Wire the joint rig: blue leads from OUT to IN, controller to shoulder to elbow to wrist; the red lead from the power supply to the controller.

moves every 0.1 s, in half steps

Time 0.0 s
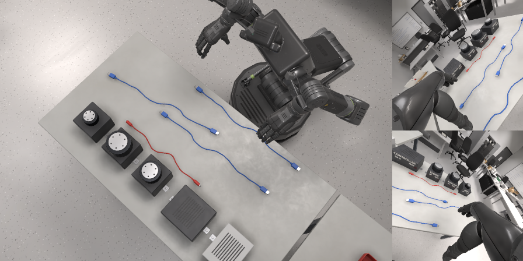C571 R514830455500600500414500450096t515488623i521606624m504606625r487607622l472604602e508825527 L566826371500600500586500550096t515512623i521394624m504394625r487393622l472396602e643831391

R501498502 L501498502
Lm500502500
Li498500500m500519499r500511501l500502501
L501496504i496500500m500544485r500542494l502524507
Li495500500m502555462r502564467l506554496
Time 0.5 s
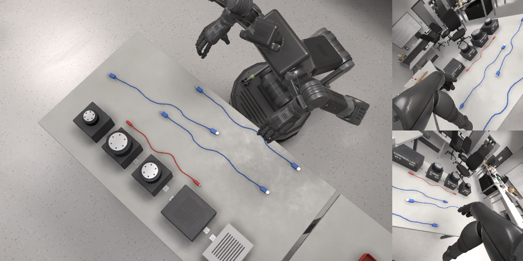C571 R514830455500600500414500450096t515488623i521606624m504606625r487607622l472604602e508825527 L566826371500600500586500550086t515512623i518395624m504427618r487422620l473410608e643832391

R501498504 Lm502542456r503552448l507562468
Li498500500m502519468r502525456l504538454
Ll502512462
Lm500501494r500500495l500500484
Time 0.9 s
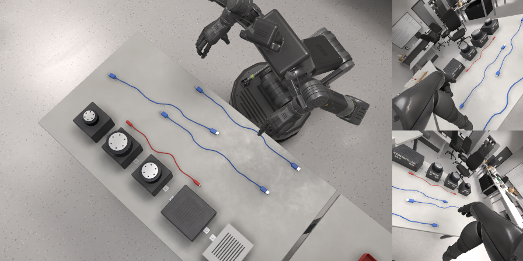C571 R514830455500600500414500450096t515488623i521606624m504606625r487607622l472604602e508825527 L566825371500600500586500550071t515512623i516395624m506457578r490461571l478461563e642831391

Lm500500496r500499495l501500495
Rm500498500
Ri498500500m500481499r500489501l500498501 Lm500500498
Ri496500500m500456485r500458494l502476507 Ll500500499
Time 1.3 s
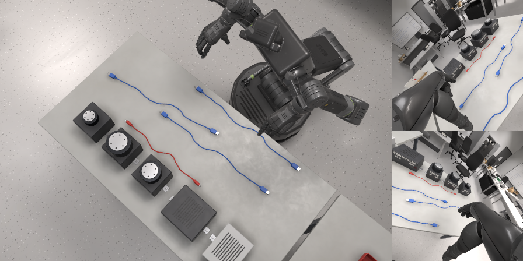C571 R514830455500600500414500450096t515488623i520606624m504595625r487600622l472603603e508825527 L566825371500600500586500550071t515512623i516395624m506457575r490460567l479461560e642831391

Ri495500500m502444462r502436467l506446496
Rm502458456r503448447l507438468
Ri498500500m502482468r502476456l504462454
Rm501496486l502488462
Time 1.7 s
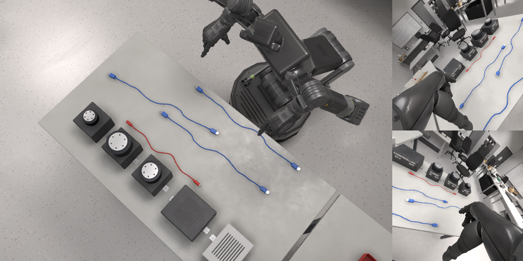C571 R514830455500600500414500450071t515488623i516604624m506544580r490540572l478538570e508825527 L566825371500600500586500550071t515512623i516395624m506457574r490460566l479461560e642831391

Rm500499494l500500484
Rm500500496r500501495l501500495
R503494505m500500497r500500498 L503492505
R505482506r500500498e504486501 L505482506e507484504
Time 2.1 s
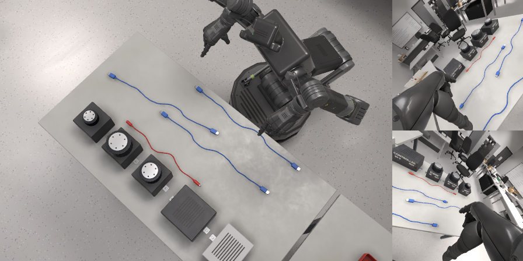C571 R514829455500600500414500450072t515488623i516605624m506544575r490540568l479539560e508825527 L567825372500600500586500550071t515512623i516395624m506457574r490460566l479461560e642831391

R508466507498500501500r500500498l500500499e507470504 L508466507498500501500e512466508
R510452507r500500498e511456505 L508452509e518450509
R508446509499500502500e512452503 L506446508499500502500e514442510
R503440505e515450500 L503440505e509436513
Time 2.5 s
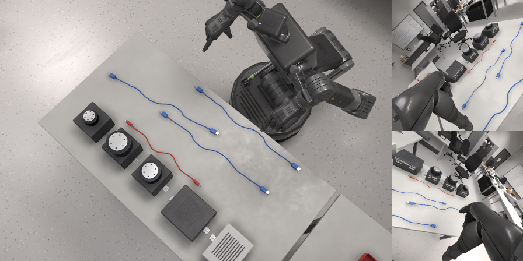C571 R516819456499600500413499450072t515488623i516605624m506544575r490540566l479539559e511817528 L568815373499600500586501550071t515512623i516395624m506457574r490460566l479461560e645822393

R498444501e515450500 L500442500e507436512
R498452501e511454505 L500450500e510442509
R499454502e510454507 L499454502e512444508
R501454504e510452507 L501454504e512444508
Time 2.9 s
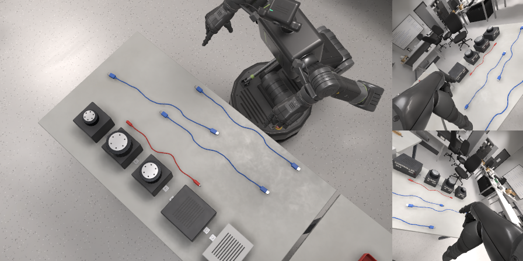C571 R516809456499600500414499450072t515488623i516605624m506544575r490540566l479539559e514807529 L568805372499600500586501550071t515512623i516395624m506457574r490460566l479461560e647810395

R501454504e510454507 L501452504e510444507
R499454504e510454507 L499454504e508446507
R498454501e511454505 L498454501e506446508
R498456501e512456503 L498456501e506448508
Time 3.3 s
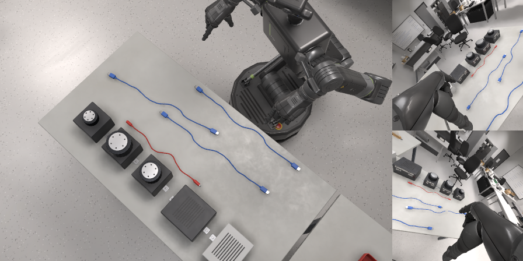C571 R516800456499600500413499450072t515488623i516605624m506544575r490540566l479539559e516798530 L568796372499600500586501550071t515512623i516395624m506457574r490460566l479461560e648798397

R499456502e512458503 L499456502e505450506
R499458502e509458505 L499456502e505450506
R498458501e509458505 L499456502e505450506
R498456501e510456503 L498456501e501450504
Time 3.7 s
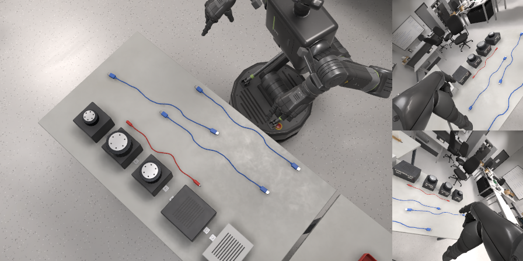C571 R515793456499600500414499450072t515488623i516605624m506544575r490540566l479539559e518789531 L568789372499600500586501550071t515512623i516395624m506457574r490460566l479461560e649788399

R498458501e510458503 L496458501e501450504
R498460501e508460502 L496460501e501452504
R496468501501500498500e504464501 L496466501501500498500e502456501
R496476501e499470502 L496476501e505464497
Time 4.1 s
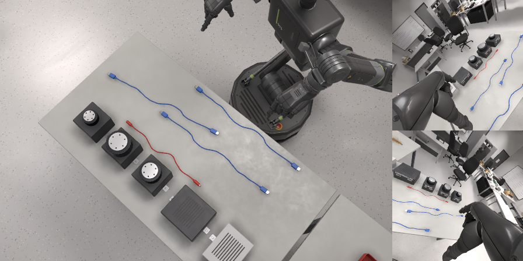C571 R515785455500600500414500450072t515488623i516605624m506544575r490540566l479539559e520781531 L567780372500600500587500550071t515512623i516395624m506457574r490460566l479461560e649778399

R496490501e498484501 L496488501e503480497
R496498501 Le501496498
L499498502
hold
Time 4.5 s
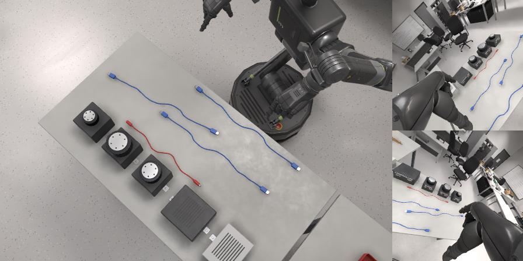C571 R514785455500600500413500450072t515488623i516605624m506544575r490540566l479539559e519780531 L566780371500600500586500550071t515512623i516395624m506457574r490460566l479461560e650776399

hold
hold
B500500503
B502500514
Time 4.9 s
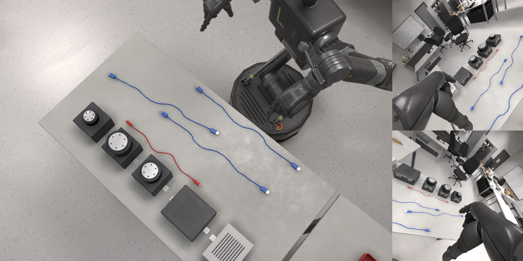C571 R514784454500600500414500449072t515488623i516605624m506544575r490540566l479539559e519780531 L567780371500600500586500551071t515512623i516395624m506457574r490460566l479461560e650776399

B504499531
B506499547
B507499559
B508499565
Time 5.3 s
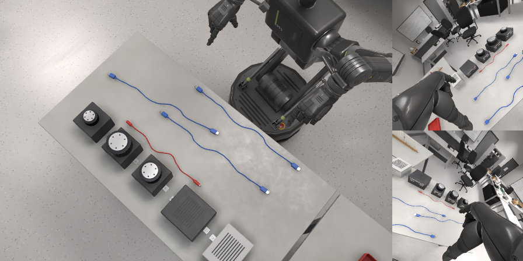C571 R520784439500600500422500437072t515488623i516605624m506544575r490540566l479539559e514779518 L585780365500600500578500563071t515512623i516395624m506457574r490460566l479461560e661776404

B508499564
B507500557
B506500544
B504499527
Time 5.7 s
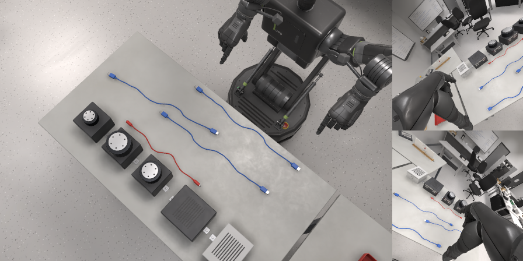C571 R529784425500600500433500426072t515488623i516605624m506544575r490540566l479539559e511779500 L604780361500600500567500574071t515512623i516395624m506457574r490460566l479461560e674776412

B501499511
hold
hold
hold
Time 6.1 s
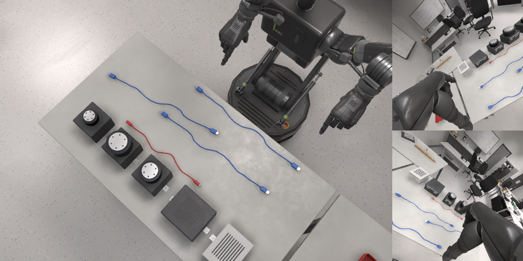C571 R529784425500600500433500425072t515488623i516605624m506544575r490540566l479539559e510779499 L605780362500600500567500575071t515512623i516395624m506457574r490460566l479461560e676776413

hold
hold
hold
hold
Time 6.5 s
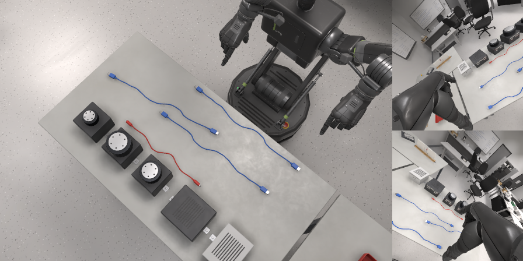C571 R529784424500600500433500425072t515488623i516605624m506544575r490540566l479539559e510779499 L605780361500600500567500575071t515512623i516395624m506457574r490460566l479461560e676776413

R499498504
L504500499
L518508489498496499500
L542522471497490497500
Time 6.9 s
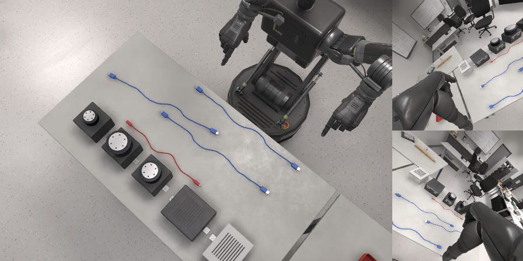C571 R529784424500600500433500425072t515488623i516605624m506544575r490540566l479539559e510779499 L607781360500600499565500576071t515512623i516395624m506457574r490460566l479461560e677776413

L568538453497484497500
L591558439495480494500
L606582429495476490500
L615606425495476488500e567570490
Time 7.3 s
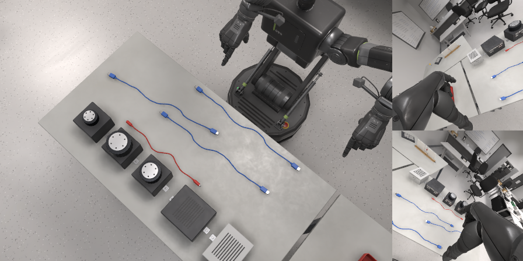C571 R530784424500600500433500425072t515488623i516605624m506544575r490540566l479539559e510779498 L627795346505600497553500584071t515512623i516395624m506457574r490460566l479461560e687785411

L611626428496480486500
L600648435496484484500
L576662445497490482500
L548670458499498483500e538616476
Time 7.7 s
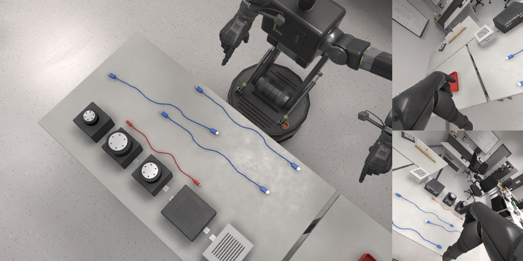C571 R530784424500600500433500425072t515488623i516605624m506544575r490540566l479539559e510779499 L646826333515599496545497589071t515512623i516395624m506457574r490460566l479461560e699805407

L513668468497506482500
L480658482494512484500
L452640494491518487500e496612470
L432618503490522491500e484602470
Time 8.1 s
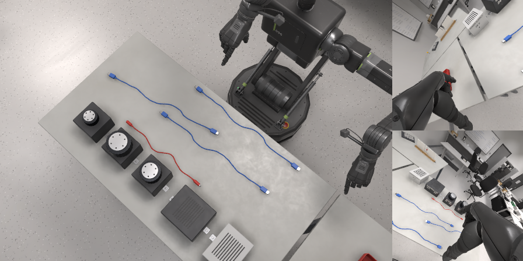C571 R529784424500600500433500425072t515488623i516605624m506544575r490540566l479539559e510780499 L641856329524597490553496585071t515512623i516395624m506457574r490460566l479461560e702828402

L422594511490524493500e477588472
L423576513491522495500e472572475
L432548513490518497500e478554483
L448532514494514500500e482536489
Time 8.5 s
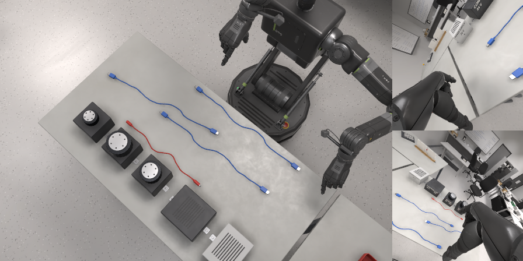C571 R529784424500600500433500425072t515488623i516605624m506544575r490540566l479539559e510779499 L627871331525595481564499577071t515512623i516394624m506457574r490460566l479461560e697843397

L468516509496508501500e488516492
L488504505498504499500e498508499
L497498503
hold
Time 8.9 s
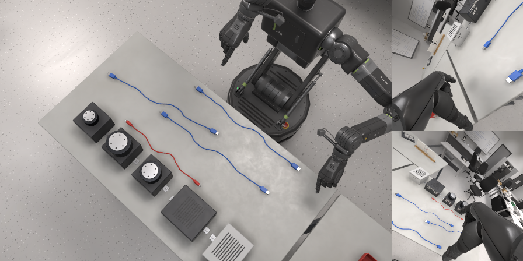C571 R529784424500600500433500425072t515488623i516605624m506544575r490540566l479539559e510779499 L624872332524595479566500575071t515512623i516394624m506457574r490460566l479461560e695846396

hold
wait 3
L499494504
hold
hold
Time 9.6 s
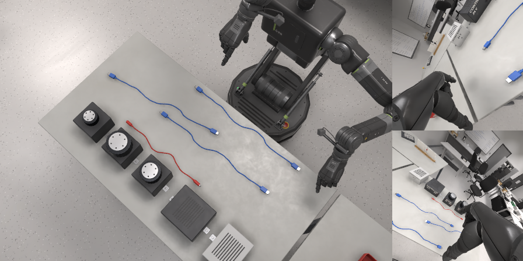C571 R529784424500600500433500425072t515488623i516605624m506544575r490540566l479539559e510779499 L624872332524595479566500575071t515512623i516394624m506457574r490460566l479461560e695846396

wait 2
R501500502499500498500
R504502499497500495500
R508504494495498490500
R512506487492498485500e495504503
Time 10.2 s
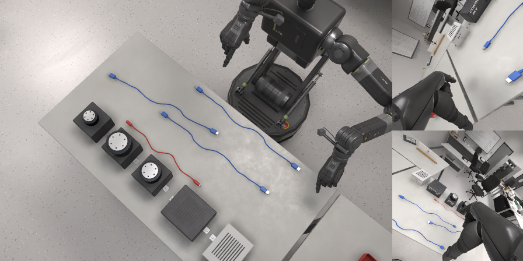C571 R531785423505600498434501425072t515488623i516605624m506544575r490540566l479539559e510780499 L624872332524595479566500575071t515512623i516394624m506457574r490460566l479461560e695846396

R520510483487498480500e492506506
R526510481487498473500e490508507
R533510480485498466500e484512506
R538510478483498460500e481512507
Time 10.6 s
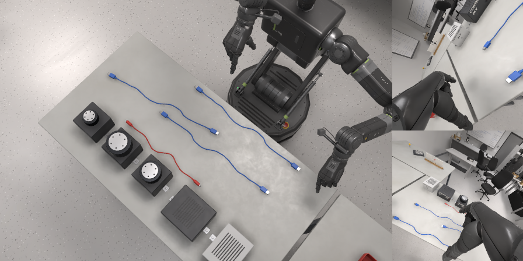C571 R538787418524596488436507424072t515488623i516605624m506544575r490540566l479539559e507782500 L624872332524595479566500575071t515512623i516394624m506457574r490460566l479461560e695847396

R544508479482500453500e477518508
R550504479483502445500e476520510
R555496483484504435500e474520511
R556490485488504428500e473522513
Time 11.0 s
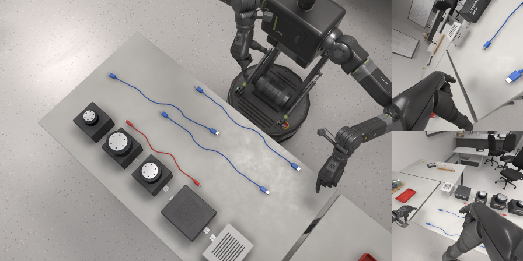C571 R549787413559578477440523423072t515488623i516605624m506544575r490540566l479539559e502785502 L624872332524595479566500575071t515512623i516394624m506457574r490460566l479461560e695847396

R557480490490506420500e473524515
R552472494494510413500e470528516
R544460498498512406500e470530518
R534450499505514397500e469532520
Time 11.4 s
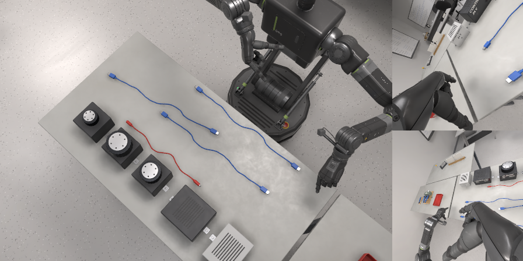C571 R561779411591530470458552426072t515488623i516605624m506544575r490540566l479539559e497790505 L624872332524595479566500575071t515512623i516394624m506457574r490460566l479461560e695847396

R516444501511516391500e469534522
R498438501517516384500e468536524
R475436499520516381500e469536526
R451442496525516378500e471536527
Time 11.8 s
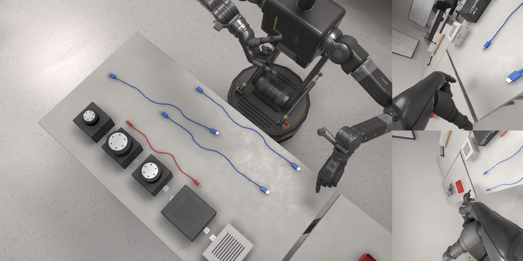C571 R559765410582461459504577436072t515488623i516605624m506544575r490540566l479539559e491797510 L624872332524595479566500575071t515512623i516394624m506457574r490460566l479461560e695847396

R427452493531518374500
R407466492536516371500
R389486488536516369500
R373510486537518367500
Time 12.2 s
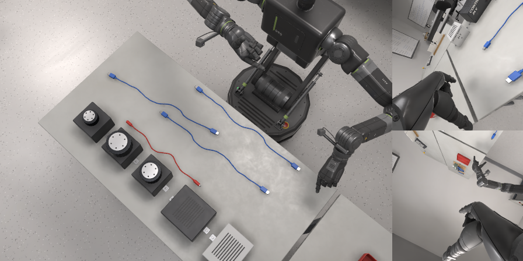C571 R537758406520425437563559450072t515488623i516605624m506544575r490540566l479539559e485804516 L624872332524595479566500575071t515512623i516394624m506457574r490460566l479461560e695847396

R362536489536520369500
R358562494534520370500
R360588501533524372500
R366612509532528374500e484538533
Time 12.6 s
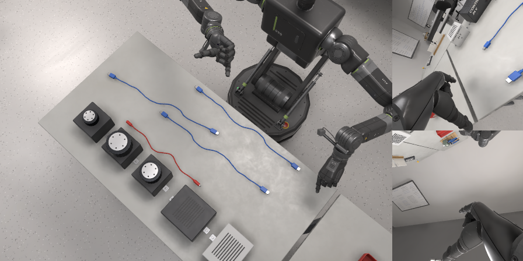C571 R507773404452457424584501446072t515488623i516605624m506544575r490540566l479539559e481812523 L624872332524595479566500575071t515512623i516394624m506457574r490460566l479461560e695847396

R375630520529532379500e488532534
R390646533527536385500e490530535 Le502494501
R407652546526540391500e492526533
R423654559523544398500e493526531
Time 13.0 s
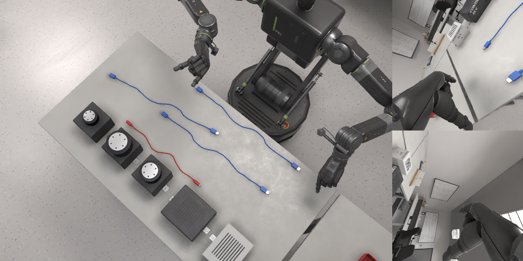C571 R485805411425522438549457424072t515488623i516605624m506544575r490540566l479539559e479818530 L624872332524595479566500575071t515512623i516394624m506457574r490460566l479461560e695846396

R436656571523548407500e493524531
R445652580524550417500e497520532
R455646589526552426500
R463636598525552434500
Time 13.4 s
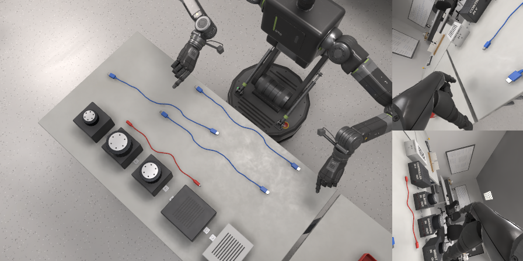C571 R475838429436571471494458410072t515488623i516606624m506544575r490540566l479539559e478824537 L624872332524595479566500575071t515512623i516394624m506457574r490460566l479461560e695846396

R473624600525552443500
R482608599524550453500e501512532
R492590593524544461500
R498574585522540467500
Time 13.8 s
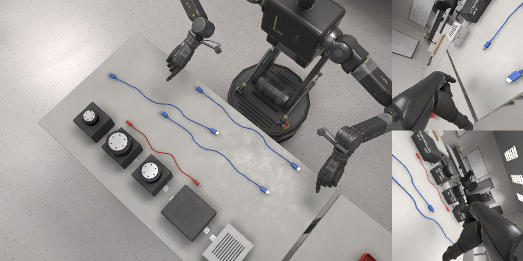C571 R473860449458591502454480413072t515488623i516606624m506544575r490540566l479539559e479827544 L624872332524595479566500575071t515512623i516394624m506457574r490460566l479461560e696845396

R503564576519536472500
R504550566516530480500
R505536554513522485500
R505524539512516489500
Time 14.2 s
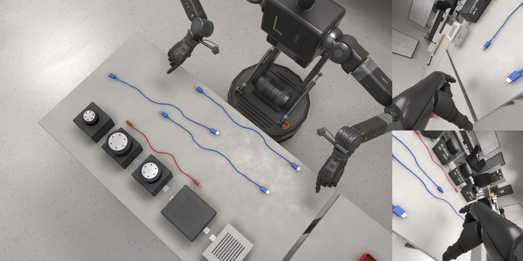C571 R474870462473595518437496423072t515488623i516606624m506544575r490540566l479539559e479830548 L624872332524595479566500575071t515512623i516394624m506457574r490460566l479461560e696845396

R503514526507512492500
R501506511503506497500
hold
hold
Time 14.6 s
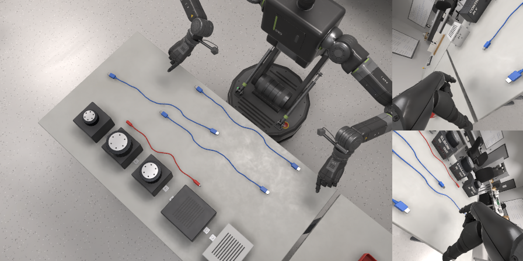C571 R475872464476595521434500425072t515488623i516606624m506544575r490540566l479539559e479830549 L624872332524595479566500575071t515512623i516394624m506457574r490460566l479461560e696845396

hold
hold
R499498502
R499496502
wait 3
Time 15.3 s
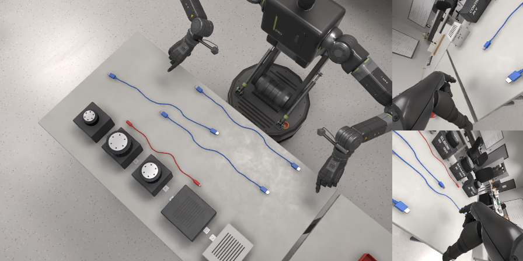C571 R475872464476595521434500425072t515488623i516606624m506544575r490540566l479539559e479830548 L624872332524595479566500575071t515512623i516394624m506457574r490460566l479461560e696845396

R514508489505500506500t500503501i500497501 L485508514495500494500t500497501i500503501
R530520475510500509500t500508501i500492501 L469520528491500489500t500491501i500508501
R550532458513500514500t500511501i500489501e489498407 L449532546487500486500t500489501i500511501
R562538445516500517500t500512500i500488500e496496376 L436538556486500483500t500488500i500512500
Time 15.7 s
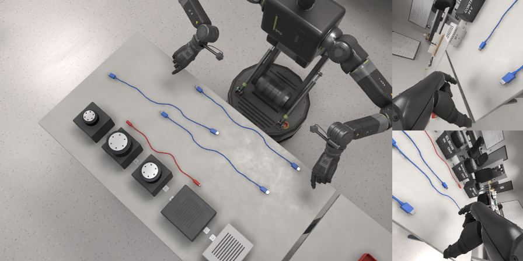C571 R480875460471592526434500425060t515495624i516597625m506544575r490540566l479539559e478830538 L619875337530592474566500575059t515504624i516403625m506457574r490460566l479461560e692851394

R570540437517500520500t500512500i500487500 L427540564485500481500t500488500i500513500
R573540436516500517500t500512500i500487500 L427538564483500480500t500488500i500513500
R571544442516500517500t500514500i500487500e528498362 L432542563484500483500t500486500i500513500
R562540451514498515500t500513500i500487500e538478378 L440538555486500485500t500487500i500513500
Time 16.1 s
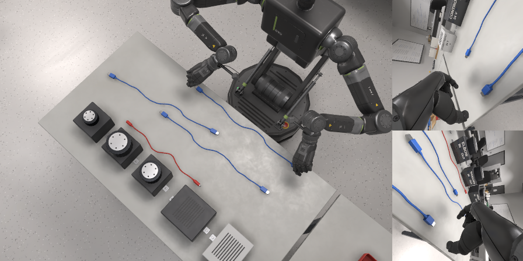C571 R492882449461585535434500425040t515508624i516583625m506544575r490540566l479539559e481831510 L607883347540585465566500575039t515492624i516417625m506457574r490460566l479461560e677865390

R541536468509498511500t500511500i500488500e536470413 L459536540489500488500t500489500i500512500
R521532485504500507500t500509500i500490500e526478447 L479530523494500492500t500491500i500510500
R507520498t500508500i500496500 L493520510t500492500i500504500
Rt500502500i499497500 L498508506t500498500i499504500
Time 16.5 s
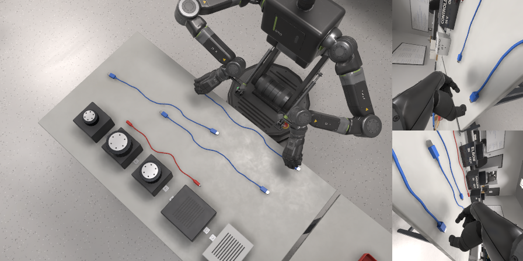C571 R499890443454579540434500425019t515523624i516569625m506544575r490540566l479539559e486827497 L600890354546580460566500575018t515477624i516431625m506457574r490460566l479461560e670871389

Rt500503500 Lt500497500i499502500
R499498502i500498500 Li500503500
Rt500508498i501492498m500500498r500501498l500501499 Lt500492498i501508498m500500498r500499498l500499499
R499508502t500502500i500498500m500500499r500501500l500501500e504498495 L502508501498500499500t500498500i500502500m500499500r500500499l501500500
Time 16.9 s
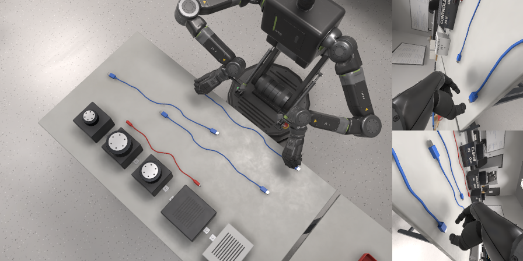C571 R499890443454579540434500425015t515525624i515567625m506544574r490540566l479539559e486827497 L600890354546580460566500575014t515475624i515433625m506457574r490460566l479461560e670871389

R497528503500498500500t500506499i500494499m500500499r500500499l500500499e507494490 L502526501i500499500r501500500
R495538503t500498501i499504501m500500501r500500501l501500501e505498491 L502538501498498499500i499496501r500500501l500500501
R495538503e505508489 L501538502m500500501
R498534501 L501534502
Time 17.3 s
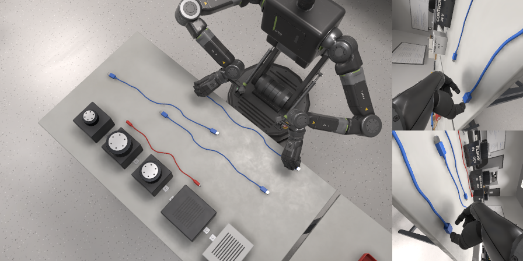C571 R498897443454579540435500424011t515528624i515566625m506544574r490540566l479539559e487827496 L600897354546579460565500576013t515473624i515433625m506456574r490460566l479461560e671873391

R499530504500500500500i500501500 L499530502
R501522504 L499520502
L499508504
hold
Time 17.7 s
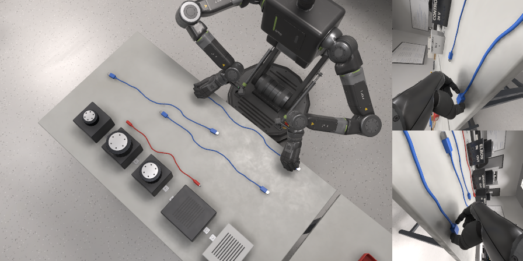C571 R498901443454579540434500425013t514527624i515567625m506544574r490541566l479539560e487829495 L600901354546579459565501576013t514473624i515433625m506456574r490460566l478461560e672875392

hold
Rt501505500i500496500 L499504502t501495500i500505500
hold
Li501506500
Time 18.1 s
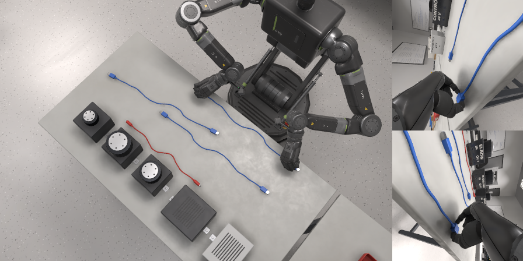C571 R498901443454579540434500425009t514531624i515566626m506544574r490541566l479539560e487829494 L600901353546579459565501576009t514470624i515434626m506456574r490460566l478461560e672875392

Rt501505500i501494500 Lt501495500i501507500
Lt501495500i501508499
Rt501504500i501493500 Li501509499
Rt501505500i501492499 Lt501499500i501506499
Rt501503499i501493498 Lt502494498i502511497m500500499r500500499l501500499
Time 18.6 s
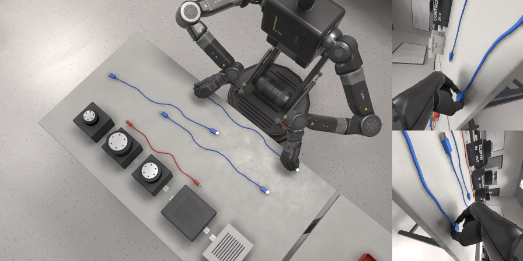C571 R498901443453579540435499424005t514534625i515565627m506544574r490541566l479539560e487829494 L600901353546579459565502576005t514467625i515436627m506456574r490460566l478461560e672875392

Rt501508497i502488496m500500498r500500498l500500498 Lt502488496i503516495m500500497r500500497l501500497
Rt502513495i503483494m500500497r500500497 Lt502485495i503519494
R501506504t502514495l501500497 Li503517494m500500497r500500497l501500497
Rm500500497r500500497 Li503518494m500500497r500500497l501500497
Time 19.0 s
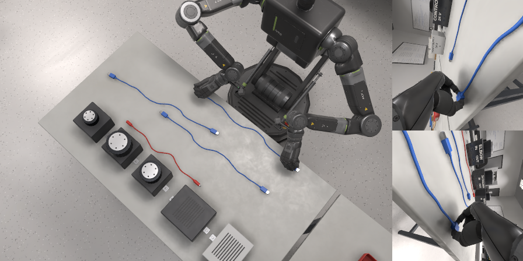C571 R498901443453579540434499424003t515535624i515563626m506544572r490540564l479539557e487829494 L600901353546579459565502576003t515466624i515438626m506456571r490460563l479461557e672875392

Rm500500497r500500497l501500498 L503504505m500500497
Rm500500497l500500498 Lm500500497r500500497l500500498
Rm500500497r500500497l500500498 Lm500500497r500500497l500500498
hold
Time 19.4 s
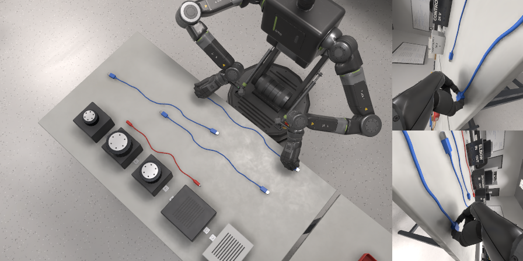C571 R498901443453579540434499425003t515536624i515563626m507544568r490540561l479540555e487829494 L600901353546579459565502576003t515466624i515438626m506456568r490460560l479461554e672875392

Rm500500497r500501497l500501498 Lm500500497r500499497l500499498
hold
R501502504m500500497r500501497l500501498 L501502504
R501498504 L501498504m500500497r500499499l500499499
R501490504 L501490504
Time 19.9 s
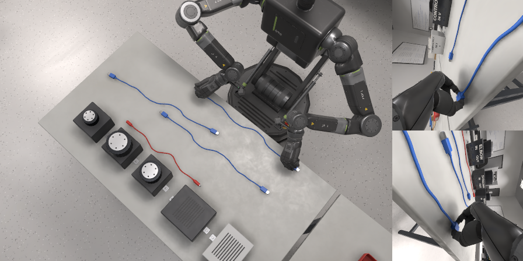C571 R498901443454579540434500424003t515535624i515563626m507544564r490541557l478541552e487829495 L600901354546579459565501576003t515466624i515438626m506456565r490459557l479459552e672875392

R501480504m500501498r500501499l500501499 L501478502
R499462502t501509498i502488497 L501460502t501488496i502515495m500499499r499499499l500499499
R499448502t500505499i501492498m500501499r499502499 L501446502t501492498i502511497
R499436502m500500501r499501500 L499434504t501493498i502509497m500500501r500499500l500500501
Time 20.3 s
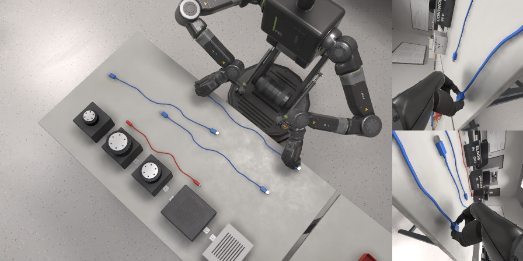C571 R498894443454579540435500424005t515534624i516562626m507545562r490542556l478542551e486826496 L601894354546579460566500576004t514466624i515439626m507455562r490458556l478458551e671873390

R499430502t501507498m500499502r500500501l501500501e502450513 L499428504
R501430502e510434509 L499428504m500501502r500500501
R501434502e514434510 L501436502r500500501
R501452502 L501452502
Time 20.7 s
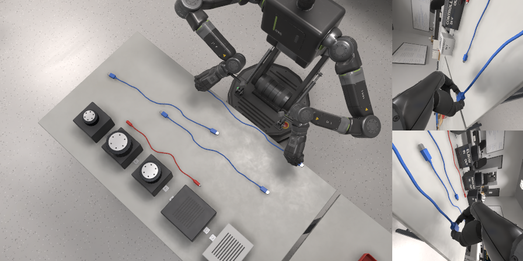C571 R498881443454579540435500424004t515534624i515563626m507544564r490542557l479542552e488814499 L601881354546579460566501576005t515467624i516439626m507456564r490458557l478459552e668869387

R499476502
hold
L499498502
hold
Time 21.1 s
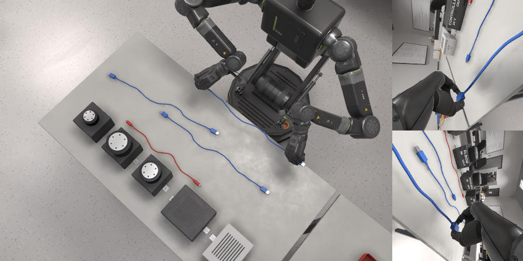C571 R498878443454579540434500424004t515534624i515563626m507544564r490542557l479542552e488812499 L601878354546579460566500576004t515467624i516439626m507456564r490458557l478459552e667868387

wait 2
R501498504
Lt501491498i500508498m500500501
hold
R499500504
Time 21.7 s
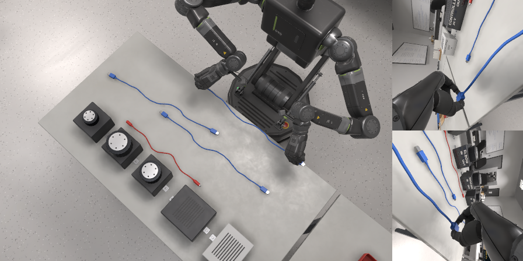C571 R498878443454579540435500424004t515534624i515563626m507544564r490542557l479542552e488812499 L601878354546579460565500576004t515467625i515438626m507456565r490458557l478459552e667868387

hold
hold
hold
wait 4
B503499500
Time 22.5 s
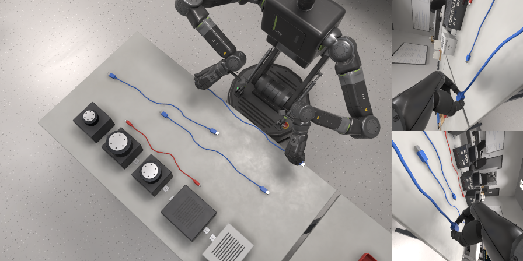C571 R498878443454579540435500424004t515534624i515563626m507544564r490542557l479542552e488813499 L601878354546579460565500576004t515466625i515438626m507456565r490458557l478459552e667868387

B513496500
B527491501
B540486501
B548483501
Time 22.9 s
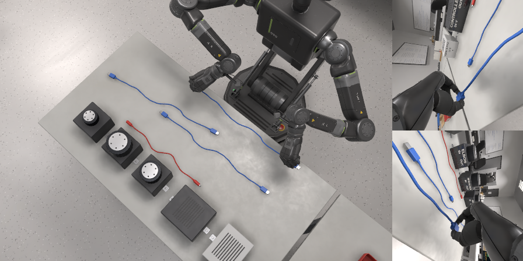C571 R490878438453579540435500424004t515534624i515563626m507544564r490542557l479542552e479813494 L593878349546579460565501576004t515466625i515438626m507456565r490458557l478459552e657868381

R492502498 B552482501
B549484502
B543486501
B531490501
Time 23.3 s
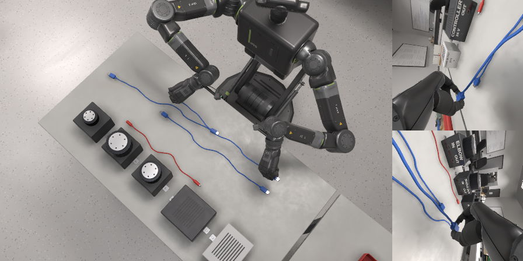C571 R469879426454579540435501424004t515534624i515563626m507544564r490542557l479542552e460812482 L572878337547579460565500576004t515466625i515438626m507456565r490458557l478459552e639868371

B517494500
hold
hold
hold
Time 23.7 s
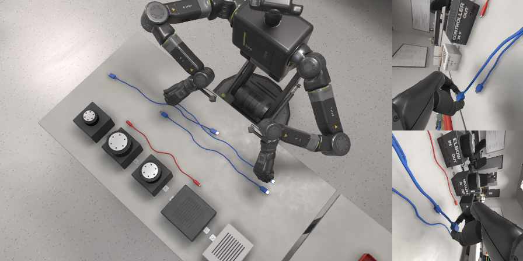C571 R467878425454579540435500424004t515534624i515563626m507544564r490542557l479542552e456812480 L569878336546579460565501576004t515466625i515438626m507456565r490458557l478459552e635868369

hold
hold
hold
hold
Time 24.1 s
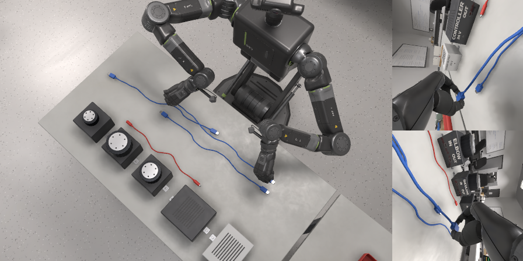C571 R466878424454579540435500424004t515534624i515563626m507544564r490542557l479542552e456813480 L569878335546579460565500576004t515466625i515438626m507456565r490458557l478459552e635868369

hold
hold
R499498502 L499498502
hold
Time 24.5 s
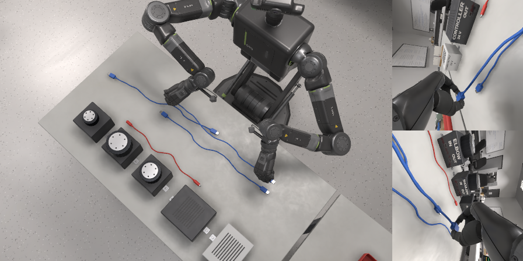C571 R466878424454579540435500424004t515534624i515563626m507544564r490542557l479542552e456812480 L569878335546579460565500576004t515466625i515438626m507456565r490458557l478459552e635868369

hold
hold
hold
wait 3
R499500502500498500500 L499498502500502500500
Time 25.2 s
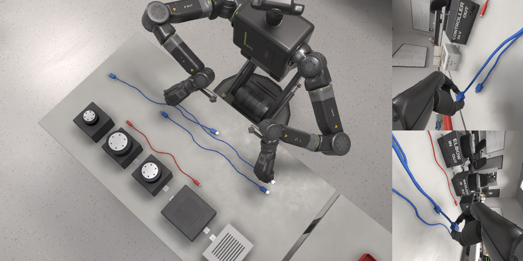C571 R466878424454579540435500424004t515534624i515563626m507544564r490542557l479542552e456812480 L569878335546579460565500576004t515466625i515438626m507456565r490458557l478459552e635868369

R496502499500488500500 L491500504500512500500
R492504493500478500500 L480502503500522500500
R487504488498470499500 L470504504500532500500
R486504483498464499500 L461504505500536500500
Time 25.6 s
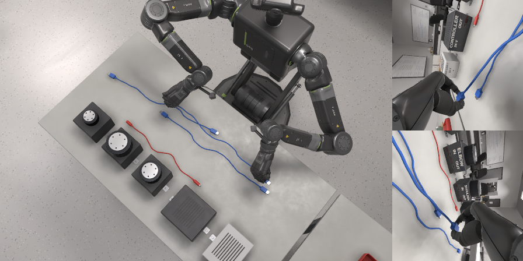C571 R464879422448579532448500415004t515534624i515563626m507544564r490542557l479542552e454813483 L564879335539579453577500564004t515466625i515438626m507456565r490458557l478459552e637868369

R485504481498462499500 L454502507499538502500
R481502478500460500500t501508498m500500501l500499501 L448502506501540502500t501491497i502511497
R480502477500460500500t501510497i501491497m500501500l500499500e486502540 L446502505501540502500i502510497
R480502477498460499500t501511496i502489497m500501499l500500499e488502540 L446502505499540502500t501490497i502511497m500499499
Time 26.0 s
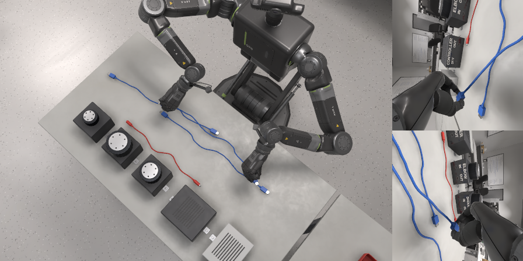C571 R460880416441579517473501404004t515534624i515563626m507544564r490542557l478541552e451814491 L554880335525580445591500541004t515466624i516438626m507456565r490458557l478459552e637868369

R481502478498462499500t501512496i502488497r499501499 L446502507499540502500t501489496i502513496r500499499l501500499
R480502477498462499500t501513496i502486496 L443502509500540500500t501487496i502514496m500499498
R478500477498460499500t501514495i502485495m500500499 L442500506500540500500t501486495i502515495
R478502477498460499500r500500499 L444500507501540502500t501484495i502517495
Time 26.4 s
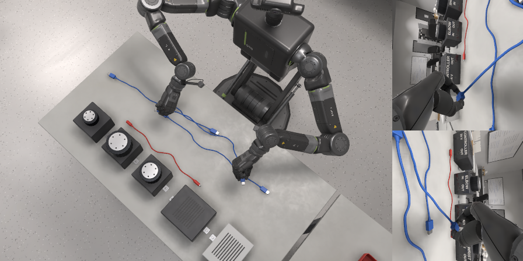C571 R456881410439579500500500400004t515535624i515562626m507545563r489543557l478541551e449815498 L541881336509580440599500515004t515466624i516438626m507455563r490457557l479459551e634869369

R480502477498462499500 L444500505501540502500
R480502475499462498500 L444500505499540502500t502485495r499500499
R480504475499462498500e497496524 L444502505499538502500
R478504477498460499500e499496518 L444504505502538501500
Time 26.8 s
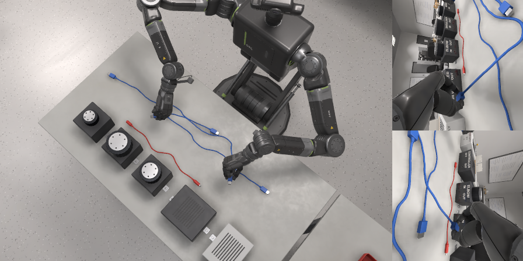C571 R453882405441580486523500403004t515535624i515562626m507545563r490543556l478541551e448816504 L531882337494580440600501491004t514466624i515439626m507455563r490457556l479459551e630869368

R476504474500460500500 L443504502502540501500
R476506474501460498500 L443504502499540502500
R475510472501460498500e506484485 L442510500499540502500
R474512469498462499500e507488477 L443512496500538500500
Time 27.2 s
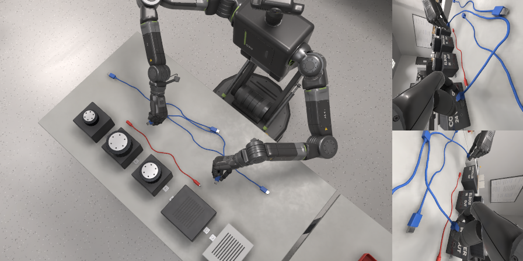C571 R447884398449580469552500414004t515535624i515562626m507545563r490543556l478541551e448814504 L517884337476580445592501461004t514466624i515439626m507455563r490457556l478459551e622869366

R474516469498468501500e503502474 L448516491500534500500
R472518469498474501500e495532482 L453520489499528502500
R475522472498476499500t501512496i502487496e485576487 L458524486501524502500
R475528472498478499500t501510497i502489497e483598493 L461528483502522501500t502487496i503514495
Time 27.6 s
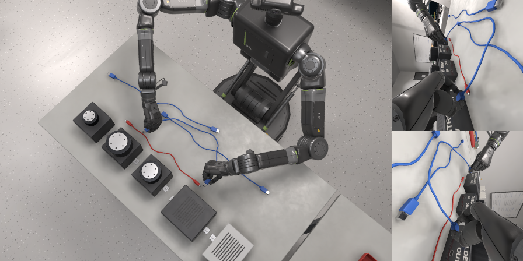C571 R442889391455580460566499425004t515535624i515562626m507545563r490543556l478541551e448820500 L507889334466580452583502444004t514466624i515439626m507455563r490457556l478459551e613870366

R473528471498480499500t501512496i502487496 L462528479500520500500t501491498i501510497
R474526474500484500500t501514496i502486496 L469526478500514500500t501493498i501508497
R480512477498488501500i502485495 L475512478499508502500t501492498i501508498m500501501r500500501l500500501
R489504486498494501500t501512496i502487496 L487502486499504502500m500501502
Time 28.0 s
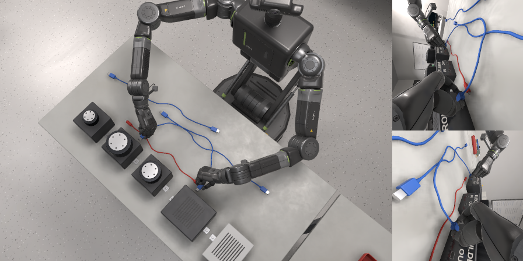C571 R437893385460580455573498432004t515535624i515563626m507545563r490543556l478541551e447835497 L500893330461580455577502437005t515467624i515438626m507455563r490457556l478459551e605871366

Rt500508498i501491498
R502496501t500506498i501493498m500500501
Rr500500501l500500501
Rm500500502
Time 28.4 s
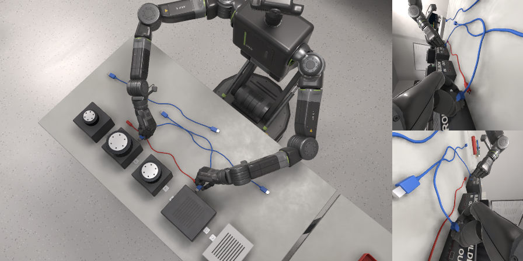C571 R437893385460579455573498432005t515534624i515563626m507545564r490543557l478541552e447836496 L500893329461580455577502437004t515466624i516438627m507456565r490457557l478459552e604870366

hold
hold
R502496501 L502498501
hold
hold
R502498501 L502498501
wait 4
R498498499503498497500 L499498502501502498500
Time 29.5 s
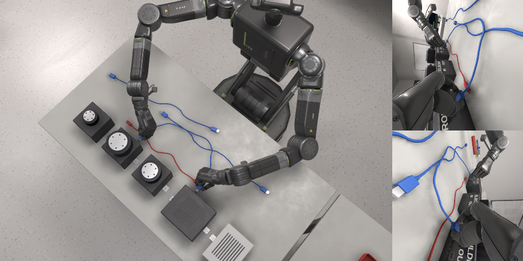C571 R437893385460579455573499432005t515534624i515563626m507545565r490543557l478541552e447836496 L501893329461580455577502437004t515466624i516438627m507456565r490457557l478459552e604871366

R497500497504496495500 L496500501502504499500
R498502493 L490500499
R498502493 L490502497
R496500491500500500500 L491500495
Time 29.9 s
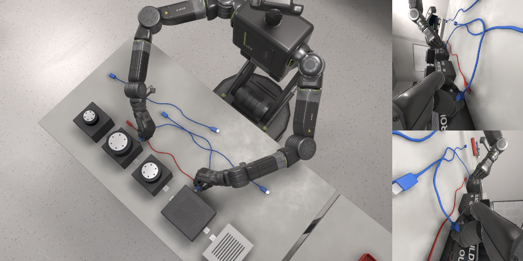C571 R436894383462581455574498433005t515534624i515563626m507545565r490543557l478541552e447838494 L499894329461581457576503435004t515466624i516438627m507456565r490457557l478459552e601870366

R496500491 L491500495
R498500491 L491498495
R495498494 L495500494
R497496497500500500500 L499498496
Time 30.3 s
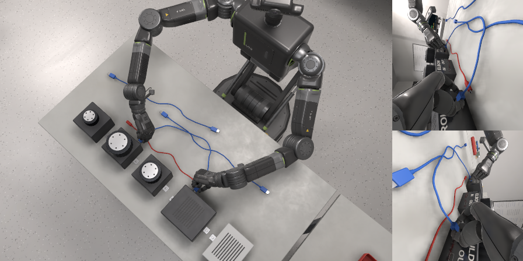C571 R435895382462581456574498433005t515534624i515563626m507545565r490543557l478541552e448839492 L497894328461581457576503435004t515466624i516438627m507456565r490457557l478459552e599870366

R498496499 Li501510497r500501501
Rt500508498i501491498 Lt501490497i501511497
Rt501510497i502490497m500500499 Lt501488496i502513496m500499499r500500499
Rt501511497i502488497r500500499l501500499 L500498500t501487496i502514496l500500499
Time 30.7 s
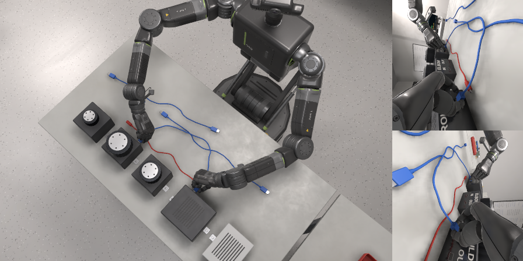C571 R435894382463581456574498433004t515535624i515563626m507545564r490543557l478541552e448839491 L497894327461581457576503435004t516466624i516438626m507456565r490458558l478459552e599870366

Rt501512496i502487496 Lt501486495i502516495m500499498
R498498499t502523491i504476491r500499500l501500500 L501498498t502475490i504527489m500501500l501500500
R498498501500498500500t504536481i507463480m500500501r500500501 L501498496500502500500t505462480i508539478m500501501r500500501
R496498499500496500500t505541476i508458474m499500500r500501500 L500496494500504500500t505458475i509544473m500500501r500499500
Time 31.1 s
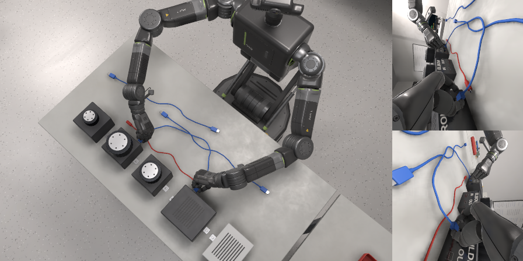C571 R435894382463581456574498433003t516535624i517562626m507545564r490542557l479541551e448839491 L497894327461581457576502435003t516465624i516439626m507455563r490458556l478459551e598869366

R494498498500494500500i507458474r500501499 L500496494500504500500m500499499
R491498495500494500500t505537480i507461478m500500499l500500499 L498496491500504500500l500500499
R489498495t506540477i509457474 L497498489500504500500t505461477i509546472r500500499
R489500495499496502500 L495498488500504500500t505462478i510547471
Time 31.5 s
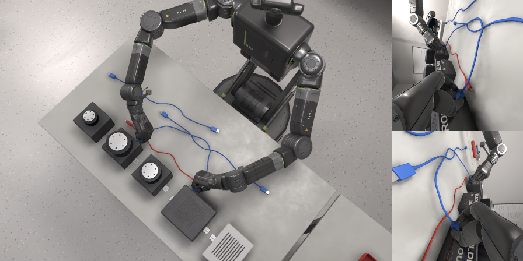C571 R434894381465582454577498436002t515537623i516563626m506545564r490543556l478541551e449841490 L497894326459582459574503433001t516462623i516436627m507455563r490457557l478459551e597869366

R489500495499496502500t505539477m500500499 L496498486498504501500
R489498495t505538478 L497498489t503464479i510549470
hold
L496498491500498500500t502466480
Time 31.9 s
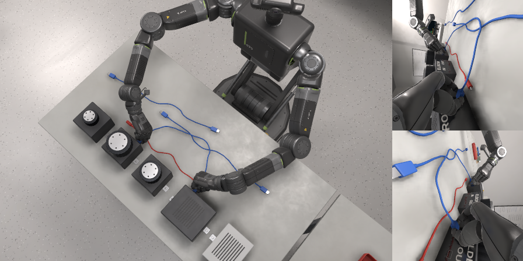C571 R433894381466582454579498438001t517538623i515564626m507545563r490543556l478541551e449842489 L497894326458581460572502430000t518460622i515434626m507455563r490457556l478459551e595868366

hold
hold
L501500488498506499500
R490498497500500500500 L504500487498512499500t500466480i510550469
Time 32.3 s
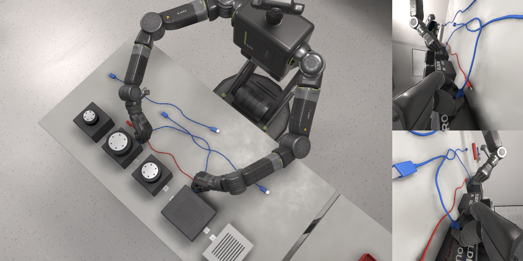C571 R433894381466582454579498438001t517538623i515564626m507545562r490543556l478541551e449842489 L497894325458582461571502429000t518460622i515434626m507455563r490457556l478459551e595868366

R488498497500498500500t503537479i509455473 L503498484499510502500
R485500494 L499500483499506502500
R484500491498498501500 L497500482t501468482i510552469
R484500491 L495500482
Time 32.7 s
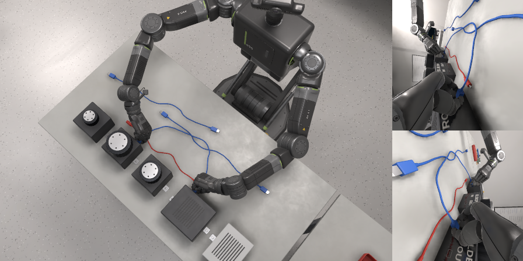C571 R433894381467582453580498440001t517539623i516565626m507545562r490543556l478541551e449843488 L497894325455581464566503425000t518458622i516433626m507455563r490457556l478459551e592866366

R484500491t502535480i509453472
R484500489 L493500481t499470483i510553468
hold
Lt503467480i510551472
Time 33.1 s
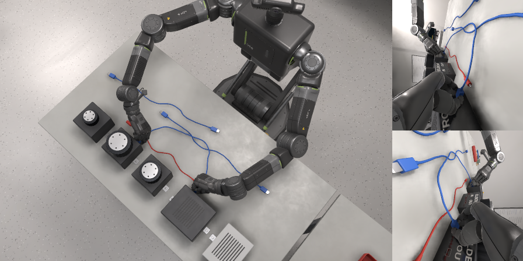C571 R432894380468582452581497441000t517540623i516566626m507545562r490543556l478541551e450843487 L497894324455582464566503425000t518457621i516432626m507455563r490457556l478459551e592866366

hold
R489500495
hold
hold
Rt501533481 L498498491498500499500
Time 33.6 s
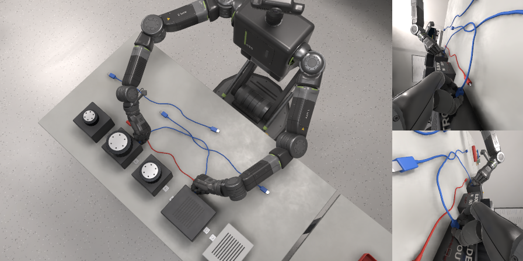C571 R432894380468582452581497441000t517540622i516566626m507545562r490543556l478541551e450843487 L496895323455581464566503425000t518456621i515431626m507455563r490457556l478459551e591866366

hold
L495498488
L494500486
hold
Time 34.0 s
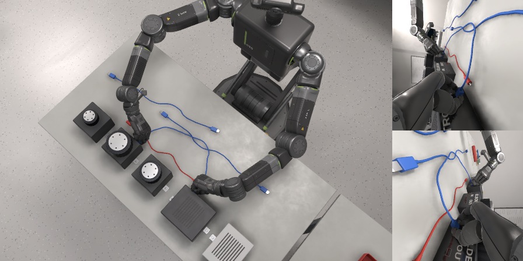C571 R432894380468582452581497441000t517540622i516566626m507545562r490543556l478541551e450843487 L496895323455582464565502424000t519456621i515431626m507455563r490457556l478459551e590865366

Lt502469481i511553471
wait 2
R493500496 L498500491
R496498499 L501500496
R500498500 L502498501
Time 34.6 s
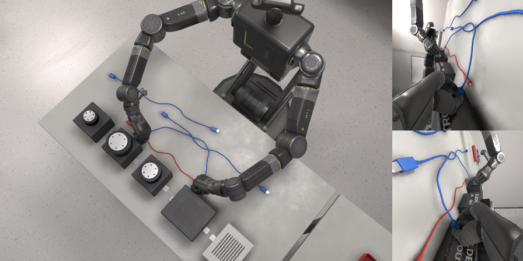C571 R432894380467582452580497441000t516540622i515566626m507545562r490543556l478541551e450843487 L496895323455581464565502424000t519456621i515431626m507455563r490457556l478459551e591865366

R503498503t501533481i510452471 L503498503
R505496504e498490506 L503498505
R505496504 L505498506
hold
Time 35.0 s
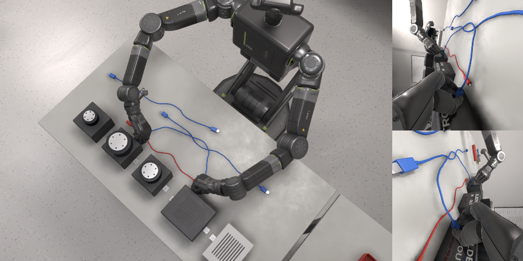C571 R432895380467581452580498440001t515540623i515565625m507545562r490543556l478541551e449842489 L497895323455581463566502424000t518456621i514431626m507455563r490457556l478459551e593866366

Rt501526487i507462481 Lt501476487i508543482
R501496502t500509496i502486496 L503498503t500491497i502516497
Rt501500500i500501500 L502498501t501500500i500499500
R499496502t500499500i499502500 Lt501500499i500498499
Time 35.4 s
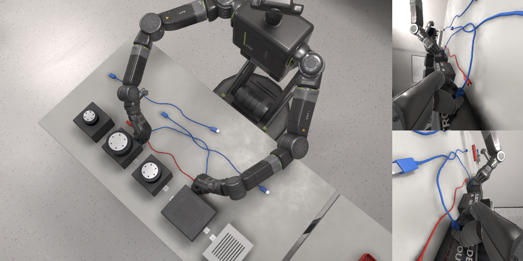C571 R433894380467581452580498440003t515537623i515567626m507545562r490543556l478541551e449842489 L497895324455581463566502425001t517458622i514429627m507455563r490457556l478459551e593866366

R501494502t500499500i500502500 L502496501t501501499i500498499
R507488506t500498500i500501500 L505488506i500498500
R511478512t500497500i501503500 L511476514t500503500i500497500
R519470520i500503500 L519468520t500503500
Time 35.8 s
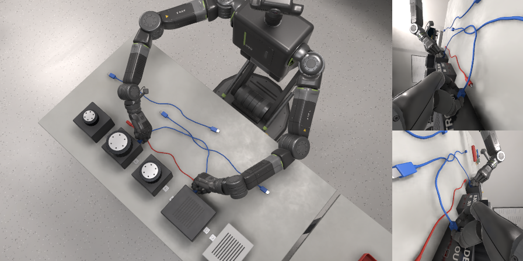C571 R433893381467581452580498440006t515536623i515569626m507545562r490543556l478541551e449841490 L498893324455581463566502425004t518460622i514427626m507455563r490457556l478459551e594866366

R523464528t500495500i500501499m500499503r500499502l500499501 L523464528t499505501i500499500m500500502r500501501l500501501
R533454537t500494501i500498500m500499507r500498504l501497503 L531456536t499509502i501504500m500501505r500500503l501502503
R537448544t500494501i500496500m500498507r500499503l501498505e490458547 L537448544t498509502i501506499m500502507r500501504l501502505e551494490
R536454542m500499507r500499506 L536452542t498508501i501506499m500501508r500503504
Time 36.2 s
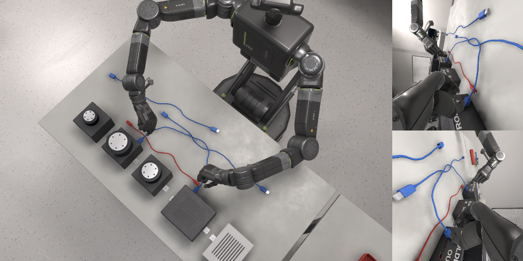C571 R440883389467581452580498440012t515529624i515568626m507543569r490541560l479539555e446834499 L504883332455581462566502425011t516469624i515430626m507457569r490458560l479461554e603866364

R528466531t500497501m500500502 L528464531t498505501m500500503r500502506
R516480517m500500502r500499505l500501503 L514482517t499503501i500502500m499500502l500499503
Rm500500502r500500502l500500503 L505492506m499500502l500500504
Rr500500502 Li500501500r500500502l500500503
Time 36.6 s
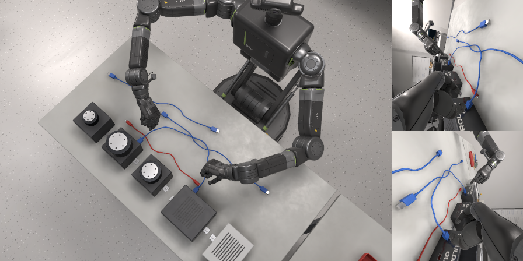C571 R443880392467581452580498440013t515527625i515567626m507542572r490541565l479539558e446831504 L507880335455581463566502425014t515473624i515432625m506457572r490460565l478461559e607865363

Rr500500501 Lm500500502
Rm499501502l500500501 Lm500500502r500500501
hold
L501498502
L501498502
hold
L501496502
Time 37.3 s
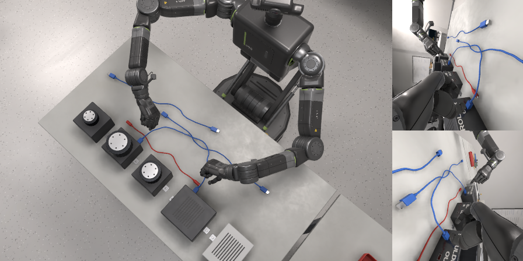C571 R443880392467581452580498440014t515526625i515567626m506543574r490540566l478539559e446831503 L507880335455581463566502425014t515473625i515432625m506457574r490460566l478461559e607865363

hold
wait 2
R505498504502510501500 L508500500500488500500
R508500507501522502500 L516502501500476500500
R512500510499532502500 L527504502500466500500
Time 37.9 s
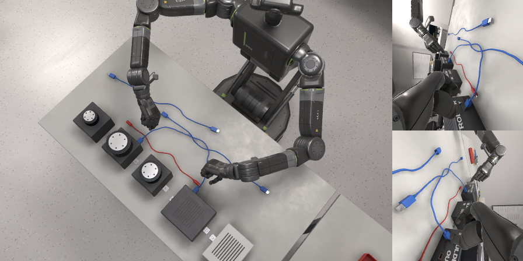C571 R443880392463582456576499435014t515526625i515567626m506543574r490540566l478539559e446828504 L508880335458582460571502430013t515473625i515432625m506457574r490460566l478461559e610866364

R515502513499536502500 L533502501499462502500
R517502513500538500500 L540502499500460500500
R519502514500536500500e510452495 L544502498498458499500
R518502516500536500500 L547502497498458499500
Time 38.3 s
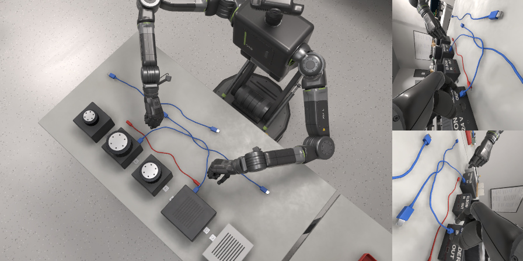C571 R446881395453581466558499418014t515527625i515567626m506543574r490540566l478539559e448817504 L516881334471581450588502452013t515473625i515432625m506457574r490460566l478461559e620866365

R518504516500538500500 L549504497498460499500
R518502518499540502500 L549504497500460500500
R516502515499540502500 L549502496500458500500
R516500515499538502500 L549502496500458500500
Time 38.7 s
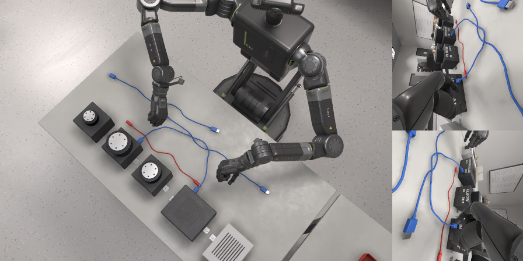C571 R449882399445581480534500406014t515527625i515567626m506543574r490540566l478539559e447819503 L526882333486581443598501479013t515473625i515432625m506457574r490460566l478461559e628867366

R516502515500538500500e503502476 L549500496499460498500
R518502518500538500500 L551502496499460498500
R516502517501538502500 L551502496499458498500
R516500517501536502500 L552502494500458500500
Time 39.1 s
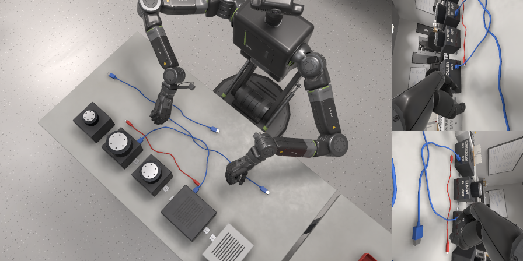C571 R452883402441581495509500400014t515527625i515567626m506543574r490540566l478539559e448819498 L537883331504581441600501507013t515473625i515432625m506457574r490460566l478461559e633867367

R516500517499536502500 L549502496500458500500
R518502518499538502500 L550502494498458499500
R518504518501538502500 L549502496499460498500
R516504517502538501500 L550504494499460498500
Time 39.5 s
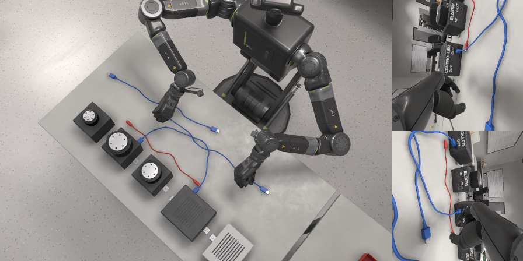C571 R455884406441580510483500401014t515527625i515567626m506543574r490540566l478539559e450820491 L548884330520581444594501535013t515473625i515432625m506457574r490460566l478461559e635868369

R514504517502538501500e514496458 L550504494499460498500
R514506517502536501500e517500455 L549506496499458498500
R514508517501536502500e517500457 L547506495500458500500
R512512516499536502500e520506454 L543512496500460500500
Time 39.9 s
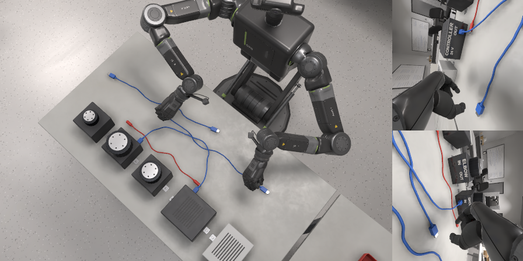C571 R458885409445580525459500409014t515527625i515567626m506543574r490540566l478539559e453820482 L558886329535580452580500560013t515473625i515432625m506457574r490460566l478461559e635869369

R511516514499536502500e522502454 L539514495499460498500
R507522510502532501500e517508461 L528520498499466498500
R504524507502524501500e516512465 L517522499499474498500
R503518505500514500500 L508518500501486498500
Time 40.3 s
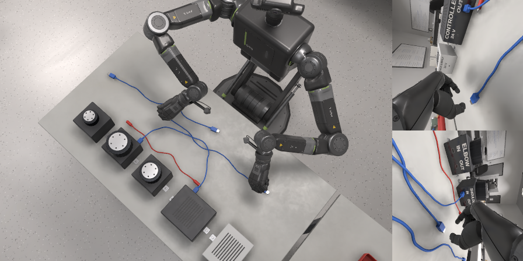C571 R460889412451579537440500420014t515527625i515567626m506543574r490540566l478539559e456822475 L565890328546580461564500577013t515473625i515432625m506457574r490460566l478461559e634871370

L501506502500494500500
hold
hold
hold
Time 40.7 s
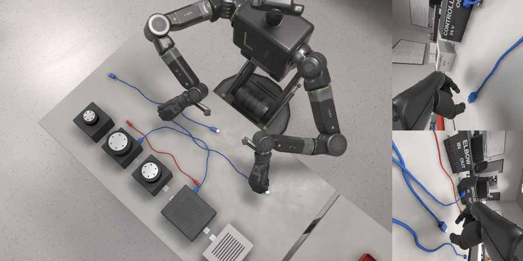C571 R460890412452579538438500422014t515527625i515567626m506543574r490540566l478539559e457822474 L565891328547580463562500579013t515473625i515432625m506457574r490460566l478461559e633872370

hold
hold
R497500503
L498496501
hold
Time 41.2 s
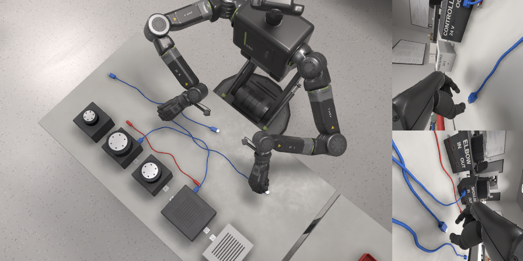C571 R460890412452579538438500421014t515527625i515567626m506543574r490540566l478539559e456822474 L565891328547580463562500579013t515473625i515432625m506457574r490460566l478461559e633872370

L499498502
hold
hold
R499516504 L503512505
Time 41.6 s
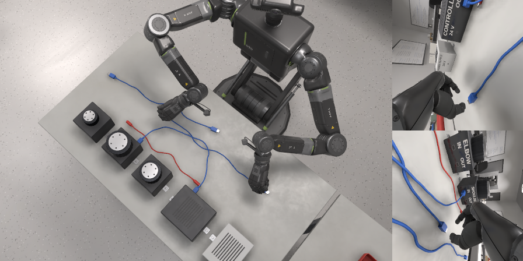C571 R460891412452579538438500421014t515527625i515567626m506543574r490540566l478539559e456822474 L565891328547580463562500579013t515473625i515432625m506457574r490460566l478461559e633872370

R499532504 L502528507499500498500
R499538504 L502534507
R499532502 L501530504
R499530502500498500500 L501528502
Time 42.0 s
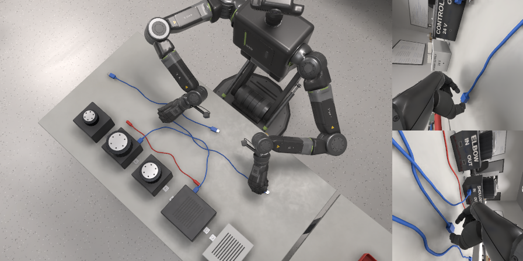C571 R459898412452579538438500421014t515527625i515567626m506543574r490540566l478539559e456826473 L566898328548579462562500579013t515473625i515432625m506457574r490460566l478461559e634874371

R501526502 L501526502
R501516502 L501516502
hold
Li500501500
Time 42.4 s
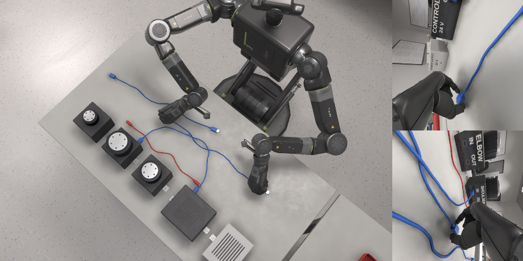C571 R460901412452579537439500421014t514527625i515567626m506543574r490540566l478539559e456829472 L566901328548579462562500579013t514473624i515432625m506457574r490460566l478461559e635875372

Rt501504500i501496500 Lt501497500i500503500
Rt501506500i501494500 Lt501495500i500505500
L499500502t501494500
R499502504t501506500i501492500 Lt501495500i501506500
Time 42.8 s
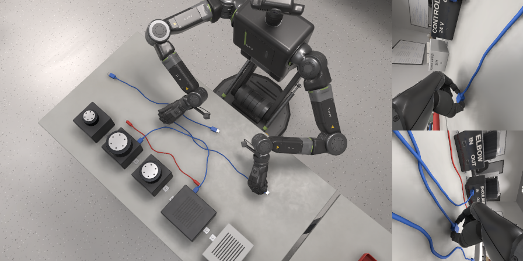C571 R460901412451579537439500421008t515531625i515565626m506543574r490540566l478539559e456829472 L566901328548579462562500579008t514469625i515435626m506457574r490460566l478461559e635875372

Rt500505500i501492500 Lt501495500i501506500
Rt500505500i501491499 Lt501495500i501507500
Rt500504499i501492498 Lt501497500
Rt501509497i502487496m500500498r500500498l501500498 Lt501495498i501508497m500500499
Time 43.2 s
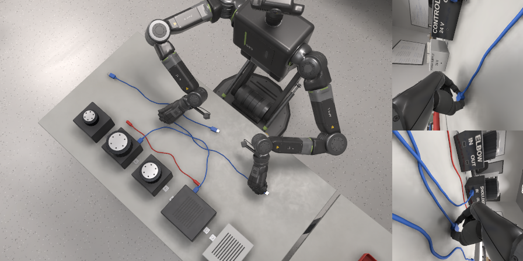C571 R459900412451579537439499421005t514533625i515562627m506543574r490540566l478539559e456829472 L566901328548579462562500579005t515467625i515437627m506457574r490460566l478461559e635875372

Rt502515494i503483493m500500497r500500497 Lt501489496i502513495m500500497r500500497l501500498
Ri503483493l501500497 Lt502485495i503517494
Rt502517495i503482494m500500497r500500497 Li503515495m500500497r500500497l501500497
Rm500500497r500500497l501500498 Lt502485495m500500497r500500497
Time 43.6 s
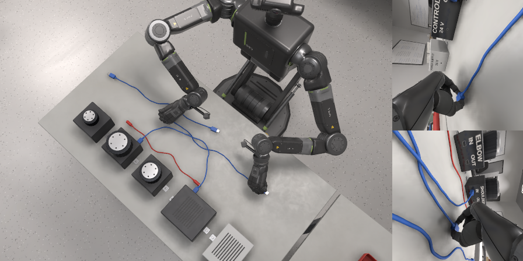C571 R459901412451579537439499421004t515534624i515561626m506544571r490540562l479539556e456829472 L566901328548579462562500579003t515466624i516438626m506457571r490460563l479461557e635875372

Rt502516495m500500497l500500498 Lm500500497l501500498
Rm500500497r500500497l500500498 Li502515495m500500497r500500497l500500498
hold
Rm500500497r500501497l500501498 Lm500500497r500499497l500500498
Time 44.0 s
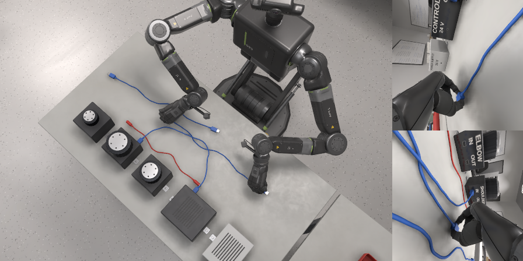C571 R459901412451579537439499421004t515534625i515561626m506544567r490541558l479540553e456829472 L566901328548579462562500579003t515466624i515438626m506456567r490460559l479461554e635875372

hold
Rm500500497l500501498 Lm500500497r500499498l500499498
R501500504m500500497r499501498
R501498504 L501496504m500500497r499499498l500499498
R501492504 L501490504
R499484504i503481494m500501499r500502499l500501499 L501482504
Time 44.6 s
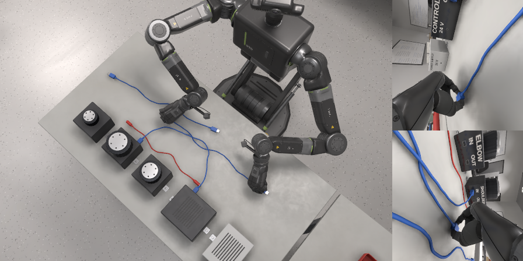C571 R460900412452579538439500421004t515534625i515561626m506544564r490542556l478541552e456828473 L566900328548579462562500579003t515466624i515438626m506456563r490458556l478459551e635875372

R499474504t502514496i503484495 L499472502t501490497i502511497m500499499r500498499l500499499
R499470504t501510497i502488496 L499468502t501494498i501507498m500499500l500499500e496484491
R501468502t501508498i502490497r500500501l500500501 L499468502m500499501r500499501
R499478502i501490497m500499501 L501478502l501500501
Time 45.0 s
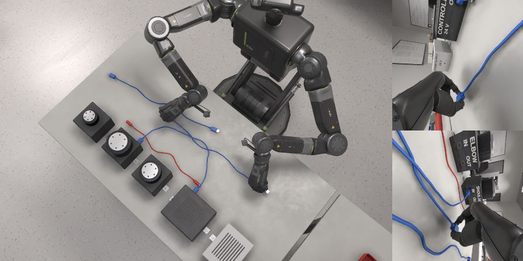C571 R460895412452579537439500421005t515533625i516561626m506545563r490543556l478542551e456826474 L566895328548579462562500579005t515467624i515438626m506455563r490457556l478458551e634873371

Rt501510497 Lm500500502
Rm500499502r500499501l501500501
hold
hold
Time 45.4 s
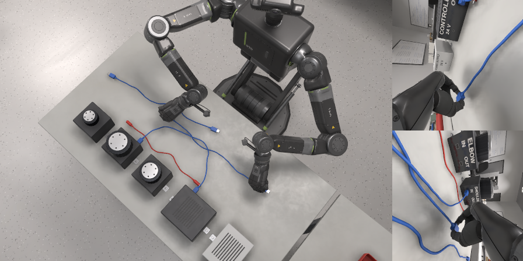C571 R459894412452579538439500421005t515533625i515561626m506544565r490542558l478541552e456825474 L566894328548579462562500579005t515467624i515438626m506455565r490457557l479459552e634872370

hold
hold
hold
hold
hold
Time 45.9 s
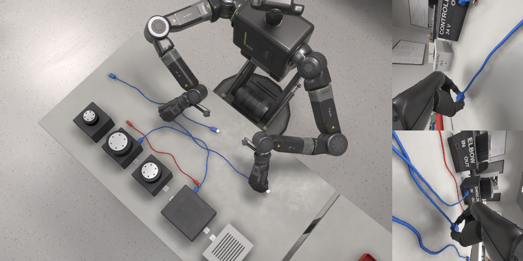C571 R459894412452579538439500421005t515533625i515561626m506544565r490542558l479541552e456825474 L566894328548579462562500579005t515467624i515438626m506455565r490457557l479459552e634872370

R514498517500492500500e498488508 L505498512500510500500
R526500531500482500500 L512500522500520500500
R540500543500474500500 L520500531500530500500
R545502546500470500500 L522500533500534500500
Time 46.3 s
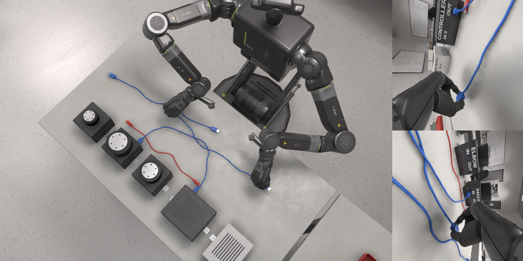C571 R465894417447579531450500414005t515533625i515561626m506544565r490542558l479541552e455823477 L568895332542579456573500568005t515467624i515438626m506455565r490457557l479459552e641870372

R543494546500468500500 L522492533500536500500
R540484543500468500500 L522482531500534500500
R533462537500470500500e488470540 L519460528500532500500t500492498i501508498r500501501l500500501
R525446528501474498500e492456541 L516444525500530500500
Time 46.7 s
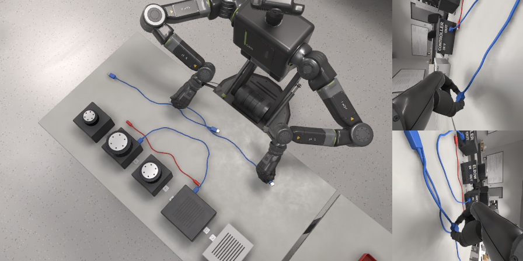C571 R472890424441579518470500405005t515533625i515561626m506544565r490542558l479541552e452820484 L572890337531579447587500549005t515467624i515438626m506455565r490458558l478459552e655860375

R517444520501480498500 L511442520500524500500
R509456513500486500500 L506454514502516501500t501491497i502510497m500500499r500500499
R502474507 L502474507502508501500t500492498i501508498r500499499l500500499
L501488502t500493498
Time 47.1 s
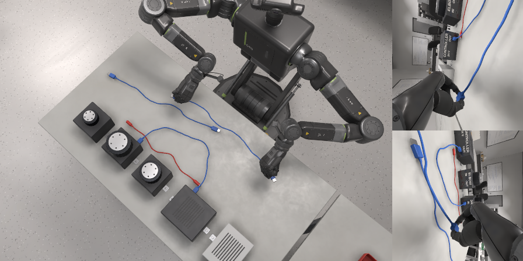C571 R474882426440579513478500403005t515533625i515561626m506544565r490542558l479541552e451814491 L573882339525579444591500540004t515467624i515438626m506455564r490457557l478459552e661850377

Lm500500501l501500500
Lt501493498
Lr500501501
hold
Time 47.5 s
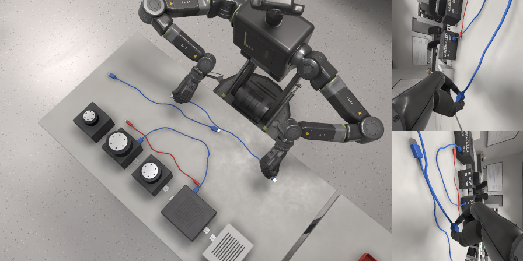C571 R474882426440579514478500403005t515533625i515561626m506544565r490542558l479541552e451814491 L573882339525579444591500540005t515467624i515438626m507456565r490458558l479459552e661850377

hold
hold
hold
hold
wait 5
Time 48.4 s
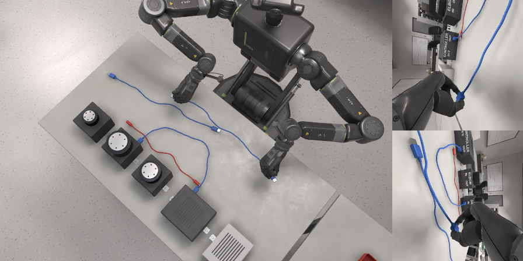C571 R474882426440579514477500403005t515533625i515561626m506544565r490542558l479541552e451814490 L573882339525579444591500541005t515467624i515438626m507456565r490458558l479459552e661850377

R492484498500490500500 L482484505500510500500
R483472493500480500500 L462472508500522500500
R472468488498472499500 L440468514501530502500
R463478485499468498500 L424476519501534502500
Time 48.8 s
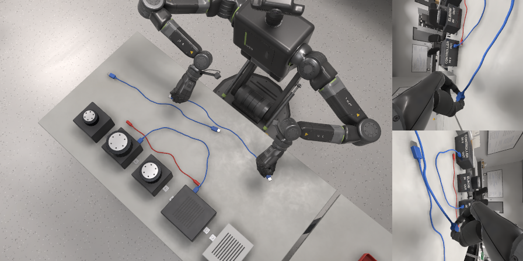C571 R471878424439579507489500401005t515533625i515561626m506544565r490542558l479541552e450813498 L566879340518580442596500529005t515467624i515438626m507456565r490458558l479459552e658853375

R458488481499466498500 L409486526502536501500
R454496478500466500500t501512497i502488497m500501499e490506562 L400494527502536501500
R454500478500466500500t501513496i502487496r500501499l500500499e495504553 L398500529502536501500
R454502478498466499500t501515496i502485495m500501498 L396502528501536502500
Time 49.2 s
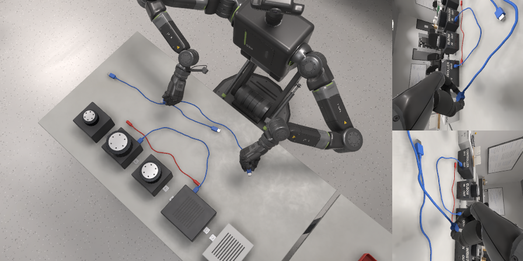C571 R463877419439579493512500401005t515533625i515561627m506545564r490542558l478541552e448814510 L547877345503581441600500505005t515467624i515438626m507456565r490458558l479459552e642862369

R454506480499468498500t501515495i502483494r500501498 L398504529501534502500
R454506480498468499500t501517495i503482494 L398504529501534502500t500491498i502510497r500499499
R454504480498468499500 L398504529501534502500t500489497i502511496m500500499l500500499
R456504479498466499500 L398504529501536502500t500491498i501510497r500499498
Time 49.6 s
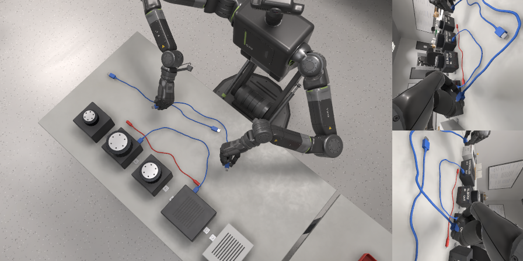C571 R453879414443579479534500406005t515533625i515561626m506545563r490543556l478541551e447816517 L525879351488581443598501481004t514467624i516439626m507456565r490457558l479459552e625868366

R456504479501468498500 L400502529501534502500t501489497i501511497m500499498
R456504479500468500500e501498496 L400504527501534502500t502488496i502512496
R458504479498470499500e499502496 L405504525502532501500t502486496i502513496
R460506480498472499500e496514493 L410506522502530501500t502485495i503515495
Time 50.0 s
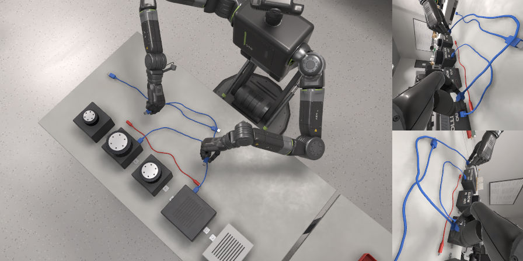C571 R444880409450580467554499416004t515534625i515561626m506545563r490543556l478541551e448815518 L504880356475582448591502458005t514467624i516439626m507455563r490457556l478459551e608870366

R459508476498472501500e492530483 L413508519501530502500
R458518473498472501500 L415520513501530502500
R456530471498474499500 L418530503501528502500
R458542467498476499500 L424542495501524502500
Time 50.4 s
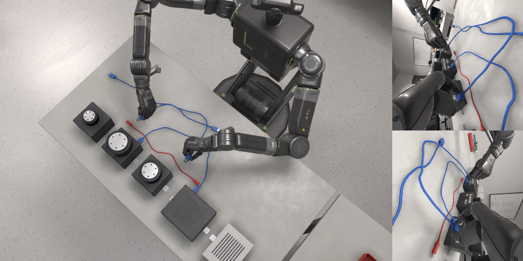C571 R436884403457580458568498427004t515534625i515561626m506545563r490543556l478541551e446825514 L486884359465582456581503441004t514466624i517439626m507455563r490457556l478459551e593870368

R462544466500480500500 L437544486501518502500
R469540470499484502500 L453540482499514502500
R476526474499490502500t502514495i502485495 L468528482499510502500
R481516478499492502500t502510497i502489497 L476516481499508502500
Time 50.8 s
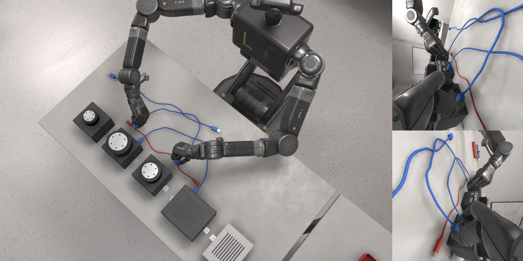C571 R429893397462580453576498435005t515533625i515561626m506545563r490543556l478541551e445837507 L475892356460582460574503433004t514466624i517439626m507455563r490457556l478459551e584871371

R488504484t502509497i502491497m500500501r500500501 L486504485t502490497i500510497l500499499
R496500493 Lt502493498i500506498
Rt501510497m500499502r500499501l500500501 Lm500501501r500500501l500500501
L504498499m500501502
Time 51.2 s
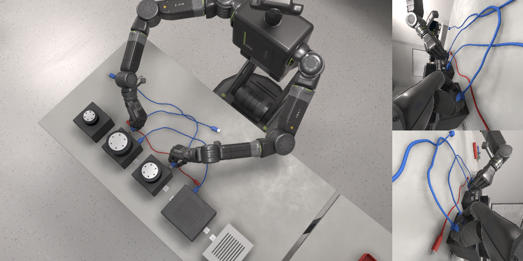C571 R427893395462580452577498436005t516533625i516561626m506545564r490543557l478541552e446839504 L472893354459582461572504431005t515467624i516438626m507455563r490457556l478458551e581870371

Li501507498
hold
hold
R504496499
L504498499
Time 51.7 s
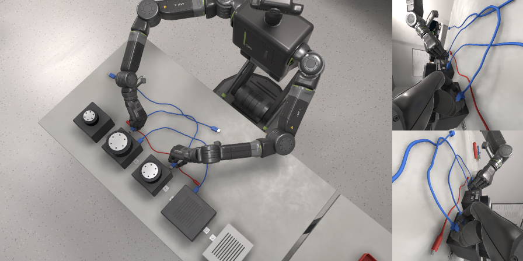C571 R427893395462579453577498436005t516533625i516561626m506544565r490542557l478541552e446839504 L473893354459582461573504431004t515467624i516438626m507456565r490457557l478458552e582870371

R504496499
hold
hold
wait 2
R502498499
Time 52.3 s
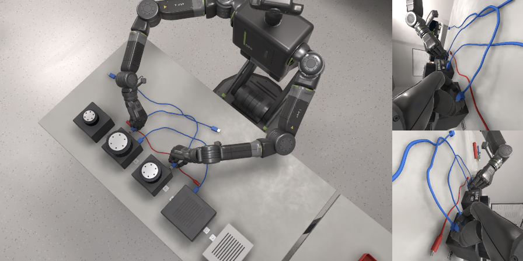C571 R427893395462579452577498436005t515533625i516561626m506544565r490542557l478541552e446838504 L473893353459582461573504431004t515467624i516438626m507456565r490457557l478458552e582870371

R501498496501502498500 L499496502499500498500
R500498492501504498500 L496496501500498494500
R498500491 L492498498
R497502489500502500500e503498484 L493502496
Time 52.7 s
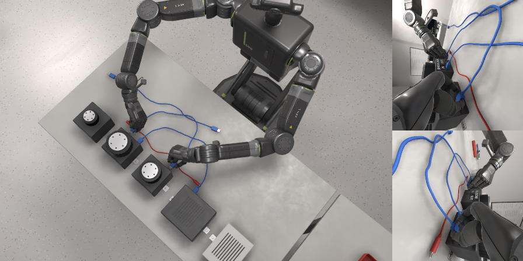C571 R426894393462580453576498435005t515533625i516561626m506544565r490542557l478541552e446839502 L472893353461583460573502432004t515467624i516438626m507456565r490457557l478458552e580869372

R497502489 L491502495
R497500489 L491500495
R498498491 L493498494
R497498495 L496498493
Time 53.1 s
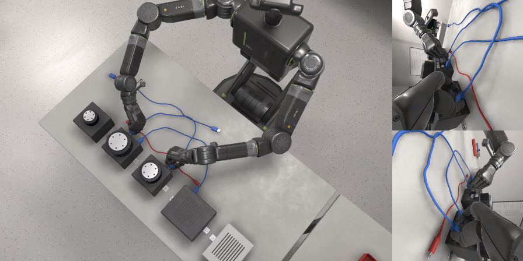C571 R425895391462580454576498435005t516533625i516561626m506544565r490542557l478541552e446839499 L470894352461583460573502432004t516467624i516438626m507456565r490457557l478458552e577868372

R499496496
Rt501511497i501489497l501500500
Rt501512497i501487497m500501499 Lt499492498i501509498
Rt500514496i501486496r499501499l501500499 Lt499490497i501510497m500500499
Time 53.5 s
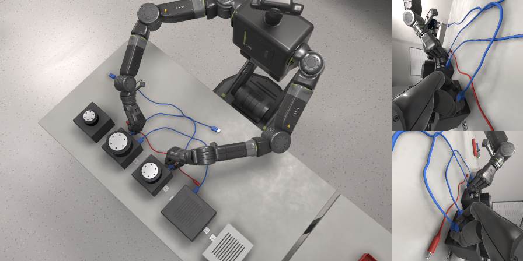C571 R425894391462580454576498435004t516533625i516561626m506544565r490542557l478541552e446839499 L469894352461583460573502432004t516467624i516438626m507456565r490457557l478458552e577868372

Rt500515495i502484495m500501498l500500499 Lt499489497i501512497r500500499l501500499
Rt500516495i503483494 Lt500487496i502513496m500499499
R498496499t502527489i505472488m500499500 Lt501476491i504524491l501500500
R496496499498498499500t504540479i508460477r500500501l500500501 L504500495498502501500t504463481i508537480m500500501r499500501
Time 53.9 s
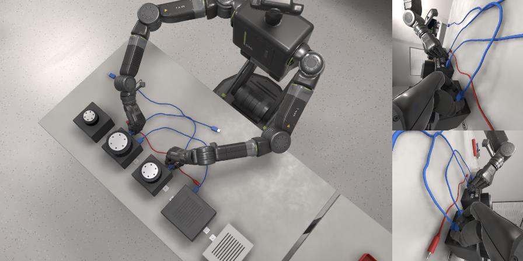C571 R425894391462580454576498435004t516534625i516561626m506545563r489543556l478541551e446839499 L469894352461583460573502432004t516466624i515439626m507455563r490457557l479458551e577868372

R494496498498496499500t505544474i509456472r501500500 L502500492498504501500t505458476i509542474r499500500
R493498496499496502500t505544474m500501500l501500500 L501500490498506501500t505458476m499500500
R491498495499496502500t505543475m500501499r500500499 L499500489m500500499l500500499
R490498493499496502500i510453471 L500500487499504502500t504460477i509543473r500500499
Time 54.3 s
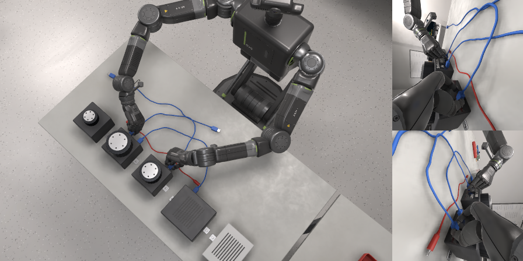C571 R424894390464580452578498437001t517538623i516563627m506545563r490543557l478541552e447840498 L469894351459583461571501429002t516464623i516438626m506455564r490457557l479458552e576868373

R492498493500496500500t504539478i510452470 L498500487499504502500m500500499
R490496493500496500500 L498500487499504502500
Rt502536479i511449469
R492498493
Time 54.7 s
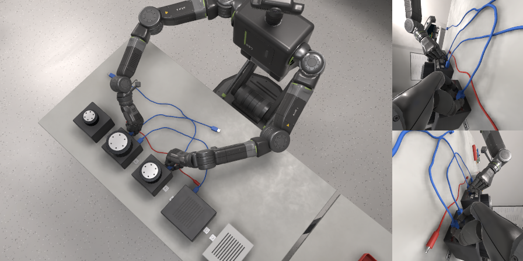C571 R423894390466580451580497440000t518540623i515566627m506545563r490543556l478541551e447842496 L469894350458582462569502427001t516463623i516437626m506455563r490457556l478458551e575867373

hold
hold
R488498497499496502500 L498498491
R486498498499490502500t501535480i511448468
R484498497498490501500 L495498488t503462479i509545473
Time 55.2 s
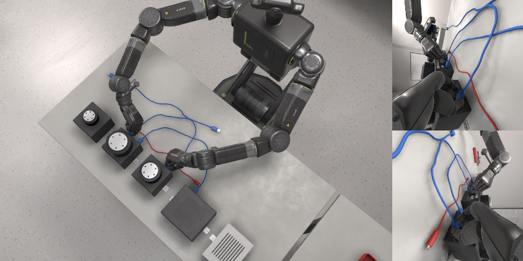C571 R423894390468580450582498443000t519541623i515566627m506545563r490543556l478541551e447842495 L469894350458582462569502427001t516463623i516437626m506455563r490457556l478458551e575867373

R483500495t500534480 L494500484498500499500
R484500491499498502500 L495500482
R484500489499500502500t499532482i511446467 L493500481498502501500
R484500489 L493500481499500502500
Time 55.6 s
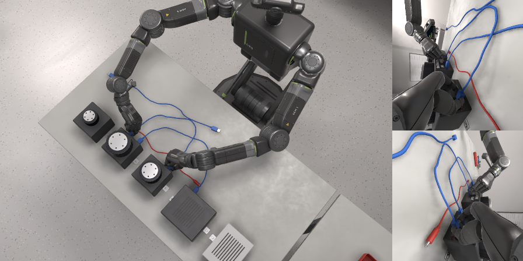C571 R422894390470580449584497446000t519543622i515568627m506545563r490543556l478541551e448844492 L469894349457582462568501426001t517461623i516436626m506455563r490457556l478458551e574866373

R482500489 L493502481t501464480i509547472
Rt498530483i511445466 L494502484
Rt502534479i510447471
hold
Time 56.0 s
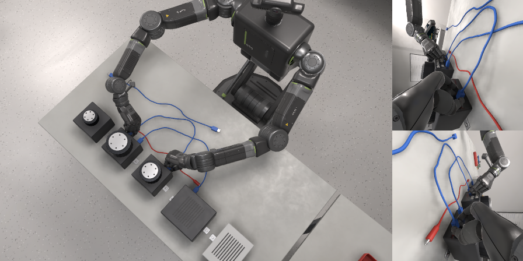C571 R421894390470580448584497446000t519543622i515569627m506545563r490543556l478541551e448844492 L468894349457582463568502426001t518461623i516435626m506455563r490457556l478458551e573866373

hold
R491500495499498502500
R490500497499494502500
R489498495
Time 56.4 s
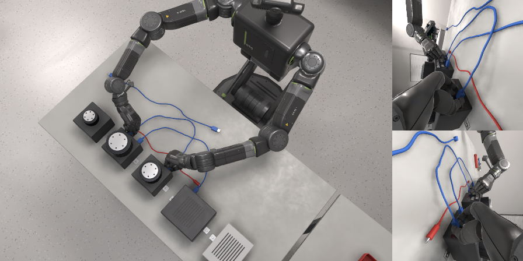C571 R421894390471580447586498449000t519544622i515569627m506545563r490543556l478541551e449844491 L468894348457582463567502426001t518461623i516435626m506455563r490457556l478458551e573866373

R488498492
R486500492t502532480i511446470
hold
Lt500465480i509548470
R490500493t500530481i511444469
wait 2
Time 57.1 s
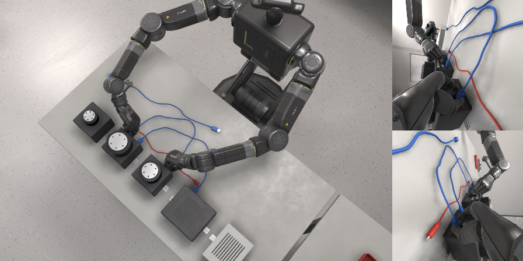C571 R420894390472580447587498450000t520546621i515571627m506545563r490543556l478541551e449844490 L468894349457582463568502426001t517461623i516435626m506455563r490457556l478458551e573866373

R493500496 L498500491
R499498498 L501498496
R502498499 L502498501
R504496501 L503496503
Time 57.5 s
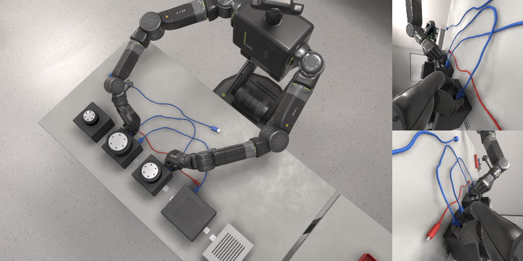C571 R421894390471580447586498449000t520545621i515570627m506545563r490543556l478541551e448844491 L468894349457582462568502427001t516461623i516436625m506455563r490457556l478458551e574866373

R506496502 L505496506
R505496504500500500500
L505496506
R506496502t500524487i508455481 L505494504t500473487i507538481
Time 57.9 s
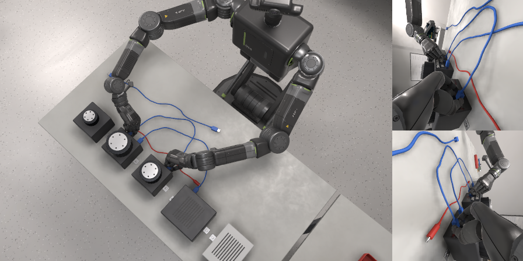C571 R421894390471580447586498449000t519545621i514570627m506545563r490543556l478541551e448844492 L469894349457582462568502427001t515462623i515436625m506455563r490457556l478458551e575867373

R504496501t500508497i503484497 L503494503t500490497i502514496
R502496499t501500500i500501500 L502494501t501500500i500499500
Rt500500499i499503500 Lt500500499i500498500
R502496501t500500499i499503500 Lt500501499i500498500
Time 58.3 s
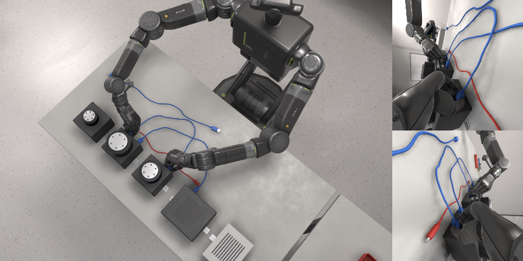C571 R421894390471580447586498449001t520542622i514572627m506545563r490543556l478541551e448844492 L469894349457582462568502427005t516464623i515433626m506455563r490457556l478458551e575867373

R508488507t500499499i500502499e498490506 L507488506i500498500
R513478512t499493500i501504499m500499502r500499501l500499501e495482517 L513478512t499505500i500496500m500500502r500501501l500501501
R519468520t497486502i501500499m500499505r500498504l500499504 L522468519t499509501i500497500m500501506r500501504l501502503
R526464526t496487502i500496499m500498507r500499503l500499503 L526466526i500500499l501502505
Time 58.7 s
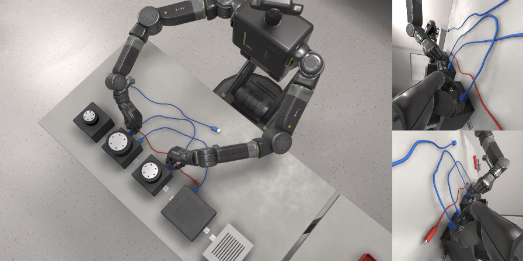C571 R423890393471580447586498449011t518533623i515574626m506544566r490541559l478540554e447841496 L471890352457582462568502427012t515471624i515430626m506456566r490459559l478460553e577867372

R532454534i500493500m500499507r500499507l501499506 L532456534t500505501i500503500m500500506r500501507l500501503
R538448542i500494500m500500506 L538450542m500500502l500500502
R538452542t499498501l501499504 L538452540m500500502r500501505l500500502
R528464531m500500502r500500502l500500502 L530464532m500500502r500500502e522490488
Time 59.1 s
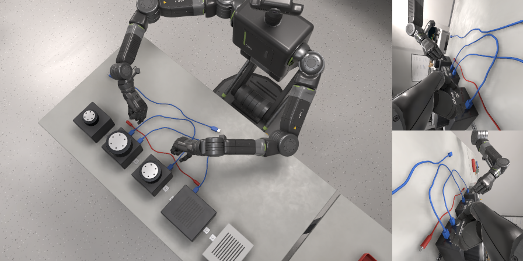C571 R429882399471580447586498449013t516527624i515568626m507543573r490541564l479539559e445836507 L477882359457582462568501427014t515474624i515432626m506456570r490460564l478461556e584866369

R516480515m500500502r500500502l500500501 L516482517r500500502
R507492504 L505492504m500500502l501500502
Lm500500502
Lm500500502
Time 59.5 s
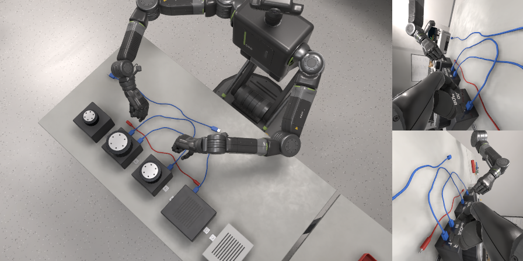C571 R431880401471580447586498449014t515526625i515567626m507543574r490541566l479539559e445835510 L479880360457582462568502427014t515474624i515433626m506457573r490460566l479461558e585865368

Lm500500502l500500501
hold
L504498501
R504496501 L504498501
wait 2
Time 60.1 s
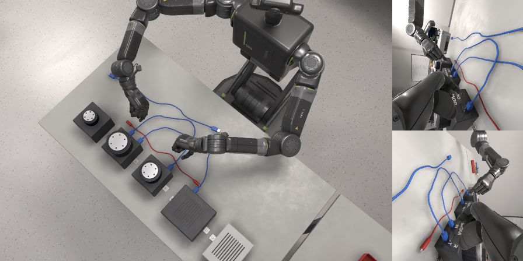C571 R431880401471580447586498449014t515526625i515567626m507543574r490541566l479539559e445835510 L479880361457582462568502427014t515474624i515433626m506457574r490460566l478461559e586865368

hold
L502496501 B500497500
B500486500
B500472501
B500459502
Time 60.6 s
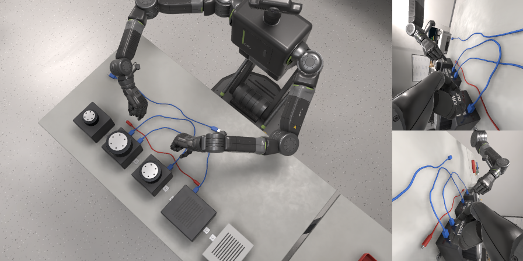C571 R428879404471580448586498449014t515526625i515567626m507543574r490541566l479539560e441835514 L476879363457582462568502427014t515474624i515433626m506457574r490460566l478461559e581865372

B500451502
B499447501
L504498499 B499448501
B500455502
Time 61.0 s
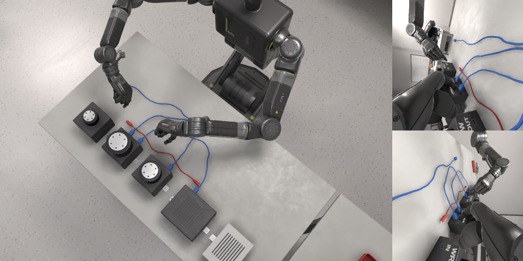C571 R411880419472580447586497450014t515526625i515567626m507543574r490541566l479539560e424835528 L458879379458582462569501427014t515474624i515433626m506457574r490460566l478461559e566865386

B500466502
B500480501
hold
hold
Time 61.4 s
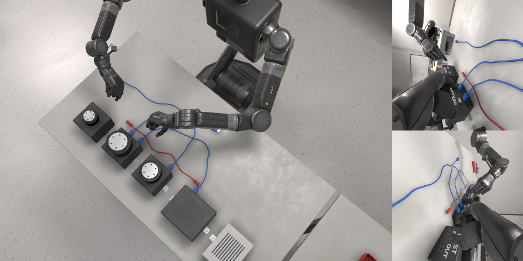C571 R404880425472580447587497450014t515526625i515567626m507543574r490541566l479539560e417834533 L451879385458582461569501427014t515474624i515433626m506457574r490460566l478461559e559865392

hold
hold
hold
hold
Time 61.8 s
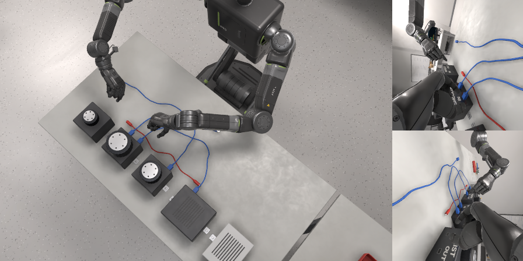C571 R404880425472580447587498450014t515526625i515567626m507543574r490541566l479539560e417835533 L452879384458582462569502427014t515474624i515433626m506457574r490460566l478461559e559865392

hold
hold
R503498503500508500500 L510500501500488500500
R502500509500518500500 L515500504500476500500
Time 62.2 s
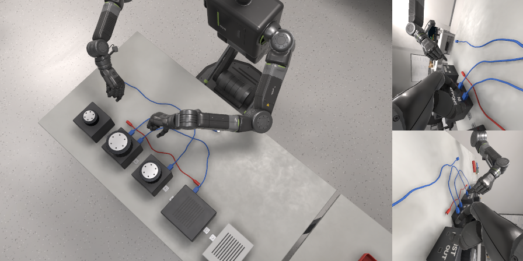C571 R404880425471580448586497449014t515526625i515567626m507543574r490541566l479539560e417834534 L452879384459582461571501429014t515474624i515433626m506457574r490460566l478461559e559865392

R500502515499528502500 L522502509498468499500
R501502517499530502500 L529504508498464499500
R501502519502532501500 L535504510500462500500
R500500521502532501500 L539502509500460500500
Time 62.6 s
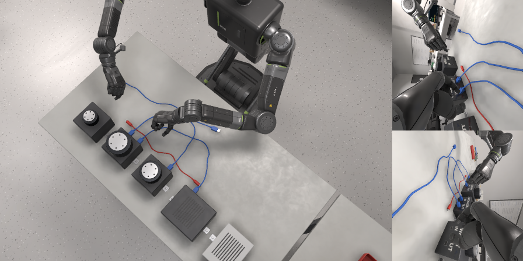C571 R403881428462580453576498435014t515526625i515567626m507543574r490541566l479539560e417831540 L457880385468582452584501445014t515474624i515433626m506457574r490460566l478461559e564868392

R500500523500532500500e504462522 L543502508498460499500
R499502525500530500500e505464520 L543504510498460499500
R499500525500530500500e504466514 L543502510498462499500
R498504527502532501500e503472511 L545504511501460498500
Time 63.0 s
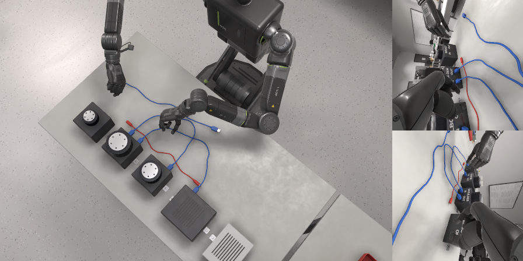C571 R402882434452580465558499418014t515526625i515567626m507543574r490541566l479539560e418824544 L467882387484582444596500473014t515474624i515433626m506457574r490460566l478461559e567871393

R499500525500532500500e505474510 L545500509500460500500
R499500525500532500500 L545500509498460499500
R498502527500532500500 L547504510498460499500
R497502526499532502500 L547502510498460499500
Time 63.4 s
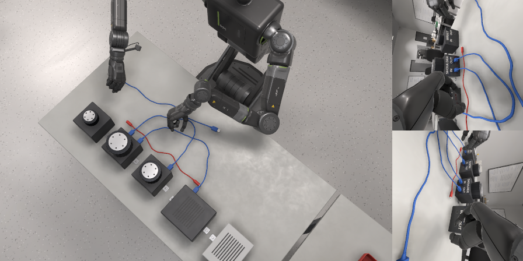C571 R401882438446580475541499409014t515526625i515567626m507543574r490541566l479539560e419821547 L475882389498581442600500497014t515474624i515433626m506457574r490460566l478461559e568873394

R497502526499532502500 L547502510499462498500
R497500526502532501500 L545502509499462498500
R495500526502532501500 L545502509500460500500
R495500526500532500500 L546504507500460500500
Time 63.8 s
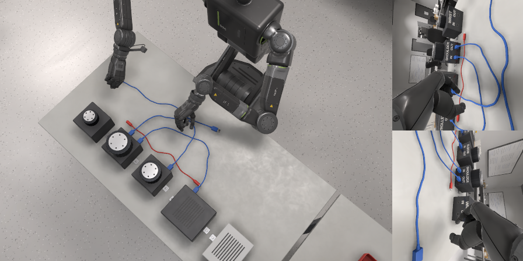C571 R400883445441580489517499401014t515526625i515567626m507543574r490541566l479539560e418824549 L486883391516581444596500528014t515474624i515433626m506457574r490460566l478461559e566875395

R497500526499532502500 L548502508499460498500
R497500526499532502500 L545502509499462498500e487490496
R498500522502528501500e500498494 L536500511498468499500e497420460
R496502520502524501500e500494492 L536502506499470498500e505366441
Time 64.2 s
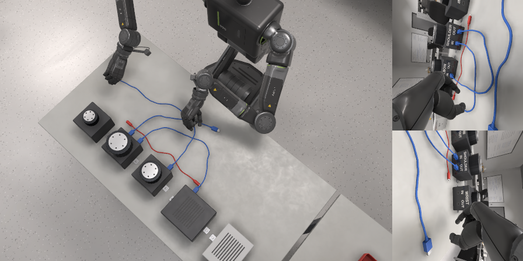C571 R398884450440580502496499400014t515526625i515567626m507543574r490541566l479539560e418825549 L494884393530581449586500551014t515474624i515433626m506457574r490460566l478461559e565871393

R497500518502526501500 L541502502501466498500e502346449
R498504522500528500500 L547504503502462499500e494358469
R497504524500530500500 L546504505502460501500e488374484
R495504526501532502500 L546506505500460500500e482392497
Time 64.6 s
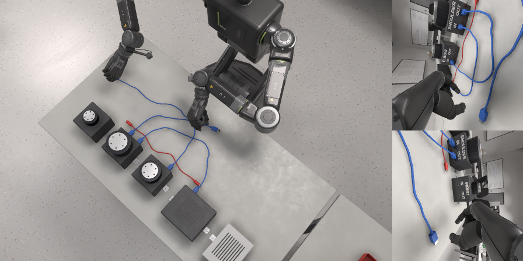C571 R397885455441580513477499403014t515526625i515567626m507543574r490541566l479539560e418825547 L503885394543580457571500570014t515474624i515433626m506457574r490460566l478461559e564842385

R495508524501532502500 L542508506500460500500e480416503
R496514520502532501500 L539512503500460500500e479436506
R497518516500528500500 L532518503500462500500e476456510
R499520512500524500500 L522522502500468500500e476472510
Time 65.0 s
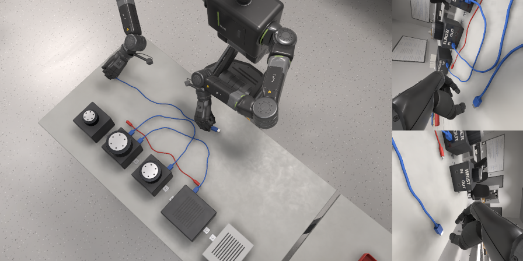C571 R396888460445580526457500410014t515526625i515567626m507543574r490541566l479539560e418826543 L511888395552580470549500587014t515474624i515433626m506457574r490460566l478461559e561829386

R500518508499516502500 L514520502500478500500e484486506
R501512504 Le491496504
hold
R504496499502500501500
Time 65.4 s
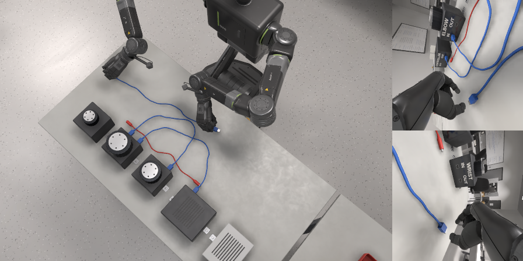C571 R396891461447579530450499413014t515526625i515567626m507543574r490541566l479539560e417827541 L513891395555580475541500591014t515474624i515433626m506457574r490460566l478461559e558827387

hold
hold
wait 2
R502498501 L502500501
R500498500
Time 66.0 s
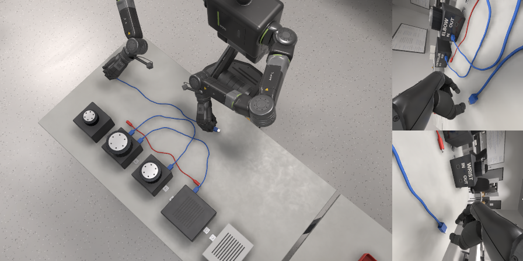C571 R396890461447579530450500413014t515526625i515567626m507543574r490541566l479539560e417827541 L513891395555580475541500591014t515474624i515433626m506457574r490460566l478461559e558827387

hold
hold
hold
R503516503 L505514504500502500500e493494504
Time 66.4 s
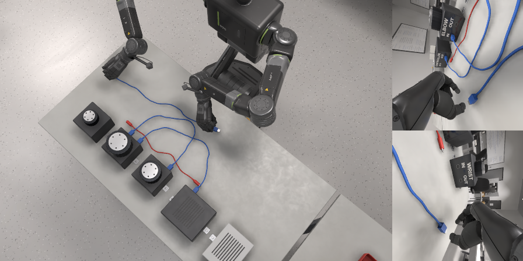C571 R396891461447579530450500413014t515526625i515567626m507543574r490541566l479539560e417827541 L513891395555580475541500591014t515474624i515433626m506457574r490460566l478461559e558827387

R502532507498500499500 L510530509501504498500e488490505
R500538506 L510538509e481486509
R499532502 L505534506e484486506
R502528501 L502528501e481490509
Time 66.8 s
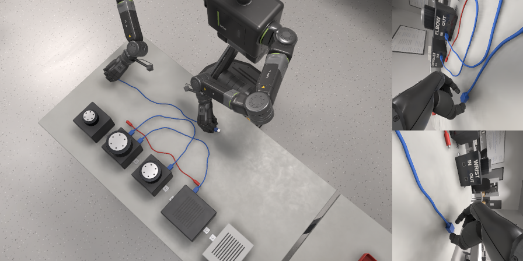C571 R395898461447580530450500413014t515526625i515567626m507543574r490541566l479539560e417829540 L514898396556579474543500591014t515474624i515433626m506457574r490460566l478461559e555824389

R504526501 L504526501e483496508
R502514501 L504514501
hold
Ri500500499
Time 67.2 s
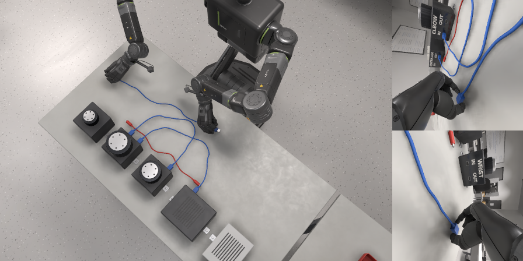C571 R396901461447579530450499413014t514527624i515568626m507543574r490541566l479539560e417831539 L514901396555579474542500591013t515473624i515433626m506457574r490460566l478461559e553824390

R502502501t501503500i501495499 Lt500497500i500504500
Rt501505500i501493500 Lt500495500i500507500
Ri500495500 L502502501
Rt501505500i501494500 Lt500495500i501508499
Rt501505500i501492500 Lt500496500i501510499
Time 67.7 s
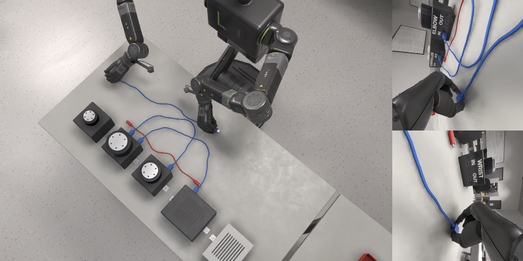C571 R396901461447579529450499413008t514531625i515564626m507543574r490541566l479539560e417831539 L514901396555579474542500591007t515469624i515436626m506457574r490460566l478461559e553824390

Rt501505500 Lt500496500
Rt501501500i501494499 Lt501498499i501506498
Rt501506498i502490497m500500499r500500499 Lt501492497i502511496m500500498r500500498l500500499
R501504504502500499500t502511496i503485494m500500497r500500497l500500497 Lt502487495i503516494m500500497r500500497l501500497
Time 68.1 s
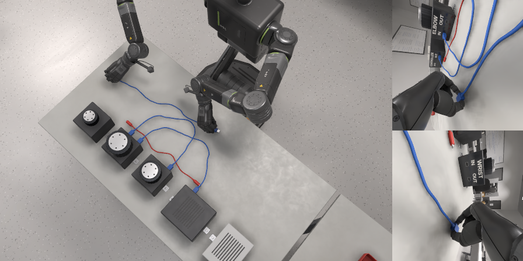C571 R396900461447579529450499413005t514532625i515562627m507543574r490541566l479539560e417831539 L514901396555579474542501591005t515468624i515438626m506456574r490460566l478461559e553824390

Rt502516495i503482494l501500497 Lt502485495i503516494
Ri503483494m500500497r500500497 Lt501486496i503516494m500500497r500500497
Rm500500497r500500497l501501498 Lt501487496m500500497r500500497l501499498
Ri503483494m500500497l500500498 Lm500500497l501499498
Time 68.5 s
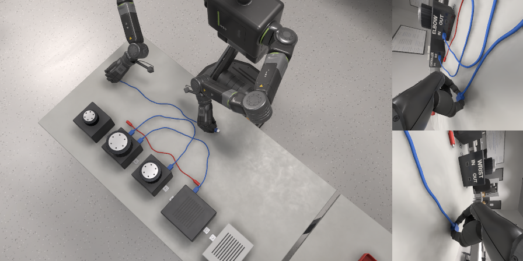C571 R395901461447579530451499413004t515533624i515561626m507544571r490540563l479539557e417831539 L514901396555579474542500591004t515467624i515439626m507456571r490460563l479461556e553824390

Rm500500497r500500497l500500498 Lm500500497r500500497l500500498
Rm500500497r500500497l500500498 Lm500500497l500500498
hold
R503502505m500500497r500501497l500501498 Lm500500497r500499497l500499498
hold
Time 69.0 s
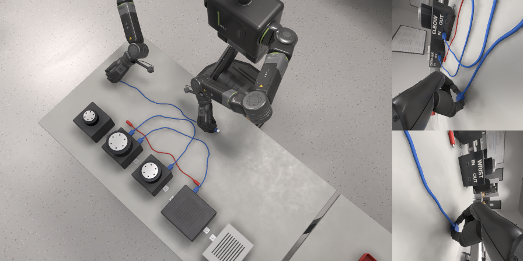C571 R395901461447579530451499413004t515533624i515561626m507544567r490541559l479540553e417831539 L514901396555579474542500591004t515467624i515439626m507456566r490460559l479460553e553824390

Rm500500497l500501498
R501498502 L503498503m500499498r500499498l500499499
R501492502t501515495m500501498r499501499l500501499 L504492501
R501484502 L504484501e504484501
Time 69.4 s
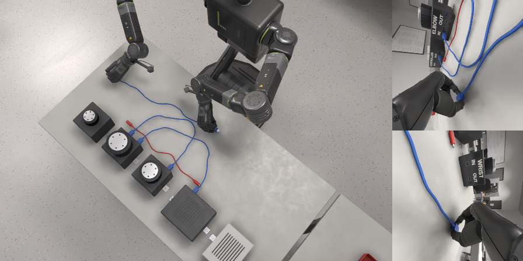C571 R395900461447579530451500413004t515533624i516561626m507544564r490541557l478541551e417831540 L514900396555579474542500591004t515467624i516439626m507455563r490458556l478459551e553823390

R503474503t501513496i502485495 L502476501t500491498i501511497r499498499e503470503
R504468501t501508498i502490497r500501499 L502470501t500495499i500508498e497460510
R502468501t500507498i501491497r500501500 L502470501i501508498m500500501r500499501e500466508
R502478499t501507498m500500501l501500501 L502478501t501493498l500500501
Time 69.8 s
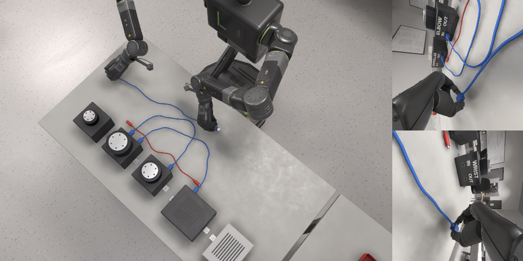C571 R396895461447579530450500413005t515533625i516561626m507545563r490542556l478542551e417829541 L514895396555579474543500591005t515468624i515439626m507455563r490457556l478458551e553817391

Rt501508498r500500501 Li501507498m500500502r500501502
Ri501492498m500500502r500500501
R502498501
hold
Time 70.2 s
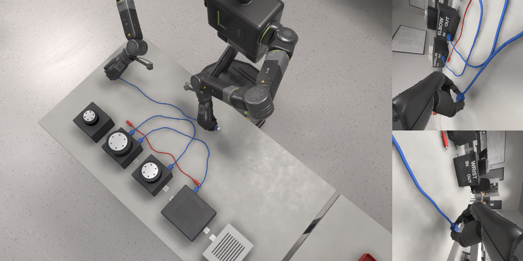C571 R396894461447579530450500413005t515533625i515561626m507545565r490543557l479542552e417828541 L514894396556579474542500591005t515468624i515439626m507455565r490458558l478458552e554816391

hold
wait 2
L502498501
R502496499
R503482497500494500500 L498482499500510500500
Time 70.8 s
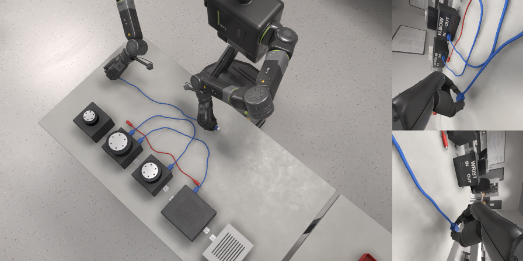C571 R396894461447579530451500413005t515533625i515561626m507545565r490543557l479542552e417828541 L514894396556579474543500590005t515468624i515439626m507455565r490458558l478458552e554816391

R505462491500484500500 L491464495500522500500
R508450488498476499500 L486452492499530502500
R509450482498474499500 L482454489499534502500
R511462478500472500500 L477464487502538501500
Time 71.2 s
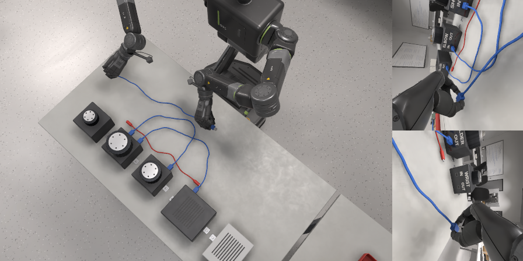C571 R396885458443580521465499406005t515533625i515561626m507545565r490543557l479542552e418825545 L510886394548579463561500579005t515468624i515439626m507455565r490458558l478458552e558810391

R514476475500472500500 L473476484502540501500
R514484475500470500500 L472484483500540500500i501508498l501501501
R514488473500470500500 L472488483499540502500t501491497i502510497l501500500e530486498
R514490473498470499500 L471492485499538502500t501490497i502511497m500500499r500499499
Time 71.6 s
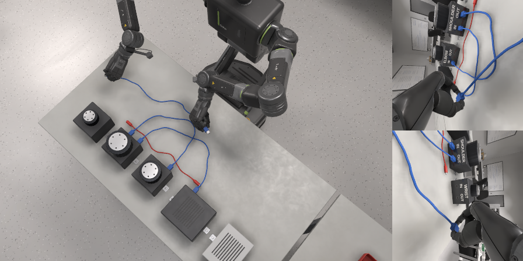C571 R398883453440580511482500402005t515533625i515561626m507545565r490543557l479542552e418824547 L504883391538579453578499562005t515467624i515439626m507455565r490458558l478459553e564807390

R516496473498472499500e500494500 L472494483499538502500t501488497i502513496r500499498l500499499
R516494473498472499500 L470496483499538502500t502487496i502514495m500500498
R516498473500472500500 L470500481501538502500t502486496i502515495l500500499
R514498473500470500500 L470500481502540501500
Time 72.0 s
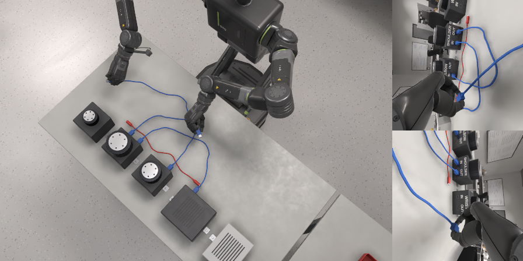C571 R401883446440580497505499400005t515533625i515561626m507545565r490543557l479542552e418824547 L496883386522580444593500536005t515467624i516440626m507455563r490457556l478458551e570808389

R515500471500470500500 L470500481502540501500t501485495e531504494
R517500472498470499500 L470500483499540502500
R516500473498472499500 L468500482499538502500
R516502473501472498500 L470504483501538502500
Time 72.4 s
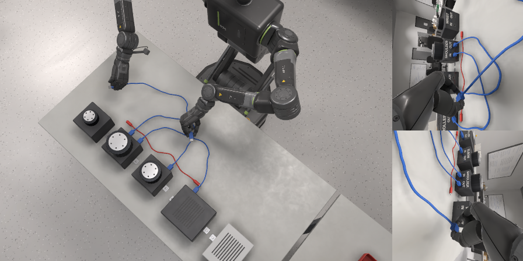C571 R404883440442580484525499403005t515533625i515561626m507545565r490543557l479542552e418823546 L489883383506580440600500510004t515467624i515439626m507455563r490457556l478458551e576809388

R514502473500472500500 L468500480501538502500
R513502470500470500500 L471502479502540501500e526524491
R512502472500470500500 L469504478502540501500
R511502470498470499500 L469506478501538502500
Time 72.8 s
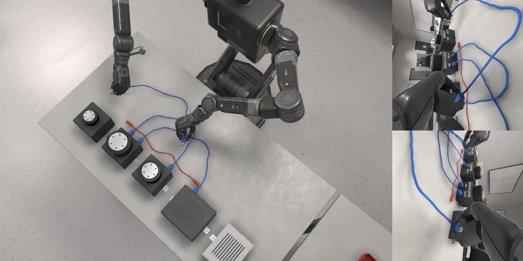C571 R407884433446580473544499410005t515533625i515561626m507545565r490543557l479542552e418820542 L481884378490580441598500483004t515467624i515439626m507455563r490457556l478458551e580812386

R513506470500472500500e500498473 L467506478499538502500e498502499
R509506469500472500500e497516474 L467506478500540500500e487502500
R507508469500472500500 L466508475502540501500e476488505
R502508471498476499500t501509497i502490497l500499501 L469508478501532502500e469484508
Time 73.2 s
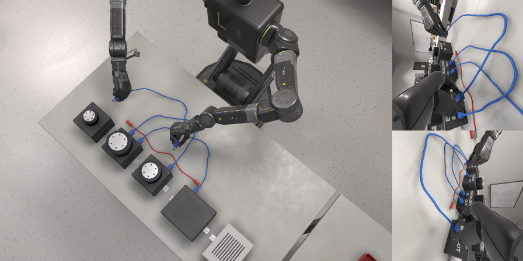C571 R408886426453580463560499420005t515533625i515561626m507545565r490543557l479542552e418822537 L474886374475581447590500457004t515467624i515439626m507455563r490457556l478458551e578812387

R500510477498482499500t500508498i501491498l500499500 L476508483499522502500e466482509
R499510483500486500500 L485510487500516500500t501488497i502513496e469488508
R498508485500490500500 L484508485499514502500t501492498i501509497e481506501
R498510485500490500500t501508498 L483510487499514502500t501494498i501507498
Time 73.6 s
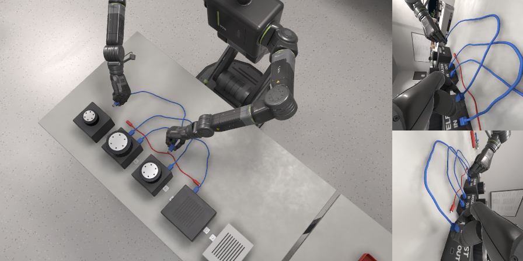C571 R408888423457580459567499426005t514533625i515561626m507545565r490543557l478541552e417828533 L469888371468580450585501447005t515467624i515439626m507455563r490457556l478458551e572810388

R495514480500488500500 L480512482499516502500m500500501r500500501l501500501
R489520472499486502500 L479520473500518500500t501492498i501508498
R486520469498488499500 L475522470500518500500t501491497i502509497
R483514472498490499500 L476516474499514502500t501489497i502511497r500500499
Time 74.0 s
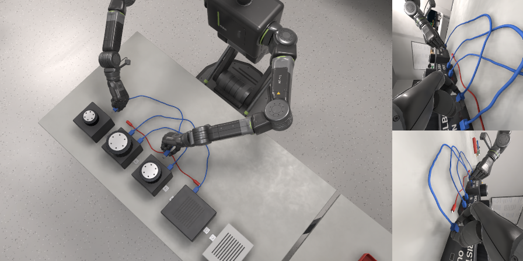C571 R405892417461580455573498432005t514533625i515561626m507545565r490543557l478541552e417835528 L464893365463581454579501438005t515467624i516439626m507455564r490457557l479458552e573828384

R486506483 L484506483499510502500t501488497i502513496m500500499l500500499
R493500494 Lt501490497i501511497
Lt501494499i501507498
Lm500500501r500500501l500500501
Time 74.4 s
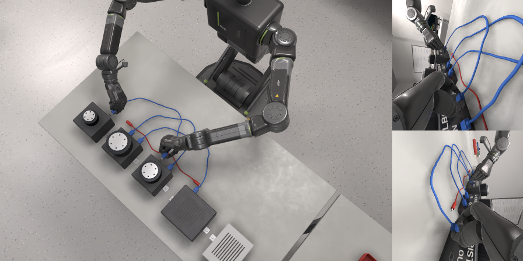C571 R404893415461580454574498433005t514533625i515561626m507545565r490543557l478541552e418838526 L462893364461580455577502436005t515468624i516439626m507455563r490457556l478458551e572833384

hold
Lt500493498m499500502
hold
R502498501 L500498500
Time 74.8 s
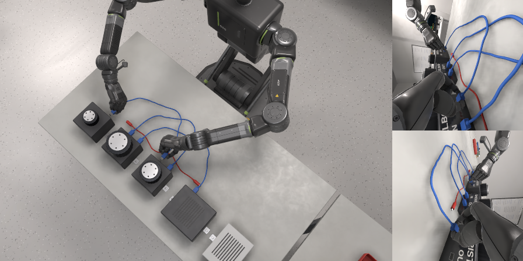C571 R403893415461580454574498433005t514533625i515561626m507545565r490543557l478541552e418838525 L462893364461580455577502436005t515467624i516439626m506455565r490457557l478458552e572833384

R501500496502500501500 L497500497501500498500
R500500492502500499500 L495502496501502498500
R499502489 L491502495501502498500
R496502491 L492502493
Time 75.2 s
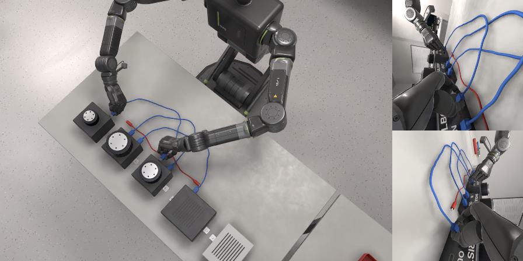C571 R403894413462581455574498433005t514533625i515561626m507545565r490543557l478541552e418838523 L461894363461581456576501435005t515467624i516439626m506455565r490457557l478458552e570835384

R496502491 L491500495
R496500491 L491500495
R496500491 L493500496
R496498493 L495498494
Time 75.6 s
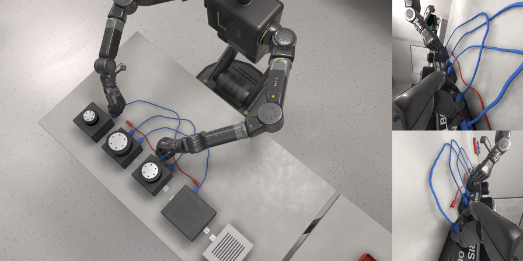C571 R402895411462581455574498433005t515532625i515561626m507545565r490543557l478541552e419840521 L459895362461581456576501435005t516467624i516439626m506455565r490457557l478458552e567836385

L497496495
Rt500510497i501490497 Lt500492498i501509498l501501500
R498498499t500512496i502489496m500500499l500501500 Lt500490497i501510497m500500499l501500500
Rt500513496i502487496r500500499l500501499 L499498498t500489496i501512496r500500499l500500499
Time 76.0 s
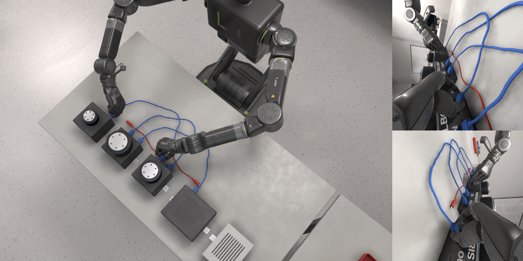C571 R402894411462581455574498433005t516533624i515561626m507545565r490543557l478541552e419840520 L459895361462581456576501435005t516467624i516439626m506455564r490457557l479459552e567836385

Rt500514496i502486495m500500498 Lt500487496i502513496
R498498499t502524491i505475490m499500500l501500500 Lt501477491i504524490l500501500
R496498499500498500500t504538481i508462479 L502496494498502501500t503463482i507536481m500500501r500500501l501500501
R494496498500496500500t505543475i510457473 L502496492498504499500t505458476i508541474m501500500r499500500l501500500
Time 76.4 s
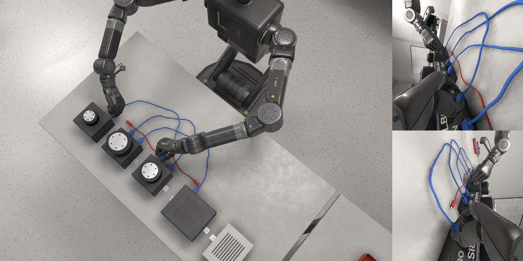C571 R402894411462581455575498434003t516534624i515560626m506545564r490542557l479541552e419840520 L459895361461581456575501434003t516466624i517440626m506455564r490457557l478459552e567837385

R492496498500494500500t505543475m500500499 L500498492500506500500i507542474m500500499
R490496497t505542476l500500499 L497498489
R489498495499496502500t504540477i510455472r500501499 L496498486499504502500t505460477i509543473r500499499l500500499
R490500493499496502500i510454471 L496498486t504462478
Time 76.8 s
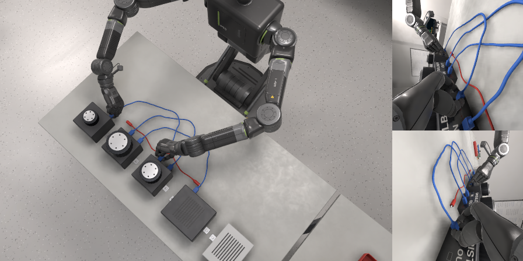C571 R400894410464581454577498437002t516537623i515563626m506545563r490543556l478541551e420842518 L458895360459581458573501431001t517463623i516438626m506455563r490457556l478459551e566839385

R489498495499496502500 L496498486498504501500
R489498495 L496498486t503463479i510546472
Rt503538479
L498498487
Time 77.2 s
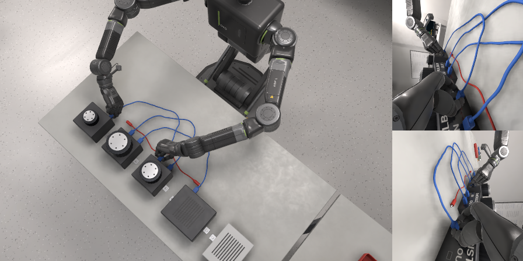C571 R400894410465581453578499438001t517538623i516564626m506545563r490543556l478541551e420842517 L458895360459581459571501430001t518462622i515437626m506455563r490457556l478459551e565840385

Lt501464480
hold
R492498493498500499500t503536479i510452470
R491498495498498499500 L500496485500504500500
R491498495499498502500 L503496484500508500500
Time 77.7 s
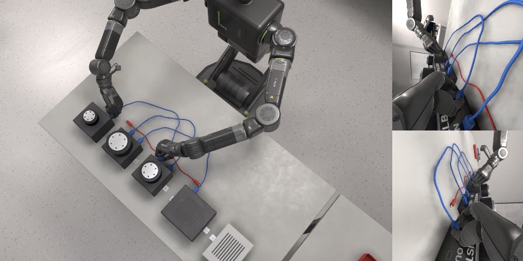C571 R400894411466581453579498439001t517538623i516564626m506545563r490543556l478541551e420843517 L458894359458581460570501428001t518461622i515436626m506455563r490457556l478459551e565841385

R489498495499498502500 L501498482498508501500t500466481i510548470
R486498492499498502500 L497498480498504501500
R484500491499498502500t502535480i510451470e504498485 L495500480
R484500489 L494500479t499468482
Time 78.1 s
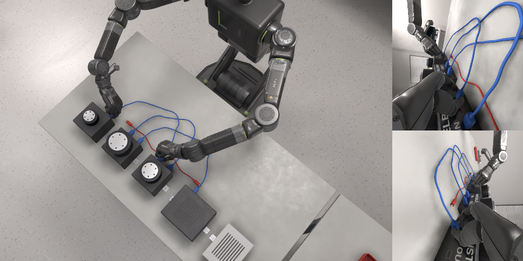C571 R399894410467581452581498441001t517539622i516565626m506545563r490543556l478541551e420843516 L459894359456581462567501425000t518460622i516434626m506455563r490457556l478459551e563842386

R482500489499500502500 L494500477
L492500477498498501500
Rt500534481i510450469
Lt503466480i509549472
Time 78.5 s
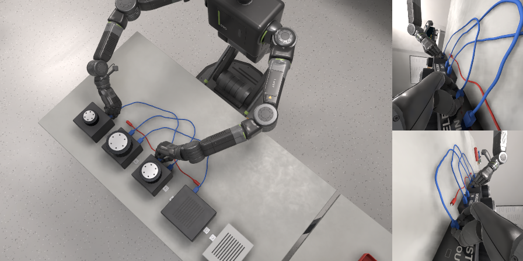C571 R399894410467581452581498442001t517539622i516565626m506545563r490543556l478541551e421843514 L458895358456581462566501425000t518459622i516434626m506455563r490457556l478459551e562843386

hold
hold
R489500495498500501500
R488500497498498501500
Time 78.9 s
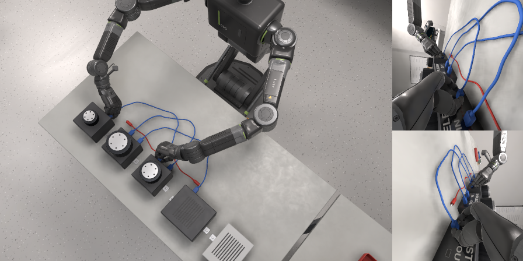C571 R399894410468581451582498442001t517539622i516565626m506545563r490543556l478541551e421843515 L458894358456581462566501425000t519459622i516433626m506455563r490457556l478459551e562843386

R485498494
R484498489
Rt500533482i510449468
R484500491t504536479i510451472
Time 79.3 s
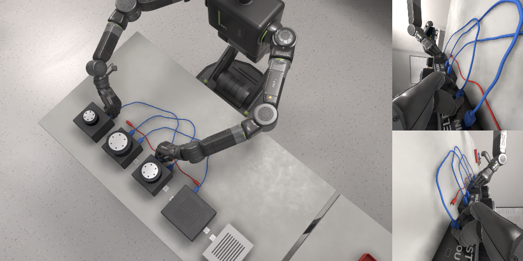C571 R398894410468581451582498443000t517540622i516565626m506545563r490543556l478541551e421844514 L458894358456581462566501425000t519459622i516433626m506455563r490457556l478459551e562843386

hold
hold
hold
hold
R493500494 L496500491
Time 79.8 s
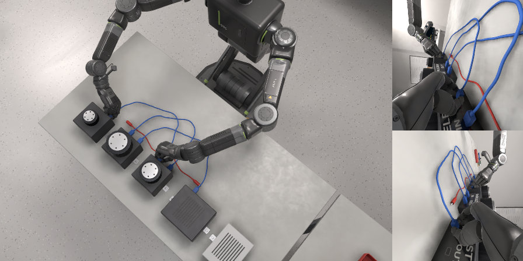C571 R398894410468581451582498444000t518541622i515567626m506545563r490543556l478541551e421844514 L458894358456581462566501425000t519459622i516433626m506455563r490457556l478459551e562843386

R497500497 L499500496
R500498500 L500498500e506490495
R504498501 L501498502e505488497
R505498504 L503498503
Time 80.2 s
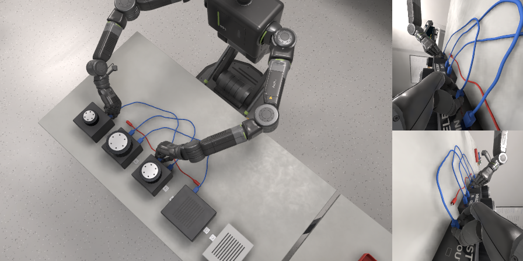C571 R398894410468581451582498443000t517541622i515566626m506545563r490543556l478541551e420843516 L458895358456581461567500426000t518459622i515434626m506455563r490457556l478459551e564841385

R505496504 L503498505
R505498504
Rt503527486i508460482 L503498503500500500500t502474486i507539482
R504496501t500510496i502485496 L501498502t501491496i502514496
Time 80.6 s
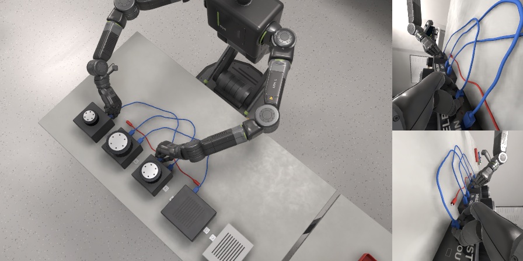C571 R398894410467581451582498443000t517541622i515566626m506545563r490543556l478541551e420843517 L458895358456581461567501426000t517460622i515434626m506455563r490457556l478459551e565841385

R502496501t500499500i500501500 L500498500t501500500i500499500
R500498500i500502500 Lt501500500i500498500
R502496501t501499500i500502500 L502496501t500501500i500498500
R507488506t500499500i500502500 L507488506t500501500i500498500
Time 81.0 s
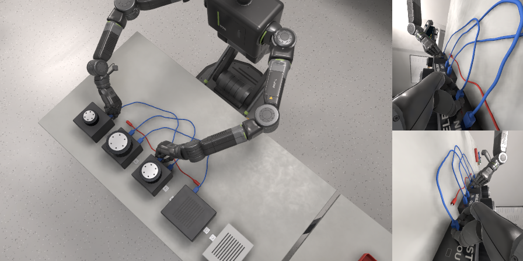C571 R399894410467581451582498442004t517537623i515569626m506545563r490543556l478541551e420843516 L458894358456581461567501426004t517463623i515431626m506455563r490457556l478459551e564841385

R511476512t500493500i500504499m500500502r500499501l500499501 L511478512t500503500i501496500
R517468520t499490501i500502499m500500504r500500503l501497503 L517468520t500503500
R523462528i500498499m500500506r500498506l501498505 L524462526t500503500i500499500m500500501
R533456539t499495501i501496500m500500506r500499503e489466545 L533456537t499506501i500503500m500501505r500500503l501502502
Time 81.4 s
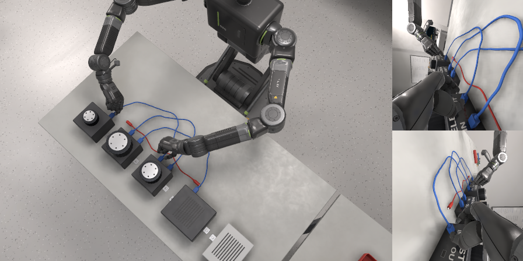C571 R401889413467581451582498442014t516529624i515571626m506545567r490542559l479539554e419840522 L461890361456581461567500426008t517465623i516428626m506455563r490457556l478459551e569837384

R539450545t499498501i500496500m500501504r500498506 L539448545t498506501i499504499m500500506r500502506l501502505
R536452540m500500502l500500502 L536452542t498506501i499504499m500500506r501504505l500501504e545460496
R528464531t499499500m500500502r500499505 L528464531t499504501m500500506r500502505l500501503e532468499
R516480517i500499500r500500502l500500502 L516482517r500500502l500499503
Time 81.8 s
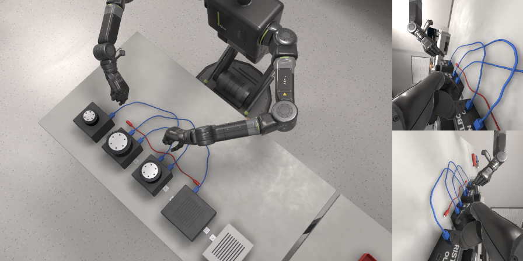C571 R409880421467580451582498442014t515527624i515568626m506544571r490540565l479539557e417834532 L468880370456581461567500426013t515472624i515432625m506456571r490460563l478461556e578829383

Rm500500502 Li500501500m500501503r500500502
Rl500500502 Lm500500502r500500502l500499503
Rm500500502 Lr500500502
Lr500500502
Rm500499501 Ll501501501
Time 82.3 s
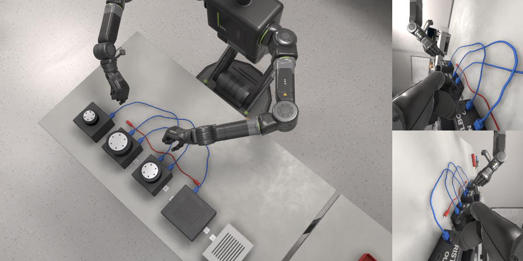C571 R409880422467581451582498442014t515526624i515567626m506544574r490540566l478539559e417833533 L468880370456581461567501426013t515473624i515432625m506457574r490460566l478460559e579829383

Rm500499501 L501496502
L501496502
hold
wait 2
L504498499500488500500
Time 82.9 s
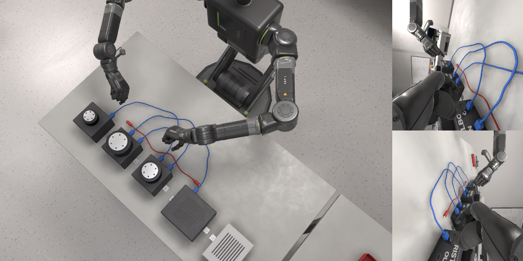C571 R409880422467581451582498442014t515526624i515567626m507543574r490540566l478539559e417833533 L468880370456581461568501426013t515473624i515432625m506457574r490460566l479461560e579828383

L508500494500476500500
L514502489498468499500
L515504484498464499500
L518504480500462500500
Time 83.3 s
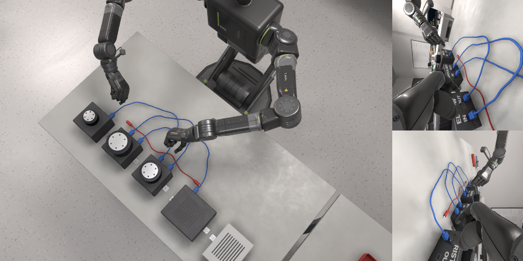C571 R409880422467581451582498442014t515526624i515567626m507543574r490540566l478539559e417833533 L471881366467581451582500443013t515473624i515432625m506457574r490460566l479461560e580821384

L521502479500460500500
L521502477500460500500e490454512
L521500477500460500500e501484504
L522502473500460500500e506514495
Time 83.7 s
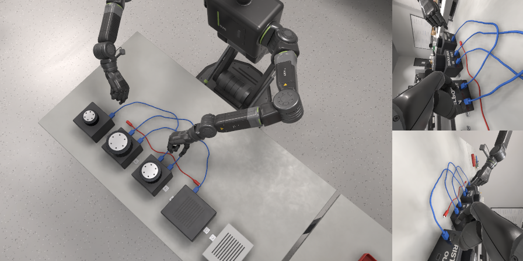C571 R409880422467581451582498442014t515526624i515567626m507543574r490540566l478539559e417833532 L475882362479581445593500464013t515473624i515432625m506457574r490460566l479461560e579813386

L524504469498460499500e504524493
L521500471498460501500
L522504473498460499500
L523500471499460502500
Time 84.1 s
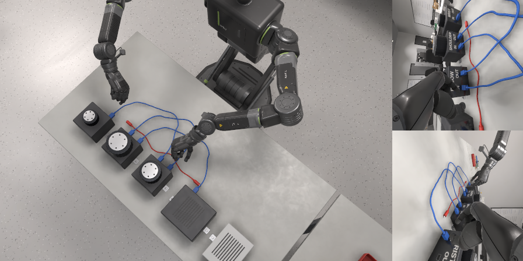C571 R409880421467581451582498442014t515526624i515567626m507543574r490540566l478539559e417833532 L480883355497580441600499494013t515473624i515432625m506457574r490460566l479461560e580817385

L524500469498460501500
L524502469498460499500
L523502471498460499500
L523502471500460500500e477498502
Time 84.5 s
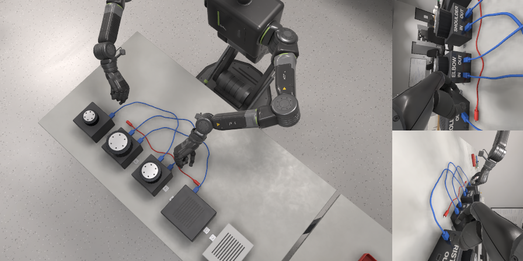C571 R409880422467581451582498442014t515526624i515567626m507543574r490540566l478539559e417833532 L485883349513580441598500522013t515473624i515432625m506457574r490460566l479461560e578819385

L523502471500460500500
L524502469498460499500
L521502471498462499500
L523506471498462499500
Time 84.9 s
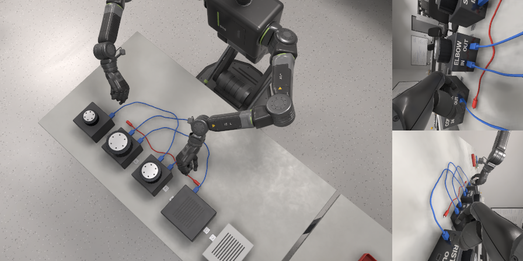C571 R409880422467581451582498442014t515526624i515567626m507543574r490540566l478539559e417833533 L490885343529580447588500548013t515473624i515432625m506457574r490460566l479461560e573819385

L523506471500460500500
L520510473498460499500
L517516476498462499500
L513522483498468499500e463512506
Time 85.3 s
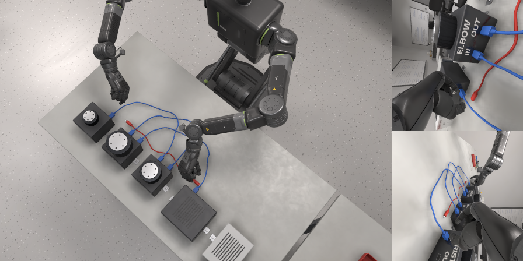C571 R409880422467581451582498442014t515526624i515567626m507543574r490540566l478539559e417833533 L494888338542580456572500569013t515473624i515432625m506457574r490460566l479461560e567822386

L510524488500476500500
L506514495500486500500
hold
hold
L502498501
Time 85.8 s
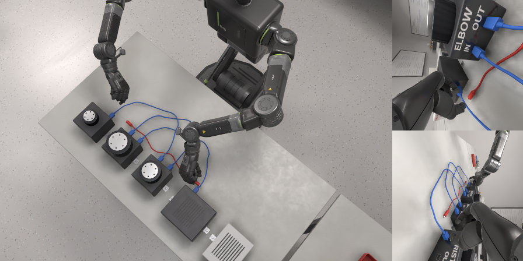C571 R409880422467581451582498442014t515526624i515567626m507543574r490540566l478539559e417833533 L495890337546580460566500575013t515473624i515432625m506457574r490460566l479461560e563823386

hold
L501508498
L497524495
L497536495
L499536496498500499500
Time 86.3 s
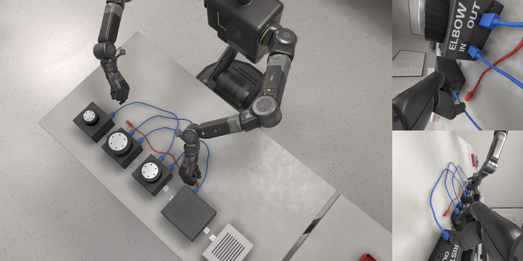C571 R409880422467581451582498442014t515526624i515567626m507543574r490540566l478539559e417833533 L495895336546580460566500575013t515473624i515432625m506457574r490460566l479461560e562826386

L502532501
L502528501
L502522501
L502510501
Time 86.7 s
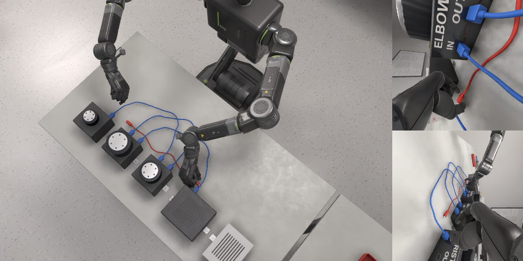C571 R409880422467581451582498442014t515526624i515567626m507543574r490540566l478539559e417833533 L494901335546579460566500575013t515473624i515432625m506457574r490460566l479461560e560830386

hold
Li500501500
Lt501496500i501505500
hold
Li501506500
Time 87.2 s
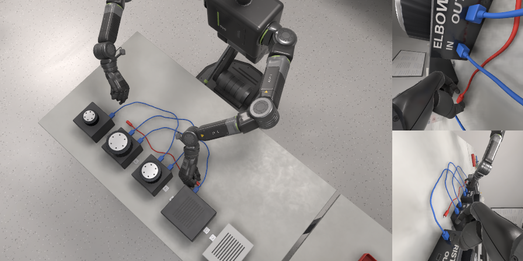C571 R409880422467581451582498442014t515526624i515567626m507543574r490540566l478539559e417833532 L494901335546579459566501575010t515470624i515434626m506457574r490460566l479461560e560830386

Lt501496500i501507499
Li500507499
Lt500497500i500507499
Lt501496500i501505500
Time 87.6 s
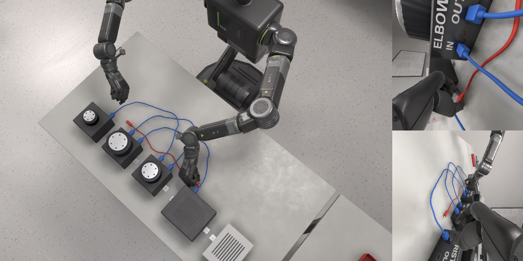C571 R409880422467581451582498442014t515526624i515567626m507543574r490540566l478539559e417833532 L494901335546579459566501575004t515468624i515440626m506456574r490460566l479461560e560830386

Lt501496500i501505500
Lt501501500i501506500
Lt501496499i501506498
Lt501490497i502510496m500500497r500500497l500500498
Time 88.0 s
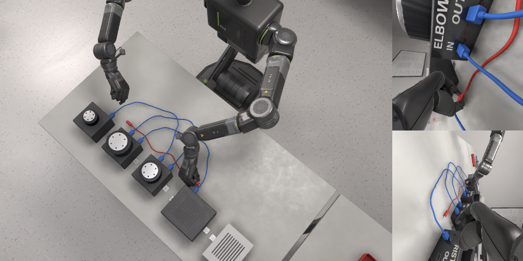C571 R409880422467581451582498442014t515526624i515567626m507543574r490540566l478539559e417833532 L494901335546579459566501575003t515467624i516442626m506456574r490460566l479461560e560830386

Lt501484495i502514494
Lm500500497r500500497l501500497
Lm500500497r500500497
Li503514495m500500497r500500497l501499497
Lm500500497r500500497
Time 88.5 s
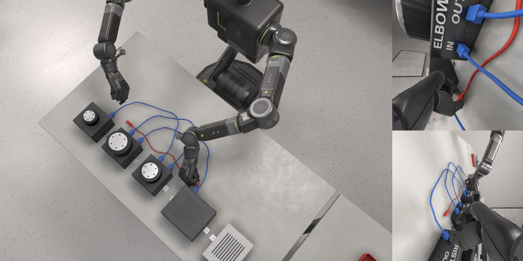C571 R409880422467581451582498442014t515526624i515567626m507543574r490540566l478539559e417833532 L494901335546579459566501575001t515465624i516442625m506456569r490460562l479461556e560830386

hold
Lm500500497r500500497l500500498
hold
hold
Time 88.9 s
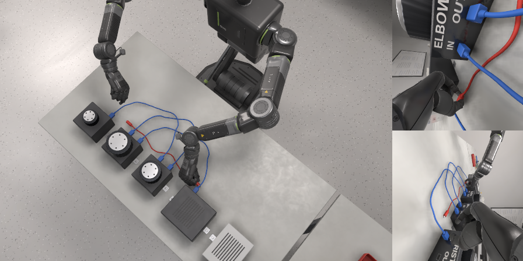C571 R409880422467581451582498442014t515526624i515567626m507543574r490540566l478539559e417833532 L494900335546579459566501575001t515465624i517442626m506456566r491460558l479460553e560830386

L501502504t502486496m500500497r499499498l500499498
L500498506
L497490510
L494482513m500499499r500498499l500499499
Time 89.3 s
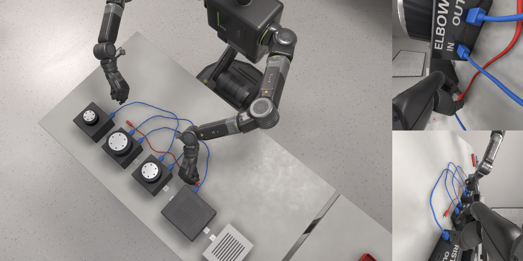C571 R409880422467581451582498442014t515526624i515567626m507543574r490540566l478539559e417833532 L494900336546579459566500575001t515465624i517442626m506456563r490459557l479459551e560830386

L492472514t502491497i500510497e494480505
L491466516t502494498i499506498
L494470515m500500501r500499501l500500501
Li501507498m500500502r500500501
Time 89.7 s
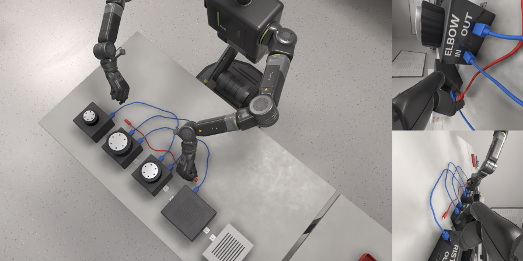C571 R409880422467581451582498442014t515526624i515567626m507543574r490540566l478539559e417833533 L492895339546579459566500575002t516466624i516442626m507455563r490457556l478458551e559826387

Lr500500501
hold
L502498501
R503496503 L501494502
R514496515 L507480506
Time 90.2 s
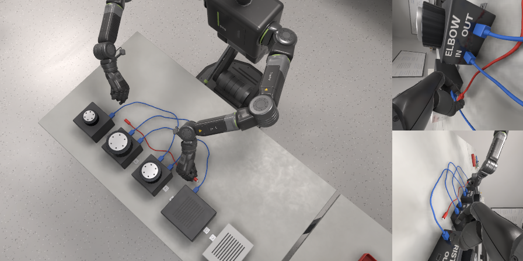C571 R409880422467581451582498442014t515526624i515567626m507543574r490540566l478539559e417833533 L492894339546579459566500575002t516466624i516442626m507455565r490458557l478458552e559826387

R525496528 L515468513
R533498537 L530468525502500501500
R535498537 L542478535
R528498531e501488525 L542488535
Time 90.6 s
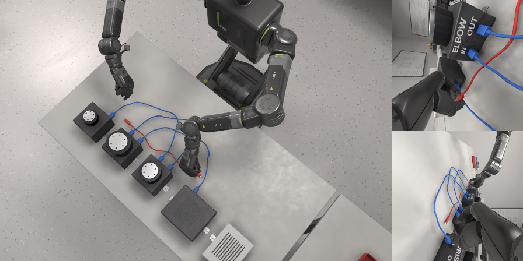C571 R414880428467581451582498442014t515526624i515567626m507543574r490540566l478539559e417832540 L497889344546579460566500575002t516466624i516441626m507455565r490458557l478458552e566822386

R519498520e501490517 L534496527t500492498i501509497
R510498509 L518498516t500494499i501507498
L508500507
Lt500494498
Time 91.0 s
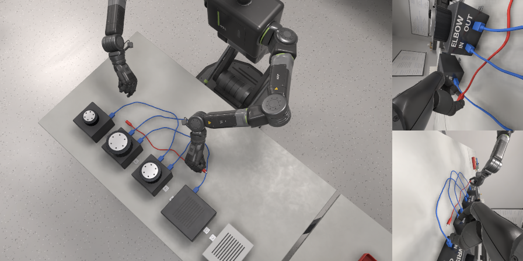C571 R417880430467581451582498442014t515526624i515567626m507543574r490540566l478539559e417831542 L501889347546579460566500575002t516466625i516442626m507455565r490458557l478458552e569821385

L502498501l501501501
hold
hold
hold
hold
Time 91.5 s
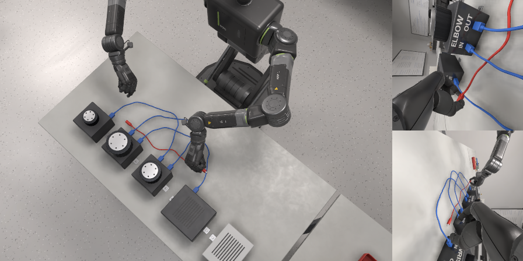C571 R416880430467581451582498442014t515526624i515567626m507543574r490540566l478539559e417831542 L501889347546579460566500575002t516466624i516442626m507455565r490458557l479459553e570821385

L502500501
hold
hold
hold
B500502500
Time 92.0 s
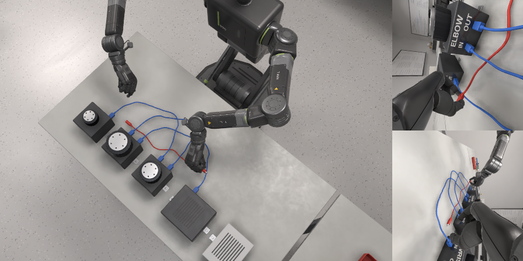C571 R416880430467581451582498442014t515526624i515567626m507543574r490540566l478539559e417831542 L501889347546579460566500575002t516466624i516442626m507455565r490458557l479459553e570821385

B500509500
L502498499 B501519499
B501530499
B501539500
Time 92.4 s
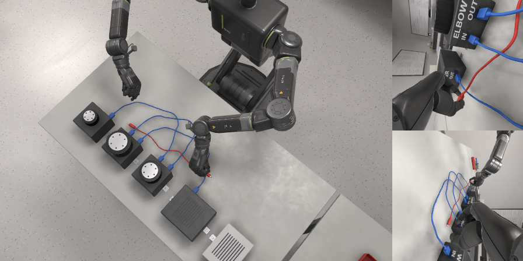C571 R421880426467581451582498442014t515526624i515567626m507543574r490540566l478539559e423831537 L505889343546579460566500575002t516466624i516442626m507455565r490458557l479459553e575821380

R507496498502500501500 B502547500
B502554499
B502560499
B502565499
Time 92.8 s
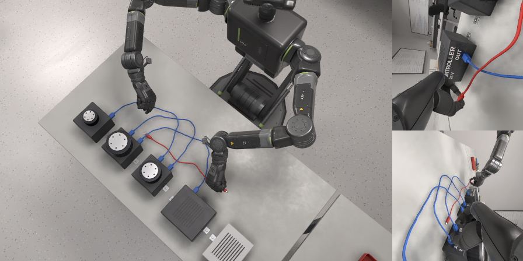C571 R440880408467581451582498442014t515526624i515567626m507543574r490540566l478539559e439831522 L525889324546579460566500575002t515466624i516442626m507455565r490458557l479459553e591821365

B503567499
Lt499494498r500500501 B503568499
B503567499
B502566499
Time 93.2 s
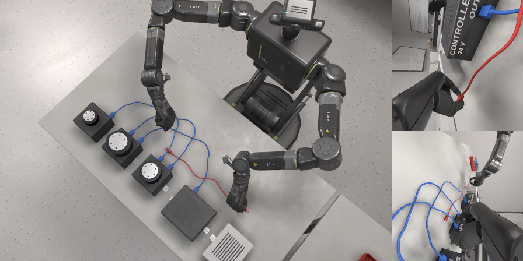C571 R461880388467581452581498442014t515526624i515567626m507543574r490540566l478539559e460831503 L545889304546579460566500575002t514466624i516442626m507455565r490458558l479459553e612821345

B502562499
B502557499
B502549499
B501542499
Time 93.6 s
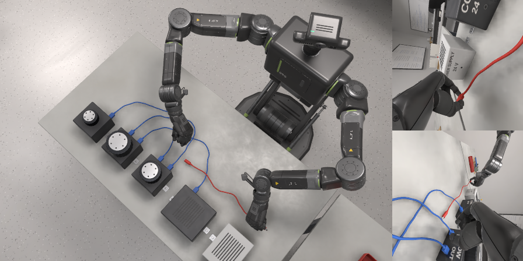C571 R479880372467581452581499442014t515526624i515567626m507543574r490540566l478539559e478831486 L563889288545580460567500575002t514466624i516442626m507455565r490458558l479459553e629821328

B501534500
B501524500
B501514500
hold
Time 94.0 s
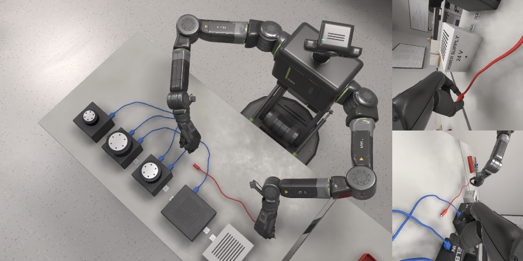C571 R485880366467581452581499442014t515526624i515567626m507543574r490540566l478539559e487831479 L569889282545580460567500575002t514466624i516442626m507455565r490458558l479459553e637821320

hold
hold
hold
hold
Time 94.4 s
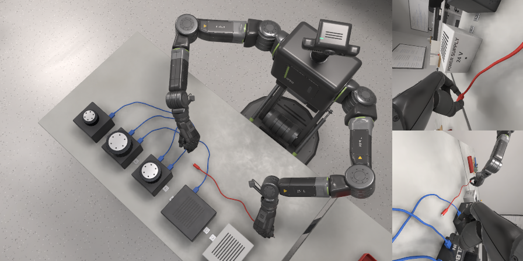C571 R484880367467581452581498442014t515526624i515567626m507543574r490540566l478539559e486831478 L568889283546579460567500575002t514466624i516442626m507455565r490458558l479459553e637821320

hold
hold
hold
Lt501494499
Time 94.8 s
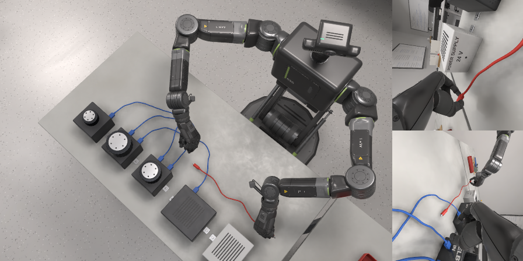C571 R485880367467581452581498442014t515526624i515567626m507543574r490540566l478539559e486831478 L568889282545579460567500575002t514466624i516442626m507455565r490458558l479459553e637821320

hold
hold
R505500497500512500500
R507502496500524500500
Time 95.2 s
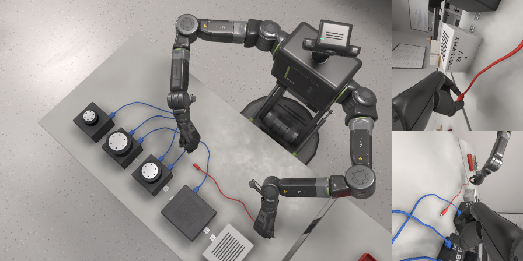C571 R485880366465581454578498438014t515526624i515567626m507543574r490540566l478539559e487830478 L568889282546579460567500575002t514466624i516442626m507455565r490458558l479459553e637821320

R510502493501534502500
R512500489501538502500
R514500487500538500500
R517502486500540500500e505462468
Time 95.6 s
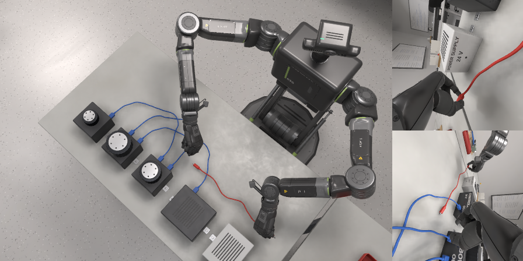C571 R486881365454581465560499420014t515526624i515567626m507543574r490540566l478539559e487823476 L568889282545579460567500575002t514466624i516442626m507455565r490458558l479459553e637821320

R515502486500540500500e504476466
R513500483499540502500
R513502485499540502500
R513500483499542502500
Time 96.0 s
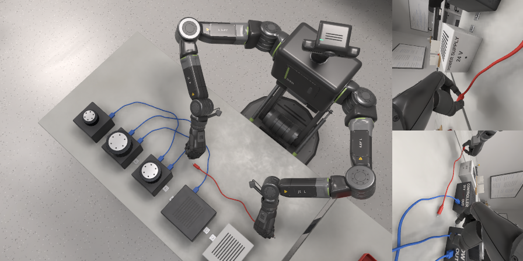C571 R488882362445581479536500407014t515526624i515567626m507543574r490540566l478539559e488821469 L568889282545579460567500575002t514466624i516442626m507455565r490458558l479459553e637821320

R513500483500542500500
R514500481500542500500 Lt502493498
R513500483499540502500
R513500483499540502500
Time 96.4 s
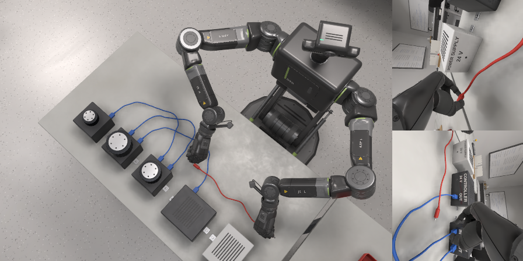C571 R490882359441581495508500400014t515526624i515567626m507543574r490540566l478539559e489823458 L568889282545579460567500575002t515466624i516442626m507455565r490458558l479459553e637821320

R513502485499540502500
R511502482499540502500e522496431
R511502482499540502500
R511502482499540502500
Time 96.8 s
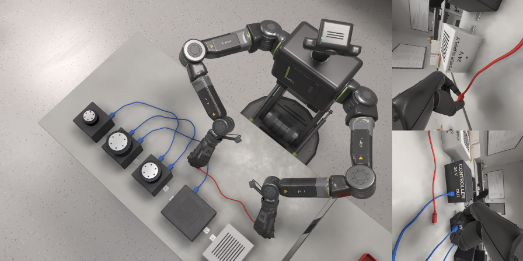C571 R492883356441580512480500402014t515526624i515567626m507543574r490540566l478539559e493822445 L568889282545579460567500575002t515466624i516442626m507455565r490458558l479459553e637820320

R511506484502540501500
R509502484502538501500
R511502484500538500500
R511502484499540502500
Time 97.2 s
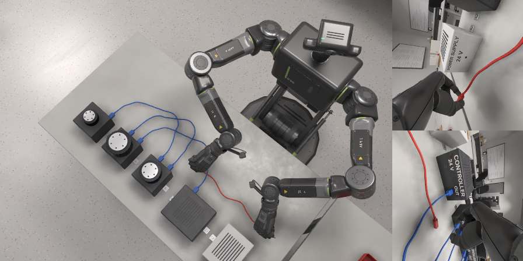C571 R494884353447580527454500411014t515526624i515567626m507543574r490540566l478539559e498824433 L568889282545579460567500575002t515466624i516442626m507455565r490458558l479459553e637821320

R510504486499540502500e539508436
R508508486501540502500
R506510487501540502500
R506514487500538500500
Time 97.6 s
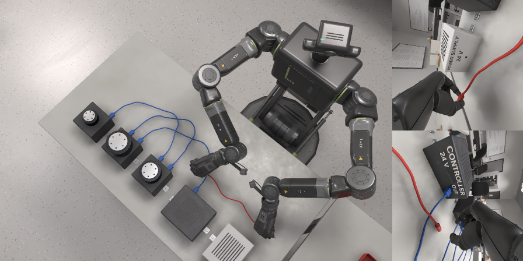C571 R496886350456579542431500427014t515526624i515567626m507543574r490540566l478539559e506827421 L569889282545580460567500575002t515466624i516442626m507455565r490458558l479459553e637821320

R505520491500532500500
R503524497500524500500
R502516501499514502500
hold
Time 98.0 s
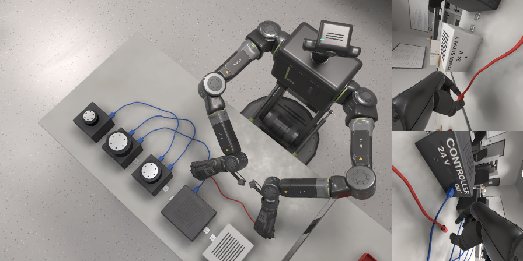C571 R497891349462579548421500438014t515526624i515567626m507543574r490540566l478539559e511831415 L569889282545580460567500575002t515466624i516442626m507455565r490458558l479459553e637821320

hold
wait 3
R497498503
hold
Lt500494498
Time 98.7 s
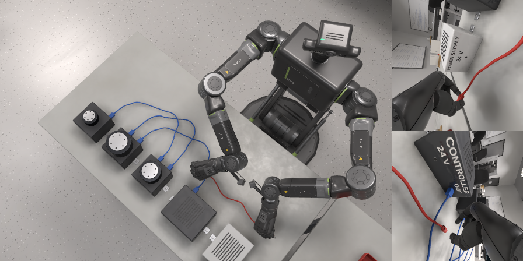C571 R497890349462579548421500438014t515526624i515567626m507543574r490540566l478539559e511831415 L569889282545580460567500575002t515466624i516442626m507455565r490458558l479459553e637821320

hold
hold
R498500508495494494500
R497502512489486488500
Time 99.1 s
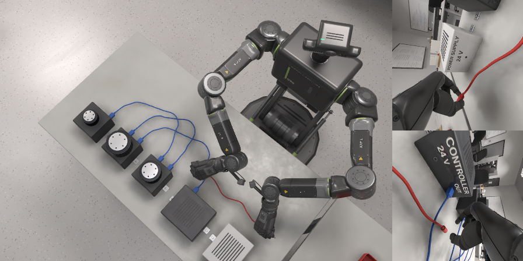C571 R497891349462580547422500437014t515526624i515567626m507543574r490540566l478539559e510831416 L569889282545580460567500575002t515466624i516442626m507455565r490458558l479459553e637821320

R496504515482480482500
R497506516481478480500
R497508516481478480500e456500558
R498510514482480482500
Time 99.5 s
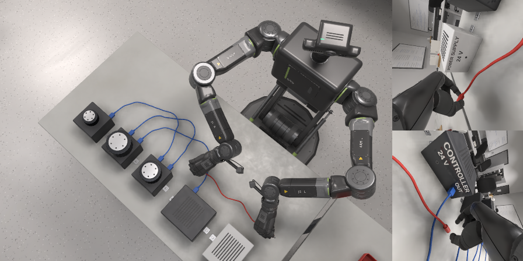C571 R496893351467589531432501426014t515526624i515567626m507543574r490540566l478539559e501831427 L568889282545579460567500575002t515466624i516442626m507455565r490458558l479459553e637821320

R497514510487486488500
R500522506494492492500
R501526502
R501524502
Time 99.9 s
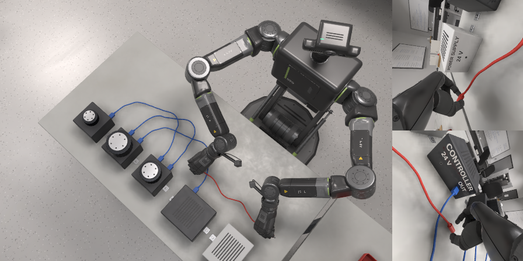C571 R496897352471593524437501422014t515526624i515567626m507543574r490540566l478539559e497834432 L568889282545579460567500575002t515466624i516442626m507455565r490458558l479459553e637821320

R499516502
hold
hold
Rt500502500i500496500
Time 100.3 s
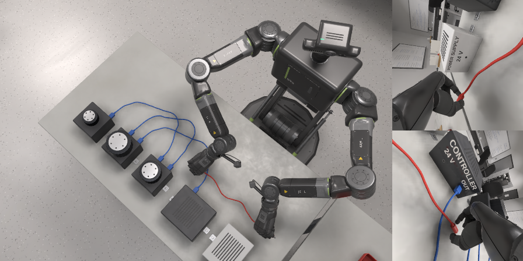C571 R496899352471593524437501422014t515526624i515567626m507543574r490540566l478539559e497835432 L568889282545579460567500575002t515466624i516442626m507455565r490458558l479459553e637821320

Rt500504500i500494500
Rt500504500i500494500
Rt500504500i501494500
Rt500504500i501494500
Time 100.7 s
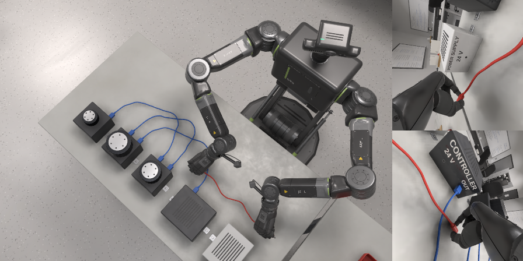C571 R496899352471593524437501422005t515531624i516560626m507543574r490540566l478539559e497835432 L568889282545579460567500575002t515466624i516442626m507455565r490458558l479459553e637821320

Ri501494500
Rt500504500i501493499
Rt500503499i500495498
R501498502t501509497i502491496m500500497r500500498l501500498
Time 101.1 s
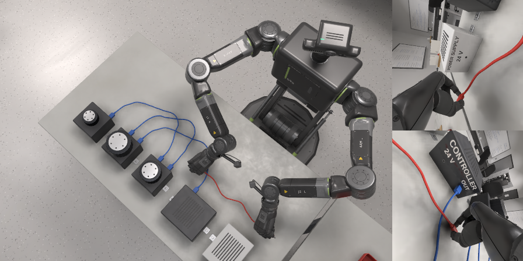C571 R496899352471593524437501422003t515532625i516556626m507543574r490540566l478539559e497835432 L568889282545579460567500575002t515466624i516442626m507455565r490458558l479459553e637821320

Rt501514495i502487494r500500497
Rt501514495i502487495m500500497l501501497
Rt501514496i502487495m500500497r500500497
Rm500500497r500500497l501500498
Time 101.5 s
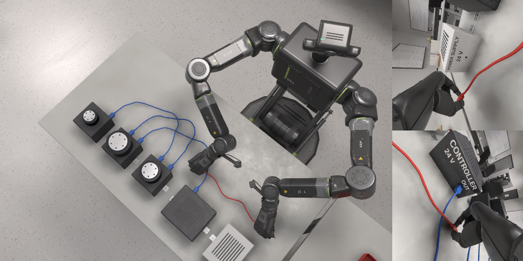C571 R496899352471593524437501422001t515533624i516556625m507544570r490540562l479540556e497835432 L568889282545579460567500575002t515466624i516442626m507455565r490458558l479459553e637821320

Rt502513496m500500497l500500498
Rm500500497r500500497l500500498
hold
Rm500500497r500501497l500501498
hold
R499496502m500500497l500501498
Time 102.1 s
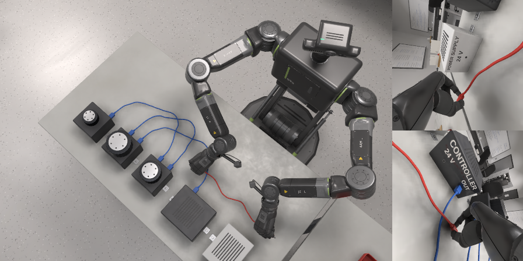C571 R496899352471593524437501422001t515533624i516556625m507544565r491541558l479541552e497835432 L568889282545579460567500575002t515466624i516442626m507455565r490458558l479459553e637821320

R499492502r499501498
R501488502
R501482502m500501498r499501499l500501499
R501476502
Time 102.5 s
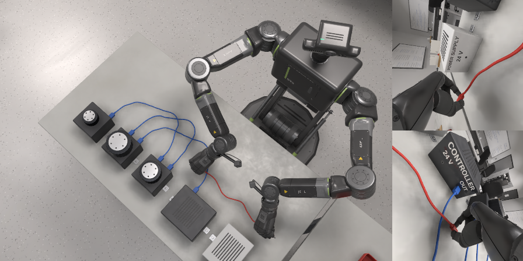C571 R496897352471593524437501422002t515533624i516556625m507544563r490542556l478542551e497834432 L568889282545579460567500575002t515466624i516442626m507455565r490458558l479459553e637821320

R499468502
R499468502
R499478502
hold
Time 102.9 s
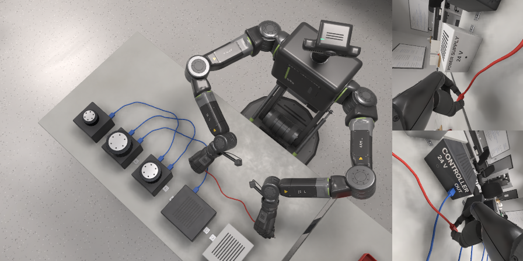C571 R496892352471593524437501422002t515533624i516556625m507545562r490542556l478542551e497832433 L568889282545579460567500575002t515466624i516442626m507455565r490458558l479459553e637821320

hold
hold
R505486497499490502500e499488504 L499494504500512500500
R509476492499478504500e498480508 L496492505500522500500
R514472487498468506500 L495490509500532500500
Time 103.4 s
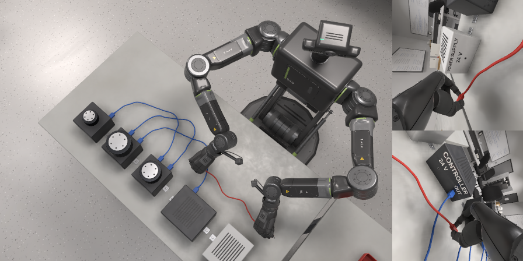C571 R497890351468592522443500418002t515533624i516556625m507545562r490542556l478542551e497830434 L568889282543579457572500570002t515466624i516442626m507455565r490458558l479459553e639820320

R519478485498464506500 L492490512500536500500
R522484483498462506500 L492494514500538500500
R525488480498462506500 L492496514499540502500
R525494480498462506500 L493498517500540500500
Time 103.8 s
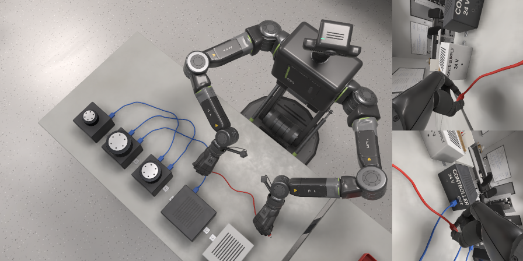C571 R500887347460591512466497406002t515533624i516556625m507545562r490542556l478542551e496828435 L566888284530579447587500549002t515466624i516442626m507455565r490458558l479459553e647820319

R527496479498462506500 L493498517500538500500i501508497
R527496479498460506500 L491498516502538501500e529496500
R527496479498462508500 L491498516502538501500t501493498
R526498481498462508500e500496500 L491498518500538500500i501506498
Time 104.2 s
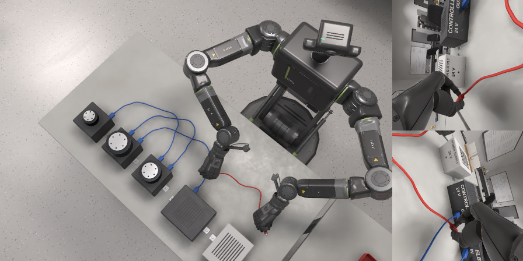C571 R505886341454589500492495400002t515533624i516556625m507545562r490542556l478542551e496828436 L563888287515580441597499524002t515467624i516443625m507455565r490458558l479459553e653820319

R526500481498462506500e500496500 L493498517499538502500t501491498i501508498r500500499
R527498479498462506500e500498500 L493500517501540502500t501493498i501506498l500499499
R525498478498462506500e501500498 L493500517502540501500t501493498i501507498
R527500479498462506500 L491500516501538498500t501491498i501509497m500500499e518498501
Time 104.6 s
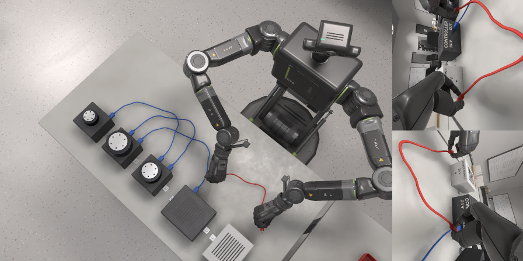C571 R511886336452587487519495402002t515533624i516556625m507545562r490542556l478542551e496828436 L561888290498580440600500497002t515466624i516442625m507455565r490458558l478458552e659820319

R525500478498462506500 L490500514500538500500t502490497i502510496r499499499l500500499e513504500
R523500478498462506500 L490502514502538501500t502488497i502512496e511506499
R521502477498462506500 L490502512502538501500t501487496i502513495m500500499e504502499
R522504475498462506500e504498495 L488502511500538500500t501485495i502514495r500500499e498498499
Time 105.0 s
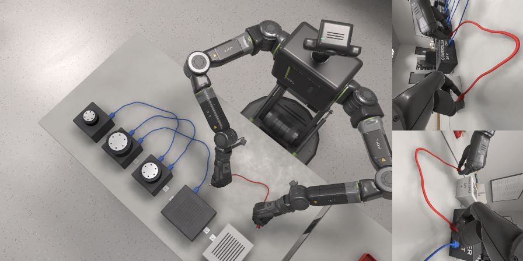C571 R516887331453584473544496410002t515533624i516556625m507545562r490542556l478542551e497827435 L559889292483580443596500471002t515466624i516443625m507455564r489457557l478458551e661820320

R520502475499462504500 L487500509500538500500e497504497
R514506473501464504500 L482504503500538500500e495530494
R509504469498464506500 L480504498500536500500t502490497i502510496e500558492
R500510465498468506500 L476510491500534500500t502488497i502512496e490570491
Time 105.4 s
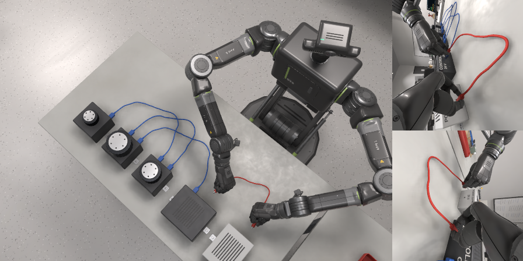C571 R519888324459583462565498424002t515533624i516556625m507545562r490542556l478542551e499826431 L555890293469580449585500448002t515466624i516443625m507455563r490457556l478458551e661825319

R488516461498472506500t503514496i502487496r500501499 L472514481500530500500t502487496i502513495e473568492
R481514465499478504500 L469510478499522502500t502486495i502514495e464546496
R479510473498486501500 L473508480499514502500
R485506487 L484504489t501488496i502512496
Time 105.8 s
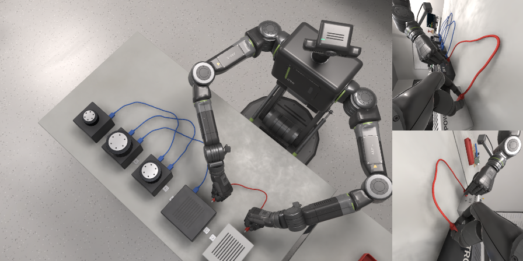C571 R516891316463582455576499435002t516534624i516556626m507545562r490543556l478542551e501833426 L549893288461580455576500435001t515466624i516443625m507455563r490457556l478458551e655835318

R495500496499498502500 Lt501492498i501508497m500500499
R501494502499498502500 Lt501494499i501506498m500500501
L501496502498502499500r500500501l501500501
L499496502t501493498
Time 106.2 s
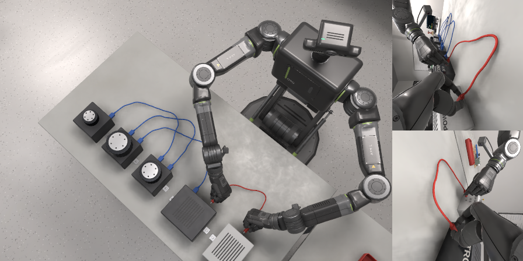C571 R515891315463581455577500436002t516534624i516556626m507545562r490543556l478542551e502834426 L548893288460580455575500434002t515467625i516442625m507455564r490457556l478458551e654836318

Lm500500501
R499498502
hold
hold
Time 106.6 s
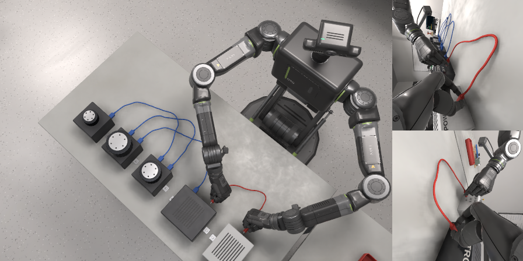C571 R515892315463581455577500436002t516534624i516556626m507545562r490543556l478542551e502834426 L548893288460580455575500434002t515466624i516442625m507455564r490457557l479458552e654836318

L499496504
hold
Rt501513495i503486494
hold
hold
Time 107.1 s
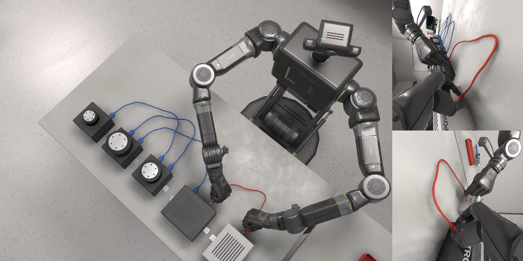C571 R515892315463581455577500436002t516534624i517556626m507545562r490543556l478542551e502834426 L548893288460580455575500434002t515466624i516442625m507455564r490457557l479458552e654836318

hold
hold
hold
hold
R499498502
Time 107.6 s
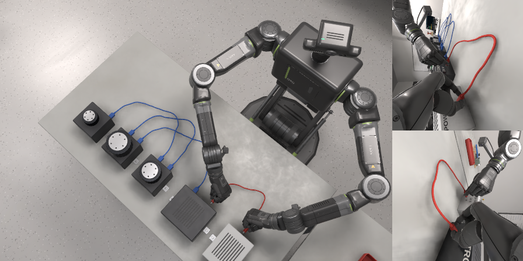C571 R515892315463581455577500436002t515534624i517556625m507545562r490543556l478542551e502834426 L548893288460580455575500434002t515466624i516442625m507455564r490457557l479458552e654836318

R499502498500504500500 L497498503502496499500
R500506494500506500500 L494500500505494497500
R498506491 L490500499
R496506491500502500500 L490502497
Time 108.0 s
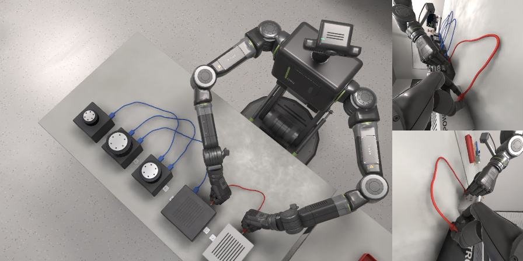C571 R515893313462581456575500434002t515534624i517556625m507545562r490543556l478542551e503834424 L547894287463582456577500436002t515466624i516442625m507455564r490457557l479458552e652836318

R495504490 L488502499
R496502493 L488500497
R495500494 L491498495
R495496496t503514496i501487495 L494498498
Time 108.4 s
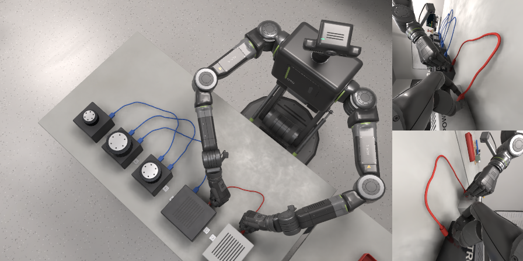C571 R514894311462581456575500434000t516539622i518550623m507545562r490543556l478542551e504836422 L545894286463582456576500436002t516466624i516442625m507455564r490457557l479458552e650837318

Rt501507498i501492497 L496496499t500492498i501507498r500501501
R498498501i501492497 Lt500491497i501508497r500501500
Rt499498502i499502502m499499512r500498511l501497509 Lt500489497i502510497m500500499r500500499
Rt499499502i498502502 Lt500488496i502511496l500500499
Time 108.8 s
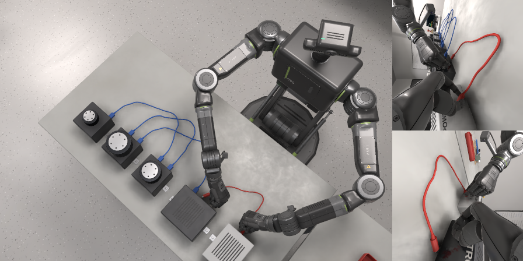C571 R513894311462581456575500434000t515538623i517551625m506543568r490541561l479540555e505837422 L545894286463582456577500436002t516466624i516442625m507455564r490458557l479459552e649837318

Rt500500502i499501502 Lt500487496i502513496
Rt500503501i500499500 Lt500486495i502514495m500500499r500499499
Rt500505500 L498498499
Rt500504499i500496499 L499498498500502500500
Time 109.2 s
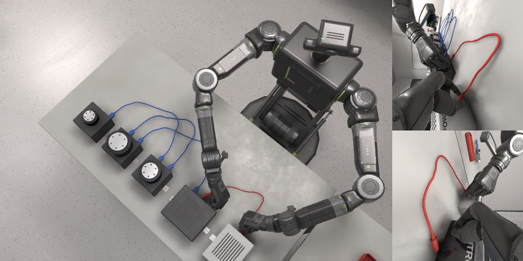C571 R514894311462581456575500434000t515539625i517551625m506544574r490541566l479539560e505837422 L545894286463582456576500436001t516465624i517442625m507455563r490457556l478459551e649837318

Rt500505498m500500499r500500498l500500499
Rm500500498l500500498
Rt501506498i501495498m501500497r500500497 L499498502
Rm501500497r500500497l501500498
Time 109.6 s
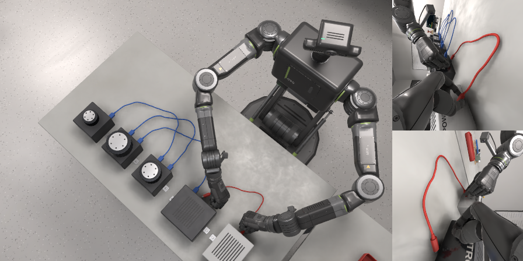C571 R514894311462581456575500434000t515540624i517551625m506544572r490541564l478539558e505837422 L545894286462582457576501435001t516465624i517442625m507455563r490457556l478459551e649838318

Rm500500497r500500497l501501498
Rm500500497 L499496502
Ri501496499r500501498l500501498
hold
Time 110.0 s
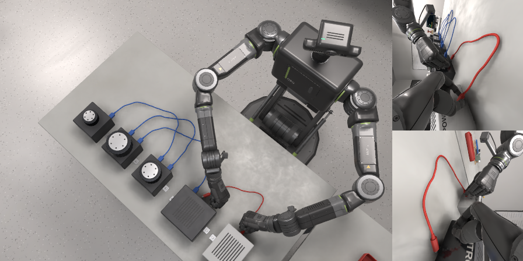C571 R514894311462581456575500434000t515540624i517551626m506544569r490541561l479540555e504837422 L545894286462582457576501435001t516465624i517442625m507455563r490457556l478459551e649838318

Rt500502499i500498499r500501500 L498496499
Rt500495500i499506501m500500503r500500502l500500502 L497496497500502500500
Rt500488500i498515501m500500505 L497496495
Rt500487500i498516500m500500505r500500502 L496496493498504499500
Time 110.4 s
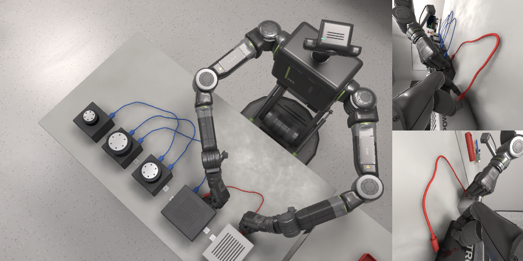C571 R514894311462581456575500434004t515533624i516560626m506544572r490541563l478540557e504837422 L545894285462582457575501434001t516465624i517442625m507455563r490457556l478459551e649838318

Ri499511499r500500502l500500502 L496496493498502499500
Rr500500502 L493496496498498499500
hold
Rr500499501l500499501 L495498494t498487496
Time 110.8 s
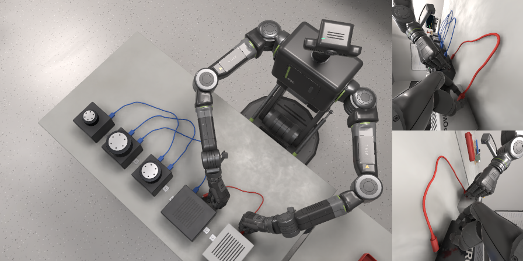C571 R514894311462581456575500434014t515526624i515567625m507544574r490541565l478540559e505837422 L544894285463582457575500434001t517465624i517442625m507455563r490457556l478459551e648838318

Rr500499501
hold
hold
Rr500500501l501500500 L498496499t498485495i502515494
L501496502t498488496i501512495
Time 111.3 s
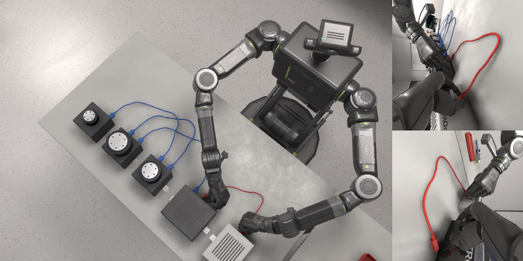C571 R514894311462581456575500434015t515526624i515567625m507544574r490540566l478539559e505837422 L544894285463582457575500434001t517465624i517443625m507455563r490457556l478459551e648838318

Rt500501500 L501496502t499496499i500504499
Lt500501500i500499500
L499496502t501502500i501499500
Lt501502500i501498500
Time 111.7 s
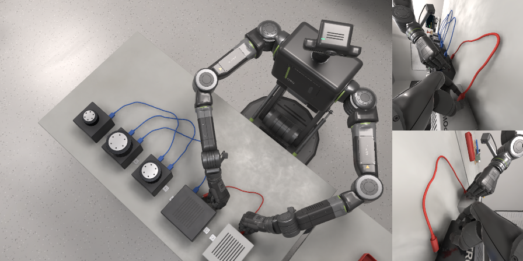C571 R513894311462581456575500434014t515527624i515567625m507544574r490540566l479539559e504837422 L544894285462582457575500434004t517467624i516441626m507455563r490457556l478459551e648838318

Lt500502500i500498500
Lt500505500i499493500m500500502r500501501l500501501
Lt499505500m500500504r500500503l501502503
Lt499504500i499495500m500501504r500501504l501502505
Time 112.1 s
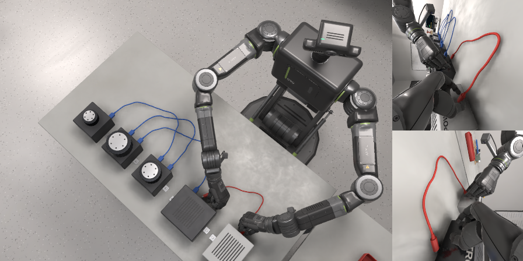C571 R513894311462581456575500434014t515527624i515567625m507544574r490540566l479539559e504837422 L544894285462582457575500434011t517471624i516435625m507455565r490457557l478460552e648838318

Lt499502500m500501507r500501503l500500504
Lt499501500r500503504l500500503
Lm499499504r500502504
Lm499500502r500501505l500500502
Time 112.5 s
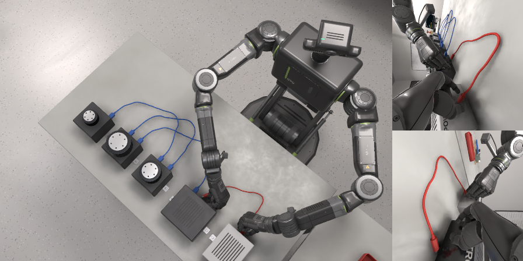C571 R513894311462581456575500434014t515527624i515567625m507544574r490540566l479539559e504837422 L544894285462582457575500434013t516473624i516433626m507456571r490460562l478460556e648838318

Lm500500502r500500502
Lm500500502r500500502l500500502
Lm500500502
L504498507499500502500
L512502516497500503500
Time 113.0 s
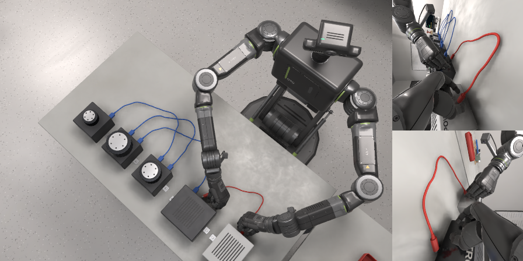C571 R513894311462581456575500434014t515527624i515567625m507544574r490540566l479539559e504837422 L544894285462582457575500434013t515473624i516433626m506456574r490460566l478460559e649838318

L517504522494500505500
L518504524494502505500
L513500518
L507500510499500502500
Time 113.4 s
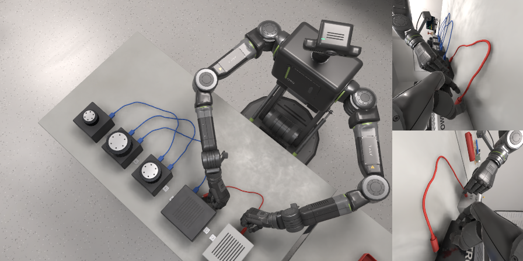C571 R514894311462581456575500434014t515527624i515567625m507544574r490540566l479539559e504837422 L547895289460579454575500434013t515473624i516433626m506456574r490460566l478460559e655838318

hold
hold
Lt500495500i500505500
hold
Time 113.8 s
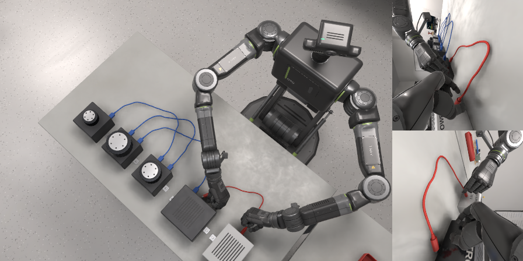C571 R513894311462581456575500434014t515527624i515567625m507544574r490540566l479539559e504837422 L548895289459579454575501434012t515473624i516434626m506456574r490460566l478460559e655838318

Li500506500
Lt499496500i500506500
Lt499496500i500506500
Li501506500
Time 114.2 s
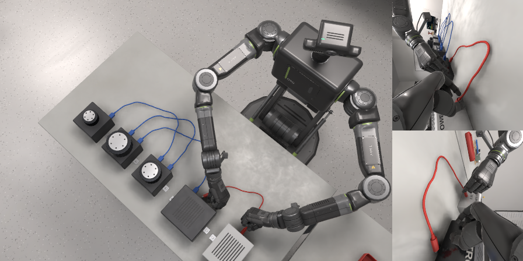C571 R513894311462581456575500434014t515527624i515567625m507544574r490540566l479539559e504837422 L548895289459579454575501434003t515467624i516442626m506456574r490460566l478460559e655838318

Lt500496500i501506500
Lt500496500i501506499
Lt500496500
Lt501495499i501507498
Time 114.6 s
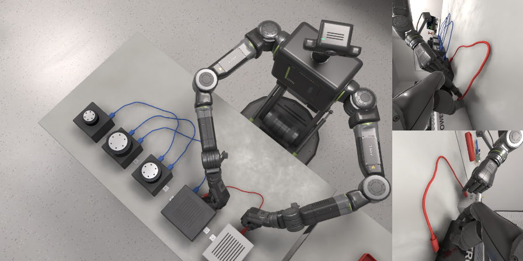C571 R513894311462581456575500434014t515527624i515567625m507544574r490540566l479539559e504837422 L548895289459579455575501434000t515464625i516446626m506456574r490460566l478460559e655838318

Lt501487496i502515495m500500497r500499498l501500499
Lt502479492i504523491r500500497l501500497
Lt503477491i505524490m500500497
Li505523489m500500497r500500497
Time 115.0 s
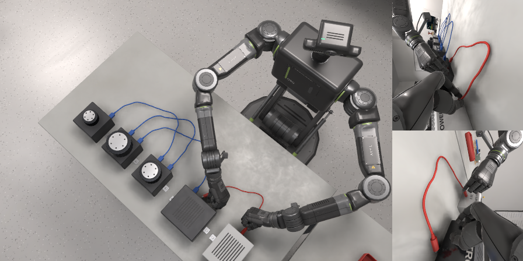C571 R513894311462581456575500434014t515527624i515567625m507544574r490540566l479539559e504837422 L548895289459579455575501434000t515465625i517449625m506456571r490460563l479460557e655838318

Lt502475490i504523489m500500497r500500497l501500498
Lt502474490m500500497l501499498
Lm500500497r500500497l500499498
Lm500500497l500500498
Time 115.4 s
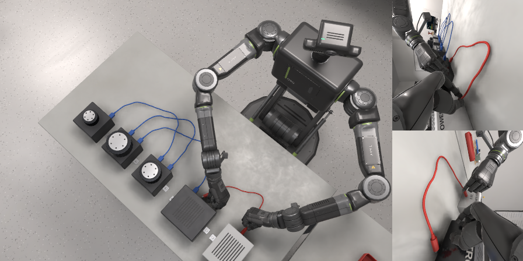C571 R513894311462581456575500434014t515527624i515567625m507544574r490540566l479539559e504837422 L548895289459579454575501434000t516464625i517448626m506456567r490460560l479459554e655838318

hold
Li504524488m500500497r500499498l500499498
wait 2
L499496502m500499498r499499498l500499499
L498494499
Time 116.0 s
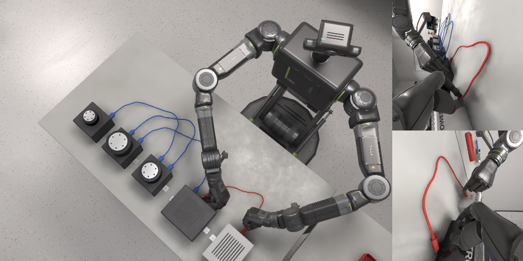C571 R514894311462581456575500434014t515527624i515567625m507544574r490540566l479539559e504837422 L548895289459579455575501434000t515464625i516448626m506455563r490459557l478458551e655838318

L497494497
L493494494r500498499
L492494491
L491494489498500501500
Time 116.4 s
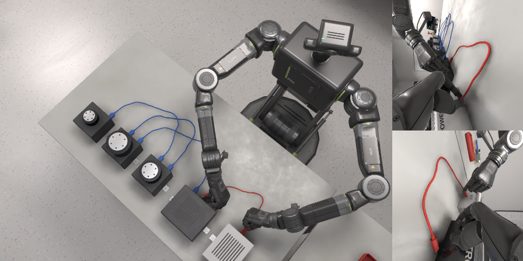C571 R514894311462581456575500434014t515527624i515567625m507544574r490540566l479539559e505837422 L548895289460580455575501434000t515464625i517448626m506455562r490457556l478458551e654838318

L491494489
L489494486
L490494485
L492492485
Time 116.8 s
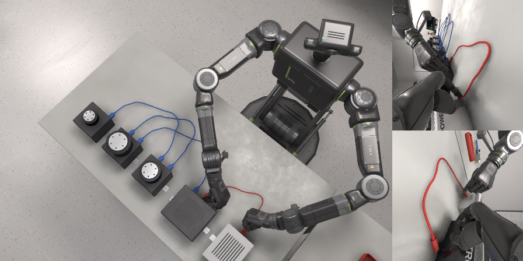C571 R514894311462581456575500434014t515527624i515567625m507544574r490540566l479539559e505837422 L547895288460580455575500433000t515464625i517448626m506455562r490457556l478458551e653839318

L491492487
L489494488
L488496490
hold
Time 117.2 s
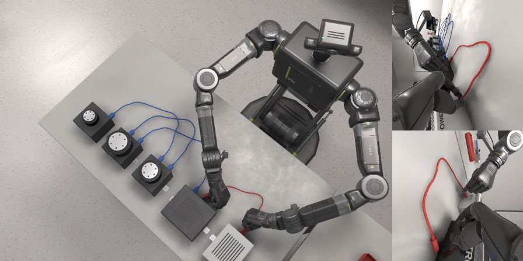C571 R514894311462581456575500434014t515527624i515567625m507544574r490540566l479539559e505837422 L547895288460580455575500433000t516464625i517448626m506455562r490457556l478458551e653839318

hold
L492494491
L492494493
L490492491
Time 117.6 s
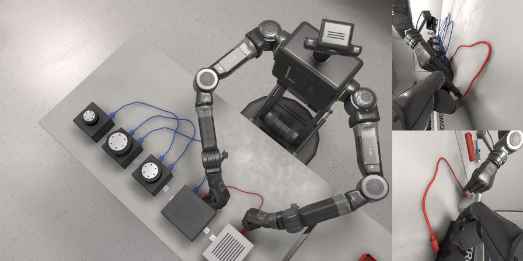C571 R514894311462581456575500434014t515527624i515567625m507544574r490540566l479539559e505837422 L547895288460580455575500434000t516464625i517448626m506455562r490457556l478458551e653839318

L489492488
L490490485
hold
L487492486e490496499
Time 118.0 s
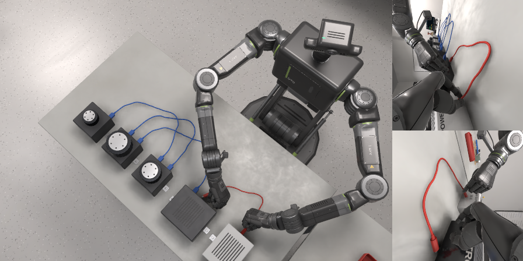C571 R514894311462581456575500434014t515527624i515567625m507544574r490540566l479539559e505837422 L547895288460580455575500433000t516464625i517448626m506455562r490457556l478458551e653839318

L487496488t502478492i504522490
Lt501483495i503516494m500500501r500500501
Lt499489497i501510496m500501503r500501502l501501502
Li499510496m500501504r500502504l501502503
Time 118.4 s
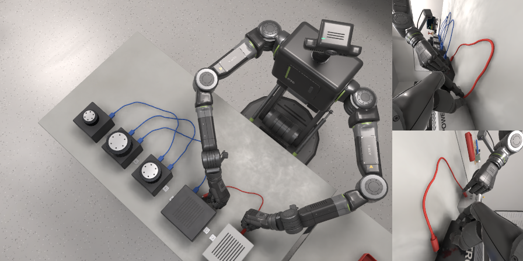C571 R514894311462581456575500434014t515527624i515567625m507544574r490540566l479539559e504837422 L546895287460580455575501434000t520464625i520450625m506456564r490458557l479458552e652838318

Lm500501505
hold
Lt497488497i501506498r500500502l500500502
hold
L493498494
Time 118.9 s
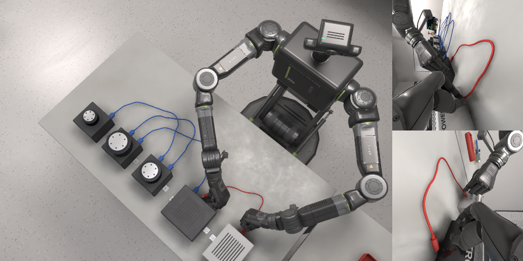C571 R514894311462581456575500434014t515527624i515567625m507544574r490540566l479539559e505837422 L546895288459580455575501434000t519464626i518454624m506456568r490459561l479460555e652838318

L497500497
L498500499t497487496m500500501
L499500502
L501500504
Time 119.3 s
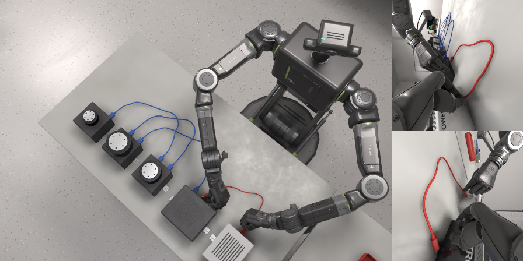C571 R514894311462581456575500434014t515527624i515567625m507544574r490540566l479539559e505837422 L546895288459579455575500434000t518463626i517453624m506456569r490459561l479460556e653838318

L501500504
L501500504
hold
Lt498490497i501504498m500500501r500500501
Lt498498498i499495501m500500502r500500502l500500501
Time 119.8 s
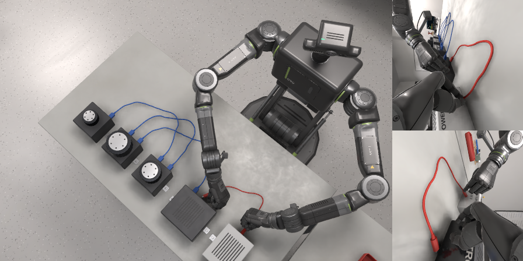C571 R514894311462581456575500434014t515527624i515567625m507544574r490540566l479539559e504837422 L547895288459579454575500434000t517463626i517453624m506456570r490459562l479460556e654838318

L498500501t498507499i498484501m500500504l501501503
Lt498510499i498482501m500500504r500500502
L501494504t498511500i498479500r500500502l500501503
L507482510t499509500i499488500
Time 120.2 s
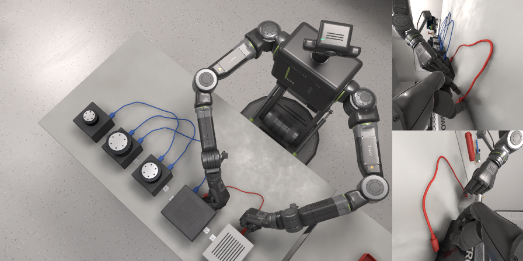C571 R513894311462581456575500434014t515527624i515567625m507544574r490540566l479539559e504837422 L547894288459579454575500434013t515473625i515434625m506456574r490459564l479461559e654838318

L514470517t499503500i499496500r500501501l500500501
L517464522t500499500r500501501
L523456530i500502500
L531444538e540460505
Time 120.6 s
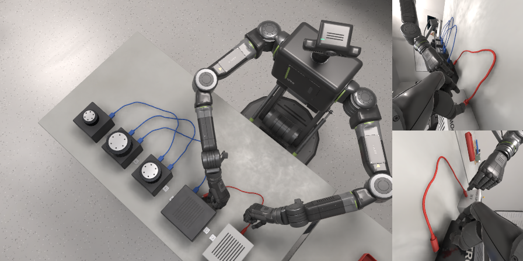C571 R513894311462581456575500434014t515527624i515567625m507544574r490540566l479539559e504837422 L551887293459579454575500434014t515474625i515432625m506456574r490460565l479461560e659834318

L537436546r500500501e545452509
L540432549
L535438544
L528454533
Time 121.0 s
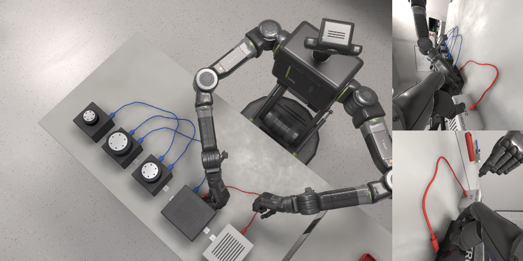C571 R514894311462581456575500434014t515527624i515567625m507544574r490540566l479539559e505837422 L558875301459579454575500434013t515473625i515433625m506456574r490460566l479461560e669825320

L517468522
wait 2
L499498504
hold
L498500501
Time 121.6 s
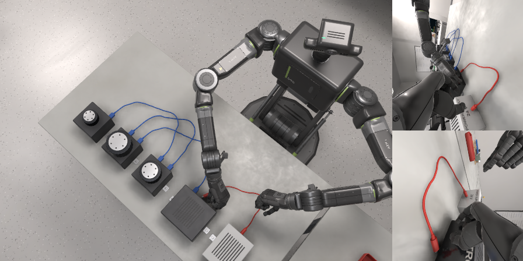C571 R514894311462581456575500434014t515527624i515567625m507544574r490540566l479539559e505837422 L560872303459579454575500434013t515473625i515433625m506456574r490460566l479461560e671824321

L492512493
L482526482
L474536474
L472540469
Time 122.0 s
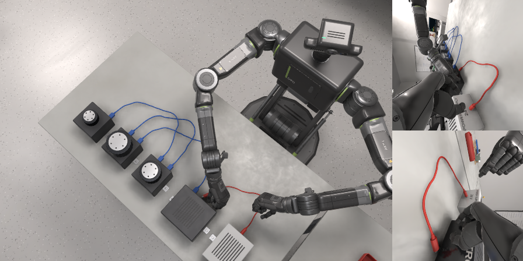C571 R513894311462581456575500434014t515527624i515567625m507544574r490540566l479539559e505837422 L557877299459579454575500434013t515473625i515433625m506456574r490460566l479461560e667827320

L472542469
L474542469
L475540470e462522493
L477540472
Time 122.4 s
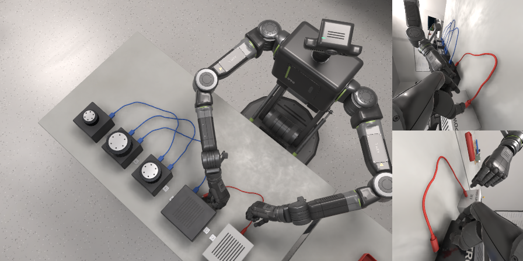C571 R514894311462581456575500434014t515527624i515567625m507544574r490540566l479539559e505837422 L551886293459579455575501434013t515473625i515433625m506456574r490460566l479461560e660832318

L483534480
L488528490
L494526498
L498524499
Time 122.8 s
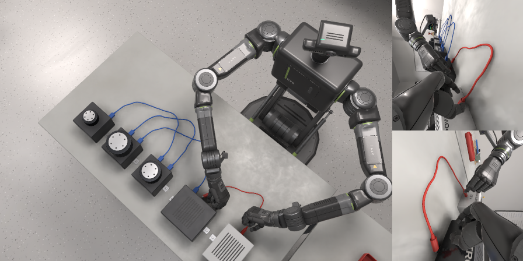C571 R513894311462581456575500434014t515527624i515567625m507544574r490540566l479539559e504837422 L548893290459579454575501434013t515473625i515433625m506456574r490460566l479461560e656836318

L500514500498498499500
hold
L499498504
Lt500497500i500502500
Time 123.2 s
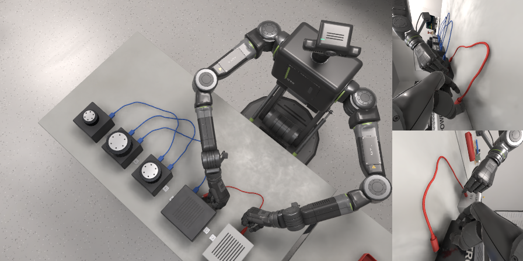C571 R513894311462581456575500434014t515527624i515567625m507544574r490540566l479539559e504837422 L548895289460579454575500434013t515473625i515433625m506456574r490460566l479461560e655837318

Lt500495500i500505500
Lt500495500
Lt500495500i500505500
Lt500495500i500505500
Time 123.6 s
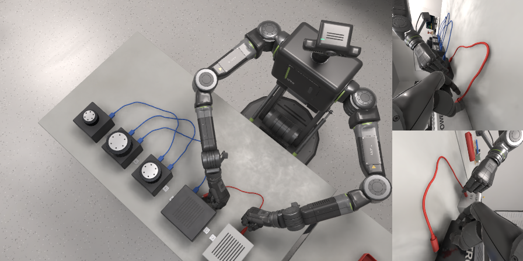C571 R513894311462581456575500434014t515527624i515567625m507544574r490540566l479539559e504837422 L548895289460579454575500434007t515469625i515437625m506456574r490460566l479461560e655837318

Lt500495500i500505500
Lt500495500i501505500
Lt500495500i501505500
Lt500495500i501505500
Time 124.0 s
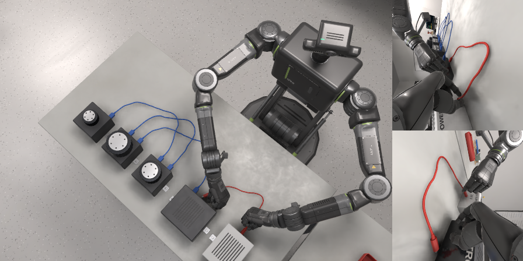C571 R513894311462581456575500434014t515527624i515567625m507544574r490540566l479539559e504837422 L548895289460579454575500434000t515463625i516443626m506456574r490460566l479461560e655837318

Lt500499500i501505500
Lt500493498i501507498r500500499
Lt501483494i502516494m500500498r500500497l500500498
Lt502475490i503522490m500500497
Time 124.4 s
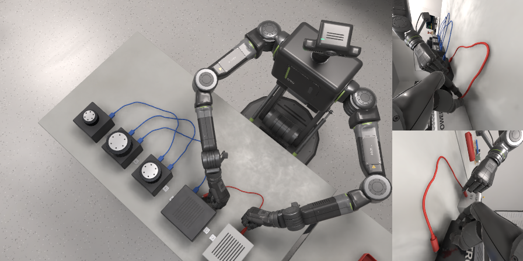C571 R514894311462581456575500434014t515527624i515567625m507544574r490540566l479539559e504837422 L548895289460579454575500434000t515462625i517446626m506456574r490460566l479461560e655837318

Lt502475490i504523490m500500497r500500497l501500497
Lm500500497r500500497
Li503524489m500500497r500500497l501499497
Lt502477491i503522490m500500497r500500497
Lt501483494i502516494m500500497r500500497l500500498
Lt500489496i501511496m500500497r500499498l500500498
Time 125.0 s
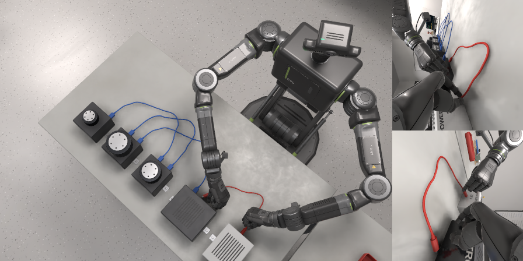C571 R514894311462581456575500434014t515527624i515567625m507544574r490540566l479539559e504837422 L548895289460579454575500434000t515461625i516445626m506456567r490460559l479460554e655837318

Lt500490497i501510497m500500499r499499499l500499499
Lt501489497m500500501r499499501l500500501
Lt501488496i502511496
hold
Lt501489497i502510497m500500501r500500501
L498496501m500500501
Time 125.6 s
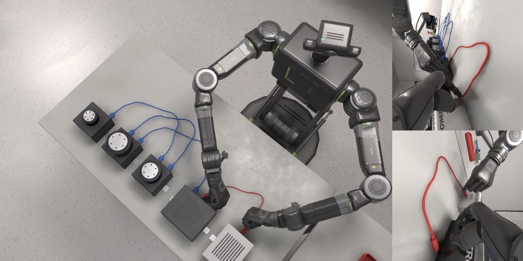C571 R513894311462581456575500434014t515527624i515567625m507544574r490540566l479539559e504837422 L548895289460579454575500434000t515461625i517445626m506456568r490459560l479460555e655837318

L496494501t501488496i502512496
L494494498t500488496i501510496
L493494496
L492494493
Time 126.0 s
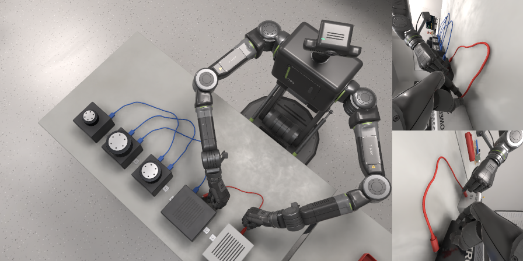C571 R514894311462581456575500434014t515527624i515567625m507544574r490540566l479539559e504837422 L548895289460579454575500434000t515461625i516445626m506456568r490459561l479460555e655837318

L490494491
L489494488
L487492486
L488492484
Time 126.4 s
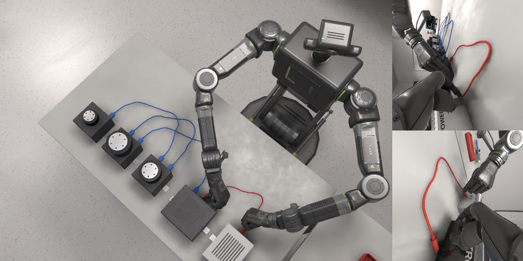C571 R514894311462581456575500434014t515527624i515567625m507544574r490540566l479539559e505837422 L547895288460580454575500434000t517461625i516445626m506456568r490459561l479460555e653838318

L491492487
hold
L494498492
L492498493
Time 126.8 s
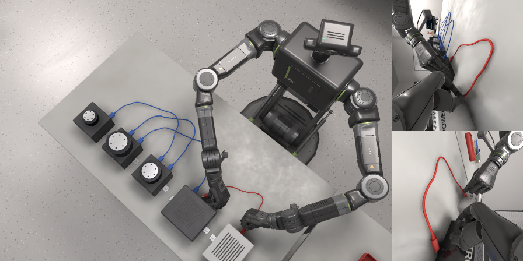C571 R514894311462581456575500434014t515527624i515567625m507544574r490540566l479539559e505837422 L547894288460579454575500434000t518459625i517448625m506456568r490459561l479460555e653838318

hold
hold
hold
L495498496
L498498499
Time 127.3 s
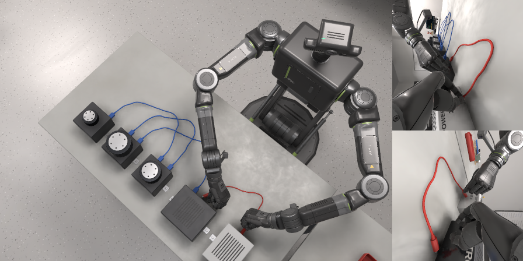C571 R514894311462581456575500434014t515527624i515567625m507544574r490540566l479539559e505837422 L547894288460579454575500434000t518459625i517448625m506456568r490459561l479460555e653838318

L499498502
L501496504
L500496506
L500498506m500500501r500500501l500500501
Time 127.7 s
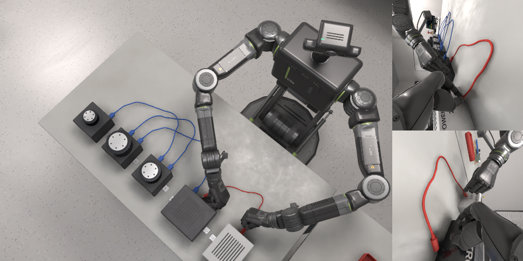C571 R513894311462581456575500434014t515527624i515567625m507544574r490540566l479539559e504837422 L547894288460579454575500434000t517459625i517448625m506456568r490459561l479460555e654837318

L501498504i501508498
L501498504t499494498i501506498m500500502r500500502l501500502
L499498504t499499499i500502499m500500503r500500502l500500502
Lt499503500i500496500m500500503r500500502
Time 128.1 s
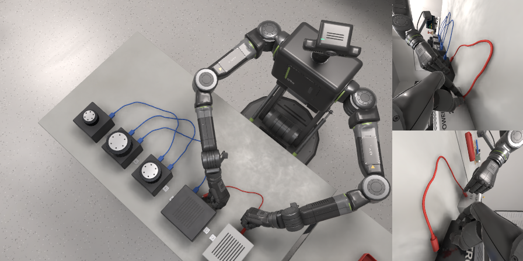C571 R513894311462581456575500434014t515527624i515567625m507544574r490540566l479539559e504837422 L547894289460579453575500434000t516459624i516448625m506456571r490459563l478460557e654837318

Lt499508500i499491500m500500503r500500502l500500502
L499496502t499515500i498485500m500500502r500500502
L504488507t499516500i499488500
L509476513t499509500i499493500m500500501r500500501
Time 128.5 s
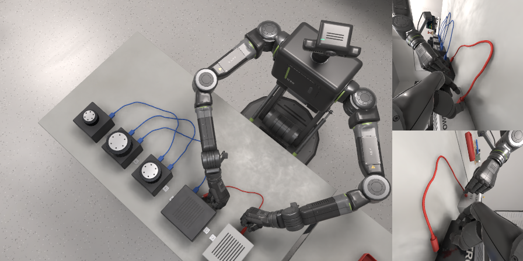C571 R513894311462581456575500434014t515527624i515567625m507544574r490540566l479539559e504837422 L547893289460579454575500434013t515474624i515434625m506456574r490459565l478460559e655837318

L515466519t500502500r500501501l501501501e518476501
L520460525e524468503
L527450535
L533440543
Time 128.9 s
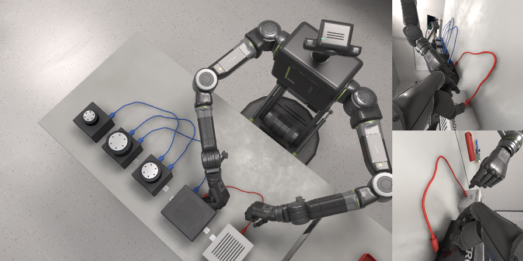C571 R513894311462581456575500434014t515527624i515567625m507544574r490540566l479539559e505837422 L552885294460579453575500434014t515474624i515433625m506456574r490460566l479461560e660831318

L539434547
L539436547
L533446539
L523460528
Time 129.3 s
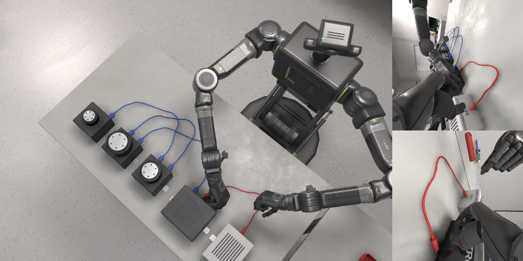C571 R514894311462581456575500434014t515527624i515567625m507544574r490540566l479539559e505837422 L559873302459579453575500434014t515474624i515433625m506456574r490460566l479461560e670825320

L512478516e513488504
Le499490502
hold
hold
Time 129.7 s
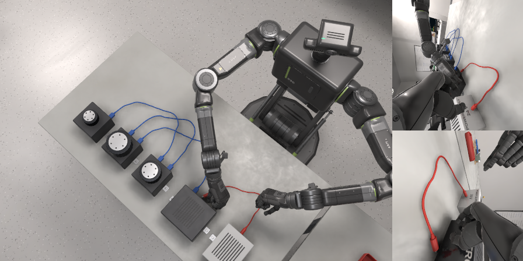C571 R513894311462581456575500434014t515527624i515567625m507544574r490540566l479539559e505837422 L560872303460579454575500434014t515474624i515433625m506456574r490460566l479461560e672823321

hold
hold
L490510493
L480526482
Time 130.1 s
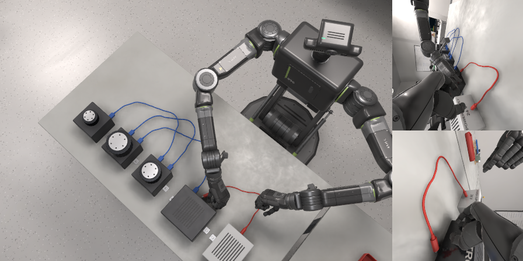C571 R514894311462581456575500434014t515527624i515567625m507544574r490540566l479539559e505837422 L559873302460579453575500434014t515474624i515433625m506456574r490460566l479461560e671823321

L472540473
L470542468
L470542468499502502500
L472542469
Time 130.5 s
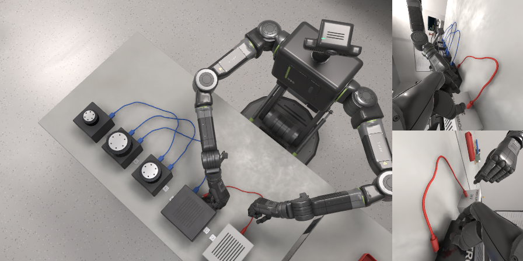C571 R513894311462581456575500434014t515527624i515567625m507544574r490540566l479539559e505837422 L553882296459579454575500434014t515474624i515433625m506456574r490460566l479461560e664828319

L474542469
L474540474
L480534482e470518497
L488532490e478516498
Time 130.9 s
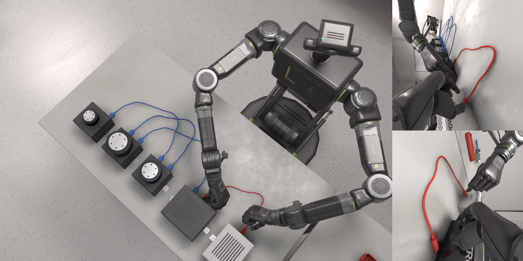C571 R513894311462581456575500434014t515527624i515567625m507544574r490540566l479539559e505837422 L548891290459579454575501434014t515474624i515433625m506456574r490460566l479461560e657834318

L493526494
L497526497
L498514499
hold
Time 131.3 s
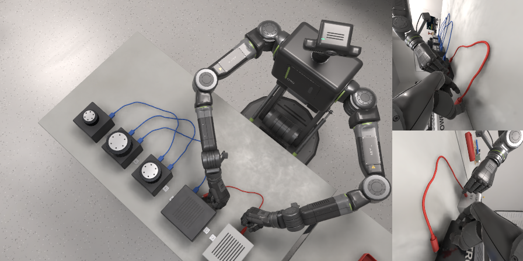C571 R514894311462581456575500434014t515527624i515567625m507544574r490540566l479539559e504837422 L548895289459579454575500434014t515474624i515433625m506456574r490460566l479461560e655837318

hold
Lt500496500i500503500
Lt500494500i500505500
Lt500494500
Lt500495500i501505500
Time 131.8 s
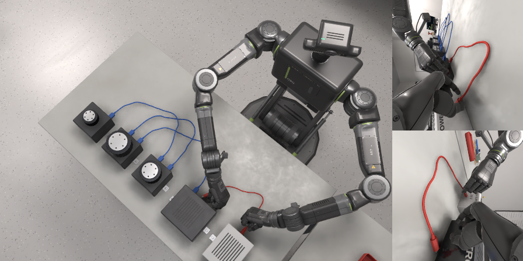C571 R513894311462581456575500434014t515527624i515567625m507544574r490540566l479539559e504837422 L548895289459579454575500434008t515470624i515437626m506456574r490460566l479461560e655837318

Lt500495500i501505500
Lt500496500i501505500
Lt500495500i500505500
Lt500495500i500505500
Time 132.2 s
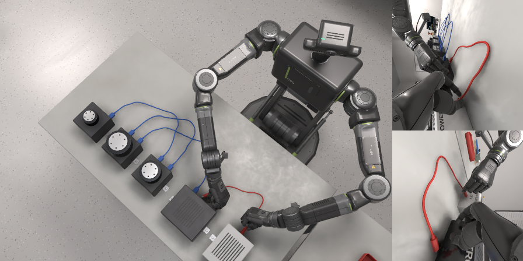C571 R513894311462581456575500434014t515527624i515567625m507544574r490540566l479539559e504837422 L548895289459579454575500434000t515464625i516443626m506456574r490460566l479461560e655837318

Lt500495500i500505500
Lt500498499i501503499
Lt501489496i502512496m500500499r500500499l500499499
Lt502480492i504520492m500500497r500500497l500500497
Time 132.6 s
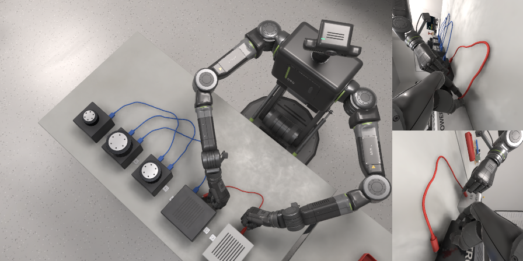C571 R513894311462581456575500434014t515527624i515567625m507544574r490540566l479539559e504837422 L548895289459579454575500434000t515462625i516445626m506456574r490460566l479461560e655837318

Lt502475491i504524490l501500497
Lm500500497r500500497l501500497
Lt501480493i503518493m500500497r500500497l501499497
Lt501486495i502513495m500500497
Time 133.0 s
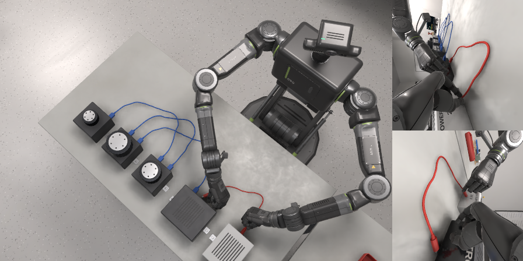C571 R514894311462581456575500434014t515527624i515567625m507544574r490540566l479539559e504837422 L548895289459579454575500434000t516462625i517446626m506456571r490460562l479461556e655837318

Lt499489497i499510497m500500497r500499498l500499498
hold
Lm501500500r500499500l500500501
hold
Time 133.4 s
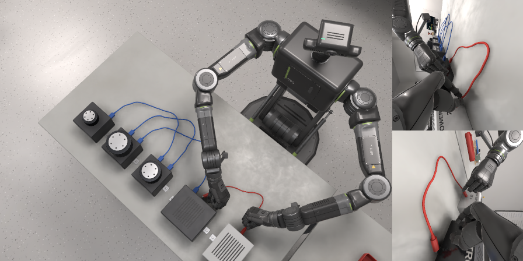C571 R514894311462581456575500434014t515527624i515567625m507544574r490540566l479539559e504837422 L548895290459579454575500434000t514462625i516447626m506456568r490459560l479460554e655837318

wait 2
Li502510497m499500501r500500501
L496494499
L495492496
L493492494
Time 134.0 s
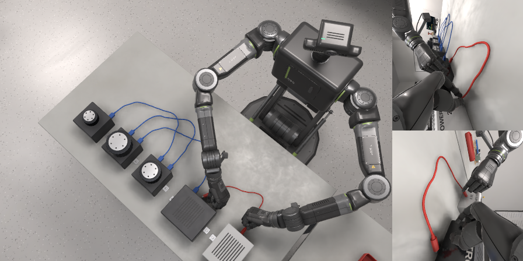C571 R514894311462581456575500434014t515527624i515567625m507544574r490540566l479539559e505837422 L548895289459579454575500434000t515462626i517447626m506456569r490459561l479460555e655837318

L492492491
L491492489
L489492486
L493498490t500490497i501508497
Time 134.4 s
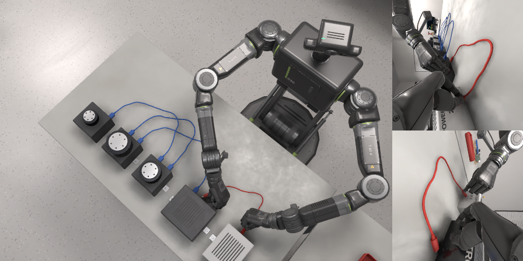C571 R514894311462581456575500434014t515527624i515567625m507544574r490540566l479539559e505837422 L546894288459579454575500434000t516459625i517450625m506456569r490459561l479460555e653838318

L491498489t499488496i501509496
L497500495t501487496i501511496m500500499r500500499
Li501511496l500500499
L501496502t501486495i502513495m500500497r500499498l500499498
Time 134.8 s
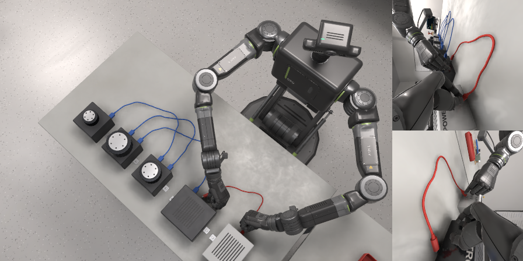C571 R513894311462581456575500434014t515527624i515567625m507544574r490540566l479539559e505837422 L546894286459579454575500434000t515458625i517449626m506456568r490459561l479460555e652838318

L498500506t501492497i501507497
L496500505i501506498m500500499
Lt502490497i502509497
Lt502488496i502511496m500500499r499499498l500500499
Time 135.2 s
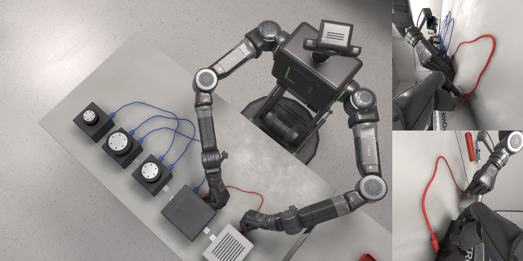C571 R513894311462581456575500434014t515527624i515567625m507544574r490540566l479539559e504837422 L545894286459579454575500434000t514458625i517448626m506456567r490458559l479459554e652838318

Lt502489496m500499498l500500498
Lt501491497i501509497l500500499
Lt501489496i501510496
Lm500500499r500500499l500500499
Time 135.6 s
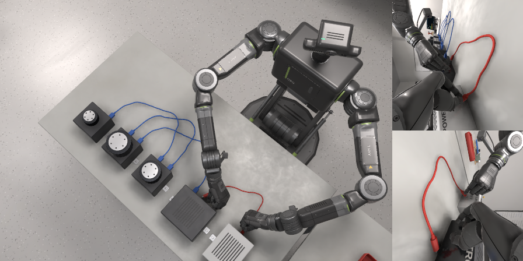C571 R513894311462581456575500434014t515527624i515567625m507544574r490540566l479539559e504837422 L545894286459579454575500434000t514458625i517448626m506455565r490457558l478459552e652838318

L499496504t502490497i502510497
Lt502489496i502511496
Lm500500499
L499496504r500499499l501499500
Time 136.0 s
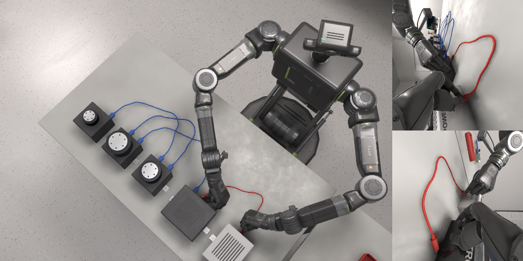C571 R513894311462581456575500434014t515527624i515567625m507544574r490540566l479539559e504837422 L545894287459579454575500434000t514458625i517449626m506455564r490458557l478459551e652838318

L501496504
hold
Lt502491497i502509497m500500501r500500501
L498498501t501500499i500499499m500501504r500500503l501501503
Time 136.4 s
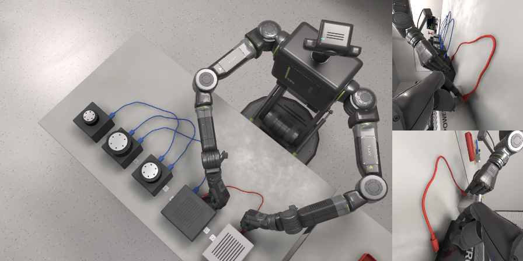C571 R514894311462581456575500434014t515527624i515567625m507544574r490540566l479539559e504837422 L545894287459579454575500434000t514458624i517448626m506455564r490457557l479458551e652838318

Lt501511500i498488500m500500506r500504506l501503505
Lt501515500i498485500m500502508r500504506l500502504
L502492507i498487500m500502505r500502506
L507482510m500500505l500500502
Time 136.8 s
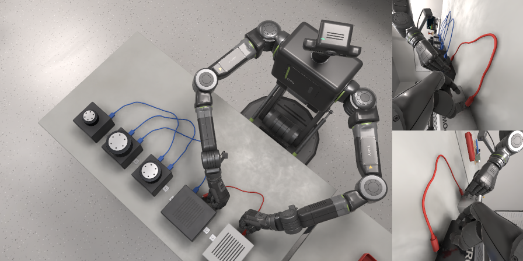C571 R513894311462581456575500434014t515527624i515567625m507544574r490540566l479539559e504837422 L545894287459579454575500434011t515472624i515434625m506458572r490461564l478460556e652838318

L514470517m500500502r500500502
L517464522m500499502r500499501l500500502
L525456530l500500502e529464502
L531444538
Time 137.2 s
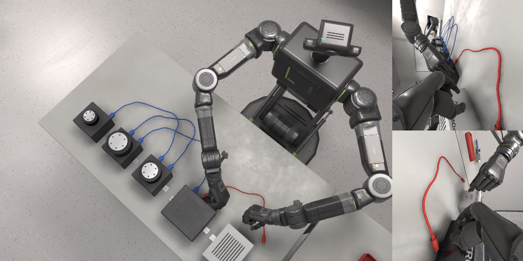C571 R513894311462581456575500434014t515527624i515567625m507544574r490540566l479539559e505837422 L549886291459578454575500434013t515474624i515433625m506457574r490460566l478461559e657833318

L537434544
L540434549
L537440544
L528452533
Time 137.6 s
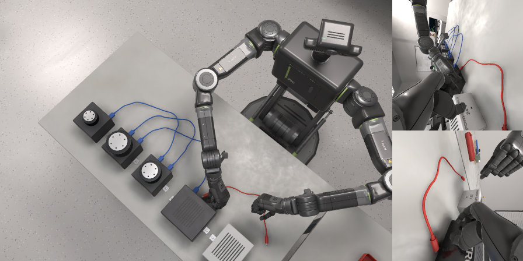C571 R514894311462581456575500434014t515527624i515567625m507544574r490540566l479539559e505837422 L557874300459578454575500434014t515474624i515433625m506457574r490459566l478461559e667826320

L517470522
hold
L501496504
hold
hold
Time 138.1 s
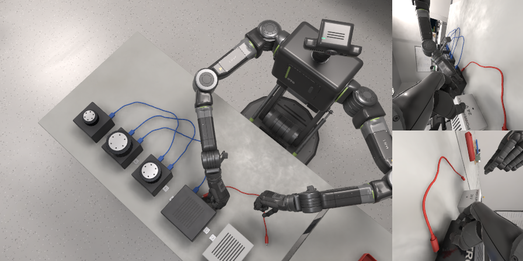C571 R513894311462581456575500434014t515527624i515567625m507544574r490540566l479539559e505837422 L558872301459579454575500434014t515474624i515433625m506457574r490459566l478461559e670824321

R502486509499506502500 L504504495500488500500
R499476516499514502500 L506512485500476500500
R496472522498520501500 L510520472501468498500
R491476522498522499500e494470507 L515522463501464498500e493474502
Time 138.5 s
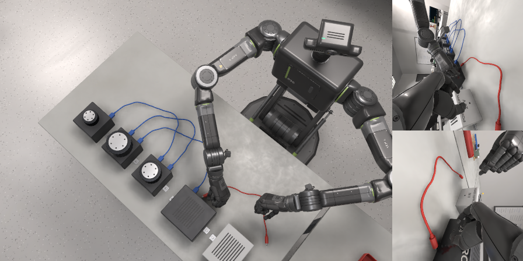C571 R513891313458581459570500428014t515527624i515567625m507544574r490540566l479539559e504830423 L560874298466579449583500444014t515474624i515433625m506457574r490459566l478461559e670823321

R489480524498522499500e498454508 L517526457500460500500
R489480524499524502500e500456506 L515524454500460500500
R489482524499524502500e500464506 L517528455500460500500
R489482522500524500500 L516522453498460499500
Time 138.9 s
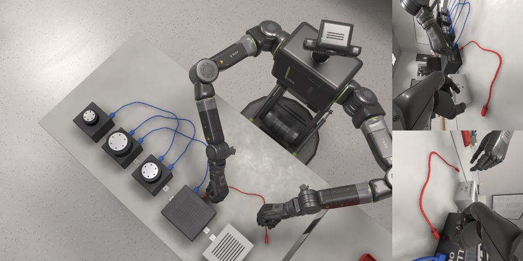C571 R511888317452580465559500419014t515527624i515567625m507544574r490540566l479539559e503823426 L563880289479580443594500465014t515474624i515433625m506457574r490459566l478461559e669820321

R487490523500524500500 L517530455498460499500
R488498521499524502500 L514532458500462500500
R491514516498518501500 L511536470500470500500
R497528510498512501500 L505534483500480500500
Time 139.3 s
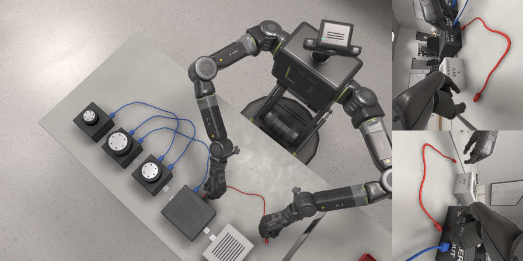C571 R508887321446580473545500411014t515527624i515567625m507544574r490540566l479539559e502822427 L567886280495580440600500491014t515474624i515433625m506457574r490459566l478461559e666824320

R498522506500506500500 L501522496
R501508504 L499508502498496499500
hold
hold
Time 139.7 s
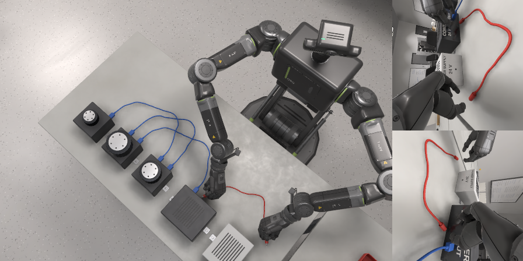C571 R508890322445579474542500409014t515527624i515567625m507544574r490540566l479539559e502825427 L567890278499579439600499498014t515474624i515433625m506457574r490459566l478461559e665826319

hold
R499516502 L501516502
R499534502 L502534501501500502500e492510498
R501542502499498502500 L502540501e490514497
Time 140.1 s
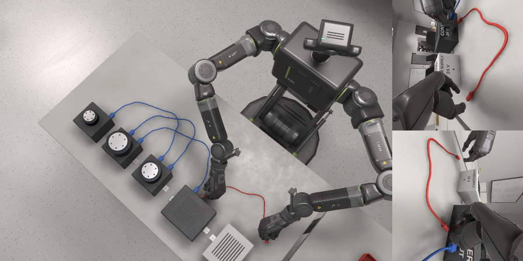C571 R508894322445580475542500409014t515527624i515567625m507544574r490540566l479539559e502827426 L568894278499579439600500498014t515474624i515433625m506457574r490459566l478461559e665828319

R499534502 L500532500e490516497
R501530504 L499528504e492520498
R499526504 L499524504e492518498
R501516502 L501516504e494512498
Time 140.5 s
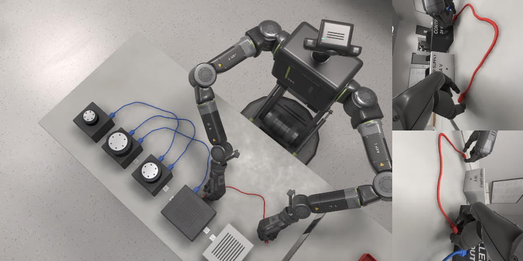C571 R508900322444579474543500410014t515527624i515567625m507544574r490540566l479539559e502832426 L567900278498580440600501498014t515474624i515433625m506457574r490459566l478461559e663831319

Le496506499
hold
Rt501502500i500498500 Lt501497500i500503500
Rt501504500i500496500 Lt501495500i500505500
hold
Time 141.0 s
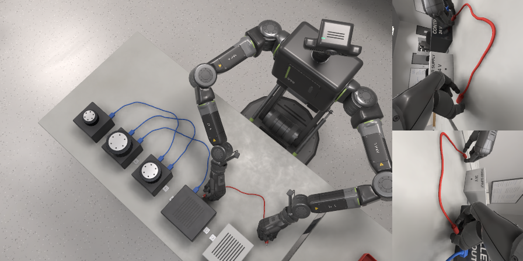C571 R508901322444579473543500410012t514528624i515566625m507544574r490540566l479539559e502832425 L567901278498579439600501498012t514472624i515433626m506457574r490459566l478461559e663831319

R499502504t501504500i501495500 Lt501495500i501506500
Rt501504500i501495500 Lt501495500i501507500
Ri501494500 Li501507500
Rt501504500i501493499 L502504501501500498500t501495500i501509499
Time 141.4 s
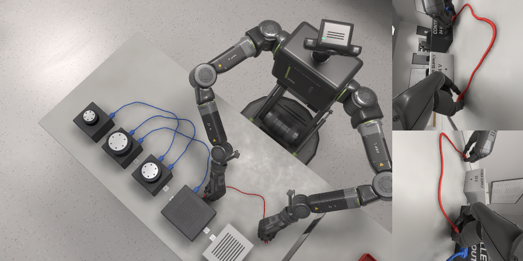C571 R508901322444579473543500410007t515532624i515564626m507544574r490540566l479539559e502832425 L567901278498579439600501498004t515466624i515438627m506457574r490459566l478461559e663831319

Rt500504500i501492499 Lt500496500i501510499
Rt500504500i501492499 L504504501t501500500i501508499
Rt501500500i500498500 Lt501494498i502509497m500500499
Rt501504499i501493498r500500499 Lt502488496i503514495m500500497r500500497l501500498
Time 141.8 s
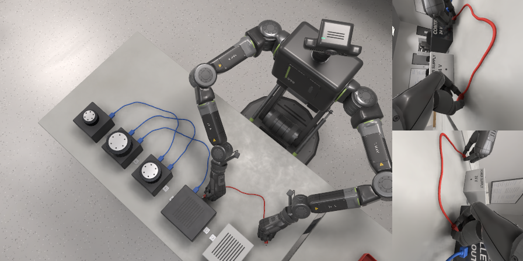C571 R508900322445579473543499410003t515534625i515560626m507544574r490540566l479539559e502832425 L567901278498579439600501498002t515466625i515441627m506456574r490459566l478461559e663831319

Rt501510497i502488496m500500497r500500497l500500498 Lt502484494i503516493
Rt502514495i503485494 Lm500500497r500500497l501499497
Rt501513495m500500497r500500497l501500497 Lt501485495i503518494m500500497r500500497
Rt502514495i503485494m500500497r500500497 Lm500500497l500500498
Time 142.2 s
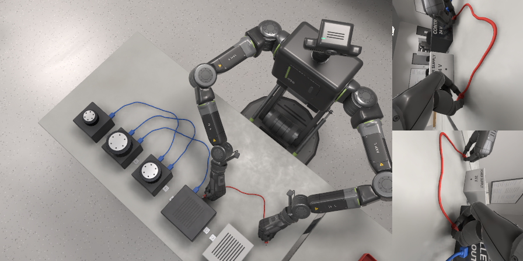C571 R508901322444579473543499410001t515536624i516559625m507544571r490540563l479539557e502832425 L567901278498579439600501498000t515464624i516441626m506456570r490459562l479460556e663831319

Rt501514496m500500497r500500497l501501498 Lm500500497r500500497l500500498
Ri502485495m500500497r500500497l500500498
Rm500500497r500500497l500500498 Lm500500497r500499497l500499498
L503504503
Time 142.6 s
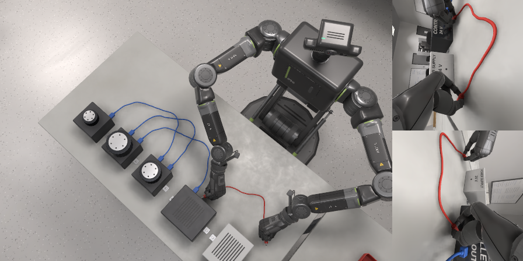C571 R508901322444579473543499410001t515536624i516559625m507544568r490540560l479539554e502832425 L567900278498579439600501498001t515464624i516441627m507456567r490459559l479460554e663831319

Rm500500497r500501497l500501498
Lt502485495m500500497r500499498l500499498
R499498504m500500497l500501498 L501500502
R499494504 L501494502
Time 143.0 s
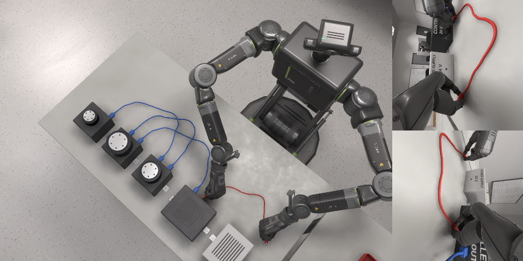C571 R508901322445579474543500410001t515536624i516559626m507544564r490541557l479541552e502832425 L567900278498579439600501498001t515464624i516442627m507456564r490458557l478458551e663831319

R499484504m500501498r499501499l500501499 L503486503m500499499r499499499
R499474504t502509497i502489497l500501499 L503476503t502488496i502515494
R499466504t501506498i501493498r500502499 L501468504t501492498i501510497
R501468504m500500501r500501500l500500501 L499466504t501493498i500509497
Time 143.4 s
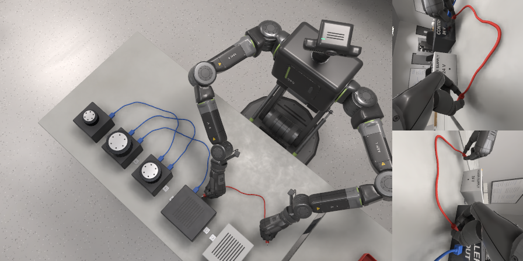C571 R508896322444579474543500410002t515535624i516559626m507545563r490542556l478542551e502829426 L568896278498580440600500498002t515465624i516442626m507455563r490457556l478458551e664829319

R499478502m500499502r500500501 L499478502t501492498m500500501r500500501l501501501
Lm500500502
L501498502i501508497
hold
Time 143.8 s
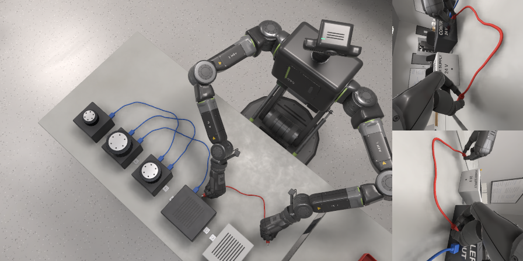C571 R508894322444579474543500410002t515535624i516559626m507544564r490542557l478541552e502828426 L568895278499580440600500498002t515466625i516442626m507455565r490458557l479459552e665828319

R501498504
hold
hold
R504494501501494498500e503488497 L494488507500512500500
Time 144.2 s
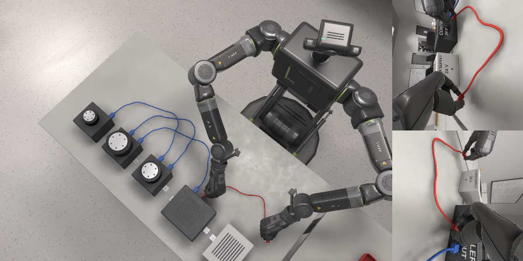C571 R508894322445579474543500410002t515535624i516559626m507544564r490542557l478541552e502828426 L568894278498580440600500497002t516466625i516442626m507455565r490458557l479459552e665828319

R510490503501488498500 L488482513500522500500
R517486505500482500500 L483480524500532500500
R526488510500480500500 L482486534501536498500
R530490511501478498500 L478490539501538498500e496490501
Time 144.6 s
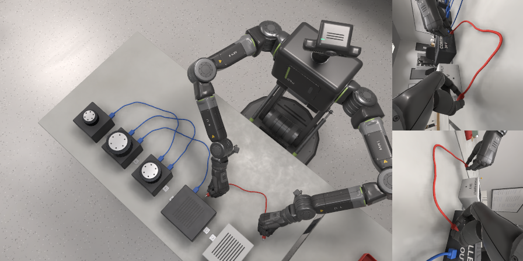C571 R512892322449579467554500416002t515535624i516559626m507544564r490542557l478541552e501825427 L564891283485580441597500475002t516466625i516442626m507455565r490458557l479459552e665823320

R530492511501478498500 L478492541501538498500t500490497i501509497e498502499
R530492511501478498500 L476496541502538501500t500491498i501508498r500500501e499518498
R531494509501478498500 L474496538502538501500t501490497i502510497
R524494503502478499500 L470498533501538498500i502509497
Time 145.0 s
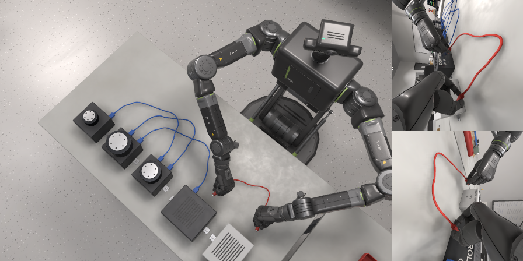C571 R518891323455580460566500425002t515535624i516559626m507544564r490542557l478541552e501821428 L558891290471580448587500451001t515465625i516441626m507455565r490458558l479459552e664826319

R518498495502478499500e506496493 L466500523501538498500t501490497i502511497m500500499r500500499
R499500483500482500500e503518490 L462504503500530500500t501488496i502513496l500499499
R483506474501488498500 L461508484502520501500t501487496i502514496m500500498r500499498
R477506472 L465506477500512500500t501485495i502515495
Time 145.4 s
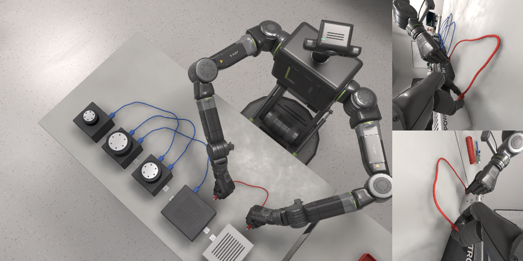C571 R518892319460581457574500433002t515535624i516559626m507544564r490542557l478541552e502823426 L550892290463581455577500436001t515465625i516442627m507455563r490457557l478458551e658834318

R480506477500496500500i501492498 L475504480t501490497i501511497
R489502488i501493498l501500500 L488500490499504502500t501492497i501508497
L498498499499502502500m500500501r500501501l500500501
R501496502498500499500 Ll500501501
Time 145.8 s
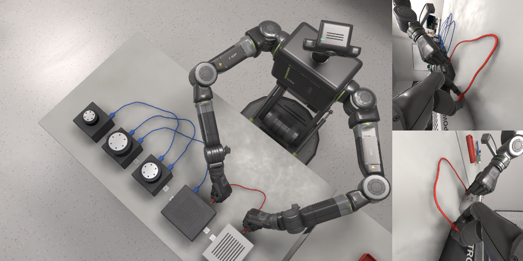C571 R516893316461581456575500434002t515535624i516559626m507544564r490542557l478541552e503828425 L548893288461581456575500434002t515465624i516441626m507455563r490457557l478458552e654837318

Lm500500502
hold
hold
R499498504
L499498502
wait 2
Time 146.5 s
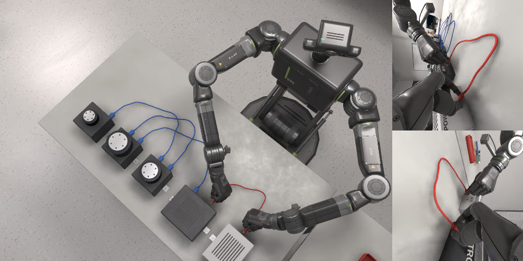C571 R516893316461581456575500434002t515535624i516559626m507544564r490542557l478541552e502828425 L548893288461581455575500434002t515465624i516441626m507455565r490458557l478459552e654837318

L499498504
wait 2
R500498500499500502500 L498498501
R499500496 L494500498498500499500
R498500491 L492502498
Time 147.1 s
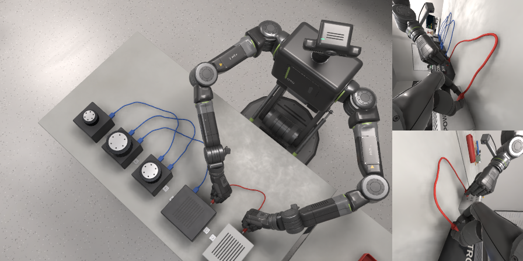C571 R515893316460580456575500433002t515535624i516559626m507544564r490542557l478541552e503829425 L547894287461580455575500434002t515465624i516441626m507455565r490458557l478459552e653837318

R496502491499500502500 L490502497
R496502491 L488500497
R496502493 L488500497
R495500494498500499500 L491498495
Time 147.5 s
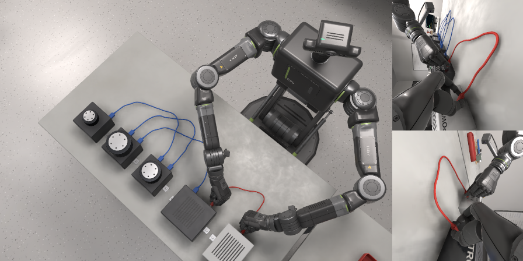C571 R514894313460580456575501434002t515535624i516559626m507544564r490542557l478541552e504831423 L545895286461580455575500434001t516465624i516441626m507455565r490458557l478459552e651838318

R495498496 L495496496
L496496499t500491498i501509497
Lt500490498i501511497m500500499
Rt499508497i501491497 Lt500488497i501512496r500499499l501499499
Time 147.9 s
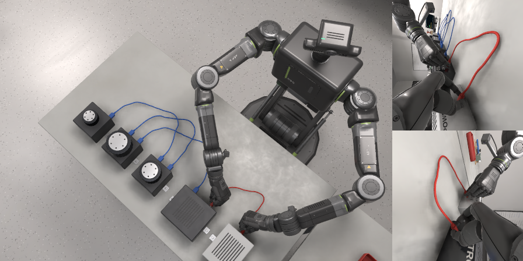C571 R514894313460580455575500434002t516535624i516559626m507544564r490542557l478541552e504832423 L545894286461580455575500434001t517465625i516441626m507455565r490458557l478459552e650839318

R498498501t500510497i502490497m500500499 Lt500487496i502514496m500500498
Rt500511496i502489496m500501499r500501499l500500499 Lt500486495i502515495l500499499
R496498501500498500500t500514496i502487496 L499498498t500484494i503517494r500500499
R494496500t500515495i502486495 L499496496500502500500
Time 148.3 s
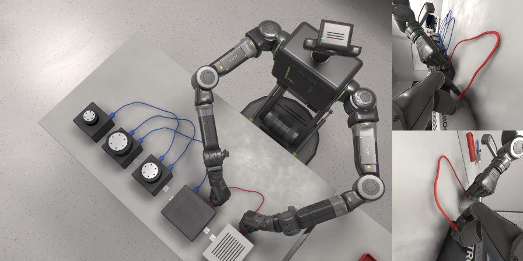C571 R514894313460580455575500434001t516535624i516559626m507545563r490543557l478541551e504832423 L545894286461580455575500434001t517464624i516441626m507455563r490457556l478458551e650839318

R492496500500496500500m500500499 L498496493500504500500t500485495
R492496500i503485494r500500499 L496496493
R492498500
R493498496498502499500 L493496494498498501500
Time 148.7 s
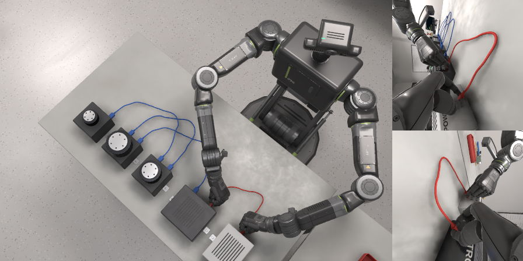C571 R514894313461580454576500435001t516536624i517558625m507545563r490543556l478541551e504834423 L544894285460581456574500433001t517464624i516442626m507455563r490457556l478458551e649839318

Le494492500
L495498494
R492498498499500502500
L498500493500500500500t498485495
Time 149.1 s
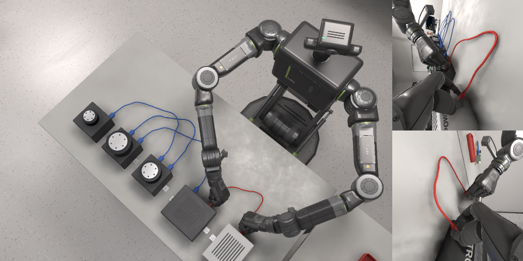C571 R513894312461580455576500435001t517535624i517558625m507545563r490543556l478541551e504834422 L544894285460580456574500433001t518464624i516442626m507455563r490457556l478458551e648838318

hold
hold
R494498498
Rt499516494i501484494 Lt498483494i503518493
R498498501t499517494 L497498497i503519492
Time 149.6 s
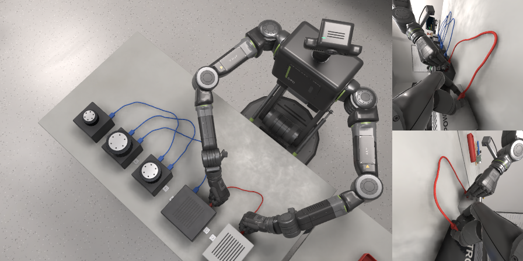C571 R513894312461580455576501435001t516536624i517558625m507545563r490543556l478541551e504834422 L544894285460581456574500433001t518464624i516442626m507455563r490457556l478458551e648839318

R501498502t499513496i501487496 L498498499t497482493
Rt500504499i501496499 L499498502
Rt501499500i501500500 L501496504t498487495i502515495
R499496504t501499500i501501500 Lt500495499i501505499
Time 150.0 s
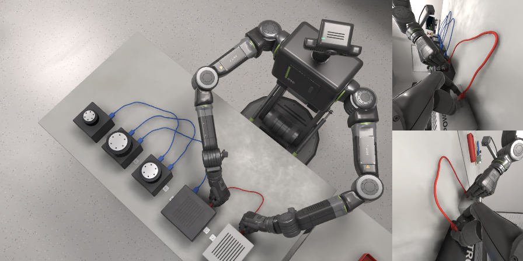C571 R514894312461580454576500435003t516535624i516559626m507545563r490543556l478541551e504834423 L544894285460581456574500433001t516465624i516442626m507455563r490457556l478458551e649838318

Rt500498500i501502500 Lt501500500i500499500
Rt500498500i500502500 Lt501501500i500499500
Rt500494500i500505500m500500502r500499501l500499501 Lt500502500i500498500
Rt499494500i499506500m500499506r500497503l501498503 Lt500502500i500498500
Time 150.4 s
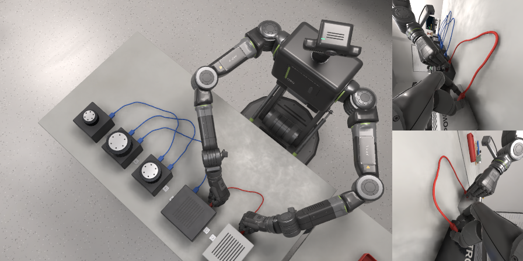C571 R513894312460580454576500435007t517532624i517562626m507545563r490542556l478541551e504833423 L544894285460581456574500433004t518467625i516440626m507455563r490457556l478458551e649838318

Rm500498507r500498506l501498505 Lt500505500i500494499m500500502r500501501l500501501
Rt499498500m499499507r500499504 Lt499507500i499493499m500500504r500502504l500500503
Rt499499500i499500500m499500506r500500503 Lt498505500m500500505r500501504l500501504
Rr500500502l500500502 Lm499500506r500501507l501503504
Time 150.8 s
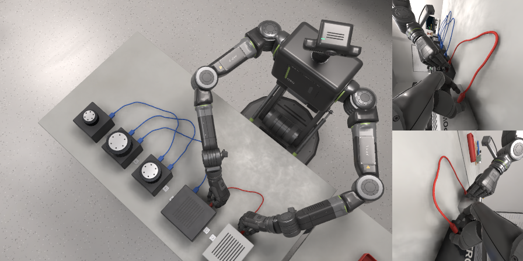C571 R513894312460580454576501435013t516527624i516567626m506543571r490540561l479539556e504833423 L544894285460580456574500433013t517473625i516433625m507455567r490459559l478459554e649838318

Rr500500502 Li499500500r500501505l501502505
Rm500500501r500500502l500500502 Lr500501505l500500503
Rm500500501r500500502 Lm500500502r500500502l500500503
Rr500500502l500500502 Lm500500502r500500502
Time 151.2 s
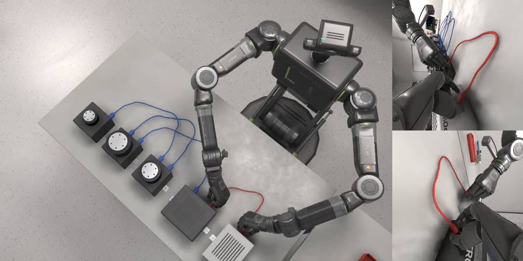C571 R513894312460580454576501435013t515527624i515567626m506543574r490540565l478539559e504833423 L544894285460580456574500433014t516474625i515433626m506456572r490460566l478461559e649838318

Rr500500502 Lm500500502r500500501
Lm500500502l501500501
hold
hold
R501498502 Lm500501501
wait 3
R507500510 L507500512498498501500
R515502519 L513502520
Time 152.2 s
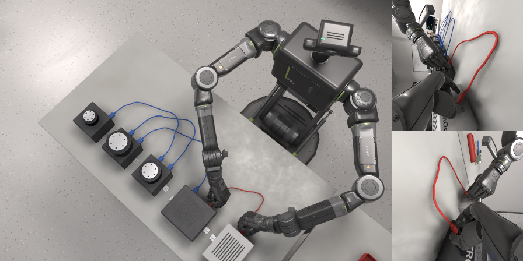C571 R514894312460580454576501435013t515527624i515567626m506543574r490540566l478539559e504833423 L544894285460580456574500433013t516474625i515433626m506457574r490460566l479461560e650838318

R520502525498502501500e496472507 L518502524497498503500
R518502524e499470504 L517502522
R512502516e499484502 L510502515
Re500498500
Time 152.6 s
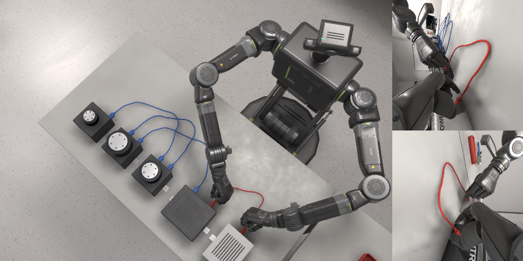C571 R517895316459579454575501434013t515527624i515567626m506543574r490540566l478539559e503828424 L548895289460579454575500434013t516474625i515433625m506457574r490460566l479461560e655837318

hold
Rt500503500i500495500 L499496504t499496500i500503500
Rt500505500i500493500 Lt499494500i500505500
R501496502498500499500t500505500i501493500 Lt500494500i501506500
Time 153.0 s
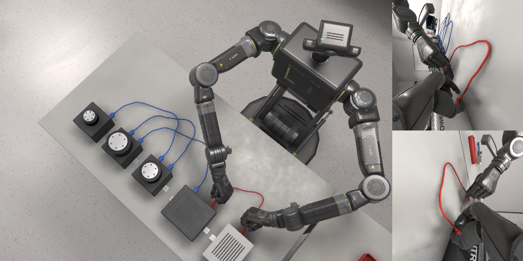C571 R517895316459579454575500434009t515529624i515563626m506543574r490540566l478539559e503828424 L547895289460579454575500434009t515471625i515435626m506457574r490460566l479461560e655837318

Rt500505500i501493500 Lt500494500i500506500
Rt500504500i501493500 Lt500495500i500506500
Rt500504500i501493499 Lt500495500i500506500
Rt500504500i501493499 Lt500495500i501506500
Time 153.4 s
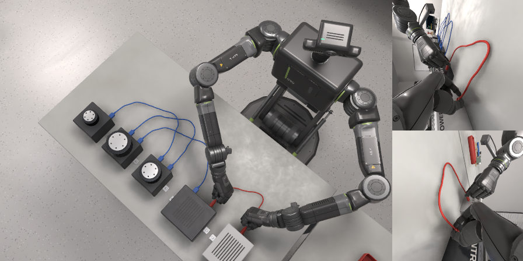C571 R517895316460579453575500434000t515534624i516555626m506543574r490540566l478539559e503828424 L548895289460579454575500434000t515464625i516442626m506457574r490460566l479461560e655837318

Rt499505500i500496499 Lt500495500i501506500
Rt500505498i501495498 Lt500497499
Rt501514495i502485494m500500498r500500498l501500498 Lt501488496i502512496m500500499r500500499l500500499
Rt502523491i504478490m500500497r500500497 Lt502479492i504521491m500500497r500500497l500500497
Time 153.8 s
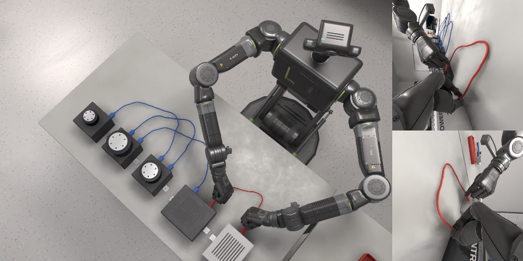C571 R517895316460579453575500434000t515534625i517551625m506543574r490540566l478539559e503828424 L548895290460579454575500434000t515463625i516445627m506457574r490460566l479461560e655837318

Rt502526490i504477489m500500497l501501497 Lt502474490i504525489
Rm500500497r500500497 Li505525489m500500497r500500497l501500497
Rt502525491m500500497r500500497l501500498 Lm500500497r500500497l501499498
Rm500500497l500500498 Lm500500497r500500497l501499498
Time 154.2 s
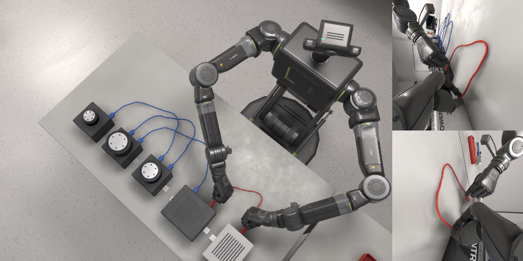C571 R517895316460579454575500434000t516536625i517551626m506544570r490540562l479540556e503828424 L548895289460579454575500434000t515461625i516445626m506457570r490460562l479460556e655837318

Rm500500497r500500497l500500498 Lm500500497r500500497l500500498
Rm500500497l500500498 Lm500500497r500500497l500500498
hold
Rm500500497r500501498l500501498 Lm500500497r500499497l500499498
hold
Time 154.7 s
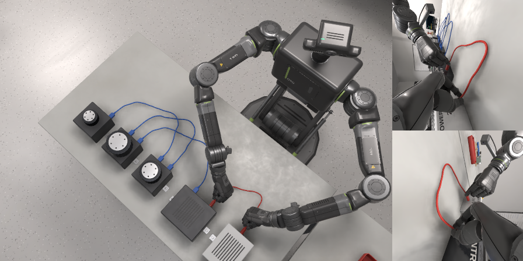C571 R517895316460579454575500434000t516537625i517552626m506544565r490541558l479540553e503828424 L548895289460579454575500434000t515461625i516445626m506457565r491460558l479459553e655837318

hold
Rm500501498r499501498l500501499 Lm500499498r499499499l500499499
hold
R499496502 L498496499
R498494499r500502499 L499494496m500499500r500498499
R495494496 L496494493
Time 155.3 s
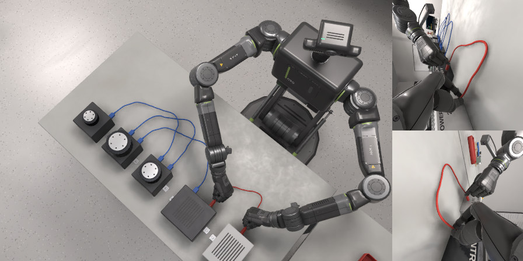C571 R517895316460579454575500434000t516536625i517552626m506545563r490543556l478542551e503828424 L548895289460579454575500434000t515461625i516445626m506455563r490458556l478458551e655838318

R491496495 L495494490
R489498495500500500500 L493494490
R486498492 L491494487498498501500
R486498490 L490496485
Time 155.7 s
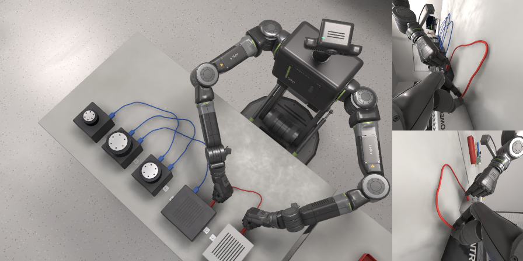C571 R517895316460579454575500434000t516536625i518552626m506545563r490543556l478542551e503830424 L548895289460579454575500434000t515461625i516445626m506455563r490457556l478458551e654838318

R484496489 L488496484
R484496491 L490494485
hold
Rt501520493i503480491
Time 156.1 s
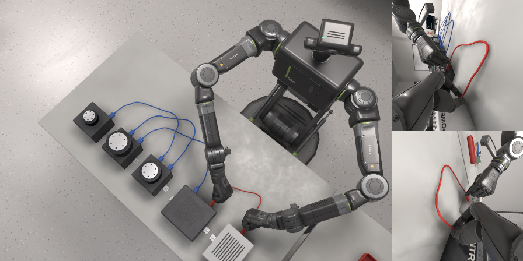C571 R517894315460580454576500434000t516536625i518552626m506545563r490543556l478542551e503831424 L547894288460579454575500434000t515461625i516445626m506455563r490457556l478458551e653838318

R488500492t500515495i501485494m500500501r500499501 L492500491
Rt500510497i501490496m500500503r500499503l501499502
Rm500499504r500499504l501499503
Rm500499504r500499504
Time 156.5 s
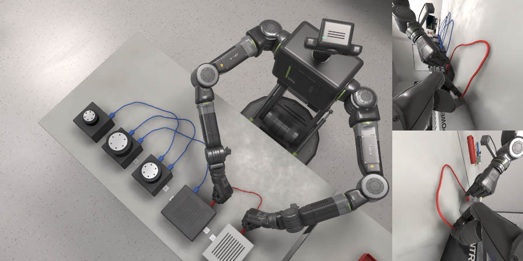C571 R517894315460580454576500434000t516537625i517553626m506544566r490542559l479541554e503831424 L547894288460579454575500434000t515461625i516445626m506455563r490457556l478458551e653838318

hold
Rm500500502l500499501 L492500491
R491500495 L493500494
R494498498 L495498496
R498498501 L498498499
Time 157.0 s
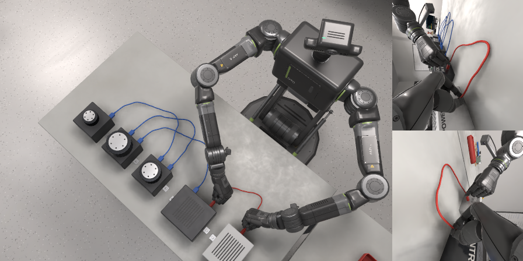C571 R517894315460579454575500434000t517536625i517553626m506544568r490541561l478540555e503830424 L547894288460579454575500434000t515461625i516445626m506455563r490457556l478458551e653838318

R501498504m500500501r500500501l500500501 L501498502
R502498507 L503498505
R502498507
R502496507 L503496505
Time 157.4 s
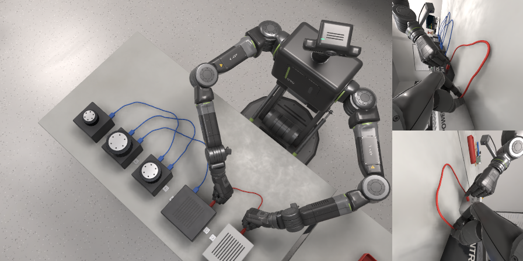C571 R517895315460579454575500434000t517536625i516553626m506544569r490541562l478540556e503829424 L547895288460579454575500434000t515461625i516445626m506455563r490457556l478458551e654838318

hold
Rt499508498i502491497m500500501l501500500 L501496504t502479492i504522491r500500501
R501498504t498501499i500500499m500500502r500500502l501500502 Lt501492496i502509496m500500503r500502503l501501503
Rt498493500i499510500m500500504r500499503l501499502 L499498504t500507499i499493499m500503507r500503506l501503505
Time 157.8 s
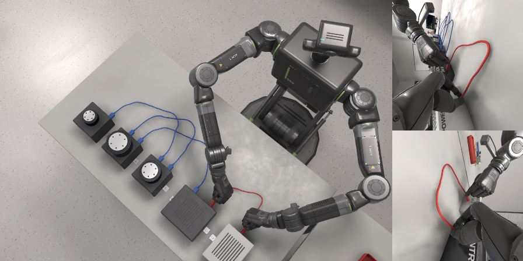C571 R517894316460579454575500434000t516536625i517553626m506544570r490541562l479540556e503828424 L547894288460579453575500434000t515461625i516445626m506455564r490458557l478459552e655837318

R501498502t499490500i498514500m500500504r500499503l500499503 Lt500512500i499488499m500503509r500502508l500502504
R503492505t500490500i499514500m500500502r500500502l500500502e502492499 L502492507t500513500i498487499m500501508
R507482510t500495500i499507500m500500501r500500502 L507480510t500509500i499491500r500500504l500500502
R512472516 L514472517t500503500i500497500r500500502e515478500
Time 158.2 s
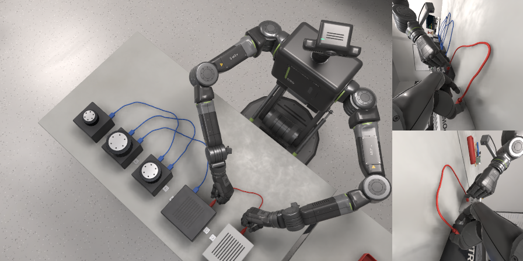C571 R518893316460579454575500434014t515527625i515567626m506544574r490541565l479539559e503826424 L548893289460579453575500434013t515474624i515433625m506457573r490460565l478461556e655837318

R517466522 L519466522e520472502
R523456530 L523456530t500499500i500501500l500500502
R532444541 L530444540
R539436547 L537438546
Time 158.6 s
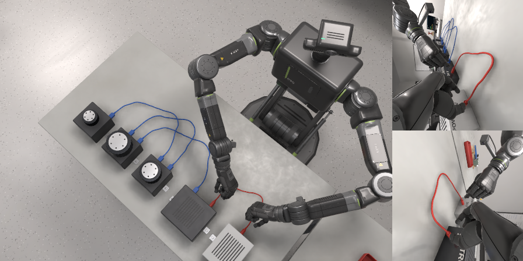C571 R522885321460579454575500434014t515526625i515567626m506544574r490540566l479539559e503817428 L552885294460579453575500434014t515474624i515433625m506457574r490460566l478461559e662830319

R540432549e499440531 L539432547
R535440544e502446530 L535438544
R527454535e502464521 L527452535e532478511
R517472522 L517470522e519482506
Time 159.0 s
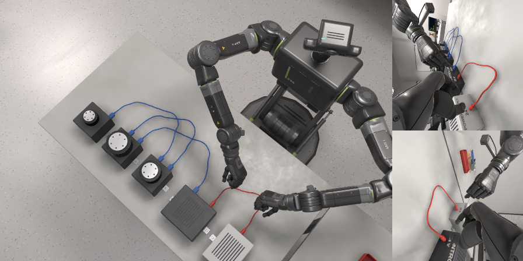C571 R529874330460579454575500434014t515526625i515567626m506544574r490540566l479539559e502806434 L560874303459578453575500434013t515473624i515433625m506457574r490460566l478461559e671825321

R507484510 L505486510
hold
hold
hold
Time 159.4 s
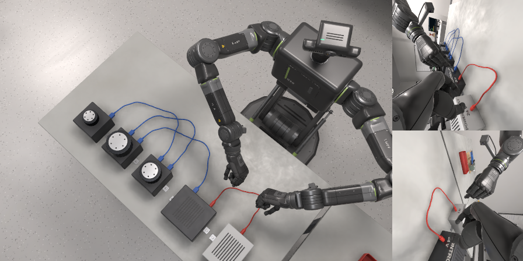C571 R530872331460579454575500434014t515526625i515567626m506544574r490540566l479539559e502805435 L560872303460579453575500434013t515473624i515433625m506457574r490460566l478461559e672823321

R490512493
R478528481
R470540473
R470542468 L499498502
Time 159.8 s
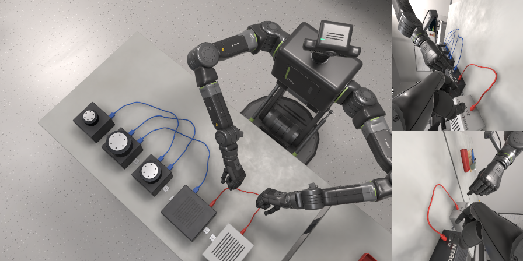C571 R527877327460579454575500434014t515526625i515567626m506544574r490540566l479539559e502809432 L560872303460579453575500434013t515473624i515433625m506457574r490460566l478461559e672823321

R468542468e506538473
R470542468
R469540470
R472542473
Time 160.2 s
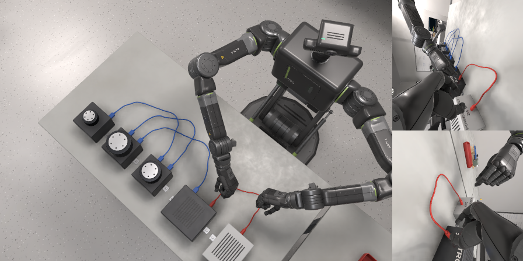C571 R520886320460579454575500434014t515526625i515567626m506544574r490540566l479539559e503818427 L560872303460579453575500434013t515473624i515433625m506457574r490460566l478461559e672823321

R478536481
R486530490
R493526496
R496524499
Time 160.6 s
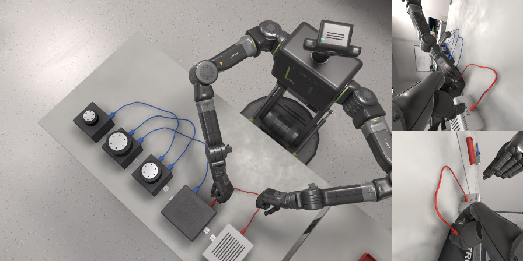C571 R517892317460579454575500434014t515526625i515567626m506544574r490540566l479539559e503826425 L560872303460579453575500434013t515473624i515433625m506457574r490460566l478461559e672823321

R498516499
hold
hold
Rt500504500i500496500
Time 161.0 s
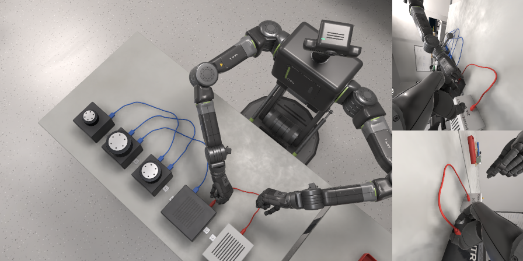C571 R517895316460579454575500434014t515526625i515567626m506544574r490540566l479539559e503828424 L560872303460579453575500434013t515473624i515433625m506457574r490460566l478461559e672823321

Rt500507500i500494500
Ri500494500
Rt500506500i501494500
Rt500505500i501494500
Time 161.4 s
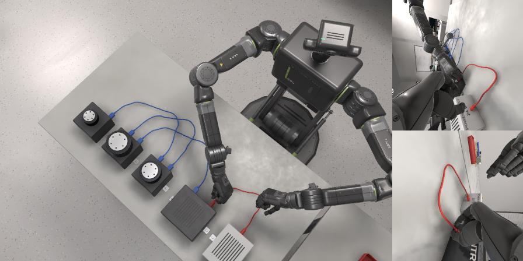C571 R517895316460579454575500434003t515534625i516560626m506544574r490540566l479539559e503828424 L560872303460579453575500434013t515473624i515433625m506457574r490460566l478461559e672823321

Rt500505500i501494500
Rt500505500i501494500
Rt500506500i501494500
Rt500505498i500494498
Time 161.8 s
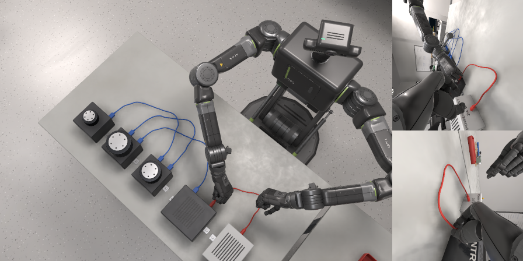C571 R517895316460579454575500434000t515538626i517555627m506544574r490540566l479539559e503828424 L560872304460579453575500434013t515473624i515433625m506457574r490460566l478461559e672823321

Rt501515495i502485495m500500498r500500498l500500498
Rt502523491i504477491m500500497r500500497
Rt502527489i504476489m500500497l501500497
Rm500500497r500500497
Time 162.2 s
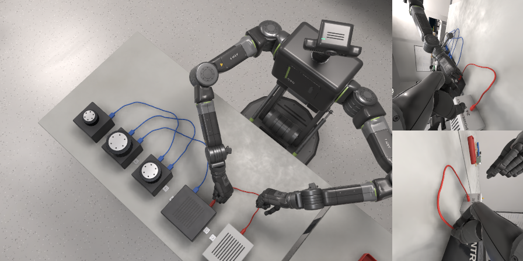C571 R517895316460579454575500434000t515537625i517552626m506544571r490540563l479539557e503828424 L560872303460579453575500434013t515473624i515433625m506457574r490460566l478461559e672823321

Rm500500497r500500497l501501498
Rt502526490i504476489m500500497l500500498
Rt501520493i502482493m500500497r500500497l500500498
Rt500514496i501487496m500500497l500500498
Rt501515495i502486495m500500497r500500497l500501498
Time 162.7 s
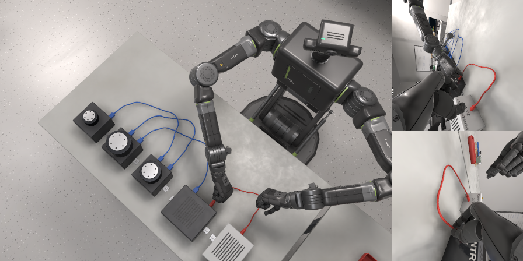C571 R517895316460579454575500434000t515537625i517553626m506544566r490540559l479540554e503828424 L560872304460579453575500434013t515473624i515433625m506457574r490460566l478461559e672823321

Rt500515495i501487495m500500497r500501497l500501498
Rt501517495i502485495l500501498
Rt501518494i502484494m500501498
Rt501521493i503482493r499501499l500501499
R499496502t502522492i504479492
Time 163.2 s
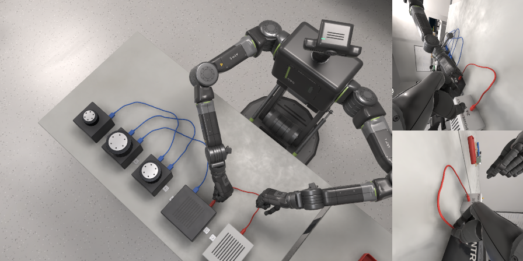C571 R517895316460579454575500434000t516538625i517554626m506545563r490541557l478541551e503828424 L560872304460579453575500434013t515473624i515433625m506457574r490460566l478461559e672823321

R498496499t502524490i504477490r499501499
R499496498r500502499
R495496494t502526489i504475489
R492496493
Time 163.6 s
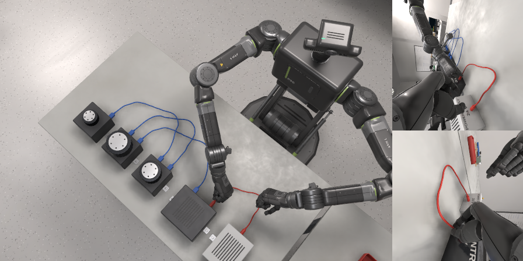C571 R517895316460579454575500434000t516538625i517553626m506545563r490543556l478542551e503828424 L560872304460579453575500434013t515473624i515433625m506457574r490460566l478461559e672823321

R490496493
R486496492
R484496491
R484494491
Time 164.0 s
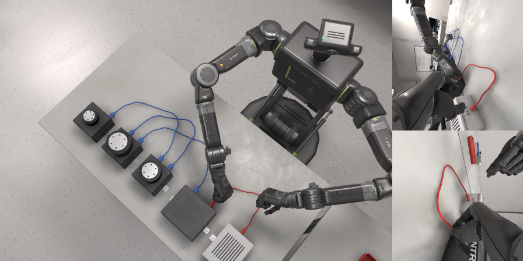C571 R517895316461580454576500435000t516538625i517553626m506545563r490543556l478542551e503830424 L561872304460579453575500434013t515473624i515433625m506457574r490460566l478461559e672823321

R482494491t501524491i503477490
Rt501518494i502483494m500500501r500500501
R486496492t500512496i501489496m500500502r500499502l500499501
R488496490m500499504r500498503l501499503
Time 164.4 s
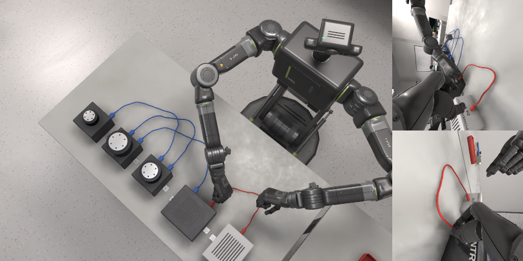C571 R516895315460580454576500435000t517538625i517554626m506545564r490543557l478541552e503830424 L561872304460579453575500434013t515473624i515433625m506457574r490460566l478461559e672823321

hold
Ri501489496m500499504r500499503l501499503
R489498495
R489498495
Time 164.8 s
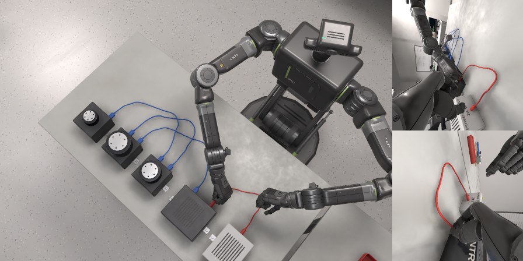C571 R516895315460580454576500435000t520538625i516553626m506543569r490541560l479540555e503830424 L561872304460579453575500434013t515473624i515433625m506457574r490460566l478461559e672823321

hold
R492500498
R496500501e503488497
R499500502e505482497
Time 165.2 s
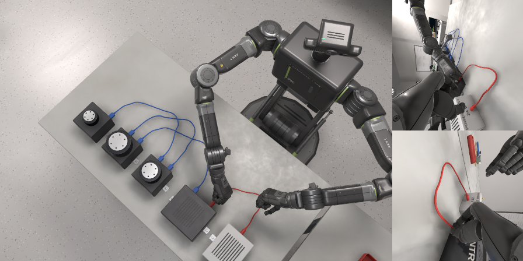C571 R516894315460579454576500434000t518539625i516553626m506543569r490541561l479540555e504830424 L561872304460579453575500434013t515473624i515433625m506457574r490460566l478461559e672823321

R503498505e502488499
R503498505e500496500
R502500507e500496500
R503500505i502492497r500500501e501500498
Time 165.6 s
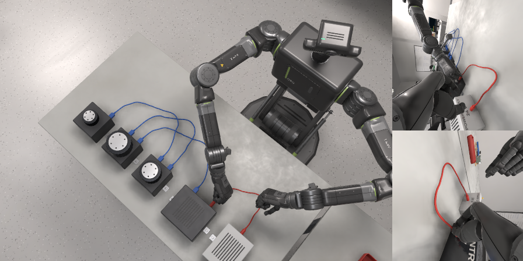C571 R516894315460579454575500434000t516542624i517551625m506543569r490541561l479540555e504827424 L560872303460579454575500434013t515473624i515433625m506457574r490460566l478461559e672823321

R503498505t500508498i501492498e500500500
Rt500506498i501494498m500500501l500500501e501502498
R499500502t500498500i499502500m500500503r500500502l500500502
Rt500489500i499512500m500500505r500499503
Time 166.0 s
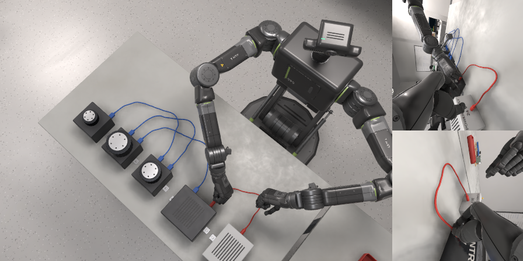C571 R517894315460579454575500434000t515541624i517552625m506543571r490541562l479540557e504827424 L560872303460579453575500434013t515473624i515433625m506457574r490460566l478461559e672823321

Rt500486500i498515500r500498503l500500502
R503492505t500485500i498515500r500499503l500500502
R507480510t500492500i499507500m500500501
R511470518t500498500
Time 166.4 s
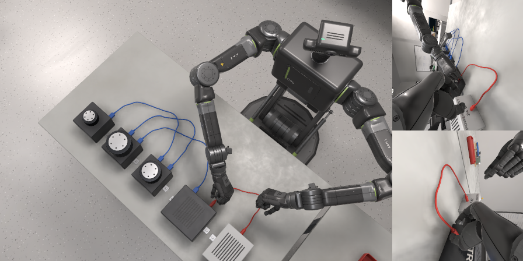C571 R517893316460579454575500434015t515526624i515567625m506544574r490540566l478540559e504826424 L560872303460579453575500434013t515473624i515433625m506457574r490460566l478461559e672823321

R516466523l500499501
R525458530
R533446539
R537436546
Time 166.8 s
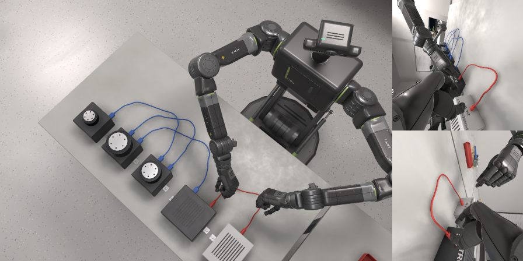C571 R523884322460579453575500434014t515526624i515567625m506543574r490540566l478539560e503816427 L560872303460579453575500434013t515473624i515433625m506457574r490460566l478461559e672823321

R540432549
R537440544
R528452533
R517470522e504472514
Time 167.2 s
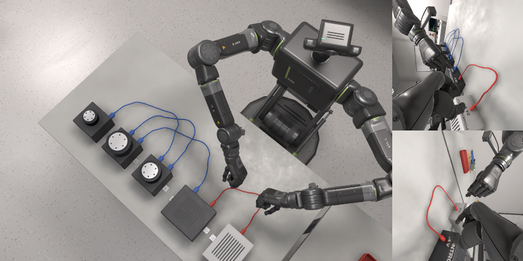C571 R529873330460579454575500434014t515527624i515567625m506543574r490540566l478539560e503806434 L560872304460579453575500434013t515473624i515433625m506457574r490460566l478461559e672823321

Re505484504
R503496505
hold
R501498504
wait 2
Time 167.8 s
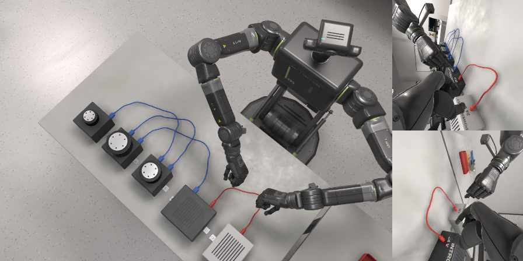C571 R530872330460579454575500434014t515527624i515567625m506543574r490540566l478539560e503804435 L560872303460579453575500434013t515473624i515433625m506457574r490460566l478461559e672823321

R490512491
R479526479
R470540473499500502500
R469542470
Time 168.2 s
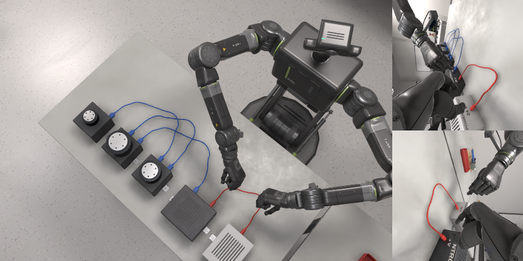C571 R526877327459579454575500434014t515527624i515567625m506543574r490540566l478539560e503808432 L560872303460579453575500434013t515474624i515433625m506457574r490460566l478461559e672823321

R469542470
R469540470
R471540471
R472540473
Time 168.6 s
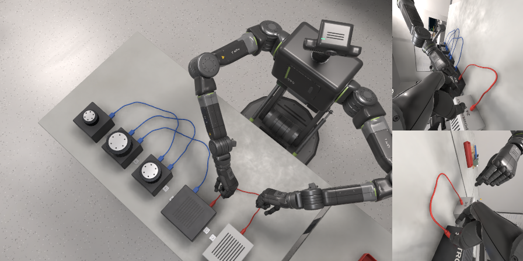C571 R520886320459579454575500434014t515527624i515567625m506543574r490540566l478539560e503817427 L560872304460579453575500434013t515473624i515433625m506457574r490460566l478461559e672823321

R480534482
R486530490
R493526494e506520485
R496524499e505514491
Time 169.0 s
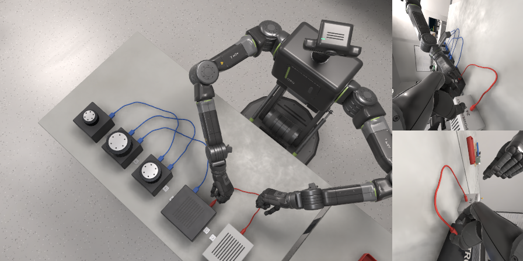C571 R517892317459579454575500434014t515527624i515567625m506543574r490540566l478539560e503825424 L560872303460579453575500434013t515473624i515433625m506457574r490460566l478461559e672823321

R499514502
R499506502
hold
Rt500503500i500497500
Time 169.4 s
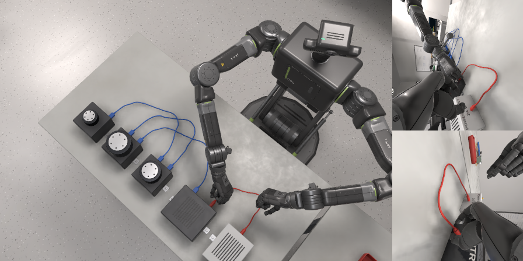C571 R517895316459579454575500434014t515527624i515567625m506543574r490540566l478539560e504826424 L560872303460579453575500434013t515473624i515433625m506457574r490460566l478461559e672823321

Rt500505500i500495500
Rt500505500i500494500
Rt500505500i501494500
Rt500505500i501494500
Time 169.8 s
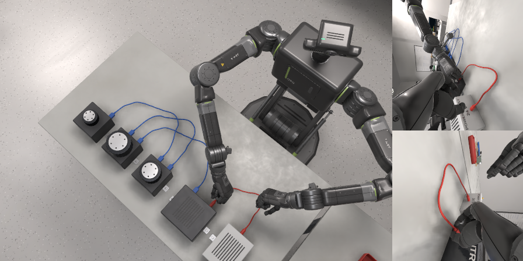C571 R517895316459579454575500434006t515532624i515561626m506543574r490540566l478539560e504826424 L560872303460579453575500434013t515473624i515433625m506457574r490460566l478461559e672823321

Rt500505500i501494500
Rt500505500i500494500
Rt500505500i501494500
Rt500505500
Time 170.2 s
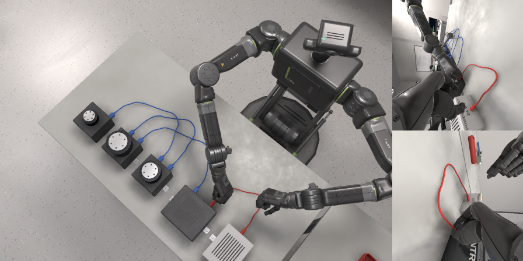C571 R517895316459579454575500434000t515537625i516555626m506543574r490540566l478539560e504826424 L560872303460579453575500434013t515473624i515433625m506457574r490460566l478461559e672823321

Rt500502499
R499498504t501510497i502489496m500500499r500501499l501500499
Ri501488496m500500497r500501498l501501498
Rr500500497
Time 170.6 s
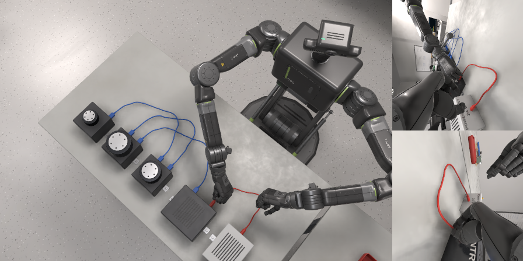C571 R517895316459579454575500434000t515538625i517554626m506543573r490541565l479539559e504826424 L560872303460579453575500434013t515473624i515433625m506457574r490460566l478461559e672823321

Rm500500497r500500497l500501498
Rl500500498
hold
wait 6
R499496502
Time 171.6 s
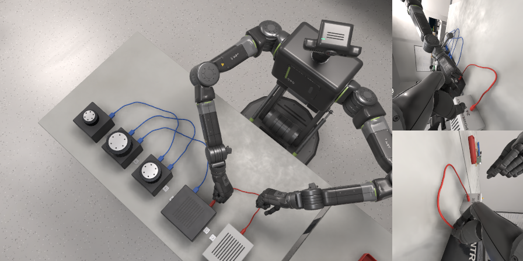C571 R517895316459579454575500434000t515538625i516553626m506543570r490540562l479540556e504826424 L560872303460579453575500434013t515473624i515433625m506457574r490460566l478461559e672823321

R498496499
R496496499
R495496496
R491496495
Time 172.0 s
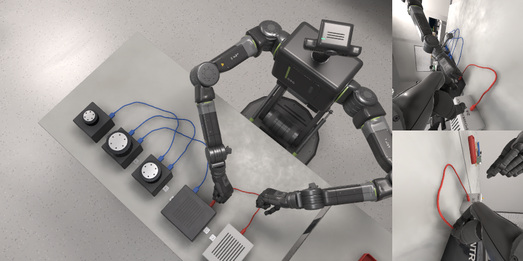C571 R517895316459579454575500434000t515538625i516553626m506543570r490540562l479540556e504826424 L560872304460579453575500434013t515473624i515433625m506457574r490460566l478461559e672823321

R488496492
R488498492
R489498495m500500499
R487496494t499509497i501492497r500501499
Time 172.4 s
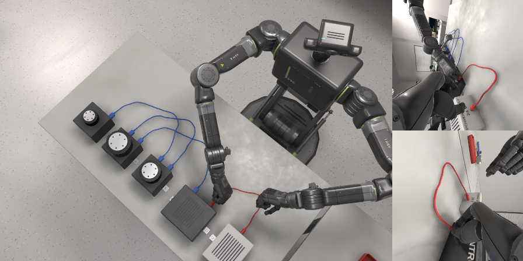C571 R516894315460579454575500434000t517540624i517549625m506543570r490540562l479540556e504828423 L561872304460579453575500434013t515473624i515433625m506457574r490460566l478461559e672823321

Rt499510497i501491497m500500498l500501499
R490500497t500512496i502489496r499501498
Rt501512495i502487495m500500498l500501498
R500502500t500508498i501495498l500500499
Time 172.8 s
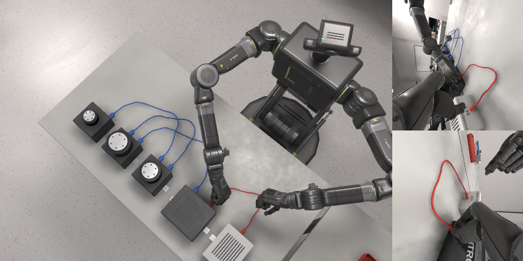C571 R515894314459579454575500434000t515540625i517550625m506544568r490541560l478541555e504829423 L560872303460579453575500434013t515473624i515433625m506457574r490460566l478461559e672823321

Rt500510497i501493497m500500501r500500501l501499500
Rt501516495i502487495m500500501r501500500
Rt502517494i503485494m500501499r500500499l500500499
Rt502517493i503484493
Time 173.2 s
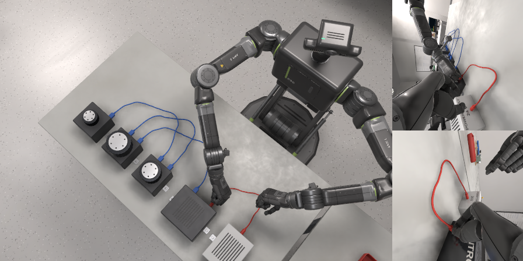C571 R515894314459579454575500434000t515541625i517550625m506544568r490541560l479540555e504829423 L560872304460579453575500434013t515473624i515433625m506457574r490460566l478461559e672823321

Rt501513495i502488495m500500498r499501498
R499500502t502517494i503485494m500500499r500501499
R499498502t502521492i503481492m500500498r500501499l501501499
Rt503522491i504480491r500501498l501501498
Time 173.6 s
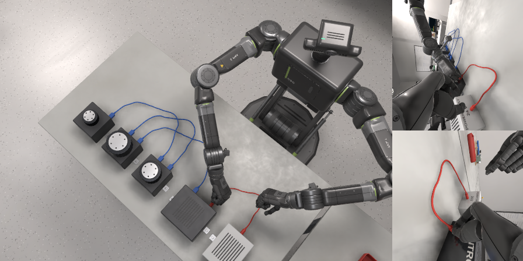C571 R515894314459579454575500434000t515541625i517550625m506544566r490542559l478541553e504829423 L560872304460579453575500434013t515473624i515433625m506457574r490460566l478461559e672823321

R499496504t501506499i501497499m500500499r500500499l501500499
R499496504t500503499i499501500m500499503r500499503l500499502
R499496504t502517494i502486494m500499504l500499503
R501498504t503524490i504478490m500500501r500500501l500500501
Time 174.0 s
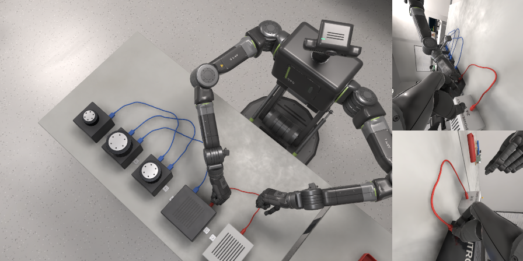C571 R514893314459579454575500434000t514541625i517552626m506543567r490541560l478540554e504829423 L560872303460579453575500434013t515473624i515433625m506457574r490460566l478461559e672823321

Rt503520492i504480492m500501498r500501498l500501498
Rt503516493i503483493r500500498l500500498
Rt502503498i501496498m500500502r500499502l501500501
R499498502t502490500i498513501m500499507r500499505l500499503
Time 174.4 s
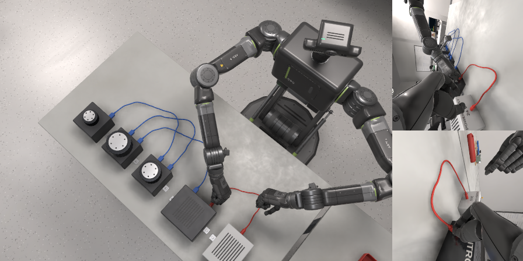C571 R515893314459578453575500434000t514541624i518550625m506544566r490541559l478540553e504829424 L560872303460579453575500434013t515473624i515433625m506457574r490460566l478461559e672823321

Rt501486500i497519501m500499508r500499504l501498504
R503494505i498515500l501498503
R508482509i499508499r500500502l501499503
R514470517r500500502
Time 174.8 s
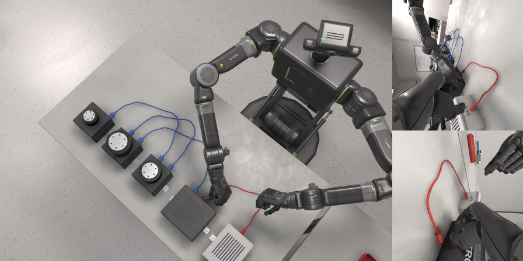C571 R515893314459579454575500434012t515528624i515566625m506543574r490540563l479538557e504827424 L560872303460579453575500434013t515473624i515433625m506457574r490460566l478461559e672823321

R519464522i500501500r500500502
R525456530r500500502l500500501e502440513
R531446538e505426520 Le499500498
R537436546e505422526
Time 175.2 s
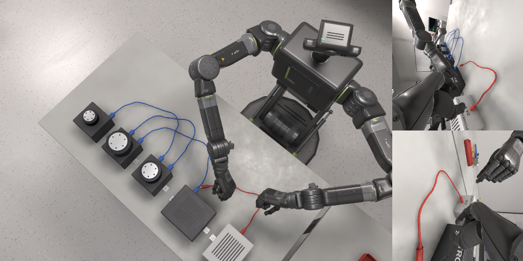C571 R520884320459578453575500434014t515527624i515567625m506543574r490541566l479538559e504816427 L560872303460579453575500434013t515473624i515433625m506457574r490460566l478461559e672823321

R540434549e503432532
R537440544
R529454536
R519470522
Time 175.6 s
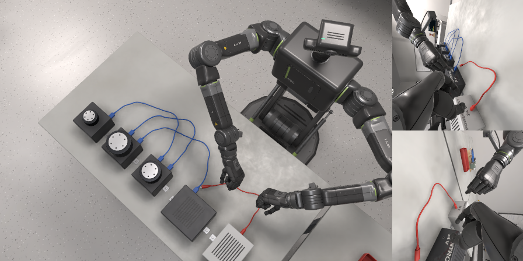C571 R527873328459578453575500434014t515527624i515567625m506543574r490541566l479538559e504804433 L560872304460579453575500434013t515473624i515433625m506457574r490460566l478461559e672823321

R509486511
R503496505
hold
hold
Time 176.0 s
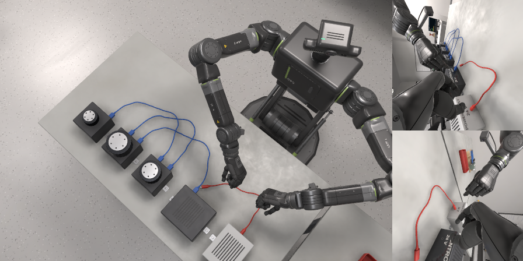C571 R528871329459579454575500434014t515527624i515567625m506543574r490541566l479538559e504803434 L560872303460579453575500434013t515473624i515433625m506457574r490460566l478461559e672823321

L518496489
L536496471
L553498455
L560498451
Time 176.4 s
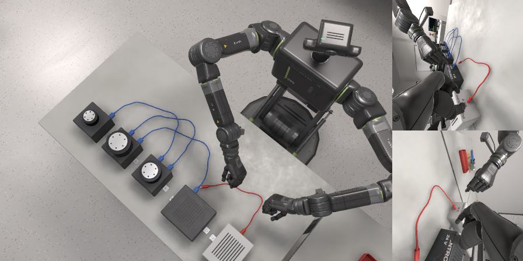C571 R528871329459579454575500434014t515527624i515567625m506543574r490541566l479538559e504803434 L568872297460579453575500434013t515473624i515433625m506457574r490460566l478461559e677825322

L563498448
L561496449
L550496458
L539496467
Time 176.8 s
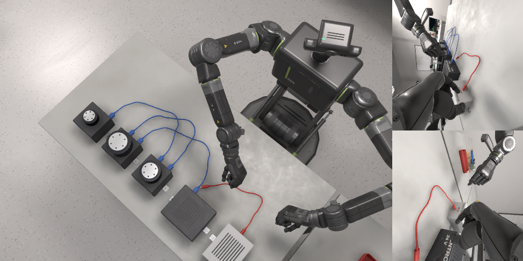C571 R528871329459579454575500434014t515527624i515567625m506543574r490541566l479538559e504803434 L579872287459579454575500434013t515473624i515433625m506457574r490460566l478461559e684829325

L522498483
hold
hold
hold
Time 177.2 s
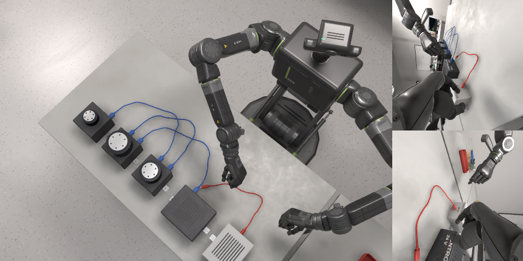C571 R528871329459579454575500434014t515527624i515567625m506543574r490541566l479538559e504803434 L581872285460579453575500434013t515473624i515433625m506457574r490460566l478461559e685830325

R493506504500512500500
R482514503500524500500
R472522502500534500500
R464526502498538499500
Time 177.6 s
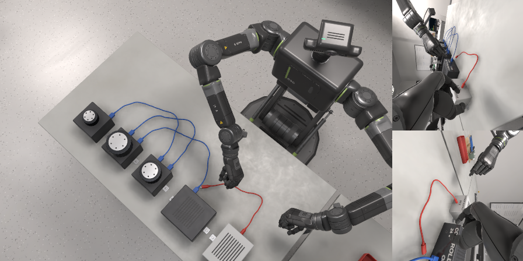C571 R525874329453579460566501425014t515527624i515567625m506543574r490541566l479538559e504804433 L581872285460579453575500434013t515473624i515433625m506457574r490460566l478461559e685830325

R457528504498540499500
R455526504498540499500
R455526504500540500500e500524485
R456528502500540500500e507522477
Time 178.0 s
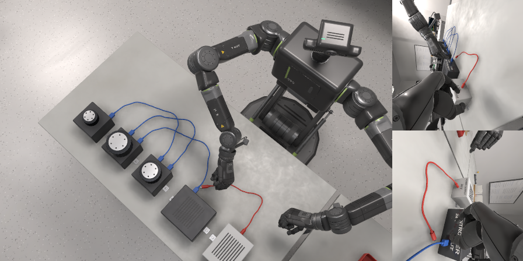C571 R514881330444579476539500408014t515527624i515567625m506543574r490541566l479538559e503811431 L581872285460579453575500434013t515473624i515433625m506457574r490460566l478461559e685830325

R458532502500540500500
R460536503500538500500
R470536504500530500500
R482536503500520500500
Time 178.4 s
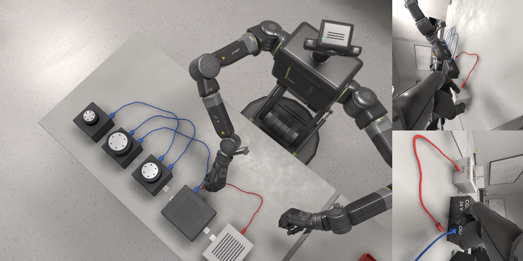C571 R507888330440579490517500401014t515527624i515567625m506543574r490541566l479538559e504816427 L581872285460579453575500434013t515473624i515433625m506457574r490460566l478461559e685830325

R493524504500510500500
hold
hold
hold
R505514506
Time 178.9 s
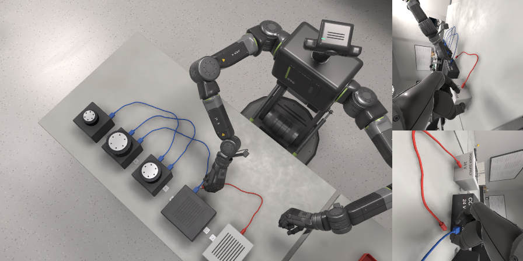C571 R506890331440579492514500401014t515527624i515567625m506543574r490541566l479538559e504819425 L581872285460579453575500434013t515473624i515433625m506457574r490460566l478461559e685830325

R510532509
R510538509e503520490
R505532506
R501528504
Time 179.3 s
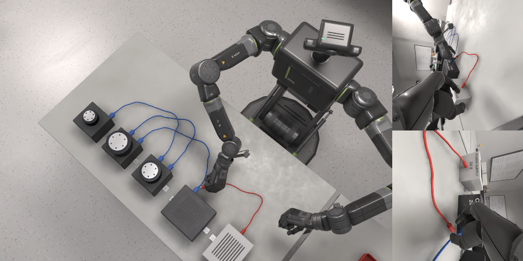C571 R508897332440579491514500401014t515527624i515567625m506543574r490541566l479538559e504822424 L581872285460579453575500434013t515473624i515433625m506457574r490460566l478461559e685830325

R501528504
R499516504
R499506502
Rt501500500
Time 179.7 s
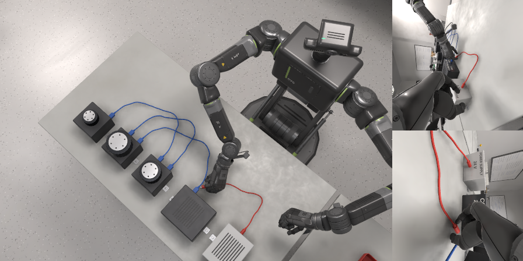C571 R508901332440579491514500401013t514527624i515567625m506543574r490541566l479538559e504825424 L581872285460579453575500434013t515473624i515433625m506457574r490460566l478461559e685830325

Rt501503500i500498500
Rt501505500i500496500
hold
Rt501505500i501495500
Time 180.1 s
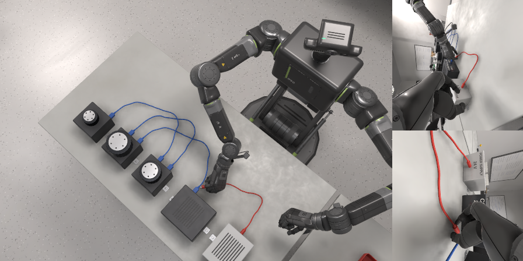C571 R508901331440579491514500401010t514530624i515566626m506543574r490541566l479538559e504825424 L581872285460579453575500434013t515473624i515433625m506457574r490460566l478461559e685830325

Rt501505500i501494500
Rt501505500i501494500
Rt501505500i501493500
Rt500505500i501492499
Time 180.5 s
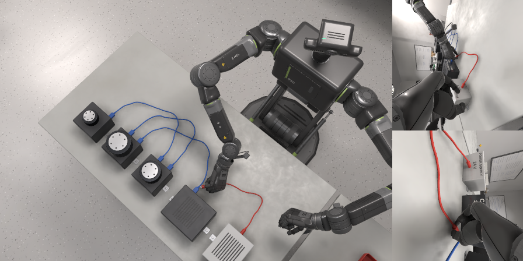C571 R508900331440579491514499401003t515535625i515562627m506543574r490541566l479538559e504825424 L581872285460579453575500434013t515473624i515433625m506457574r490460566l478461559e685830325

Rt500505500i501491499
Rt500504499i501492498l500501500
Rt501509497i502487496m500500498r500500498l500501499
Rt502514494i503482493m500500497r500500497l501500497
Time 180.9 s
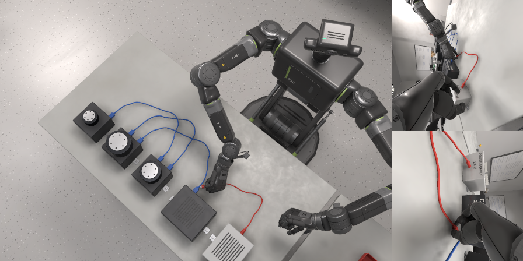C571 R508900331440579491514499401001t515536625i515560627m506543573r490541565l479539559e504825424 L581872285460579453575500434013t515473624i515433625m506457574r490460566l478461559e685830325

Rt502515494m500500497l501500497
Rt502516494i503482493m500500497r500500497
Ri503482494m500500497r500500497l501500497
R498502506m500500497
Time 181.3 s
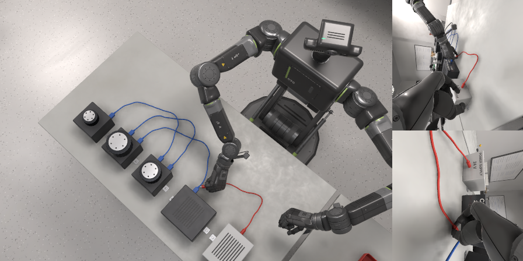C571 R508900331440579491514499401000t515536624i515559626m506544569r490540562l479539555e504825424 L581872285460579453575500434013t515473624i515433625m506457574r490460566l478461559e685830325

Rm500500497r500500497
Rm500500497r500500497l500500498
hold
Rm500500497r500501497l500501498
hold
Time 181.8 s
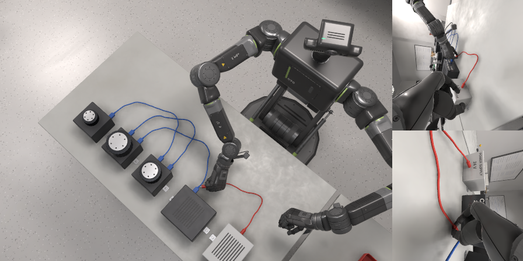C571 R508900331440579491514499401000t515536624i515559626m507544565r491541558l479540552e504825424 L581872285460579453575500434013t515473624i515433625m506457574r490460566l478461559e685830325

R498498506
R498492506m500501498r499501499l500501499
R499484504
R499474502t501511497i502487496r499501499
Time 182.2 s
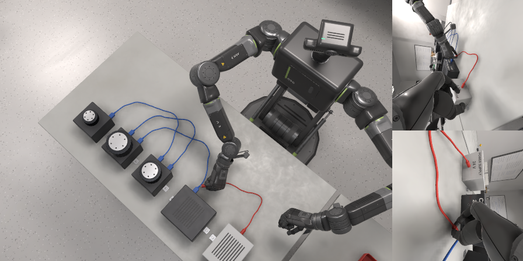C571 R508899332440579491514500401001t515536624i516559626m507545563r490542557l479541551e504824424 L581872285460579453575500434013t515473624i515433625m506457574r490460566l478461559e685830325

R499468502t501508498i502491497r500501499l500501500
R499468502m500500501r500501500l500501501
R499478502t501510497r500500501l500500501
hold
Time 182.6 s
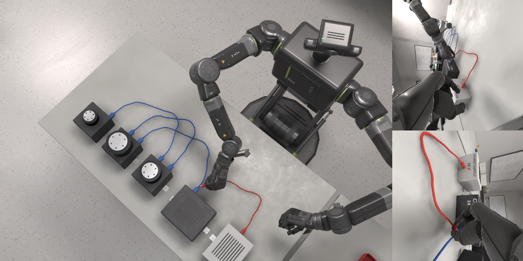C571 R508894332440579491514500401002t515535625i516559626m507545564r490542557l478541552e504821425 L581872285460579453575500434013t515473624i515433625m506457574r490460566l478461559e685830325

hold
R499498504
hold
R501494502500494500500
R507488498500484500500e498488506
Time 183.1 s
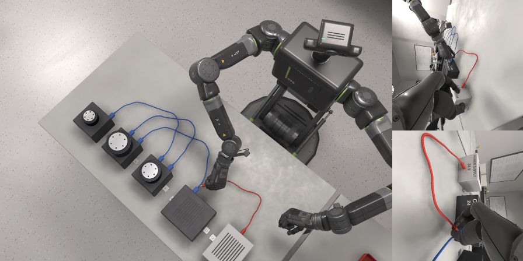C571 R508894331440579490517500401002t515535625i516559626m507545564r490542557l478541552e504821425 L581872285460579453575500434013t515473624i515433625m506457574r490460566l478461559e685830325

R514484496498474501500e497482510
R523486494498466501500e495488511
R529490494499462502500
R533494495500462500500
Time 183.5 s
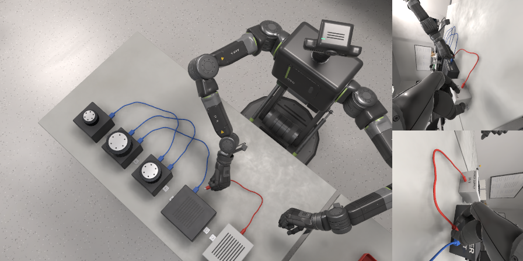C571 R513892329443579476539500408002t515535625i516559626m507545564r490542557l478541552e502818428 L581872285460579453575500434013t515473624i515433625m506457574r490460566l478461559e685830325

R533492493498462499500
R534492491498462499500
R529496488499462502500
R524500482499460502500
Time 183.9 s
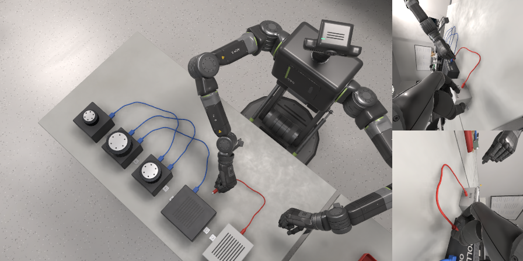C571 R520891326451578461562500421002t515535625i516559626m507545564r490542557l478541552e503816428 L581872285460579453575500434013t515473624i515433625m506457574r490460566l478461559e685830325

R509504476500466500500t502510497i500492498m500500501r500500501l501500501
R491506468500476500500t502511497i500491498
R479506465498484499500t502510497
R476504468
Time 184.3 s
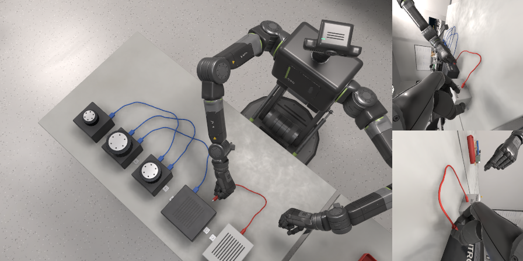C571 R518893319458578454574500433001t516536625i515560627m507545565r490542558l479541553e512809420 L581872285460579453575500434013t515473624i515433625m506457574r490460566l478461559e685830325

R482502482500496500500e538488471
R491500495e514500487 Le498494499
Re503502497
hold
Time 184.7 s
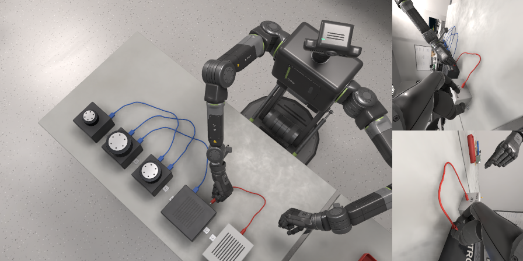C571 R516893317458578453574500433001t516536625i515560627m507545565r490542558l479541553e517807416 L581872285460579453575500434013t515473624i515433625m506457574r490460566l478461559e685829325

R501498502
R502498501
R499500498498502501500
R495502494t500509498
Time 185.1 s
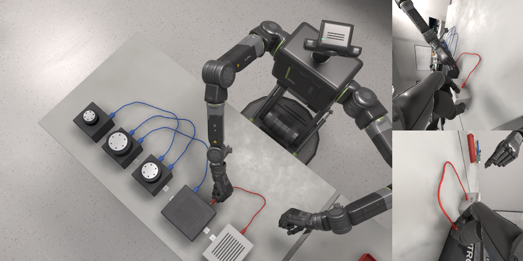C571 R516893316457577453574500433001t516536625i515560627m507545565r490542558l479541553e516808416 L581872285460579453575500434013t515473624i515433625m506457574r490460566l478461559e685829325

R492504493
R495500490498500501500
R496500491
R496502491
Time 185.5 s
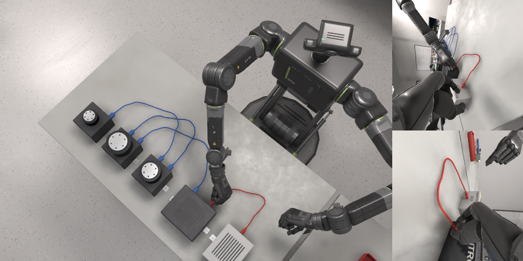C571 R515894314457577453574500433001t517536625i515560627m507545565r490542558l479541553e517810415 L581872285460579453575500434013t515473624i515433625m506457574r490460566l478461559e685829325

R493500494t499509497i502489497
R491498495t497511496i502488496m500500499r500501499l500500499
Rt496512495i502486495r500501498
R490498497t497513495i503485494m500500498l500501499
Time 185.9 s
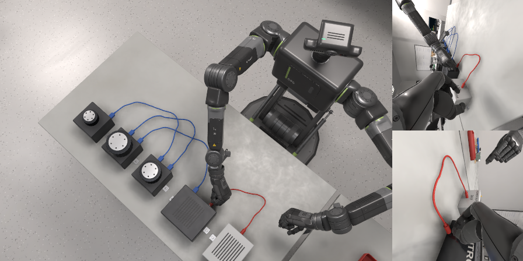C571 R514894313457577452574500432000t515542623i517553625m507545564r490543557l478541552e518810414 L581872285460579453575500434013t515473624i515433625m506457574r490460566l478461559e685829325

R499500502t501508497i502490496
Rt501509497i502489496
Rt500499501i500499501m499499511r500497509l501497508
Rt499500501
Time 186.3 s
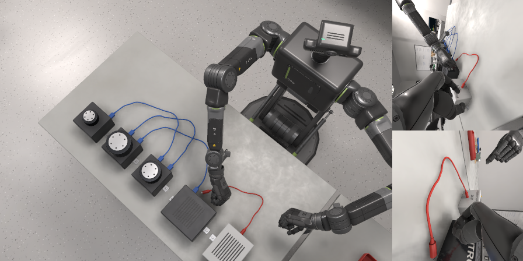C571 R514894313457577452574500433000t515541624i517553625m506543569r490541561l479540555e518810414 L581872285460579453575500434013t515473624i515433625m506457574r490460566l478461559e685829325

Rt500501501i500498500
R501498504t500496500i499503500m500500503
R510492515t500490500i498510500
R523484528t500487500i499514500
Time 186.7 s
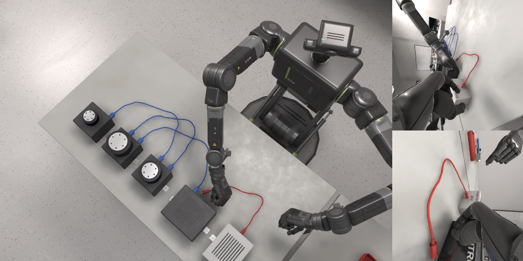C571 R516894314457577453574500433001t515535624i516558626m506544574r490540566l479539559e517810414 L581872285460579453575500434013t515473624i515433625m506457574r490460566l478461559e685829325

R532476541i499511500
R537474546
R532476541
R525482530t500499500
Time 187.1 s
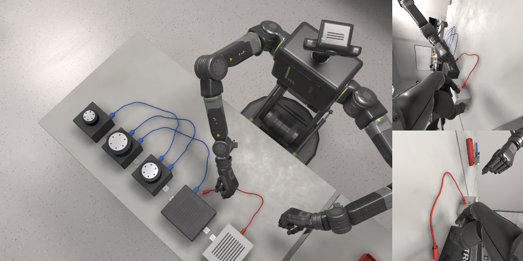C571 R522889322457576452574500433013t515527624i515566626m506544574r490540566l479539559e510808423 L581872285460579453575500434013t515473624i515433625m506457574r490460566l478461559e685829325

R514488517
R506494508
hold
hold
hold
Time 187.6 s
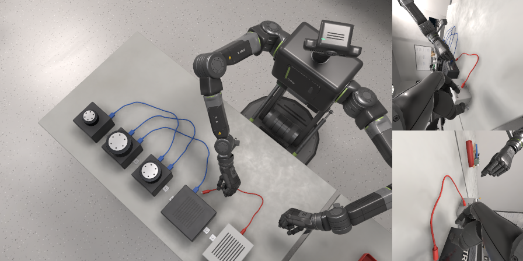C571 R523889323457577452574500433013t515527624i515566626m506544574r490540566l479539559e509808425 L581872285460579453575500434013t515473624i515433625m506457574r490460566l478461559e685829325

hold
R491492502498512499500
R482486503501524498500e483522510
R471484506501532498500e482520513
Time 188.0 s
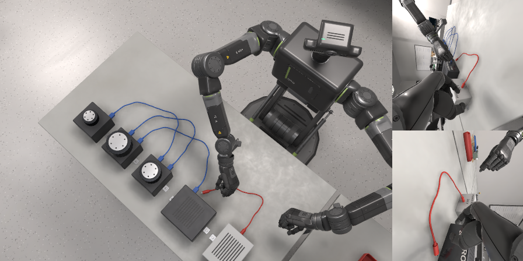C571 R521887323453577457566499425013t515527624i515566626m506544574r490540566l479539559e507810426 L581872285460579453575500434013t515473624i515433625m506457574r490460566l478461559e685829325

R463486506501534498500e490514505
R459488505501538498500
R459490505501538496500
R459496505503538497500
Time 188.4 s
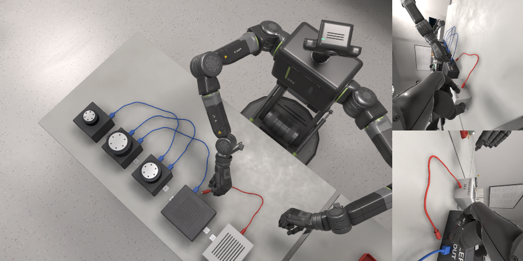C571 R512886325445579471545499411013t515527624i515566626m506544574r490540566l479539559e505812427 L581872285460579453575500434013t515473624i515433625m506457574r490460566l478461559e685829325

R459504505502536499500
R472518504500528500500
R484528504500518500500
R495522503e498526493
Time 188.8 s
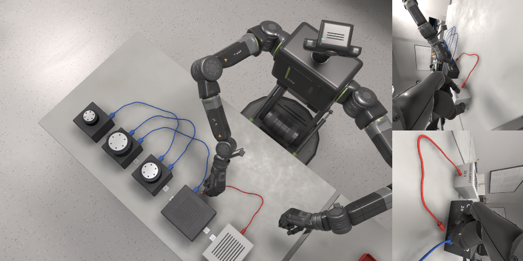C571 R507889325442579482530500405013t515527624i515566626m506544574r490540566l479539559e506815424 L581872285460579453575500434013t515473624i515433625m506457574r490460566l478461559e685829325

R499508502
hold
hold
hold
R501516502
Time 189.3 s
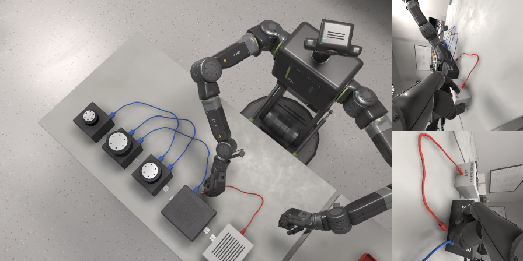C571 R507891325441579482529500404013t515527624i515566626m506544574r490540566l479539559e505817424 L581872285460579453575500434013t515473624i515433625m506457574r490460566l478461559e685829325

R501532502500502500500
R501540502
R501532502
R501530502
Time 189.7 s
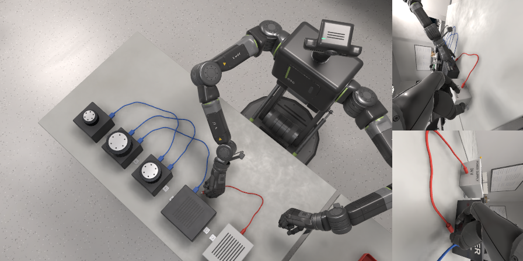C571 R507898325441579483528500404013t515527624i515566626m506544574r490540566l479539559e505823423 L581872285460579453575500434013t515473624i515433625m506457574r490460566l478461559e685829325

R501526502
R501516502
hold
R499504504i500501500
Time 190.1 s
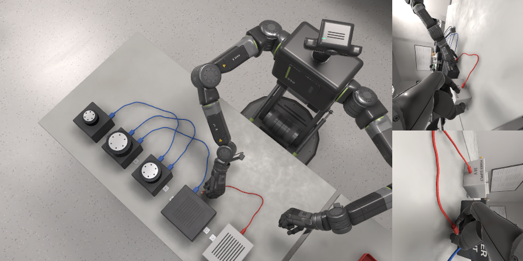C571 R507901325441579483528500404013t514527624i515566625m506544574r490540566l479539559e505825422 L581872285460579453575500434013t515473624i515433625m506457574r490460566l478461559e685829325

Rt501503500i500497500
R499504504501500498500t501505500i501495500
hold
Rt501505500i501494500
Rt501505500i501493500
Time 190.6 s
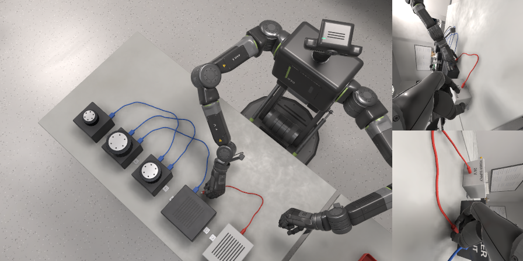C571 R508901325442579482528499404008t515531624i515564626m506543574r490540566l479539559e505825422 L581872285460579453575500434013t515473624i515433625m506457574r490460566l478461559e685829325

Ri501493500
Rt500505500i501491499
Rt500505500i501490499
Rt500501500i501492499
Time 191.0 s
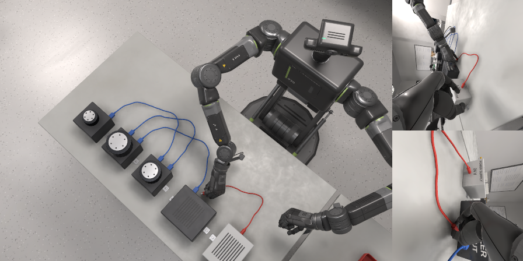C571 R508900325442579482528499404002t515535625i515561627m506543574r490540566l479539559e505825423 L581872285460579453575500434013t515473624i515433625m506457574r490460566l478461559e685829325

Rt501506498i502489497m500500499l500500499
Rt502512496i503484494m500500497r500500497l500500498
Rt502515494i503481492l501500497
Ri503482493m500500497r500500497
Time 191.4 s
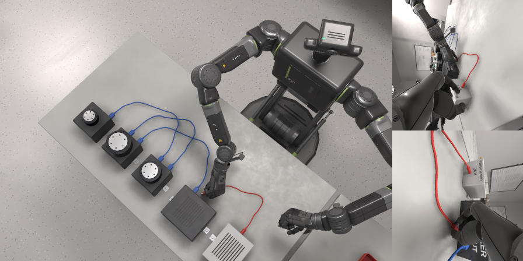C571 R508900325442579482528499404001t515536624i515559627m506544572r490540564l479539558e505825423 L581872285460579453575500434013t515473624i515433625m506457574r490460566l478461559e685829325

Rt502516494i504481493m500500497r500500497l501501497
Rt502516495m500500497r500500497
Rt502515495m500500497l500500498
Rm500500497r500500497l500500498
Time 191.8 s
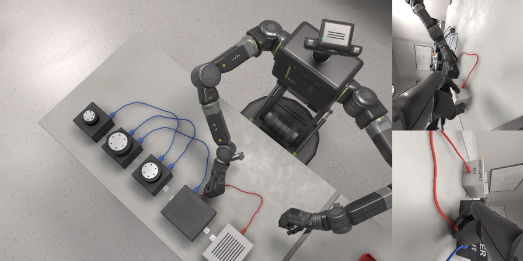C571 R507900325441579482528499404000t515536624i518559627m506544569r490540560l479540555e505825423 L581872285460579453575500434013t515473624i515433625m506457574r490460566l478461559e685829325

R502508507
Rt502515495m500500497r500501497l500501498
hold
Rt503515495m500500497l500501499
R502504507
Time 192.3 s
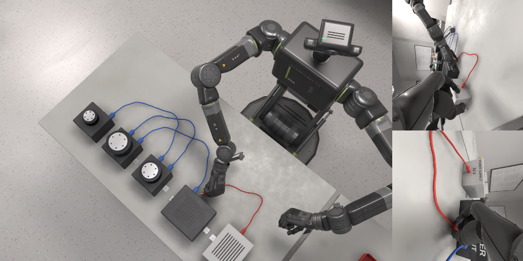C571 R507900325441579482528499404000t515536624i518559627m506544565r490541557l479540552e505825423 L581872285460579453575500434013t515473624i515433625m506457574r490460566l478461559e685829325

R502498507m500501498r499501499l500501499
R501490504
R501480504
R499470504t502513496i499483494r500502499
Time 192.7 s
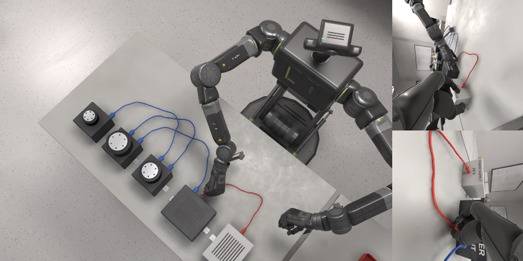C571 R507899325442580483528500404001t516536624i519559627m506545563r490541556l478541551e505824423 L581872285460579453575500434013t515473624i515433625m506457574r490460566l478461559e685829325

R501466504t502509498i498487496
R501478504t503508498i499489497m500500501r500501500
Ri502490497r500500501l500500501
Rt502510497m500500502
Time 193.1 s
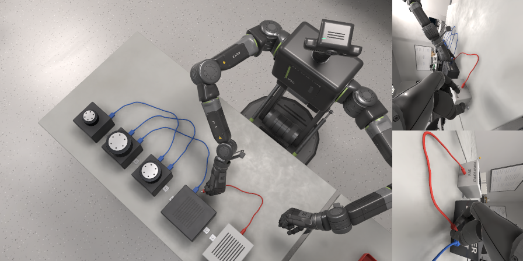C571 R508894325442579483528500404002t517534625i516558627m506545563r490543556l478541551e505821424 L581872285460579453575500434013t515473624i515433625m506457574r490460566l478461559e685829325

R498498501t500510497i501491497r500500501
R499498502
R504494501500494500500
R510490501500482500500
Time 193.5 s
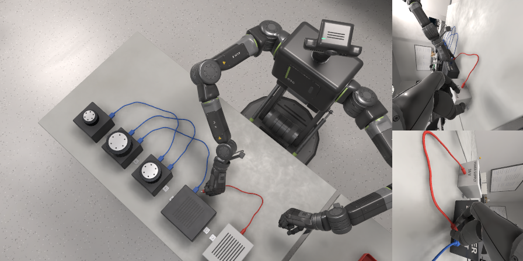C571 R507894325442579483528500404002t517534625i516558627m506545565r490542557l478541552e505821424 L581872285460579453575500434013t515473624i515433625m506457574r490460566l478461559e685829325

R518486501500472500500
R529486502501466498500
R537486502501462498500
R539490503501460498500
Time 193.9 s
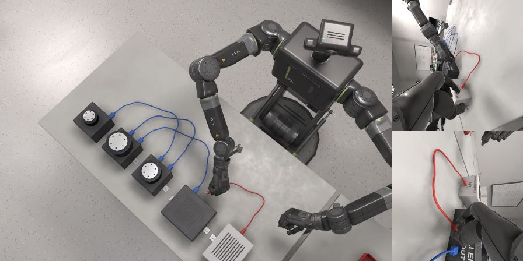C571 R513892324448580470549500413002t517535625i516558627m506545565r490542557l478541552e504818426 L581872285460579453575500434013t515473624i515433625m506457574r490460566l478461559e685829325

R534494504502462499500
R530494498502466499500t500510497i502489497r500500501e520466487 Le500500500
R521494494501470498500i502490497e526470481
R506498485499478498500
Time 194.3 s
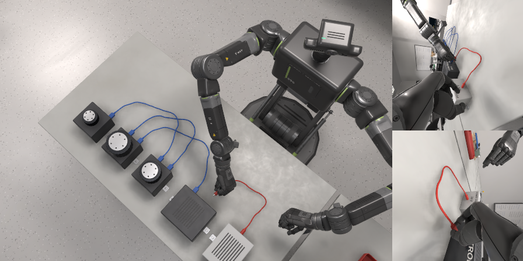C571 R520891323457581460569501428002t517535625i516558627m506545565r490542558l478541552e507812425 L581872285460579453575500434013t515473624i515433625m506457574r490460566l478461559e685829325

R493502475498484499500e496532493
R484506475500488500500t500510497i501490497
R480508477501490498500
R478504481t500512496i502488496r500500499
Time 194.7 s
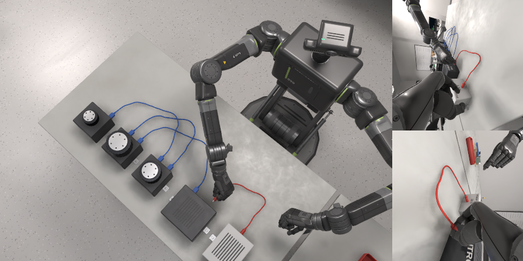C571 R517892318461581456575500434002t517535625i516558627m506545565r490542558l478541552e504822424 L581872285460579453575500434013t515473624i515433625m506457574r490460566l478461559e685829325

R487502488t500513496i502486496m500500499
Rt500512496i502488496r500501498l501500499
Rt500509497i501490497r500500499
Rl501500500
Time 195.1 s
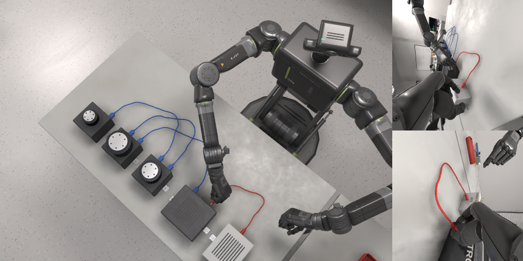C571 R516893316462581455576500435002t516535625i516558627m506545564r490543557l478541551e504826424 L581872285460579453575500434013t515473624i515433625m506457574r490460566l478461559e685829325

Rm500500501r500500501
Rl500500501
R499500502497498503500
R500502500494498507500
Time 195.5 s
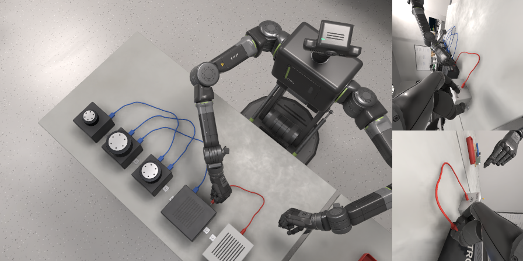C571 R515893315461580454576500435002t516535624i516558627m506545565r490543558l478541552e504826424 L581872285460579453575500434013t515473624i515433625m506457574r490460566l478461559e685829325

R499502498494498507500
R498500493494500505500
R496502491
R496502491
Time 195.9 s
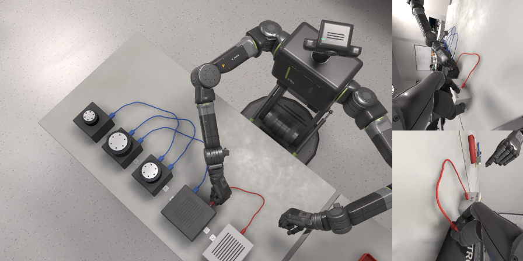C571 R515894313459577452576500435002t516535624i516558627m506545565r490543558l478541552e505826423 L581872285460579453575500434013t515473624i515433625m506457574r490460566l478461559e685829325

R496502493
R495498494
R495496496
Rt499511497i502489496
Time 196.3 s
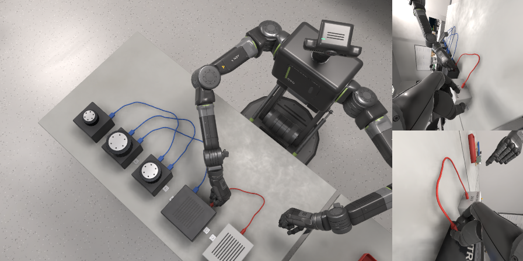C571 R514894312459578452576500436002t517535624i516558627m506545565r490543558l478541552e505828422 L581872285460579453575500434013t515473624i515433625m506457574r490460566l478461559e685829325

Rt498512497i502487496m500500499r500500499
Rt498514496i502486495l500500499
Rt498515495i502484495
Rt498517494i503482493m500500499r500500499
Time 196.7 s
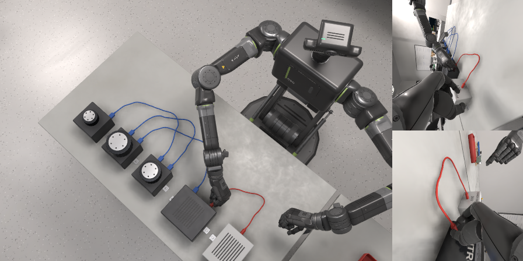C571 R514894312459578452576500436001t517535625i516558627m506545564r490543557l478541551e505829422 L581872285460579453575500434013t515473624i515433625m506457574r490460566l478461559e685829325

R494496500500498500500t498516494
R492496500500496500500m500500499
R490496499i503482494
R490496499498496501500
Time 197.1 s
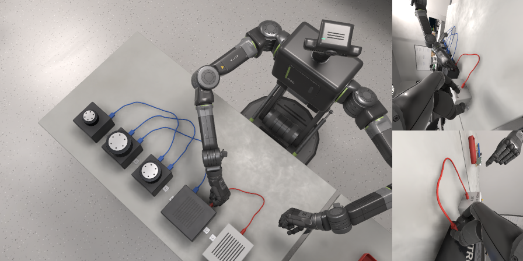C571 R514894312460578452578501437001t517536624i516558627m506545563r490543556l478541551e504831422 L581872285460579453575500434013t515473624i515433625m506457574r490460566l478461559e685829325

R490496497498500501500
R491496495500504500500
hold
R490496497498500501500
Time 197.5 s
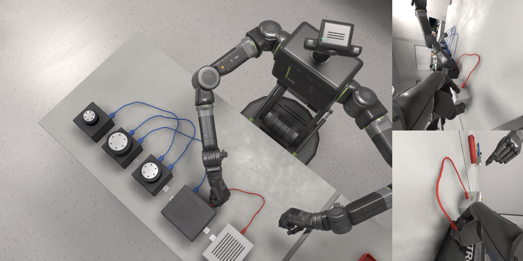C571 R514894312460578452577501437001t517536624i516558627m506545563r490543556l478541551e505831422 L581872285460579453575500434013t515473624i515433625m506457574r490460566l478461559e685829325

hold
hold
hold
hold
R492498498t497517494i504480492
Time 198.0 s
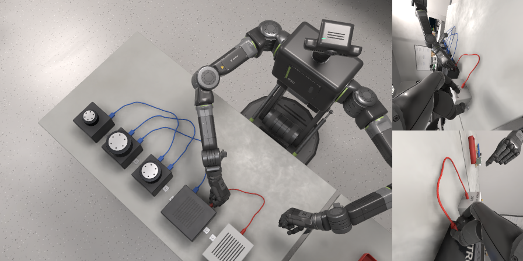C571 R514894312460578451578500437001t517536624i516558627m506545563r490543556l478541551e504832422 L581872285460579453575500434013t515473624i515433625m506457574r490460566l478461559e685829325

R496498501t497518494i504479492
R497498503
R501498504500500500500t497514495i500484494
Rt500505498i499494498
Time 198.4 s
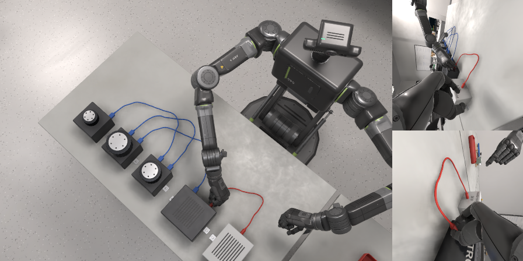C571 R513894312460578451578500437001t516535625i518558627m506545563r490543556l478541551e504831422 L581872285460579453575500434013t515473624i515433625m506457574r490460566l478461559e685829325

Rt501500500i499501500
Rt501499500i500502500
Rt501499500i500502500
R501498502t500498500i500502500
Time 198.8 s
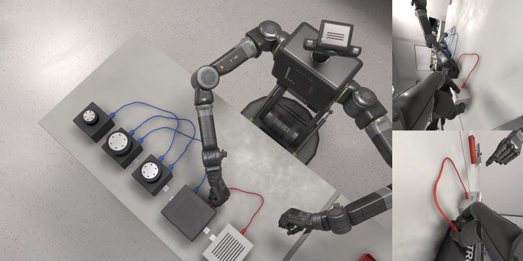C571 R514894312460578451578501437005t517533625i517560627m506545563r490543556l478541551e504831422 L581872285460579453575500434013t515473624i515433625m506457574r490460566l478461559e685829325

Rt500495499i500506499m500500502r500499501l500499501
Rt499490500i499508499m500499506r500499504l500499504
Rt498493500i498506499l500499503
Rt498497500m500500506r500499507l501499506
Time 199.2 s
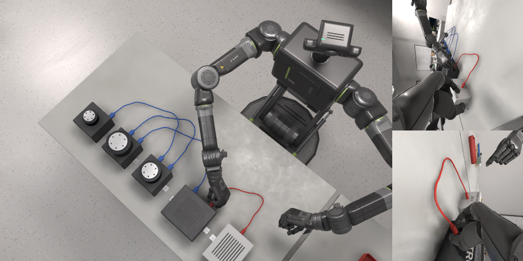C571 R514894312460578451578500437015t516525624i517567626m506544568r490542560l478540554e504831422 L581872285460579453575500434013t515473624i515433625m506457574r490460566l478461559e685829325

Rt499501500m500500502
Ri499499500m500500502r500499505l501499504
Rm500500502
hold
Rm500500502
Rm500500502
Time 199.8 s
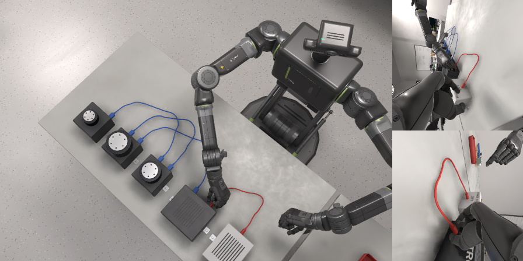C571 R514894312460578451578500437014t515526625i515567626m506544572r490540566l479539559e504831422 L581872285460579453575500434013t515473624i515433625m506457574r490460566l478461559e685829325

R504498507500502500500m500500502
R510500515501504498500
R515502521501506498500
R517502522501506498500
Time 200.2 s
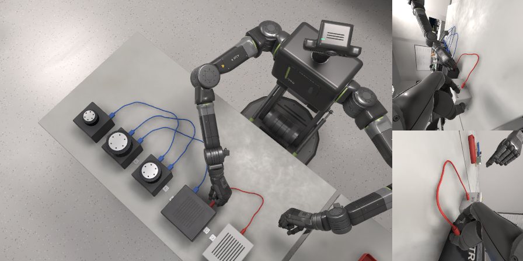C571 R516895315459578453576500435014t515526625i515567626m506544574r490540566l479539559e504827423 L581872285460579453575500434013t515473624i515433625m506457574r490460566l478461559e685829325

R513500518501504498500
hold
hold
R501498502
Rt500505500i501493500
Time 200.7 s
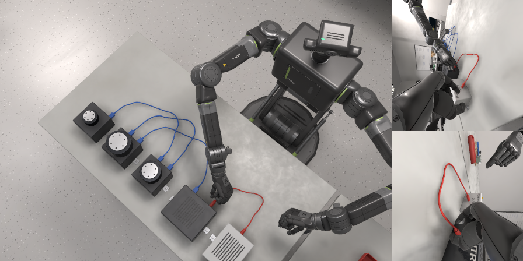C571 R517895316459579453575500434014t515526625i515567626m506544574r490540566l479539559e505823423 L581872285460579453575500434013t515473624i515433625m506457574r490460566l478461559e685829325

hold
Rt500505500i501493500e496514501
Rt499505500i500493500
Rt499505500i500493500
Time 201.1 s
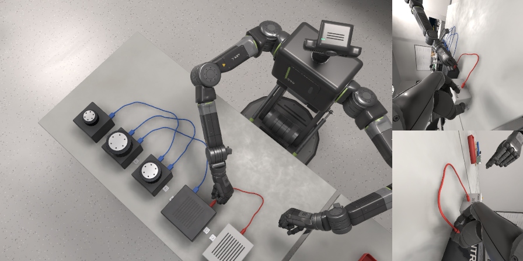C571 R517895316459579454575500434005t515532625i516559626m506544574r490540566l479539559e505825423 L581872285460579453575500434013t515473624i515433625m506457574r490460566l478461559e685829325

R499498504500500500500t500505500i501493499
Rt500505500i501494499
Rt500505500i500497500
Rt501506498i501493498
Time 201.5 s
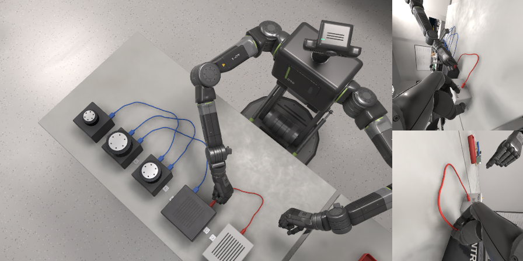C571 R517895316459579454575500434000t515536625i516554626m506544574r490540566l479539559e504825423 L581872285460579453575500434013t515473624i515433625m506457574r490460566l478461559e685829325

Rt502515495i503483494m500500498r500500498l500501498
Rt502523491i504476490m500500497r500500497l501500497
Rt502525490i504477489m500500497l501500497
Rt502526490i504476489m500500497r500500497l501500498
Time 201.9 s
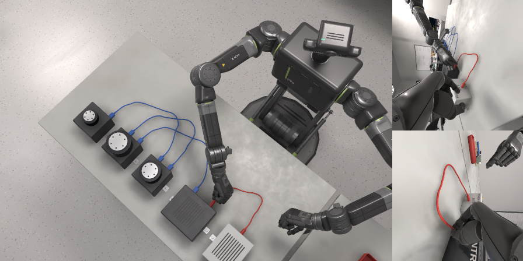C571 R517895316459579454575500434000t516536625i517551626m506544571r490540563l479539557e504825423 L581872285460579453575500434013t515473624i515433625m506457574r490460566l478461559e685829325

Rm500500497r500500497l500500498
R501496502m500500497l500500498
Rm500500497r500500497l500500498
hold
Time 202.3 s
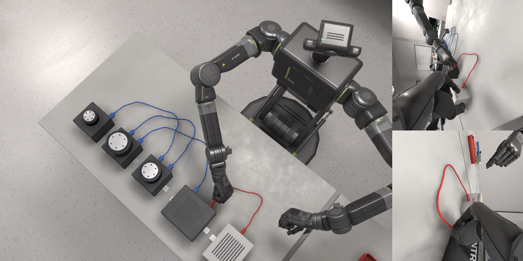C571 R517895316459579454575500434000t515536625i517552626m506544567r491540560l479539554e505824423 L581872285460579453575500434013t515473624i515433625m506457574r490460566l478461559e685829325

Rm500500497r500501497l500501498
R499496502
R498494501m500500497
R494494498m500501498r499501498l500501499
R490496497
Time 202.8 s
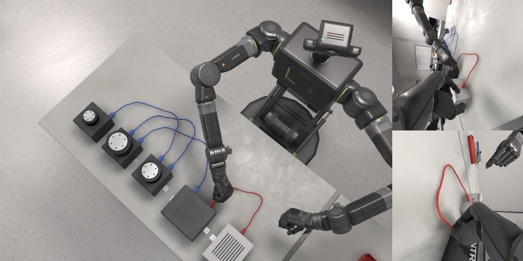C571 R517895316460579454575500434000t515536625i517552626m506544564r490541557l479540552e504825423 L581872285460579453575500434013t515473624i515433625m506457574r490460566l478461559e685829325

R489496495
R485494494
R484494491r500502499l500501499
R484494491
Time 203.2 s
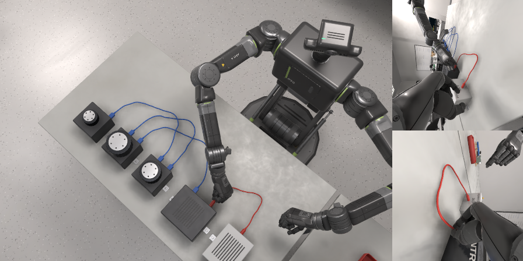C571 R517895316460579454575500434000t515536625i517551626m506545563r490542556l478541551e504827423 L581872285460579453575500434013t515473624i515433625m506457574r490460566l478461559e685829325

R482494491
hold
hold
R486496492
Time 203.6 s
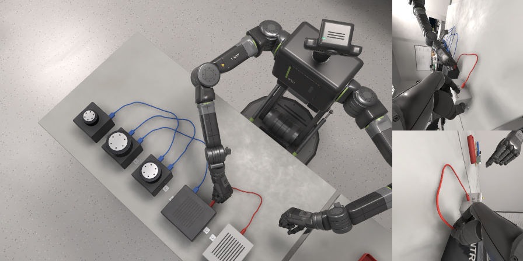C571 R517895315460580454575500434000t516536625i517551626m506545563r490543555l478542550e504828423 L581872286460579453575500434013t515473624i515433625m506457574r490460566l478461559e685829325

hold
R486496490
hold
hold
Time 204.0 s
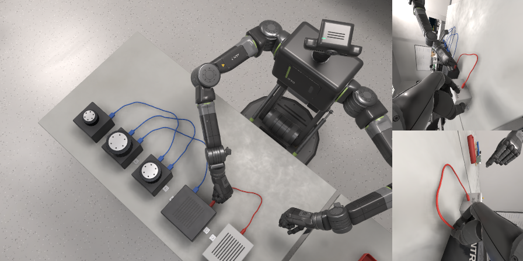C571 R517895315460580454575500434000t516536625i517551626m506545563r490543555l478542550e504828423 L581872286460579453575500434013t515473624i515433625m506457574r490460566l478461559e685829325

hold
R487496494
R488496497
R487494494
R484494491
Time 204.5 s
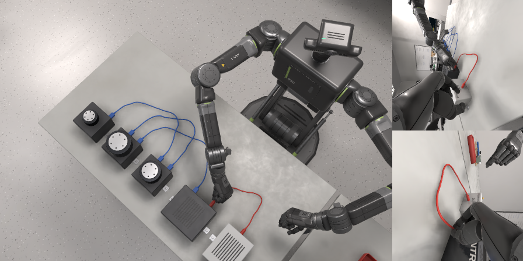C571 R517895315460579454575500434000t515536625i517551626m506545563r490543555l478542550e504827423 L581872285460579453575500434013t515473624i515433625m506457574r490460566l478461559e685829325

R482494491
R479492492
R482494491
R484496489
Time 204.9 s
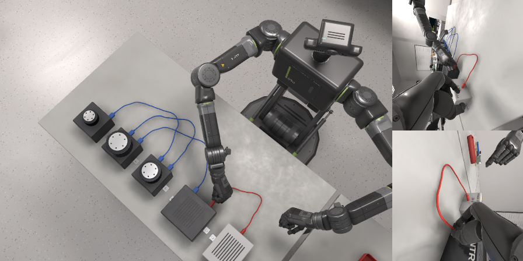C571 R516894315460579454575500434000t515536625i517551626m506545563r490543555l478542550e504828423 L581872286460579453575500434013t515473624i515433625m506457574r490460566l478461559e685829325

R488500490t502523491i504478490
Rt501517494i503484493r500499501l500499501
Rt501511497i502490496m500500502r500499502l501499502
Rt500511497m500499504r500499504l501499503
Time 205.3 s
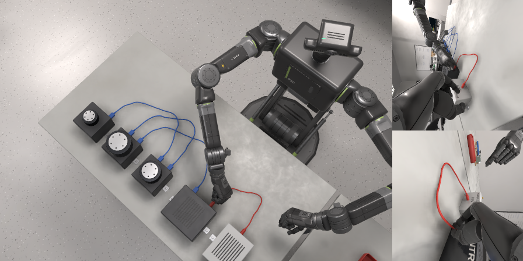C571 R516894314460579454575500434000t515537625i517552626m506545563r490543556l478542551e504828423 L581872285460579453575500434013t515473624i515433625m506457574r490460566l478461559e685829325

Rt500512497i502487496r500499503l501499503
Rt500513496i502486495
Rt500515495i502485494
R492500500
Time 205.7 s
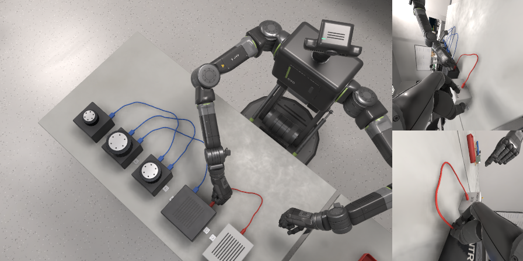C571 R516894314460579454575500434000t517537625i518552626m506544567r490541560l479540554e504828423 L581872285460579453575500434013t515473624i515433625m506457574r490460566l478461559e685829325

R496500501t500517494i502483493
R499500504
R501498504t500518494i503481493m500500499r500501499l500501499
R503498505t500512496i502487495
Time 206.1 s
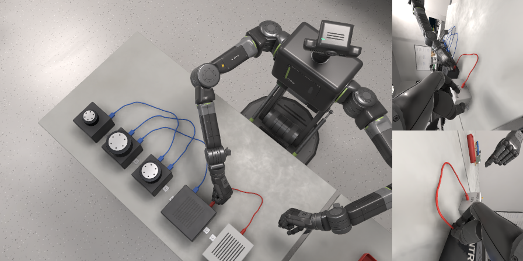C571 R516894314460579454575500434000t516537625i517551626m506544567r490542559l478541554e504827423 L581872285460579453575500434013t515473624i515433625m506457574r490460566l478461559e685829325

Rt500510497i502490496m500500501r500500501l501500500
R502500507
Rm500500502l500499502
R501498504t501508497i502491497r500499501l500500502
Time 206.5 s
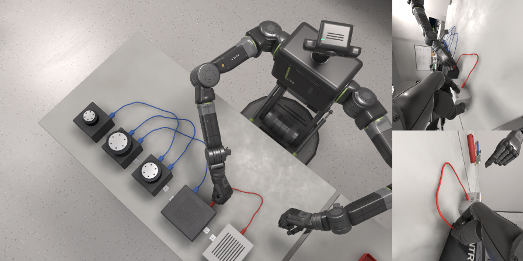C571 R516894315459579454575500434000t515537625i517553626m506544568r490542560l479540554e504826423 L581872285460579453575500434013t515473624i515433625m506457574r490460566l478461559e685829325

Rt501501499i500500499m500500503r500500502l500500502
R501498502t500493500i498511500m500500505r500500503l500500503
Rt500490500i498514500m500500506r499501503l500500502
R503492505t500489500i498514500r500500502l500500502
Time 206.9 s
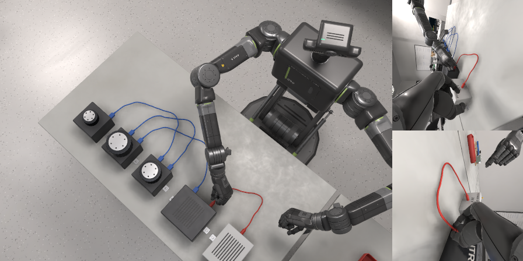C571 R516894315459579454575500434008t515530625i515563626m506544574r490542563l478540558e504826423 L581872285460579453575500434013t515473624i515433625m506457574r490460566l478461559e685829325

R507482510t500494500i499507500r500500502
R511472518t500498500i500502500
R515464521r500499501l500499501
R523456530r500499501
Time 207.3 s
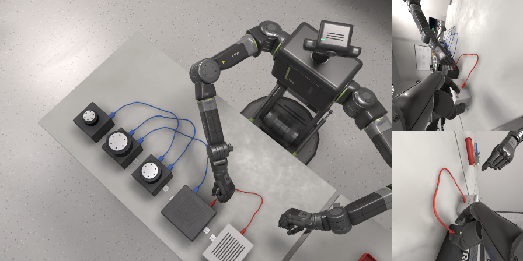C571 R519889318459579453575500434014t515526625i515567626m507544575r490541565l478540559e504821425 L581872285460579453575500434013t515473624i515433625m506457574r490460566l478461559e685829325

R533446539e497446524
R539436547l501500501e494444534
R540432549e494450536
R535440544
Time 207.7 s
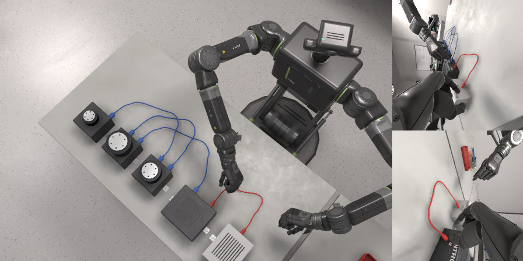C571 R526877326459578453575500434014t515526625i515567626m507544575r490540566l479539560e503810431 L581872285460579453575500434013t515473624i515433625m506457574r490460566l478461559e685829325

R528454533
R519470522
hold
hold
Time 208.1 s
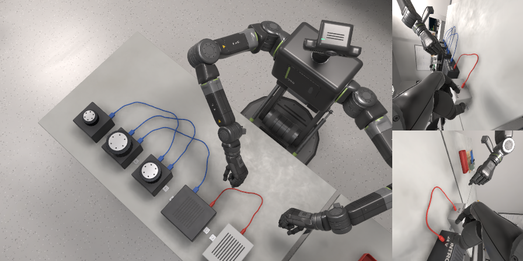C571 R529872330459579453575500434014t515526625i515567626m507544575r490540566l479539560e503805435 L581872285460579453575500434013t515473624i515433625m506457574r490460566l478461559e685829325

hold
R501498504
R499500502
R490512493
R480526482
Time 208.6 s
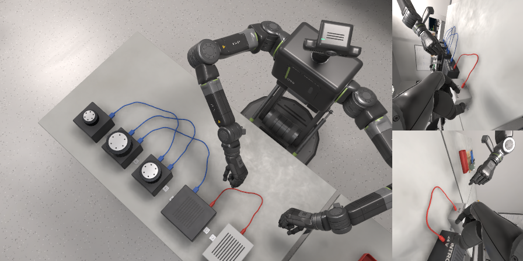C571 R529873329459579454575500434014t515526625i515567626m507544575r490540566l479539560e503806434 L581872285460579453575500434013t515473624i515433625m506457574r490460566l478461559e685829325

R470538473
R468542468
R468544468
R469542470
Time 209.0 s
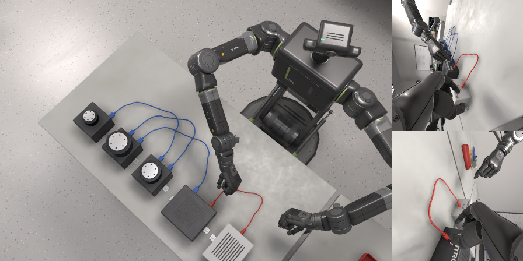C571 R523881323460579454575500434014t515526625i515567626m507544575r490540566l479539560e503814429 L581872285460579453575500434013t515473624i515433625m506457574r490460566l478461559e685829325

R469540470500500500500
R470538473
R479536479e506542481
R486532490e506526485
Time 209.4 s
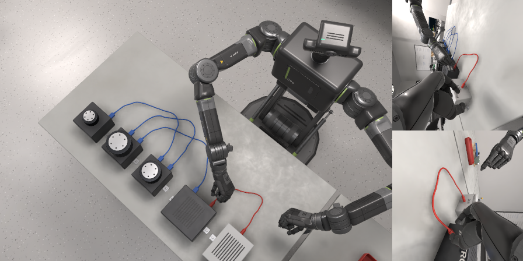C571 R517890317460579454575500434014t515526625i515567626m507544575r490540566l479539560e503824425 L581872285460579453575500434013t515473624i515433625m506457574r490460566l478461559e685829325

R493528496
R496526499
R498514499
R499504502
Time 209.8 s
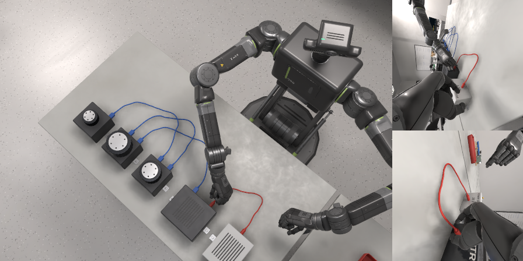C571 R516895316460579454575500434014t515526625i515567626m507544575r490540566l479539560e504828424 L581872285460579453575500434013t515473624i515433625m506457574r490460566l478461559e685829325

hold
Rt500504500i500496500
Rt500506500i500494500
Rt500506500i500494500
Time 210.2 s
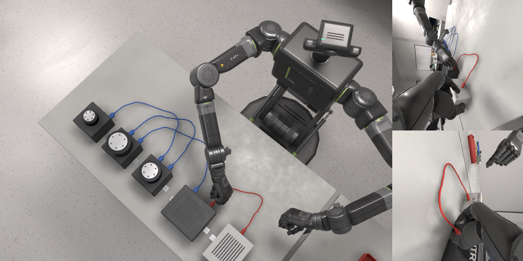C571 R516895316460579454575500434010t515529625i515564626m507544575r490540566l479539560e504827424 L581872285460579453575500434013t515473624i515433625m506457574r490460566l478461559e685829325

Rt500506500i500494500
Rt500505500i501494500
Rt500505500i501494500
Rt500505500i501493500
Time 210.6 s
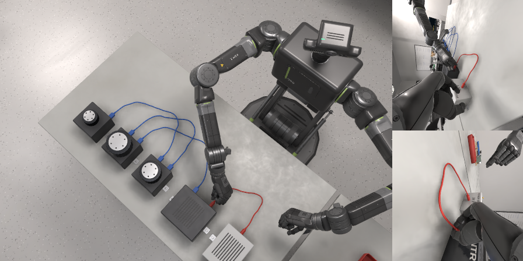C571 R516895316460579454575500434000t515536625i516557626m506544575r490540566l479539560e504827424 L581872285460579453575500434013t515473624i515433625m506457574r490460566l478461559e685829325

Rt500505500i501494500
Ri500498499
Rt501511497i502488496m500500499l500500499
Rt502520493i503480493m500500497r500500497l500500497
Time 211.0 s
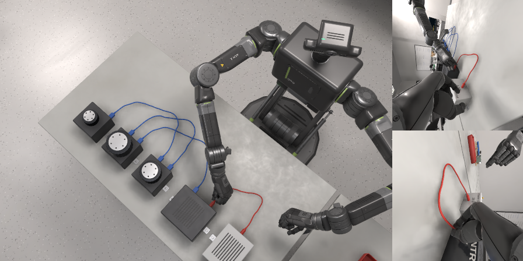C571 R517895316460579454575500434000t515537626i516554626m506544575r490540566l479539560e504827424 L581872285460579453575500434013t515473624i515433625m506457574r490460566l478461559e685829325

Rt503526489i505475489
Rm500500497r500500497
Rm500500497r500500497l501500498
Rm500500497l501501498
Rm500500497r500500497l501501498
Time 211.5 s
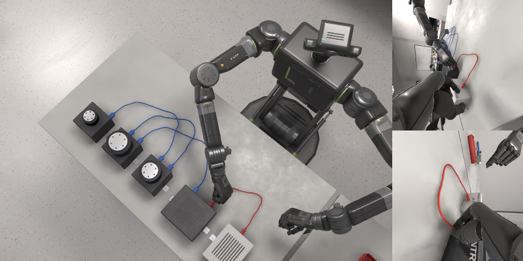C571 R516895316460579454575500434000t515538625i516553626m506544570r490540562l479540556e504827424 L581872285460579453575500434013t515473624i515433625m506457574r490460566l478461559e685829325

R498498501m500500497r500500497l500500498
hold
Rm500500497r500501497l500500498
R496496499
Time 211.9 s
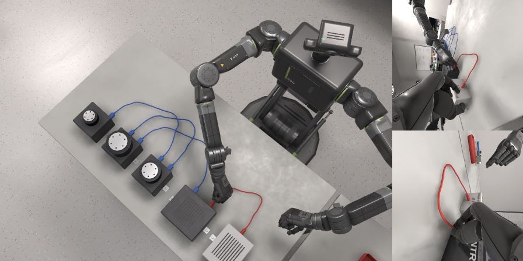C571 R516895316460579454575500434000t515538625i516553626m507544566r490540558l479540553e504828424 L581872285460579453575500434013t515473624i515433625m506457574r490460566l478461559e685829325

R497494497m500500497l500501498
R493494496
R492494493m500501498r499501499
R491494495
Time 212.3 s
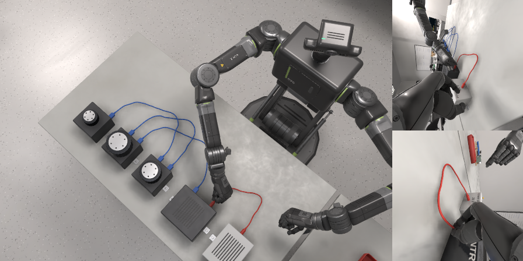C571 R516895315460579454575500434000t515538625i516553626m507544563r490541557l479541552e504828424 L581872285460579453575500434013t515473624i515433625m506457574r490460566l478461559e685829325

R492494498
R490496497
R488496497
hold
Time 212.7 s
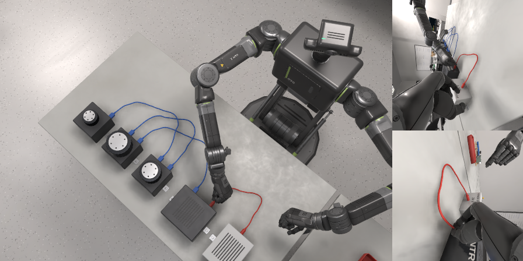C571 R516894315460579454575500434000t515538625i516553626m507545563r490542556l478541552e504829424 L581872285460579453575500434013t515473624i515433625m506457574r490460566l478461559e685829325

R487496496
R489496495
R492498493
hold
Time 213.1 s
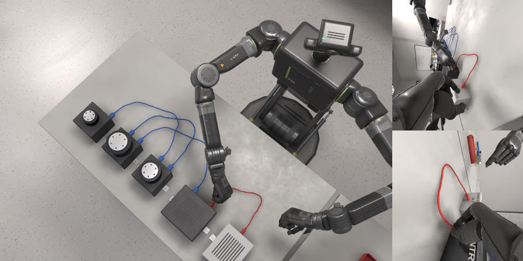C571 R516895315460580455575500434000t515538625i516553626m507545563r490542556l478541552e504829424 L581872286460579453575500434013t515473624i515433625m506457574r490460566l478461559e685829325

hold
hold
R492498498
R496498501
R499498504
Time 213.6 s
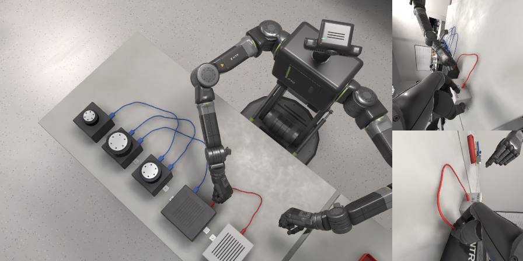C571 R517895315460579454575500434000t515538625i516553626m507545563r490542556l478541552e504828424 L581872285460579453575500434013t515473624i515433625m506457574r490460566l478461559e685829325

R503498505
R503498505
hold
R503498505t502522492i504478491r500501499l500501499
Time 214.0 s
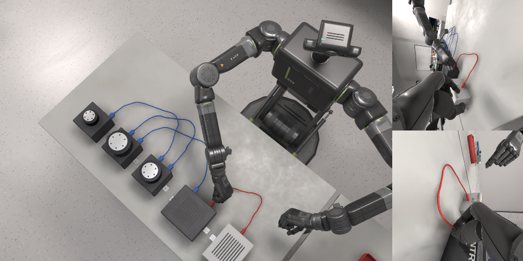C571 R517895316459579454575500434000t515538625i516553626m507545563r490542556l478541552e504827424 L581872285460579453575500434013t515473624i515433625m506457574r490460566l478461559e685829325

Rt501519494i503482493
R501498502t501512496i502489496m500499502r500500501l500500501
Rt500499498i499504499m500499506r500499504l501498505
Rt498490499i496513500m500499510r500498508l500499505
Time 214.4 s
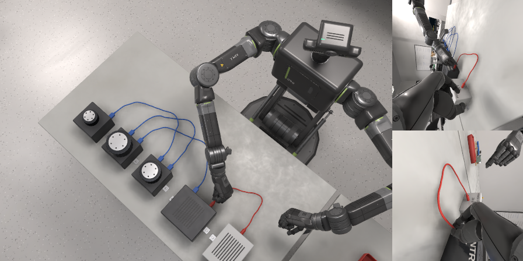C571 R517895316459579454575500434000t516538625i517554626m507544565r490542557l478541553e504827424 L581872285460579453575500434013t515473624i515433625m506457574r490460566l478461559e685829325

R503494505t499488500i498514499m500500509r500499505l501498507
R506486508t500489500i498512499m500500502
R509476513t500496500i499505500m500500502r500500502
R513468520i499501500r500500502
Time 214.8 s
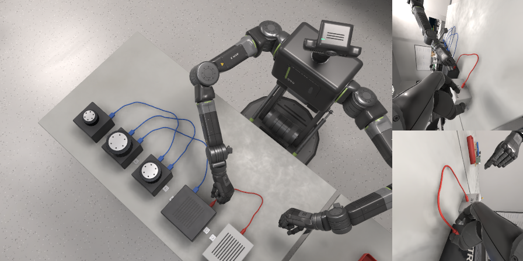C571 R518893317460579454575500434015t515526624i515568625m507544572r490541563l479539559e503825424 L581872285460579453575500434013t515473624i515433625m506457574r490460566l478461559e685829325

R517462526r500500502e502454509
R527450535i500499500r500500502e503436518
R536440542e503432524
R540432547e501434532
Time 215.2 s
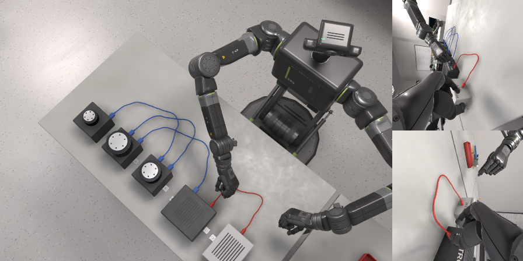C571 R523883322459579454575500434014t515526624i515568625m507543574r490541565l479539560e504813428 L581872285460579453575500434013t515473624i515433625m506457574r490460566l478461559e685829325

R540436547e501444532
R532448541
R523460530
R512478516
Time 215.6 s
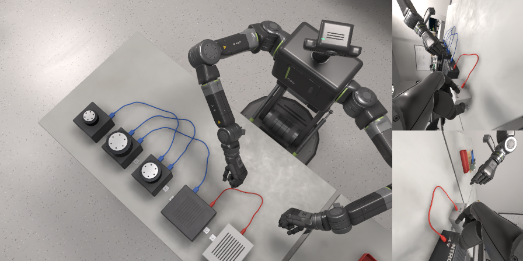C571 R529873330459579454575500434014t515526624i515567626m507544574r490541566l479539560e503804434 L581872285460579453575500434013t515473624i515433625m506457574r490460566l478461559e685829325

hold
hold
hold
hold
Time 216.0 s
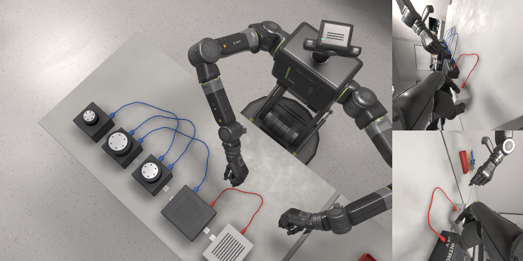C571 R530872330459579454575500434014t515526624i515567626m507544574r490541566l479539560e503804435 L581872285460579453575500434013t515473624i515433625m506457574r490460566l478461559e685829325

hold
hold
hold
hold
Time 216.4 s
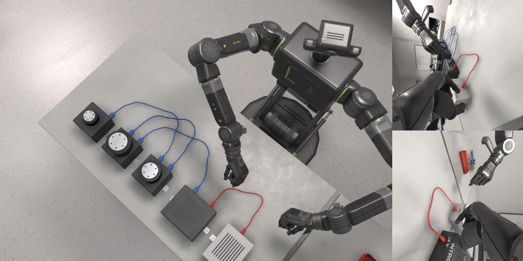C571 R530872330460579454575500434014t515526624i515567626m507544574r490541566l479539560e503804435 L581872285460579453575500434013t515473624i515433625m506457574r490460566l478461559e685829325

done
